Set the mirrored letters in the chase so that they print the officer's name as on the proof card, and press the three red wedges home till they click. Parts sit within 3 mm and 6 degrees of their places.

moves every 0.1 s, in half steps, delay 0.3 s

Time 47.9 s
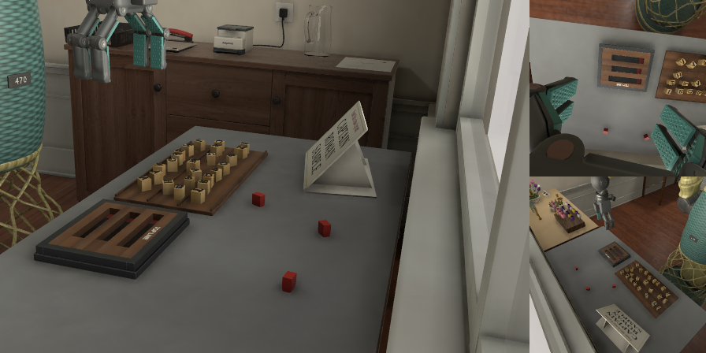C519 R449538462500600500544500590112e356418507

hold
R500498513501506502500
R499498530501514504500
R499494561504528507500
R499490595507542512500
R500488618512552514500
R499490626514558514500
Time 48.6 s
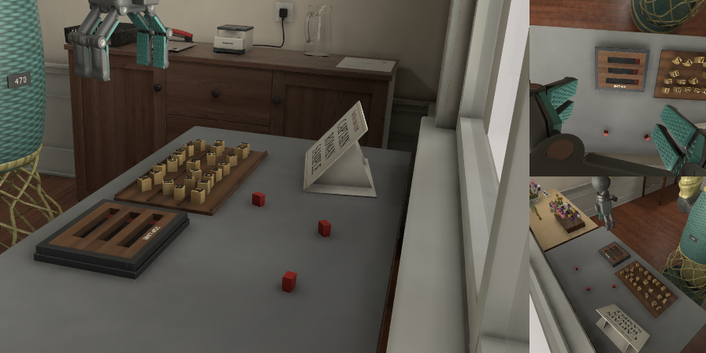C519 R449538466498600501551500586112e357418509

R499490629516562513500
R500490631517562511500
R500488631521560509500
R500488631521560506500e475490542
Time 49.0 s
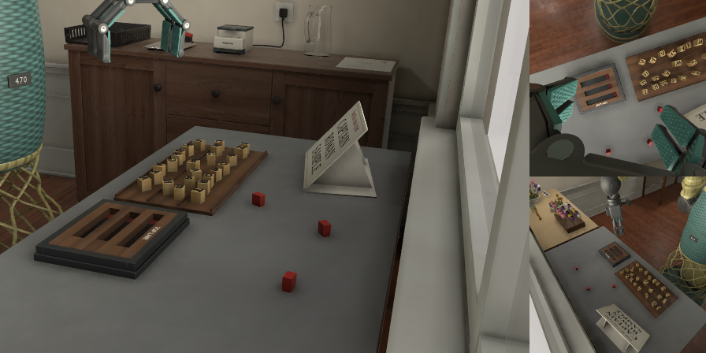C519 R449536491491599511580500560112e361416528

R500488621519556504500e463488518
R500490605518550503500e455486491
R499492595518546500500e445484431
R501490585517540499500e438484390
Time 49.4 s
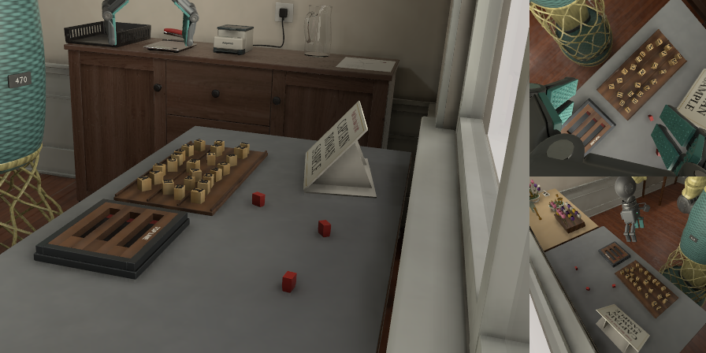C519 R449534519495596527598500519112e360415543

R499490574514534498500e448492392
R501492557510526497500e465498425
R502494540507518496500e478500456
R500496518e489500475
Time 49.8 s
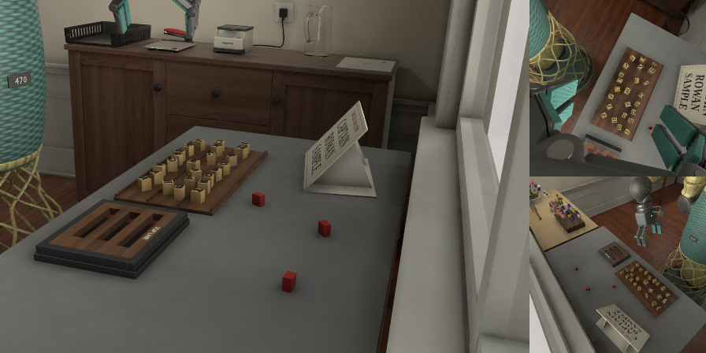C519 R449532538505592538599500487112e349412534

Re497500487
hold
R501500502
hold
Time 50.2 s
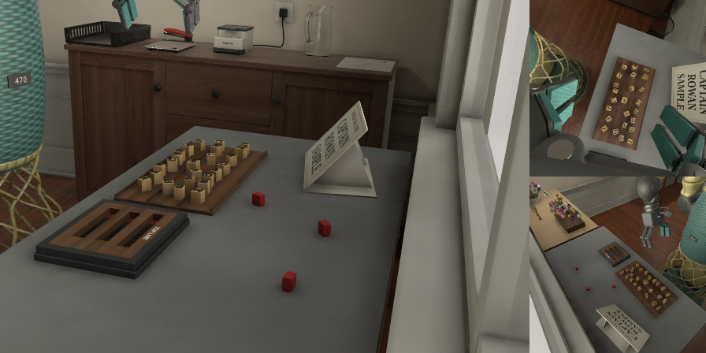C519 R449531545510591540597500476112e344412524

hold
R504508505500488500460
R509516514500470500460
R515532524501446502460
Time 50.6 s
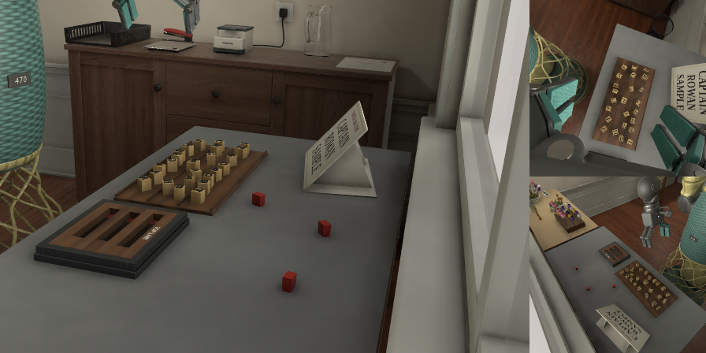C519 R449531545511591541597500476112e344411523

R520542533501424502460
R524550538500412500460
R524552540500408500469
R523552543500406500500
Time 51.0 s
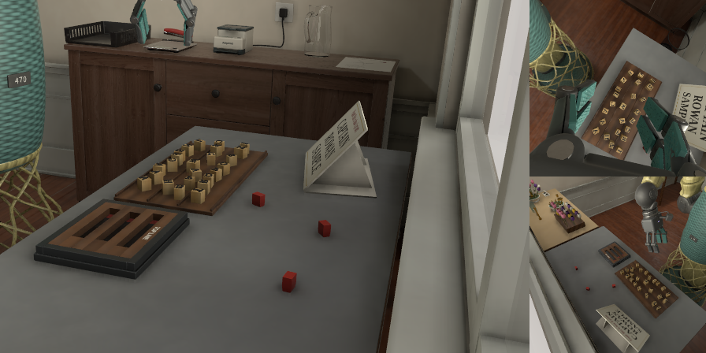C519 R451536549498591542600500506062e352414518

R525552542500406500500
R525552539500406500500
R525552539500406500500e594558518
R525552539500406500500e586558527
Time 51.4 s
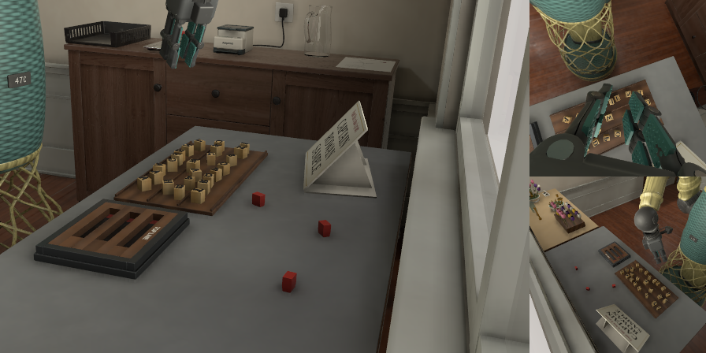C519 R457547557471591531573500568029e375425512

R525552539500406500500
R525552539500406500500
R526552541502406499500
R528552539502408499500
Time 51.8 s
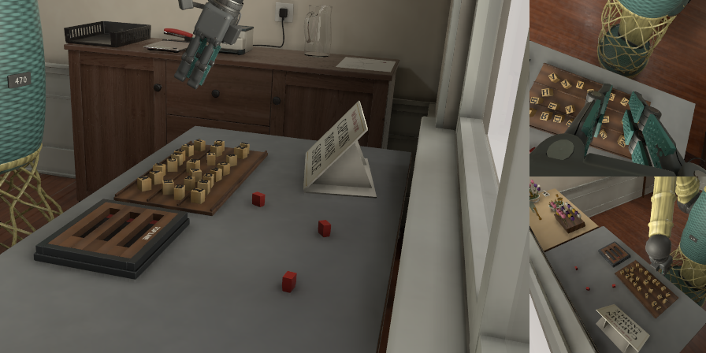C519 R462557564458591508519500598029e396437516

R527552538500408500500e543538545
R527550538499408498500e535534541
R525550536500412497500
R520554530502430499500
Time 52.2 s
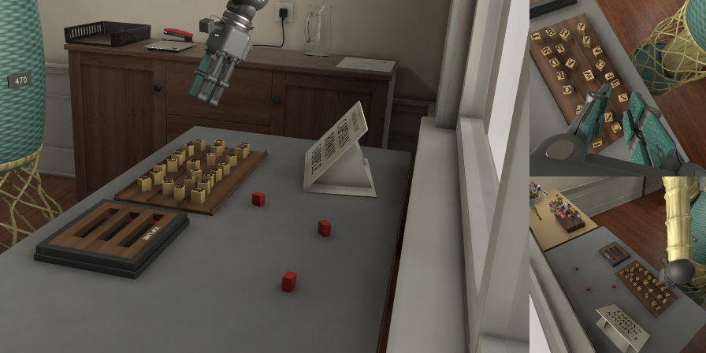C519 R468570574464590477444499583029e409447527

R514554520502452499500
R508544509500474497500e519522504
R501528502500490497500e517520489
Re510512487
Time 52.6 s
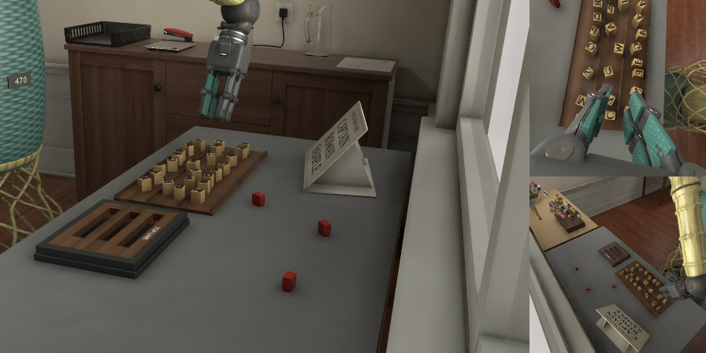C519 R473581581483590461408499538029e416455535

R498504501
hold
hold
R502514499500498500500
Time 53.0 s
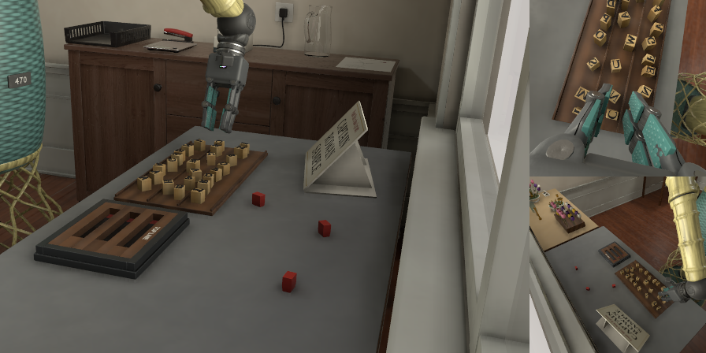C519 R474586581487591460405500531029e420459535

R503530500e519526489
R501534502500498500500e526536478
R500528500e522532479
R497520500e512520490
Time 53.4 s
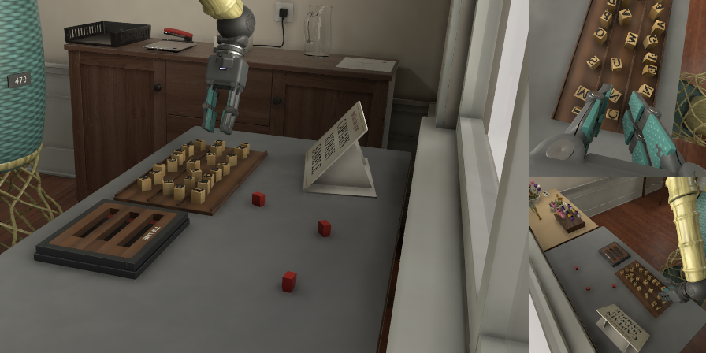C519 R474588582487591460405500530029e420459535

R498512501
hold
hold
R500500500500500500481
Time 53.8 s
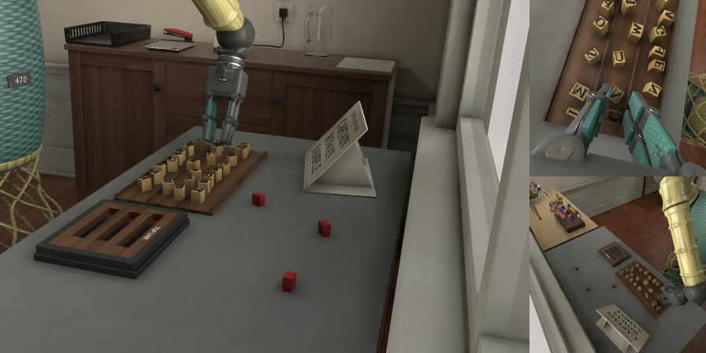C519 R474594582488591460404500529029e424466531

hold
hold
hold
hold
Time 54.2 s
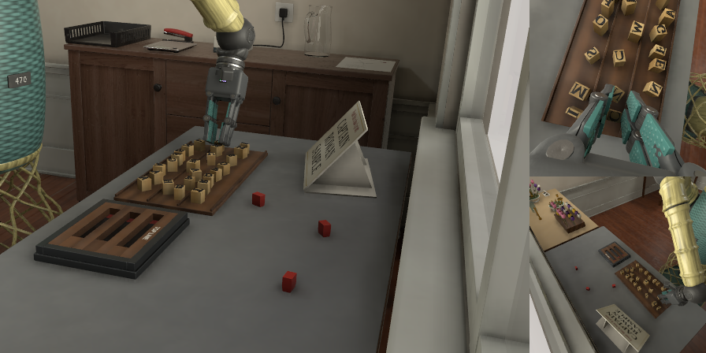C519 R474594582488591459404500529019e425466532

hold
R500488500
R500474500
R499450496500502500500
R497436484500512500500
R489442447500538500500e470468452
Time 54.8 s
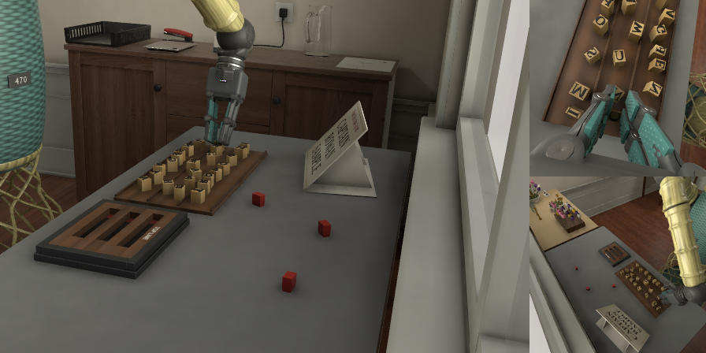C519 R474593582488591459404500529019e424466532

R481462409499566498500e471474428
R477482386499582498500e469480416
R476494382497586500500e469484416
R475498380496586501500e466488416
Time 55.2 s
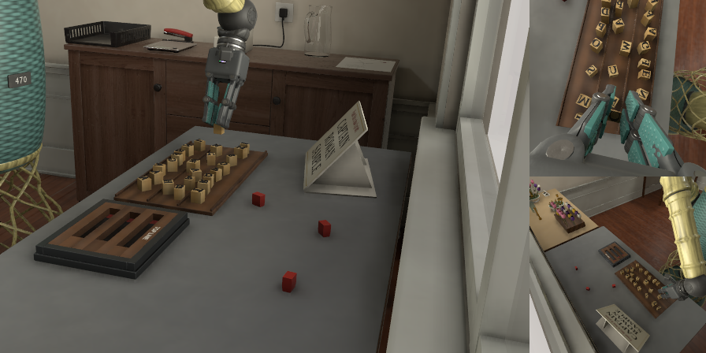C519 R473582577483591461409501541019e419459526

R476498382496586501500e460488416
R476500382497586500500e456488414
R476500382497586500500e451488413
R477500383496586501500e446490417
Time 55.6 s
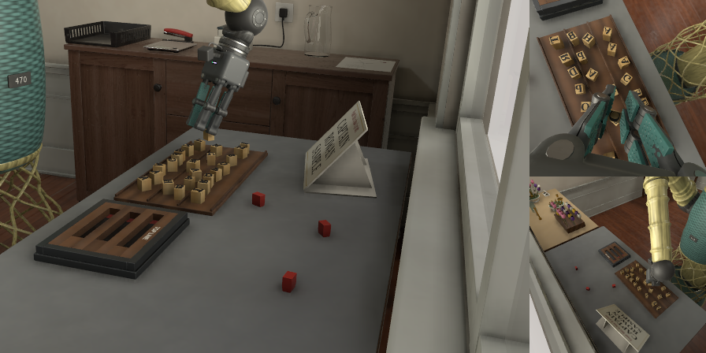C519 R468580552465591477450503586019e412455508

R477500383496586501500e443490420
R479498385496584501500e438490424
R479498385496584501500
R480500383497584503500
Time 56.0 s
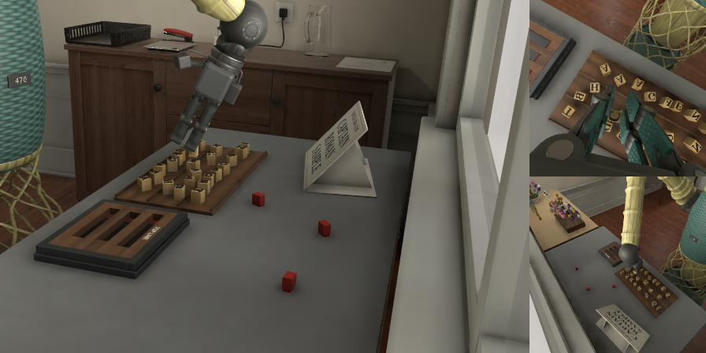C519 R463580527457590501512504599019e401453490

R479498382497584503500
R479498382497584503500e428492440
R479498385497584503500
R480500389497580503500
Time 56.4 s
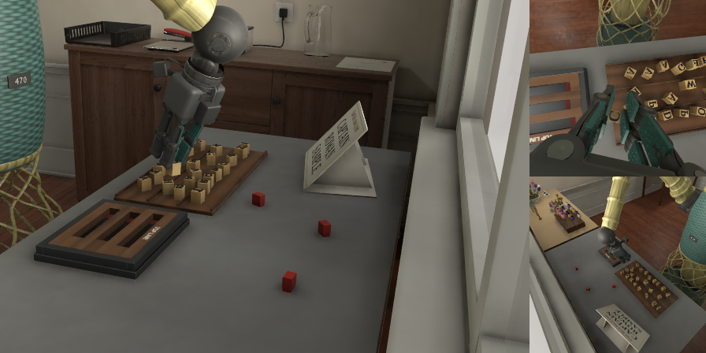C519 R459580505463590522563507577019e387451474

R483502396498574501500
R486504412498562501500
R489506431498550501500e462498477
R492508457498534501500
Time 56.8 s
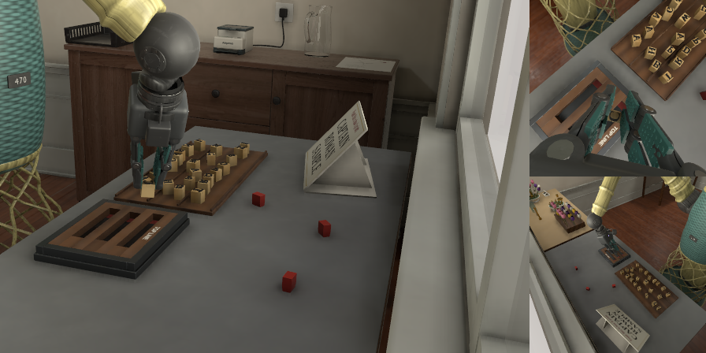C519 R453580476484590541598510517019e372449463

R496508477498518501500
R499504490498508501500
hold
R498500501
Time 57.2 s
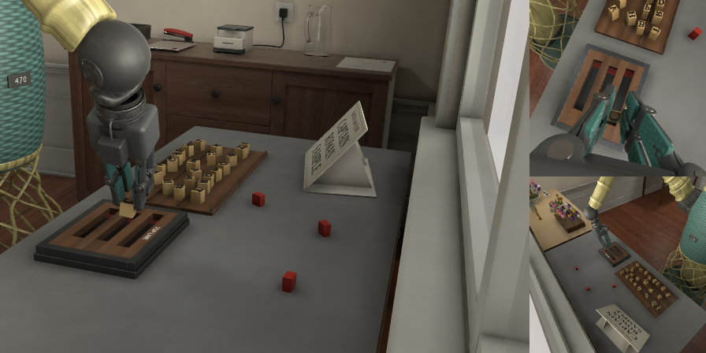C519 R451581462499590544598510481019e364449457

R498500501
hold
R502506499
R500512497500502500500
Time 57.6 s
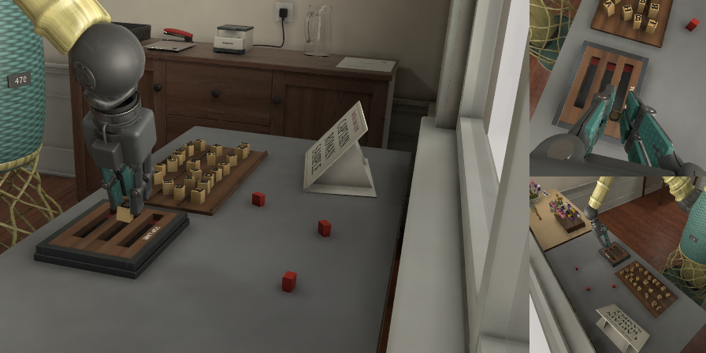C519 R451582460501590543596511476019e364449457

R500520494
R500524494500502497500
R500522497
R500512500
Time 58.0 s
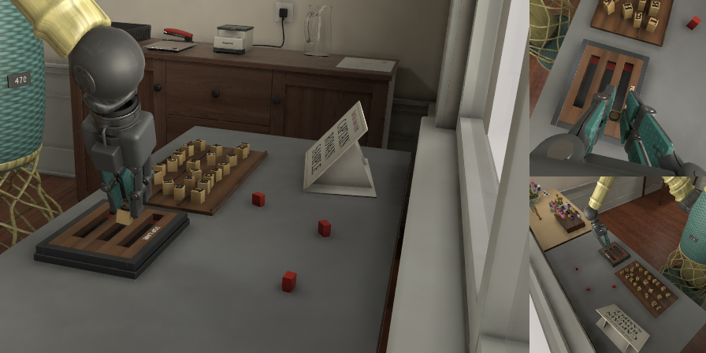C519 R451583459501590543596511475019e365450457

R500504503
hold
R500500500
hold
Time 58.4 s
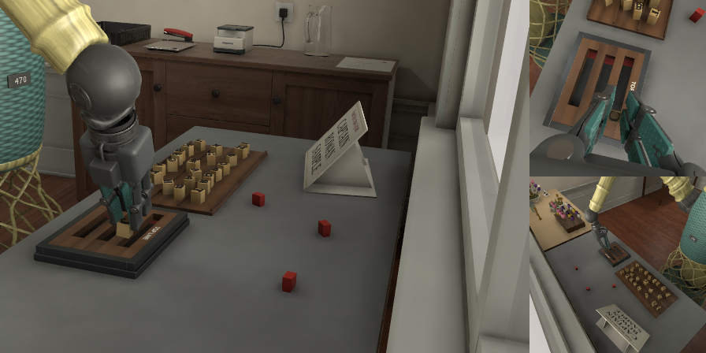C519 R451587458502590544596510474019e366452455

hold
R500506500498502501500
R500512500
R501514502
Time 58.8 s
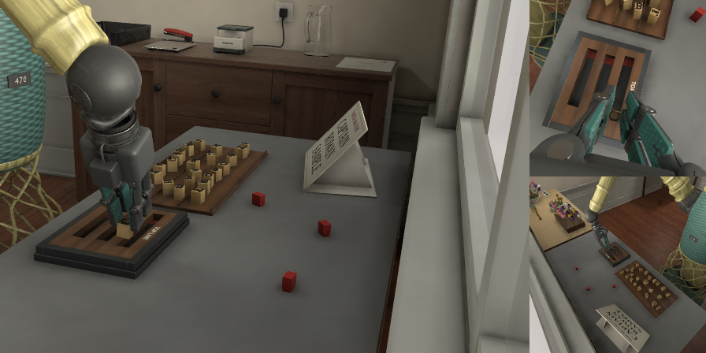C519 R451588458502590543596510475019e366452455

R500512500
R500506500
hold
hold
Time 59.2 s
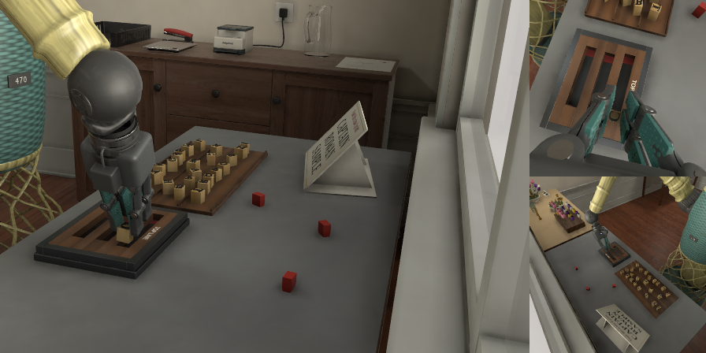C519 R451590458502590543596510474019e367453455

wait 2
R500500500501500502500
hold
R503502500
R506502500
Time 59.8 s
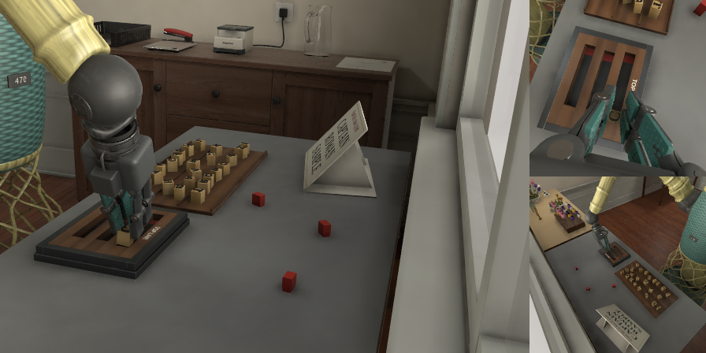C519 R451591458502590543596510474019e368453455

R506502500
R503502500499500498500
R500506500499500493500
R497508500498500488500
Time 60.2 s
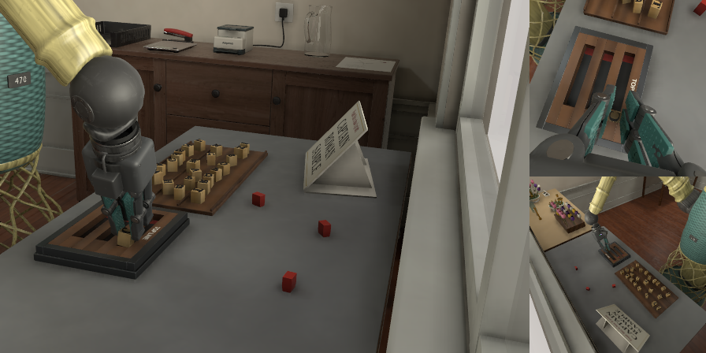C519 R451591458501590543596511474019e368454454

R496508498497500487500
R496508498497500487500
R496506498497500490500
R496504495
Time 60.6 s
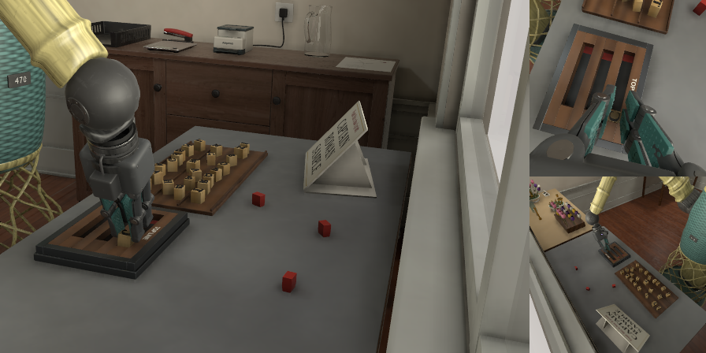C519 R451592458505590543596507473019e366454453

R498502494
hold
hold
R499500498500500500514
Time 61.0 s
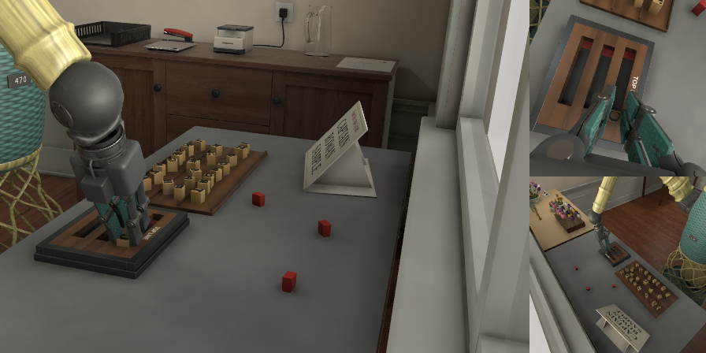C519 R450593457511591541596500473019e363454451

R500500500500500500505
hold
hold
hold
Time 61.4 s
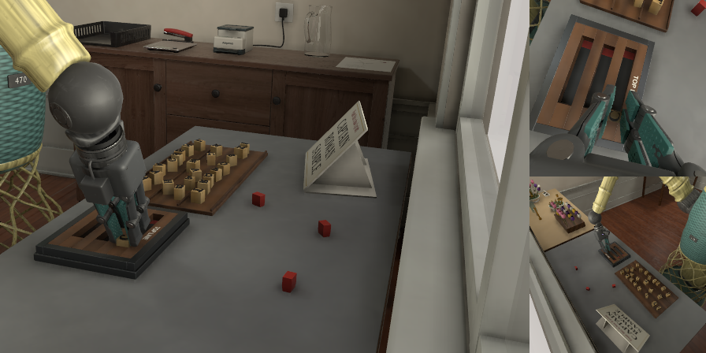C519 R450593457511590541596500473024e362454451

hold
R500500500
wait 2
R500488500
R500474503
R500456518e483474517
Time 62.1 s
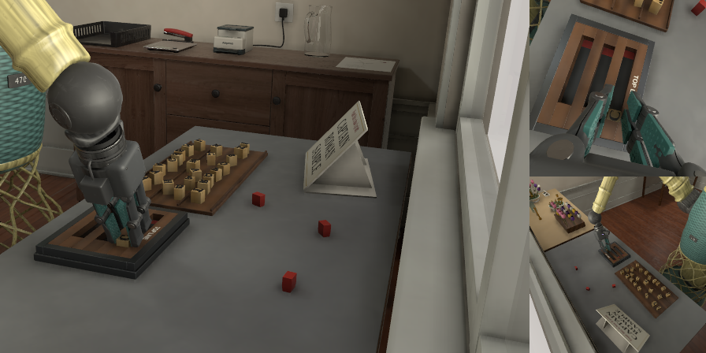C519 R450593457511590541596500473024e362454451

R499446543498498501505e482464528
R498458575
R500478602500498500500
R499492613
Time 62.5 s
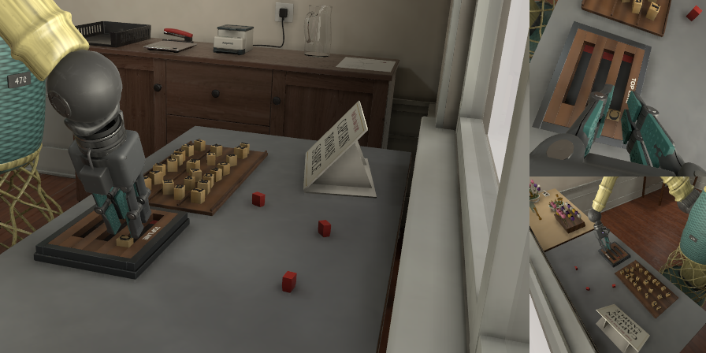C519 R450588458511590541596500473024e360451453

R499498613500498500500
R497500615
R499500613500498500500e522482539
R499498613e522484539
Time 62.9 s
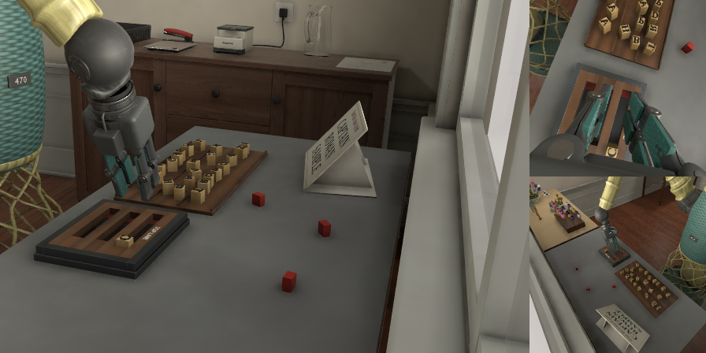C519 R450582478511591541597500474029e361443462

R499498613502498499500e526484543
R499498616
R499500616503498500500
R499502611
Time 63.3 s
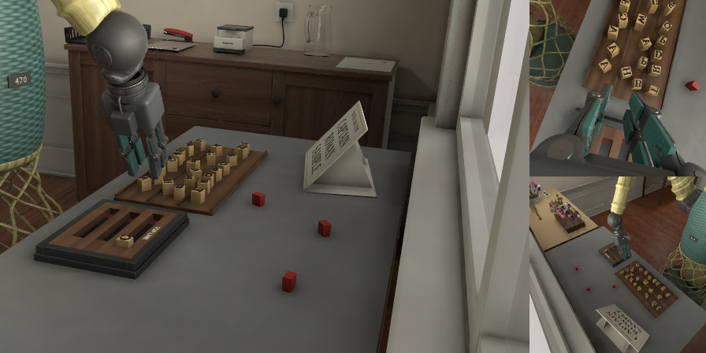C519 R450582502510591540597500476029e366438472

R498504606500498500500
R498510591500498500500
R501514572
R502518543
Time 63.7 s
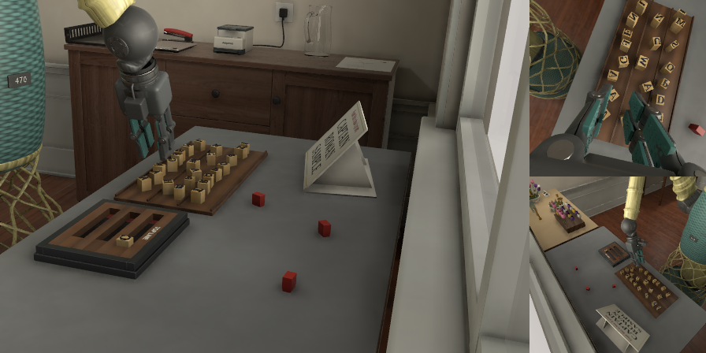C519 R449583527509591541597500477029e374435484

R500518518
R498510507
R500502503
hold
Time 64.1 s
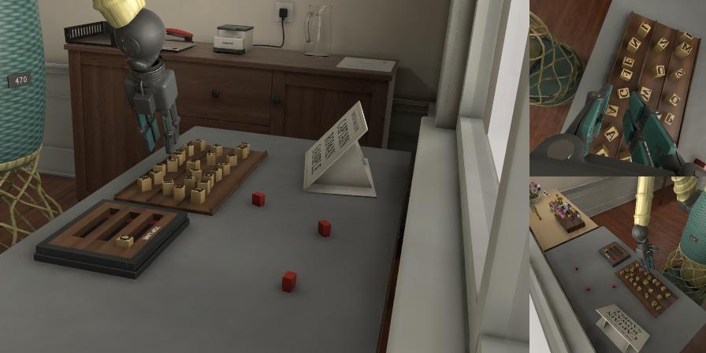C519 R449585542509591540597500478029e380435493

hold
R500514497502498499500
R499528496
R499532496
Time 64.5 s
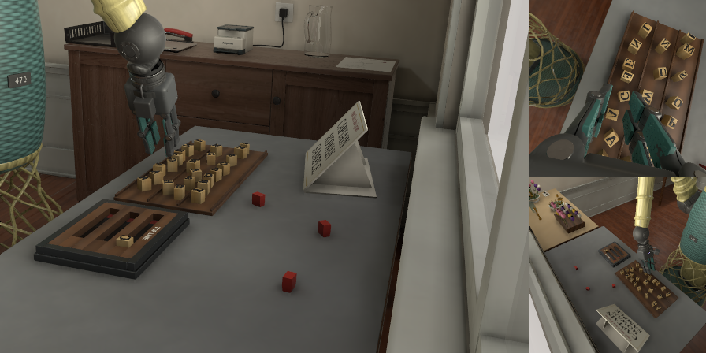C519 R449587543509591541597500478029e382436492

R500526500
R498518501
R500512500
hold
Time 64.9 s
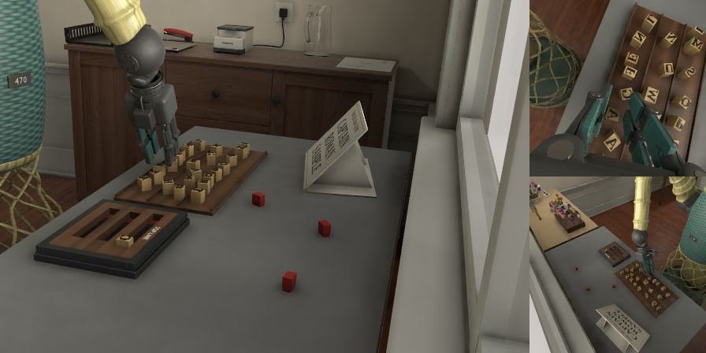C519 R449592542509591542598500479029e385439489

hold
R500500500500500500481
hold
R500500500
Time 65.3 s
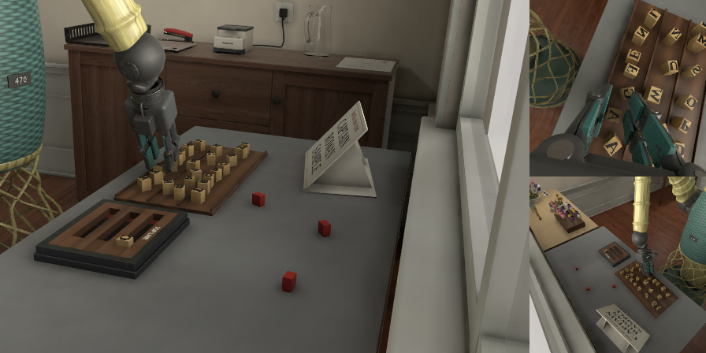C519 R449594542509591541598500479029e387441488

hold
hold
hold
R500490500
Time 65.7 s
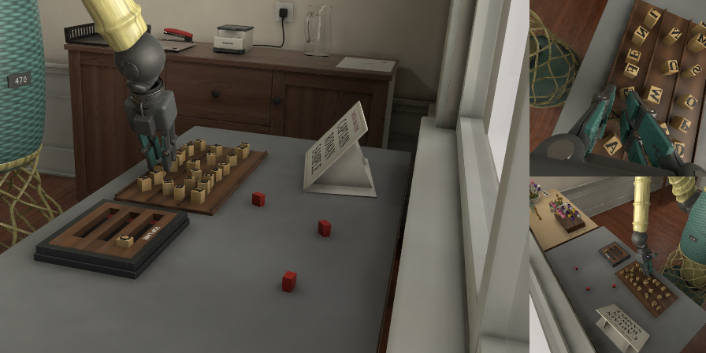C519 R449594542509591541598500479019e387441488

R500476500e480488498
R499454493
R500440479
R503450445501502502500
R505468410501502504500
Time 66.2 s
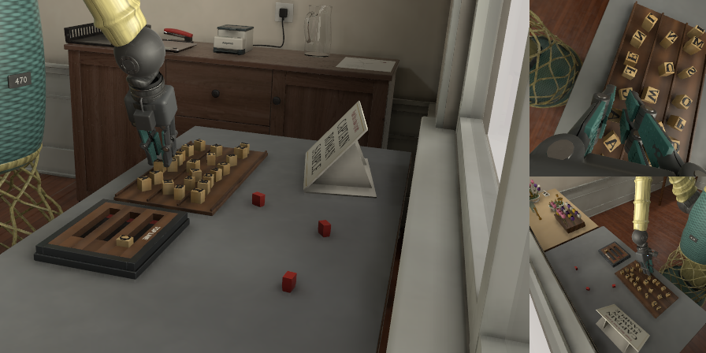C519 R449591542509591541598500479019e385440488

R505486388502502506500
R505496386501502504500
R505502386498502504500e480518451
R507502384498502504500
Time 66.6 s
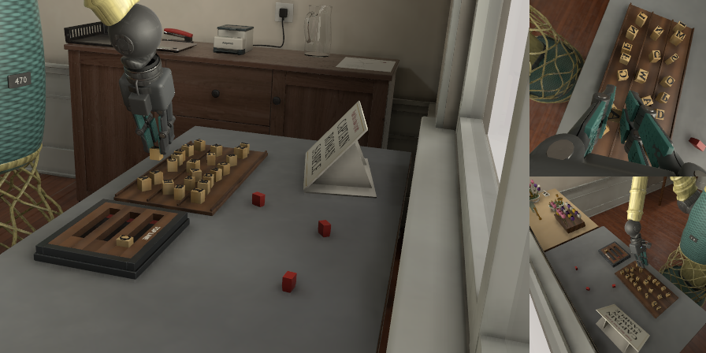C519 R450581528508590542597502477019e374435485

R506502383500502506500
R504502384500502506500
R505500386
R505502386500502506500e491526458
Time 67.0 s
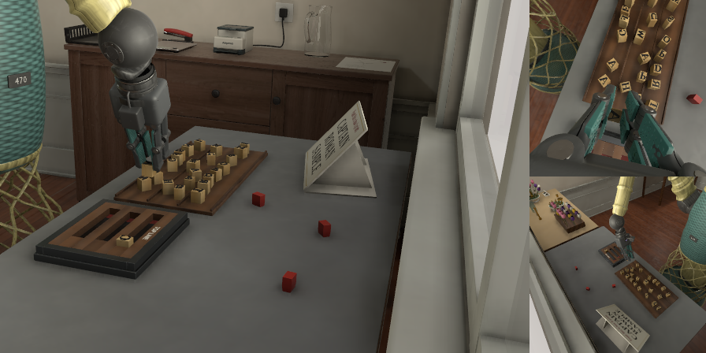C519 R451581503506590543597505476019e369439473

R505506388
R506512398500500503500
R504520418500500503500
R503526442
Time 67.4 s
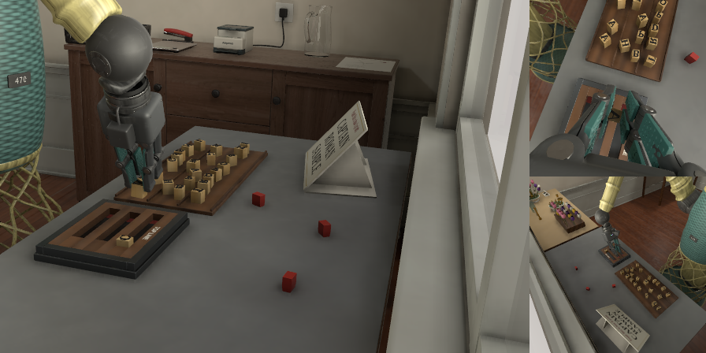C519 R451581479504590544596509475019e365443464

R503526466498502501500
R501520486
R500510497
hold
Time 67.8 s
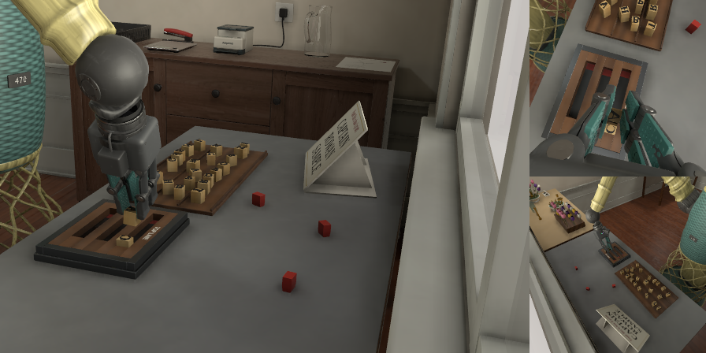C519 R452586463502590544596510475019e366450457

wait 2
R500502500
R498506501
R498510501
R498512501498500501500
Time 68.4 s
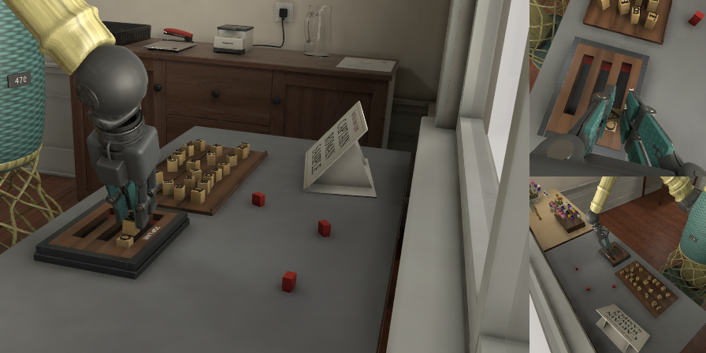C519 R452588462502590544596510474019e367452456

R501510502
R503508500
R503504500
R504502499
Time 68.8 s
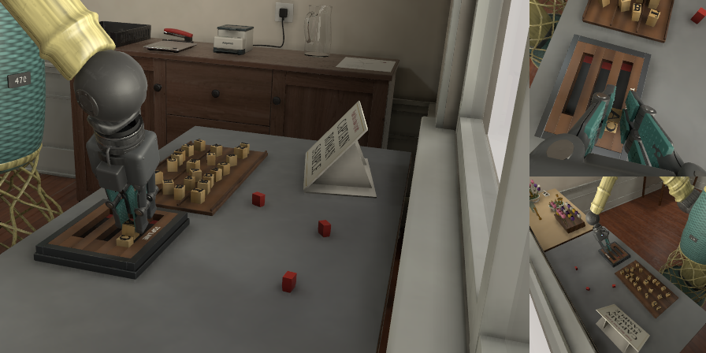C519 R452590462502590543596510474019e368452456

R506502500
R503504500499500496500
R500508500498500488500
R497510500497500484500
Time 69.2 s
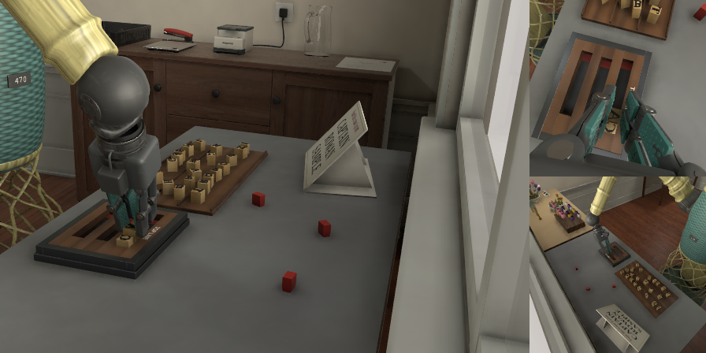C519 R452591462501590543596511474019e370453456

R496508498496500485500
R497506497497500490500
R498504494
R499504493
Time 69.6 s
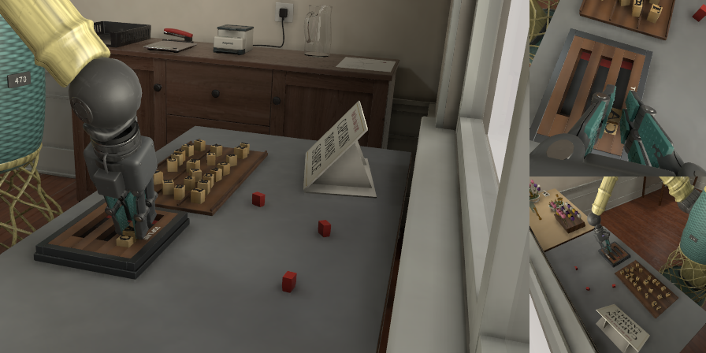C519 R452593462507590542596505474019e367453454

R499502496499500498500
hold
R500502497
hold
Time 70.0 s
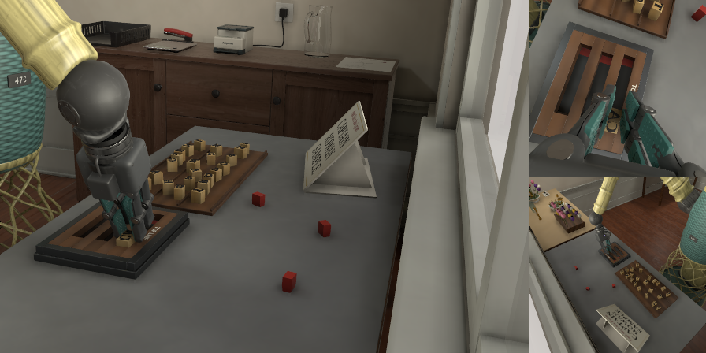C519 R451593461510590541597501474019e364454452

R500502497500500500515
R502502499500500500505
hold
hold
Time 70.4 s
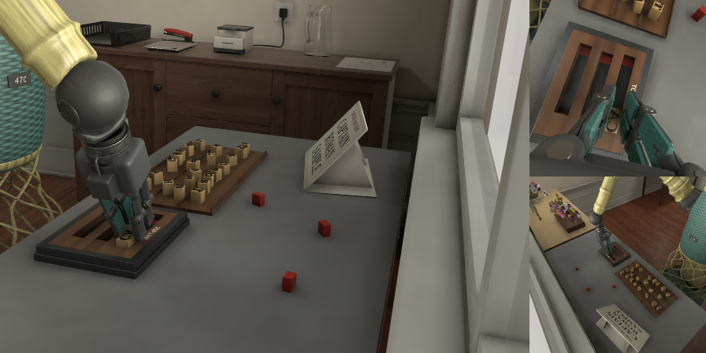C519 R451593461511591541597500474019e364454452

hold
hold
hold
R498490501e492496499
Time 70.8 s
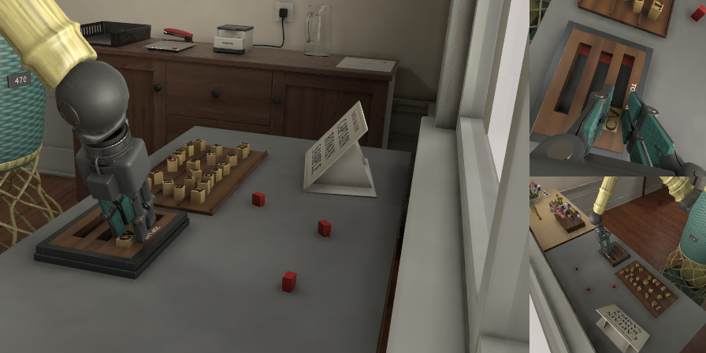C519 R451593461511591541597500474024e364454452

R501474504500502500500e485486507
R505456522500514500500e482468525
R512446545500530500505e485450544
R520458577498552501500e499438567
R528478602498570501500e518436590
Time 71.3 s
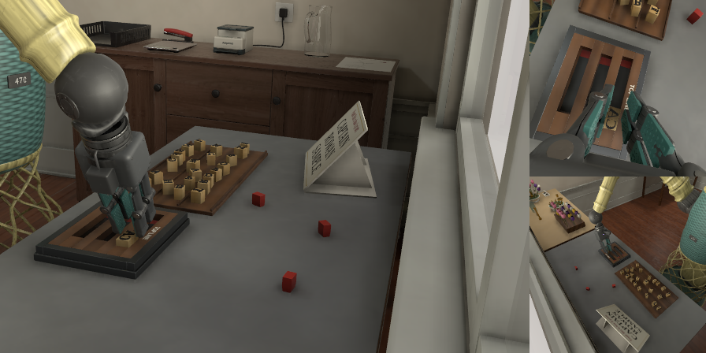C519 R451590461512590541596500472024e362452452

R533492614500580500500
R533498616500584500500
R529500615500582500500
R527500610500578500500
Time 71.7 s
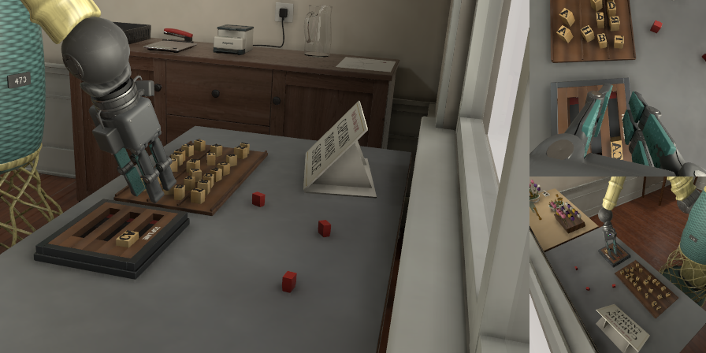C519 R456583479527591532576500435029e363440466

R524502597500570500500
R523504586499562498500
R519506578499556498500
R517512572500552500500
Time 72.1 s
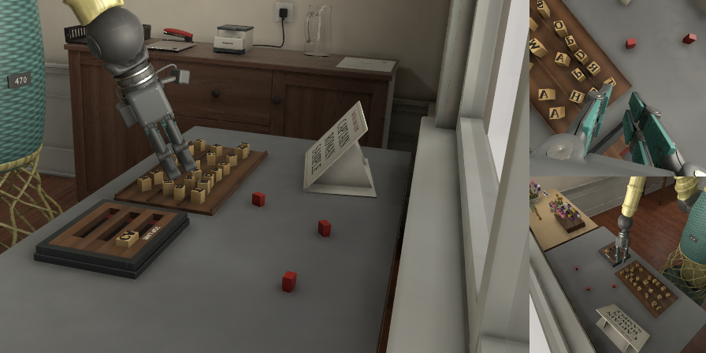C519 R462582500539591514533500406029e373430495

R517516564500544500500
R512520542502528499500
R504518520502514499500
R500510503500506500500
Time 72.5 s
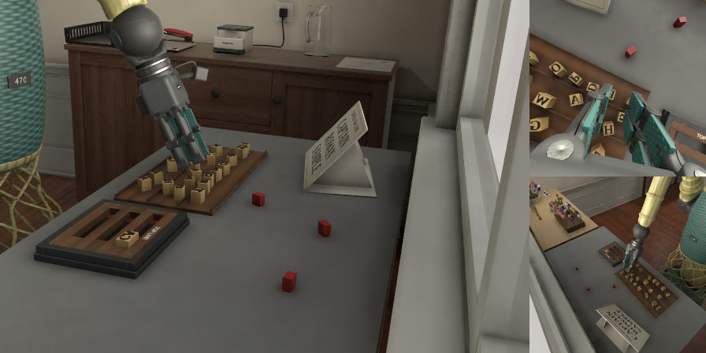C519 R467584518541591494486500401029e383427529

hold
R501498504
hold
R499504498
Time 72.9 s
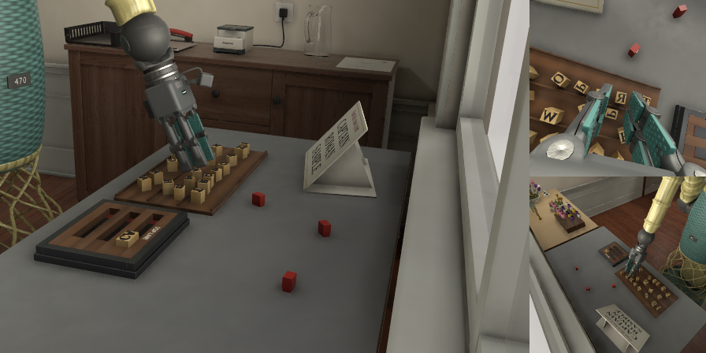C519 R468587522541591489475500403029e388429542

R498514501
R498526501502500499500
R499530498
R497528497e520514465
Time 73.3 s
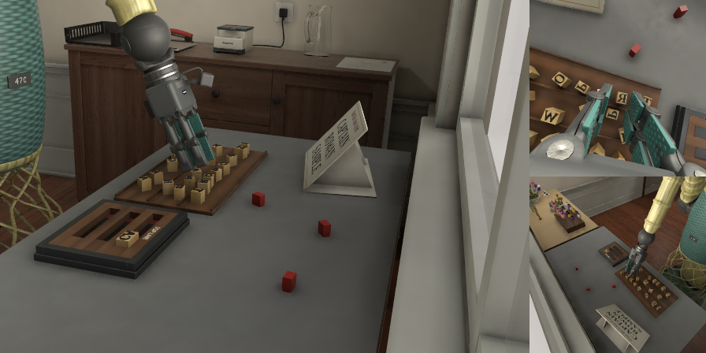C519 R468587523541591489475500403029e388430542

R498518501e514510483
R500510503e508506488
Re503504495
hold
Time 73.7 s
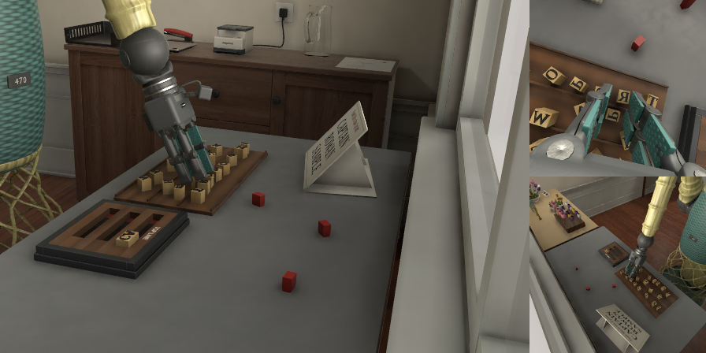C519 R468594522541591490475501403029e392432533

hold
R501500502500500500481
hold
R500502500
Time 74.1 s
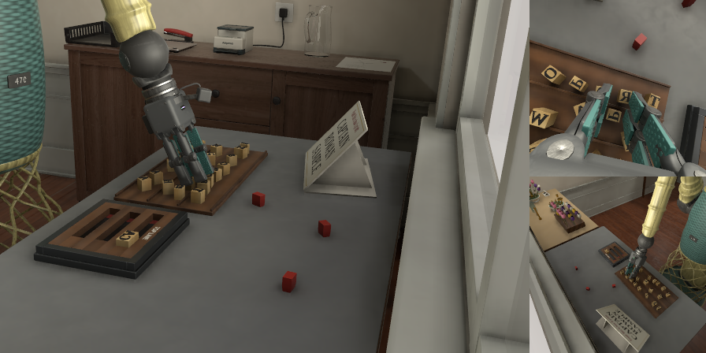C519 R468594523541591490475501403029e393433531

hold
hold
hold
R500490500
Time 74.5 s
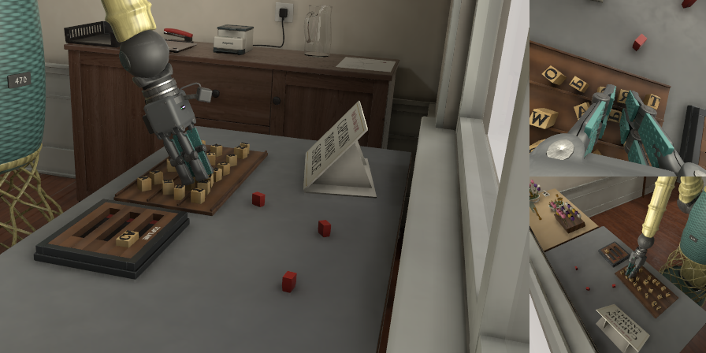C519 R468594523541590490475501403019e393433531

R499476498500498500500
R498454491500492500500
R495440481500484500500
R493452464501472502500
R489476449503460500500
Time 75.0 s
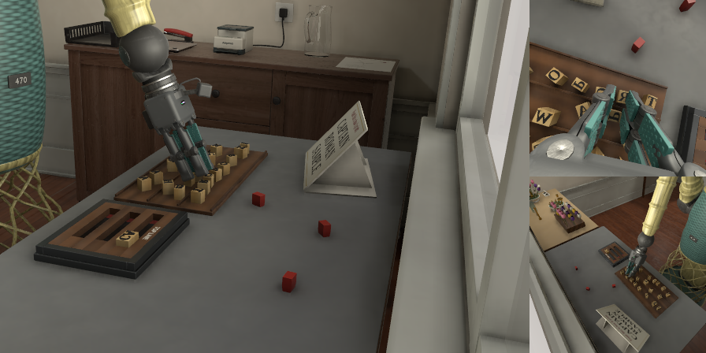C519 R468591522542590491477501403019e391432533

R488490439504456499500
R484492432506450500500e462508368
R481492422504436502500e460518372
R477496407504422502500e459530365
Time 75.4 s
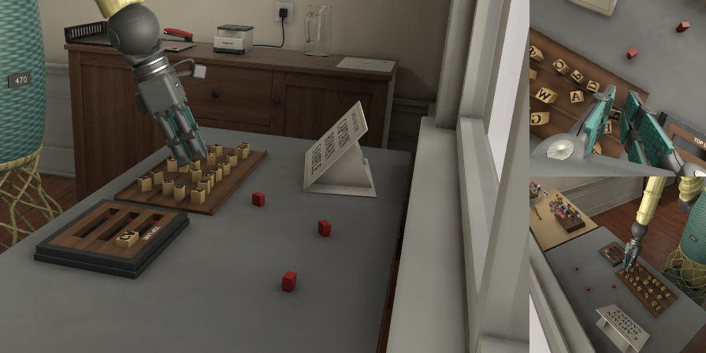C519 R466582514542591501500502400019e381427522

R474502391505414503500e464540368
R471502385505412503500e472548380
R470502390504414505500e486552399
R472506398502420506500
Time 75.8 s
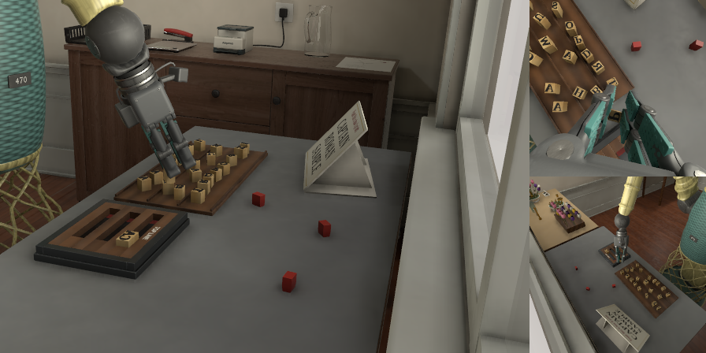C519 R462581499537591521541504409019e372430492

R479518416501434504500
R485526439501452504500
R493524467500472503500
R498520488498488501500
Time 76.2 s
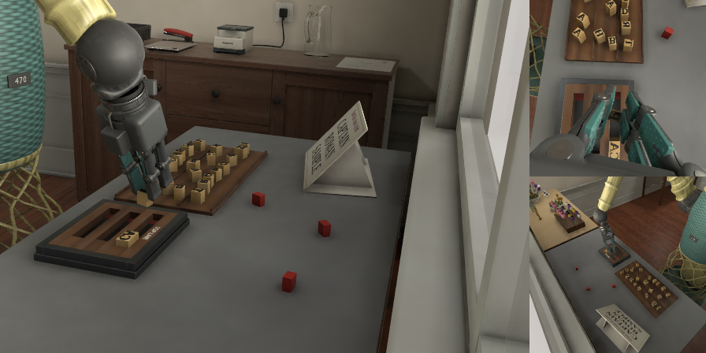C519 R455583473511590542590509457019e368441469

R500512500
hold
hold
R500498500
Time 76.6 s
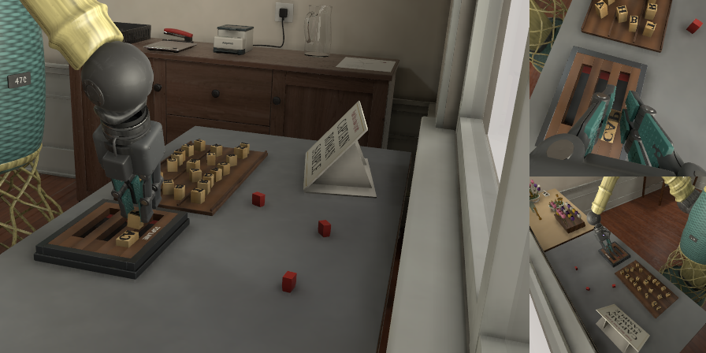C519 R453588466502590544596511474019e371449462

R500498500500498500500
R500502500
R501508502
R501510502
R498512501
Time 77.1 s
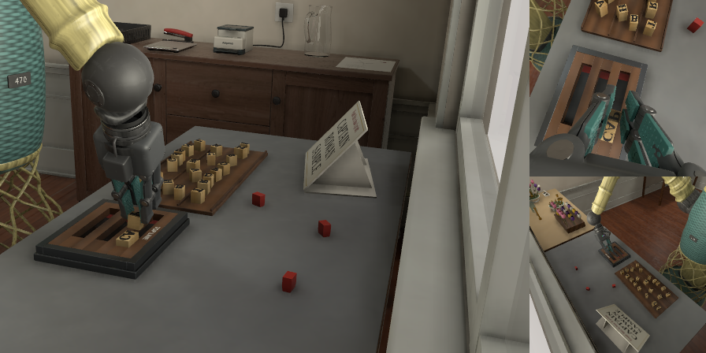C519 R453588466502590544596510474019e372449462

R498510501
R503508500
R506504500
R504502499
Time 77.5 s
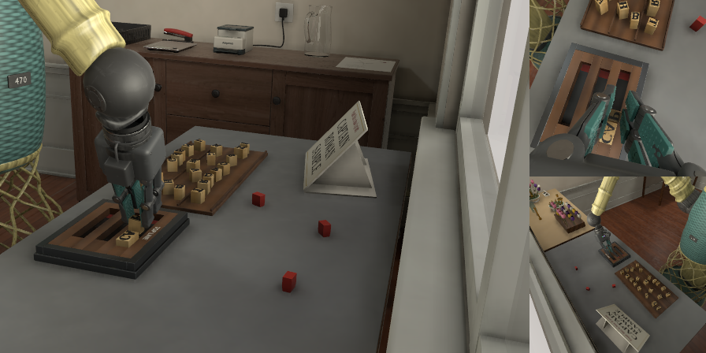C519 R453590466502590544596511475019e373450462

R504502499499500498500
R502504499498500494500
R500506500495500488500
R497508500496500485500
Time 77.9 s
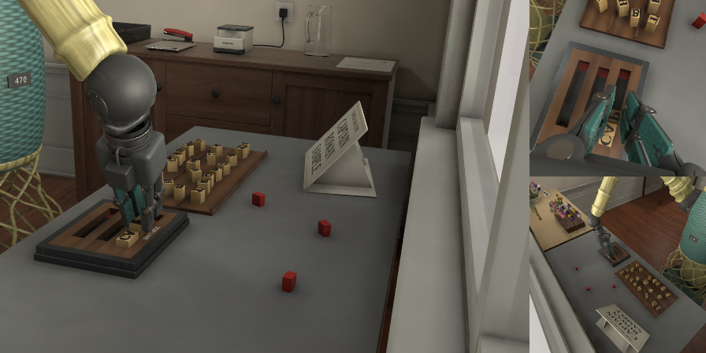C519 R453591466501590544596511475019e374451461

R496508498497500487500
R496508495498500491500
R496504493
R498500494
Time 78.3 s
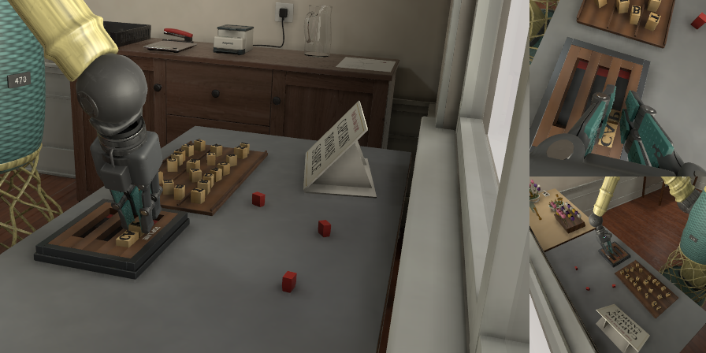C519 R453592466507591542596504474019e371450460

R500500497499500498500
hold
hold
R500500500500500500500
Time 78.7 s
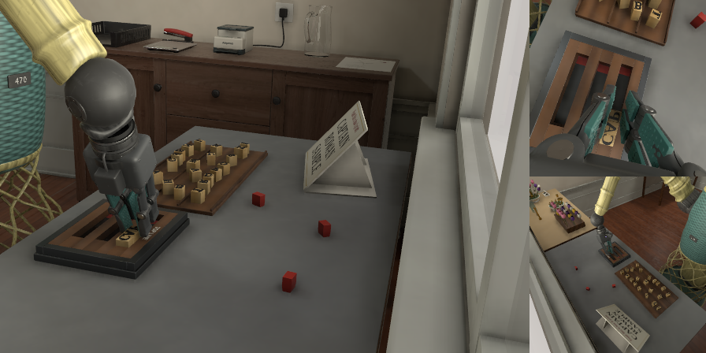C519 R452593465511591541597501474019e368451458

hold
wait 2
R500500500
hold
hold
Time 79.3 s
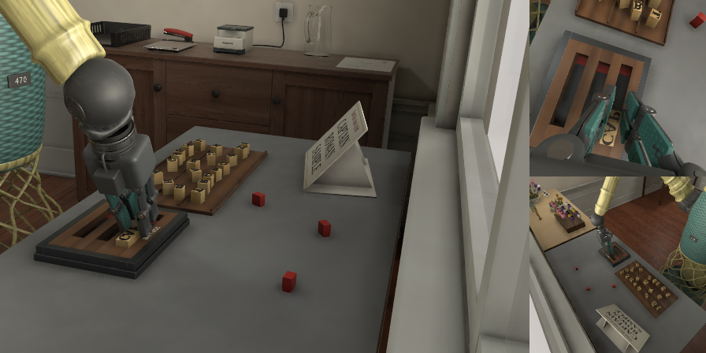C519 R452593465511591541597500474019e368451458

hold
hold
R500500500500500500515
R500500500500500500505
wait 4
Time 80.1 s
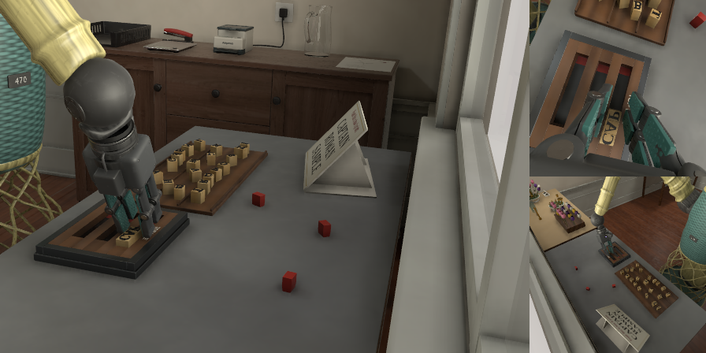C519 R452593465511590541597500474026e368451458

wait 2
R500488500
R503474503
R508456519
R515446540500500500505
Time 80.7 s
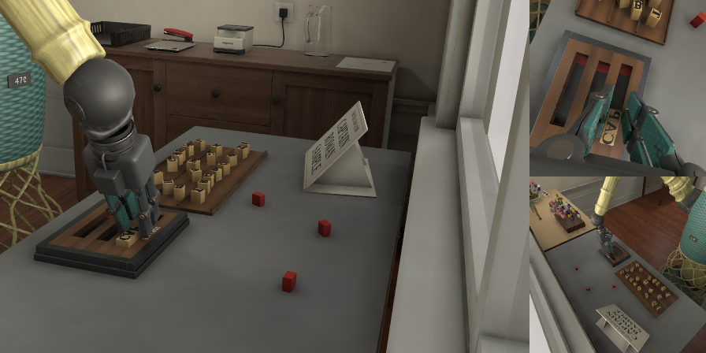C519 R452593465511591541597500474024e368451458

R527460569500502500500
R537478594500504500500
R543494607500504500500
R545498609500504500500e544490552
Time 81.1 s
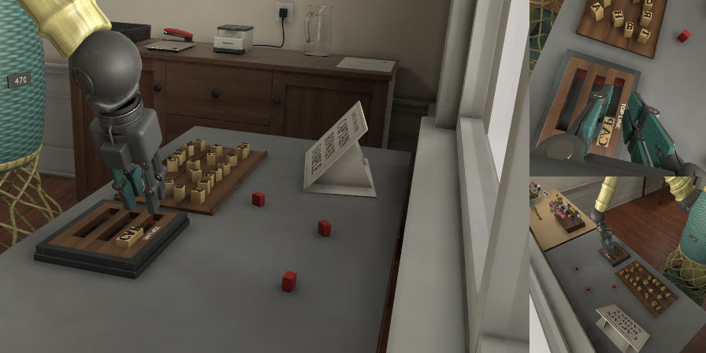C519 R454585469511590541597500474026e366446462

R542502606500504500500e544494549
R541504601500504500500e544498546
R535510585502504499500e541502539
R528514568502504499500e534506528
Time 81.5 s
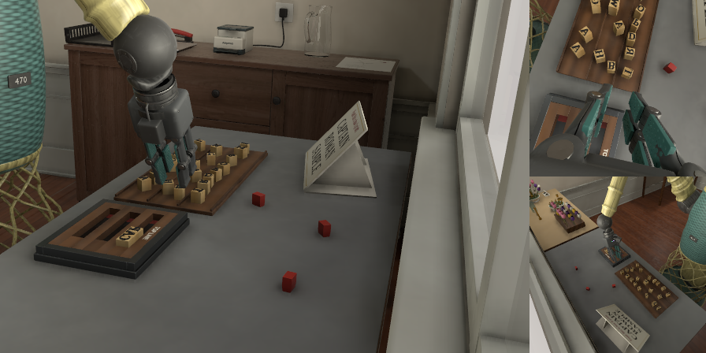C519 R464582493512591540596500471029e375441474

R516518541
R507518520
R502510506
hold
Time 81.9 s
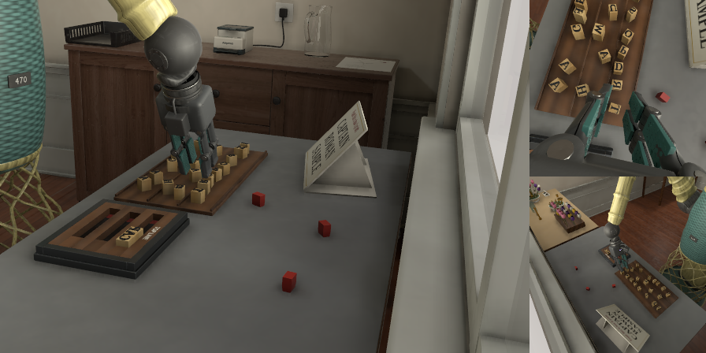C519 R471585510513591540595500468029e384441484

R500500500
hold
R500502500
R504512499500504500500
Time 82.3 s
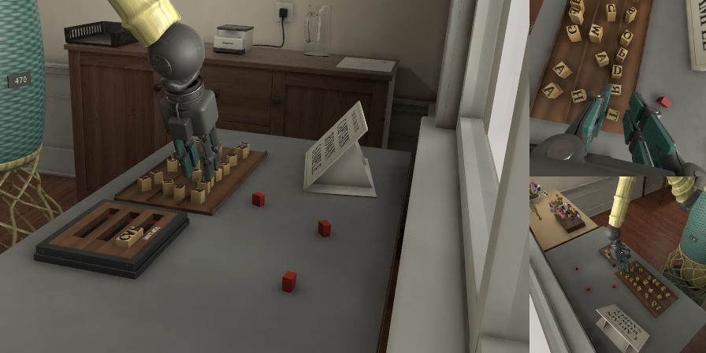C519 R471587511514591540595500468029e386443484

R509526498500508500500
R507532499500508500500
R503530500
R500518500
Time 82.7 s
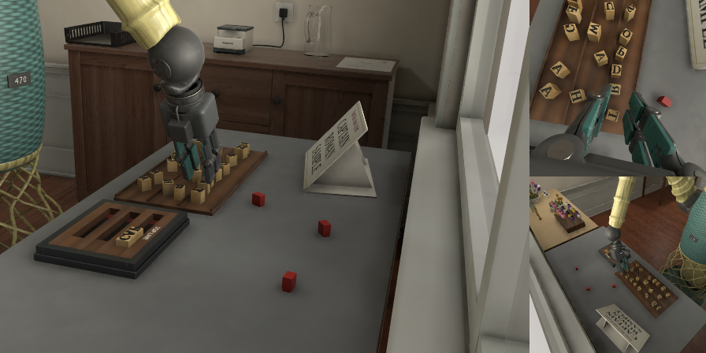C519 R472589511514591540594500466029e387443484

R500510500
hold
R498502501
R498500501500500500481
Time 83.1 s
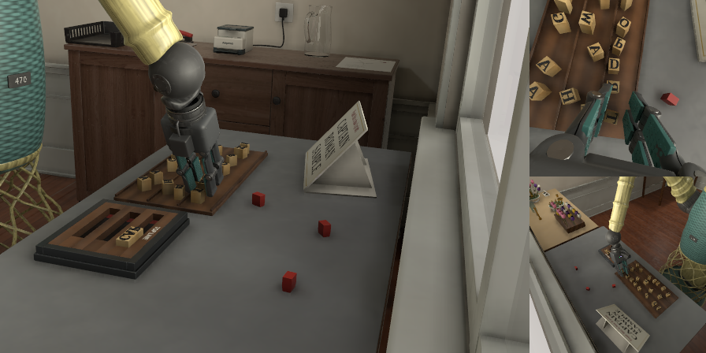C519 R473594511515591539593500464029e390447482

hold
hold
hold
hold
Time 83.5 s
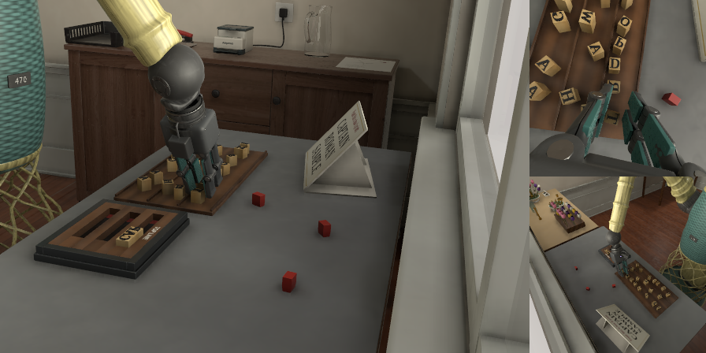C519 R472595511515591539593500464027e390447482

hold
R500490500
R500476500
R496454493
R492440481501498502500
R477448448501496504500
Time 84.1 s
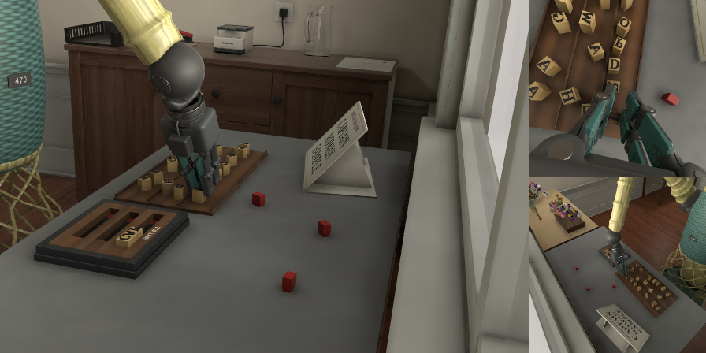C519 R473593511516591539593500464019e390447482

R462468414502494506500
R455486397504492507500e458506447
R454496395502492509500e465512446
R455504400502492509500
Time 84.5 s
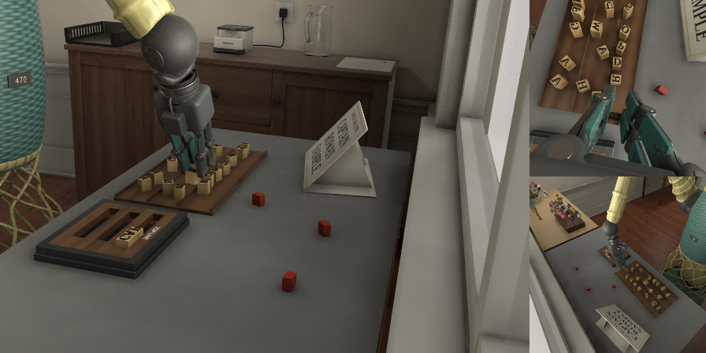C519 R469582503513591540594501465019e383441483

R458508407501492507500
R465518422501494507500
R475526443500496506500
R486526468498496504500
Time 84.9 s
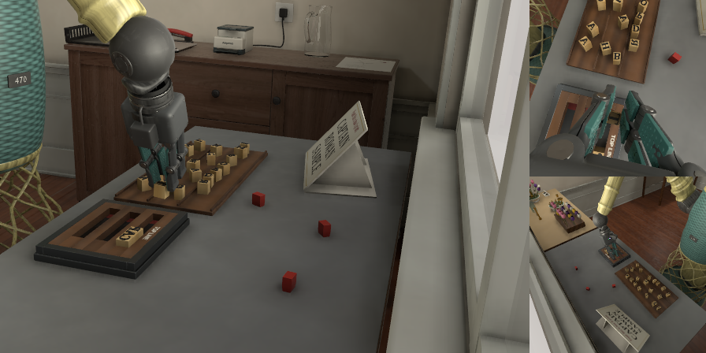C519 R460582484507590543595507470019e374443471

R495520488
R499510498
R500504500
hold
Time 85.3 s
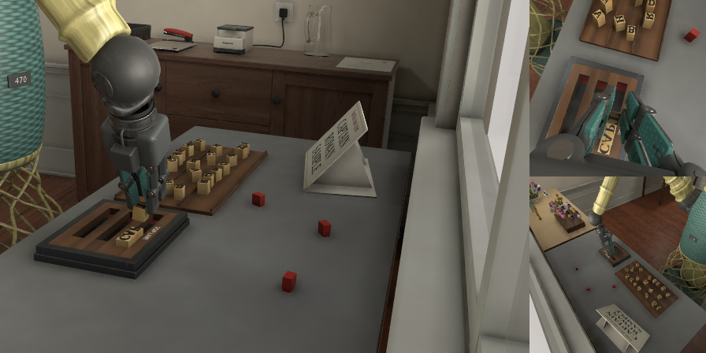C519 R454587471502590544596511474019e373447465

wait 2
R500504500
R500508500
R500512500
R498512501
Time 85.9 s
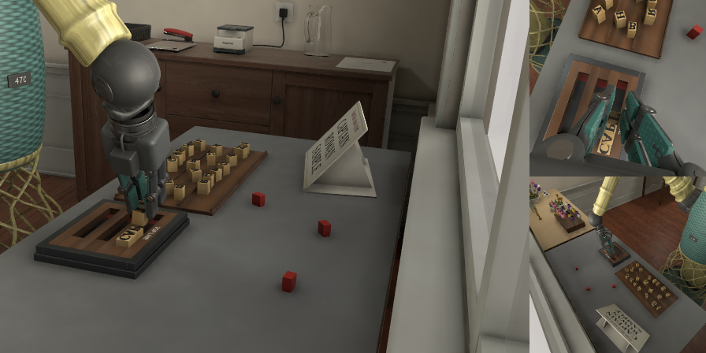C519 R454588471502590543596510474019e374447465

R500510503
R503506500
R504504499
R504502499
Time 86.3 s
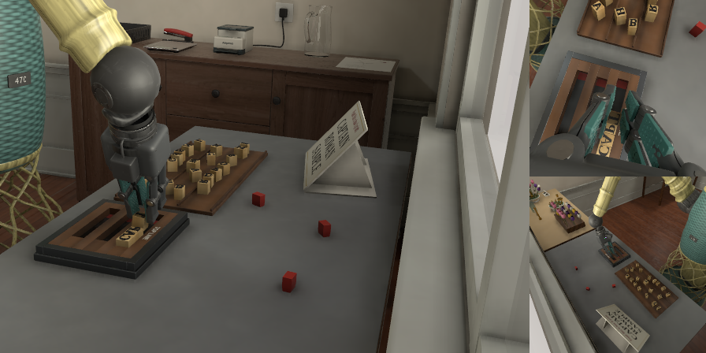C519 R454590470502590543596510474019e375449464

R504502499
R501504502499500493500
R498508501498500488500
R496508498497500487500
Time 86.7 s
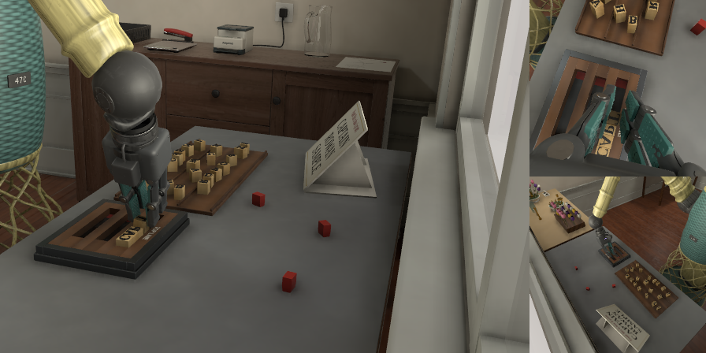C519 R455591470502590543596511474019e376450464

R496508498497500487500
R496506498497500490500
R496504495
R498502494
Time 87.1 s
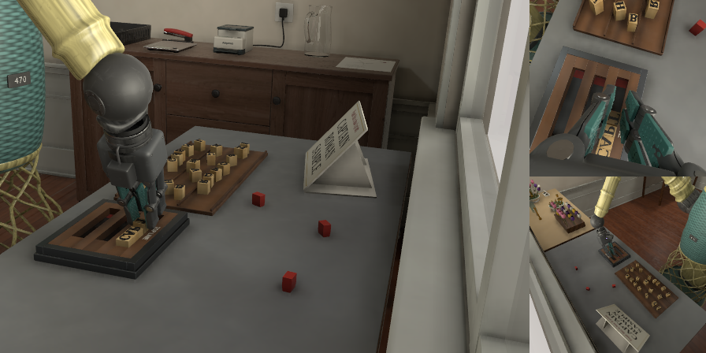C519 R454592470507590542596505474019e373450462

hold
hold
R499500498500500500514
R500500500500500500505
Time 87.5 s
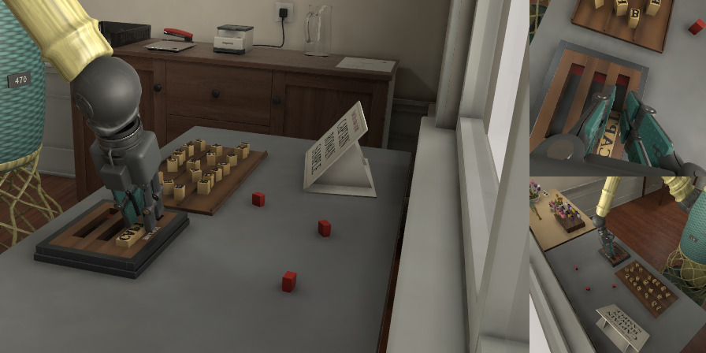C519 R453593470511591541596500474019e370450460

hold
hold
hold
hold
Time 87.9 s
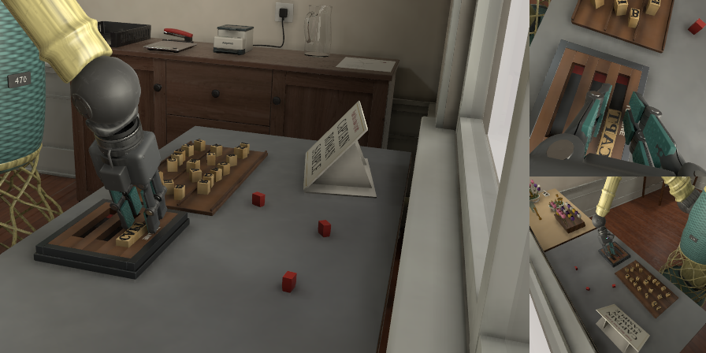C519 R453593469511590541596500473033e370450460

R501488502
R500474506500498500500
R497456521500490500500
R495448541500482500505e482472523
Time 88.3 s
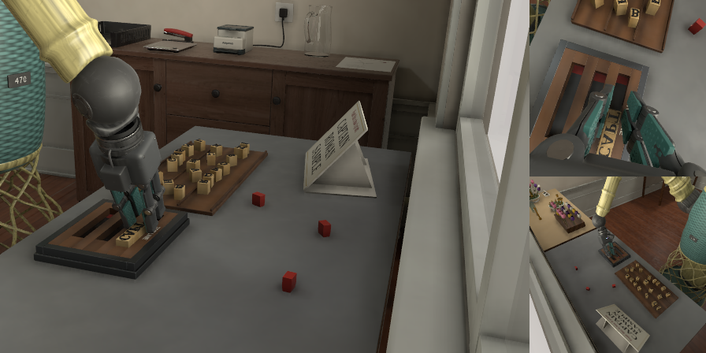C519 R453593469511590541596500473024e370450460

R494460573500468500500e498476528
R489478601500456500500e516484534
R487492615498450501500e530490535
R487498615500448500500e535494536
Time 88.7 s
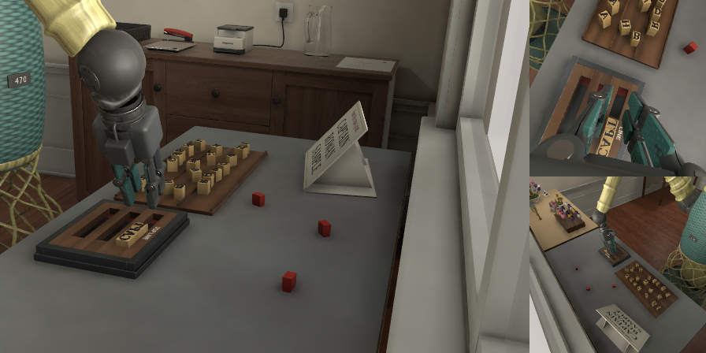C519 R453584476508591542599500483029e367445463

R486500617501448502500e539496537
R487500615501450502500
R488502612501450502500
R488504607503452500500
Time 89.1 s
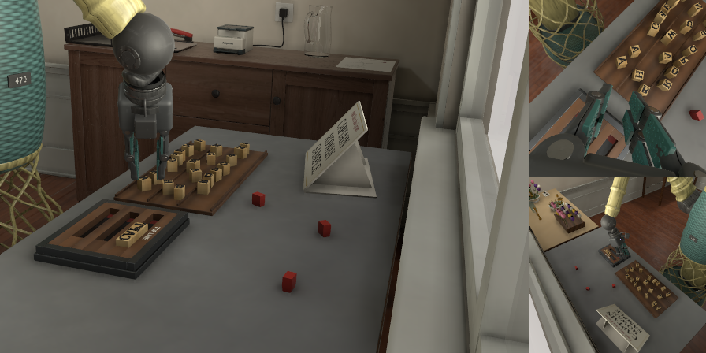C519 R450582500492591541598500520029e372442471

R490508590502460499500
R491514570502470499500
R495518544501482502500
R497518521501490502500
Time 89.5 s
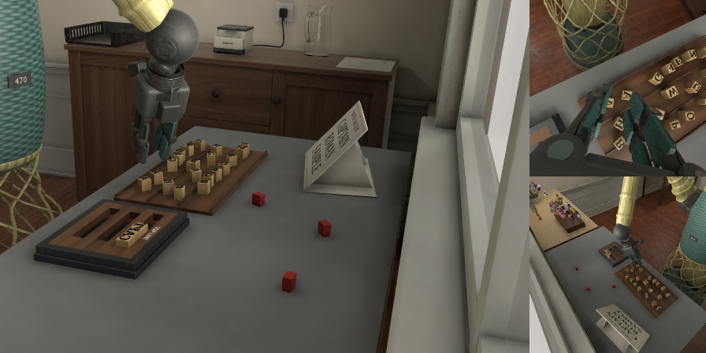C519 R448583523477591535584500554029e382441481

R500510506
R498504501
hold
hold
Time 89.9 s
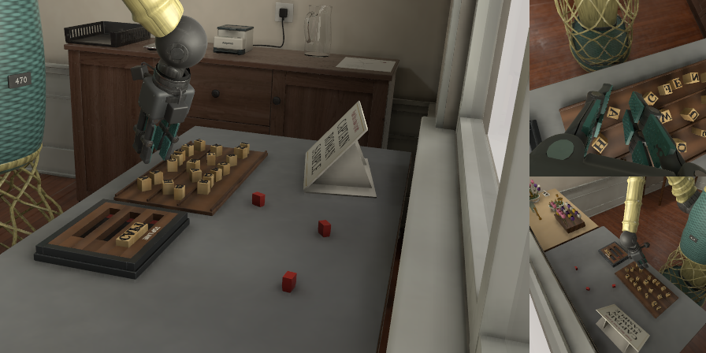C519 R447587531472591532577500564029e388443487

R501514502500502500500
R501526504500504500500
R501532504
R501526502
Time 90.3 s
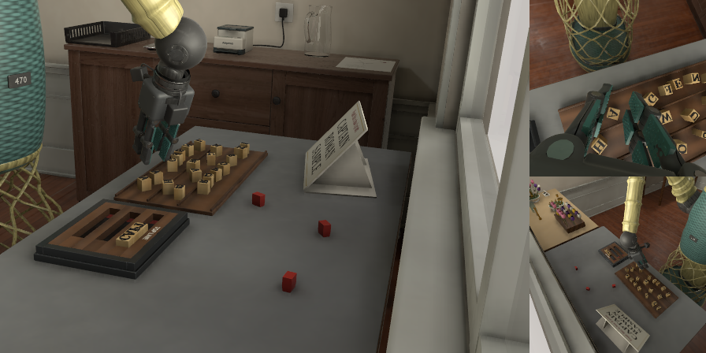C519 R447587532473591533577500564029e389443487

R500518500
R500512500
hold
hold
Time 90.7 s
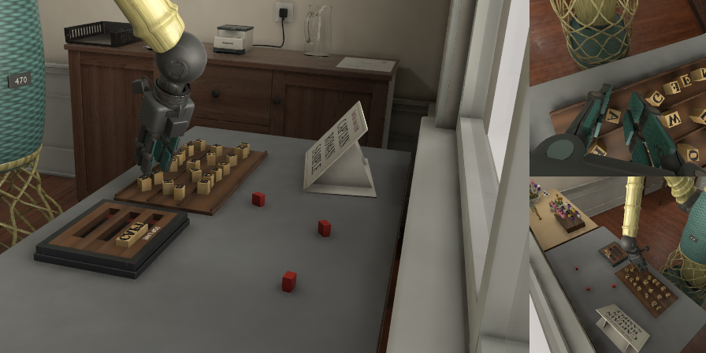C519 R447593532473590533578500563029e393446487

R501498502499500498481
hold
R500500500
hold
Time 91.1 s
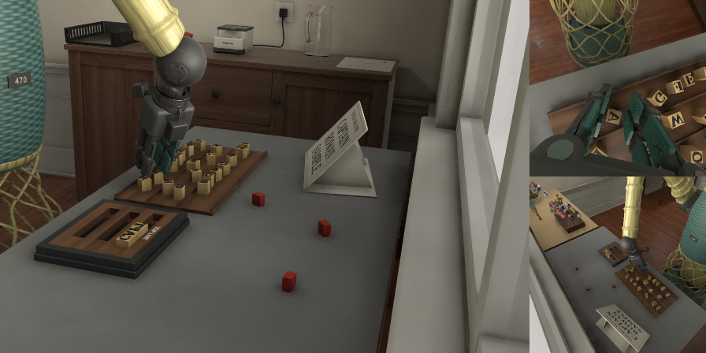C519 R447594532473591533578500563029e393447487

hold
hold
R498490501e492498491
R500476500e484492490
R501454492500504500500e469478495
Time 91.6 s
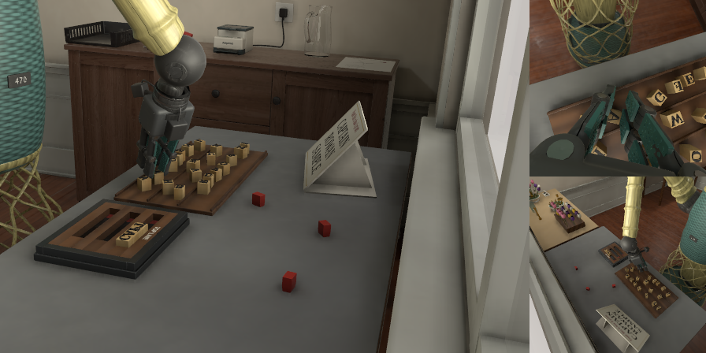C519 R447594532474591533578500563019e393447487

R503440479501510502500e455470493
R509448443500528503500e450474482
R515468406497544505500e453486466
R517486386498552507500e460496458
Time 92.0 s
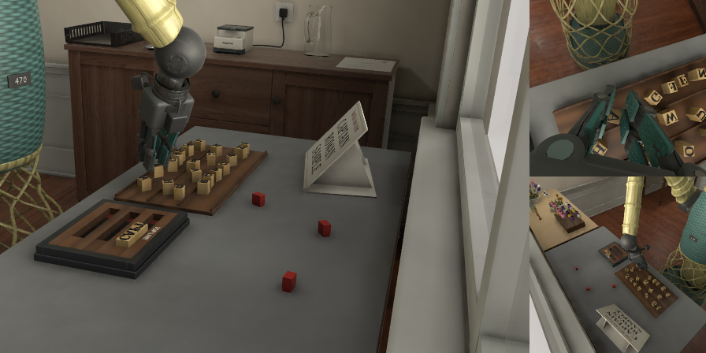C519 R447589531474591533579500562019e390445486

R517498384498554507500e466502463
R517500384497556505500e469504466
R518500385497556505500
R518502388498552504500
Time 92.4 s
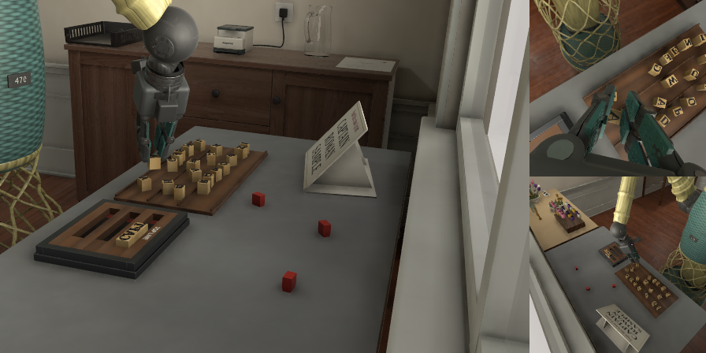C519 R449581517480590538591503542019e379441479

R517508396500548506500
R513516416500540506500
R509524440498530504500
R506524466498518501500
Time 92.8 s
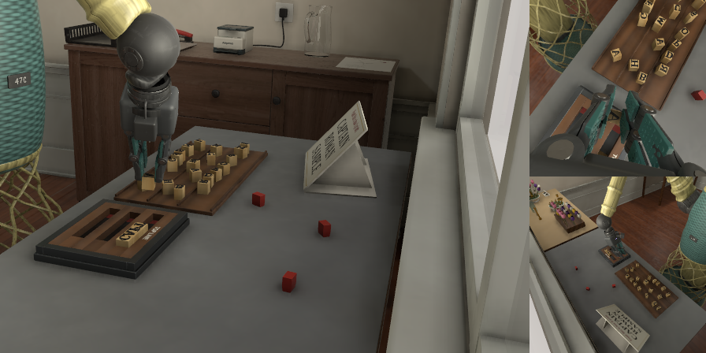C519 R453581489495590543600507497019e374443472

R501520486
R500512497
hold
hold
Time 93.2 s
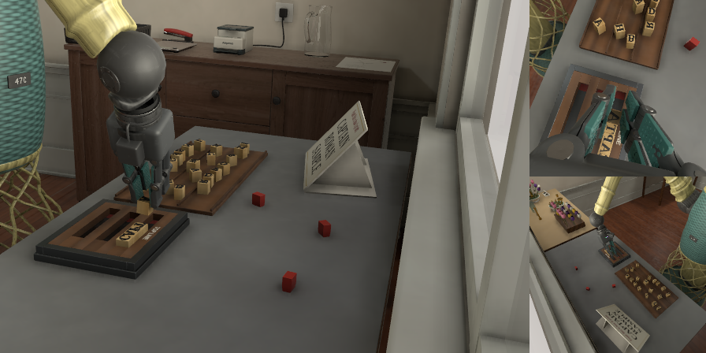C519 R455586475502590544596511474019e374446467

hold
hold
hold
R501504502
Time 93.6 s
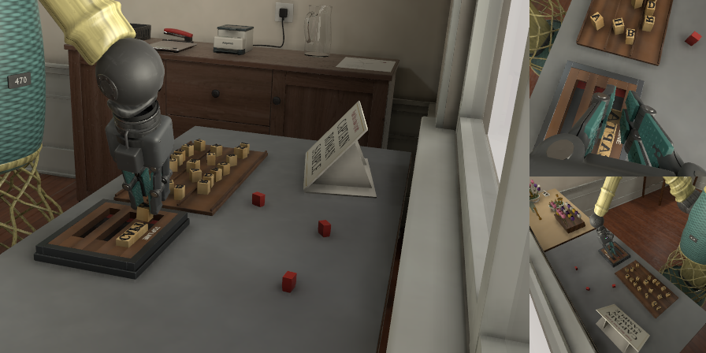C519 R455587474502590544596510474019e374447467

R501508502
R501512502498502501500
R500512500
R500510500
R503508500
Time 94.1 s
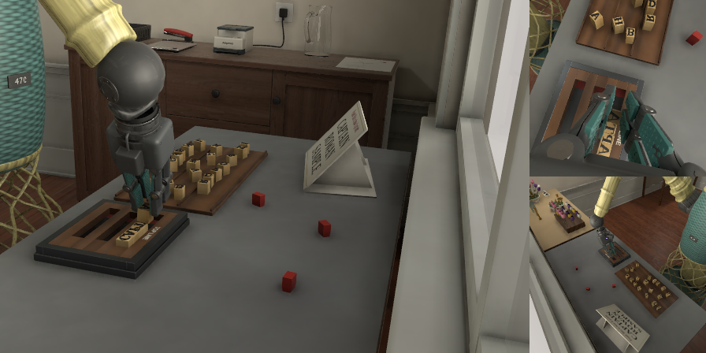C519 R455589474502590544596510474019e375447466

hold
R506502500
R504502499
R503504500499500493500
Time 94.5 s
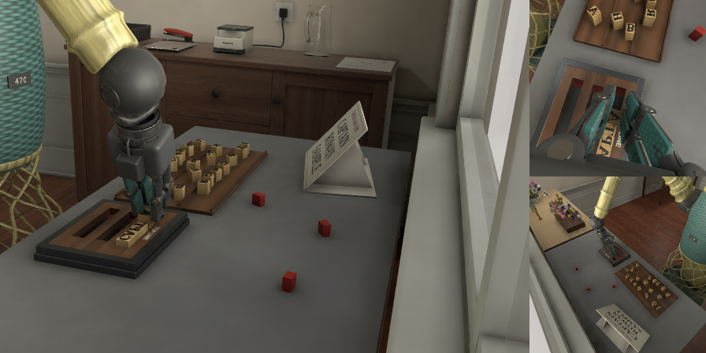C519 R456591474502590543596511473019e377448467

R500508500497500487500
R497508500496500485500
R496508498497500487500
R496508495497500490500
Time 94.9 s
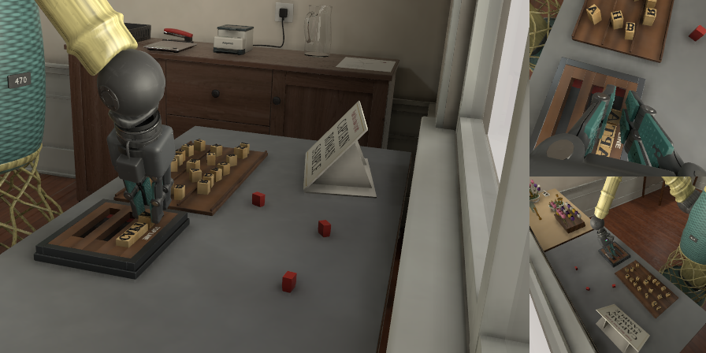C519 R456591474503590543596510473019e377449466

R496504493
R498500494
R500500497
hold
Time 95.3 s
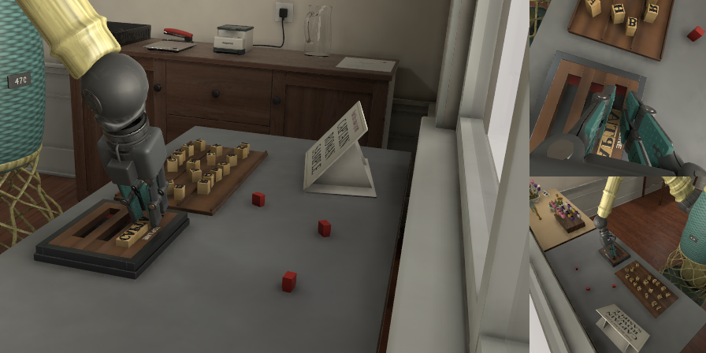C519 R455593474511591540596500473019e372449463

hold
R500500500500500500514
R500500500500500500505
hold
hold
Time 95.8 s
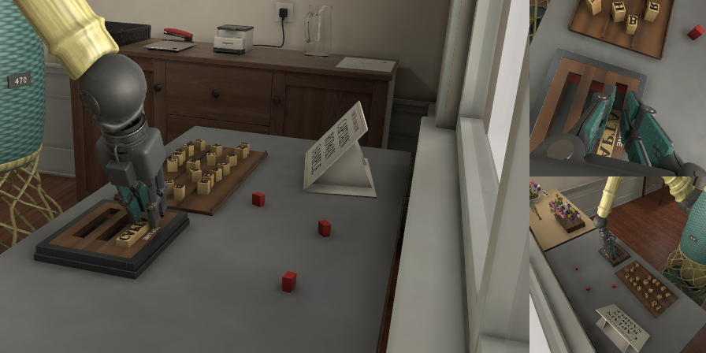C519 R454593473511591541596500473019e372449462

hold
hold
hold
hold
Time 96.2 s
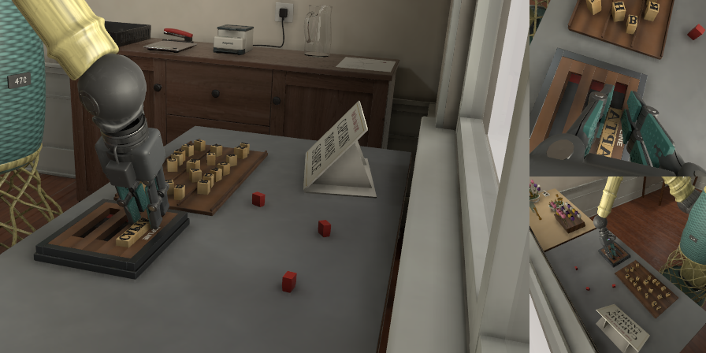C519 R454593473511591541596500473024e372449462

R501486502
R501472504e485486504
R505456522
R515448545500502500505
R526462577500504500500
R534480605500506500500
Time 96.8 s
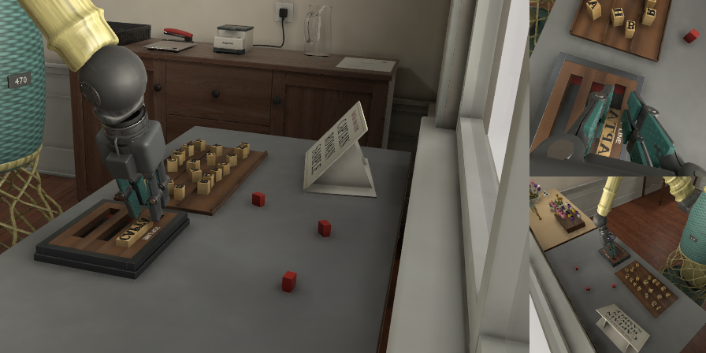C519 R455589474511591541596500473024e370447463

R537494615500508500500
R538498617500508500500
R538500617500506500500e542492556
R537500618502506499500
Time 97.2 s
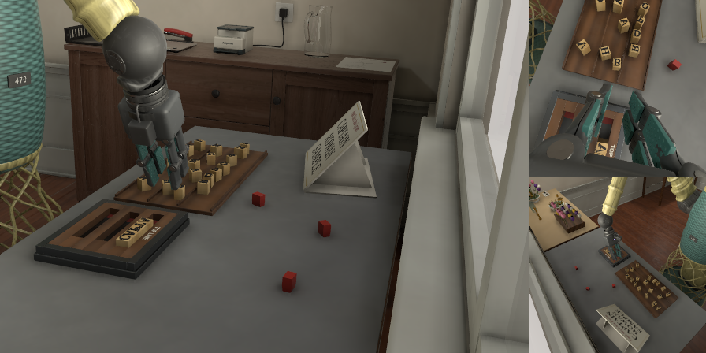C519 R461582492513591540595500470029e373441473

R537500615502506499500
R537500615502508499500
R538500617500508500500
R537502615500506500500
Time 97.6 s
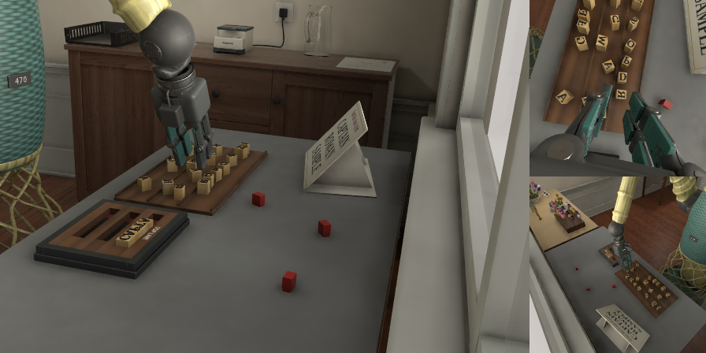C519 R468582514514591539594500466029e382438487

R537500615502506499500
R537500618502506499500
R538500617502506499500
R538500617502508499500
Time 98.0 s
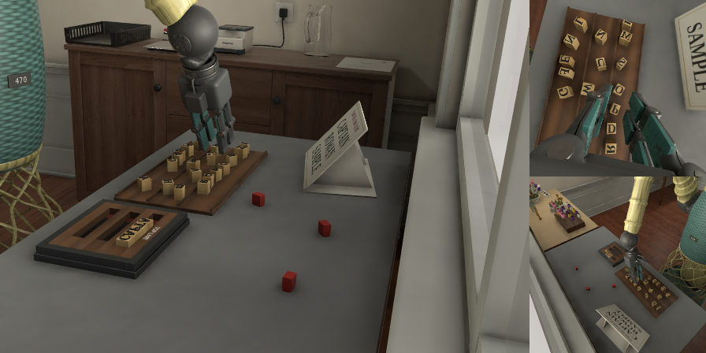C519 R477583542516591538592500461029e391437504

R537502612502508499500e529512575
R535504607502506499500
R531510592502504499500
R524514572502504499500e525520542
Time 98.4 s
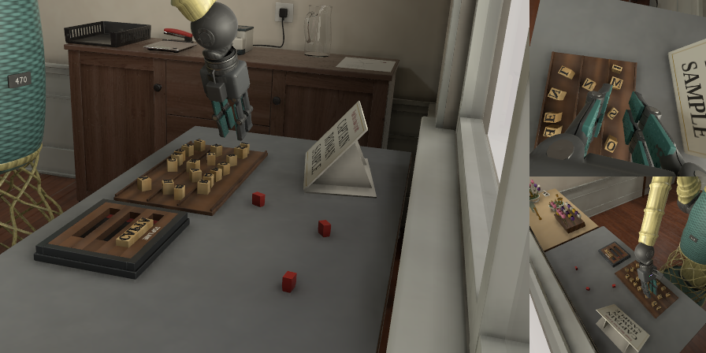C519 R485583567518591537590500456029e399438523

R515518545e522520510
R507516520502502499500e518516493
R504510505e509510489
Re504504492
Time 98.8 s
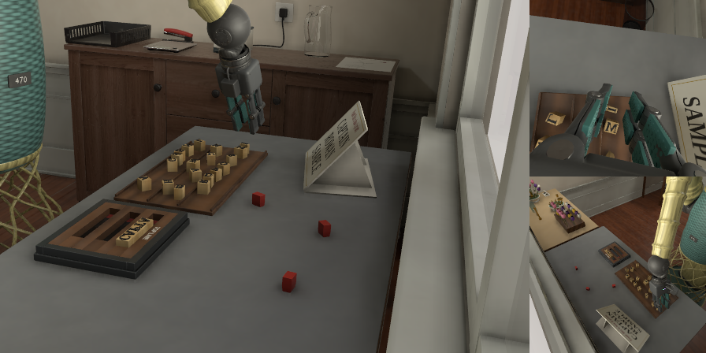C519 R491585585520591537588500453029e404442537

R500500500
hold
R500502500
R499512498
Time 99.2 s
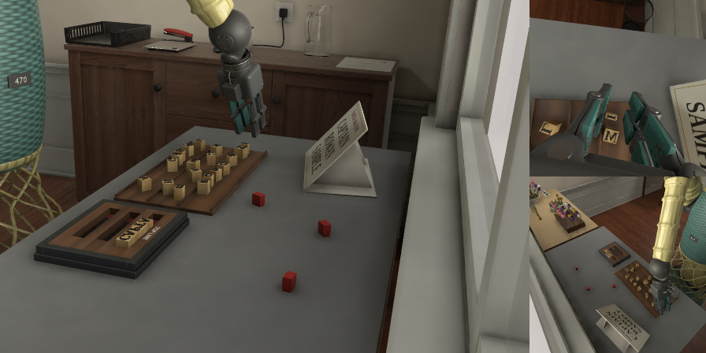C519 R492587586520591537588500452029e407444537

R496524495500498500500
R497528497
R499526498
R500520500
R500512500
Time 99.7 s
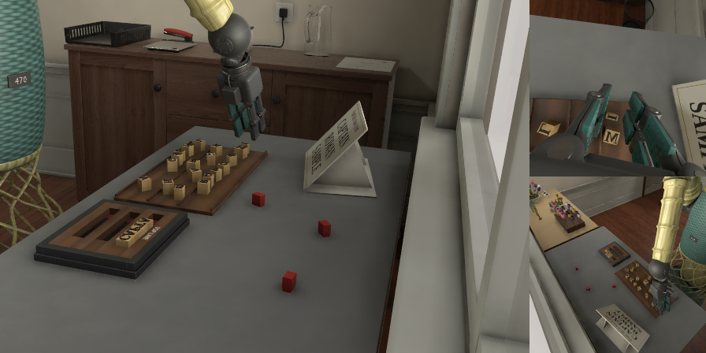C519 R491590586520591537588500453029e408446535

hold
hold
R500500500500500500481
hold
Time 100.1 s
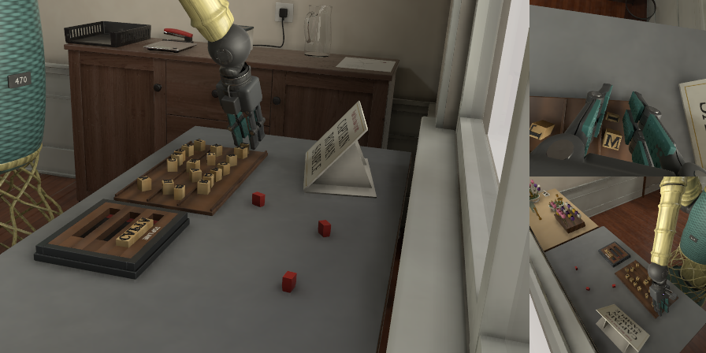C519 R491594586520591537588500453029e411448534

hold
hold
hold
hold
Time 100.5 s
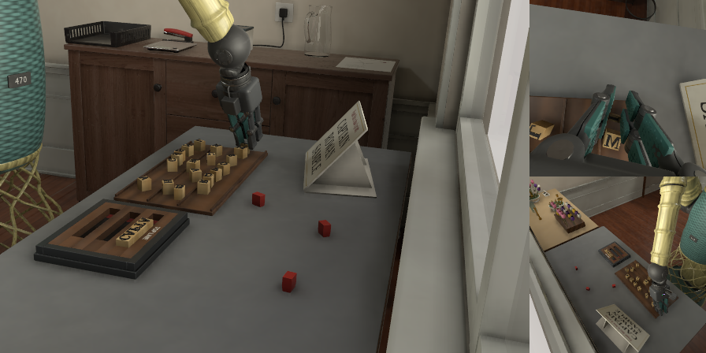C519 R491594586520591537588500453019e411449534

R498500501500500500515
R498500501500500500510
hold
hold
hold
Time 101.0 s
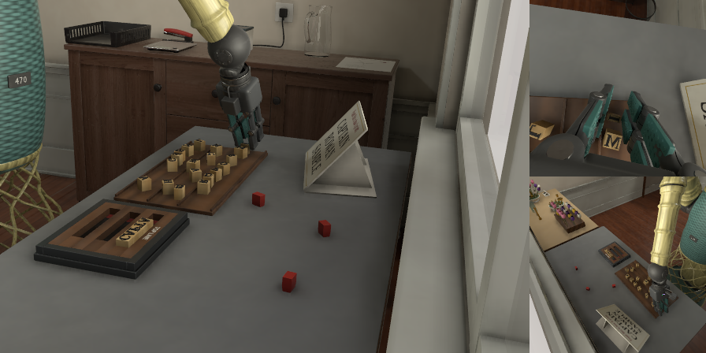C519 R491594586520591537588500453025e411449534

hold
R500494500
R500482500
R500468500
R500456500
R500454500500500500516
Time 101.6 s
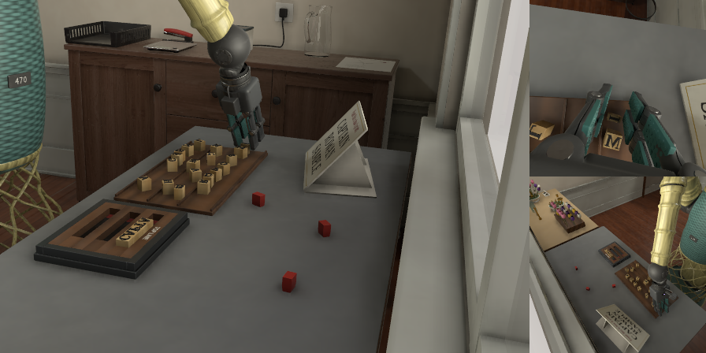C519 R491594586520591537588500453029e411448534

R500458500
R500470500
hold
hold
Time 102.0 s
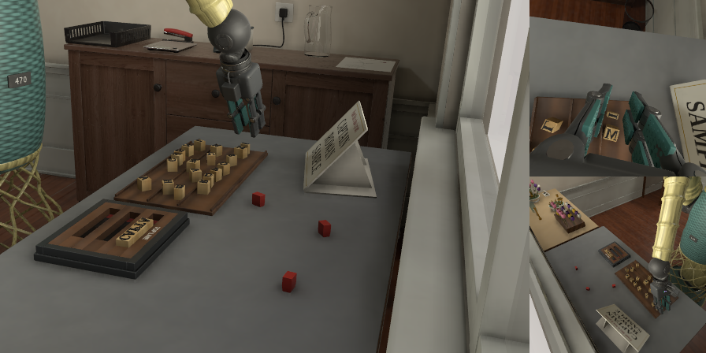C519 R491586586520591537588500453032e406443536

hold
hold
hold
R500504500500500500484
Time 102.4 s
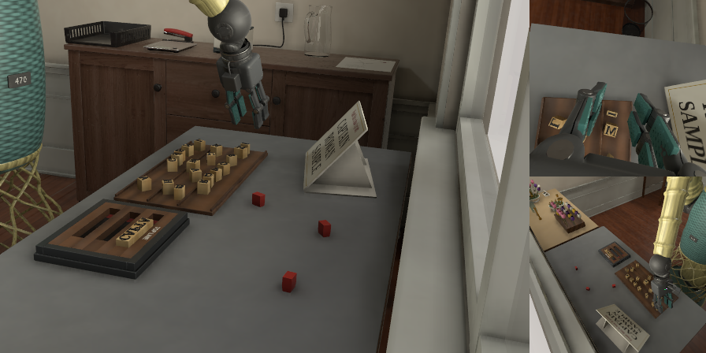C519 R491582586520591537588500453045e403441537

R501512502
R501518502
R502520499498502501500
R502516499
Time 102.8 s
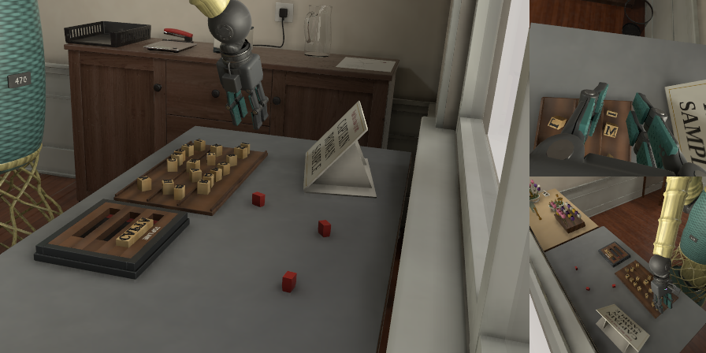C519 R491583586520591537588500453031e404441537

R501510502
hold
hold
hold
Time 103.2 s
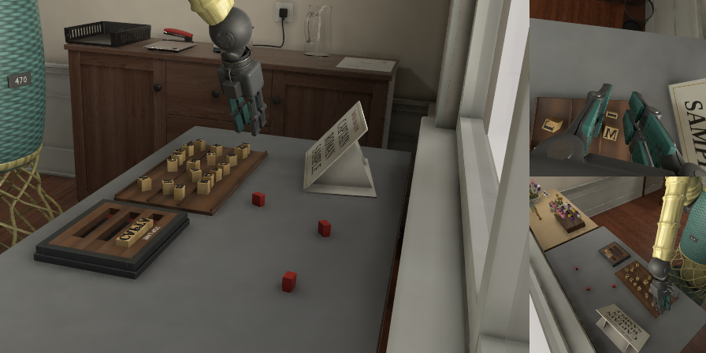C519 R492586586520591537588500452029e406444537

R497516500502500499500
R497530500
R499532498
R500526500
R498518501
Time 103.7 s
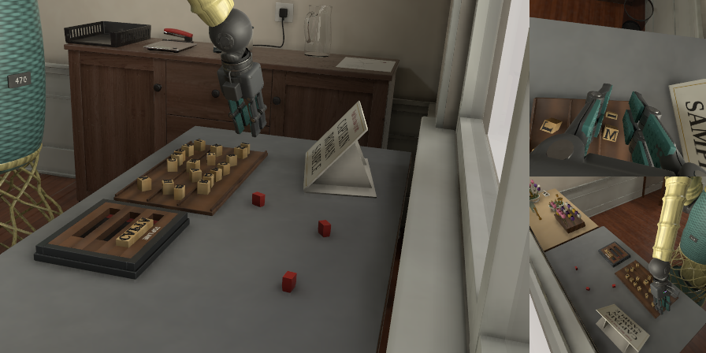C519 R492588586520591537588500452029e407445537

R500512500
hold
hold
R500500500499498498481
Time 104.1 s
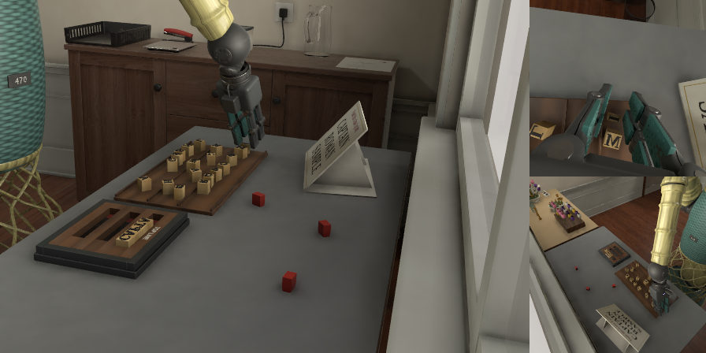C519 R491594586520591537588500452029e410448535

hold
R500500500500500500500
hold
hold
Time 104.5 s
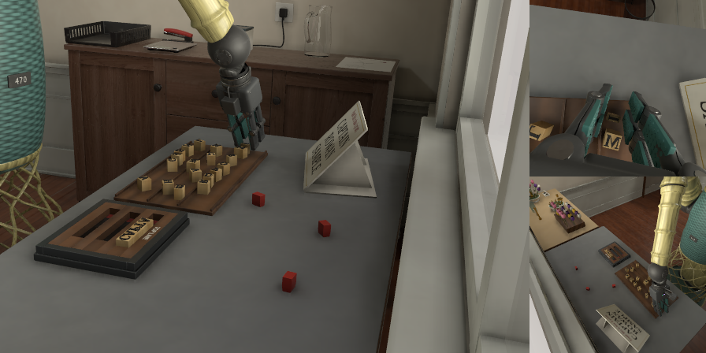C519 R492594586520591537588500453024e411449535

hold
R498488501
R499474498e485486494
R497452490
R492440475501498502500
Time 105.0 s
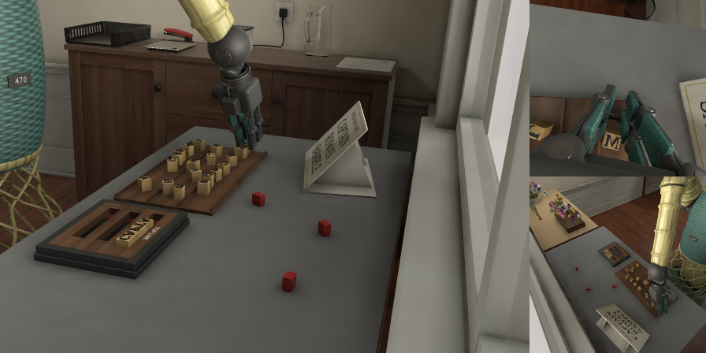C519 R492594585520591537588500453019e411449535

R479448441501496502500
R468470406503494503500
R464488386503494503500
R463496382501492504500
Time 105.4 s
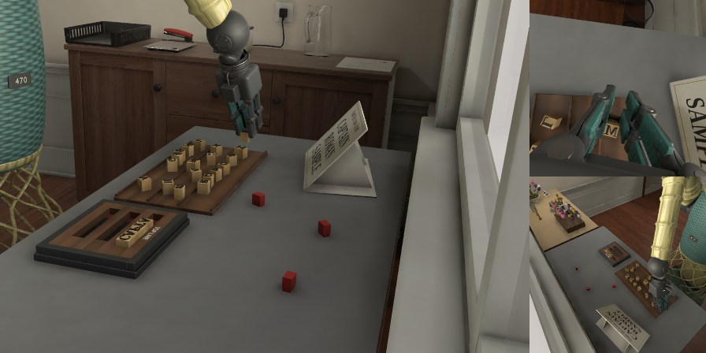C519 R491585583520591537588500453019e405443533

R463500385501492504500
R461500386500494506500
R462502383498494504500e467500421
R462500383500492503500e463502419
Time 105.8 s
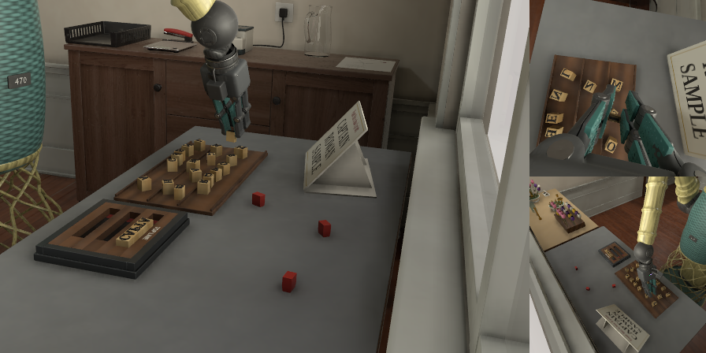C519 R483581561517590540590502457019e398439515

R462500383501492504500e462504424
R463500382501492504500
R464500383500492503500
R464502383498494504500
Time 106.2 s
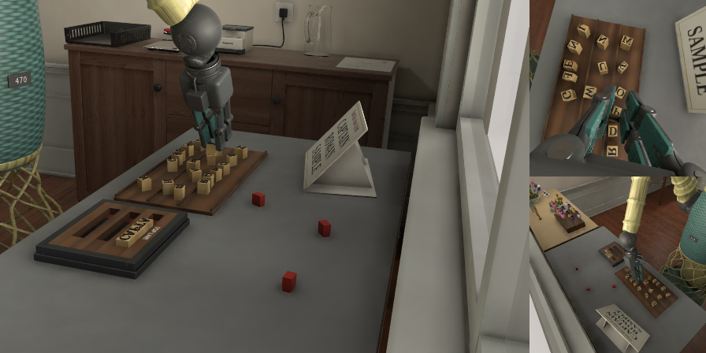C519 R475581536513590541592504462019e390439497

R462502383500494506500
R463500385501492504500e463514440
R466504388500492503500e464516442
R466508395498494504500e472518451
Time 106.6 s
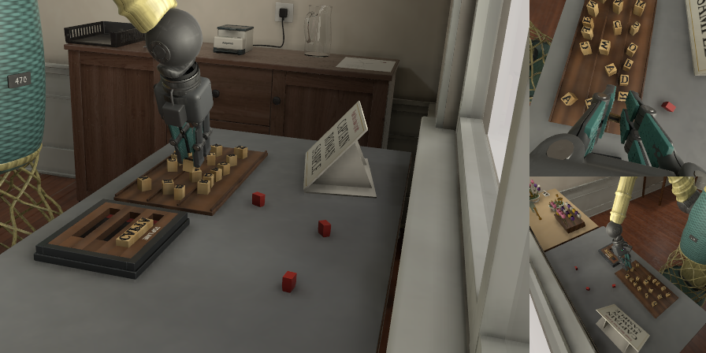C519 R467581511509590542594506467019e381441482

R473518418498496504500e483518462
R482524439500496503500e495520470
R490526464
R496522485
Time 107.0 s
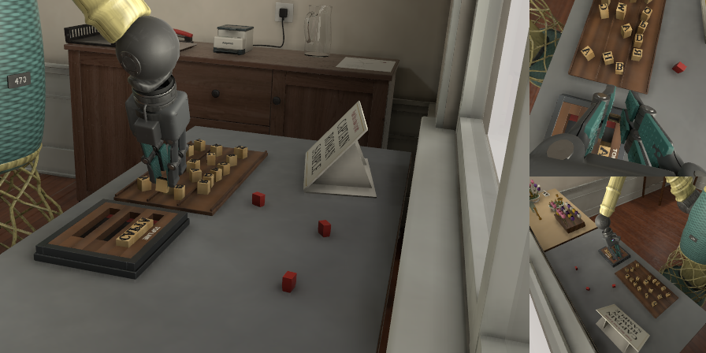C519 R459582487504590544596509472019e373444469

R499512496
hold
hold
hold
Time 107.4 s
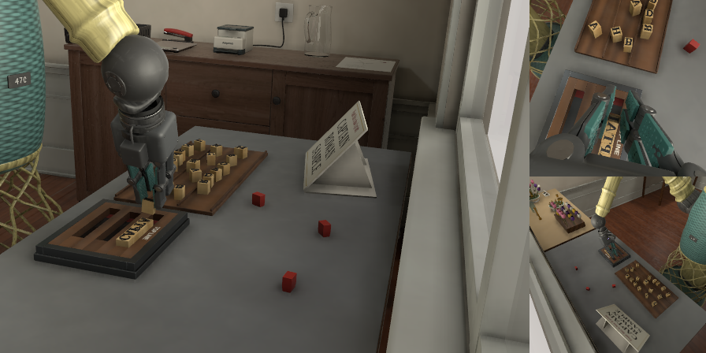C519 R456587478502590544596510474019e373448464

R501504502
R501510502
R501512502
R501512502
R501510502
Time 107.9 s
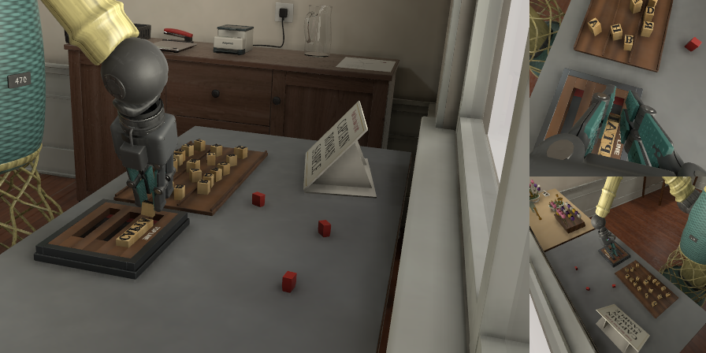C519 R456588478502590543596510473019e373448464

R503506500
R504504499
R504502499
R503502500499500498500
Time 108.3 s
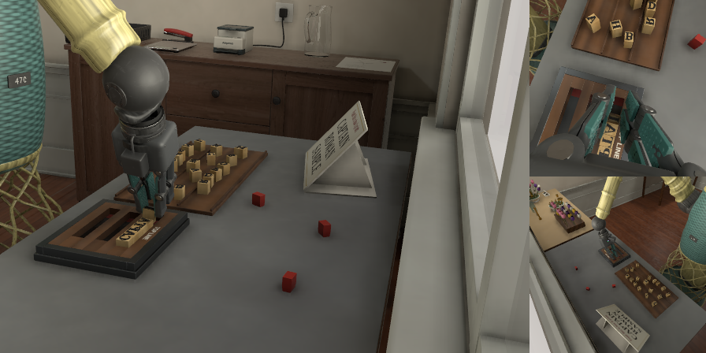C519 R456591478502590544596510474019e375450464

R500504500498500494500
R497508500497500490500
R496508498497500487500
R494508500497498487500
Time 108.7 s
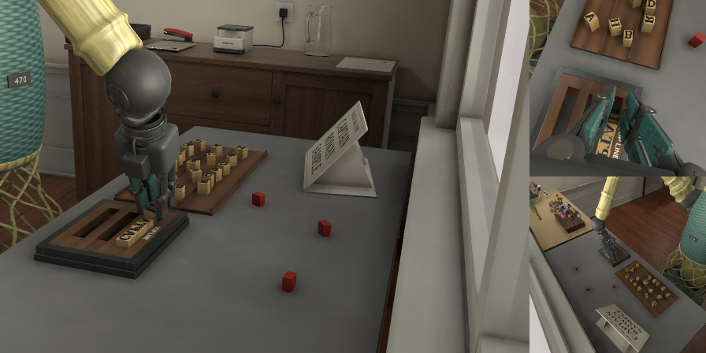C519 R457591478502590543596511473019e376450464

R495506497497500490500
R496504495
R496502495
hold
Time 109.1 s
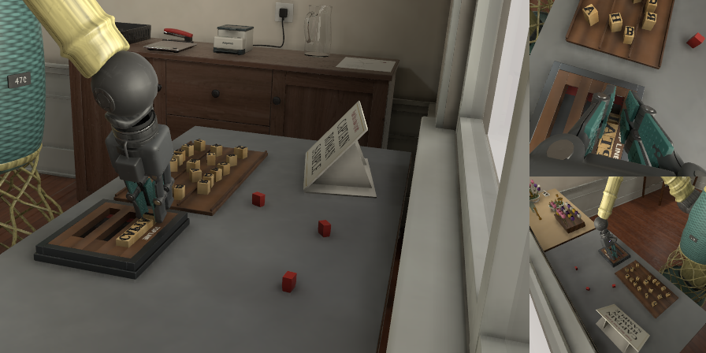C519 R456593478510591541596502474019e372450461

hold
hold
R500500500
hold
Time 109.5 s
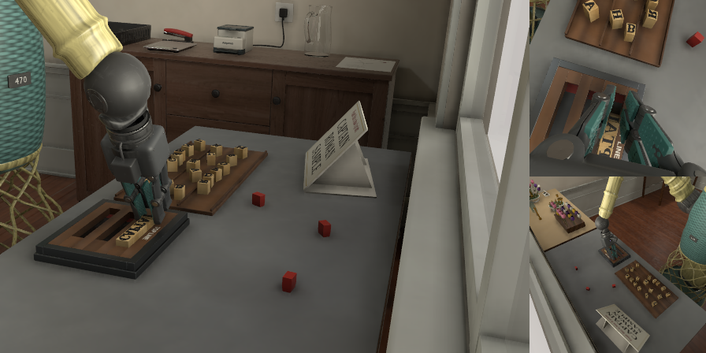C519 R455593477512591541596500473019e371450460

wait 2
R500500500500500500515
R500502500500500500505
hold
R498502501
hold
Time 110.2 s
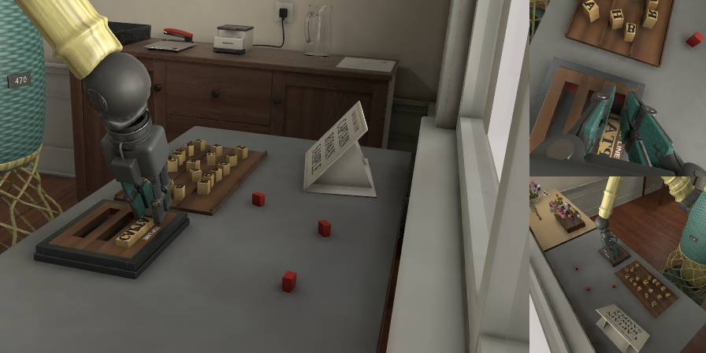C519 R455593477512591541596500473027e371450460

hold
R498490501
R500476506
R501456520
R502446540500502500505
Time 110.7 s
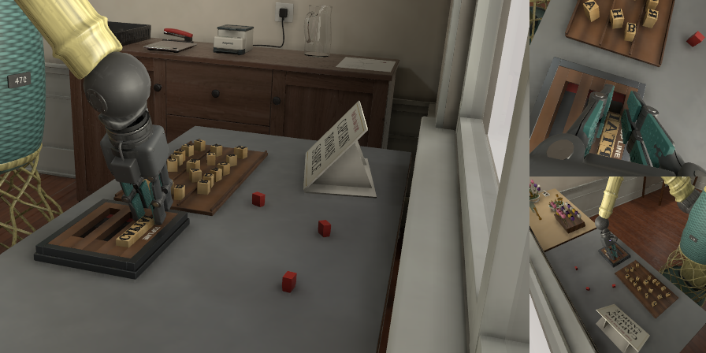C519 R455593477511591540596500473024e371450460

R502458574500506500500
R504478604500508500500
R506492615500508500500
R506498615500508500500e525478552
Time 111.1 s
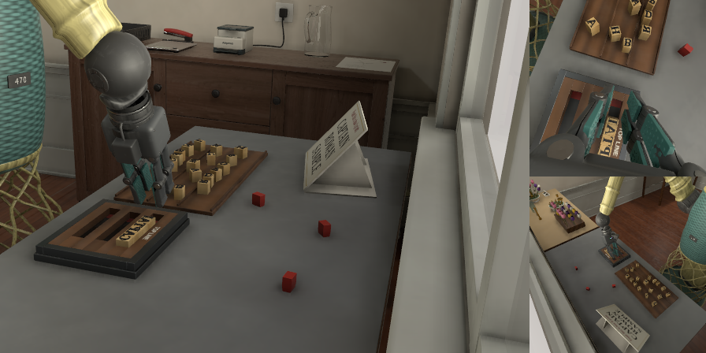C519 R455587480512591541596499473024e368444465

R504500614500508500500e527484551
R504500614500508500500
R504500617501508502500
R504500617503508500500
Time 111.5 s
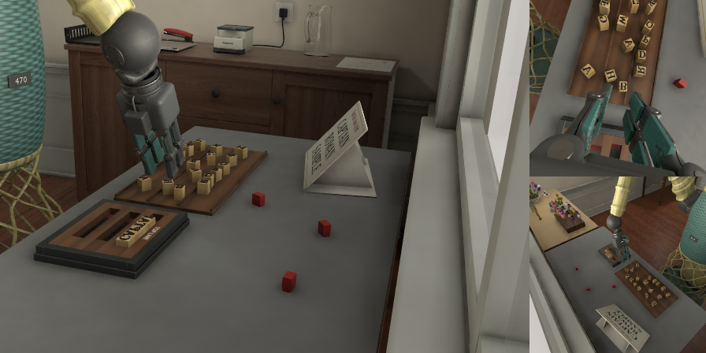C519 R456583505514591539594500467029e372438477

R504500617502508499500
R505500614502510499500
R506498615502510499500
R506500615502508499500
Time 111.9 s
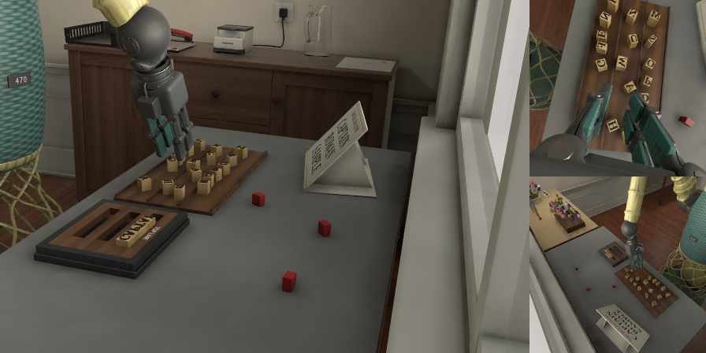C519 R458583529516591538592500461029e378434491

R505502614502508499500
R503504610502508499500
R505510593502506499500
R504514573502504499500
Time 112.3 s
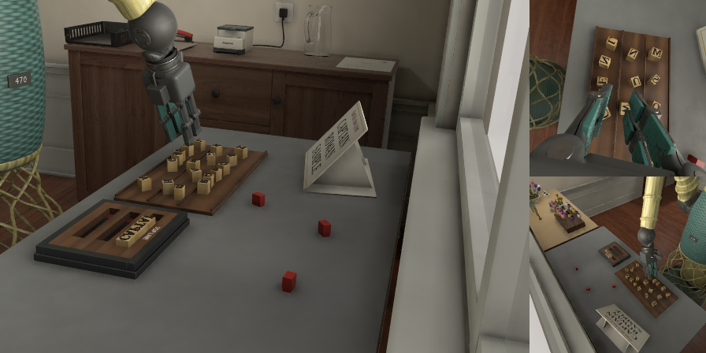C519 R459583551519591537590500455029e384432507

R503518544503504500500
R501516520
R500510506
R501504502500500500500
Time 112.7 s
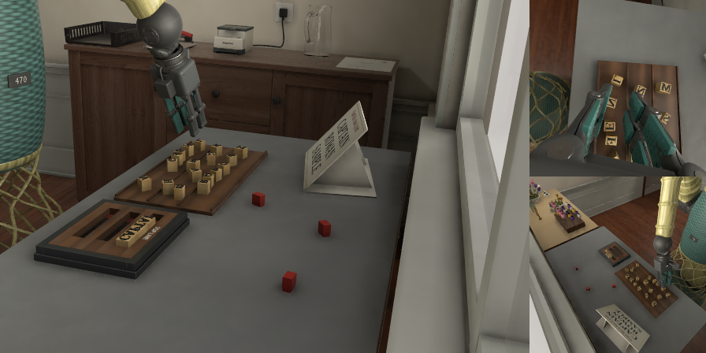C519 R459585574521591536587499451029e390432522

R501500502
hold
R499502498
R500512500
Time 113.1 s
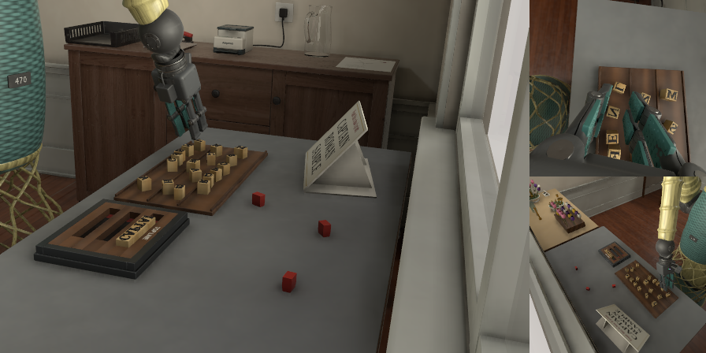C519 R460587576521591537587500450029e392434522

R500522503
R501528502
R500528500
R500520500
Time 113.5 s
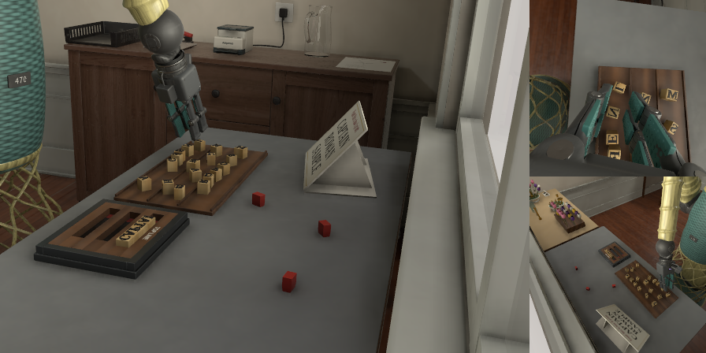C519 R460588577521591536587500450029e393434522

R500512500
hold
hold
R498498501500500500481
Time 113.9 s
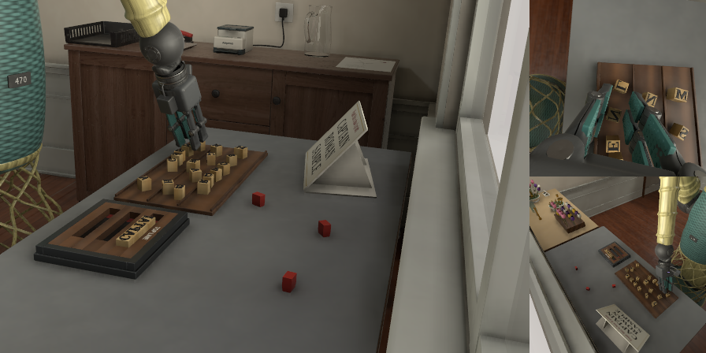C519 R460594577521591536587500450029e398438520

hold
R500500500
hold
hold
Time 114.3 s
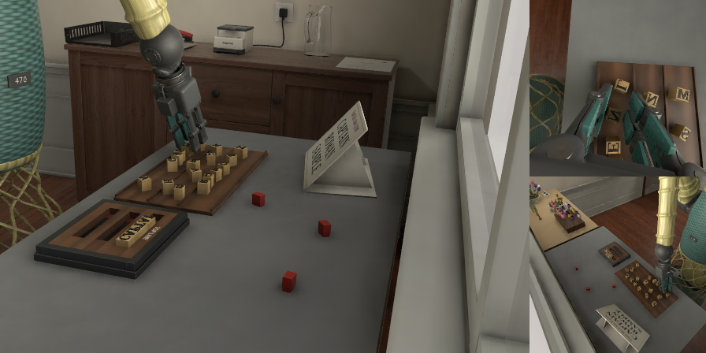C519 R460594577521591536587500450029e398439520

hold
R500490500
R499476498
R499454493e463470500
R499440477500498500500e450464493
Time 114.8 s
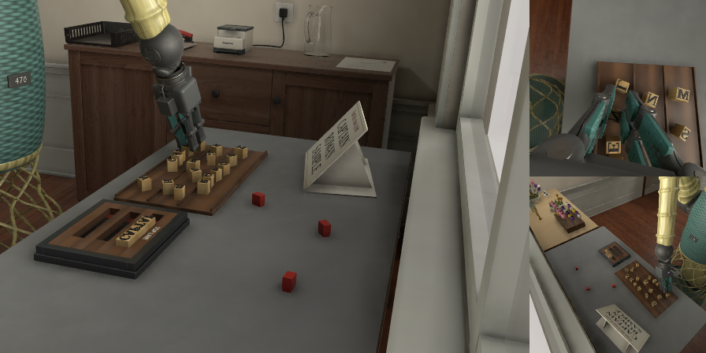C519 R460594577521591536587500450019e398439520

R499450440501496502500e450472466
R498468405503492503500
R498486386503490503500
R497496382501490504500
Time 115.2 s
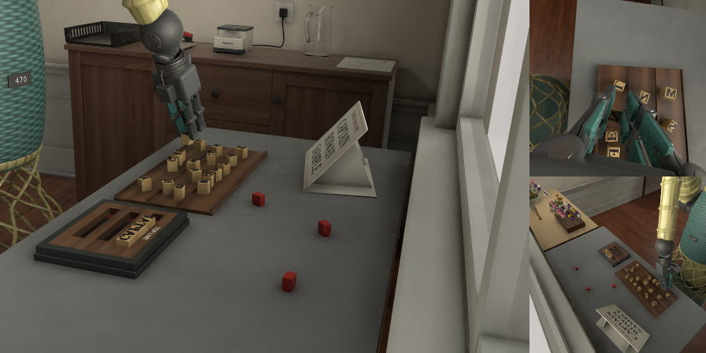C519 R460586574521591536587500450019e391433520

R497500385501492504500
R499500383501492504500
R499502381500490503500
R499502381498490504500
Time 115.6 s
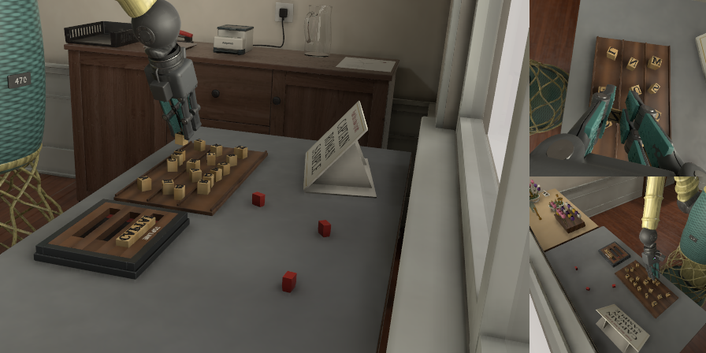C519 R459581552517590539590502456019e383432504

R499500381498490504500e480518439
R497500382501490504500e478520437
R497502382501490504500e482522445
R499502383500492503500e486522449
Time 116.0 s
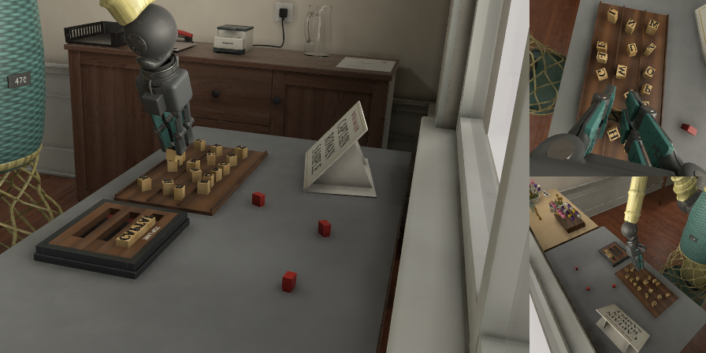C519 R458581527512590541592505462019e378435489

R500504388498492504500e488524452
R498508395498492504500e494526455
R497518413500492503500e502528462
R500524438e508528469
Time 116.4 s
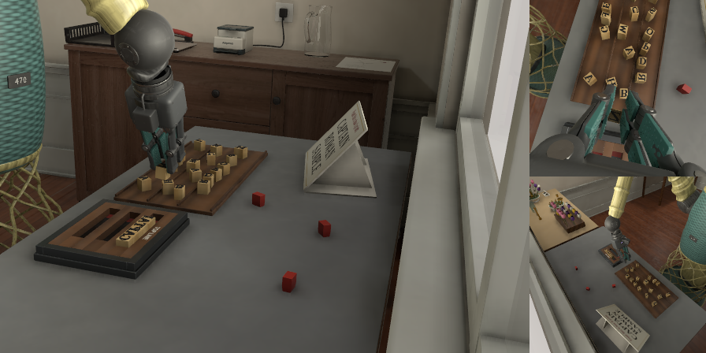C519 R457581501507590543595508468019e373440476

R502526465498498501500e511522483
R501520486
R500512497
hold
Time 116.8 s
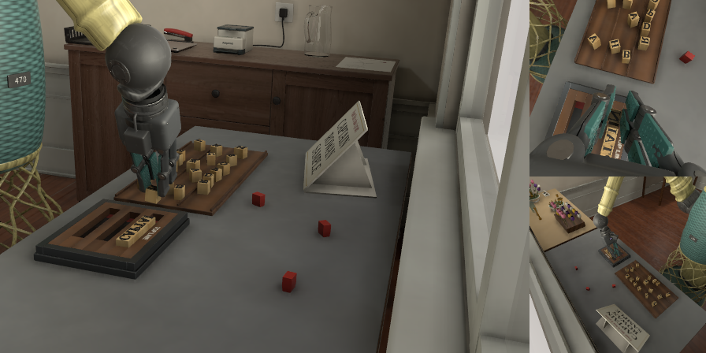C519 R457585482503590544596510473019e373445467

hold
hold
hold
R501498502
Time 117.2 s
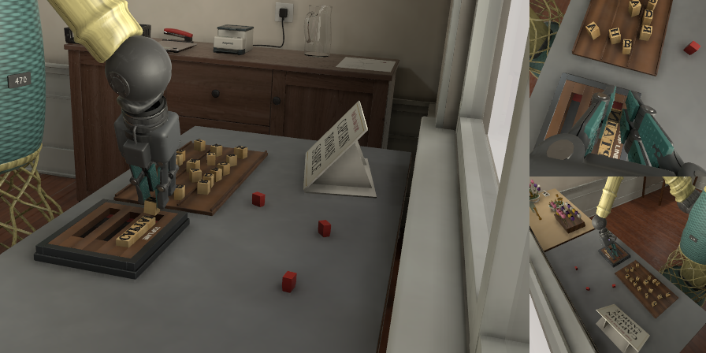C519 R457588480502590543596510473019e374447466

hold
R501498502
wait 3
R500504503
R500510503500498500500
R500512500
R500512500
R500512500
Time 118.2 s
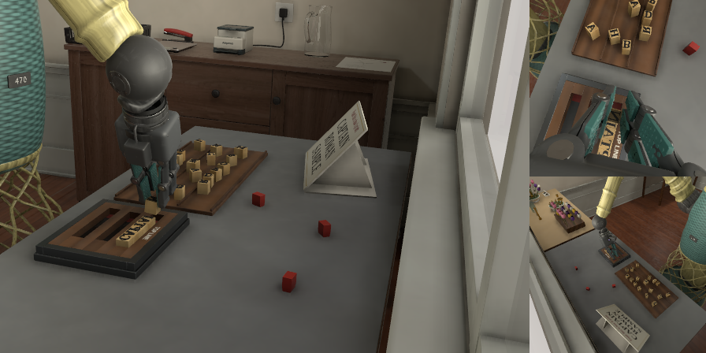C519 R457588481502590543596510473019e374447466

R501508502
R504504499
R504502499
R504502499
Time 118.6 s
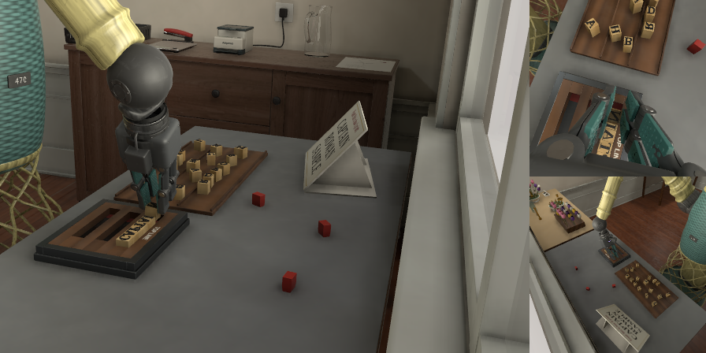C519 R457590481502590543596510474019e376449465

R503504500499500496500
R500506500498500491500
R497508500497500487500
R494510500497500487500
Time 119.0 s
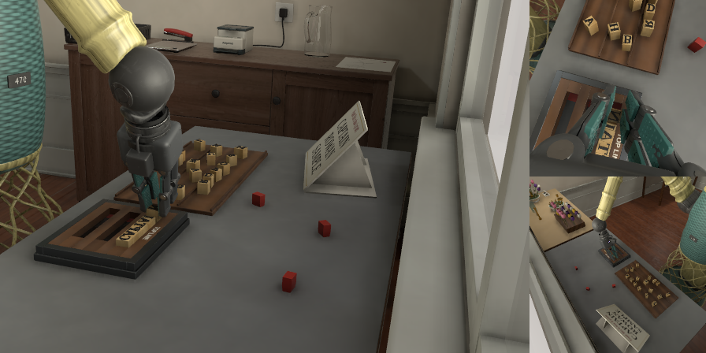C519 R457591481502590543596511474019e377450465

R495508497498500488500
R496504495498500494500
R498502494
hold
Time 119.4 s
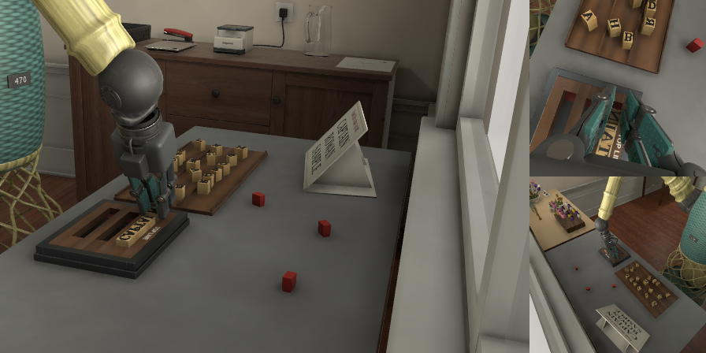C519 R457593481509591542596503474019e373450463

hold
hold
R500500500500500500514
R500500500500500500505
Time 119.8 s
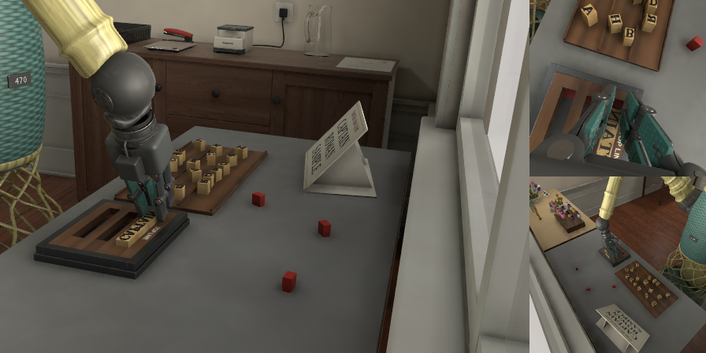C519 R456593480511591541596500474019e372450461

hold
R500500503
hold
hold
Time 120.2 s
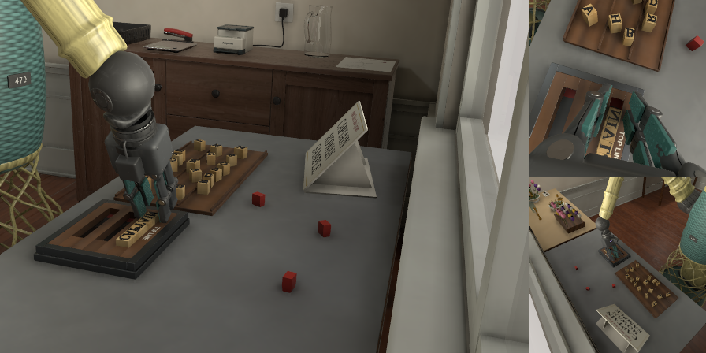C519 R456593480511591541596500474031e372450461

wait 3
R500490500
R501476502
R506458516500498500500
R513446534500498500505
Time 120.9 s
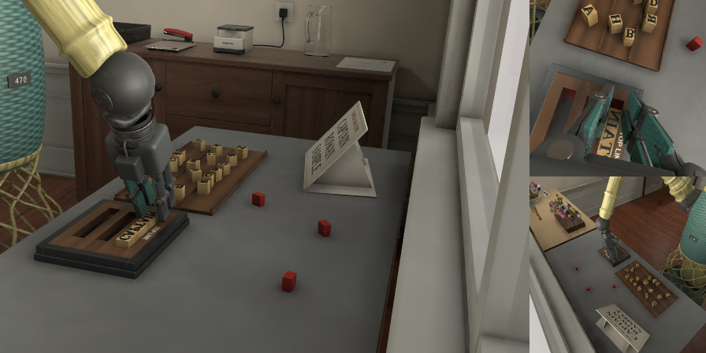C519 R456593480511591541596500474024e372450461

R523458562500496500500
R533476585500494500500e529486541
R540492597500492500500e542494543
R540498600500494500500e546498545
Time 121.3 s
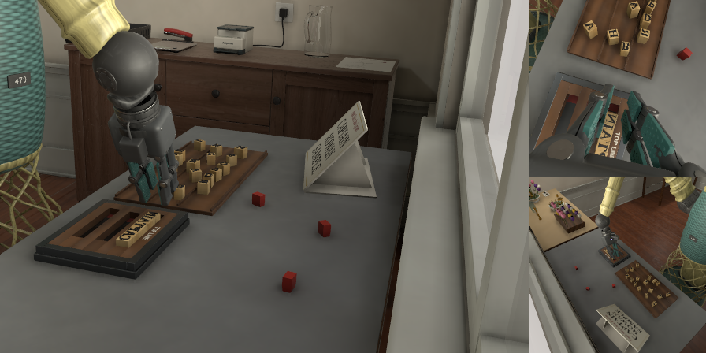C519 R457585483511591541597500475028e370445466

R538502598500494500500
R536504592502494499500
R532510578502494499500
R523516562502496499500
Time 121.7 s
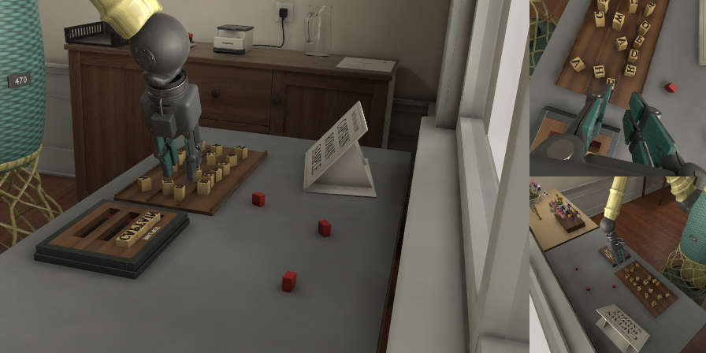C519 R464582500509591541598500479029e378443476

R514518538
R505516519
R501510504
R500504500500498500500
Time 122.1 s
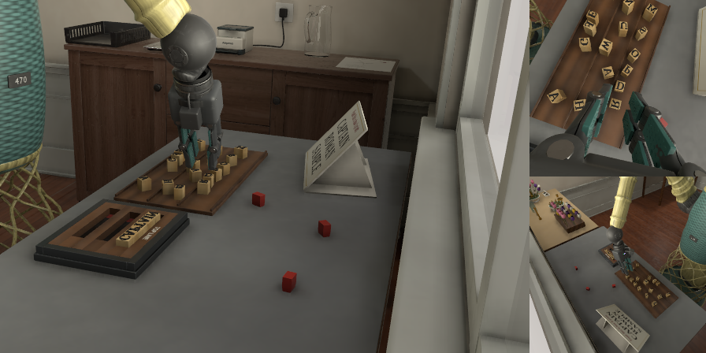C519 R472584520507591541599500483029e387444484

hold
R500498500500500500500
hold
hold
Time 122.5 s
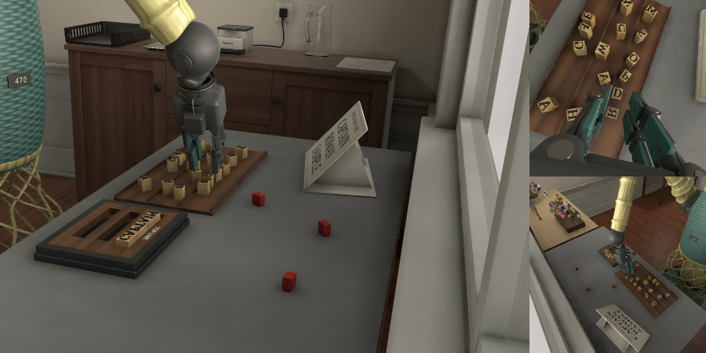C519 R473587522507591542599500484029e390445485

hold
R499500498
hold
hold
hold
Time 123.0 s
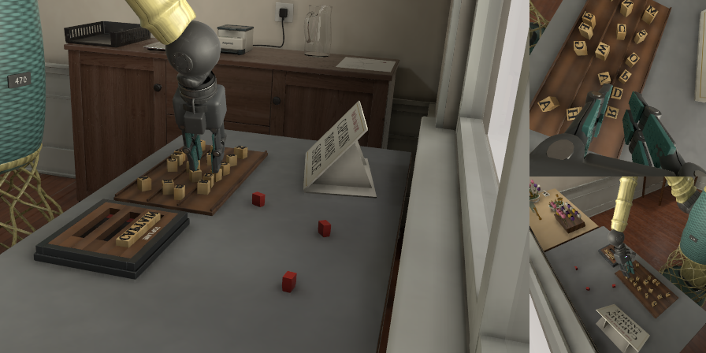C519 R473587522507591542599500484029e390445485

R500514503
R498528504500502500500
R500532503
R501528502
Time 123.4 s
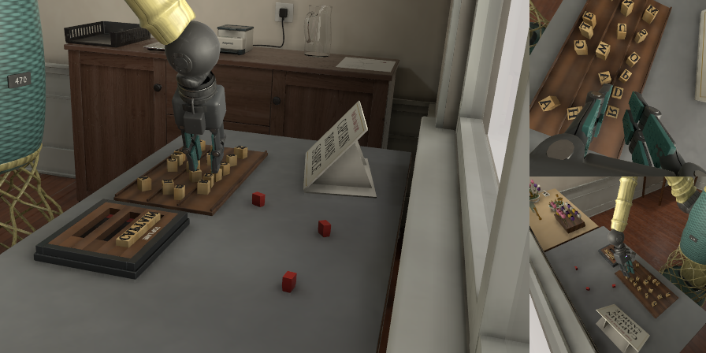C519 R473587522507591542599500484029e389445485

R500518500
R498512501
hold
R500502500
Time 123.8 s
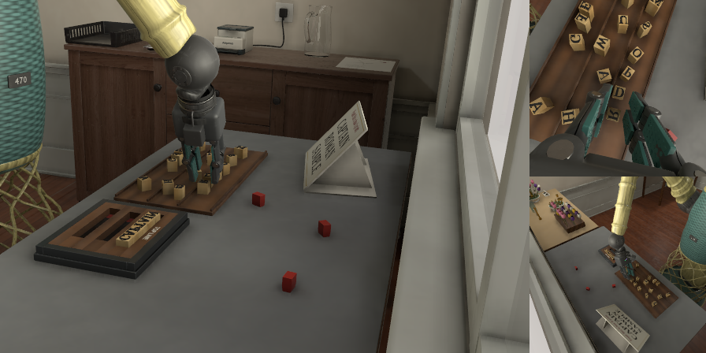C519 R473592522507591542599500483029e393448484

R500500500500500500481
R500500500
hold
hold
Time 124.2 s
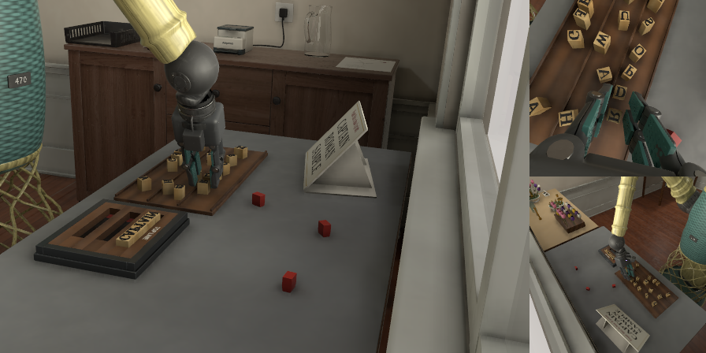C519 R473594522507591542599500483029e394449483

hold
hold
R500488500
R500476500
R496456495
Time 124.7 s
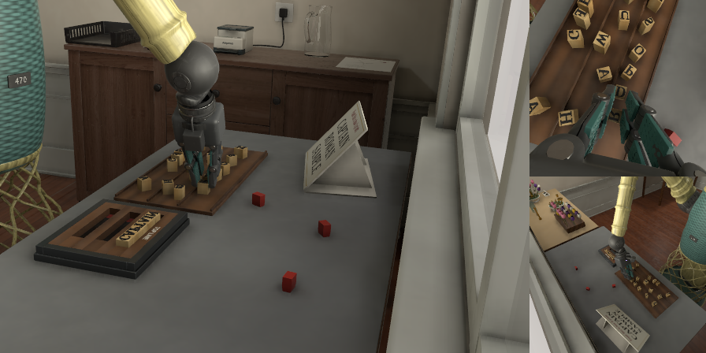C519 R473594522507591542599500483019e394449483

R491442484
R474448451500502503500e449472480
R460466421502504506500
R453484404502504506500
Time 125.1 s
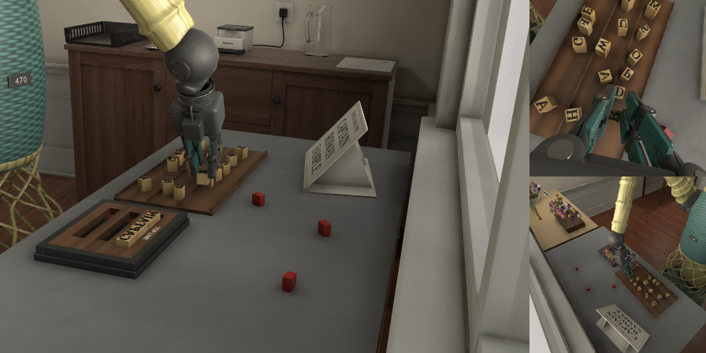C519 R472588521507591542599500483019e391446484

R450494398501504507500
R449500402500504506500
R449500402500504506500e453504456
R448500398500504506500
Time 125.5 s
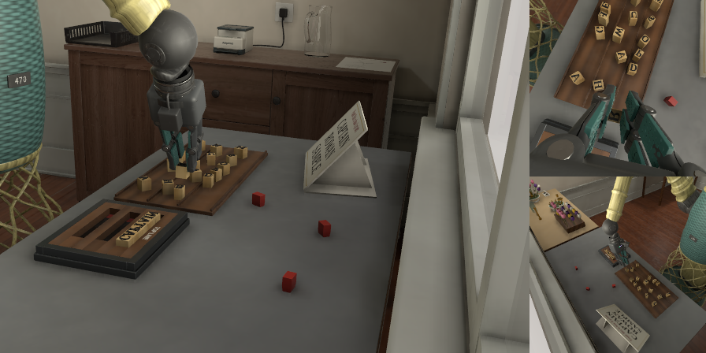C519 R464581504506590543598503481019e379442477

R449502399501506507500
R453504404501506507500
R456508411500504506500
R463518429e477516467
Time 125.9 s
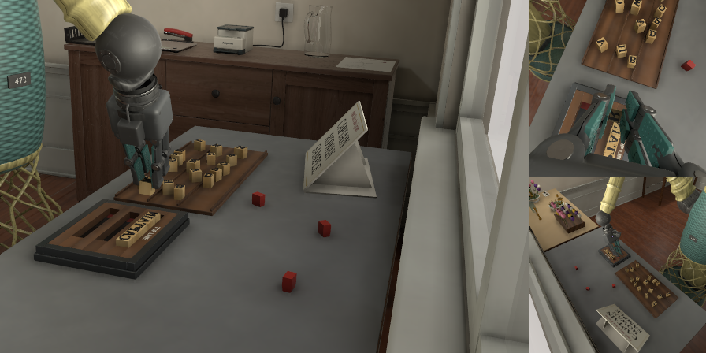C519 R452581483504590543597507477019e368443468

R473526447500502503500
R485526470
R495520488
R499512498
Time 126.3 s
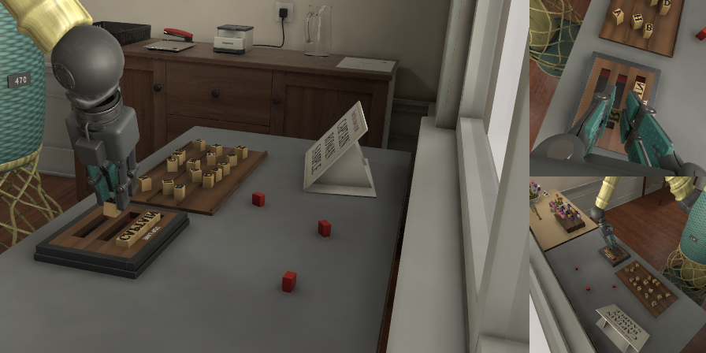C519 R443584466502590544596510475019e361445460

hold
hold
hold
hold
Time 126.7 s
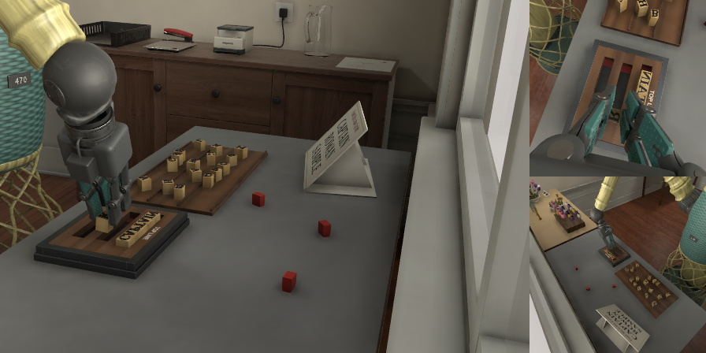C519 R442588463502590544596510474019e361448457

hold
R500498503
R501500504
hold
R501500502
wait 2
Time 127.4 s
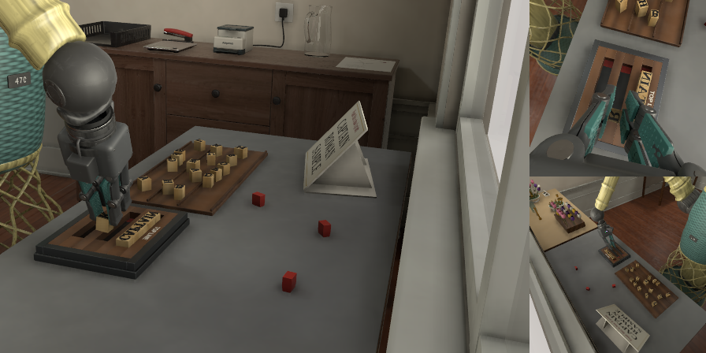C519 R442588463502590543596510474019e362448457

R500502500
R500506500
R500510500
R500510500
R500510500
R500508500
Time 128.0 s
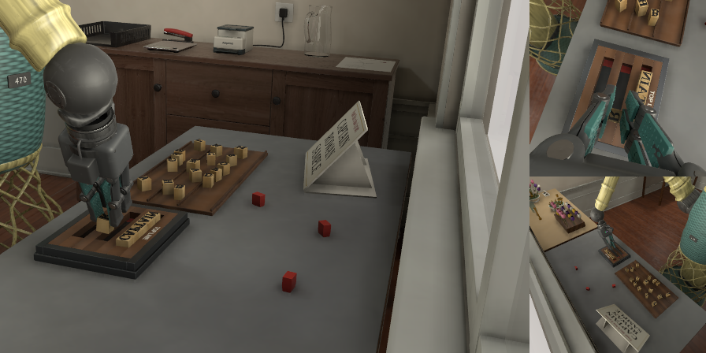C519 R442588463502590544596510474019e362448457

R503506500
R504502499
R504502499
R503504500497500497500
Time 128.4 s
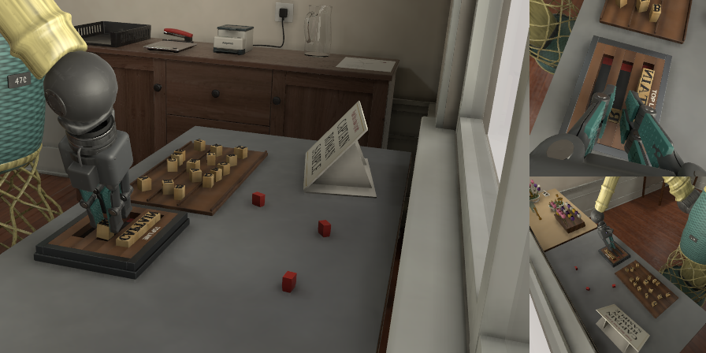C519 R442591463502590544596510474019e363449456

R500508500497500490500
R497508500497500487500
R496508498497500487500
R495508497497500490500
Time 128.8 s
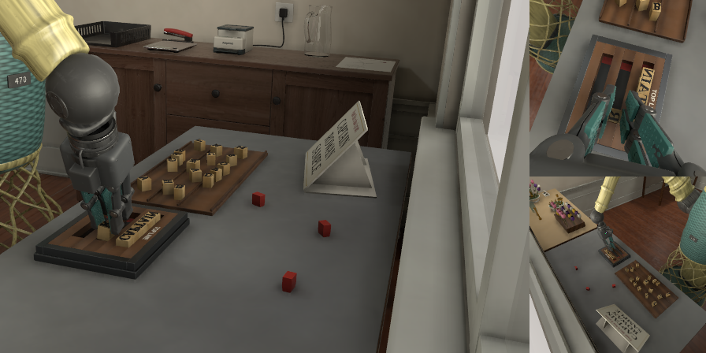C519 R443591463502590543596510474019e364450456

R496504495498500494500
R498500494
hold
hold
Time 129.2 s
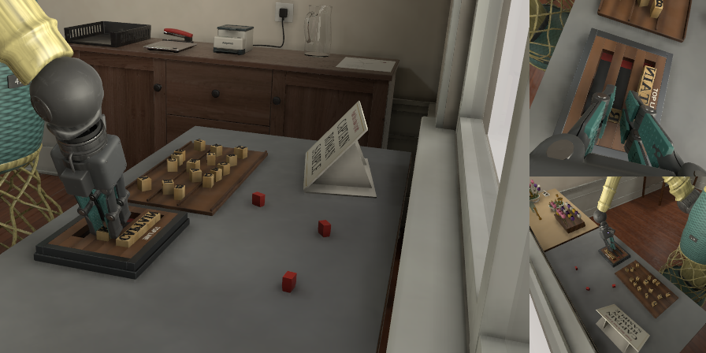C519 R442593462510591541597501474019e359450453

R500500500499500498515
R500500500499500498505
hold
hold
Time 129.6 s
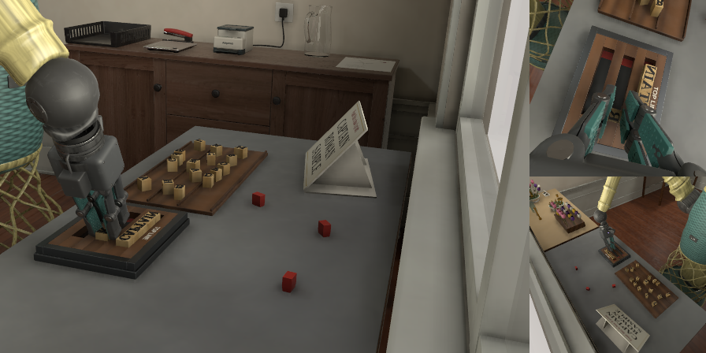C519 R441593462511591541597501474019e358450453

hold
hold
hold
R501488502
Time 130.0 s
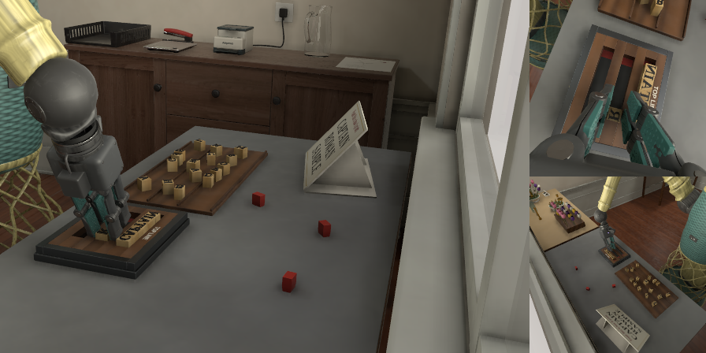C519 R441593462511591541597500474024e358450453

R501472504
R508454522500492500500
R517446545500484500505e502476527
R532460575500472503500e527484532
R543482600501462502500
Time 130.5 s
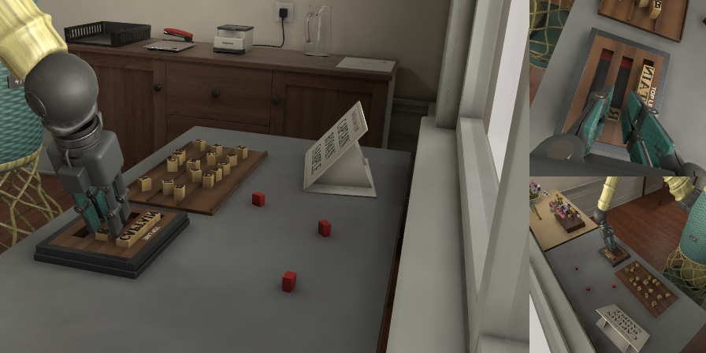C519 R442592462511591541597500474024e357448454

R548496613500456500500
R547498615500456500500
R545498616500456500500
R547500615502456499500e573516540
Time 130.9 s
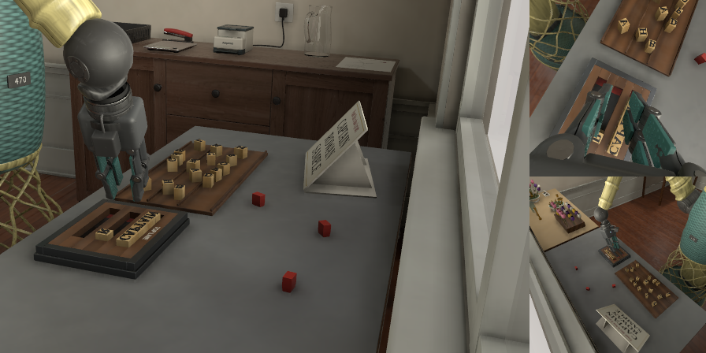C519 R448583477502591542600500493029e362445461

R547502615503456500500e573520540
R547500612503456500500e574520547
R546500613502456499500e573520556
R547500615502456499500e573522562
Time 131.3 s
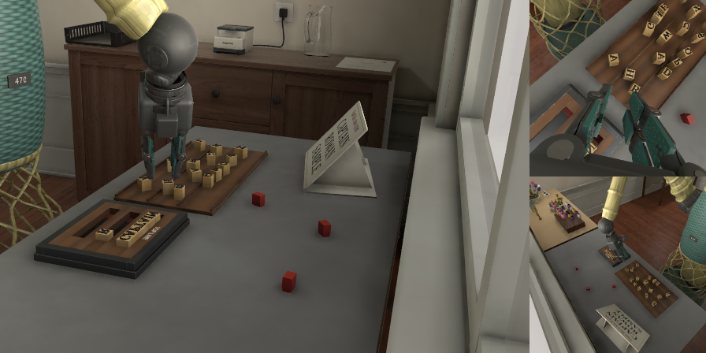C519 R458582502488591540596501526029e379446471

R547500612502458499500e571524563
R544504604500460500500e567526564
R536510590500466500500
R528516571502474499500
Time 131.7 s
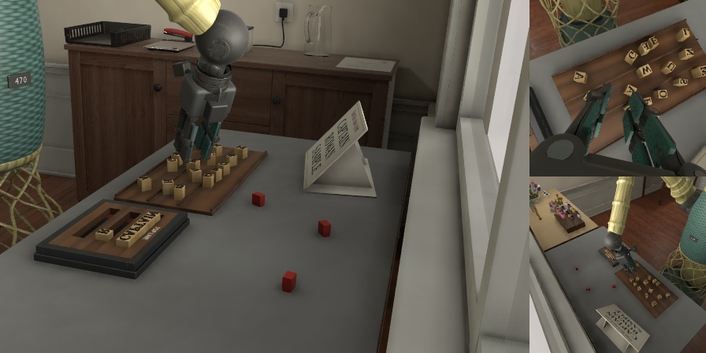C519 R467582523477591535585501553029e395450484

R518520543502484499500
R508518519502494499500
R504510507502498499500
hold
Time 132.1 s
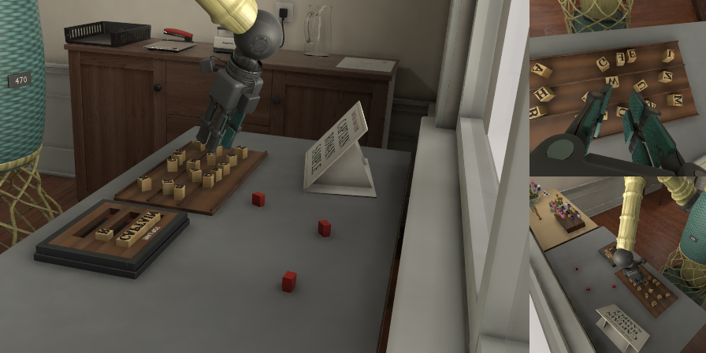C519 R476584545467591527565501576029e408456497

hold
hold
hold
hold
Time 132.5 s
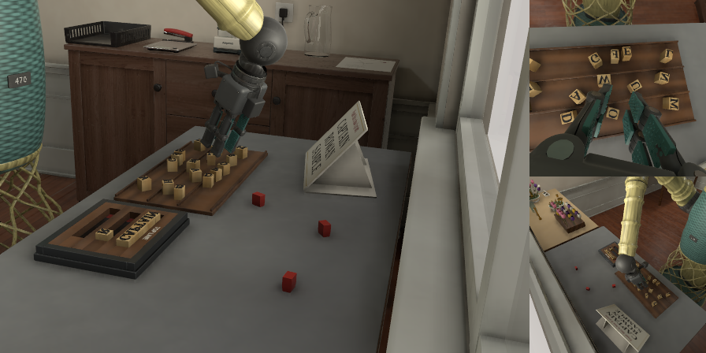C519 R478587548467591526562500578029e411458499

R499500498
hold
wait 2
R503512503
R504526505500498500500
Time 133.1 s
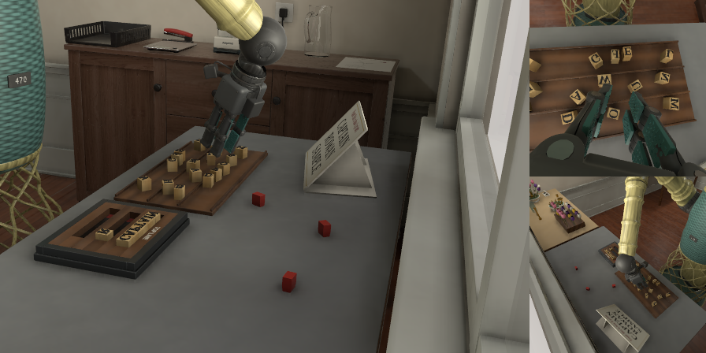C519 R477587548467591526562500578029e411458498

R503532503
R500528503
R498518501
R500512500
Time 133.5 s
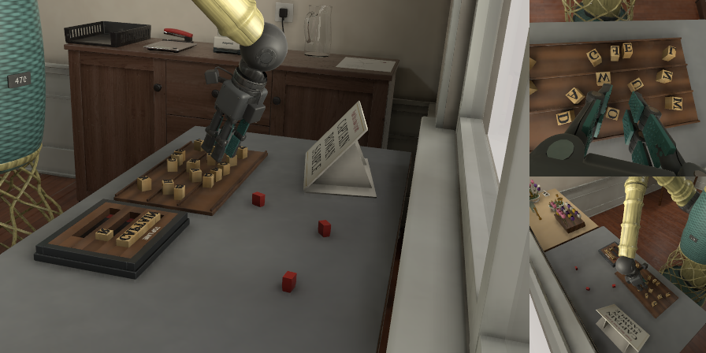C519 R478591548467591526562500579029e412460499

hold
hold
R500498500500500500481
hold
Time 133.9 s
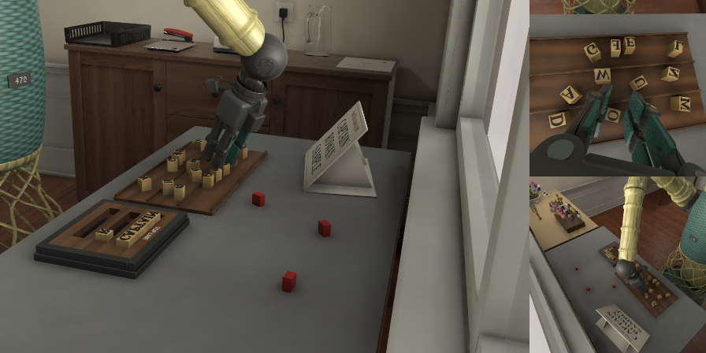C519 R478594548467591526562500579029e414462499

hold
hold
hold
hold
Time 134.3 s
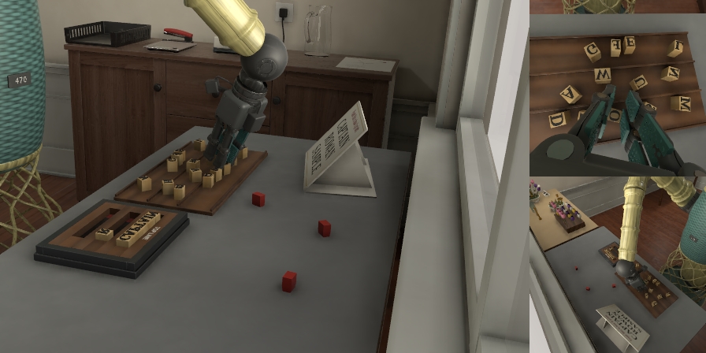C519 R478594548467591526562500579019e414462499

R498488501
R499474498
R495452491500504500500e474474488
R488440476498510501500e461464478
R474450438498524501500
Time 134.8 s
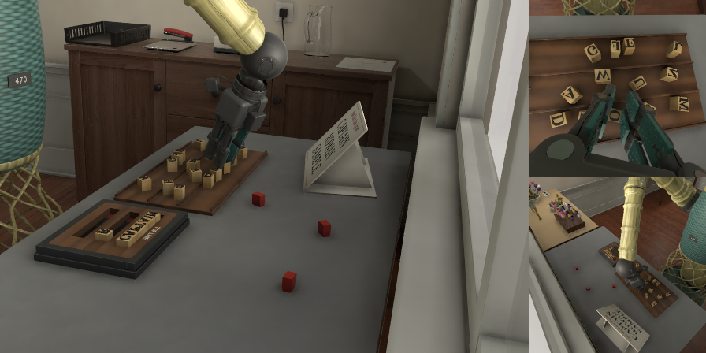C519 R478593548467591526562500579019e414462499

R461470407497538503500
R453486388498546504500
R451496387498546504500
R451500387498546504500e430480436
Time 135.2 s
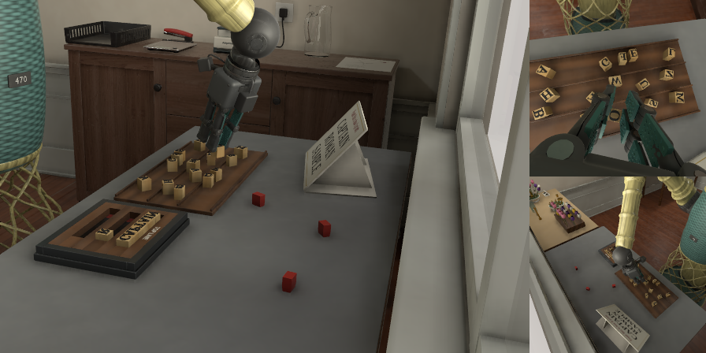C519 R474582539470591529571501570019e406454494

R451498387497546505500e430482442
R452498384497548505500
R453498385497548505500
R453500388498546504500
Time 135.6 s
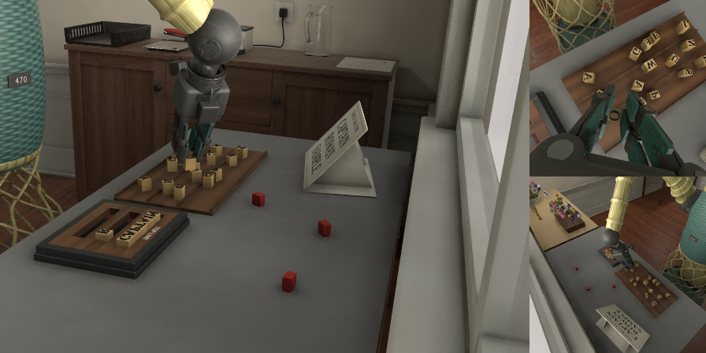C519 R464581515479590538591504541019e390448481

R453500388498546504500e434490456
R454502390498544504500e437494459
R458506397500540506500e446498467
R466516419498534504500e464504473
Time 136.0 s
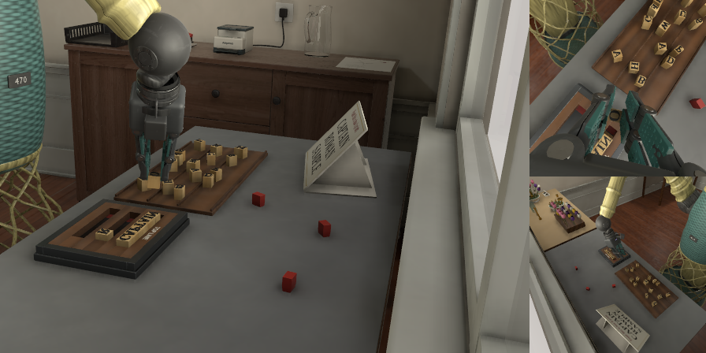C519 R453581490491590542600507506019e375445470

R477524441498526504500
R487524466498514501500
R496522485
R497512497
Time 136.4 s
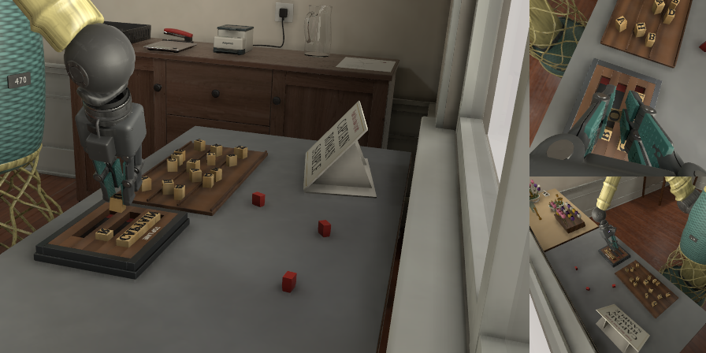C519 R444584470501590544597510478019e363445461

hold
hold
hold
hold
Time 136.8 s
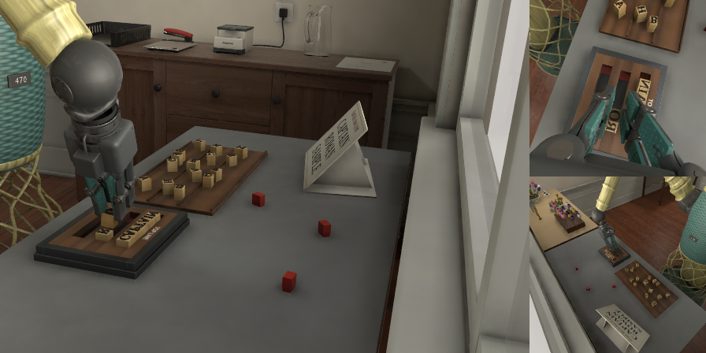C519 R443588467502590543596510474019e363447458

hold
R501500502
R503500503
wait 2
R498498501500502500500
hold
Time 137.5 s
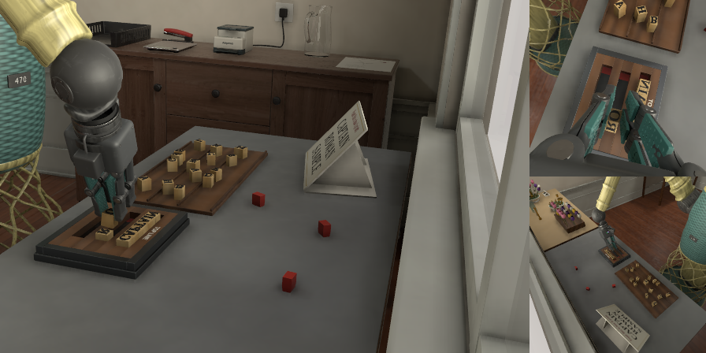C519 R443588467502590543596510474019e363447459

R500502500
R501508502
R501510502
R500510500
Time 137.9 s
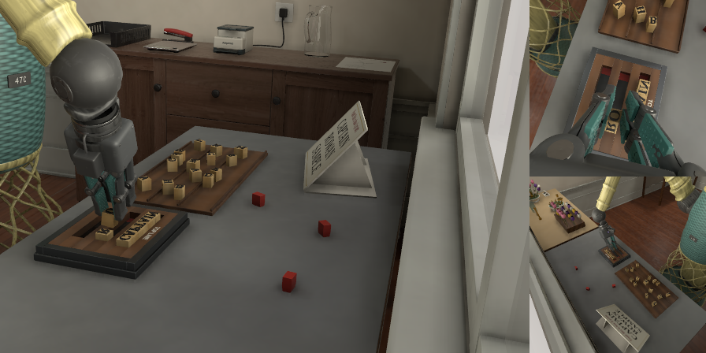C519 R443587467502590543596510473019e363446459

R500510500
R501510502
R503506500
R504502499
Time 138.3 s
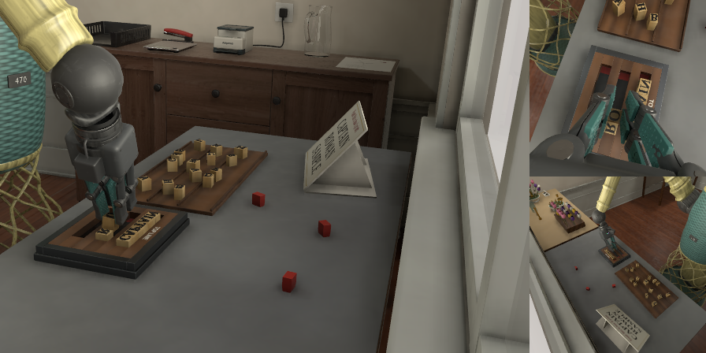C519 R443589467502590543596510473019e364448458

R504502499
R503504500500500497500
R498506501498500491500
R496508501495500488500
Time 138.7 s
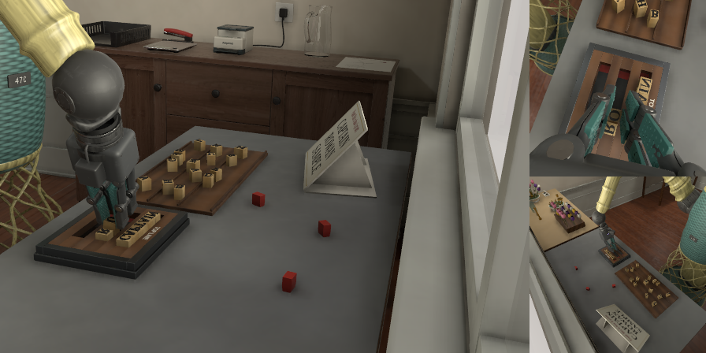C519 R444591467502590543596510473019e365449458

R494508500497500487500
R495506497497500490500
R496504495498500494500
R496502495
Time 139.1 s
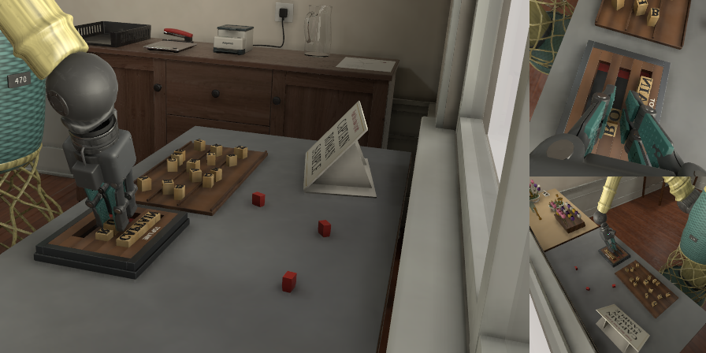C519 R443592467507591542596506473019e363449456

R497502497
hold
hold
R499500498500500500514
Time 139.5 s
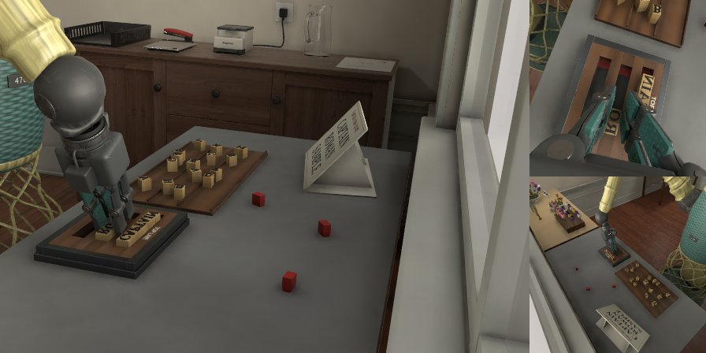C519 R443593466511591541596500473019e360449454

R500500500500500500505
R500500500
hold
hold
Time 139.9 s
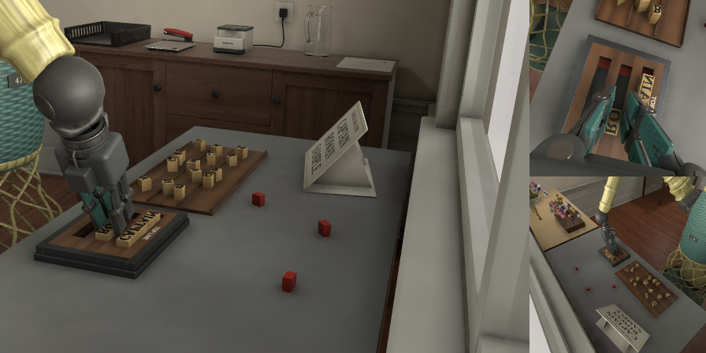C519 R442593466511590541596500473022e359449454

hold
hold
R500488500
R501474504
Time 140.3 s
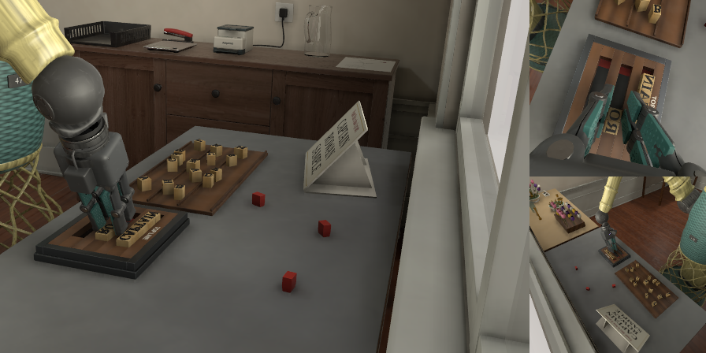C519 R442593466511591541596500473024e359449454

R504456520
R511446541500500500505
R519458573e505468540
R527478600e525476545
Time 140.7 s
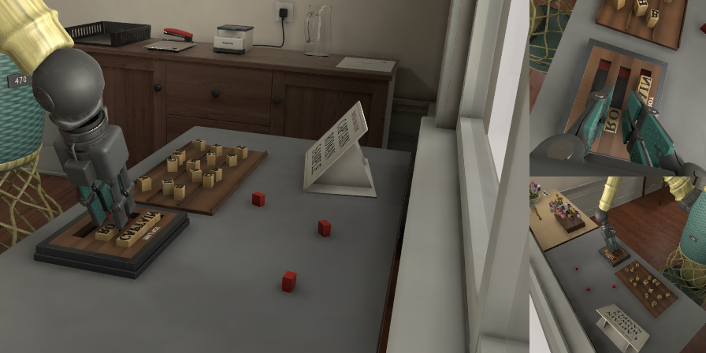C519 R442590467511591541596500473024e358448455

R530494610500502500500e537480547
R530498613e541484549
R529500612500502500500e544488549
R529500612e545490551
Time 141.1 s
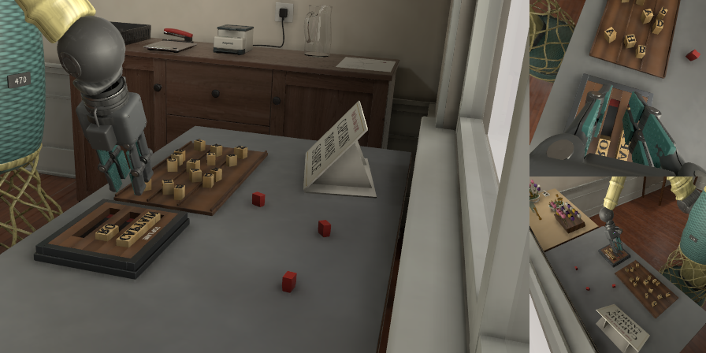C519 R447582483511591541596500473029e360441464

R530500613502502499500e545490551
R530500613502502499500e545492554
R530500613e544496555
R530500613502502499500e545498556
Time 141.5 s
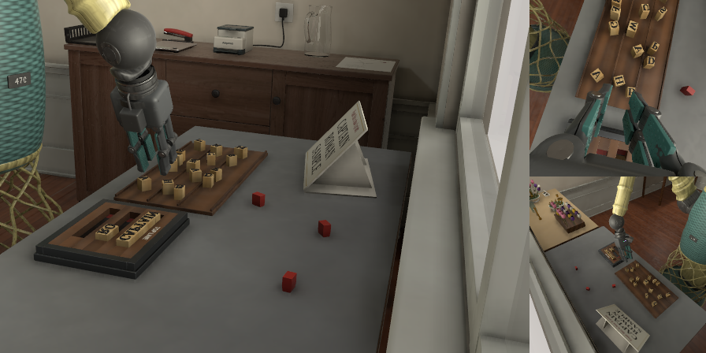C519 R454582507512591540596500472029e369438476

R530500610e543498558
R528502605503502500500e544502555
R524510590e542508546
R520516570502502499500e537512534
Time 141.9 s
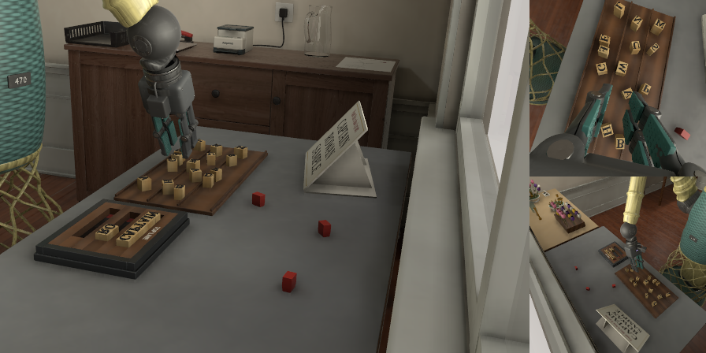C519 R460582531512591540596500470029e379436489

R512518542e527514516
R507518520e518512503
Re509510495
hold
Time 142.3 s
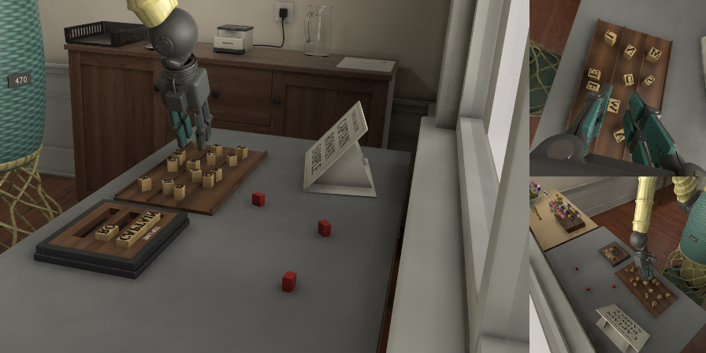C519 R465585549512591540595500469029e388437500

hold
R498500501
R500504500
R500514500
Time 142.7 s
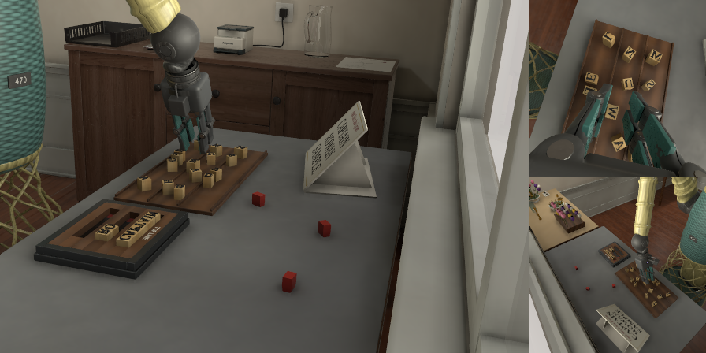C519 R465587550513591540595500469029e391438501

R500526500500498500500
R498532501
R500528500
R499518498
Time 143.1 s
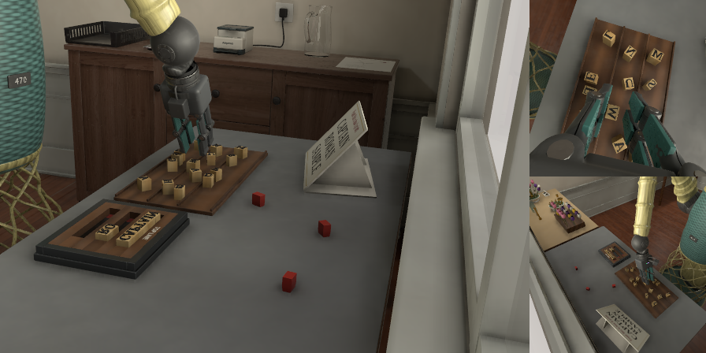C519 R465589550513591541595500470029e392439501

R500512500
hold
hold
R498498501500500500481
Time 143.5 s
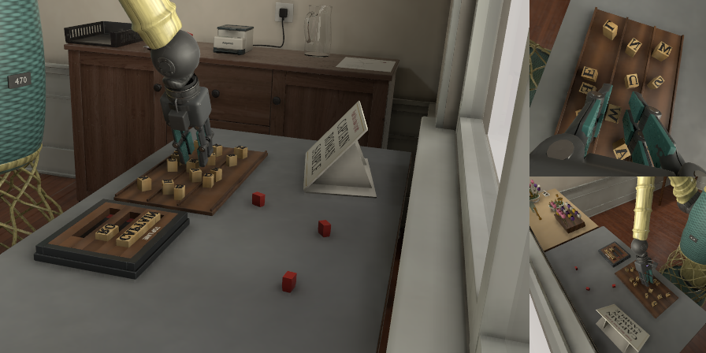C519 R465594550512590541595500470029e395443499

hold
hold
hold
R500500500
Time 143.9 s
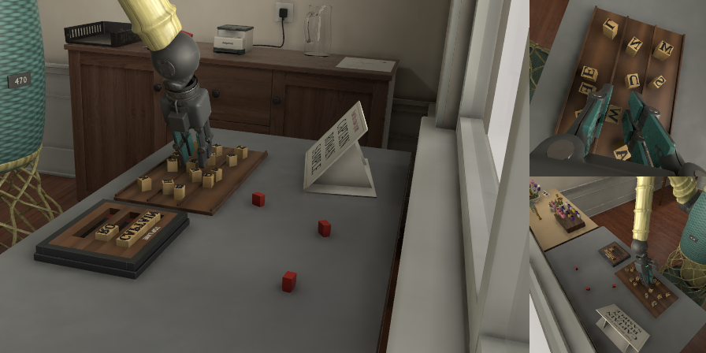C519 R465594550512590541595500470020e396443499

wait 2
R500490500
R499476498
R498454494
R495442481498500501500
R486450446e449472477
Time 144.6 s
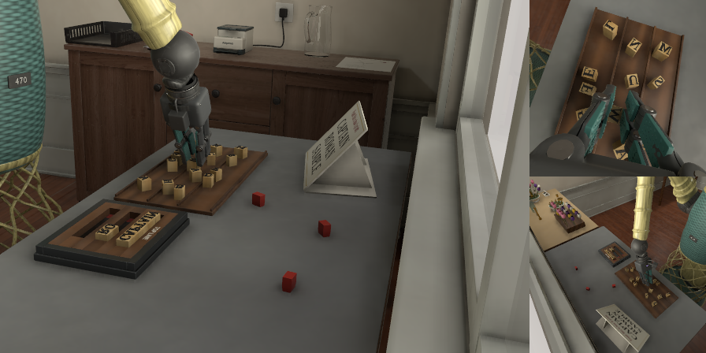C519 R465593550512590541595500470019e395443499

R478468412501498504500e449486446
R474486389
R473494387501498504500
R471498391500498506500
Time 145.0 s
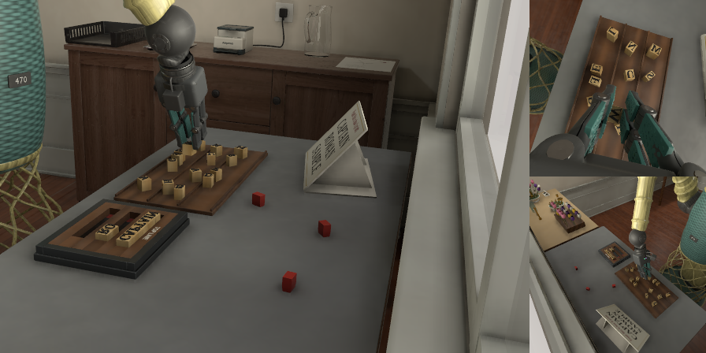C519 R463583543512591540595501470019e387436498

R471500388500498506500
R471502385500498506500e464512444
R471502385501498504500e464512444
R473500387500498506500e467512452
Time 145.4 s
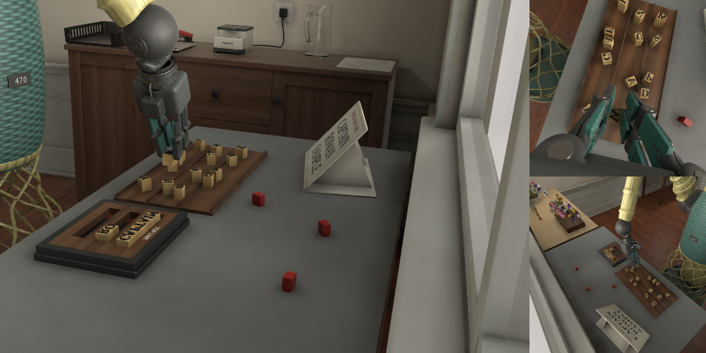C519 R457581519509590542596504472019e377436485

R472502390
R474506391498500504500
R474510401501500504500
R480516420501498504500
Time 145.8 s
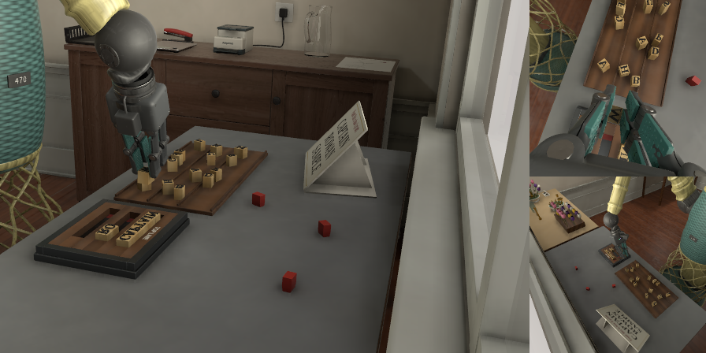C519 R450581494505590543596507473019e368439472

R487524441
R492526465
R497520484498500501500
R499510496
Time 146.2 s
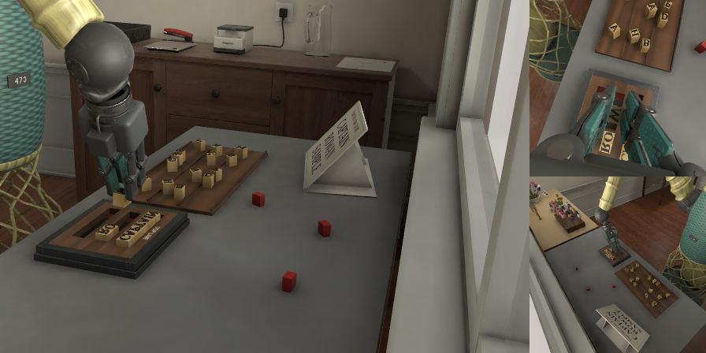C519 R445584475503590544596510474019e363443463

hold
hold
hold
R500504500
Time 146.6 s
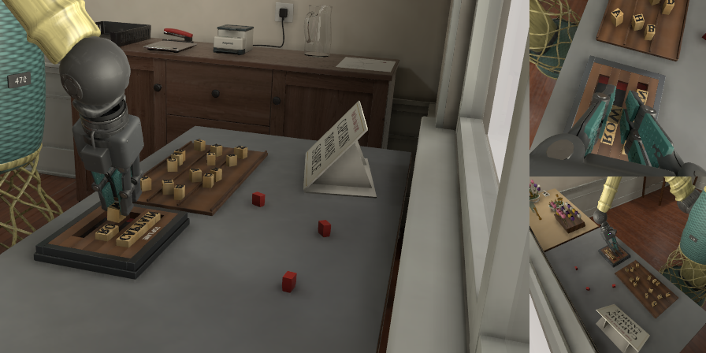C519 R444587472502590543596511474019e364446461

R501508502
R501510502
R500510500
R500510500
R500510500
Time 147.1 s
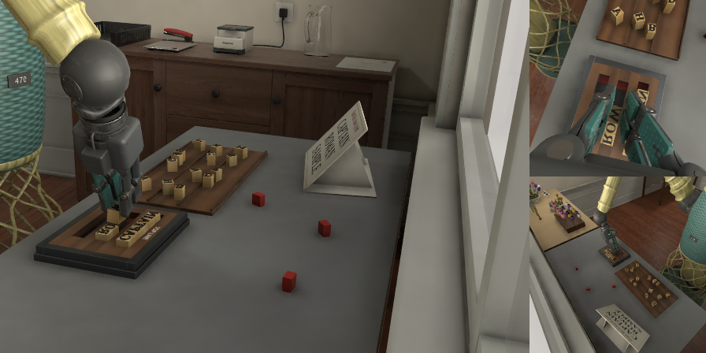C519 R444588472502590543596511474019e365446461

R503506500
R504504499
R506504500
R503504500499500498500
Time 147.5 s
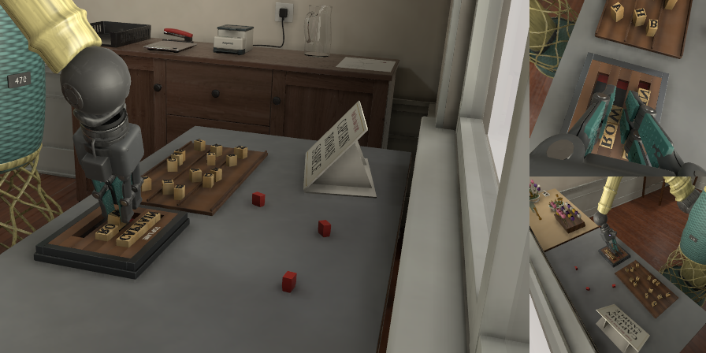C519 R445591472502590543596511474019e366447460

R500506500496500493500
R497508500497500487500
R496508498497500487500
R496508498497500487500
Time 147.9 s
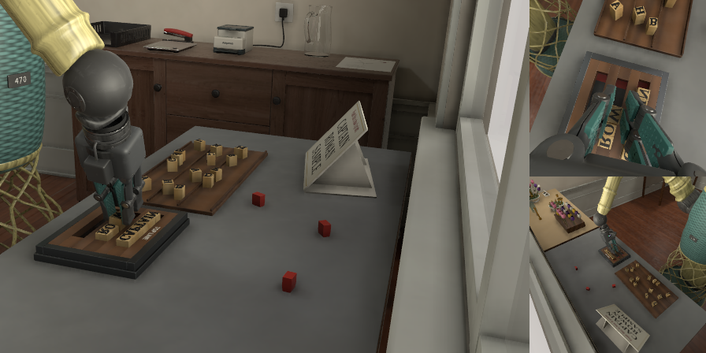C519 R445591471501590543596511474019e367448460

R496504498
R496502495
R498502494
hold
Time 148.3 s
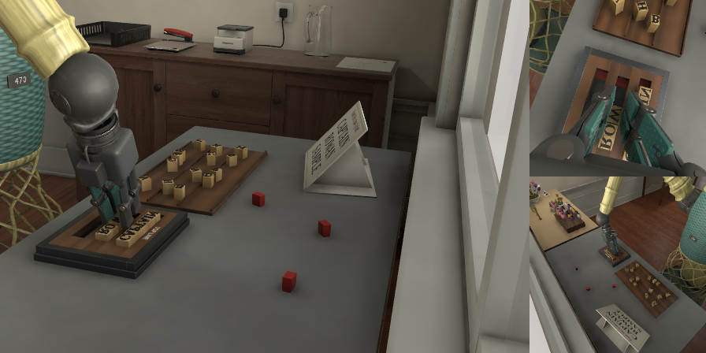C519 R444593471510591541597501474019e363448457

hold
hold
R500500500500500500500
hold
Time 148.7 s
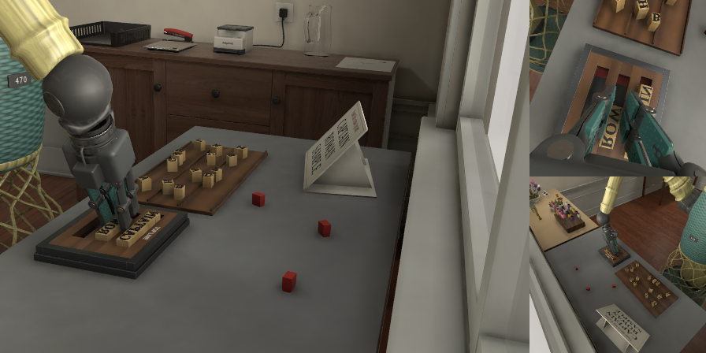C519 R444593470511590541597500474019e361449456

hold
hold
R500500500
hold
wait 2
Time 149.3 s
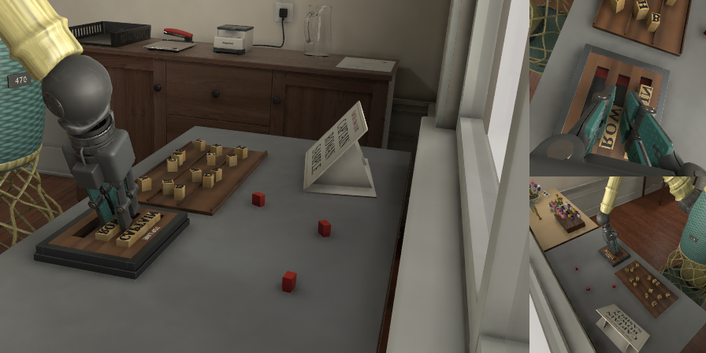C519 R444593471511590541597500474019e361449456

R500500500500500500514
R500500500500500500505
hold
R501502502497500500500
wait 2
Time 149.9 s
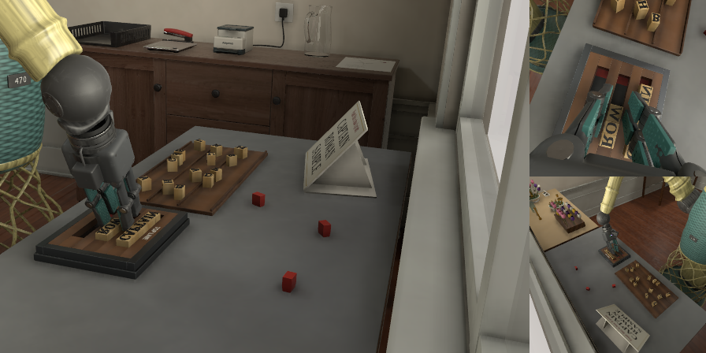C519 R444593470511590541597500474024e361449456

hold
hold
R498488501
R500474506
R501456523500490500500
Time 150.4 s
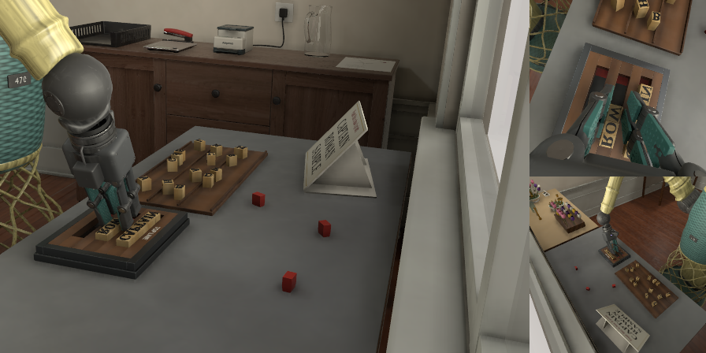C519 R444593470511591540597500474024e362448457

R500446547500476500505
R499458579500460500500
R498480606501446502500
R499494616501440502500e546500529
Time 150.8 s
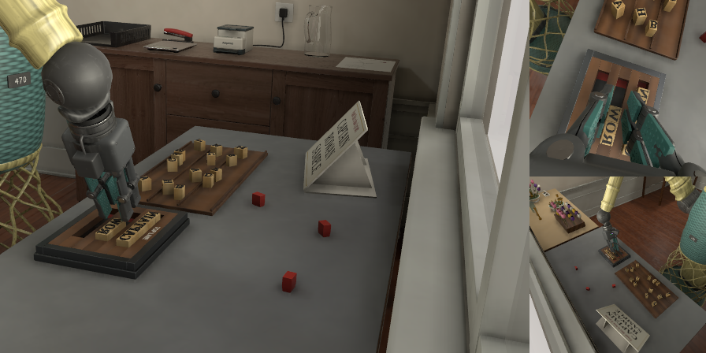C519 R444588472510591541597500476024e360445459

R498500619501438502500e551504530
R497502618500440500500e558504538
R498504612500442500500
R499510598501450502500
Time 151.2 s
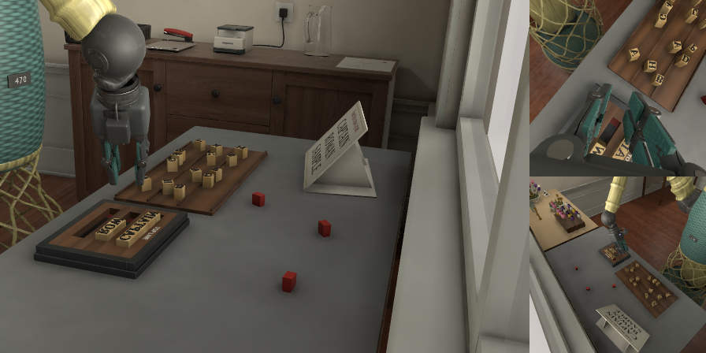C519 R444582493495591541599500513029e365442466

R499516574503462500500
R499518545503476500500
R498518523502488499500
R501510507
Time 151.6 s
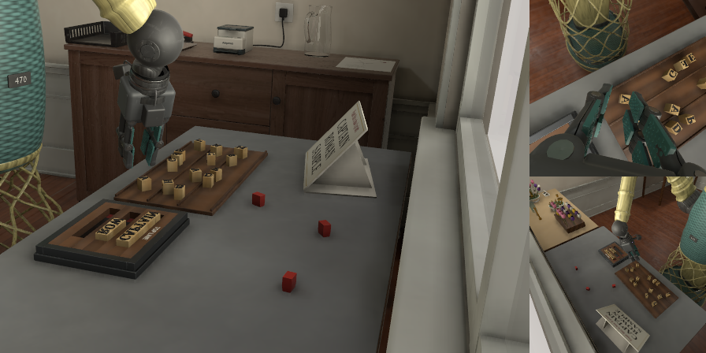C519 R443584516478591535585501552029e378442476

R500504500
hold
hold
hold
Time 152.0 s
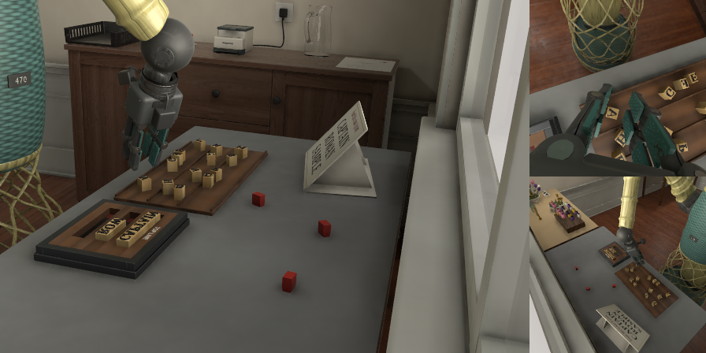C519 R443587523474591533578500562029e383444479

hold
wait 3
R498512501
R498526501
R500532500500500503500
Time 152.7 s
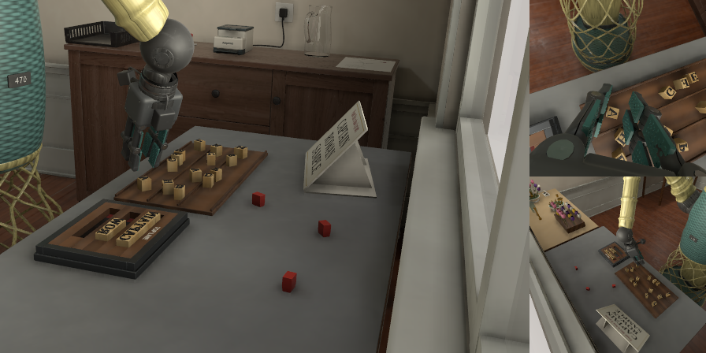C519 R443587522474591533579500562029e383444478

R500528500
R500518500500500500500
R498510501
R500504500
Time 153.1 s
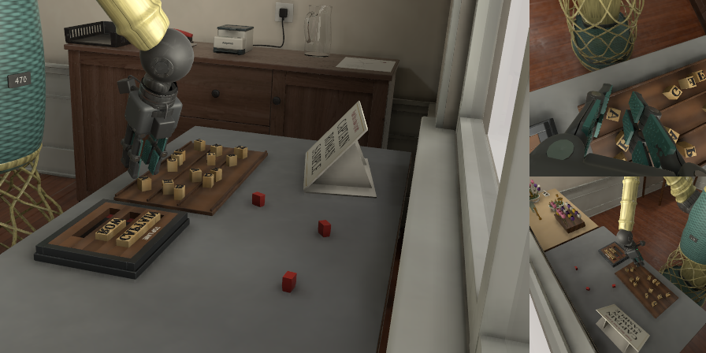C519 R443592522473591533579500562029e386447478

hold
R501500502500500500481
hold
hold
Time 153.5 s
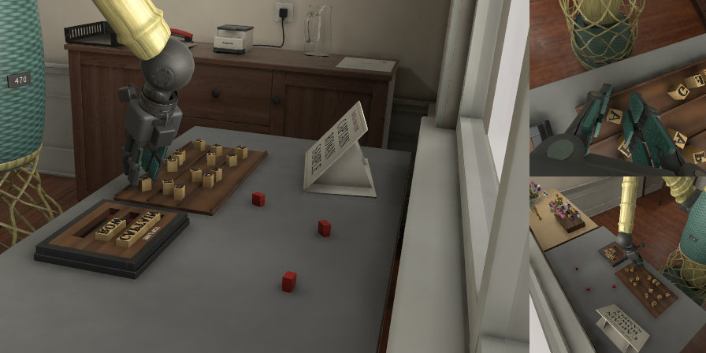C519 R443594522473590533579500562029e388448478

hold
hold
hold
R500488500
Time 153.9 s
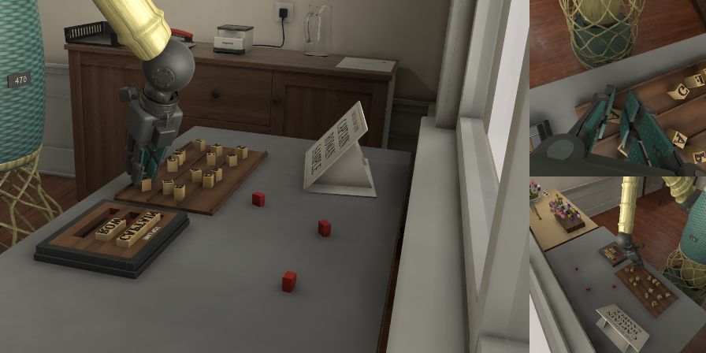C519 R443595522473590533579500562019e388448478

R499474498500502500500e481488496
R499454493500506500500e465478496
R500442479498514501500e454470495
R505450441498534504500
R507468405497554505500
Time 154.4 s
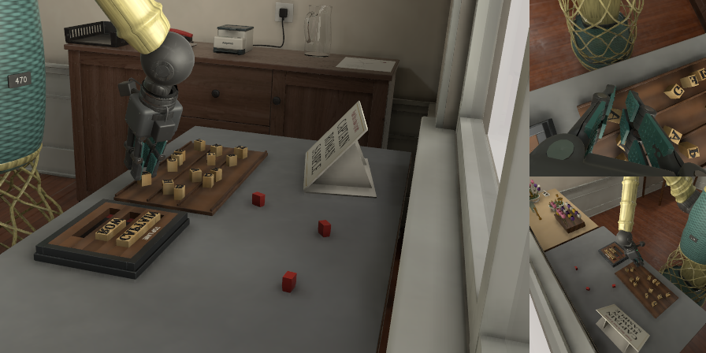C519 R443591522474591533579500561019e386447478

R508488386498566507500
R510496382496570508500
R508502389496566508500e466502472
R507506397498562507500
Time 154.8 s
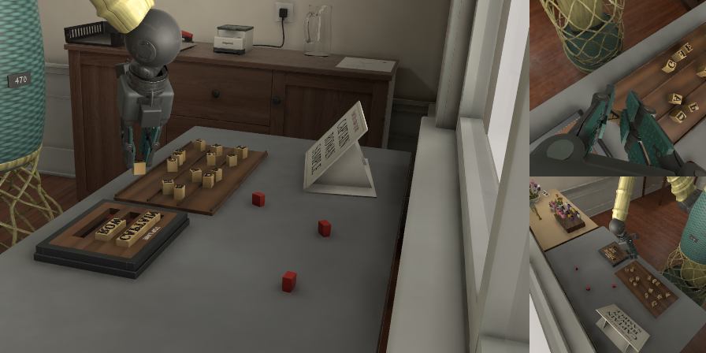C519 R444582507482590539594503535019e375441474

R506516414500550506500
R505524438498536504500
R506526466497522503500
R501522486498510501500
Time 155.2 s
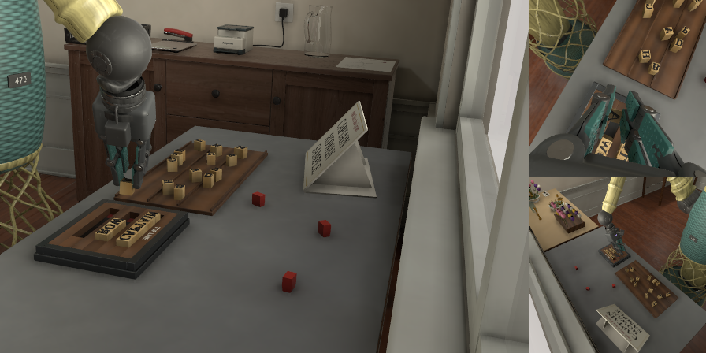C519 R445583484497590544599509487019e367442467

hold
R500504500
hold
hold
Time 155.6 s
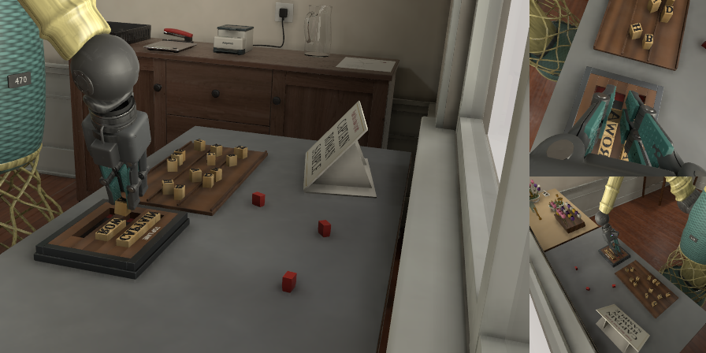C519 R446587477501590543596511474019e367444464

hold
hold
R501504502
R501508502
R501512502
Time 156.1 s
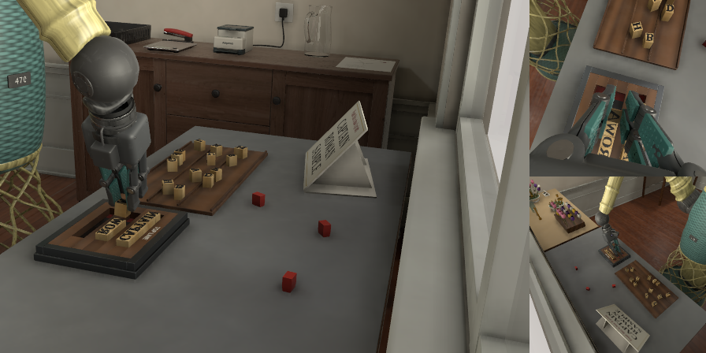C519 R446588477501590543596511474019e368445464

R500512500
R500510500
R501506502
R503504500
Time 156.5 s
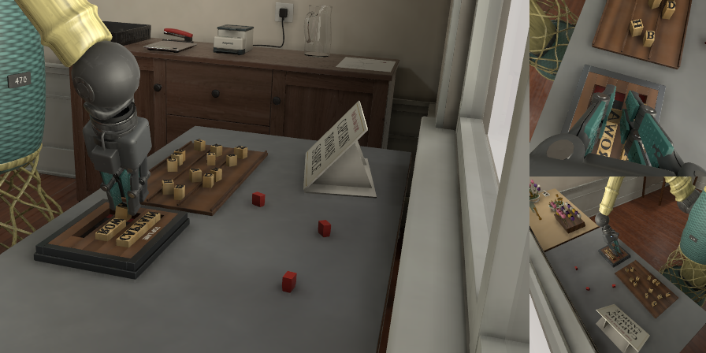C519 R446590477501590543596511474019e369446464

R504502499
R504502499500500497500
R500504500499500493500
R497508500497500490500
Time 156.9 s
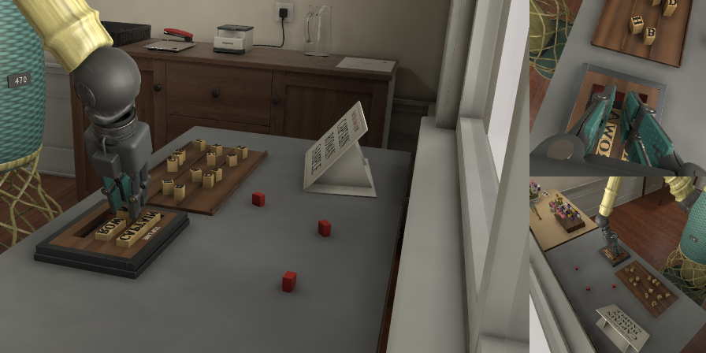C519 R446591477501590543596511474019e370447463

R497510500497500487500
R494508500497500487500
R495506497497500490500
R496504495
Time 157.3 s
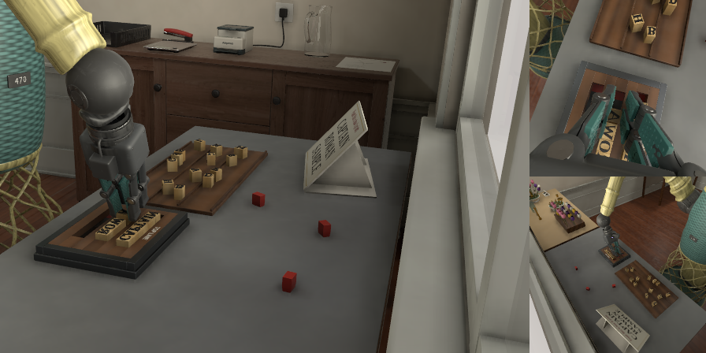C519 R446592477506591542596506474019e368447462

R499502496
R499502496500500500500
hold
hold
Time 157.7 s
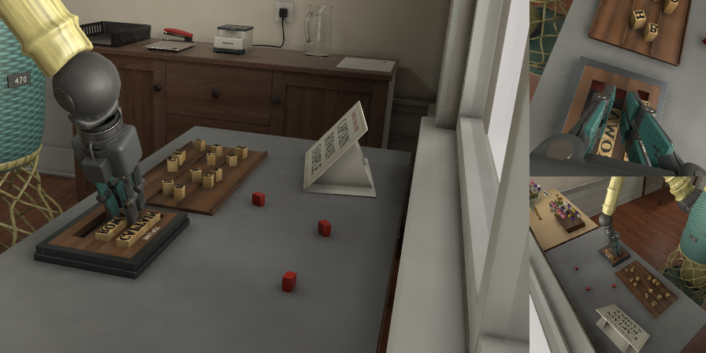C519 R445593476511591541596500474019e364447459

hold
R500500500500500500500
hold
hold
R500500500
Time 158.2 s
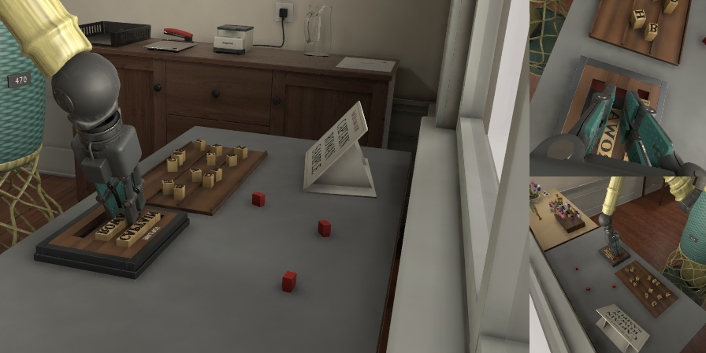C519 R445593476511591541596500474019e364447459

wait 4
R500500500500500500514
R500500500500500500505
hold
R498502501498500501500
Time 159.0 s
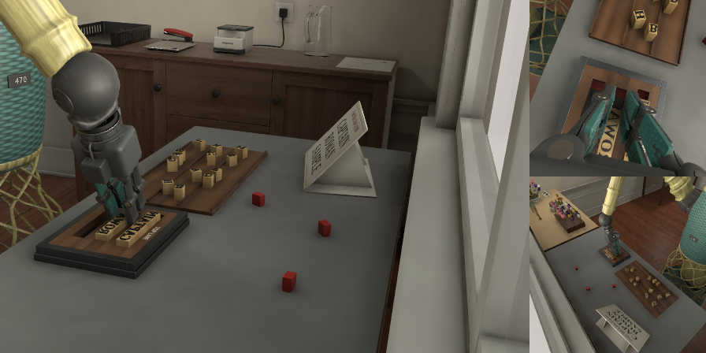C519 R445593476511590541596500474019e364447459

hold
hold
hold
hold
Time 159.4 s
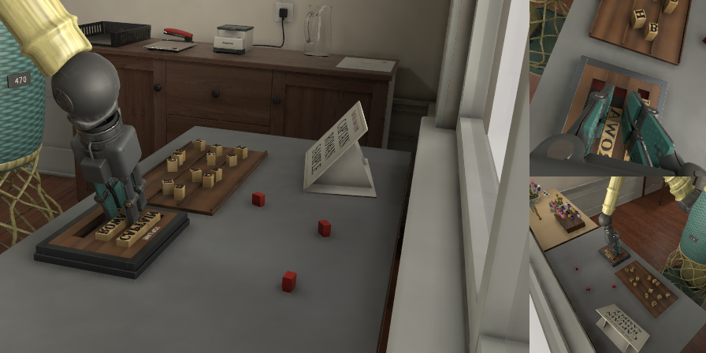C519 R445593476511591541596500474024e364447459

R501488502
R501474504
R505456522500494500500
R510446546500484500505
R520458580500474500500
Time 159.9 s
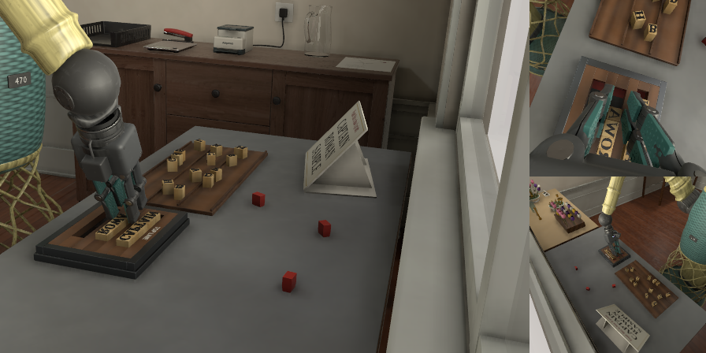C519 R445592476511591541596500474024e364447460

R526480606500466500500
R531496618500460500500e556502539
R531500620500458500500e561508538
R530500619500460500500
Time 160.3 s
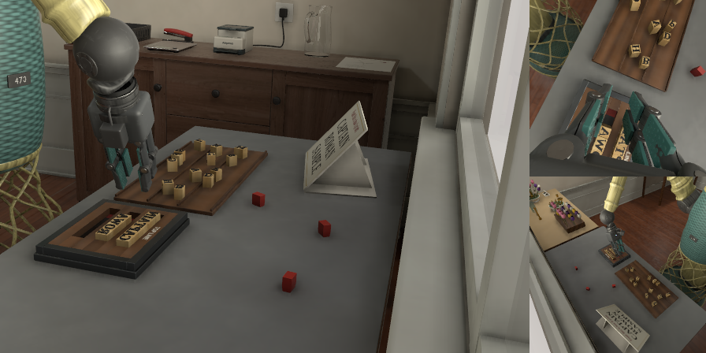C519 R448583489505591542599500487029e364441466

R530500619503460500500
R530500619503460500500
R531500618502460499500
R530500619502460499500
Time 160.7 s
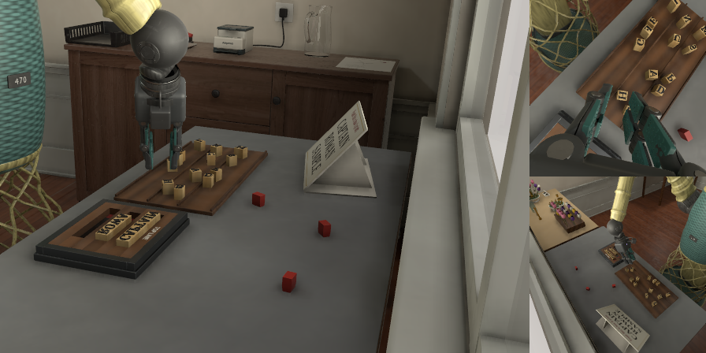C519 R455582514492591541598500518029e377441477

R530500619500462500500e563520559
R531500618500462500500
R530500616503462500500
R530502616503462500500
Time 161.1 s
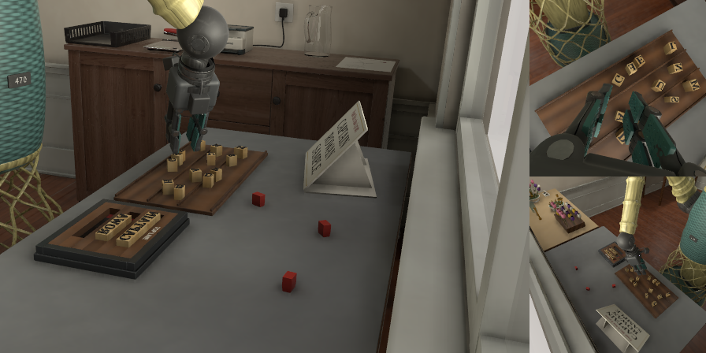C519 R461582540480591537589500546029e391444490

R528504610502464499500
R523510593502468499500
R517516572500476500500
R512520545500486500500e530526527
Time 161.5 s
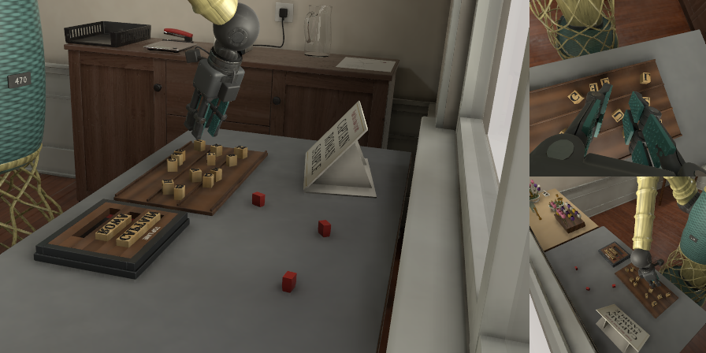C519 R468582561471591531574501567029e405449505

R507518523502492499500e519520507
R502510506
hold
hold
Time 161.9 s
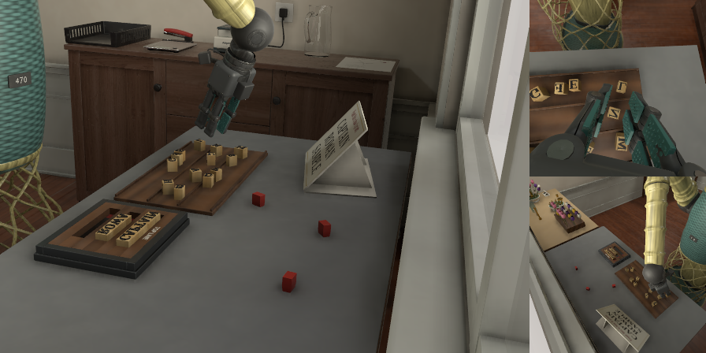C519 R472586578466591524560501580029e414455517

R499512498500504500500
R500526497
R500532497
R500526500500502500500
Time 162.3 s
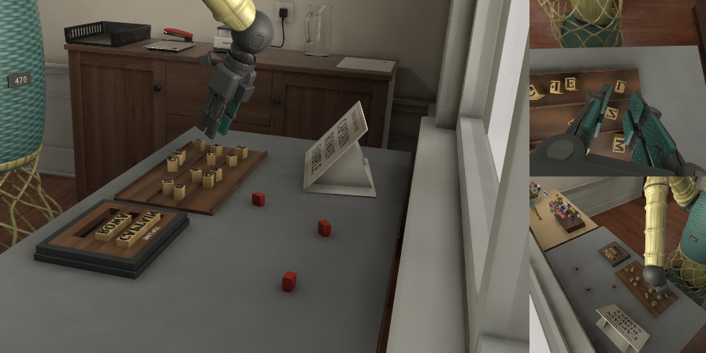C519 R472587579466591525559500581029e415456516

R498518501
R500512500
hold
hold
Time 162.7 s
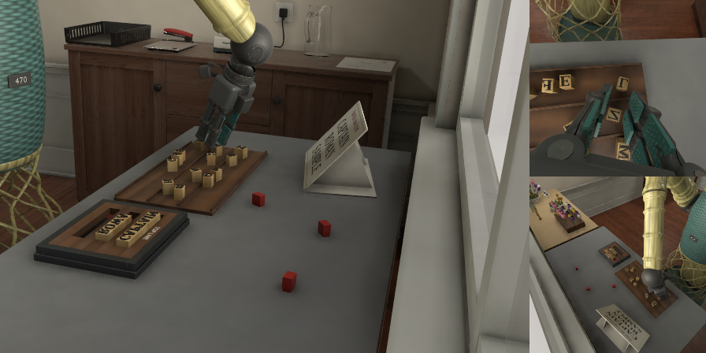C519 R472593578466591526561500579029e417459517

R500498500500500500481
hold
hold
hold
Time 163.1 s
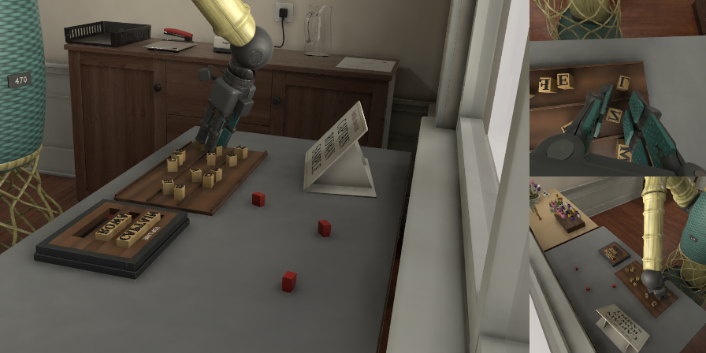C519 R472594578466591526561500579029e418459517

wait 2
R500490500
R499474498
R495452491500504500500
R493440477498508501500
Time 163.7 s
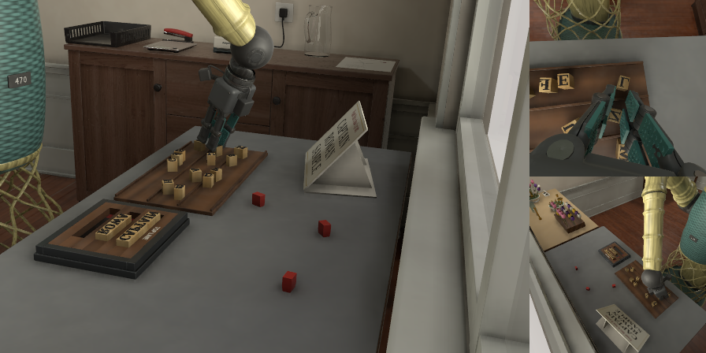C519 R472594578466591526561500579019e418459517

R485450439498520501500
R474470404500534503500e445464431
R470486384498540504500e443470420
R470496381497540503500
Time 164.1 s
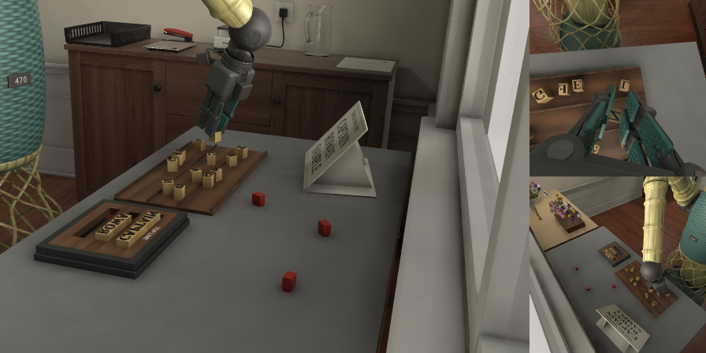C519 R471585576467591526563501577019e412454515

R471500385497540503500
R470498384497542505500
R469498380497542505500
R470500381498540504500e441486442
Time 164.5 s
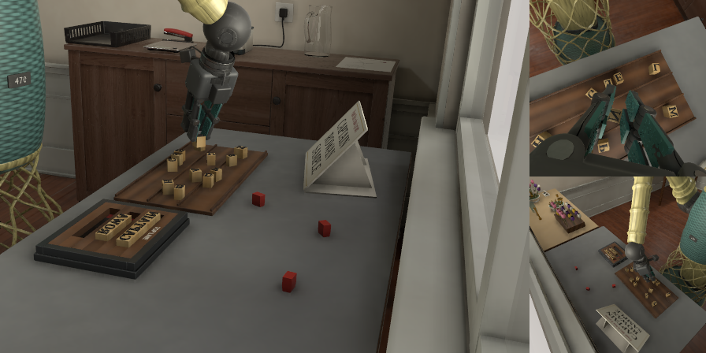C519 R465581550475590535584502554019e400447500

R470500384497540503500e441488442
R472500383495542504500e442488450
R470498381497542505500e444490456
R470500384498540504500
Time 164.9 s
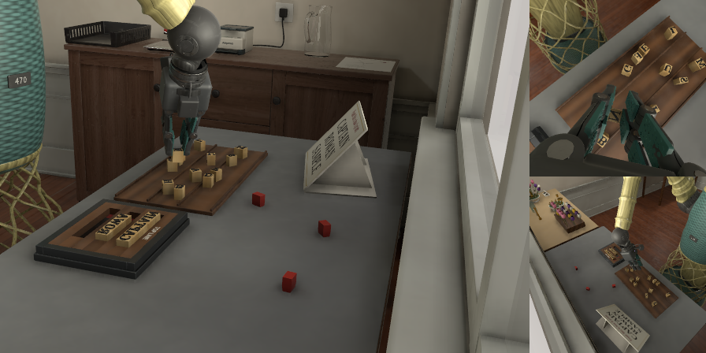C519 R458581524484590540597506525019e387443486

R473502387500538503500
R473506397500536503500
R479516416498530504500
R485524439498522504500
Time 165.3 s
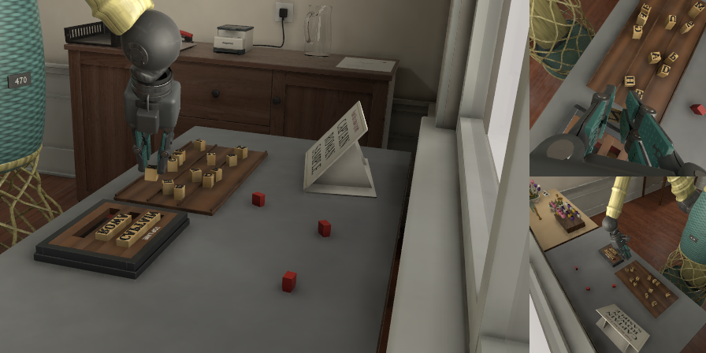C519 R452581502493590543600508498019e375441475

R493524464498512501500
R497520484
R499512496498502501500
hold
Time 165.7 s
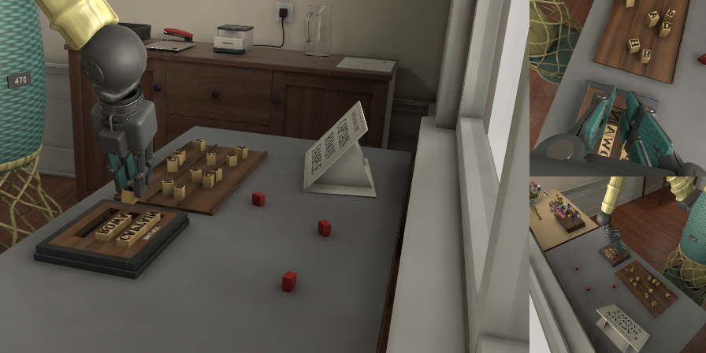C519 R447585483501590544596511475019e368442468

hold
hold
hold
R501504502
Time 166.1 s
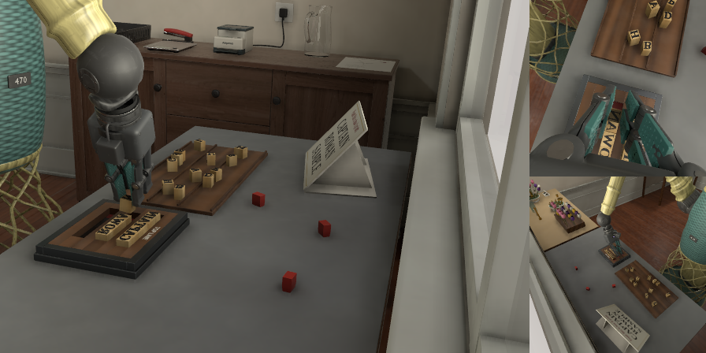C519 R447587481502590543596511473019e369443467

R501508502500498497500
R501510502
R501512502
R501510502
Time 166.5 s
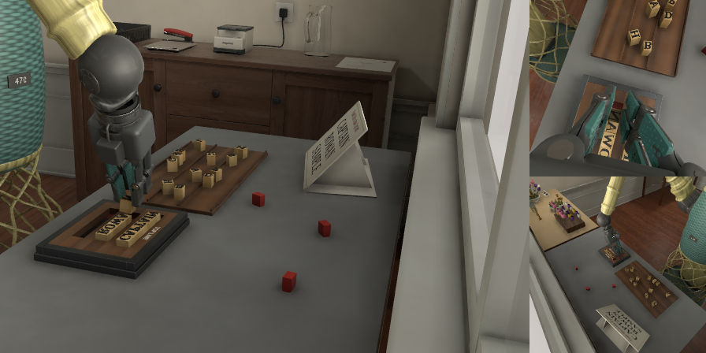C519 R447588481502590543596511474019e369444467

R503508500
R503504500
R504502499
R504502499
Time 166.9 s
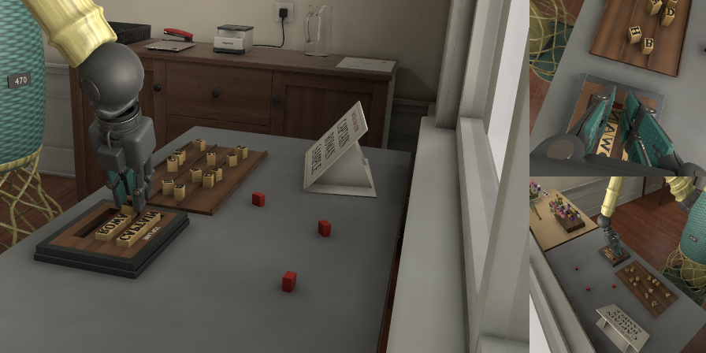C519 R447590482502590543596510474019e370445466

R500504500499500496500
R497508500497500490500
R494510500497500487500e475504477
R494508500497500487500
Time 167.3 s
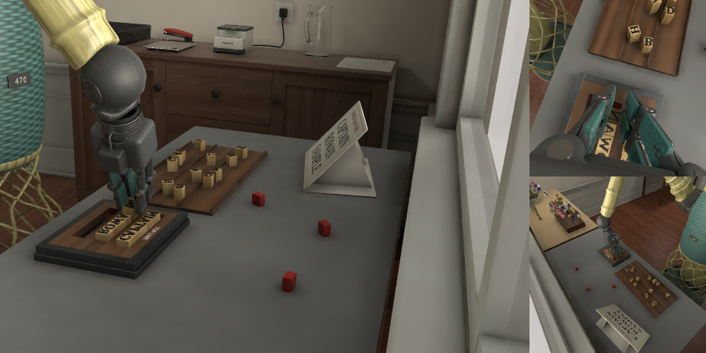C519 R448591481502590543596510474019e371446466

R495506497497500490500
R496502495
R496500495
hold
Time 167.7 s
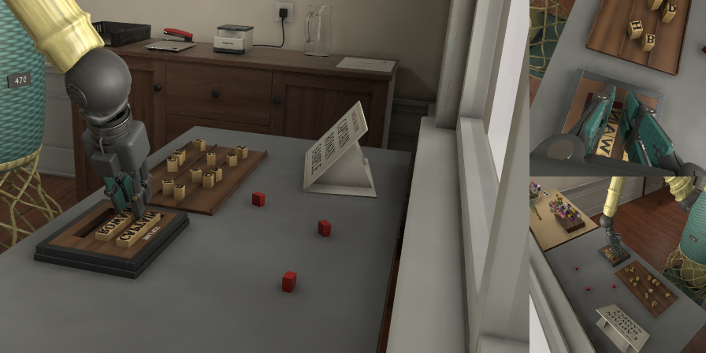C519 R447593481510591541597501474019e367446462

hold
hold
R500500500500500500515
R500500500500500500505
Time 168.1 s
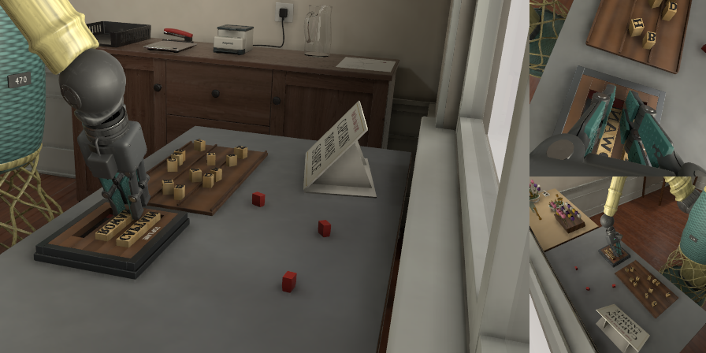C519 R446593480511591541597499474019e366446461

hold
hold
hold
hold
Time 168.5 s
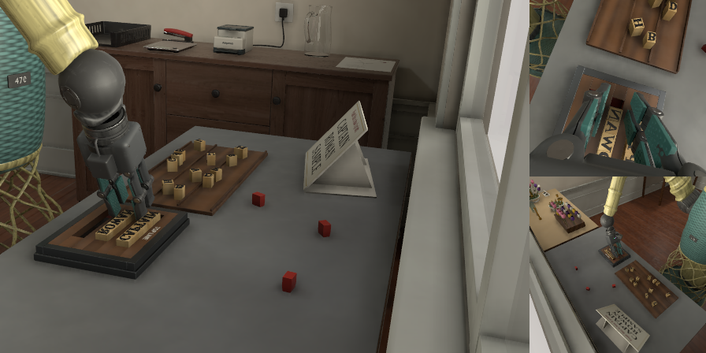C519 R446593480512591541597499474029e365446461

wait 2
R498488501
R501472504
R507456520500494500500
R516448541500486500504
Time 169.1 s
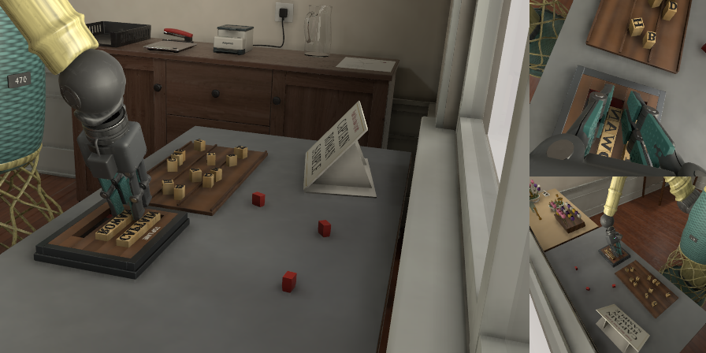C519 R446593480511591541597500474024e365446461

R529460572500476500500
R541480599500468500500
R547494609501466502497e563508538
R546498610501464502500e566514538
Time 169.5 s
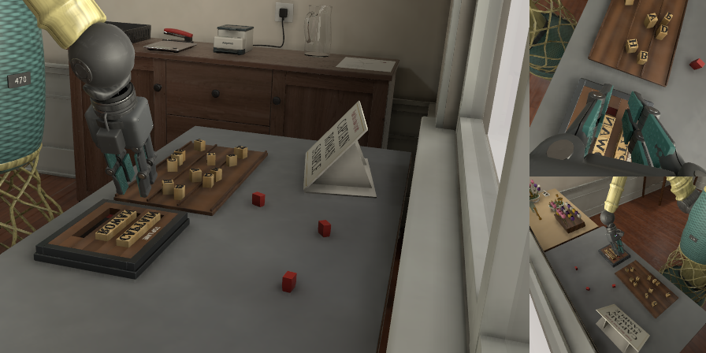C519 R449584486509591541598499481028e364442465

R545500609502464499500e567514543
R544500612502464499500e568516547
R546500610500464500500e568518550
R546500610500464500500
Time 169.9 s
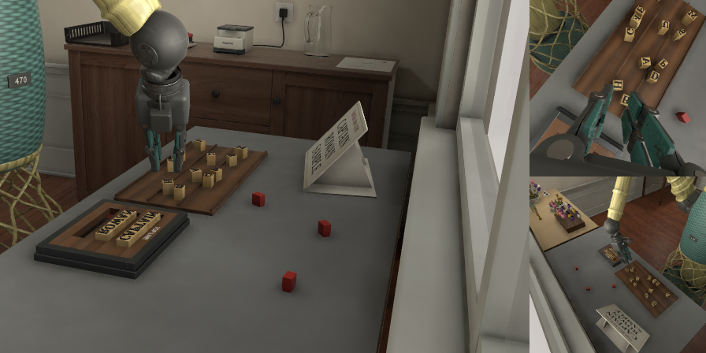C519 R458582509497591542600500507025e376442475

R546500610502464499500
R545498609502464499500
R545502606502466499500
R543504600502468499500
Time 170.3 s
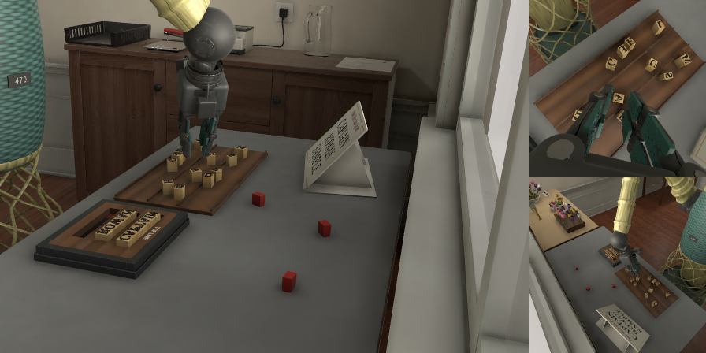C519 R468582533486591539594500534025e392445487

R535510585502472499500e553534547
R527514569500478500500
R516518541502486499500
R507518520502494499500
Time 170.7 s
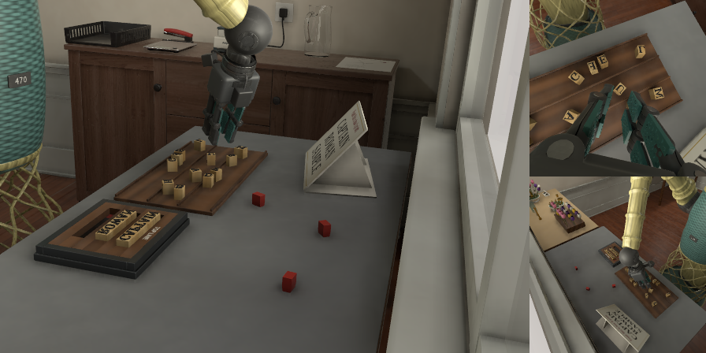C519 R478583555476591535583500556025e405451501

R502510506
hold
R500500500
hold
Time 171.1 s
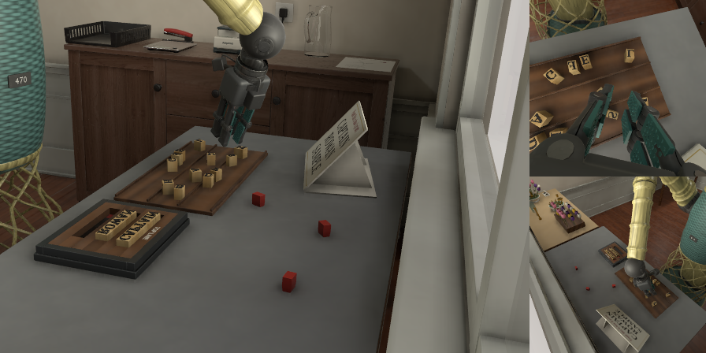C519 R481586563473591532577500564025e412456507

hold
hold
R500514500
R502528499
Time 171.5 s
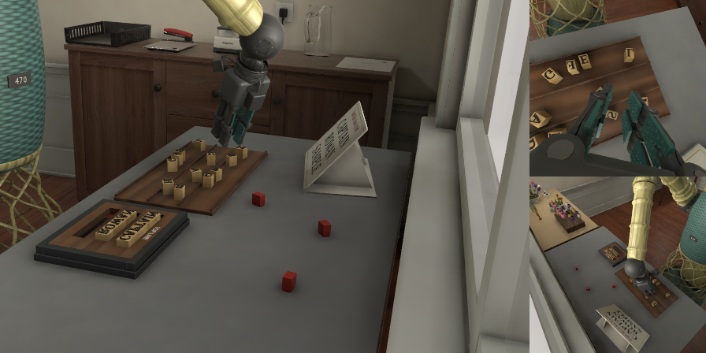C519 R481587563474591533577500564025e413456508

R502532499
R500528500
R498518501
R500510500
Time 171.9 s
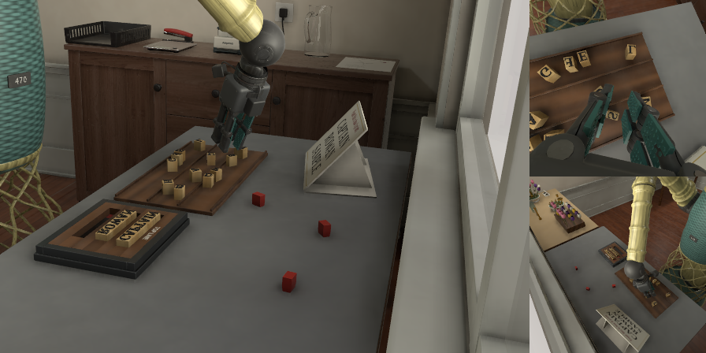C519 R481590563474591533577500564025e414458508

R500504500
R500502500
R498500501500500500485
hold
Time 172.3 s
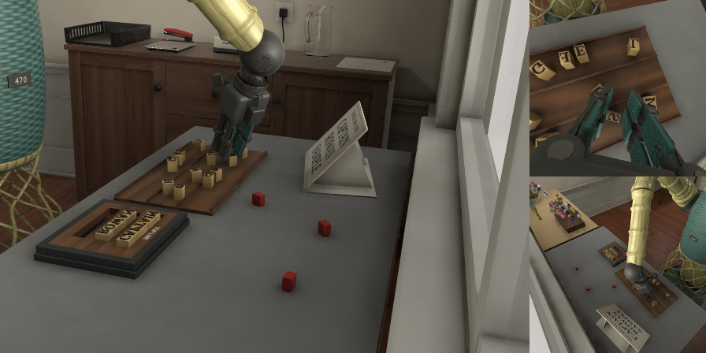C519 R481594563474591533577500564025e416460508

hold
hold
hold
hold
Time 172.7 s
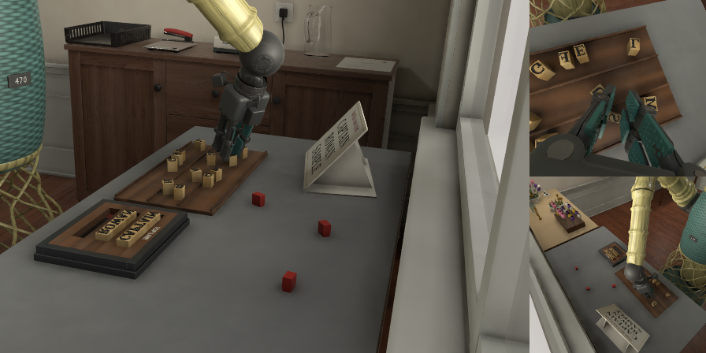C519 R481594563474591533577500564019e416460508

R500488500
R502474499
R496454493498504501500
R490440479500506503500
R473450447500514503500e450460459
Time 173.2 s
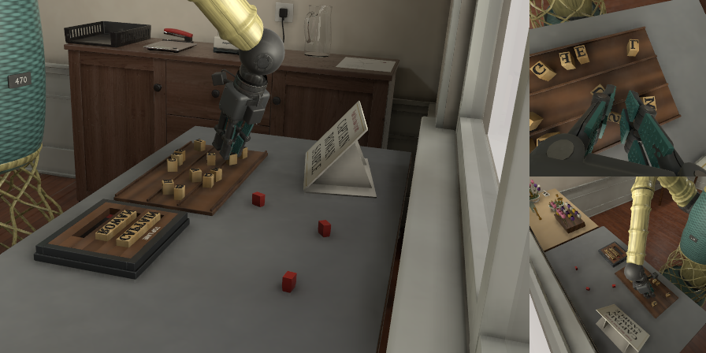C519 R481593563474591533577499564019e416460508

R458470413500524503500e440462438
R449486396500528503500e436466434
R449494394498528504500e438470439
R448498395497528505500e441474442
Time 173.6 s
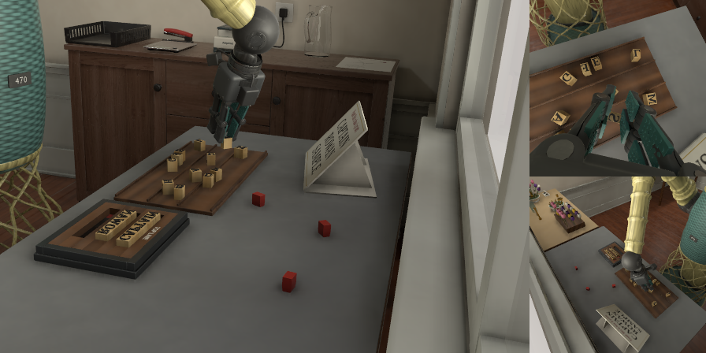C519 R477582555475591534582501557019e408453504

R449500394497530505500e439478444
R448500392497530503500
R449500393497528503500
R448498395498528504500
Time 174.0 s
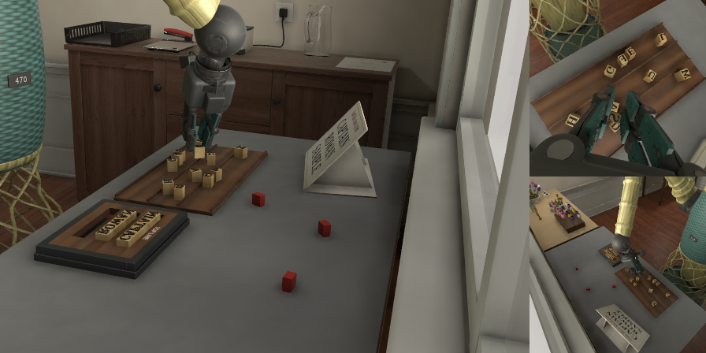C519 R466581532481590539593503538019e395446490

R448500395498528504500
R449500394498530504500e437492454
R449500394498530504500e439494455
R449500394498528504500e440494459
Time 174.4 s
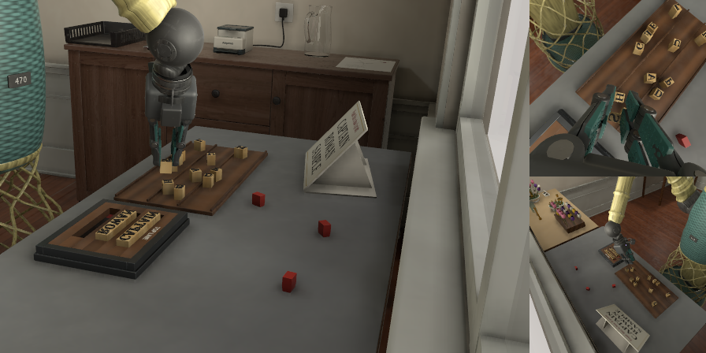C519 R455581509488590541599505516019e381442478

R449500394498528504500e442496465
R450502398500528506500e447500469
R454506405500526506500e454502471
R464516423498520504500e470508473
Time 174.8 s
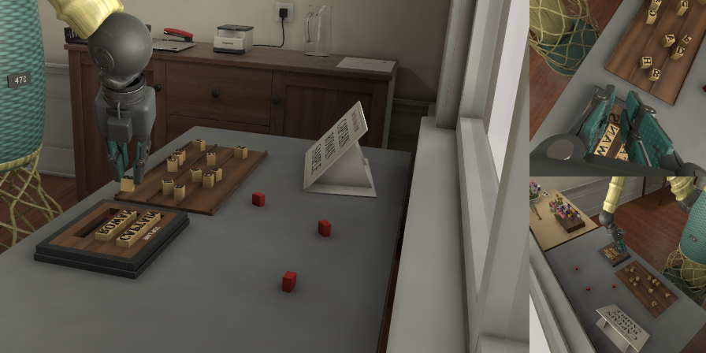C519 R443581486496590543600507494019e366441468

R474524444497514503500
R487524469498508501500
R494520487
R499512496
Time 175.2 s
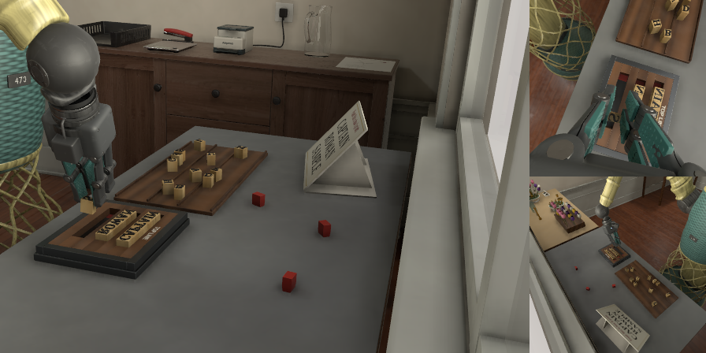C519 R434584467501590544597510477019e356442460

hold
hold
hold
R501498502500502500500
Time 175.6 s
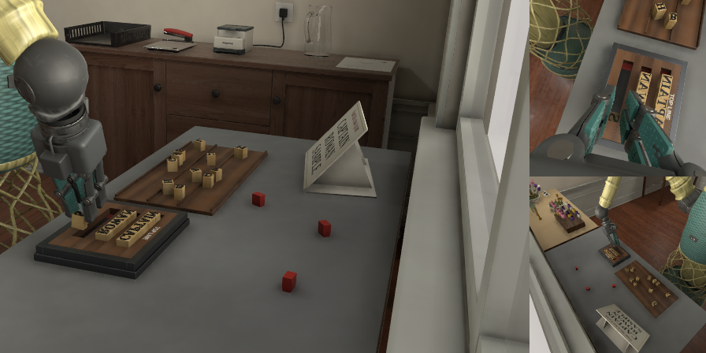C519 R433587464502590544596511474019e356444458

R501500502
R500504503
R500508503
R500510503
R500512503
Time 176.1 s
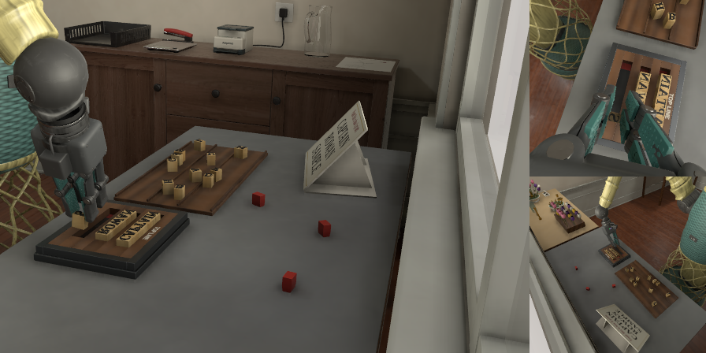C519 R433587464502590543596511474019e356444458

R500512503
R501508502
R503504500
R504502499
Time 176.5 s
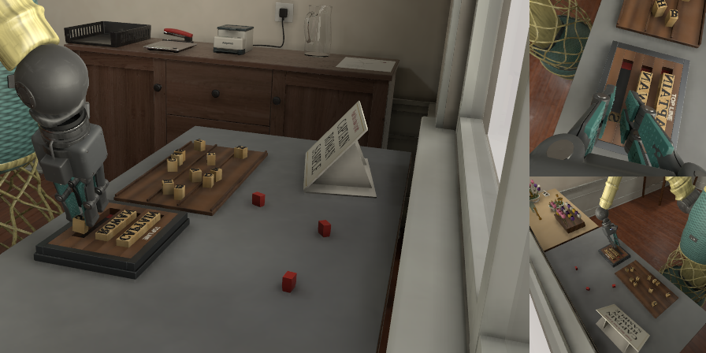C519 R433590465502590543596511474019e357445457

R504502499
R503504500498500494500
R500508500497500490500
R497508500497500487500
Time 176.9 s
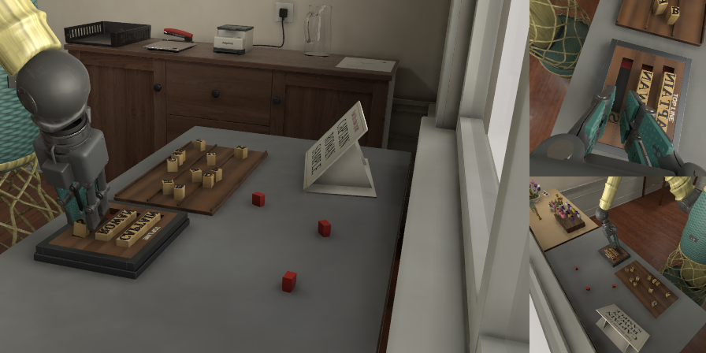C519 R433591465502590544596511474019e358446457

R496510498497500487500
R495508497497500490500
R496504495498500494500
R498500494
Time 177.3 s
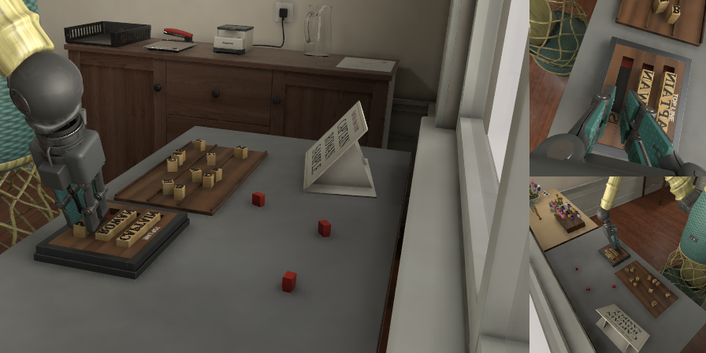C519 R433592465507590542596505473019e355446455

hold
hold
R500500500500500500514
R500500500500500500505
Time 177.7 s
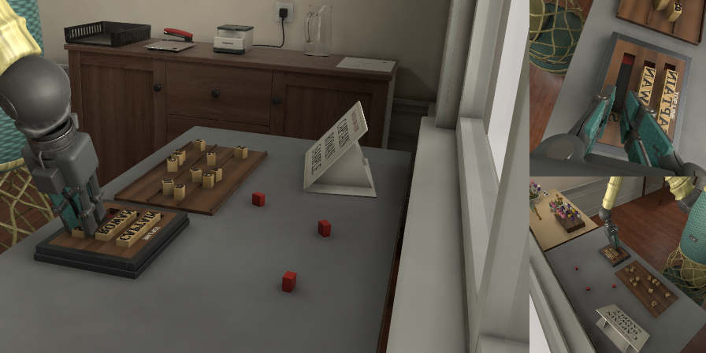C519 R432593464511591541596500473019e352447453

hold
hold
hold
R501500502
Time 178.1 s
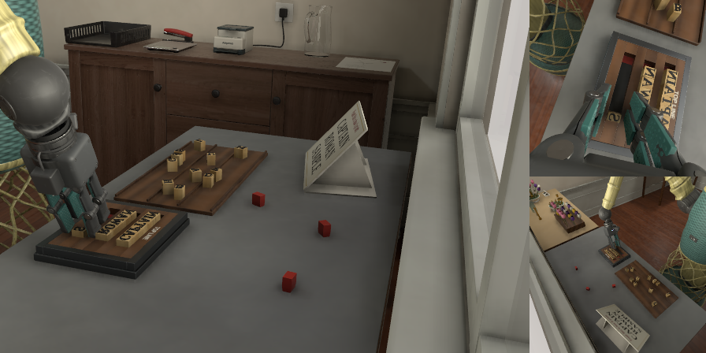C519 R432593464511590541596500474032e352447453

hold
hold
R500486500
R501470504
R508454522499496498500
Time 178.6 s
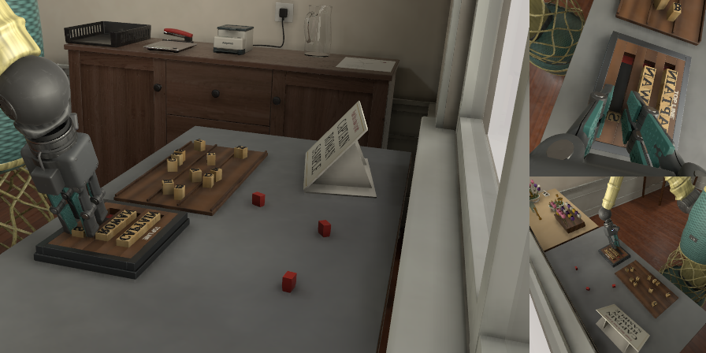C519 R432593464511590541596500473024e352447453

R520448546500488500505
R536460577500480500500e527480535
R547482602500474500500e551490536
R552496611500472500500e565498537
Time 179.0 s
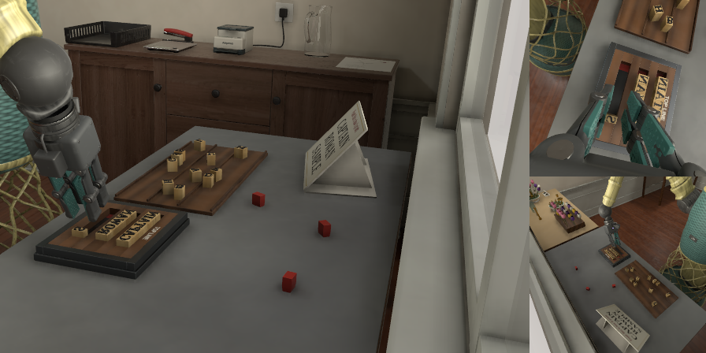C519 R433588465511591541597500474024e350444456

R551498614500472500500e570504540
R551500614500470500500e572506542
R551500614502470499500
R554500614503472500500
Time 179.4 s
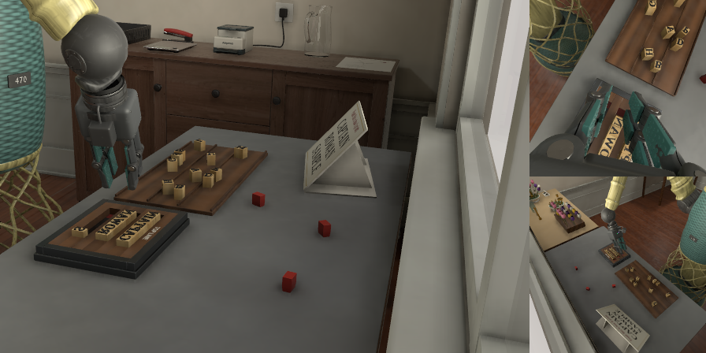C519 R443582488502591542600500494029e360440465

R551500614503472500500
R550502612502472499500
R548504606502474499500e567518548
R542510590502478499500e561522538
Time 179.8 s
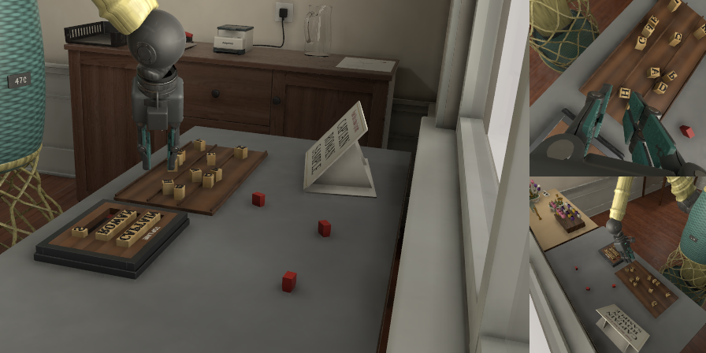C519 R455582512493591541599501516029e376442475

R532516569502482499500e551524530
R520518543502488499500e537520519
R511518522e521516506
hold
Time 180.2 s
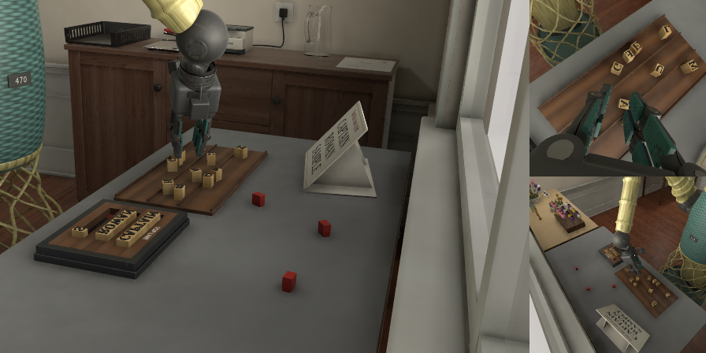C519 R463583531486591540595500532029e391445486

R500504503
R500500500500500500500
hold
R500502500
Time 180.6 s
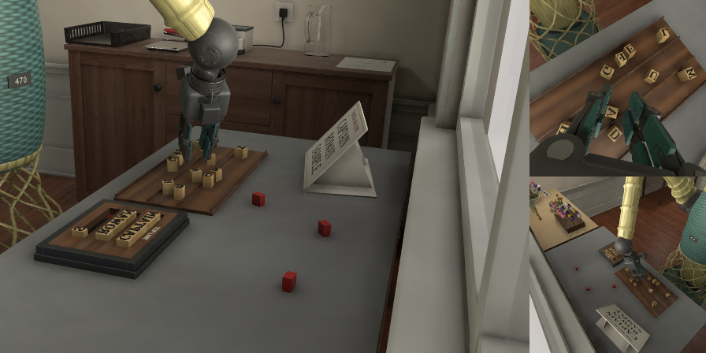C519 R466587537484591539593500538029e396448489

R494514502500502500500
R490526503500504500500
R493530504
R498528501
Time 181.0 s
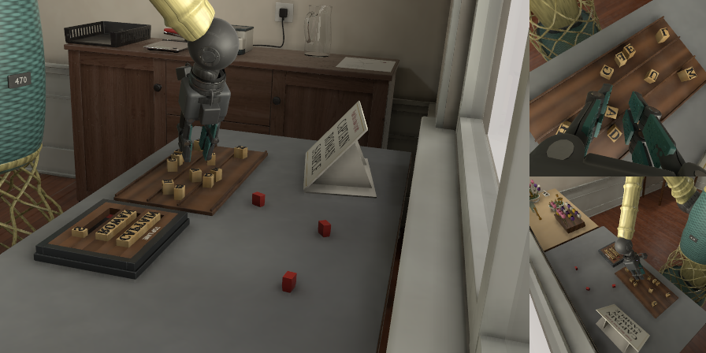C519 R467587537484591539593500538029e396448489

R500520500
R500512500
R500504500
hold
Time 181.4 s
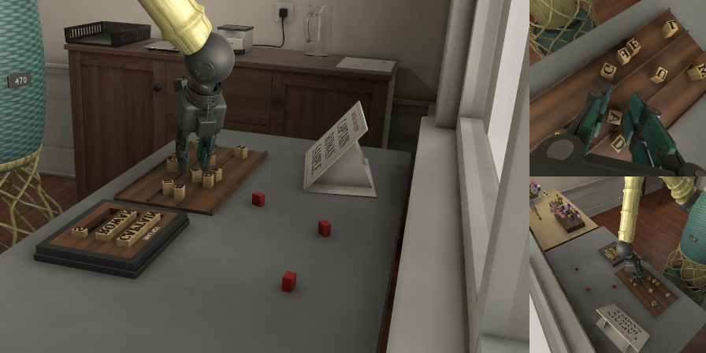C519 R465593538484591539593500536029e399451489

R500500500500500500481
hold
hold
hold
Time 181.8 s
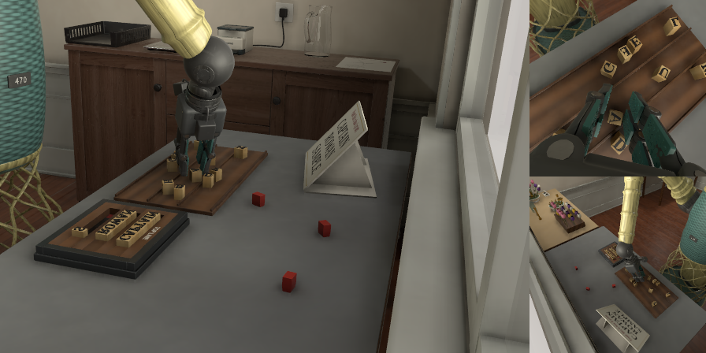C519 R465594538485591539593500536029e400452489

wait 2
R500488500
R500472500
R495450491500502500500
R488438473498506501500
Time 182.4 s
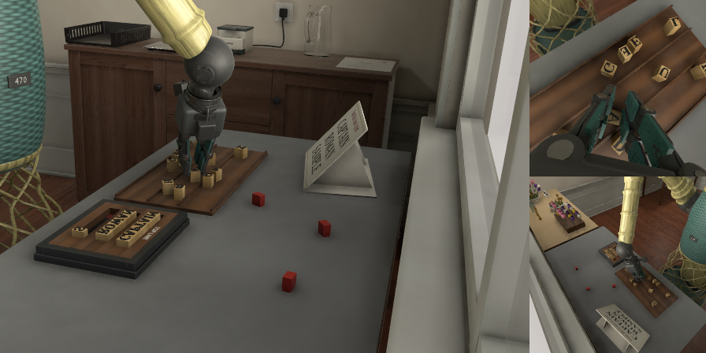C519 R465594538485591539593500536019e400452489

R472450439500516503500e440466469
R458472407500524506500e432474450
R450488388500528506500e429482444
R449496384498530507500e432486450
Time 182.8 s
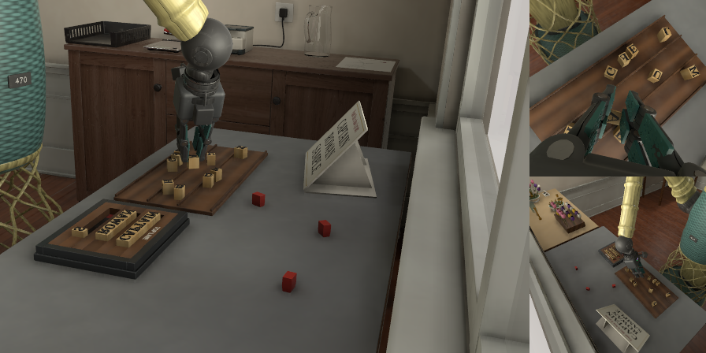C519 R464585535486591539594500534019e393446489

R449500386498530507500e436488455
R447500385498530507500e438490458
R449500384500530506500
R450500385500530506500
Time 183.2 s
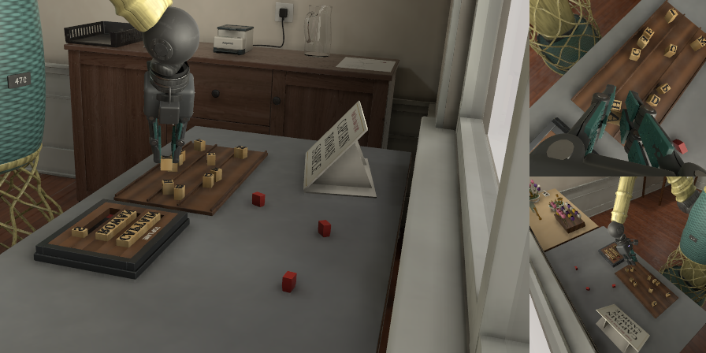C519 R454581513491590542599503514019e378442477

R451504389498528507500
R455508397497526505500
R463518416498522504500e466508469
R473526437500516503500
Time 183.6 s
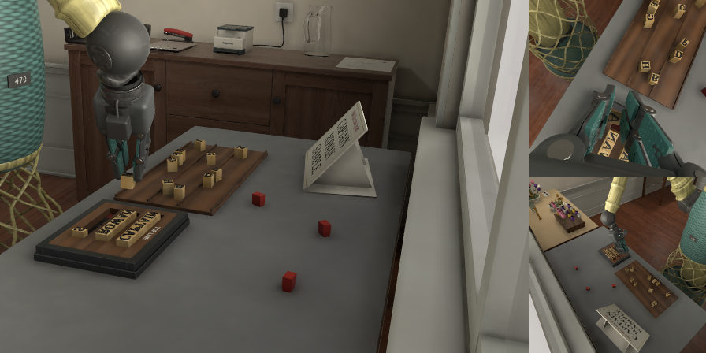C519 R443581488497590544599507492019e364440467

R485526463500510503500
R493522485
R497512497
hold
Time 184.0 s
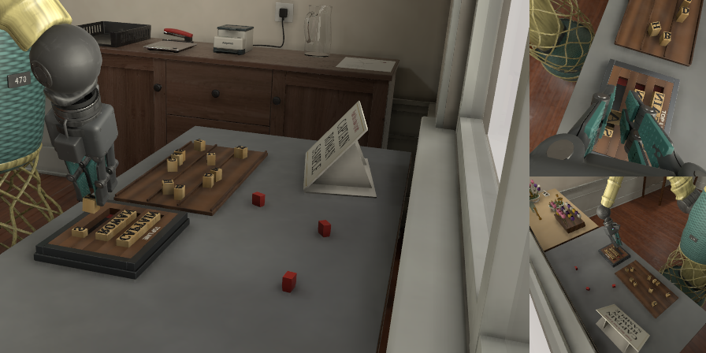C519 R435585470502590544597510476019e356442460

hold
hold
hold
hold
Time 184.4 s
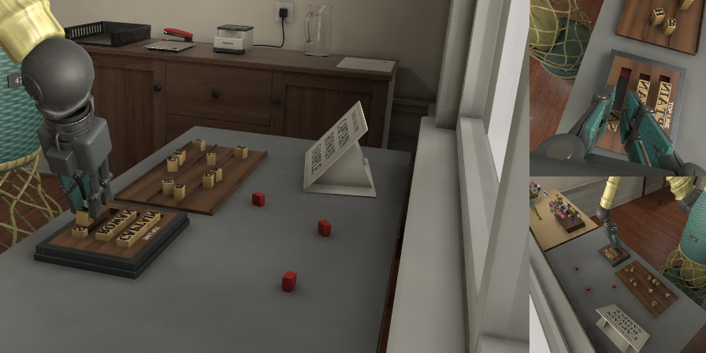C519 R434588468502590544596511474019e357444459

R501502502
R501506502
R500510503
R500512503
R501512502
R502510499
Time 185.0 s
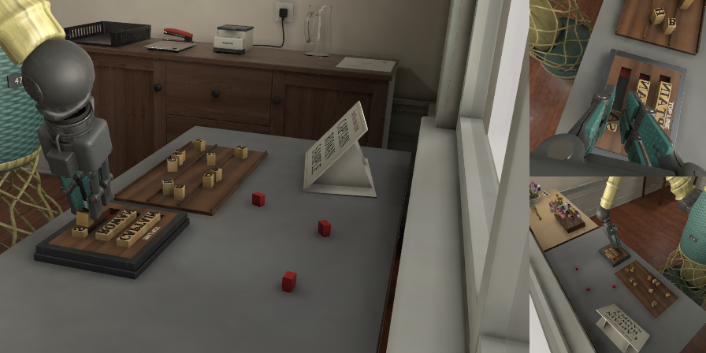C519 R434588468502590544596511474019e358444459

R503506500
R503502500
R504502499497502500500
R504504499497502497500
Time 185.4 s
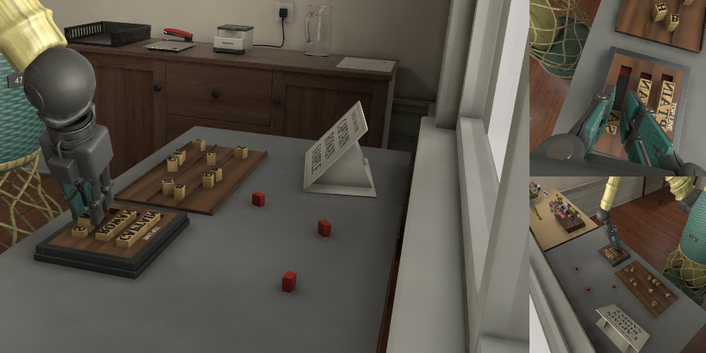C519 R434591468502590544596511474019e359445458

R500506500498500491500
R497508500497498487500
R496508498497500487500
R496508498497500487500
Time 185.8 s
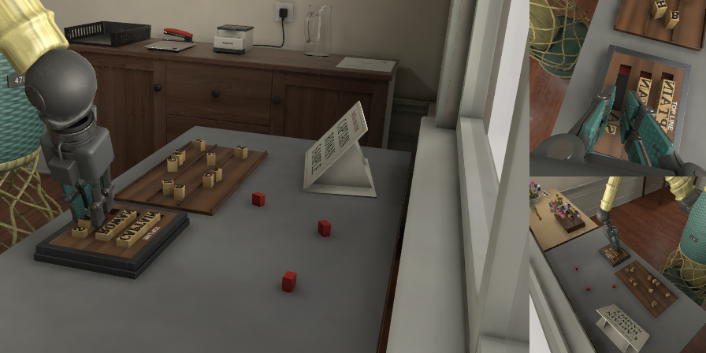C519 R434591468502590543596511473019e360445459

R496506495
R496502493
hold
hold
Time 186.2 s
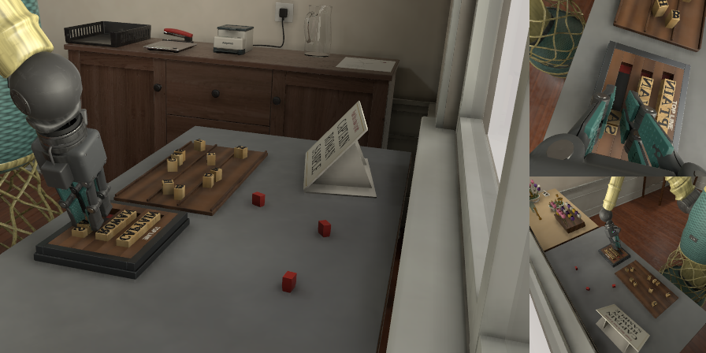C519 R433593468510591541596501473019e354446455

R500500500499500498515
R500500500499500498505
R500500500498500501500
hold
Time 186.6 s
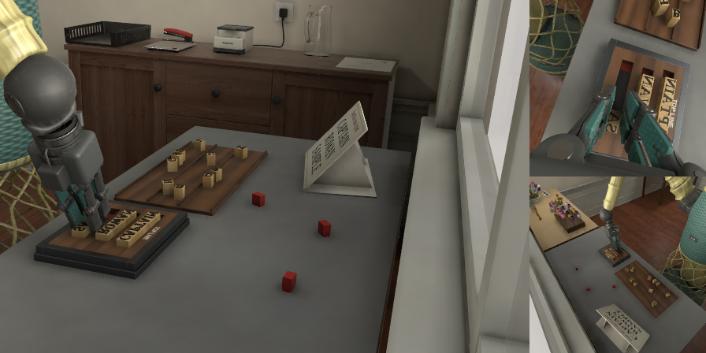C519 R433593467511590541596500473019e353446454

hold
hold
hold
hold
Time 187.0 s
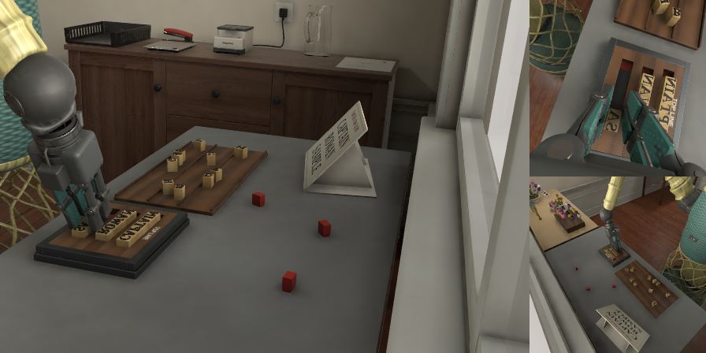C519 R433593467511591540596500473024e354446455

R500488503
R501472504500498500500
R510454521500492500500
R522446544500486500505e498476528
R538460576500474500500
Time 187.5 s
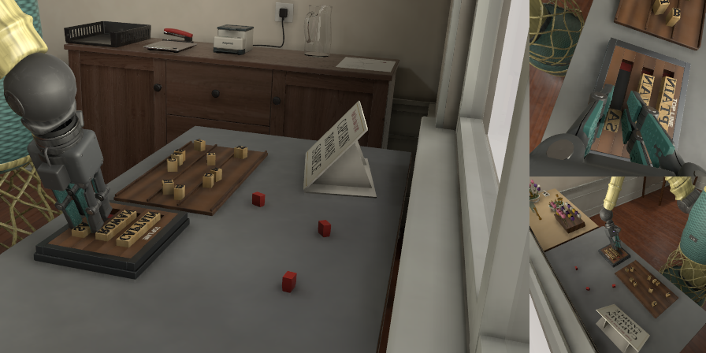C519 R433593467511591540596500473024e353445455

R547482599500466500500
R554496611501462502500
R554498614501460502500
R553500612502460499500e576512538
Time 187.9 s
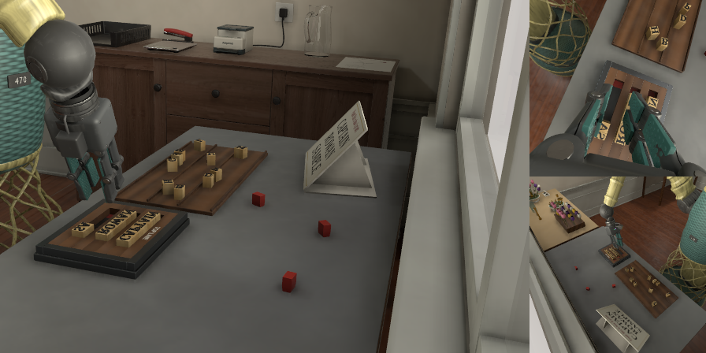C519 R436584474508591541598500481029e354441461

R553500612502462499500e575516536
R554502614502462499500e577518545
R554502614502462499500e578520552
R554500614502462499500e578522555
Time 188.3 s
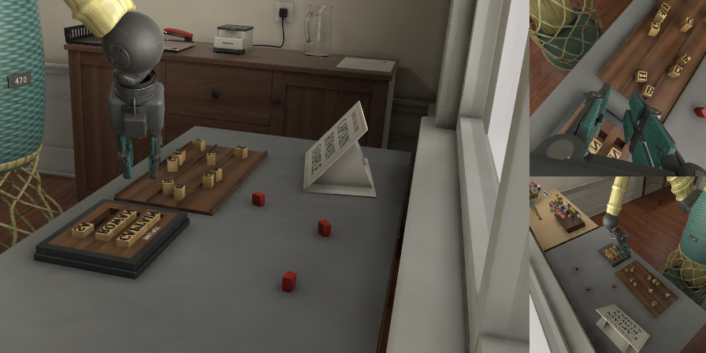C519 R449582500494591541599501514029e371442471

R554498611502462499500e576524559
R553500610500460500500e576528562
R553502612500462500500e574532566
R554500614503462500500e572532570
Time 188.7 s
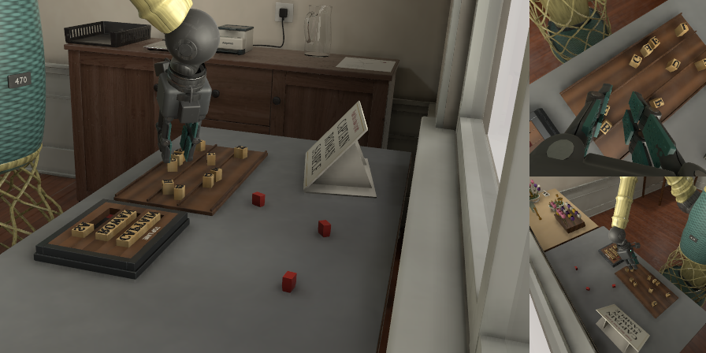C519 R459582521484591538592500538029e388445483

R553500612503462500500e569536573
R552502608502462499500e565538574
R549506605502464499500e559540573
R542510590502470499500e553540566
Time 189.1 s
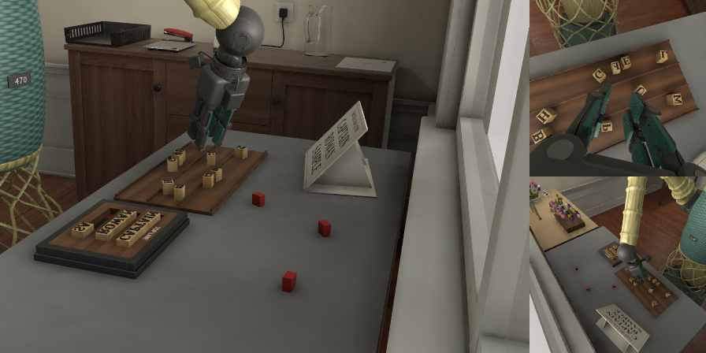C519 R472582548472591531575501566029e404451498

R532516569502478499500e541538552
R521520540502486499500e527528532
R508518519502492499500e517520514
R502510506e507508502
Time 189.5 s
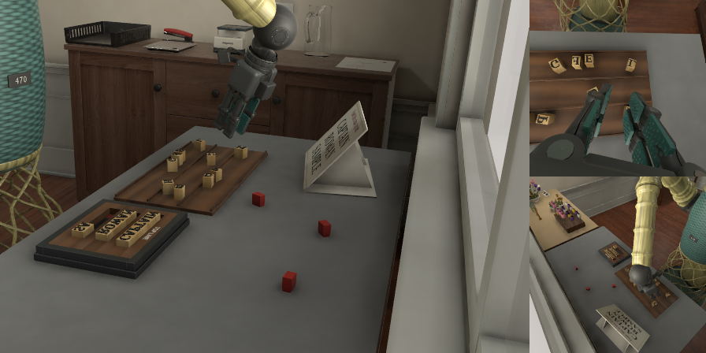C519 R483584570464591523555501584029e417460514

Re503502500
hold
hold
R499514498
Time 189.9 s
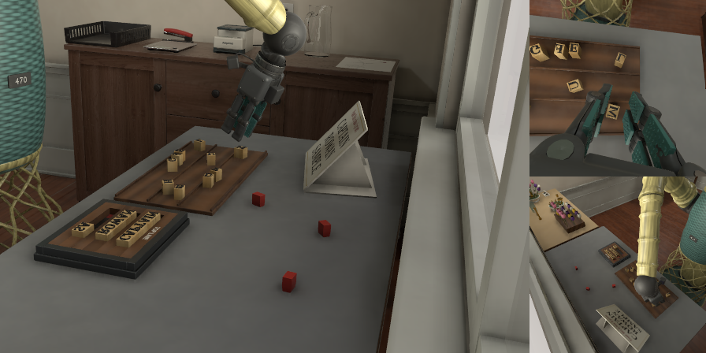C519 R486587576463591521548500587029e422464518

R499526498
R500530500
R500526500
R500518500
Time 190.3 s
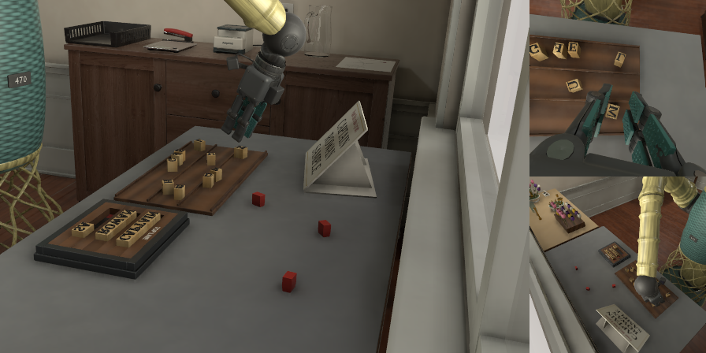C519 R486588576463591521549500587029e422465518

R500512500
hold
hold
R500500500497502500481
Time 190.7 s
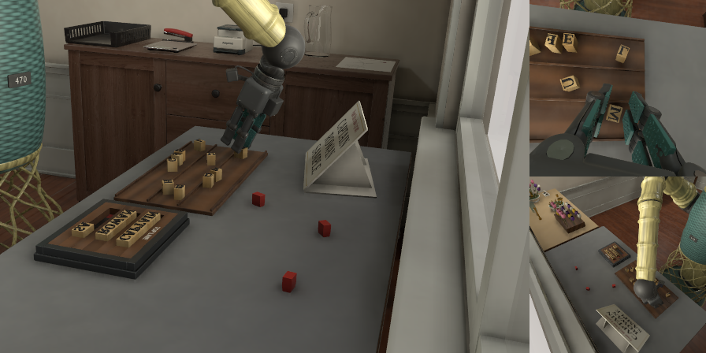C519 R486594576463591521549500587029e424468519

hold
R498500501500500500500
hold
hold
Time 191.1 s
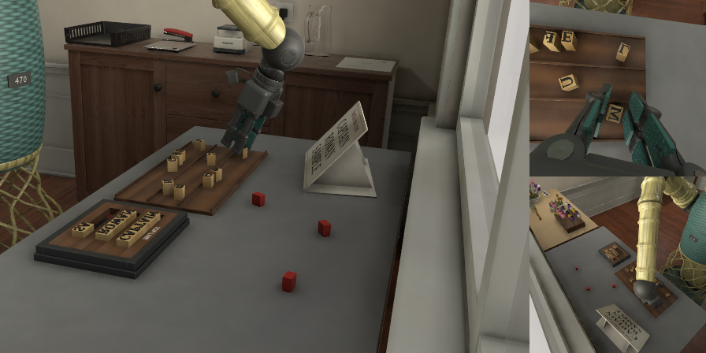C519 R486595576463591520549500587029e424468519

hold
R500488500
R499472498
R495450491500504500500e477472485
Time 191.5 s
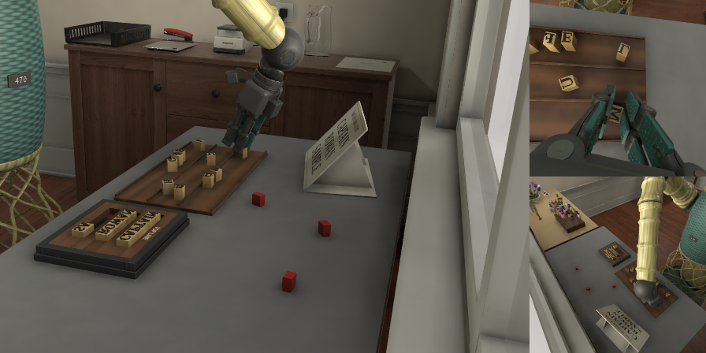C519 R486595576463591520549500587019e424468519

R488438476500510500500e467460473
R471450441498522501500e452452452
R455470407497532503500
R447488390498538504500
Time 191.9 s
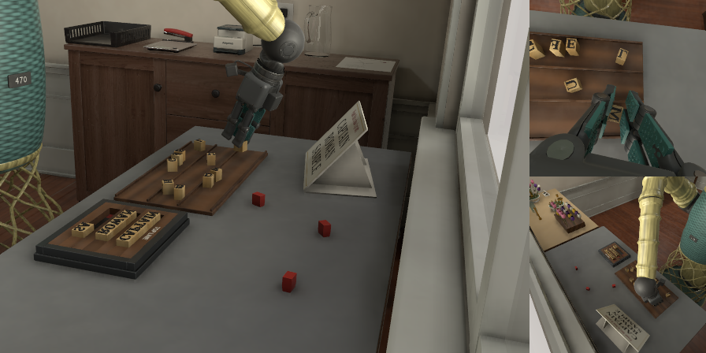C519 R486589575464591521550500586019e422464518

R444494387498540504500
R444498387497540503500
R446498389497540503500e432466429
R444498387497542503500e432472429
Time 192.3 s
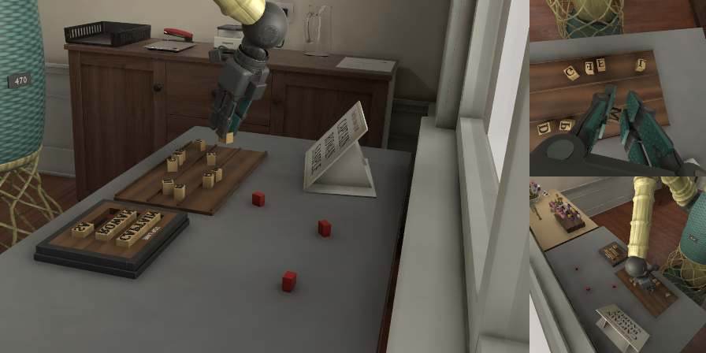C519 R477581558468591527568502574019e410454505

R446500386498542504500
R446498389498540504500
R446498389498538504500
R447498388498540504500
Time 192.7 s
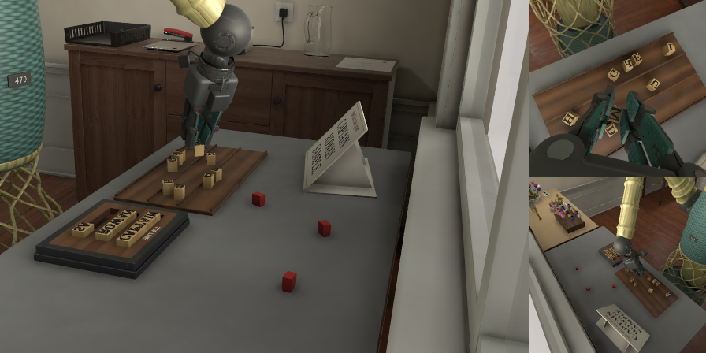C519 R465581534476591535587504549019e395446490

R447500388498540504500e428486451
R446500389497540505500e427488454
R446498389498540504500
R448500392498538504500
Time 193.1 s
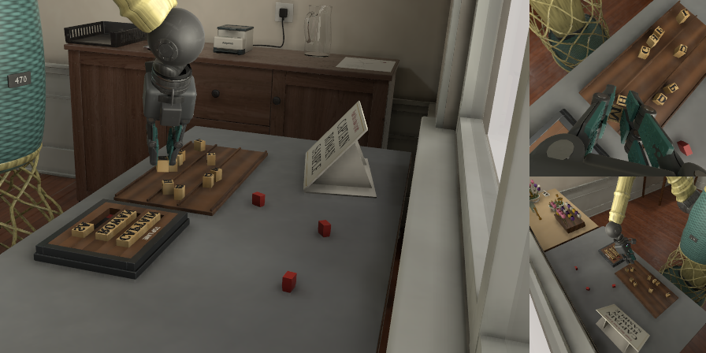C519 R453581509486590541598506521019e379442477

R453506401498536504500
R463516419497530503500
R473524439498520501500
R484526466498510501500
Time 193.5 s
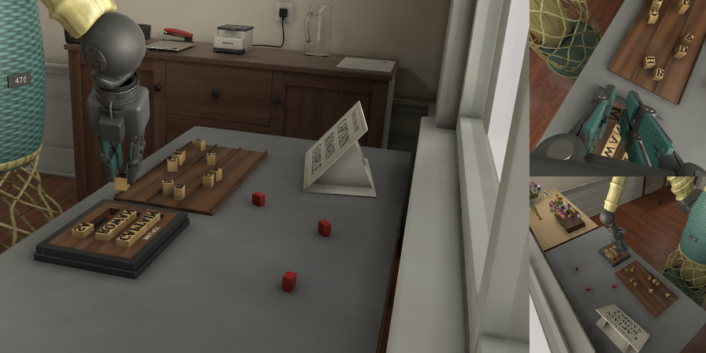C519 R441581486496590543599509491019e363440467

R494522487498504501500
R499512498498502501500
hold
hold
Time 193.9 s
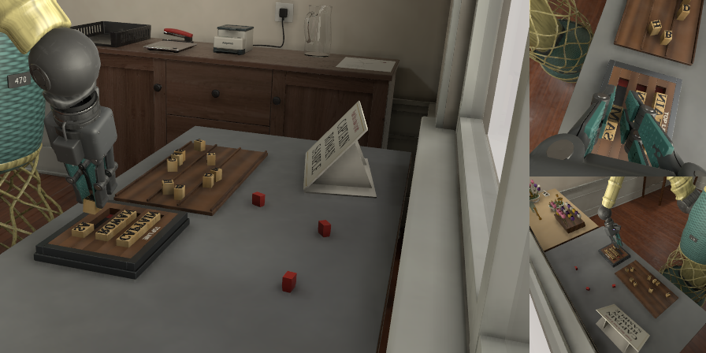C519 R435586472502590543596510474019e357442461

R501500502
hold
hold
hold
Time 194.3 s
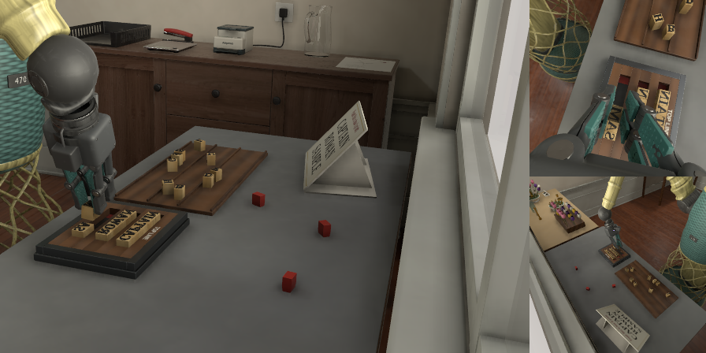C519 R434587472502590543596510473019e358442461

hold
R501500502
hold
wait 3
R500506500
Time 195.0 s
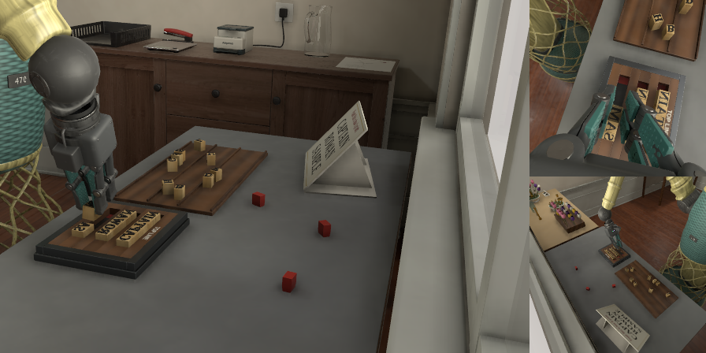C519 R435588472502590543596510474019e359442461

R500510500
R500512500e500512487
R501510502e500510487
R501510502e505508493
R503506500e506506498
R504504499e506504498
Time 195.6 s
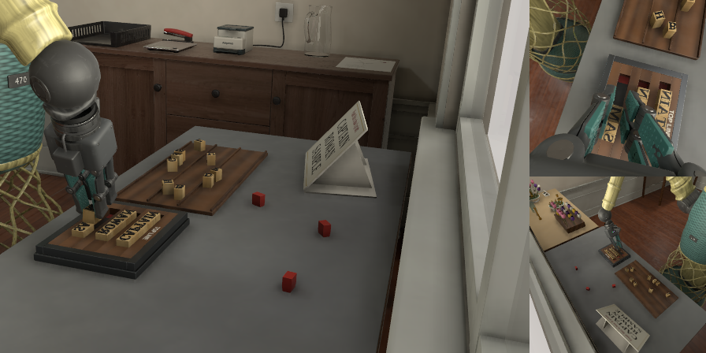C519 R435589472502590543596511474019e359444460

R504502499e506504498
R503504500500500497500e500504497
R500506500499500493500e488502492
R497506500497500487500
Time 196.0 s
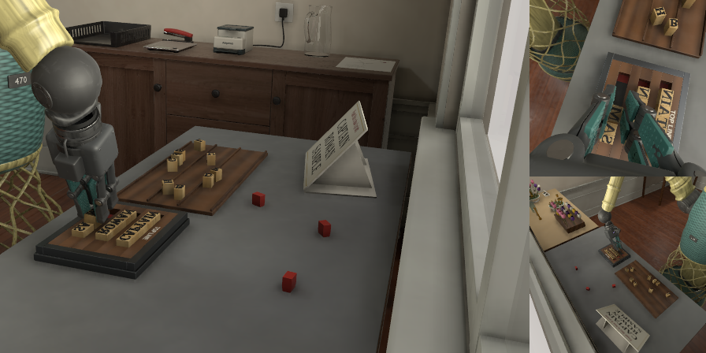C519 R435591472502590543596511474019e360445459

R496508498496500485500
R496508498495500488500
R496506498
R498502494500500497500
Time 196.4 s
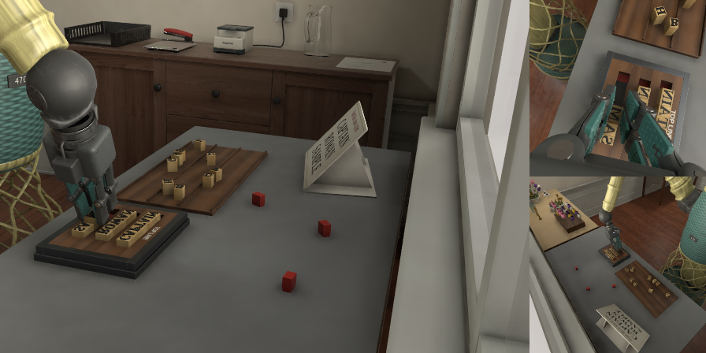C519 R435592472506590542596506474019e358445458

R498500494
hold
hold
R500500500500500500500
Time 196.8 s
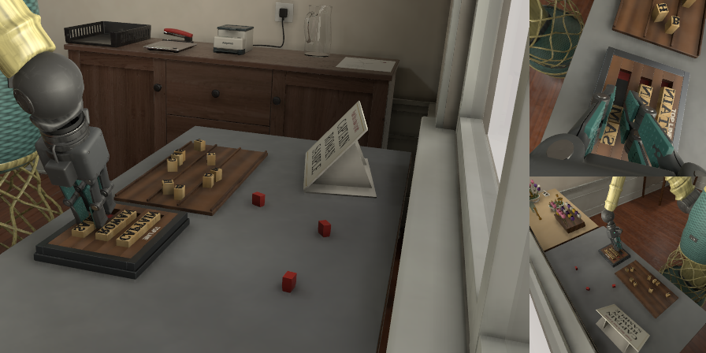C519 R434593471511591541596500474019e355446455

hold
hold
R500500500
hold
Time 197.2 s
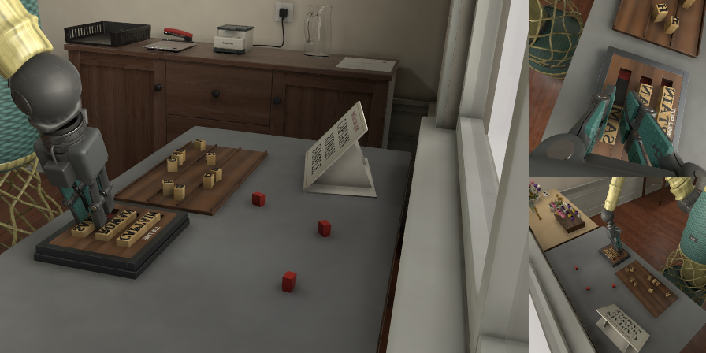C519 R434593471511590541597500474019e354446455

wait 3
R500500500500500500514
R500500500500500500505
R500500500498500501500
hold
hold
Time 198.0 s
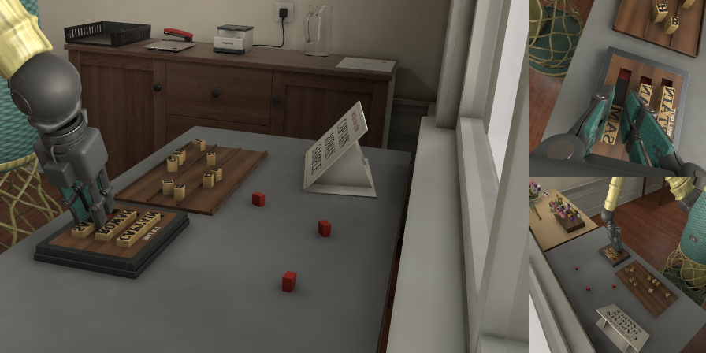C519 R434593471512590541596500474027e354446455

hold
R500488500
R501472504
R511454519500502500500
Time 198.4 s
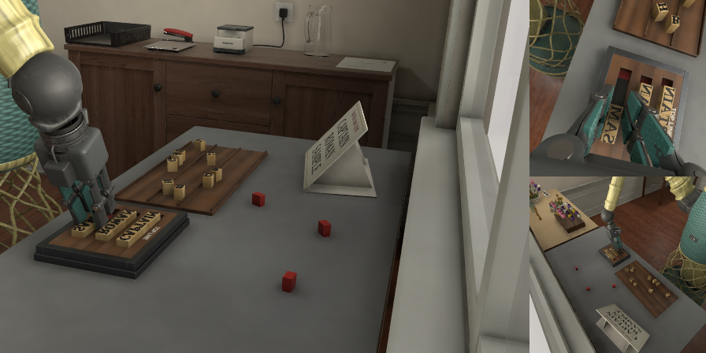C519 R434593471511591541596500474024e355446455

R524446540500504500500
R545458569500508500500
R561480595500510500500
R568496605500512500500e561490551
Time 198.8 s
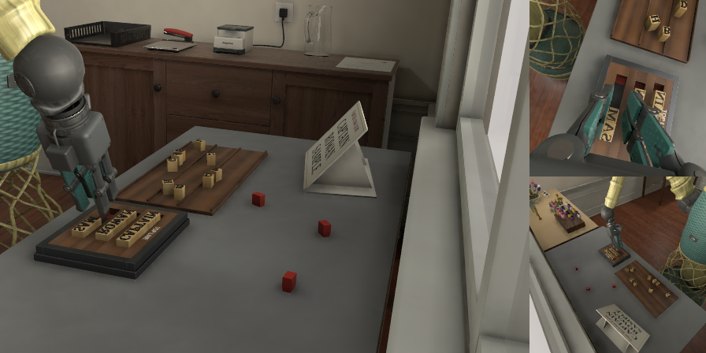C519 R435586473512591541596500473024e353443458

R567500608500512500500e562494549
R566500606502512499500e564496554
R566500606502512499500e563496559
R568500608502512499500e563500562
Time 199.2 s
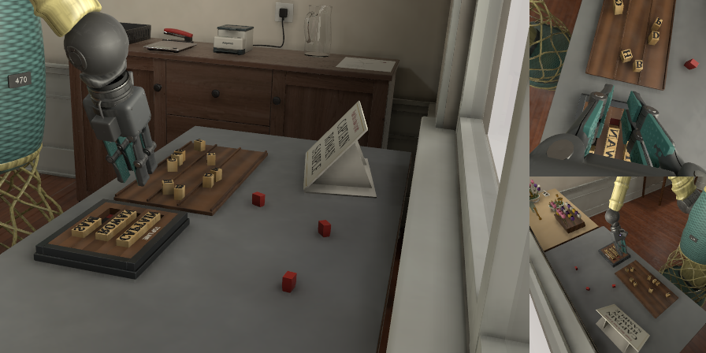C519 R449582493514591539594500465024e362437470

R568500608502512499500e561502566
R566502604502512499500e560504567
R563504599502510499500e557506564
R554510585502510499500e551510554
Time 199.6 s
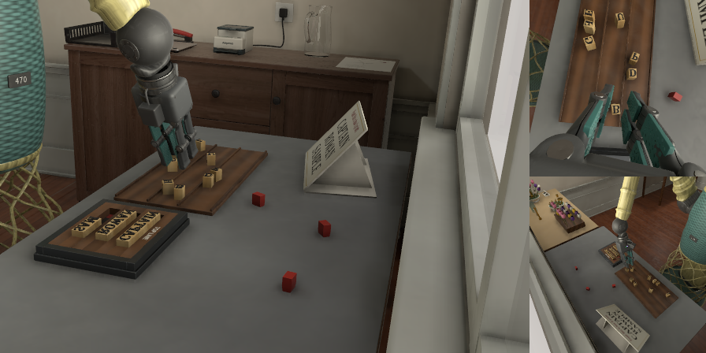C519 R463582516518591538591500457024e376436484

R543514566502508499500e542514540
R526518541e530516520
R514518520e520514502
R505512506e509508495
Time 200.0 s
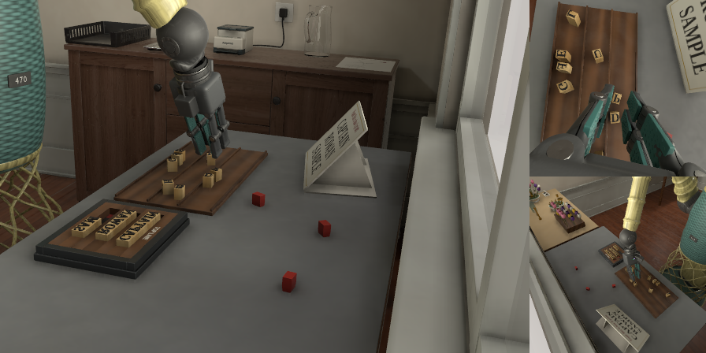C519 R475584535520591536587500451024e389437499

Re503502495
R498500501
hold
hold
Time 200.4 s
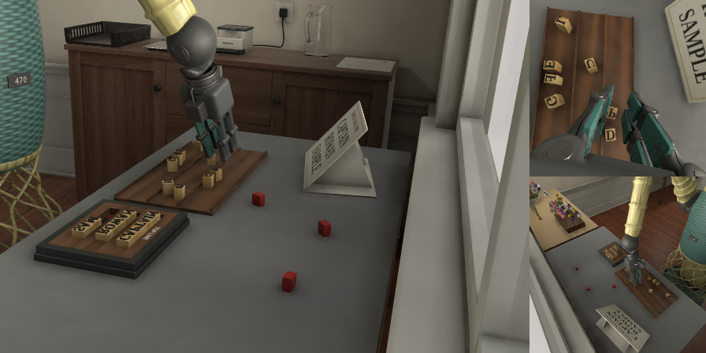C519 R478587539521591537587500450024e394440502

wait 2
R499500498
hold
R500500500
hold
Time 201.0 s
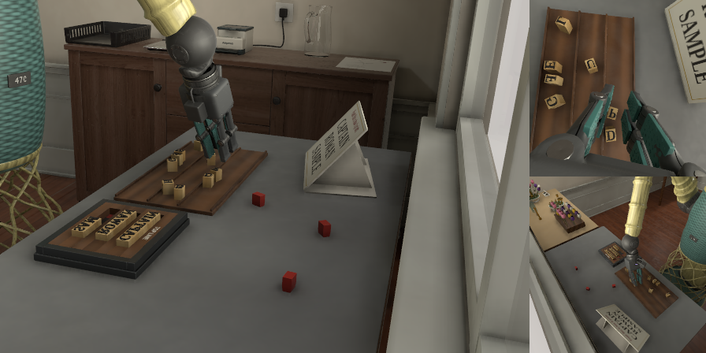C519 R478587539521591537587500450024e394440502

hold
R498512501
R497526500
R499532498498498501500
R500528500
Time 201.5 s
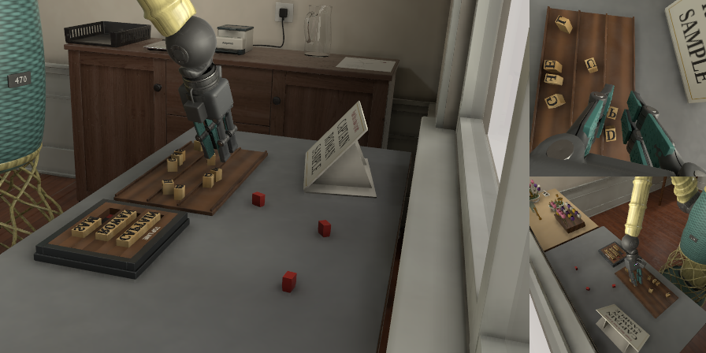C519 R478587539521591537587500450024e394440502

R498520501
R500512500
hold
hold
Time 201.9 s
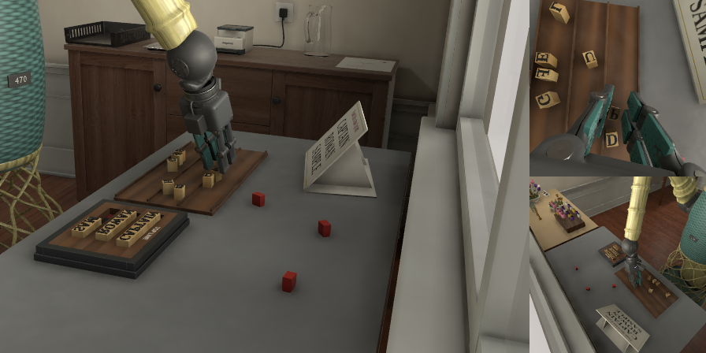C519 R478593539520591536587500451024e397443501

R498500501500500500484
hold
hold
hold
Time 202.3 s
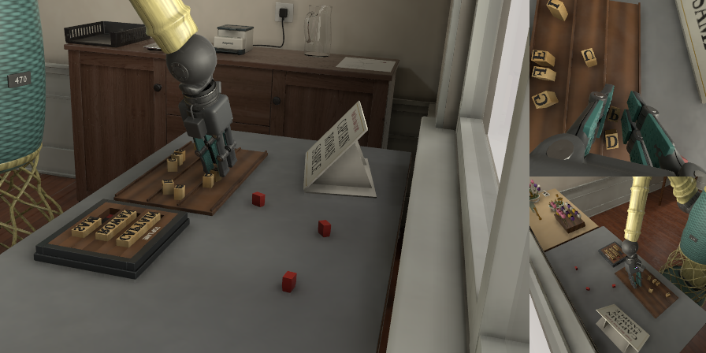C519 R478594539520591536587500451024e398444500

hold
R500498500500500500494
hold
hold
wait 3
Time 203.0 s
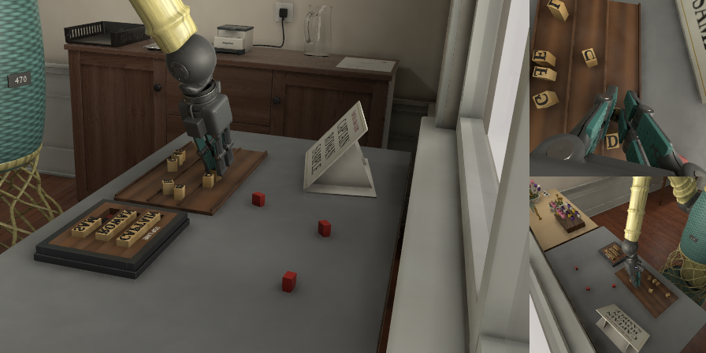C519 R478594539520591537587500451014e398444500

R501490502
R501478502
R498458501499498498500
R498446501499488498500
R498456501500452500500e485500473
R497476500501414502500e510532447
R499494496501396502500
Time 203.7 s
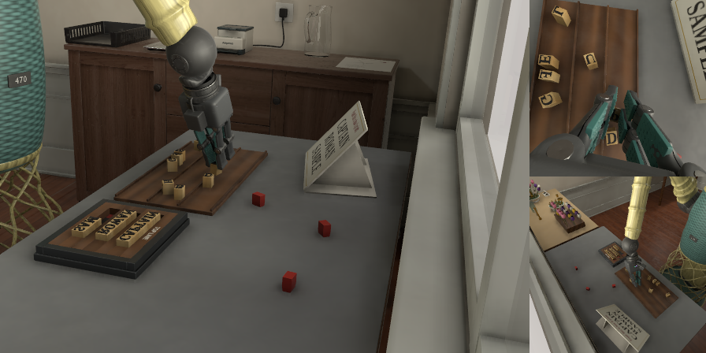C519 R478591539520591536587500451014e395441502

R499502496501396502500
R497520500501412502500
R497538500500432500500
R499546498500462500500
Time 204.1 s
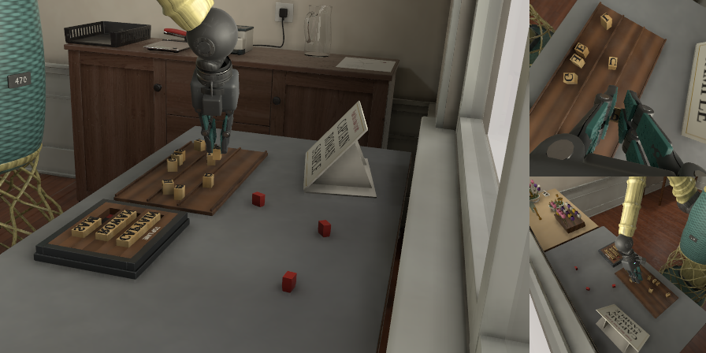C519 R477583539504591541600499493014e396445495

R500542500
R498530501
R500518500
R500508500
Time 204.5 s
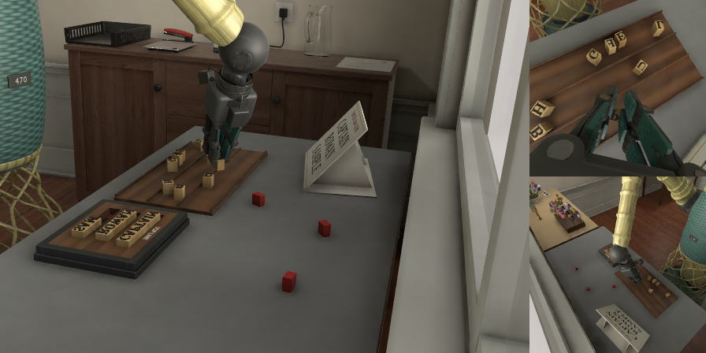C519 R477588538480591537587500549014e405455492

hold
hold
R498500501500500500514
R500500500500500500506
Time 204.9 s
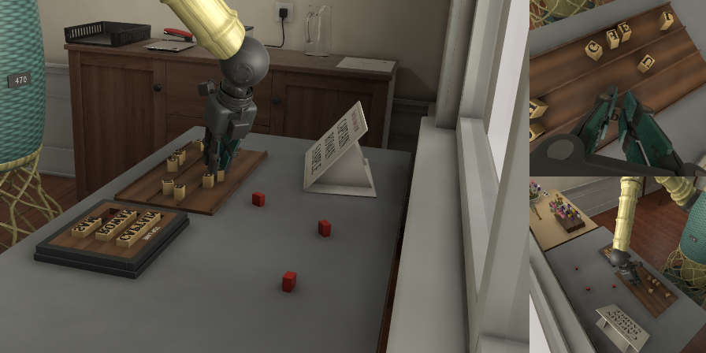C519 R477594538479591536586500551014e407458492

hold
hold
hold
hold
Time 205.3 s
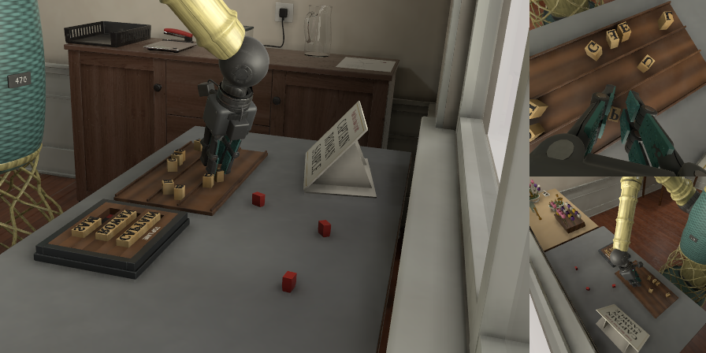C519 R477594538479591536586500551020e407458492

R498486501
R500472503500502500500e486486496
R501452502500518500500e472470498
R503442500500538500509e459456504
R506454500500566500500e452448512
R508476501500590500500e454448520
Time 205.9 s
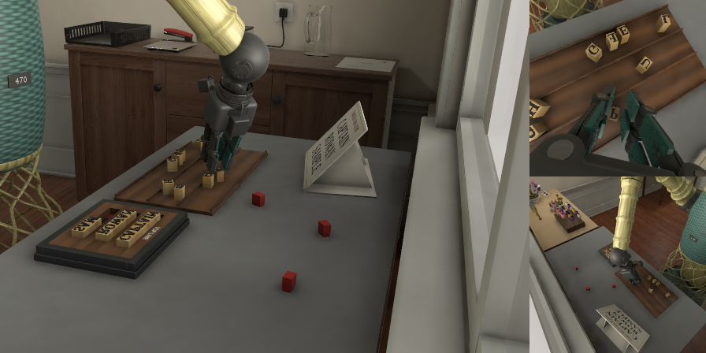C519 R477592539479591536586500550020e406456492

R510494499500600500500e462450532
R510498499500602500500
R507500499500600500500
R506504498500596500500
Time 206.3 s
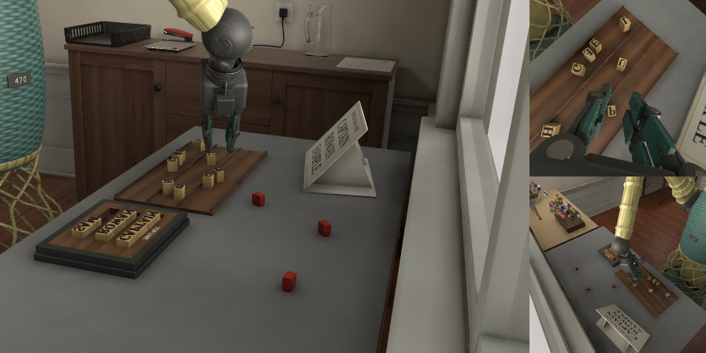C519 R478583539494591541599500516029e397446494

R506510498499584498500
R506516498499566498500
R504520499500542500500
R502520499500522500500
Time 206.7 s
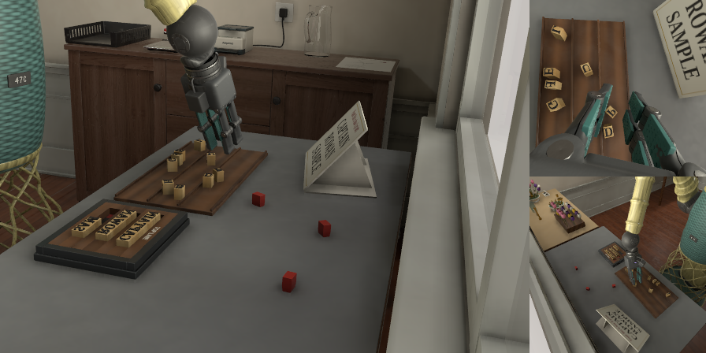C519 R480582539526591533578500438029e391436507

R499514498499510498500
hold
hold
hold
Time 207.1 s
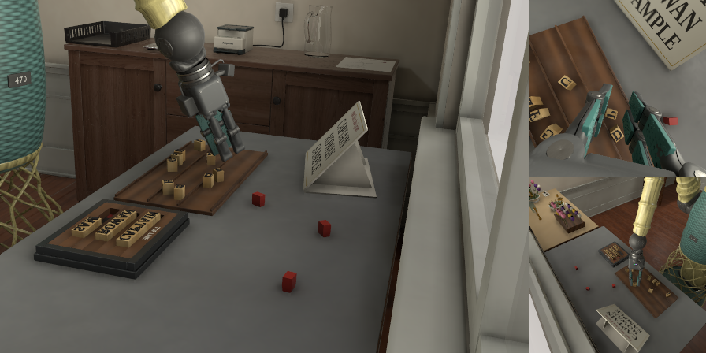C519 R481586538536591522552500415029e393435516

R500514500501500502500
R498528501
R498532501
R500526500
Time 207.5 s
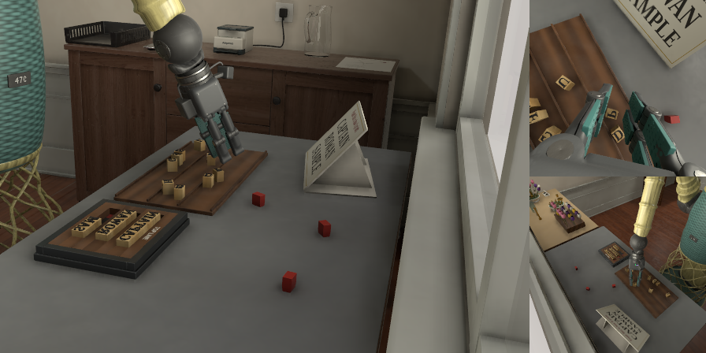C519 R481587538537590521551499414029e393435516

R498518501
R500512500
hold
hold
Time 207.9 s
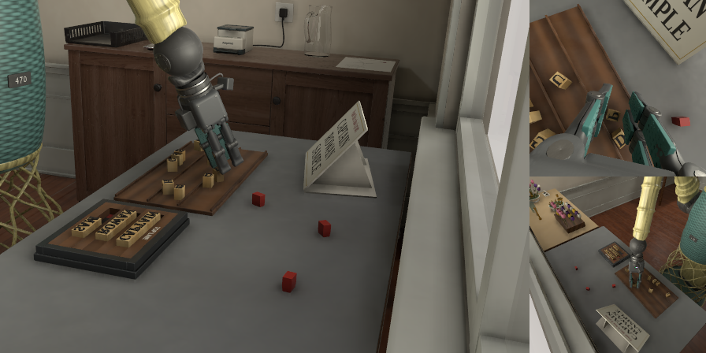C519 R480592538536591522550500414029e397439513

R500500500500500500481
hold
R500500500
hold
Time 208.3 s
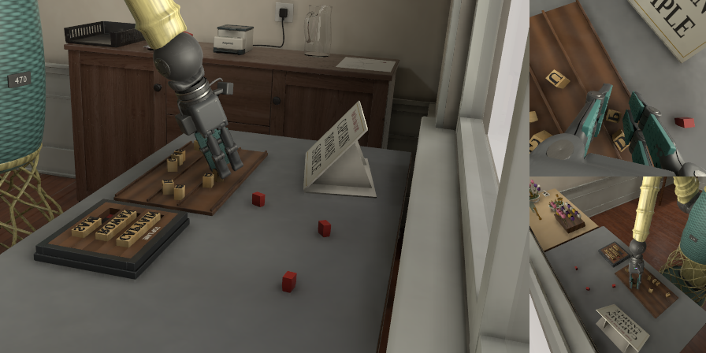C519 R480594538536591521550500414029e398440512

hold
hold
R500488500
R499474498
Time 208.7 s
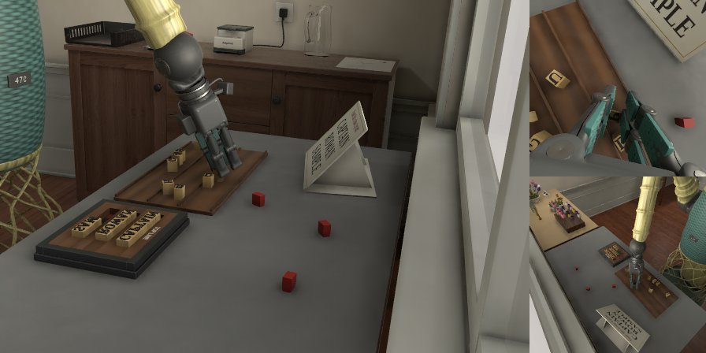C519 R480594538536591522550500414019e398440512

R494452492498498501500
R485438482501492502500
R463448450501480502500
R442470416503470503500e437488401
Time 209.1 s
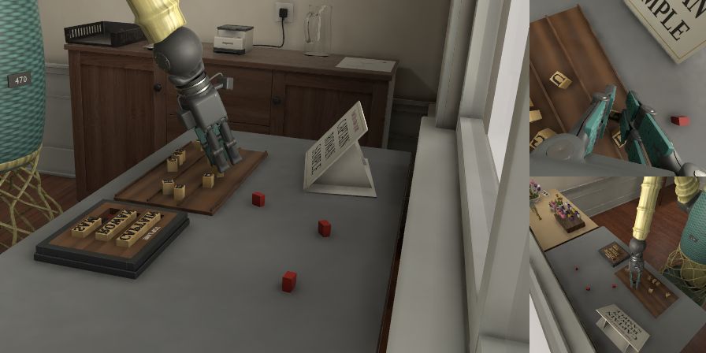C519 R480591538536591522551500414019e396438513

R430488399505464503500e438502377
R428498396507462505500e441510387
R427500402504462505500e444512403
R427500402502462506500e446512415
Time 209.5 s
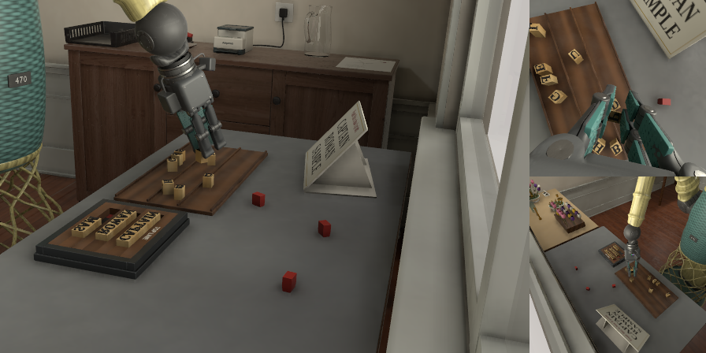C519 R471581525531591528564502423019e384432505

R426500397501462507500e447514425
R426502397501462507500e450516432
R430504402502464506500e455518441
R435508411501466504500e466518450
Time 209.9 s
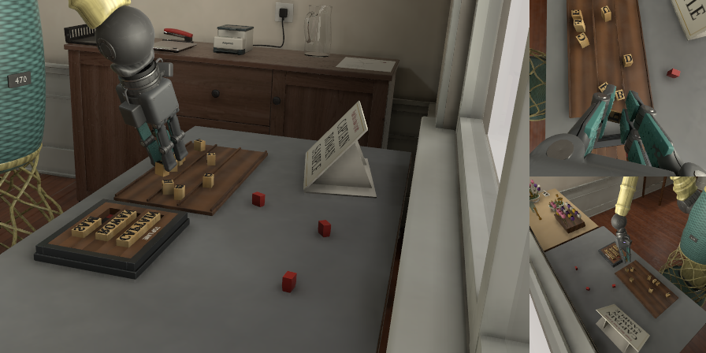C519 R455581504520590538583506444019e371434482

R447518427500472506500e481520459
R462526446498478504500
R479528468
R491522486500496503500
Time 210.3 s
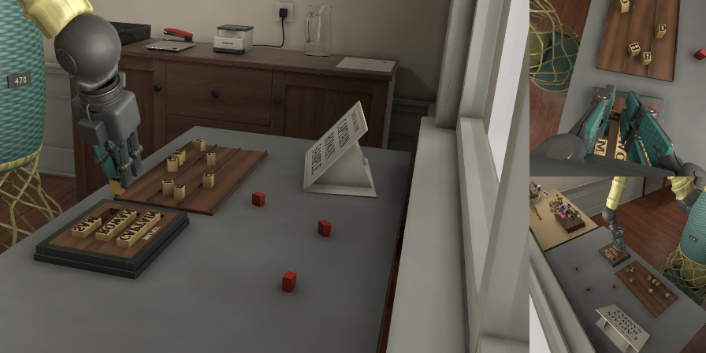C519 R441582483507590543594509467019e360438468

R497512497
hold
hold
hold
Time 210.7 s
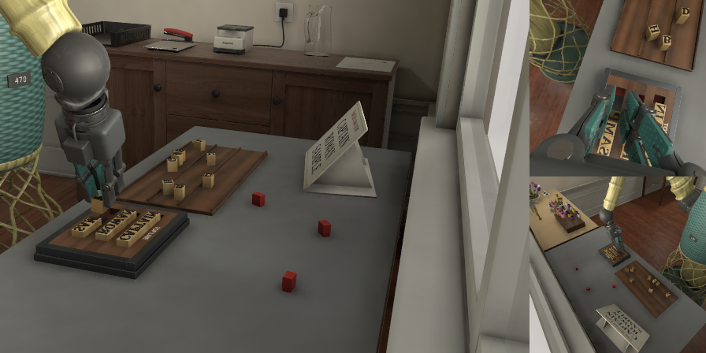C519 R437587477501590544596511474019e360442463

R501502502
R500508503499500498500
R498510501
R498510501
R500512500
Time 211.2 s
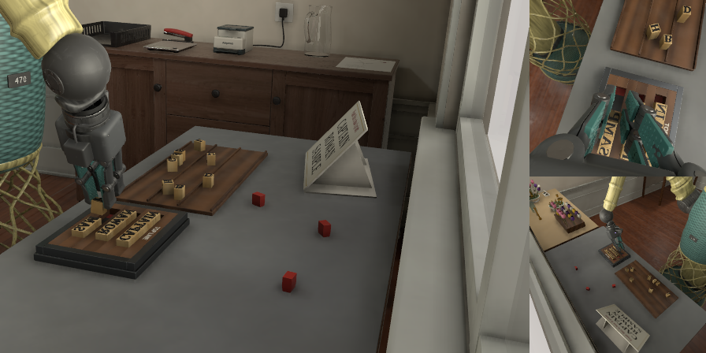C519 R437588478501590543596511474019e361442463

R500512500
R503506500
R504502499
R506502500
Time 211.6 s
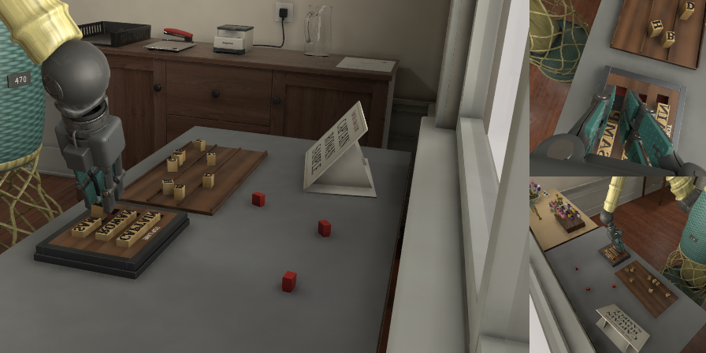C519 R436590478502590543596510474019e362443462

R504504499500498497500
R500506500498498491500
R497508500497500487500
R496508498496500485500
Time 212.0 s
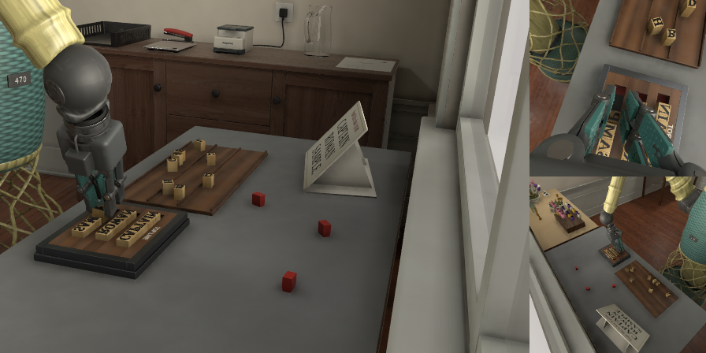C519 R437591478501590543596511474019e363444462

R496508498497500487500
R497506497
R498504494500500497500
hold
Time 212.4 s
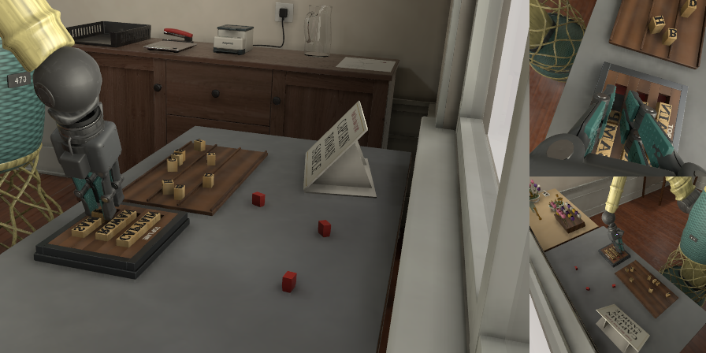C519 R436593477508591541597503474019e359444459

R499500496
hold
hold
R500500500499500498514
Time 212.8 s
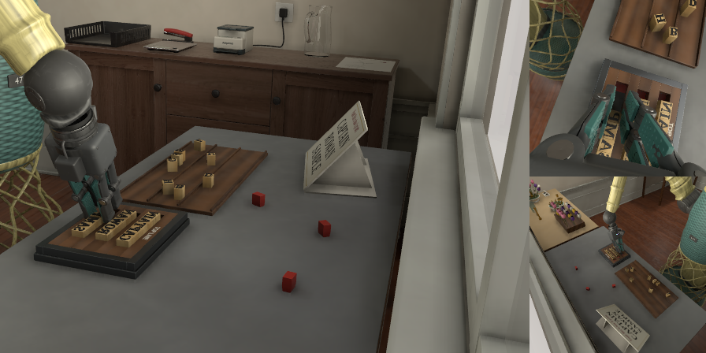C519 R436593477511591541597500474019e357445457

R500500500500500500505
hold
hold
hold
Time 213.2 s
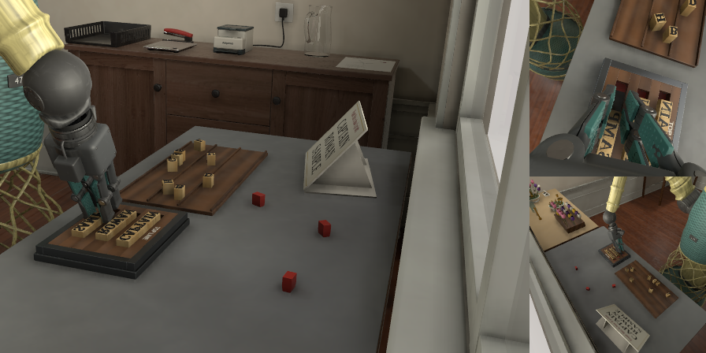C519 R436593476511591541597500474020e357445457

hold
R501488502
R501474504
R504456520499502498500
R509446542499504498505
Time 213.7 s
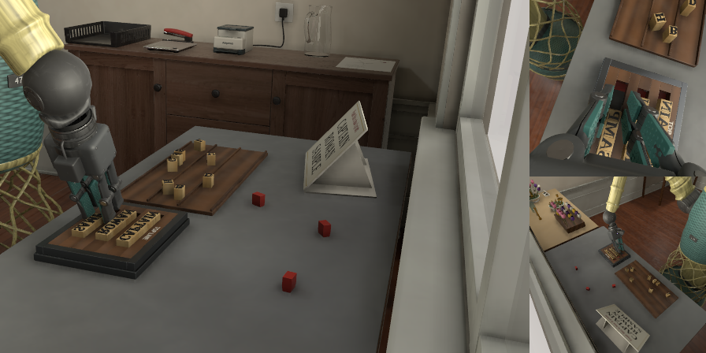C519 R436593476511591541597500474024e357445457

R521458574498506501500e505466546
R528478602501508502500e528474549
R530494613501510502500e541480555
R530498613500510500500e545484554
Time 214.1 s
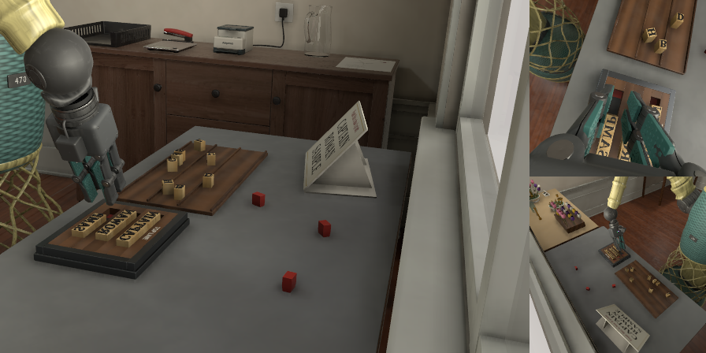C519 R437585480512591540596499472026e354439462

R529500615502510499500
R529500615502510499500
R530500613502510499500
R530500616502510499500
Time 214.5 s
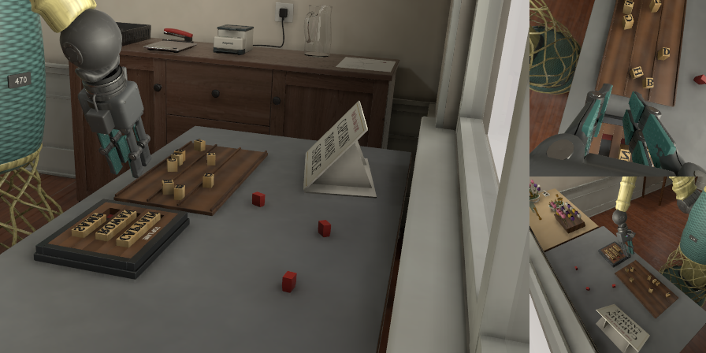C519 R443582503514591539594500466029e362435475

R530500616502510499500
R530500616502510499500
R531500615502510499500
R531500615502510499500
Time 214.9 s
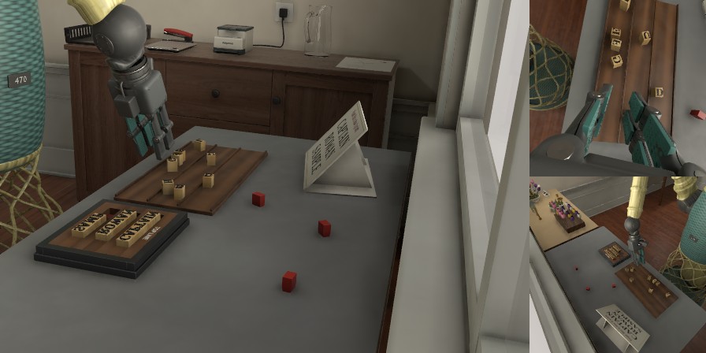C519 R449582528517591538591500459029e372432489

R531500615502510499500
R529500615502510499500e537504578
R529502612502510499500e533506579
R529504609502510499500e531508581
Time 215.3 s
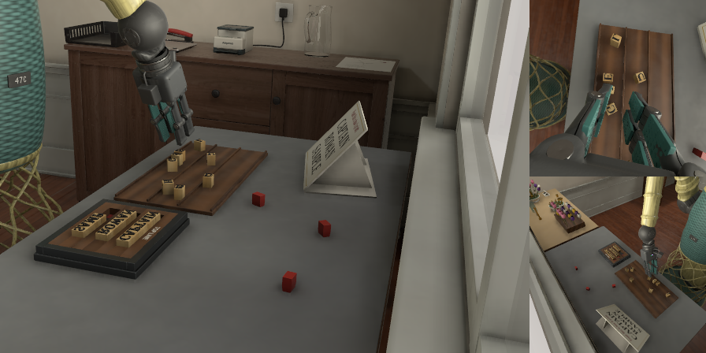C519 R456582552520591537588500453029e382430506

R525510592502508499500
R519514573502506499500
R513518544
R507518520
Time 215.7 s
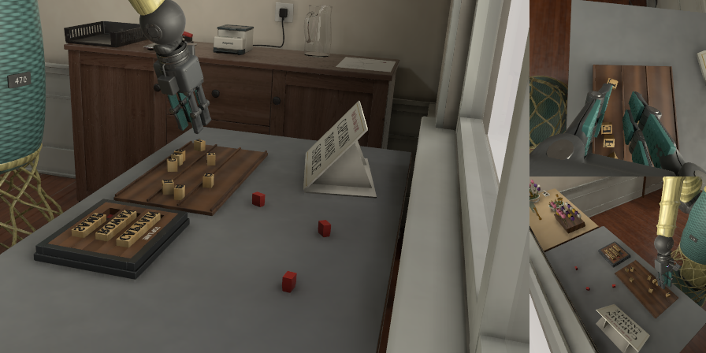C519 R462583576523591535584500446029e389431526

R504510507
hold
hold
hold
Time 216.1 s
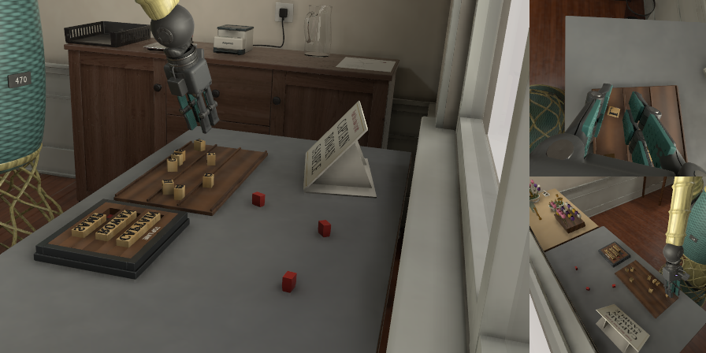C519 R465587587524591534583500444029e394434534

R502512499
R502526499501498502500
R502532499
R502526499
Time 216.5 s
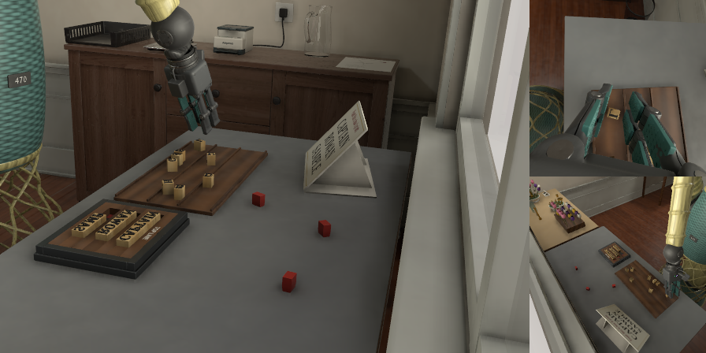C519 R465587587524591535583499444029e395434533

R500518500
R498512501
hold
hold
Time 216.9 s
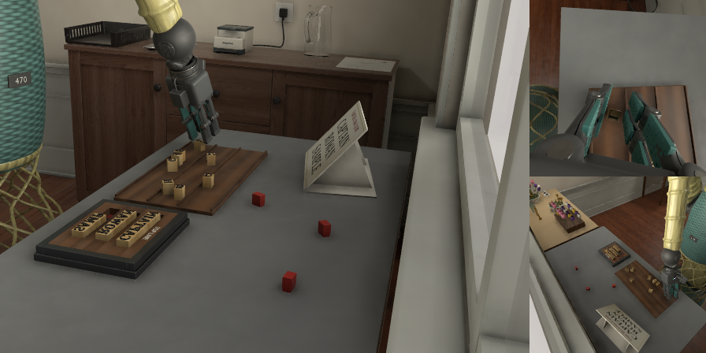C519 R466592587523591536583501445029e400439530

hold
R500500500500500500481
hold
hold
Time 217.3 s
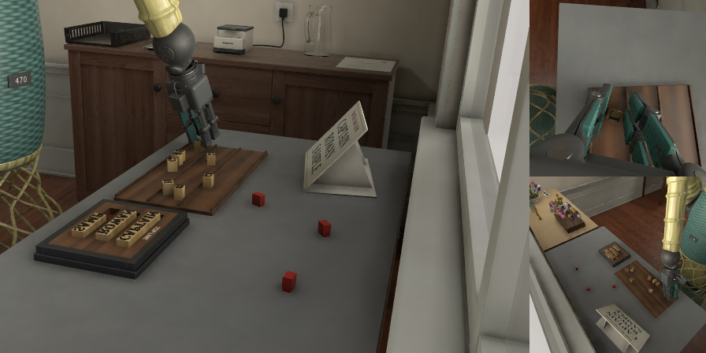C519 R466594587523591536583500445029e401440530

hold
hold
hold
R500488500
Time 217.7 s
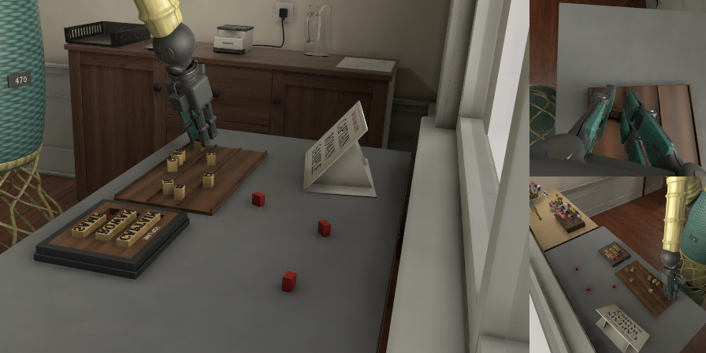C519 R466594587523591536583500445019e401440530

R499474498
R496454493
R495440478500498500500
R485448442501494502500
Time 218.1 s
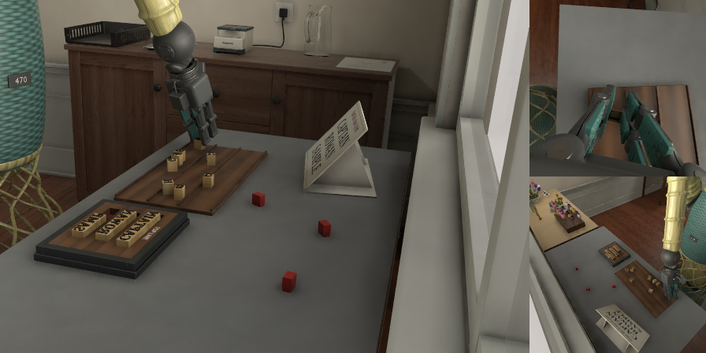C519 R466593587523591536583500445019e401439530

R477470407501492504500
R473488387501490504500e465492406
R471496385500490503500
R469500385500490503500
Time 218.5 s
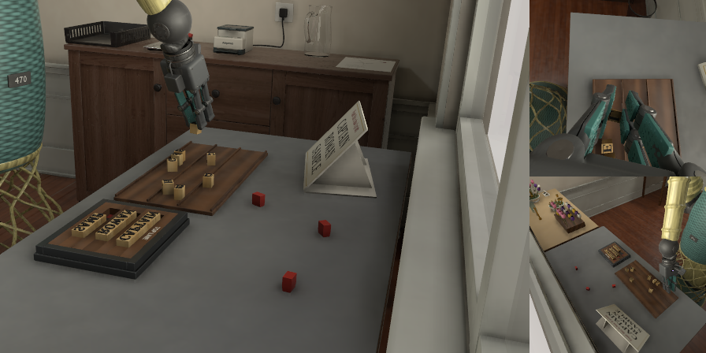C519 R463582578522590536585501447019e391432528

R469500385501490504500
R470502384501490504500
R470502384501490504500
R470500384500490503500
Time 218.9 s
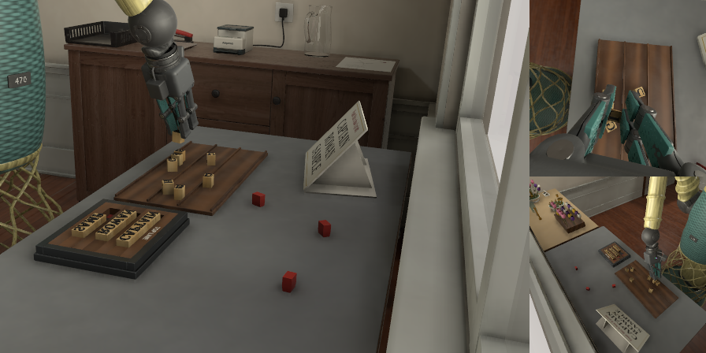C519 R457581557518590539588503452019e383431507

R470500384498490504500
R470502384498490504500e463510440
R470502384498490504500
R469502385501488504500
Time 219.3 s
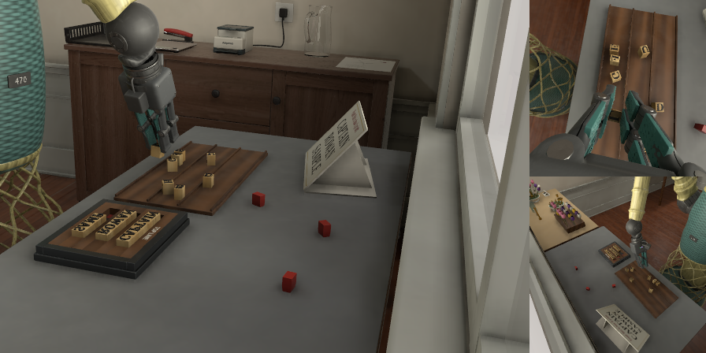C519 R450581529513590542591506460019e374432490

R470500387501488504500
R472504390498490504500
R473510397498492504500
R477520417498492504500e488522461
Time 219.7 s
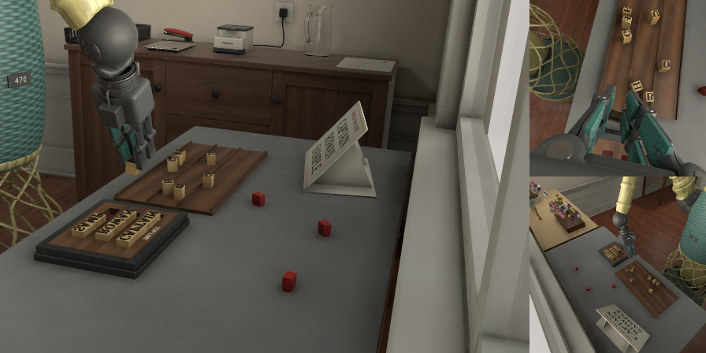C519 R443581504507590543594508467019e365435476

R484526438
R493526464498496501500
R497520487
R499514498
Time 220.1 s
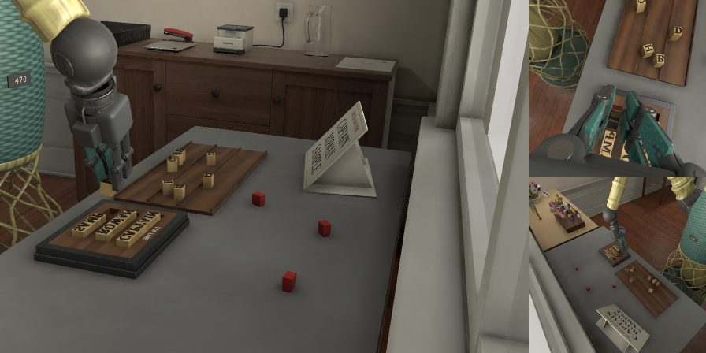C519 R438583486503590544596510472019e360439467

hold
hold
R500498500
hold
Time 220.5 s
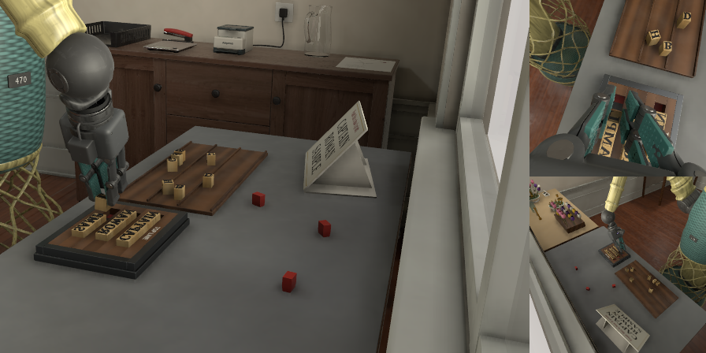C519 R437588481502590543596511474019e361442463

hold
R500502500
R500508500
R503510500
R503512500
R500512500
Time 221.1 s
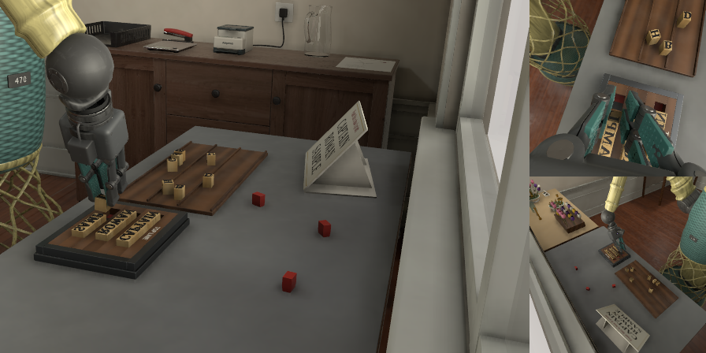C519 R437588481502590543596510474019e361442463

R500510500
R503504500
R506502500
R506502500
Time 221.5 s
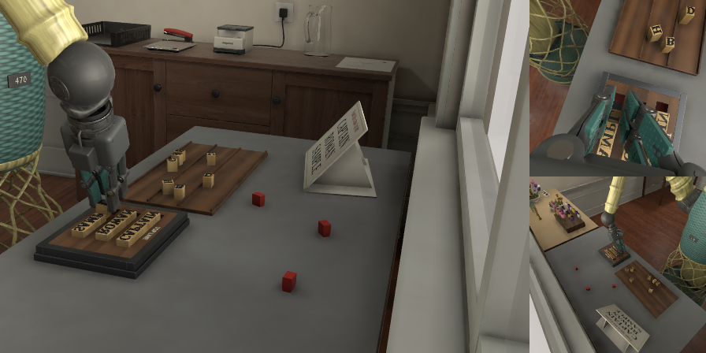C519 R437591481502590543596510474019e363443463

R503504500500500497500
R499506498498500491500
R496508498497500487500
R494508500497500487500
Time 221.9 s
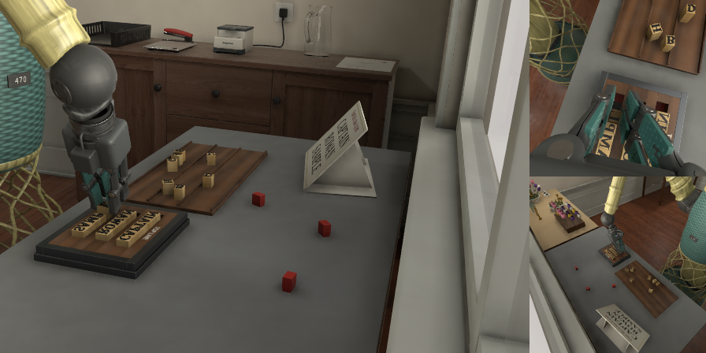C519 R438591481501590543596511474019e364444463

R494508500497500490500
R495504497498500494500
R498502494
hold
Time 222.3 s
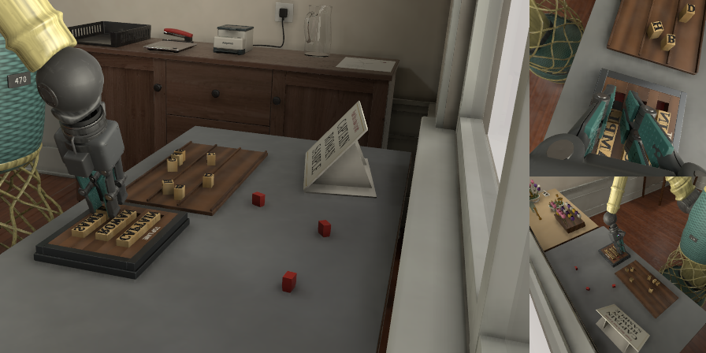C519 R437593481509591541596502474019e360444460

R500500497500500500500
hold
hold
R500500500
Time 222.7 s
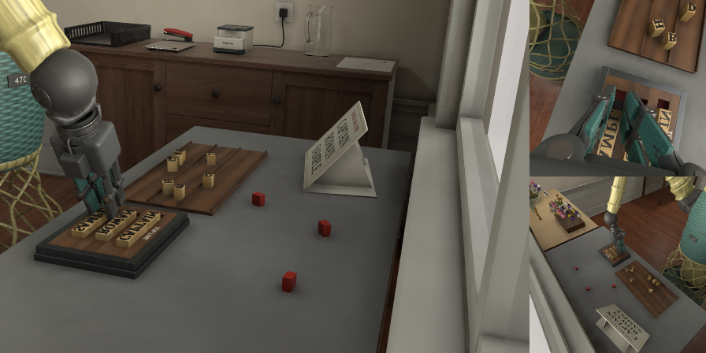C519 R436593480511591541597501474019e358445458

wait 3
R500500500500500500514
R500500500500500500505
hold
hold
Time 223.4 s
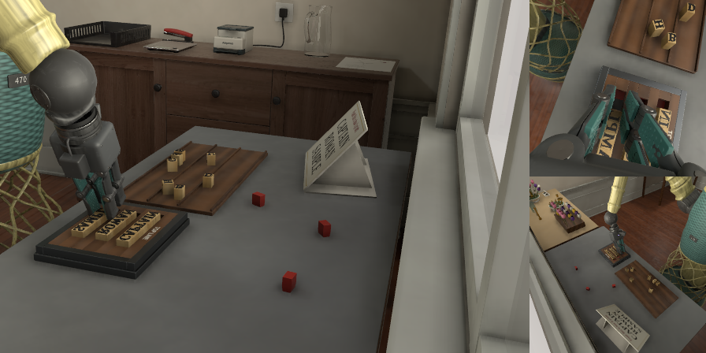C519 R436593480511590541596500474019e358445458

hold
hold
hold
hold
hold
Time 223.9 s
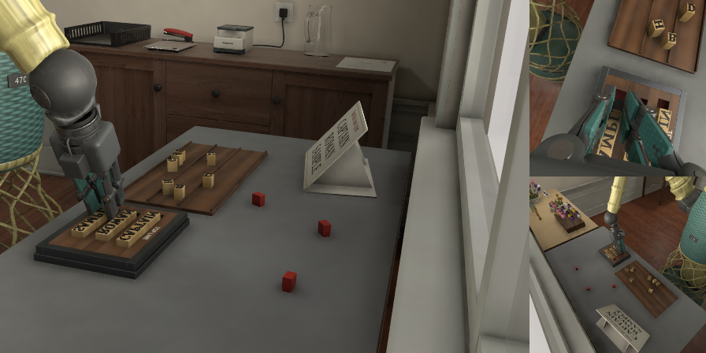C519 R436593480511590541597500474019e358445458

hold
R500488500
R500474503
R504456520
R509446542500500500505
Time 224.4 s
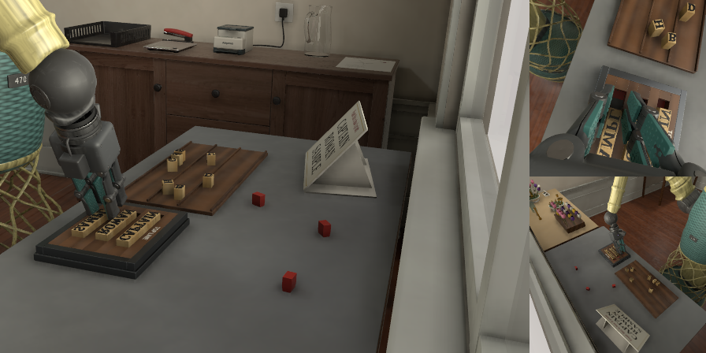C519 R436593480511590541596500474024e358445458

R516458575
R521478603
R526494614e541482549
R525498617e546488548
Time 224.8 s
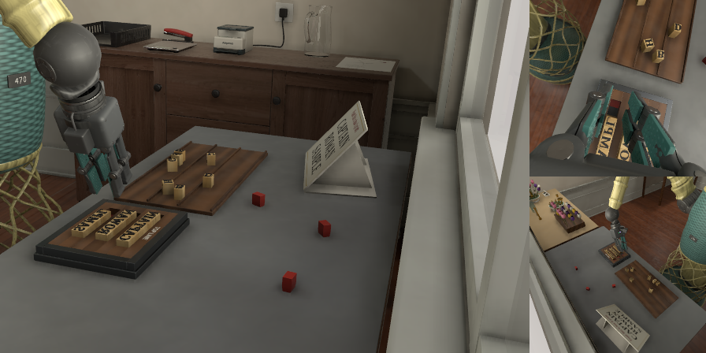C519 R437585484511590541596500474027e355439463

R525500617500502500500e545492551
R526500617e547494552
R526500617e547494552
R524500616e546496555
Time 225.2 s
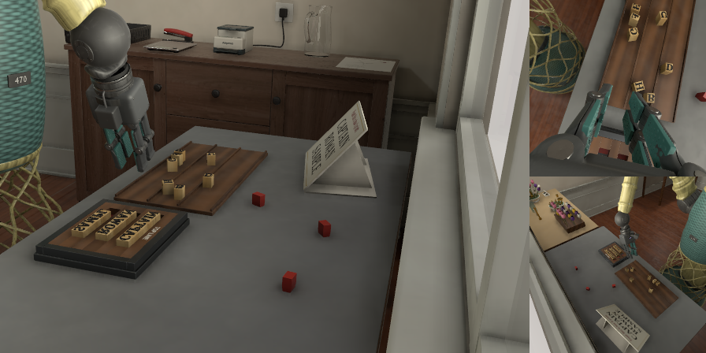C519 R443582507511591541596500474029e363435475

R524500616e546498558
R526500617e546500561
R526502614e546502561
R523504608e543504560
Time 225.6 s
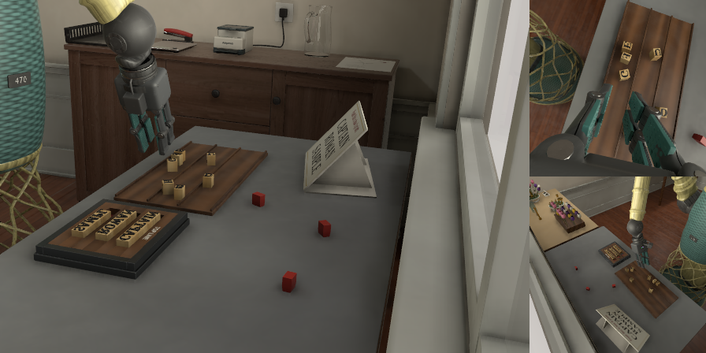C519 R449582535511591540596500473029e374433489

R521510593e540508550
R517516572e538514536
R511518543e530514517
R507516520e520514502
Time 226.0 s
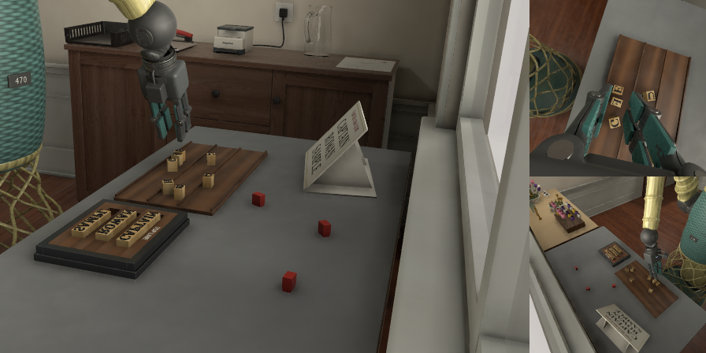C519 R454583559511591540596500473029e384432504

R502510509e510510494
Re503504495
hold
hold
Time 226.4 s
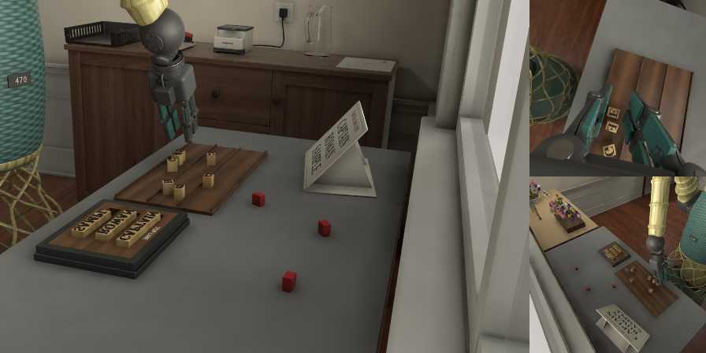C519 R456587567511591540596500473029e390435510

R502514499
R502526499
R502532499
R500528500
R498518501
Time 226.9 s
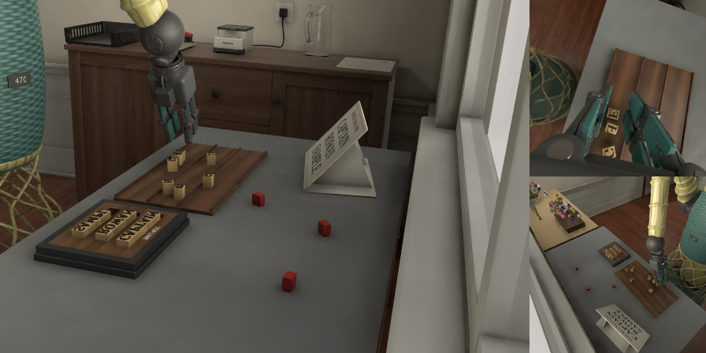C519 R456588567511591541596500473029e392436509

R500510500
R500506500
hold
hold
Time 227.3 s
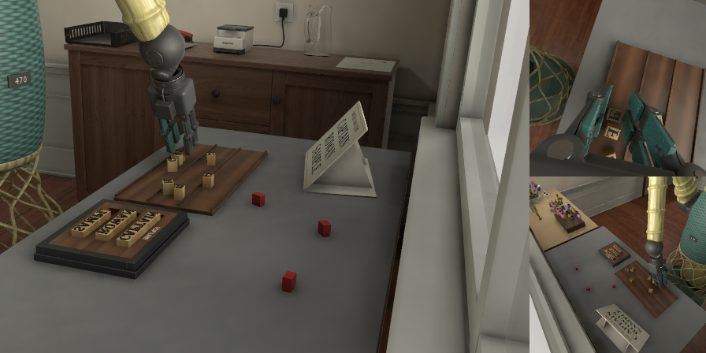C519 R456593567511591541596500473029e396440508

R500498500502500499481
hold
R500500500
hold
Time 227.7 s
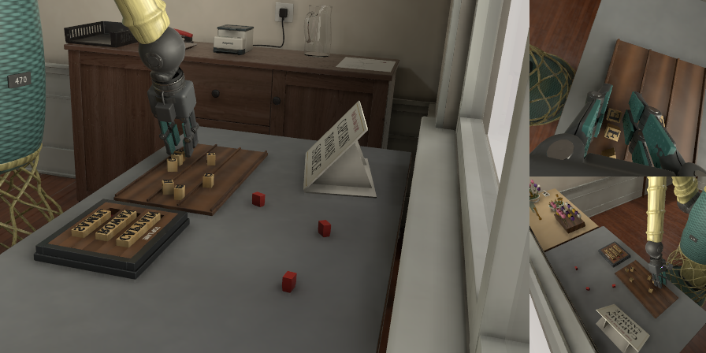C519 R456594567511591541596500473029e397441507

hold
hold
R500490500
R500476500
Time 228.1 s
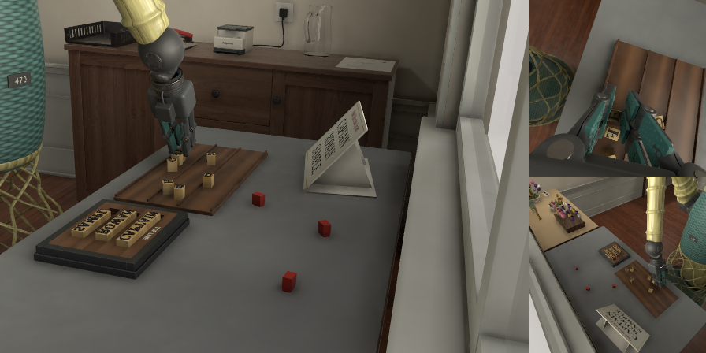C519 R456594567512590541596500473019e396441506

R498454491
R493440477500500503500
R487448441
R481468406501500504500
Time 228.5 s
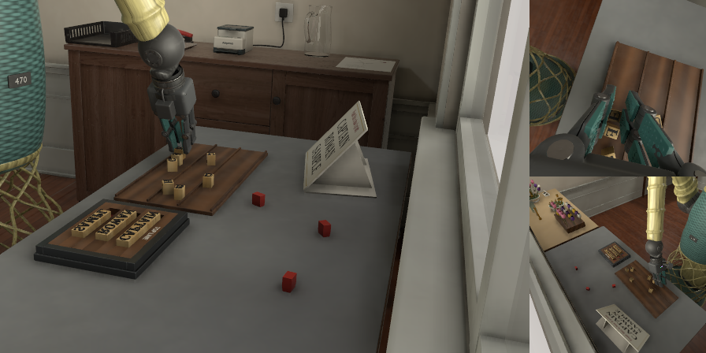C519 R456592567512590541596500473019e395439507

R478488387
R477498383501500504500
R476500384500500506500
R474500383500500506500e461504441
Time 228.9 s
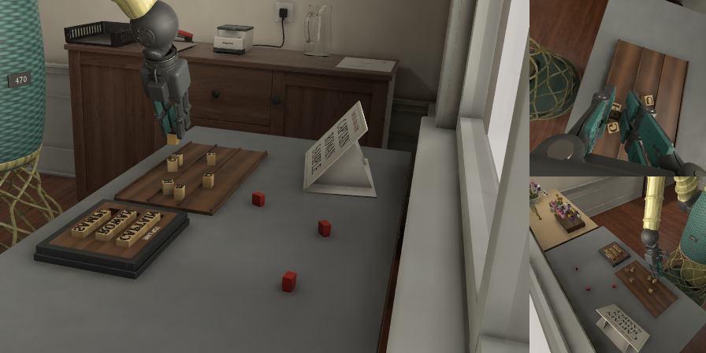C519 R453582555511590541596501473019e383433501

R474502383500498506500e461508441
R476502382e462510446
R476502382498500504500e463510453
R476502384500500506500e467510455
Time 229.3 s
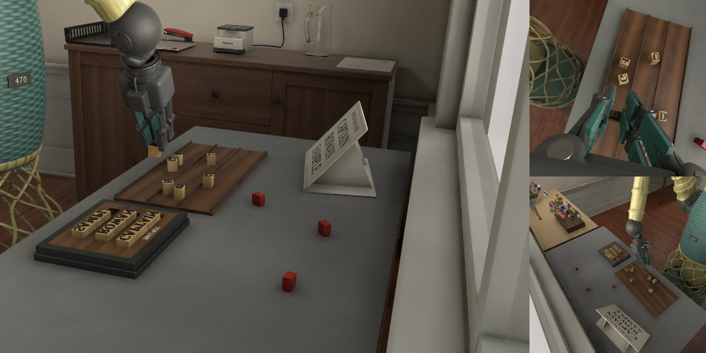C519 R448581530508590543596505473019e374433487

R477504389500500506500e471514456
R479510395500500506500
R483518415
R487526438
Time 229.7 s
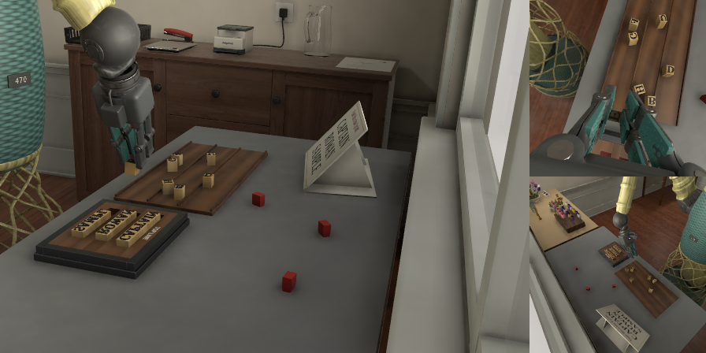C519 R443581508506590543596507473019e365436475

R493526464
R497522484498500501500
R500512497
hold
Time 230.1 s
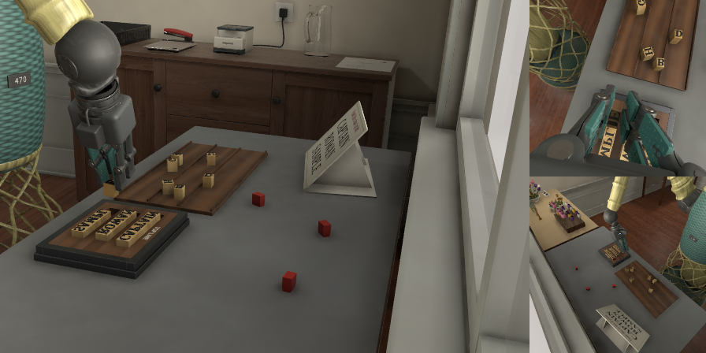C519 R438585487503590544596510473019e361440466

hold
R500500500
R500502500
R500504500
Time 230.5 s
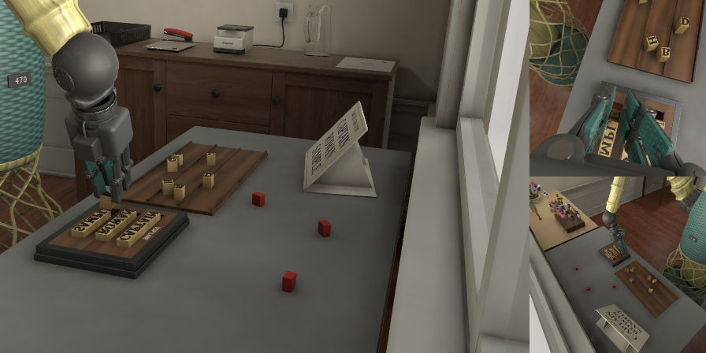C519 R438588485502590544596510473019e363441465

R501508502
R501512502
R501512502
R500510500
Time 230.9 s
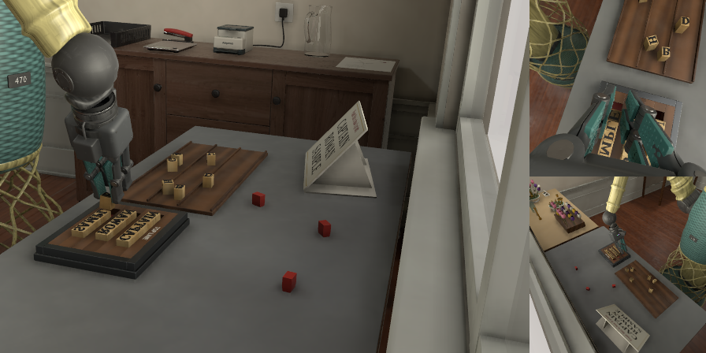C519 R438588485502590544596510473019e363441465

R502506499
R504504499
R506504500
R506506500499498498500
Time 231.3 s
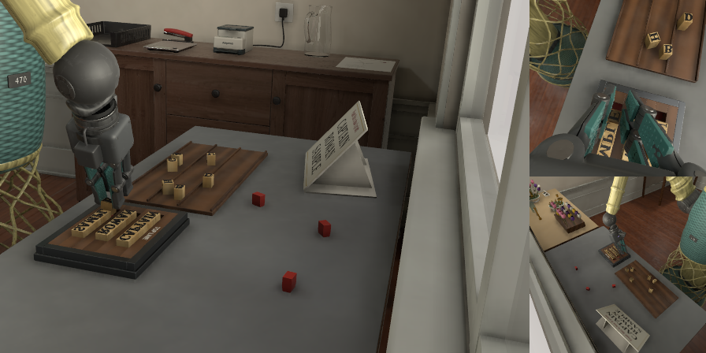C519 R438590485502590544596510473019e364443464

R500504500498498494500
R497506500498500488500
R496508498497500487500
R493508498497500487500
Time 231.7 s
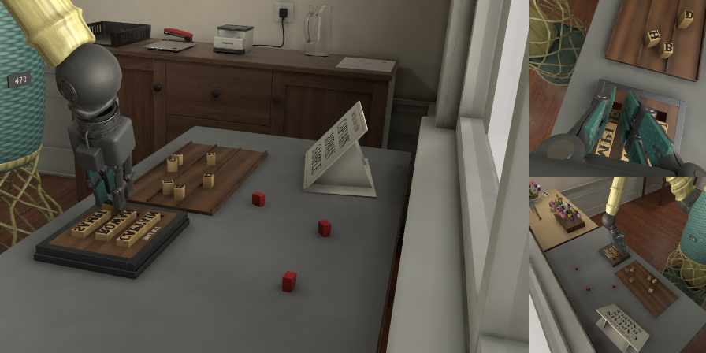C519 R439591485502590543596511474019e366443464

R496506498498500491500
R496504495499500496500
R498502494
hold
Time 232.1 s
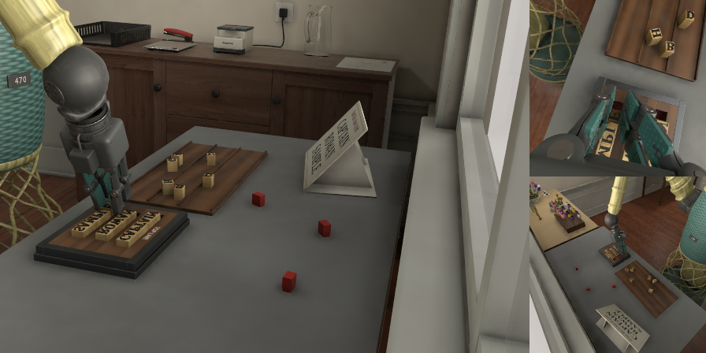C519 R438593484509590542596502474019e361444461

hold
hold
hold
R500500500
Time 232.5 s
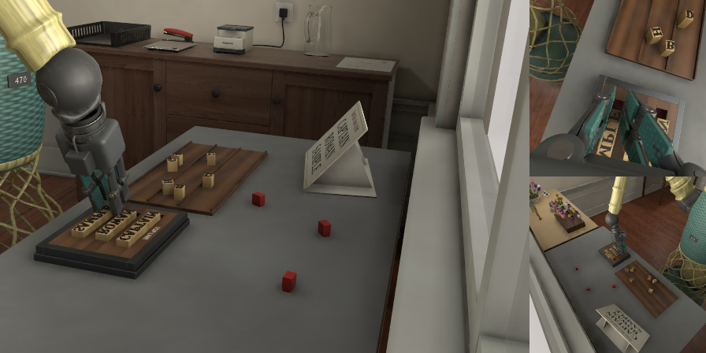C519 R437593484511590541597500474019e360444460

hold
hold
hold
R500500500
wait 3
R500500500500500500515
R500500500500500500505
R497502500
hold
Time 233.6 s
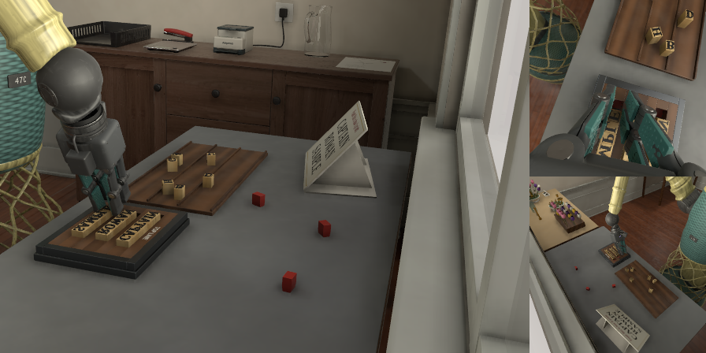C519 R438593484511590541597500474019e360444460

hold
hold
R500488500
R504474502500502500500
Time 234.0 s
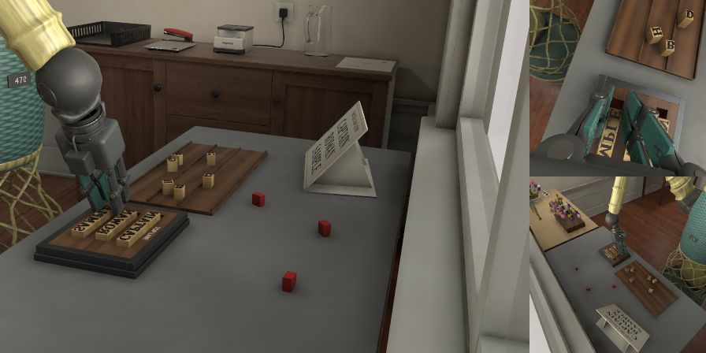C519 R437593484511590541596500474024e360444460

R524458513500506500500
R550452528498510501505
R583466543498516501500
R605484553500522500500
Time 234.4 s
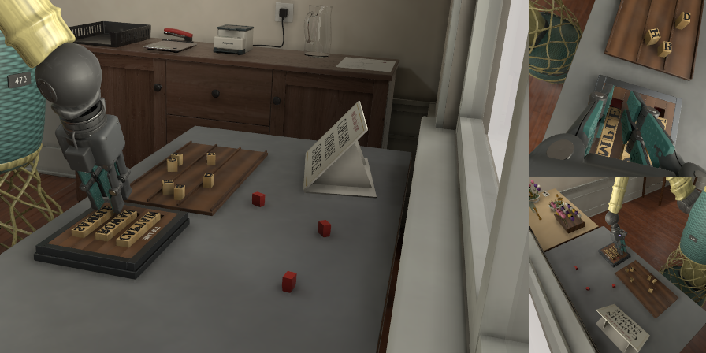C519 R438591483512590541596500473024e359443461

R613496556502524499500
R613500556502526499500e578512549
R614500558500526500500e578516555
R614500558499524498500e577516560
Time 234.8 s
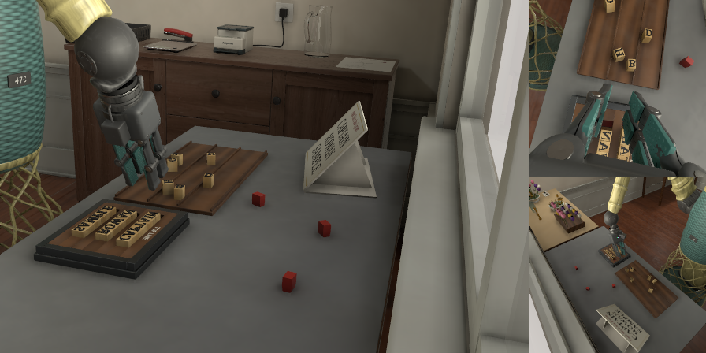C519 R454584492515591539593500462029e368439472

R611502558500524497500
R606504554500524497500
R590512545500520497500
R571518534502516499500
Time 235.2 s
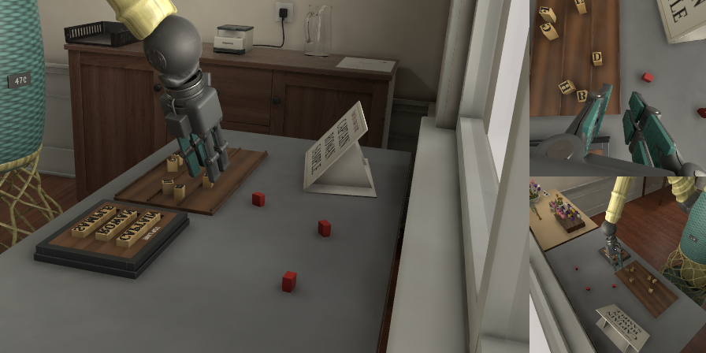C519 R478583504522591535584501446029e385442485

R542520519502510499500
R519520507
R505512503
R500506500499502498500
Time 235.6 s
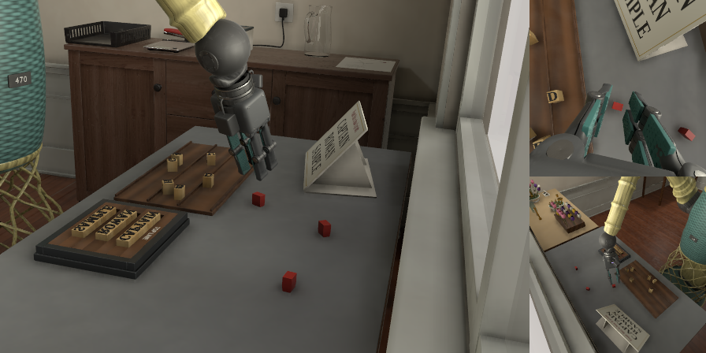C519 R496585513527591532576501436029e399447497

hold
hold
R497510500502496499500
R497522500502492499500
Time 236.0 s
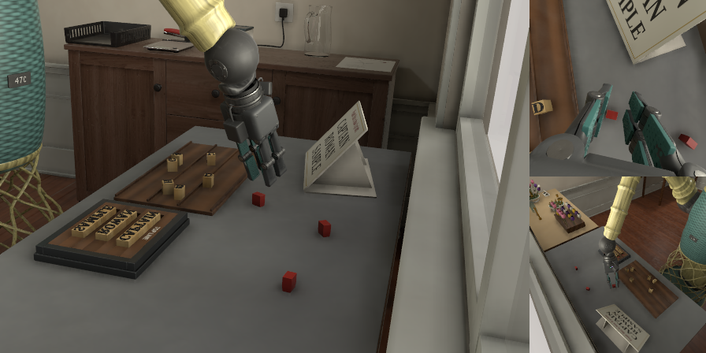C519 R500589514528591532574501433029e402449498

R497530500
R500526500
R498518501
R500512500
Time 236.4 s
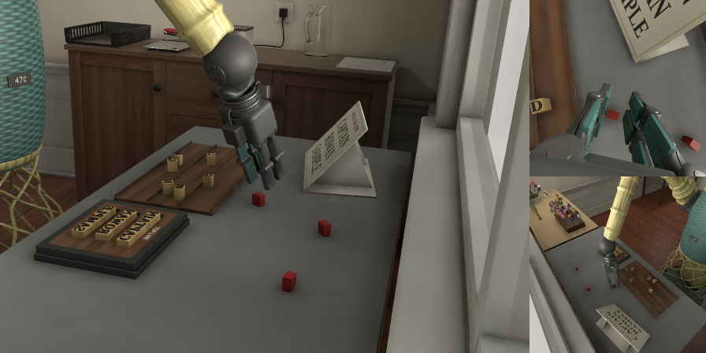C519 R500591514528590533576500435029e403451496

hold
hold
R500498500500500500481
hold
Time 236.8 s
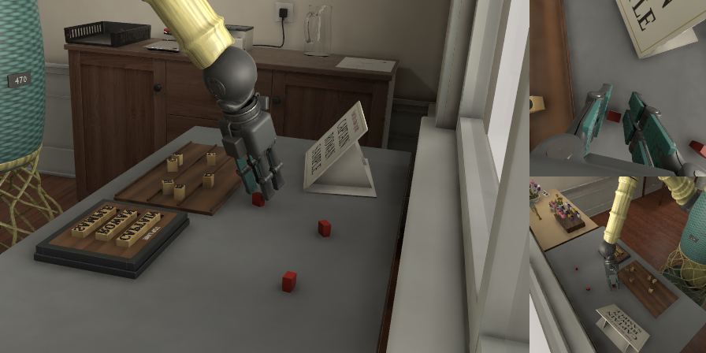C519 R500596514528590533576500435029e404453494

R500500500
hold
hold
hold
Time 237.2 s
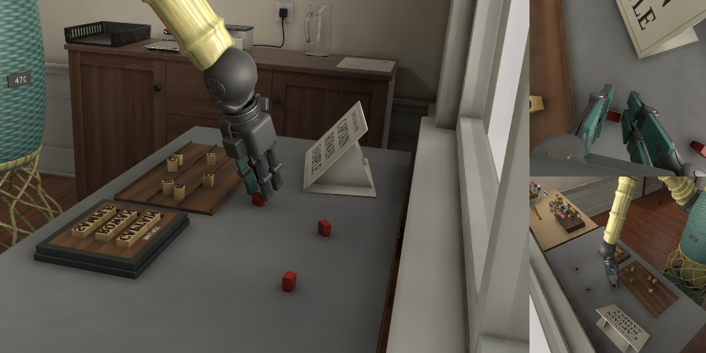C519 R500596514528590533576500435019e405453494

R500490500
R498478501
R497454500
R493438495498498501500
R467442476500490503500
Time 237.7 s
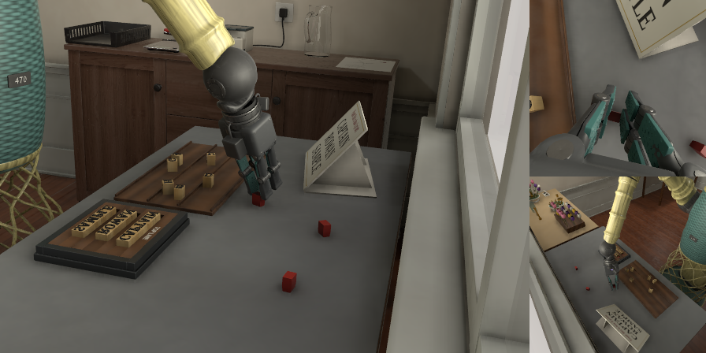C519 R500595514528590533576500435019e404453494

R437458456504480505500
R418476441504474505500e438486429
R412490436505474506500
R410498437504474507500
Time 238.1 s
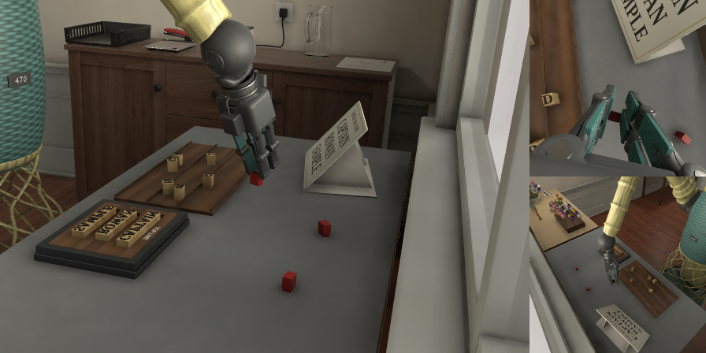C519 R497584512526591533578500438019e398446496

R412502439502472509500
R416504437501472507500
R421510441502474506500
R434518453502480506500
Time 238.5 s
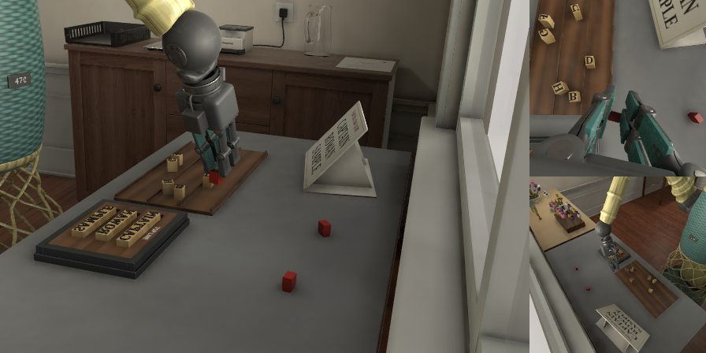C519 R478581499516590540588505453019e384443481

R453526466501486504500
R475526482498490504500
R488520492
R496510498
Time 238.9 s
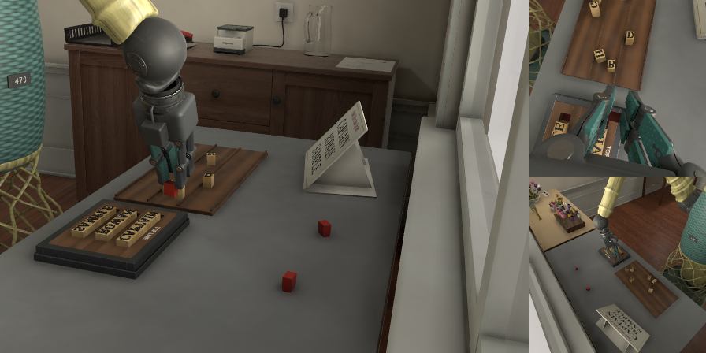C519 R462583487506590544595509470019e376444471

hold
hold
hold
R500506500
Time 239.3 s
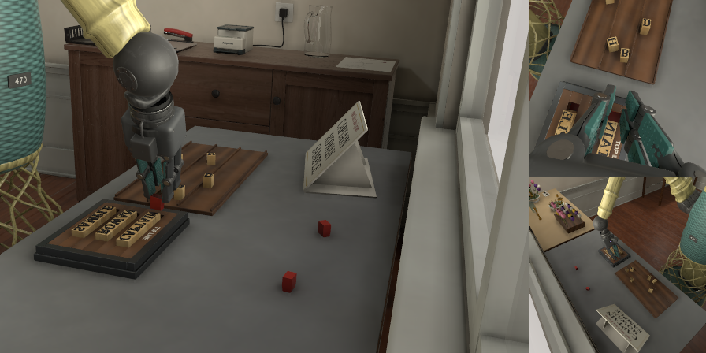C519 R458587485502590543596510474019e377446470

R499510496
R499510493500502500500
R499506493
R499508498
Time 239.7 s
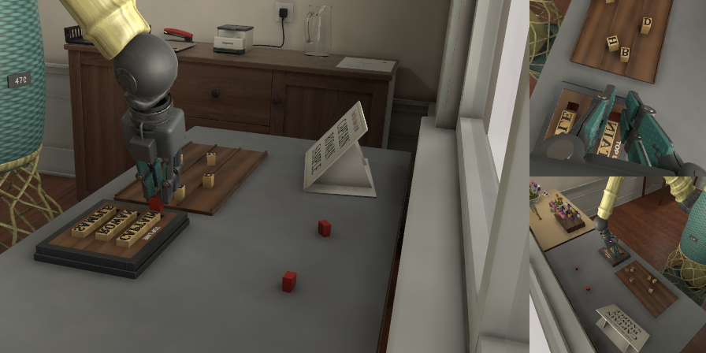C519 R458587485502590543596510474019e377446469

R500512500
R500510500e501508489
Re497506490
hold
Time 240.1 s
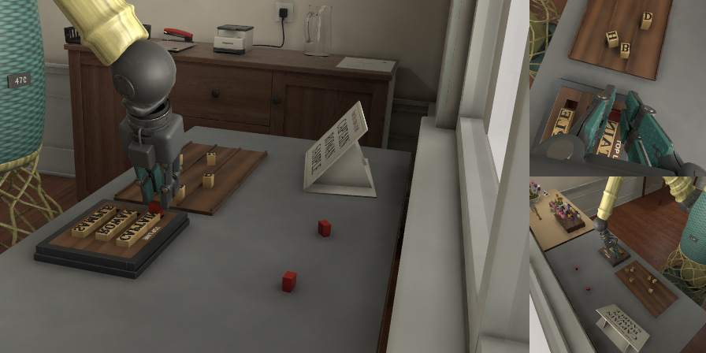C519 R458590484502590543596510473019e377447468

hold
hold
hold
R500500500
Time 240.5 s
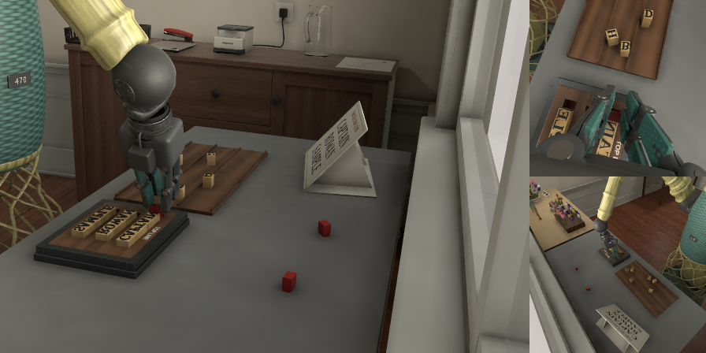C519 R458591483503590543596510473019e377449467

R502502499
R503502500
R504502499
R504502499
R500504500499500493500
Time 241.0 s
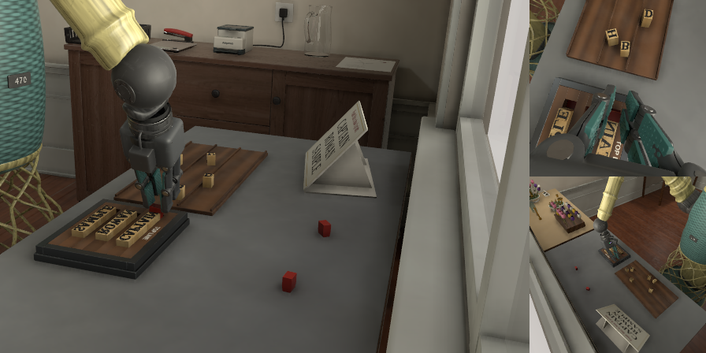C519 R458591483502590543596510473019e377449467

R497506503496500485500
R495506504496500485500
R495506504497500487500
R497508503
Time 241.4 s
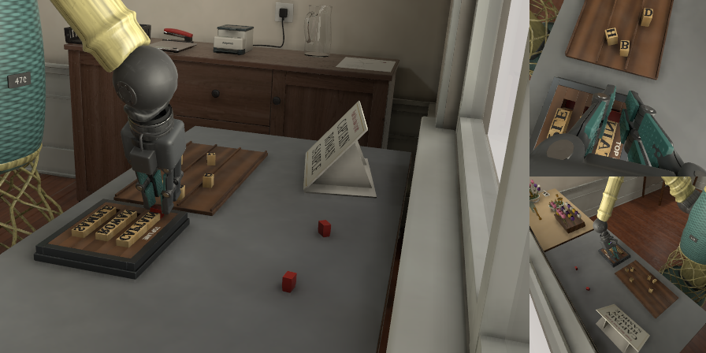C519 R458591484503590543596510473019e377449466

R498508501
R500508500
R500508500499500498500
hold
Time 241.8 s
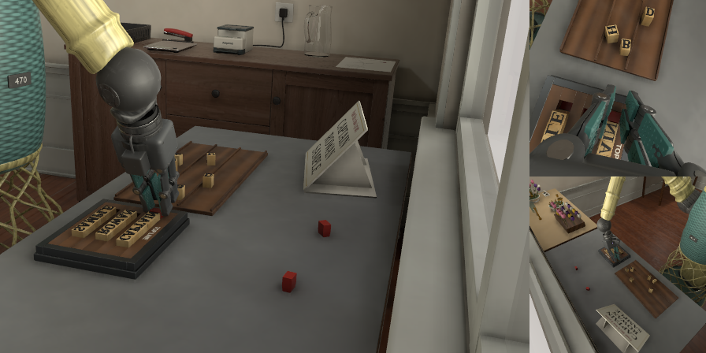C519 R457593484511590541596500473019e374449464

hold
R500506500500500500515
R500504500500500500505
hold
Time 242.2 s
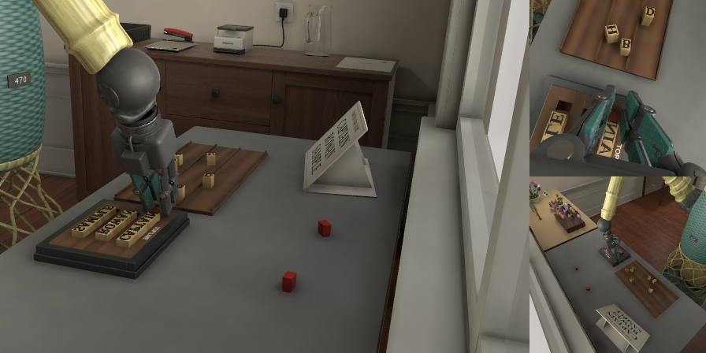C519 R457593484512591541596500473019e374449464

hold
hold
hold
hold
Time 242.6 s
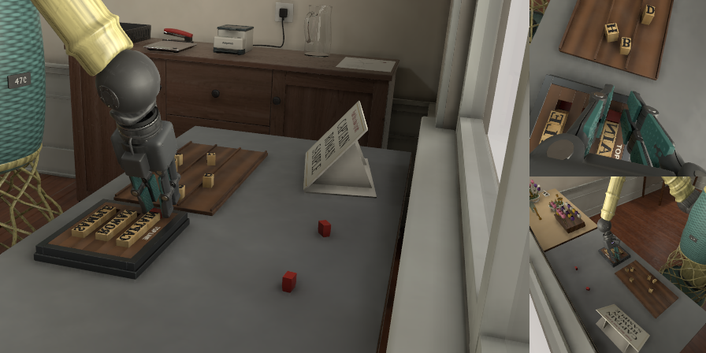C519 R457593484512591541596500473023e374449464

hold
R501486502
R504470502
R527456501500510500500
R558452501500522500505
R595466501500532500500
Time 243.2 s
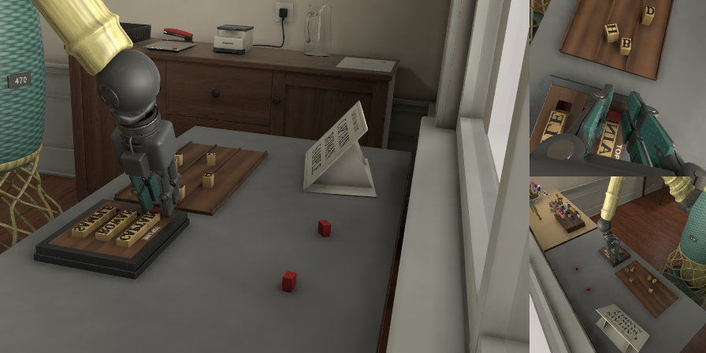C519 R457592484512590541596500473024e373448464

R621486500500542500500
R631498500500546500500
R631500500500548500500
R631500500499548498500e577526558
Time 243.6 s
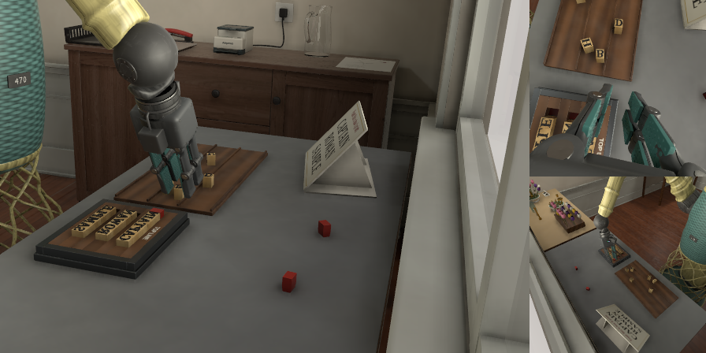C519 R469583484517591539591500459029e376445471

R631500500500548497500
R628502499500548497500
R622506499499546498500
R603512502499538498500
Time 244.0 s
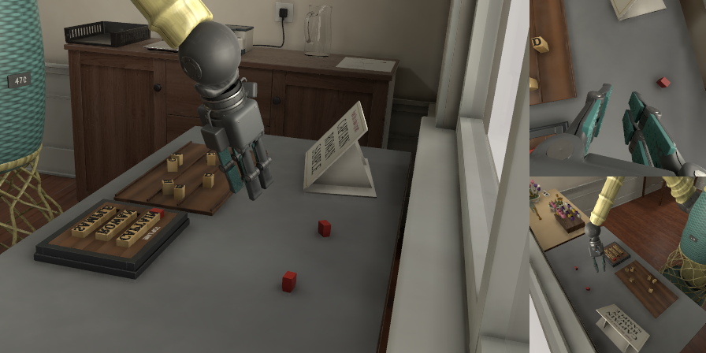C519 R497583484528591531572501431029e394450484

R581518500499530498500
R547522497500518497500
R520522499499508498500
R504514499499504498500
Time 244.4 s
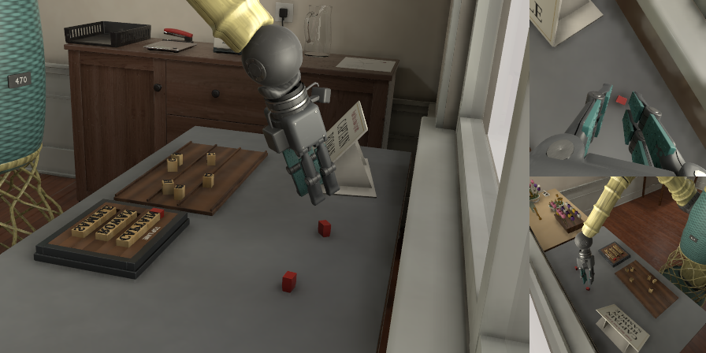C519 R523584484536591520547501412029e411458499

hold
hold
R494512502499502498500
R491526505
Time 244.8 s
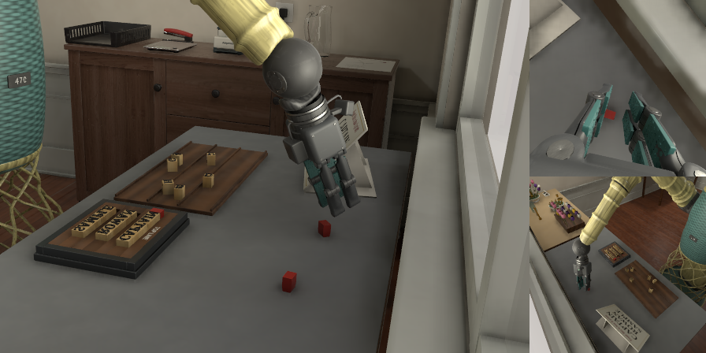C519 R529588483538591517539501408029e416463503

R491530505499502498500
R498526501
R500518500
R500512500
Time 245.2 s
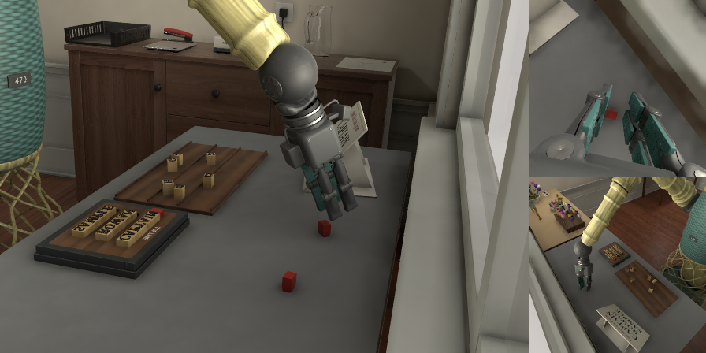C519 R528591484539591516538500407029e416463502

hold
R498502501
R500500500500500500481
hold
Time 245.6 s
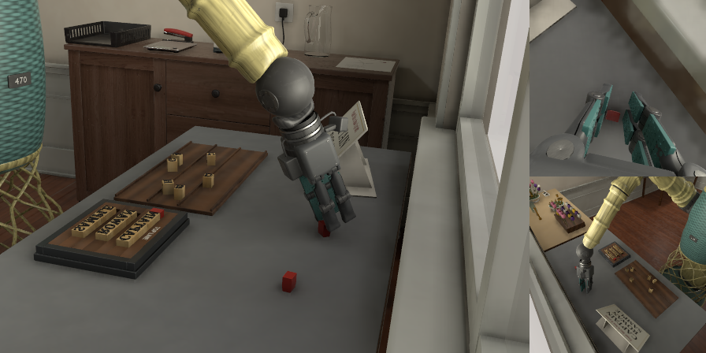C519 R528595484540590515537499407029e417465501

hold
hold
hold
hold
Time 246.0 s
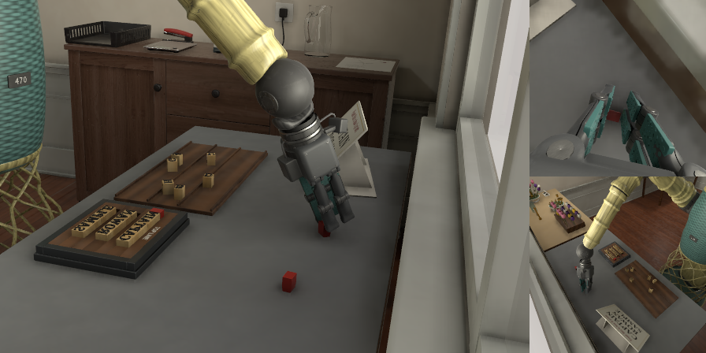C519 R528596484540590515537499407019e417466501

R498490501
R498474501
R496452501
R488436502501496502500
R453440500501484502500
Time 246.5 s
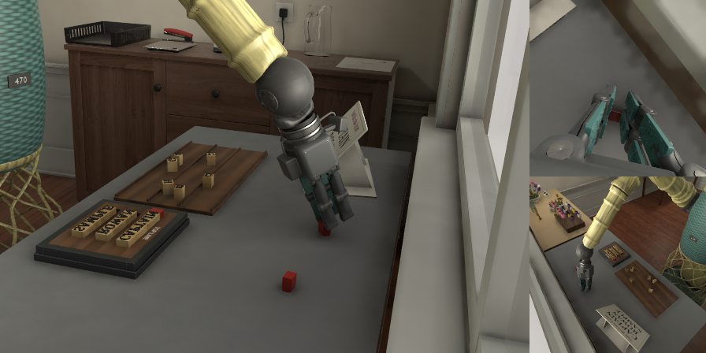C519 R528595484540590515537499407019e417465501

R415458501503472503500
R391478501504464502500e424454425
R386492502505460503500e423466418
R383500502504460505500e427474426
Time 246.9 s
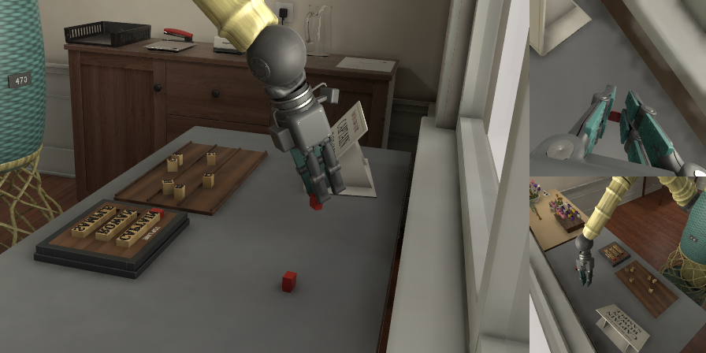C519 R521583484538590519544500410019e411457502

R385500503504460505500e432476437
R383498501505460506500e435480445
R383500501504460507500e435482450
R383502501502460506500e437484456
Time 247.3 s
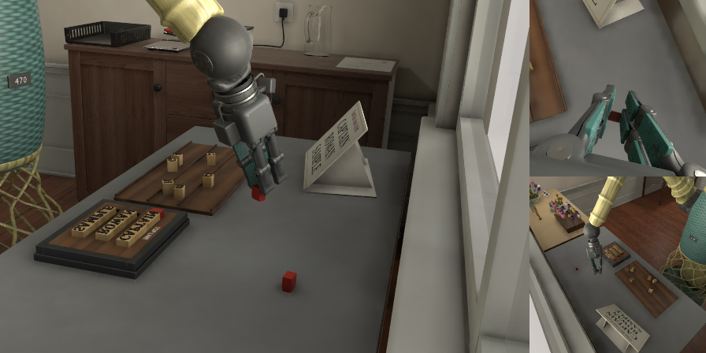C519 R497581485530590530567502426019e395448487

R383502501502462506500
R388504500502462506500
R396510501502464506500
R416518500501470504500
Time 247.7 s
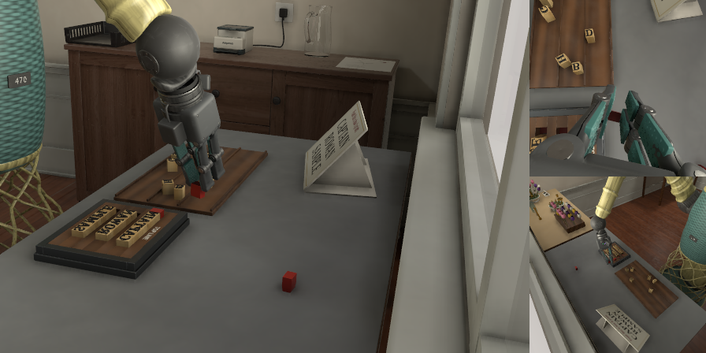C519 R472581485517590539585506448019e380444476

R438524500501478504500
R463524500501488504500
R484520500500494503500
R496512501
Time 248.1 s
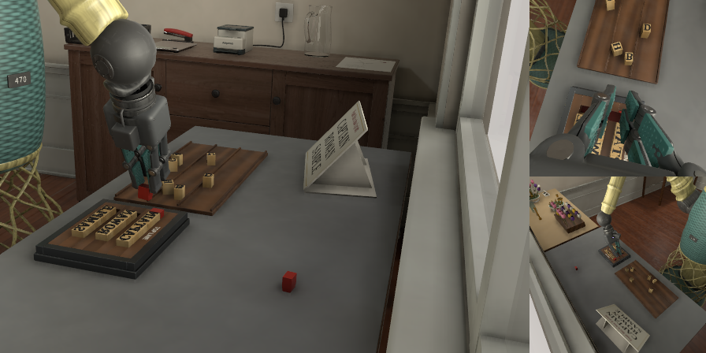C519 R452584485506590543595509470019e370442469

hold
hold
hold
R500504500
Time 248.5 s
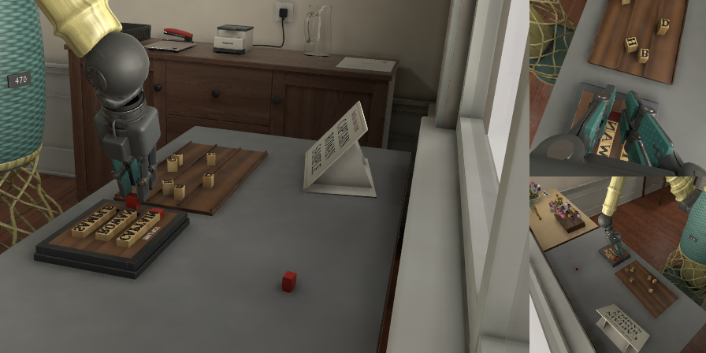C519 R448587485502590543596510473019e370443468

R499508498
R499508496
R498506494
R499508496
R500512500
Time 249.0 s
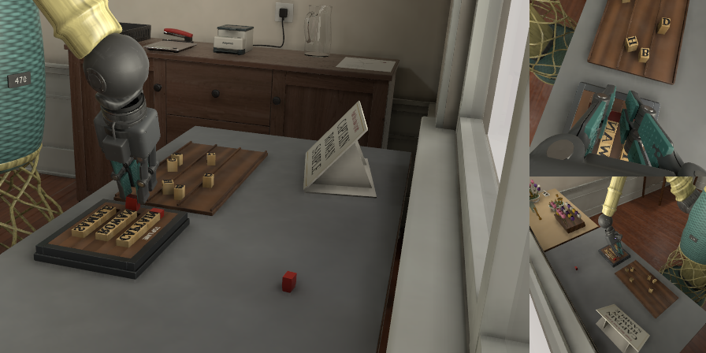C519 R448588485502590543596510473019e371444468

hold
hold
hold
hold
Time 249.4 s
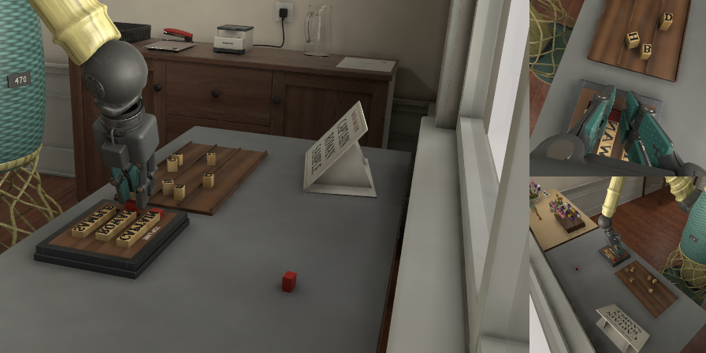C519 R448590484502590543596510474019e371445466

R502502499
R504502499
R506502498
R504504499499500498500
R501506502498500494500
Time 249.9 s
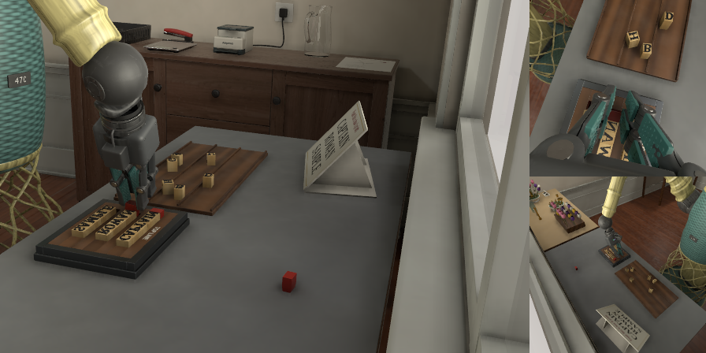C519 R448590484502590543596510473019e372445466

R497506503497500490500
R496508501497500487500
R495508504497500487500
R495508504497500490500
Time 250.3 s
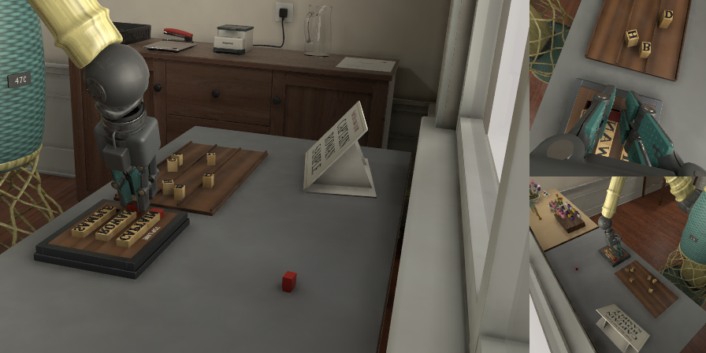C519 R449591484503590543596510473019e372445466

R497508503
R498508501
hold
hold
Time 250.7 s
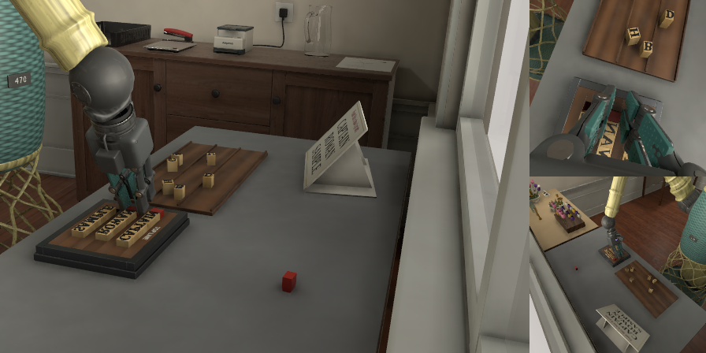C519 R448593485511591541596500473019e368445463

R500506500500500500514
R500504500500500500505
hold
hold
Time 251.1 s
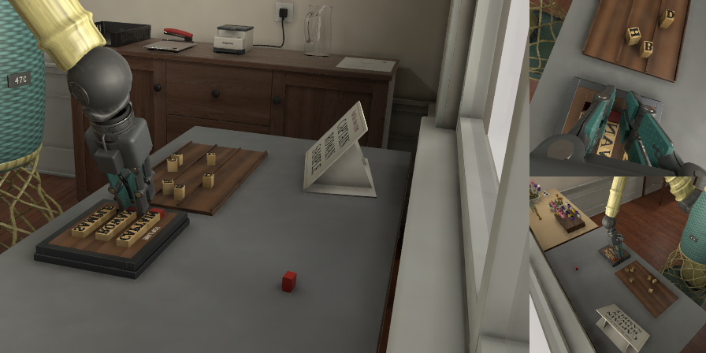C519 R448593485512591540596499473019e368445463

hold
hold
hold
R501490502e489498496
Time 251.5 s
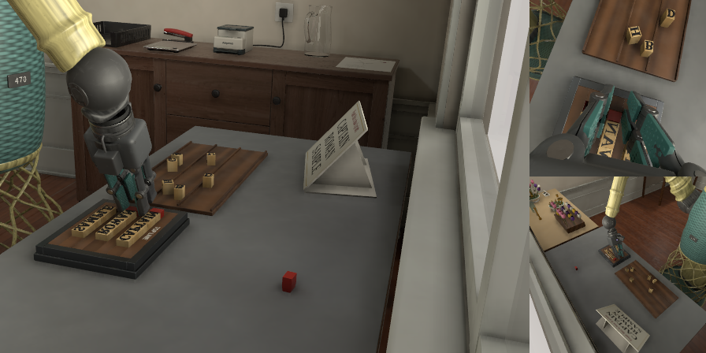C519 R447593485512591540596499473024e368446463

R504474499500502500500
R520458486500516500500
R542452470500532500505
R571464451500552500500
R591484437500566500500
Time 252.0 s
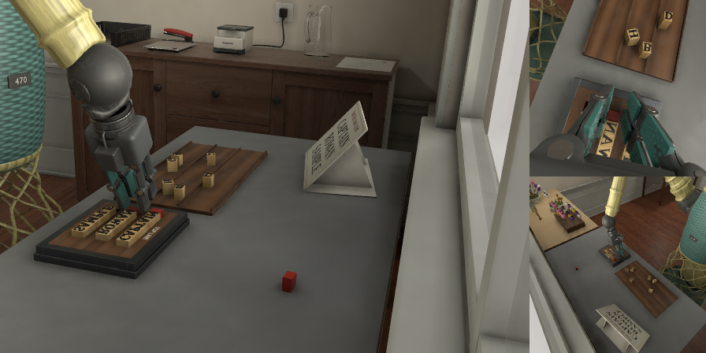C519 R448591485512591540596500473024e366445463

R601496428502574499500
R603500426502576499500
R599500425499576498500e567510545
R600500426497576500500e577514558
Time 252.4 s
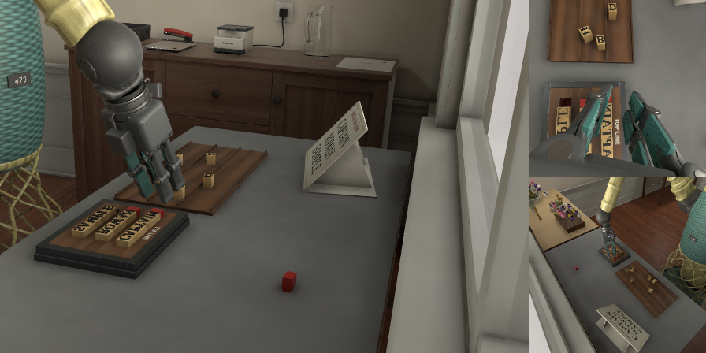C519 R462584475525591534581500441029e369441470

R600500426499576498500e589518574
R598502427499576498500e602528590
R596504427497574500500
R594506431497570500500
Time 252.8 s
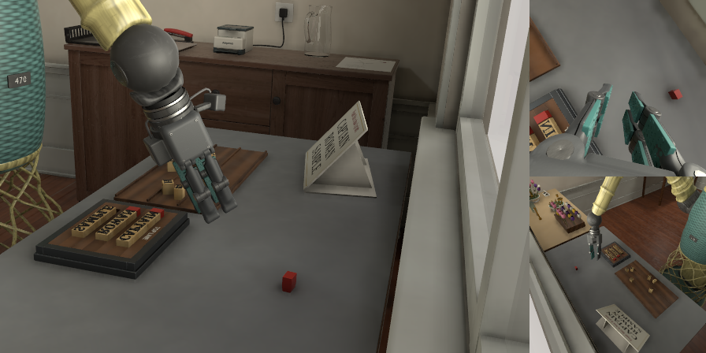C519 R483583458539591516537500407029e383444479

R580512443499560498500
R562518456499548498500
R535522473496530498500
R517522489496514498500
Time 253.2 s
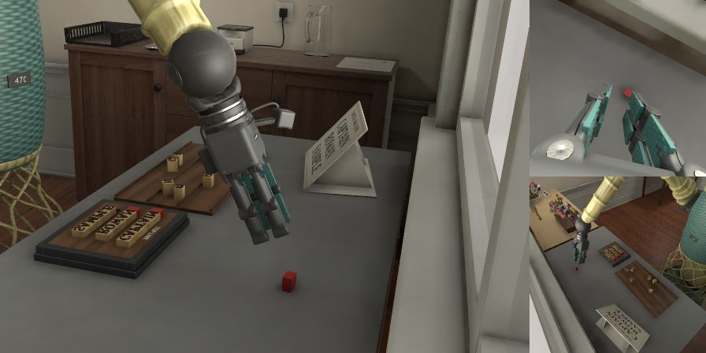C519 R504584442541591494484501401029e406453500

hold
hold
R500500500
hold
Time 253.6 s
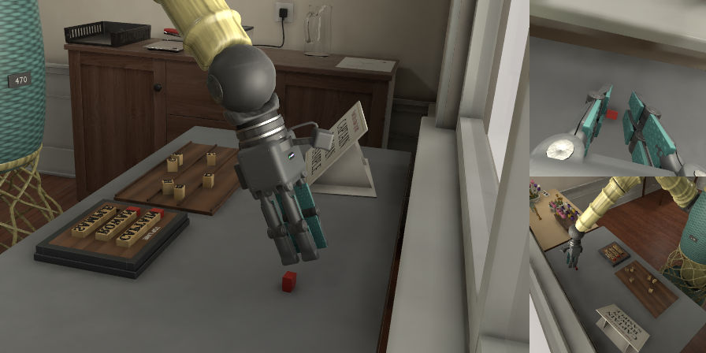C519 R513588436539591484461500408029e418463509

R498504501
R494514502
R493524504
R494530502501498502500
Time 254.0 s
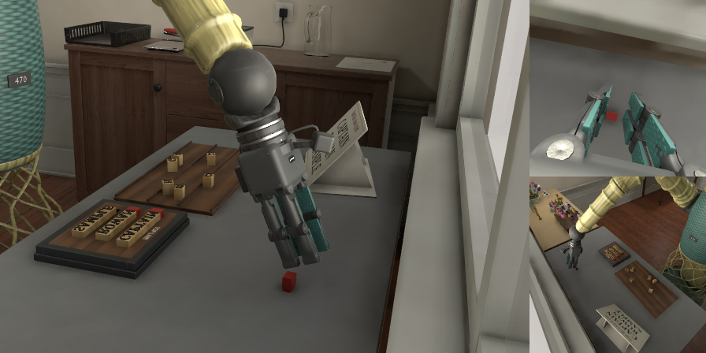C519 R513588436539590483461500408029e419463509

R498528501
R500520500500500500500
R498512501
R498504501
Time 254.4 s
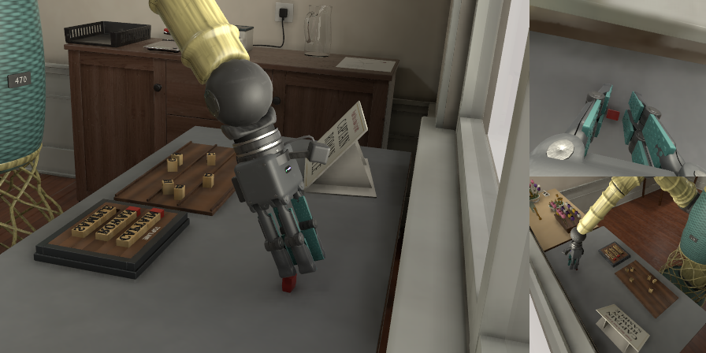C519 R512593436539591484461500408029e419465508

hold
R500500500500500500481
hold
hold
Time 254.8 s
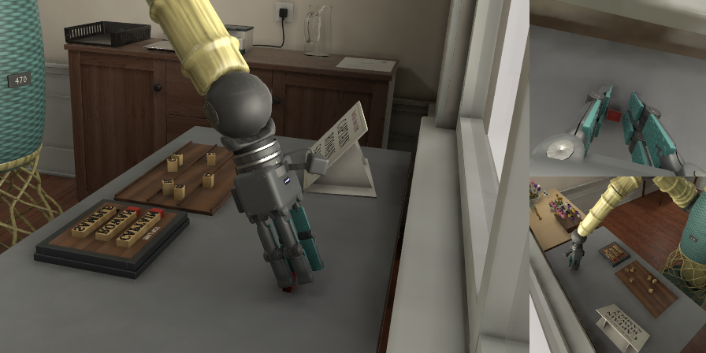C519 R512596436539591484461500408029e420466507

hold
hold
hold
R500488500
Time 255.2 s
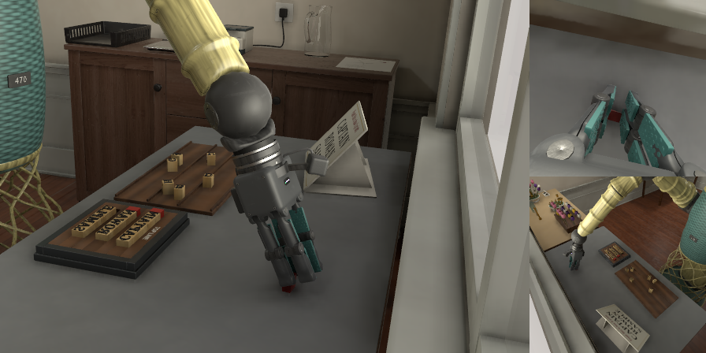C519 R512596436539591484461500408019e420466507

R500472500
R495448504500496500500
R485434513500490500500
R452440533503468500500
R420460557503446500500e392416416
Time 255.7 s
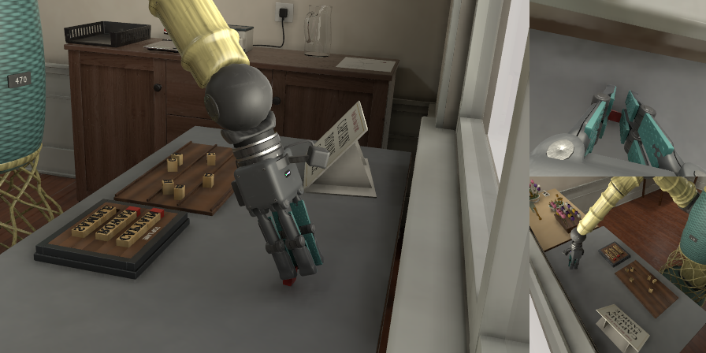C519 R512593436539591484461500408019e419465507

R402480570504434499500e375426389
R399492575508430501500e382448391
R400498580507428502500
R398500578507428502500
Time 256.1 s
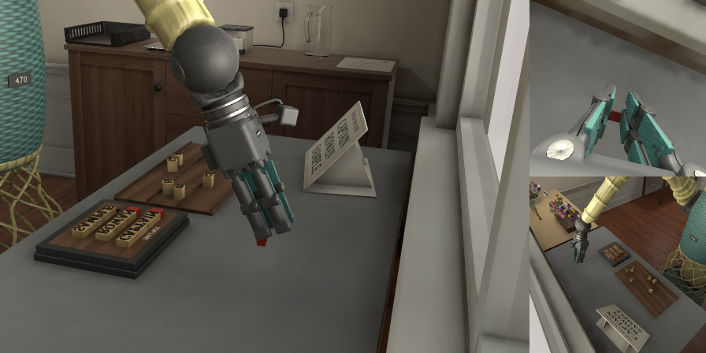C519 R499581445542590495488500401019e405451501

R394500576507428505500
R396500575507428505500
R394500576504428505500
R396500575504430505500e446494467
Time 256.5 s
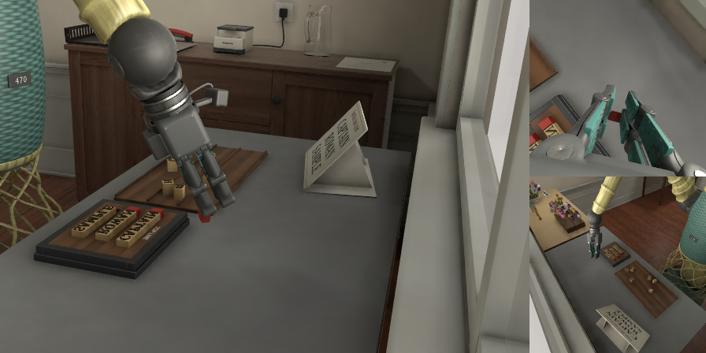C519 R478581462538590520539504408019e381441481

R397504571505432506500e457496474
R406508566505436506500e472498482
R423516554502448506500e490502488
R443524541501460504500e502506490
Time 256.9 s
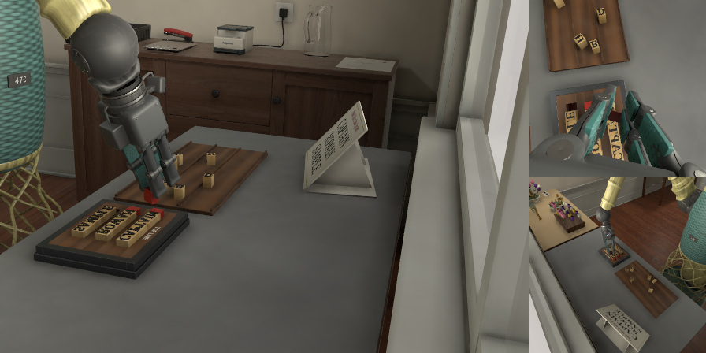C519 R455581477521591537579507440019e367439472

R465526524501476504500e510512494
R486524512501490502500e513512494
R495512504501496502500e507506496
Re503502497
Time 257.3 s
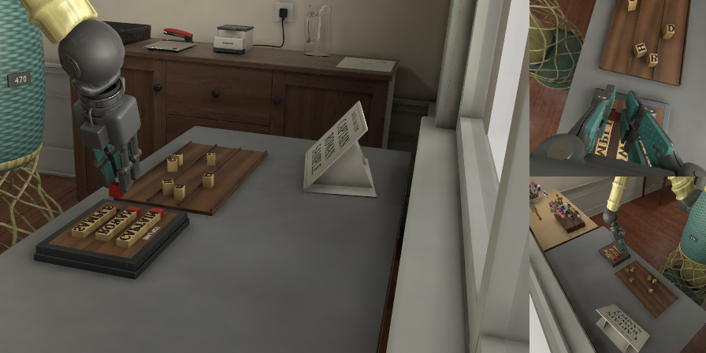C519 R440585488504590543595510471019e363438469

hold
hold
R500506500
R500512497499500498500
R500510494
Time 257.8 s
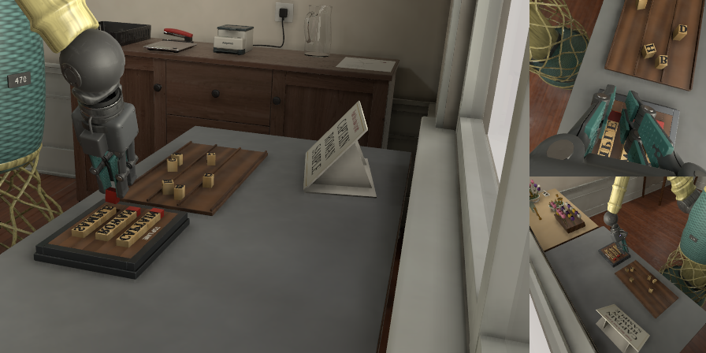C519 R439587489502590543596511473019e365440468

R498506494
R497508497
R500512500
hold
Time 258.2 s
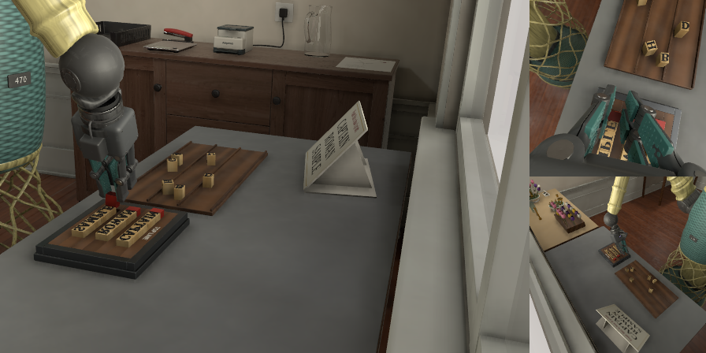C519 R439589488503590543596510473019e365441467

hold
R500500500
hold
hold
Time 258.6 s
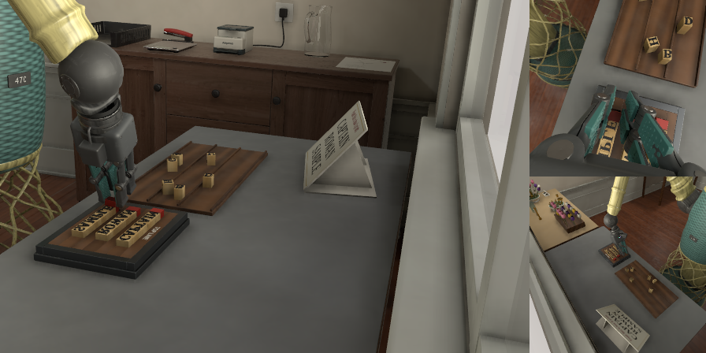C519 R439591487502590543596510473019e366442466

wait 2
R500502500
R503504500
R504504499
R504504499
R504502499
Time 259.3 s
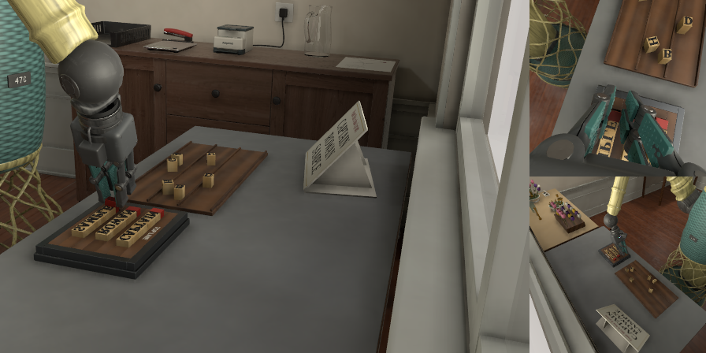C519 R439591487503590543596510473019e366442466

R501502502496500493500
R497504503496500485500
R495506504496500485500
R495508504498500488500
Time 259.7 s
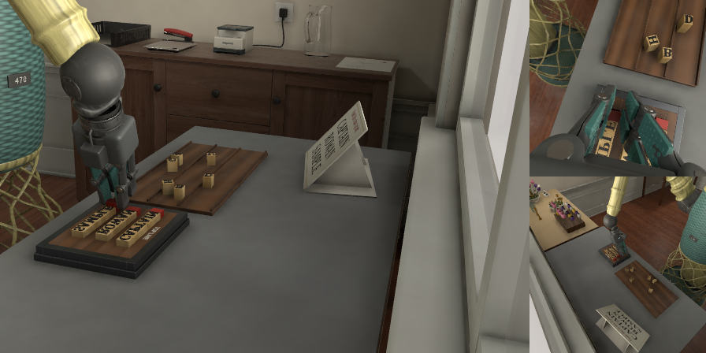C519 R440591487502590543596510473019e367443466

R498508504498500494500
R498508501
R500506500
hold
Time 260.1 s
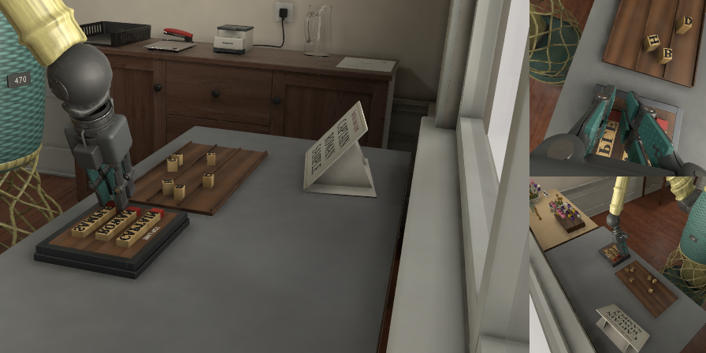C519 R439593488510591541596501473019e363443464

R500506500502500499500
hold
R500500500500500500500
hold
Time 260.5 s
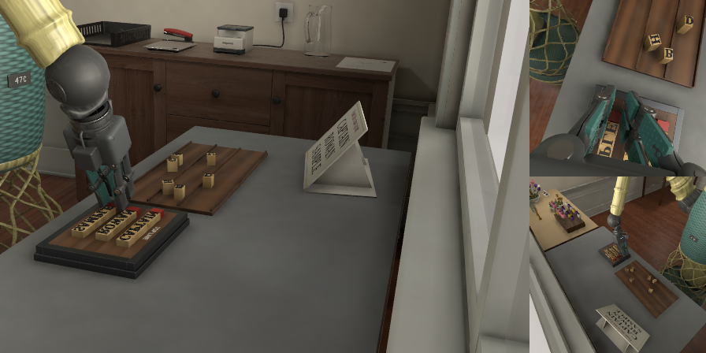C519 R439593488511591540596500473019e363443464

hold
hold
hold
R500502500500500500514
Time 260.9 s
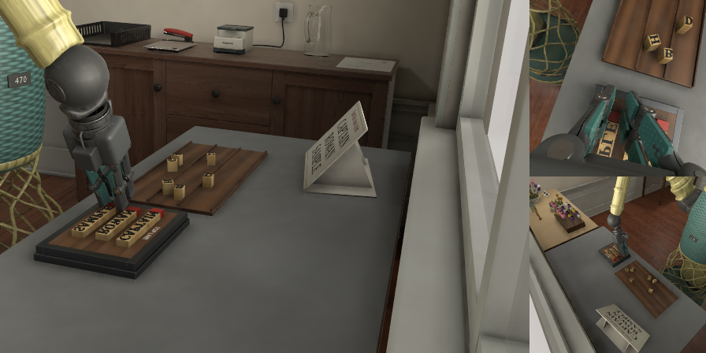C519 R439593488511591540596500473019e363443463

R501504502500500500505
hold
hold
hold
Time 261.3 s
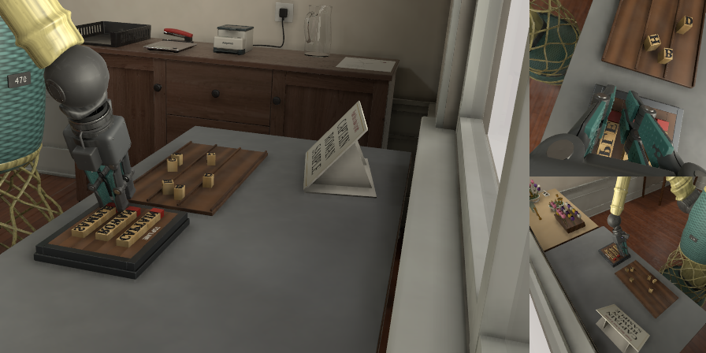C519 R439593488511591540596500473019e363443463

hold
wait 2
R501490502
R500474500
R499444496
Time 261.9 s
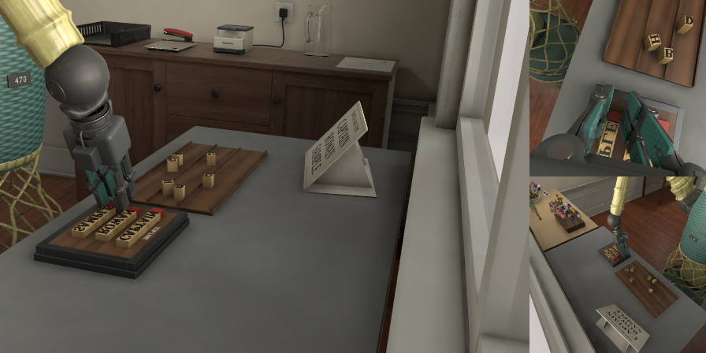C519 R439593488511591540596500473024e363443464

R497420484500500500540
R493422451500500500540
R489442418500500500540
R489462410501500502540e454502476
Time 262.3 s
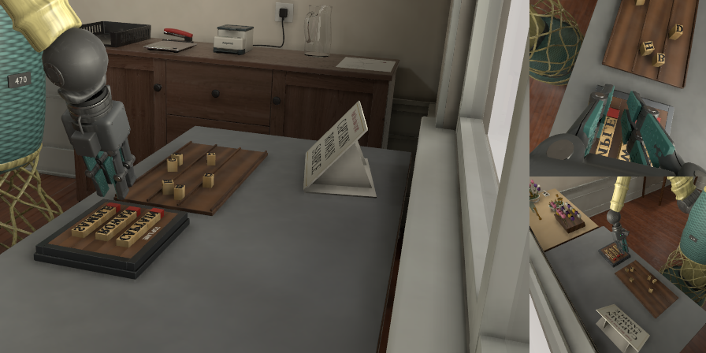C519 R439585487511591540596500473024e359439466

R490474422501500502540
R493484448500500500530
R497490469
R498496486
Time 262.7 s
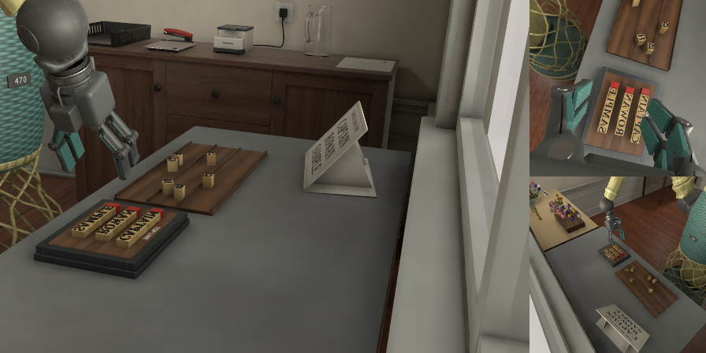C519 R436573471512591541596500473094e348435465

hold
hold
hold
hold
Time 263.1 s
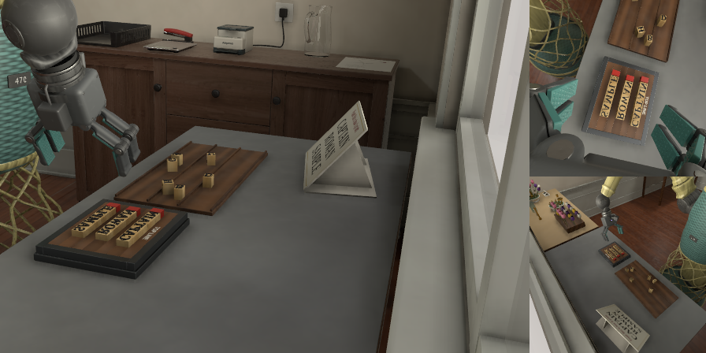C519 R436572465512591541596500473112e345436463

hold
hold
hold
hold
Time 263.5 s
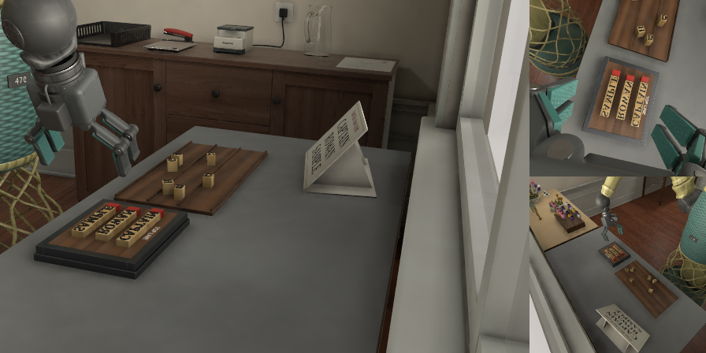C519 R435572465512591541596500473112e345436463

hold
hold
hold
hold
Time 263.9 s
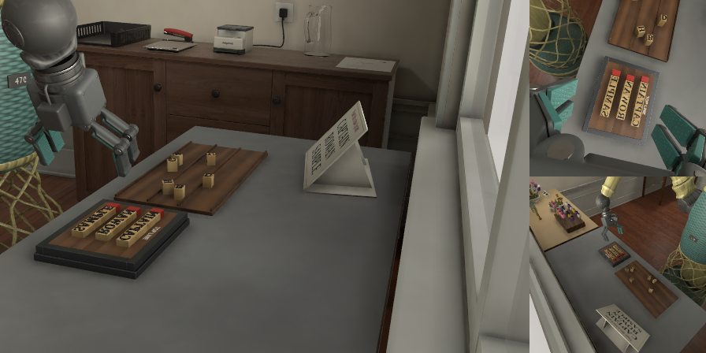C519 R435572465512591541596500473112e345436463

done
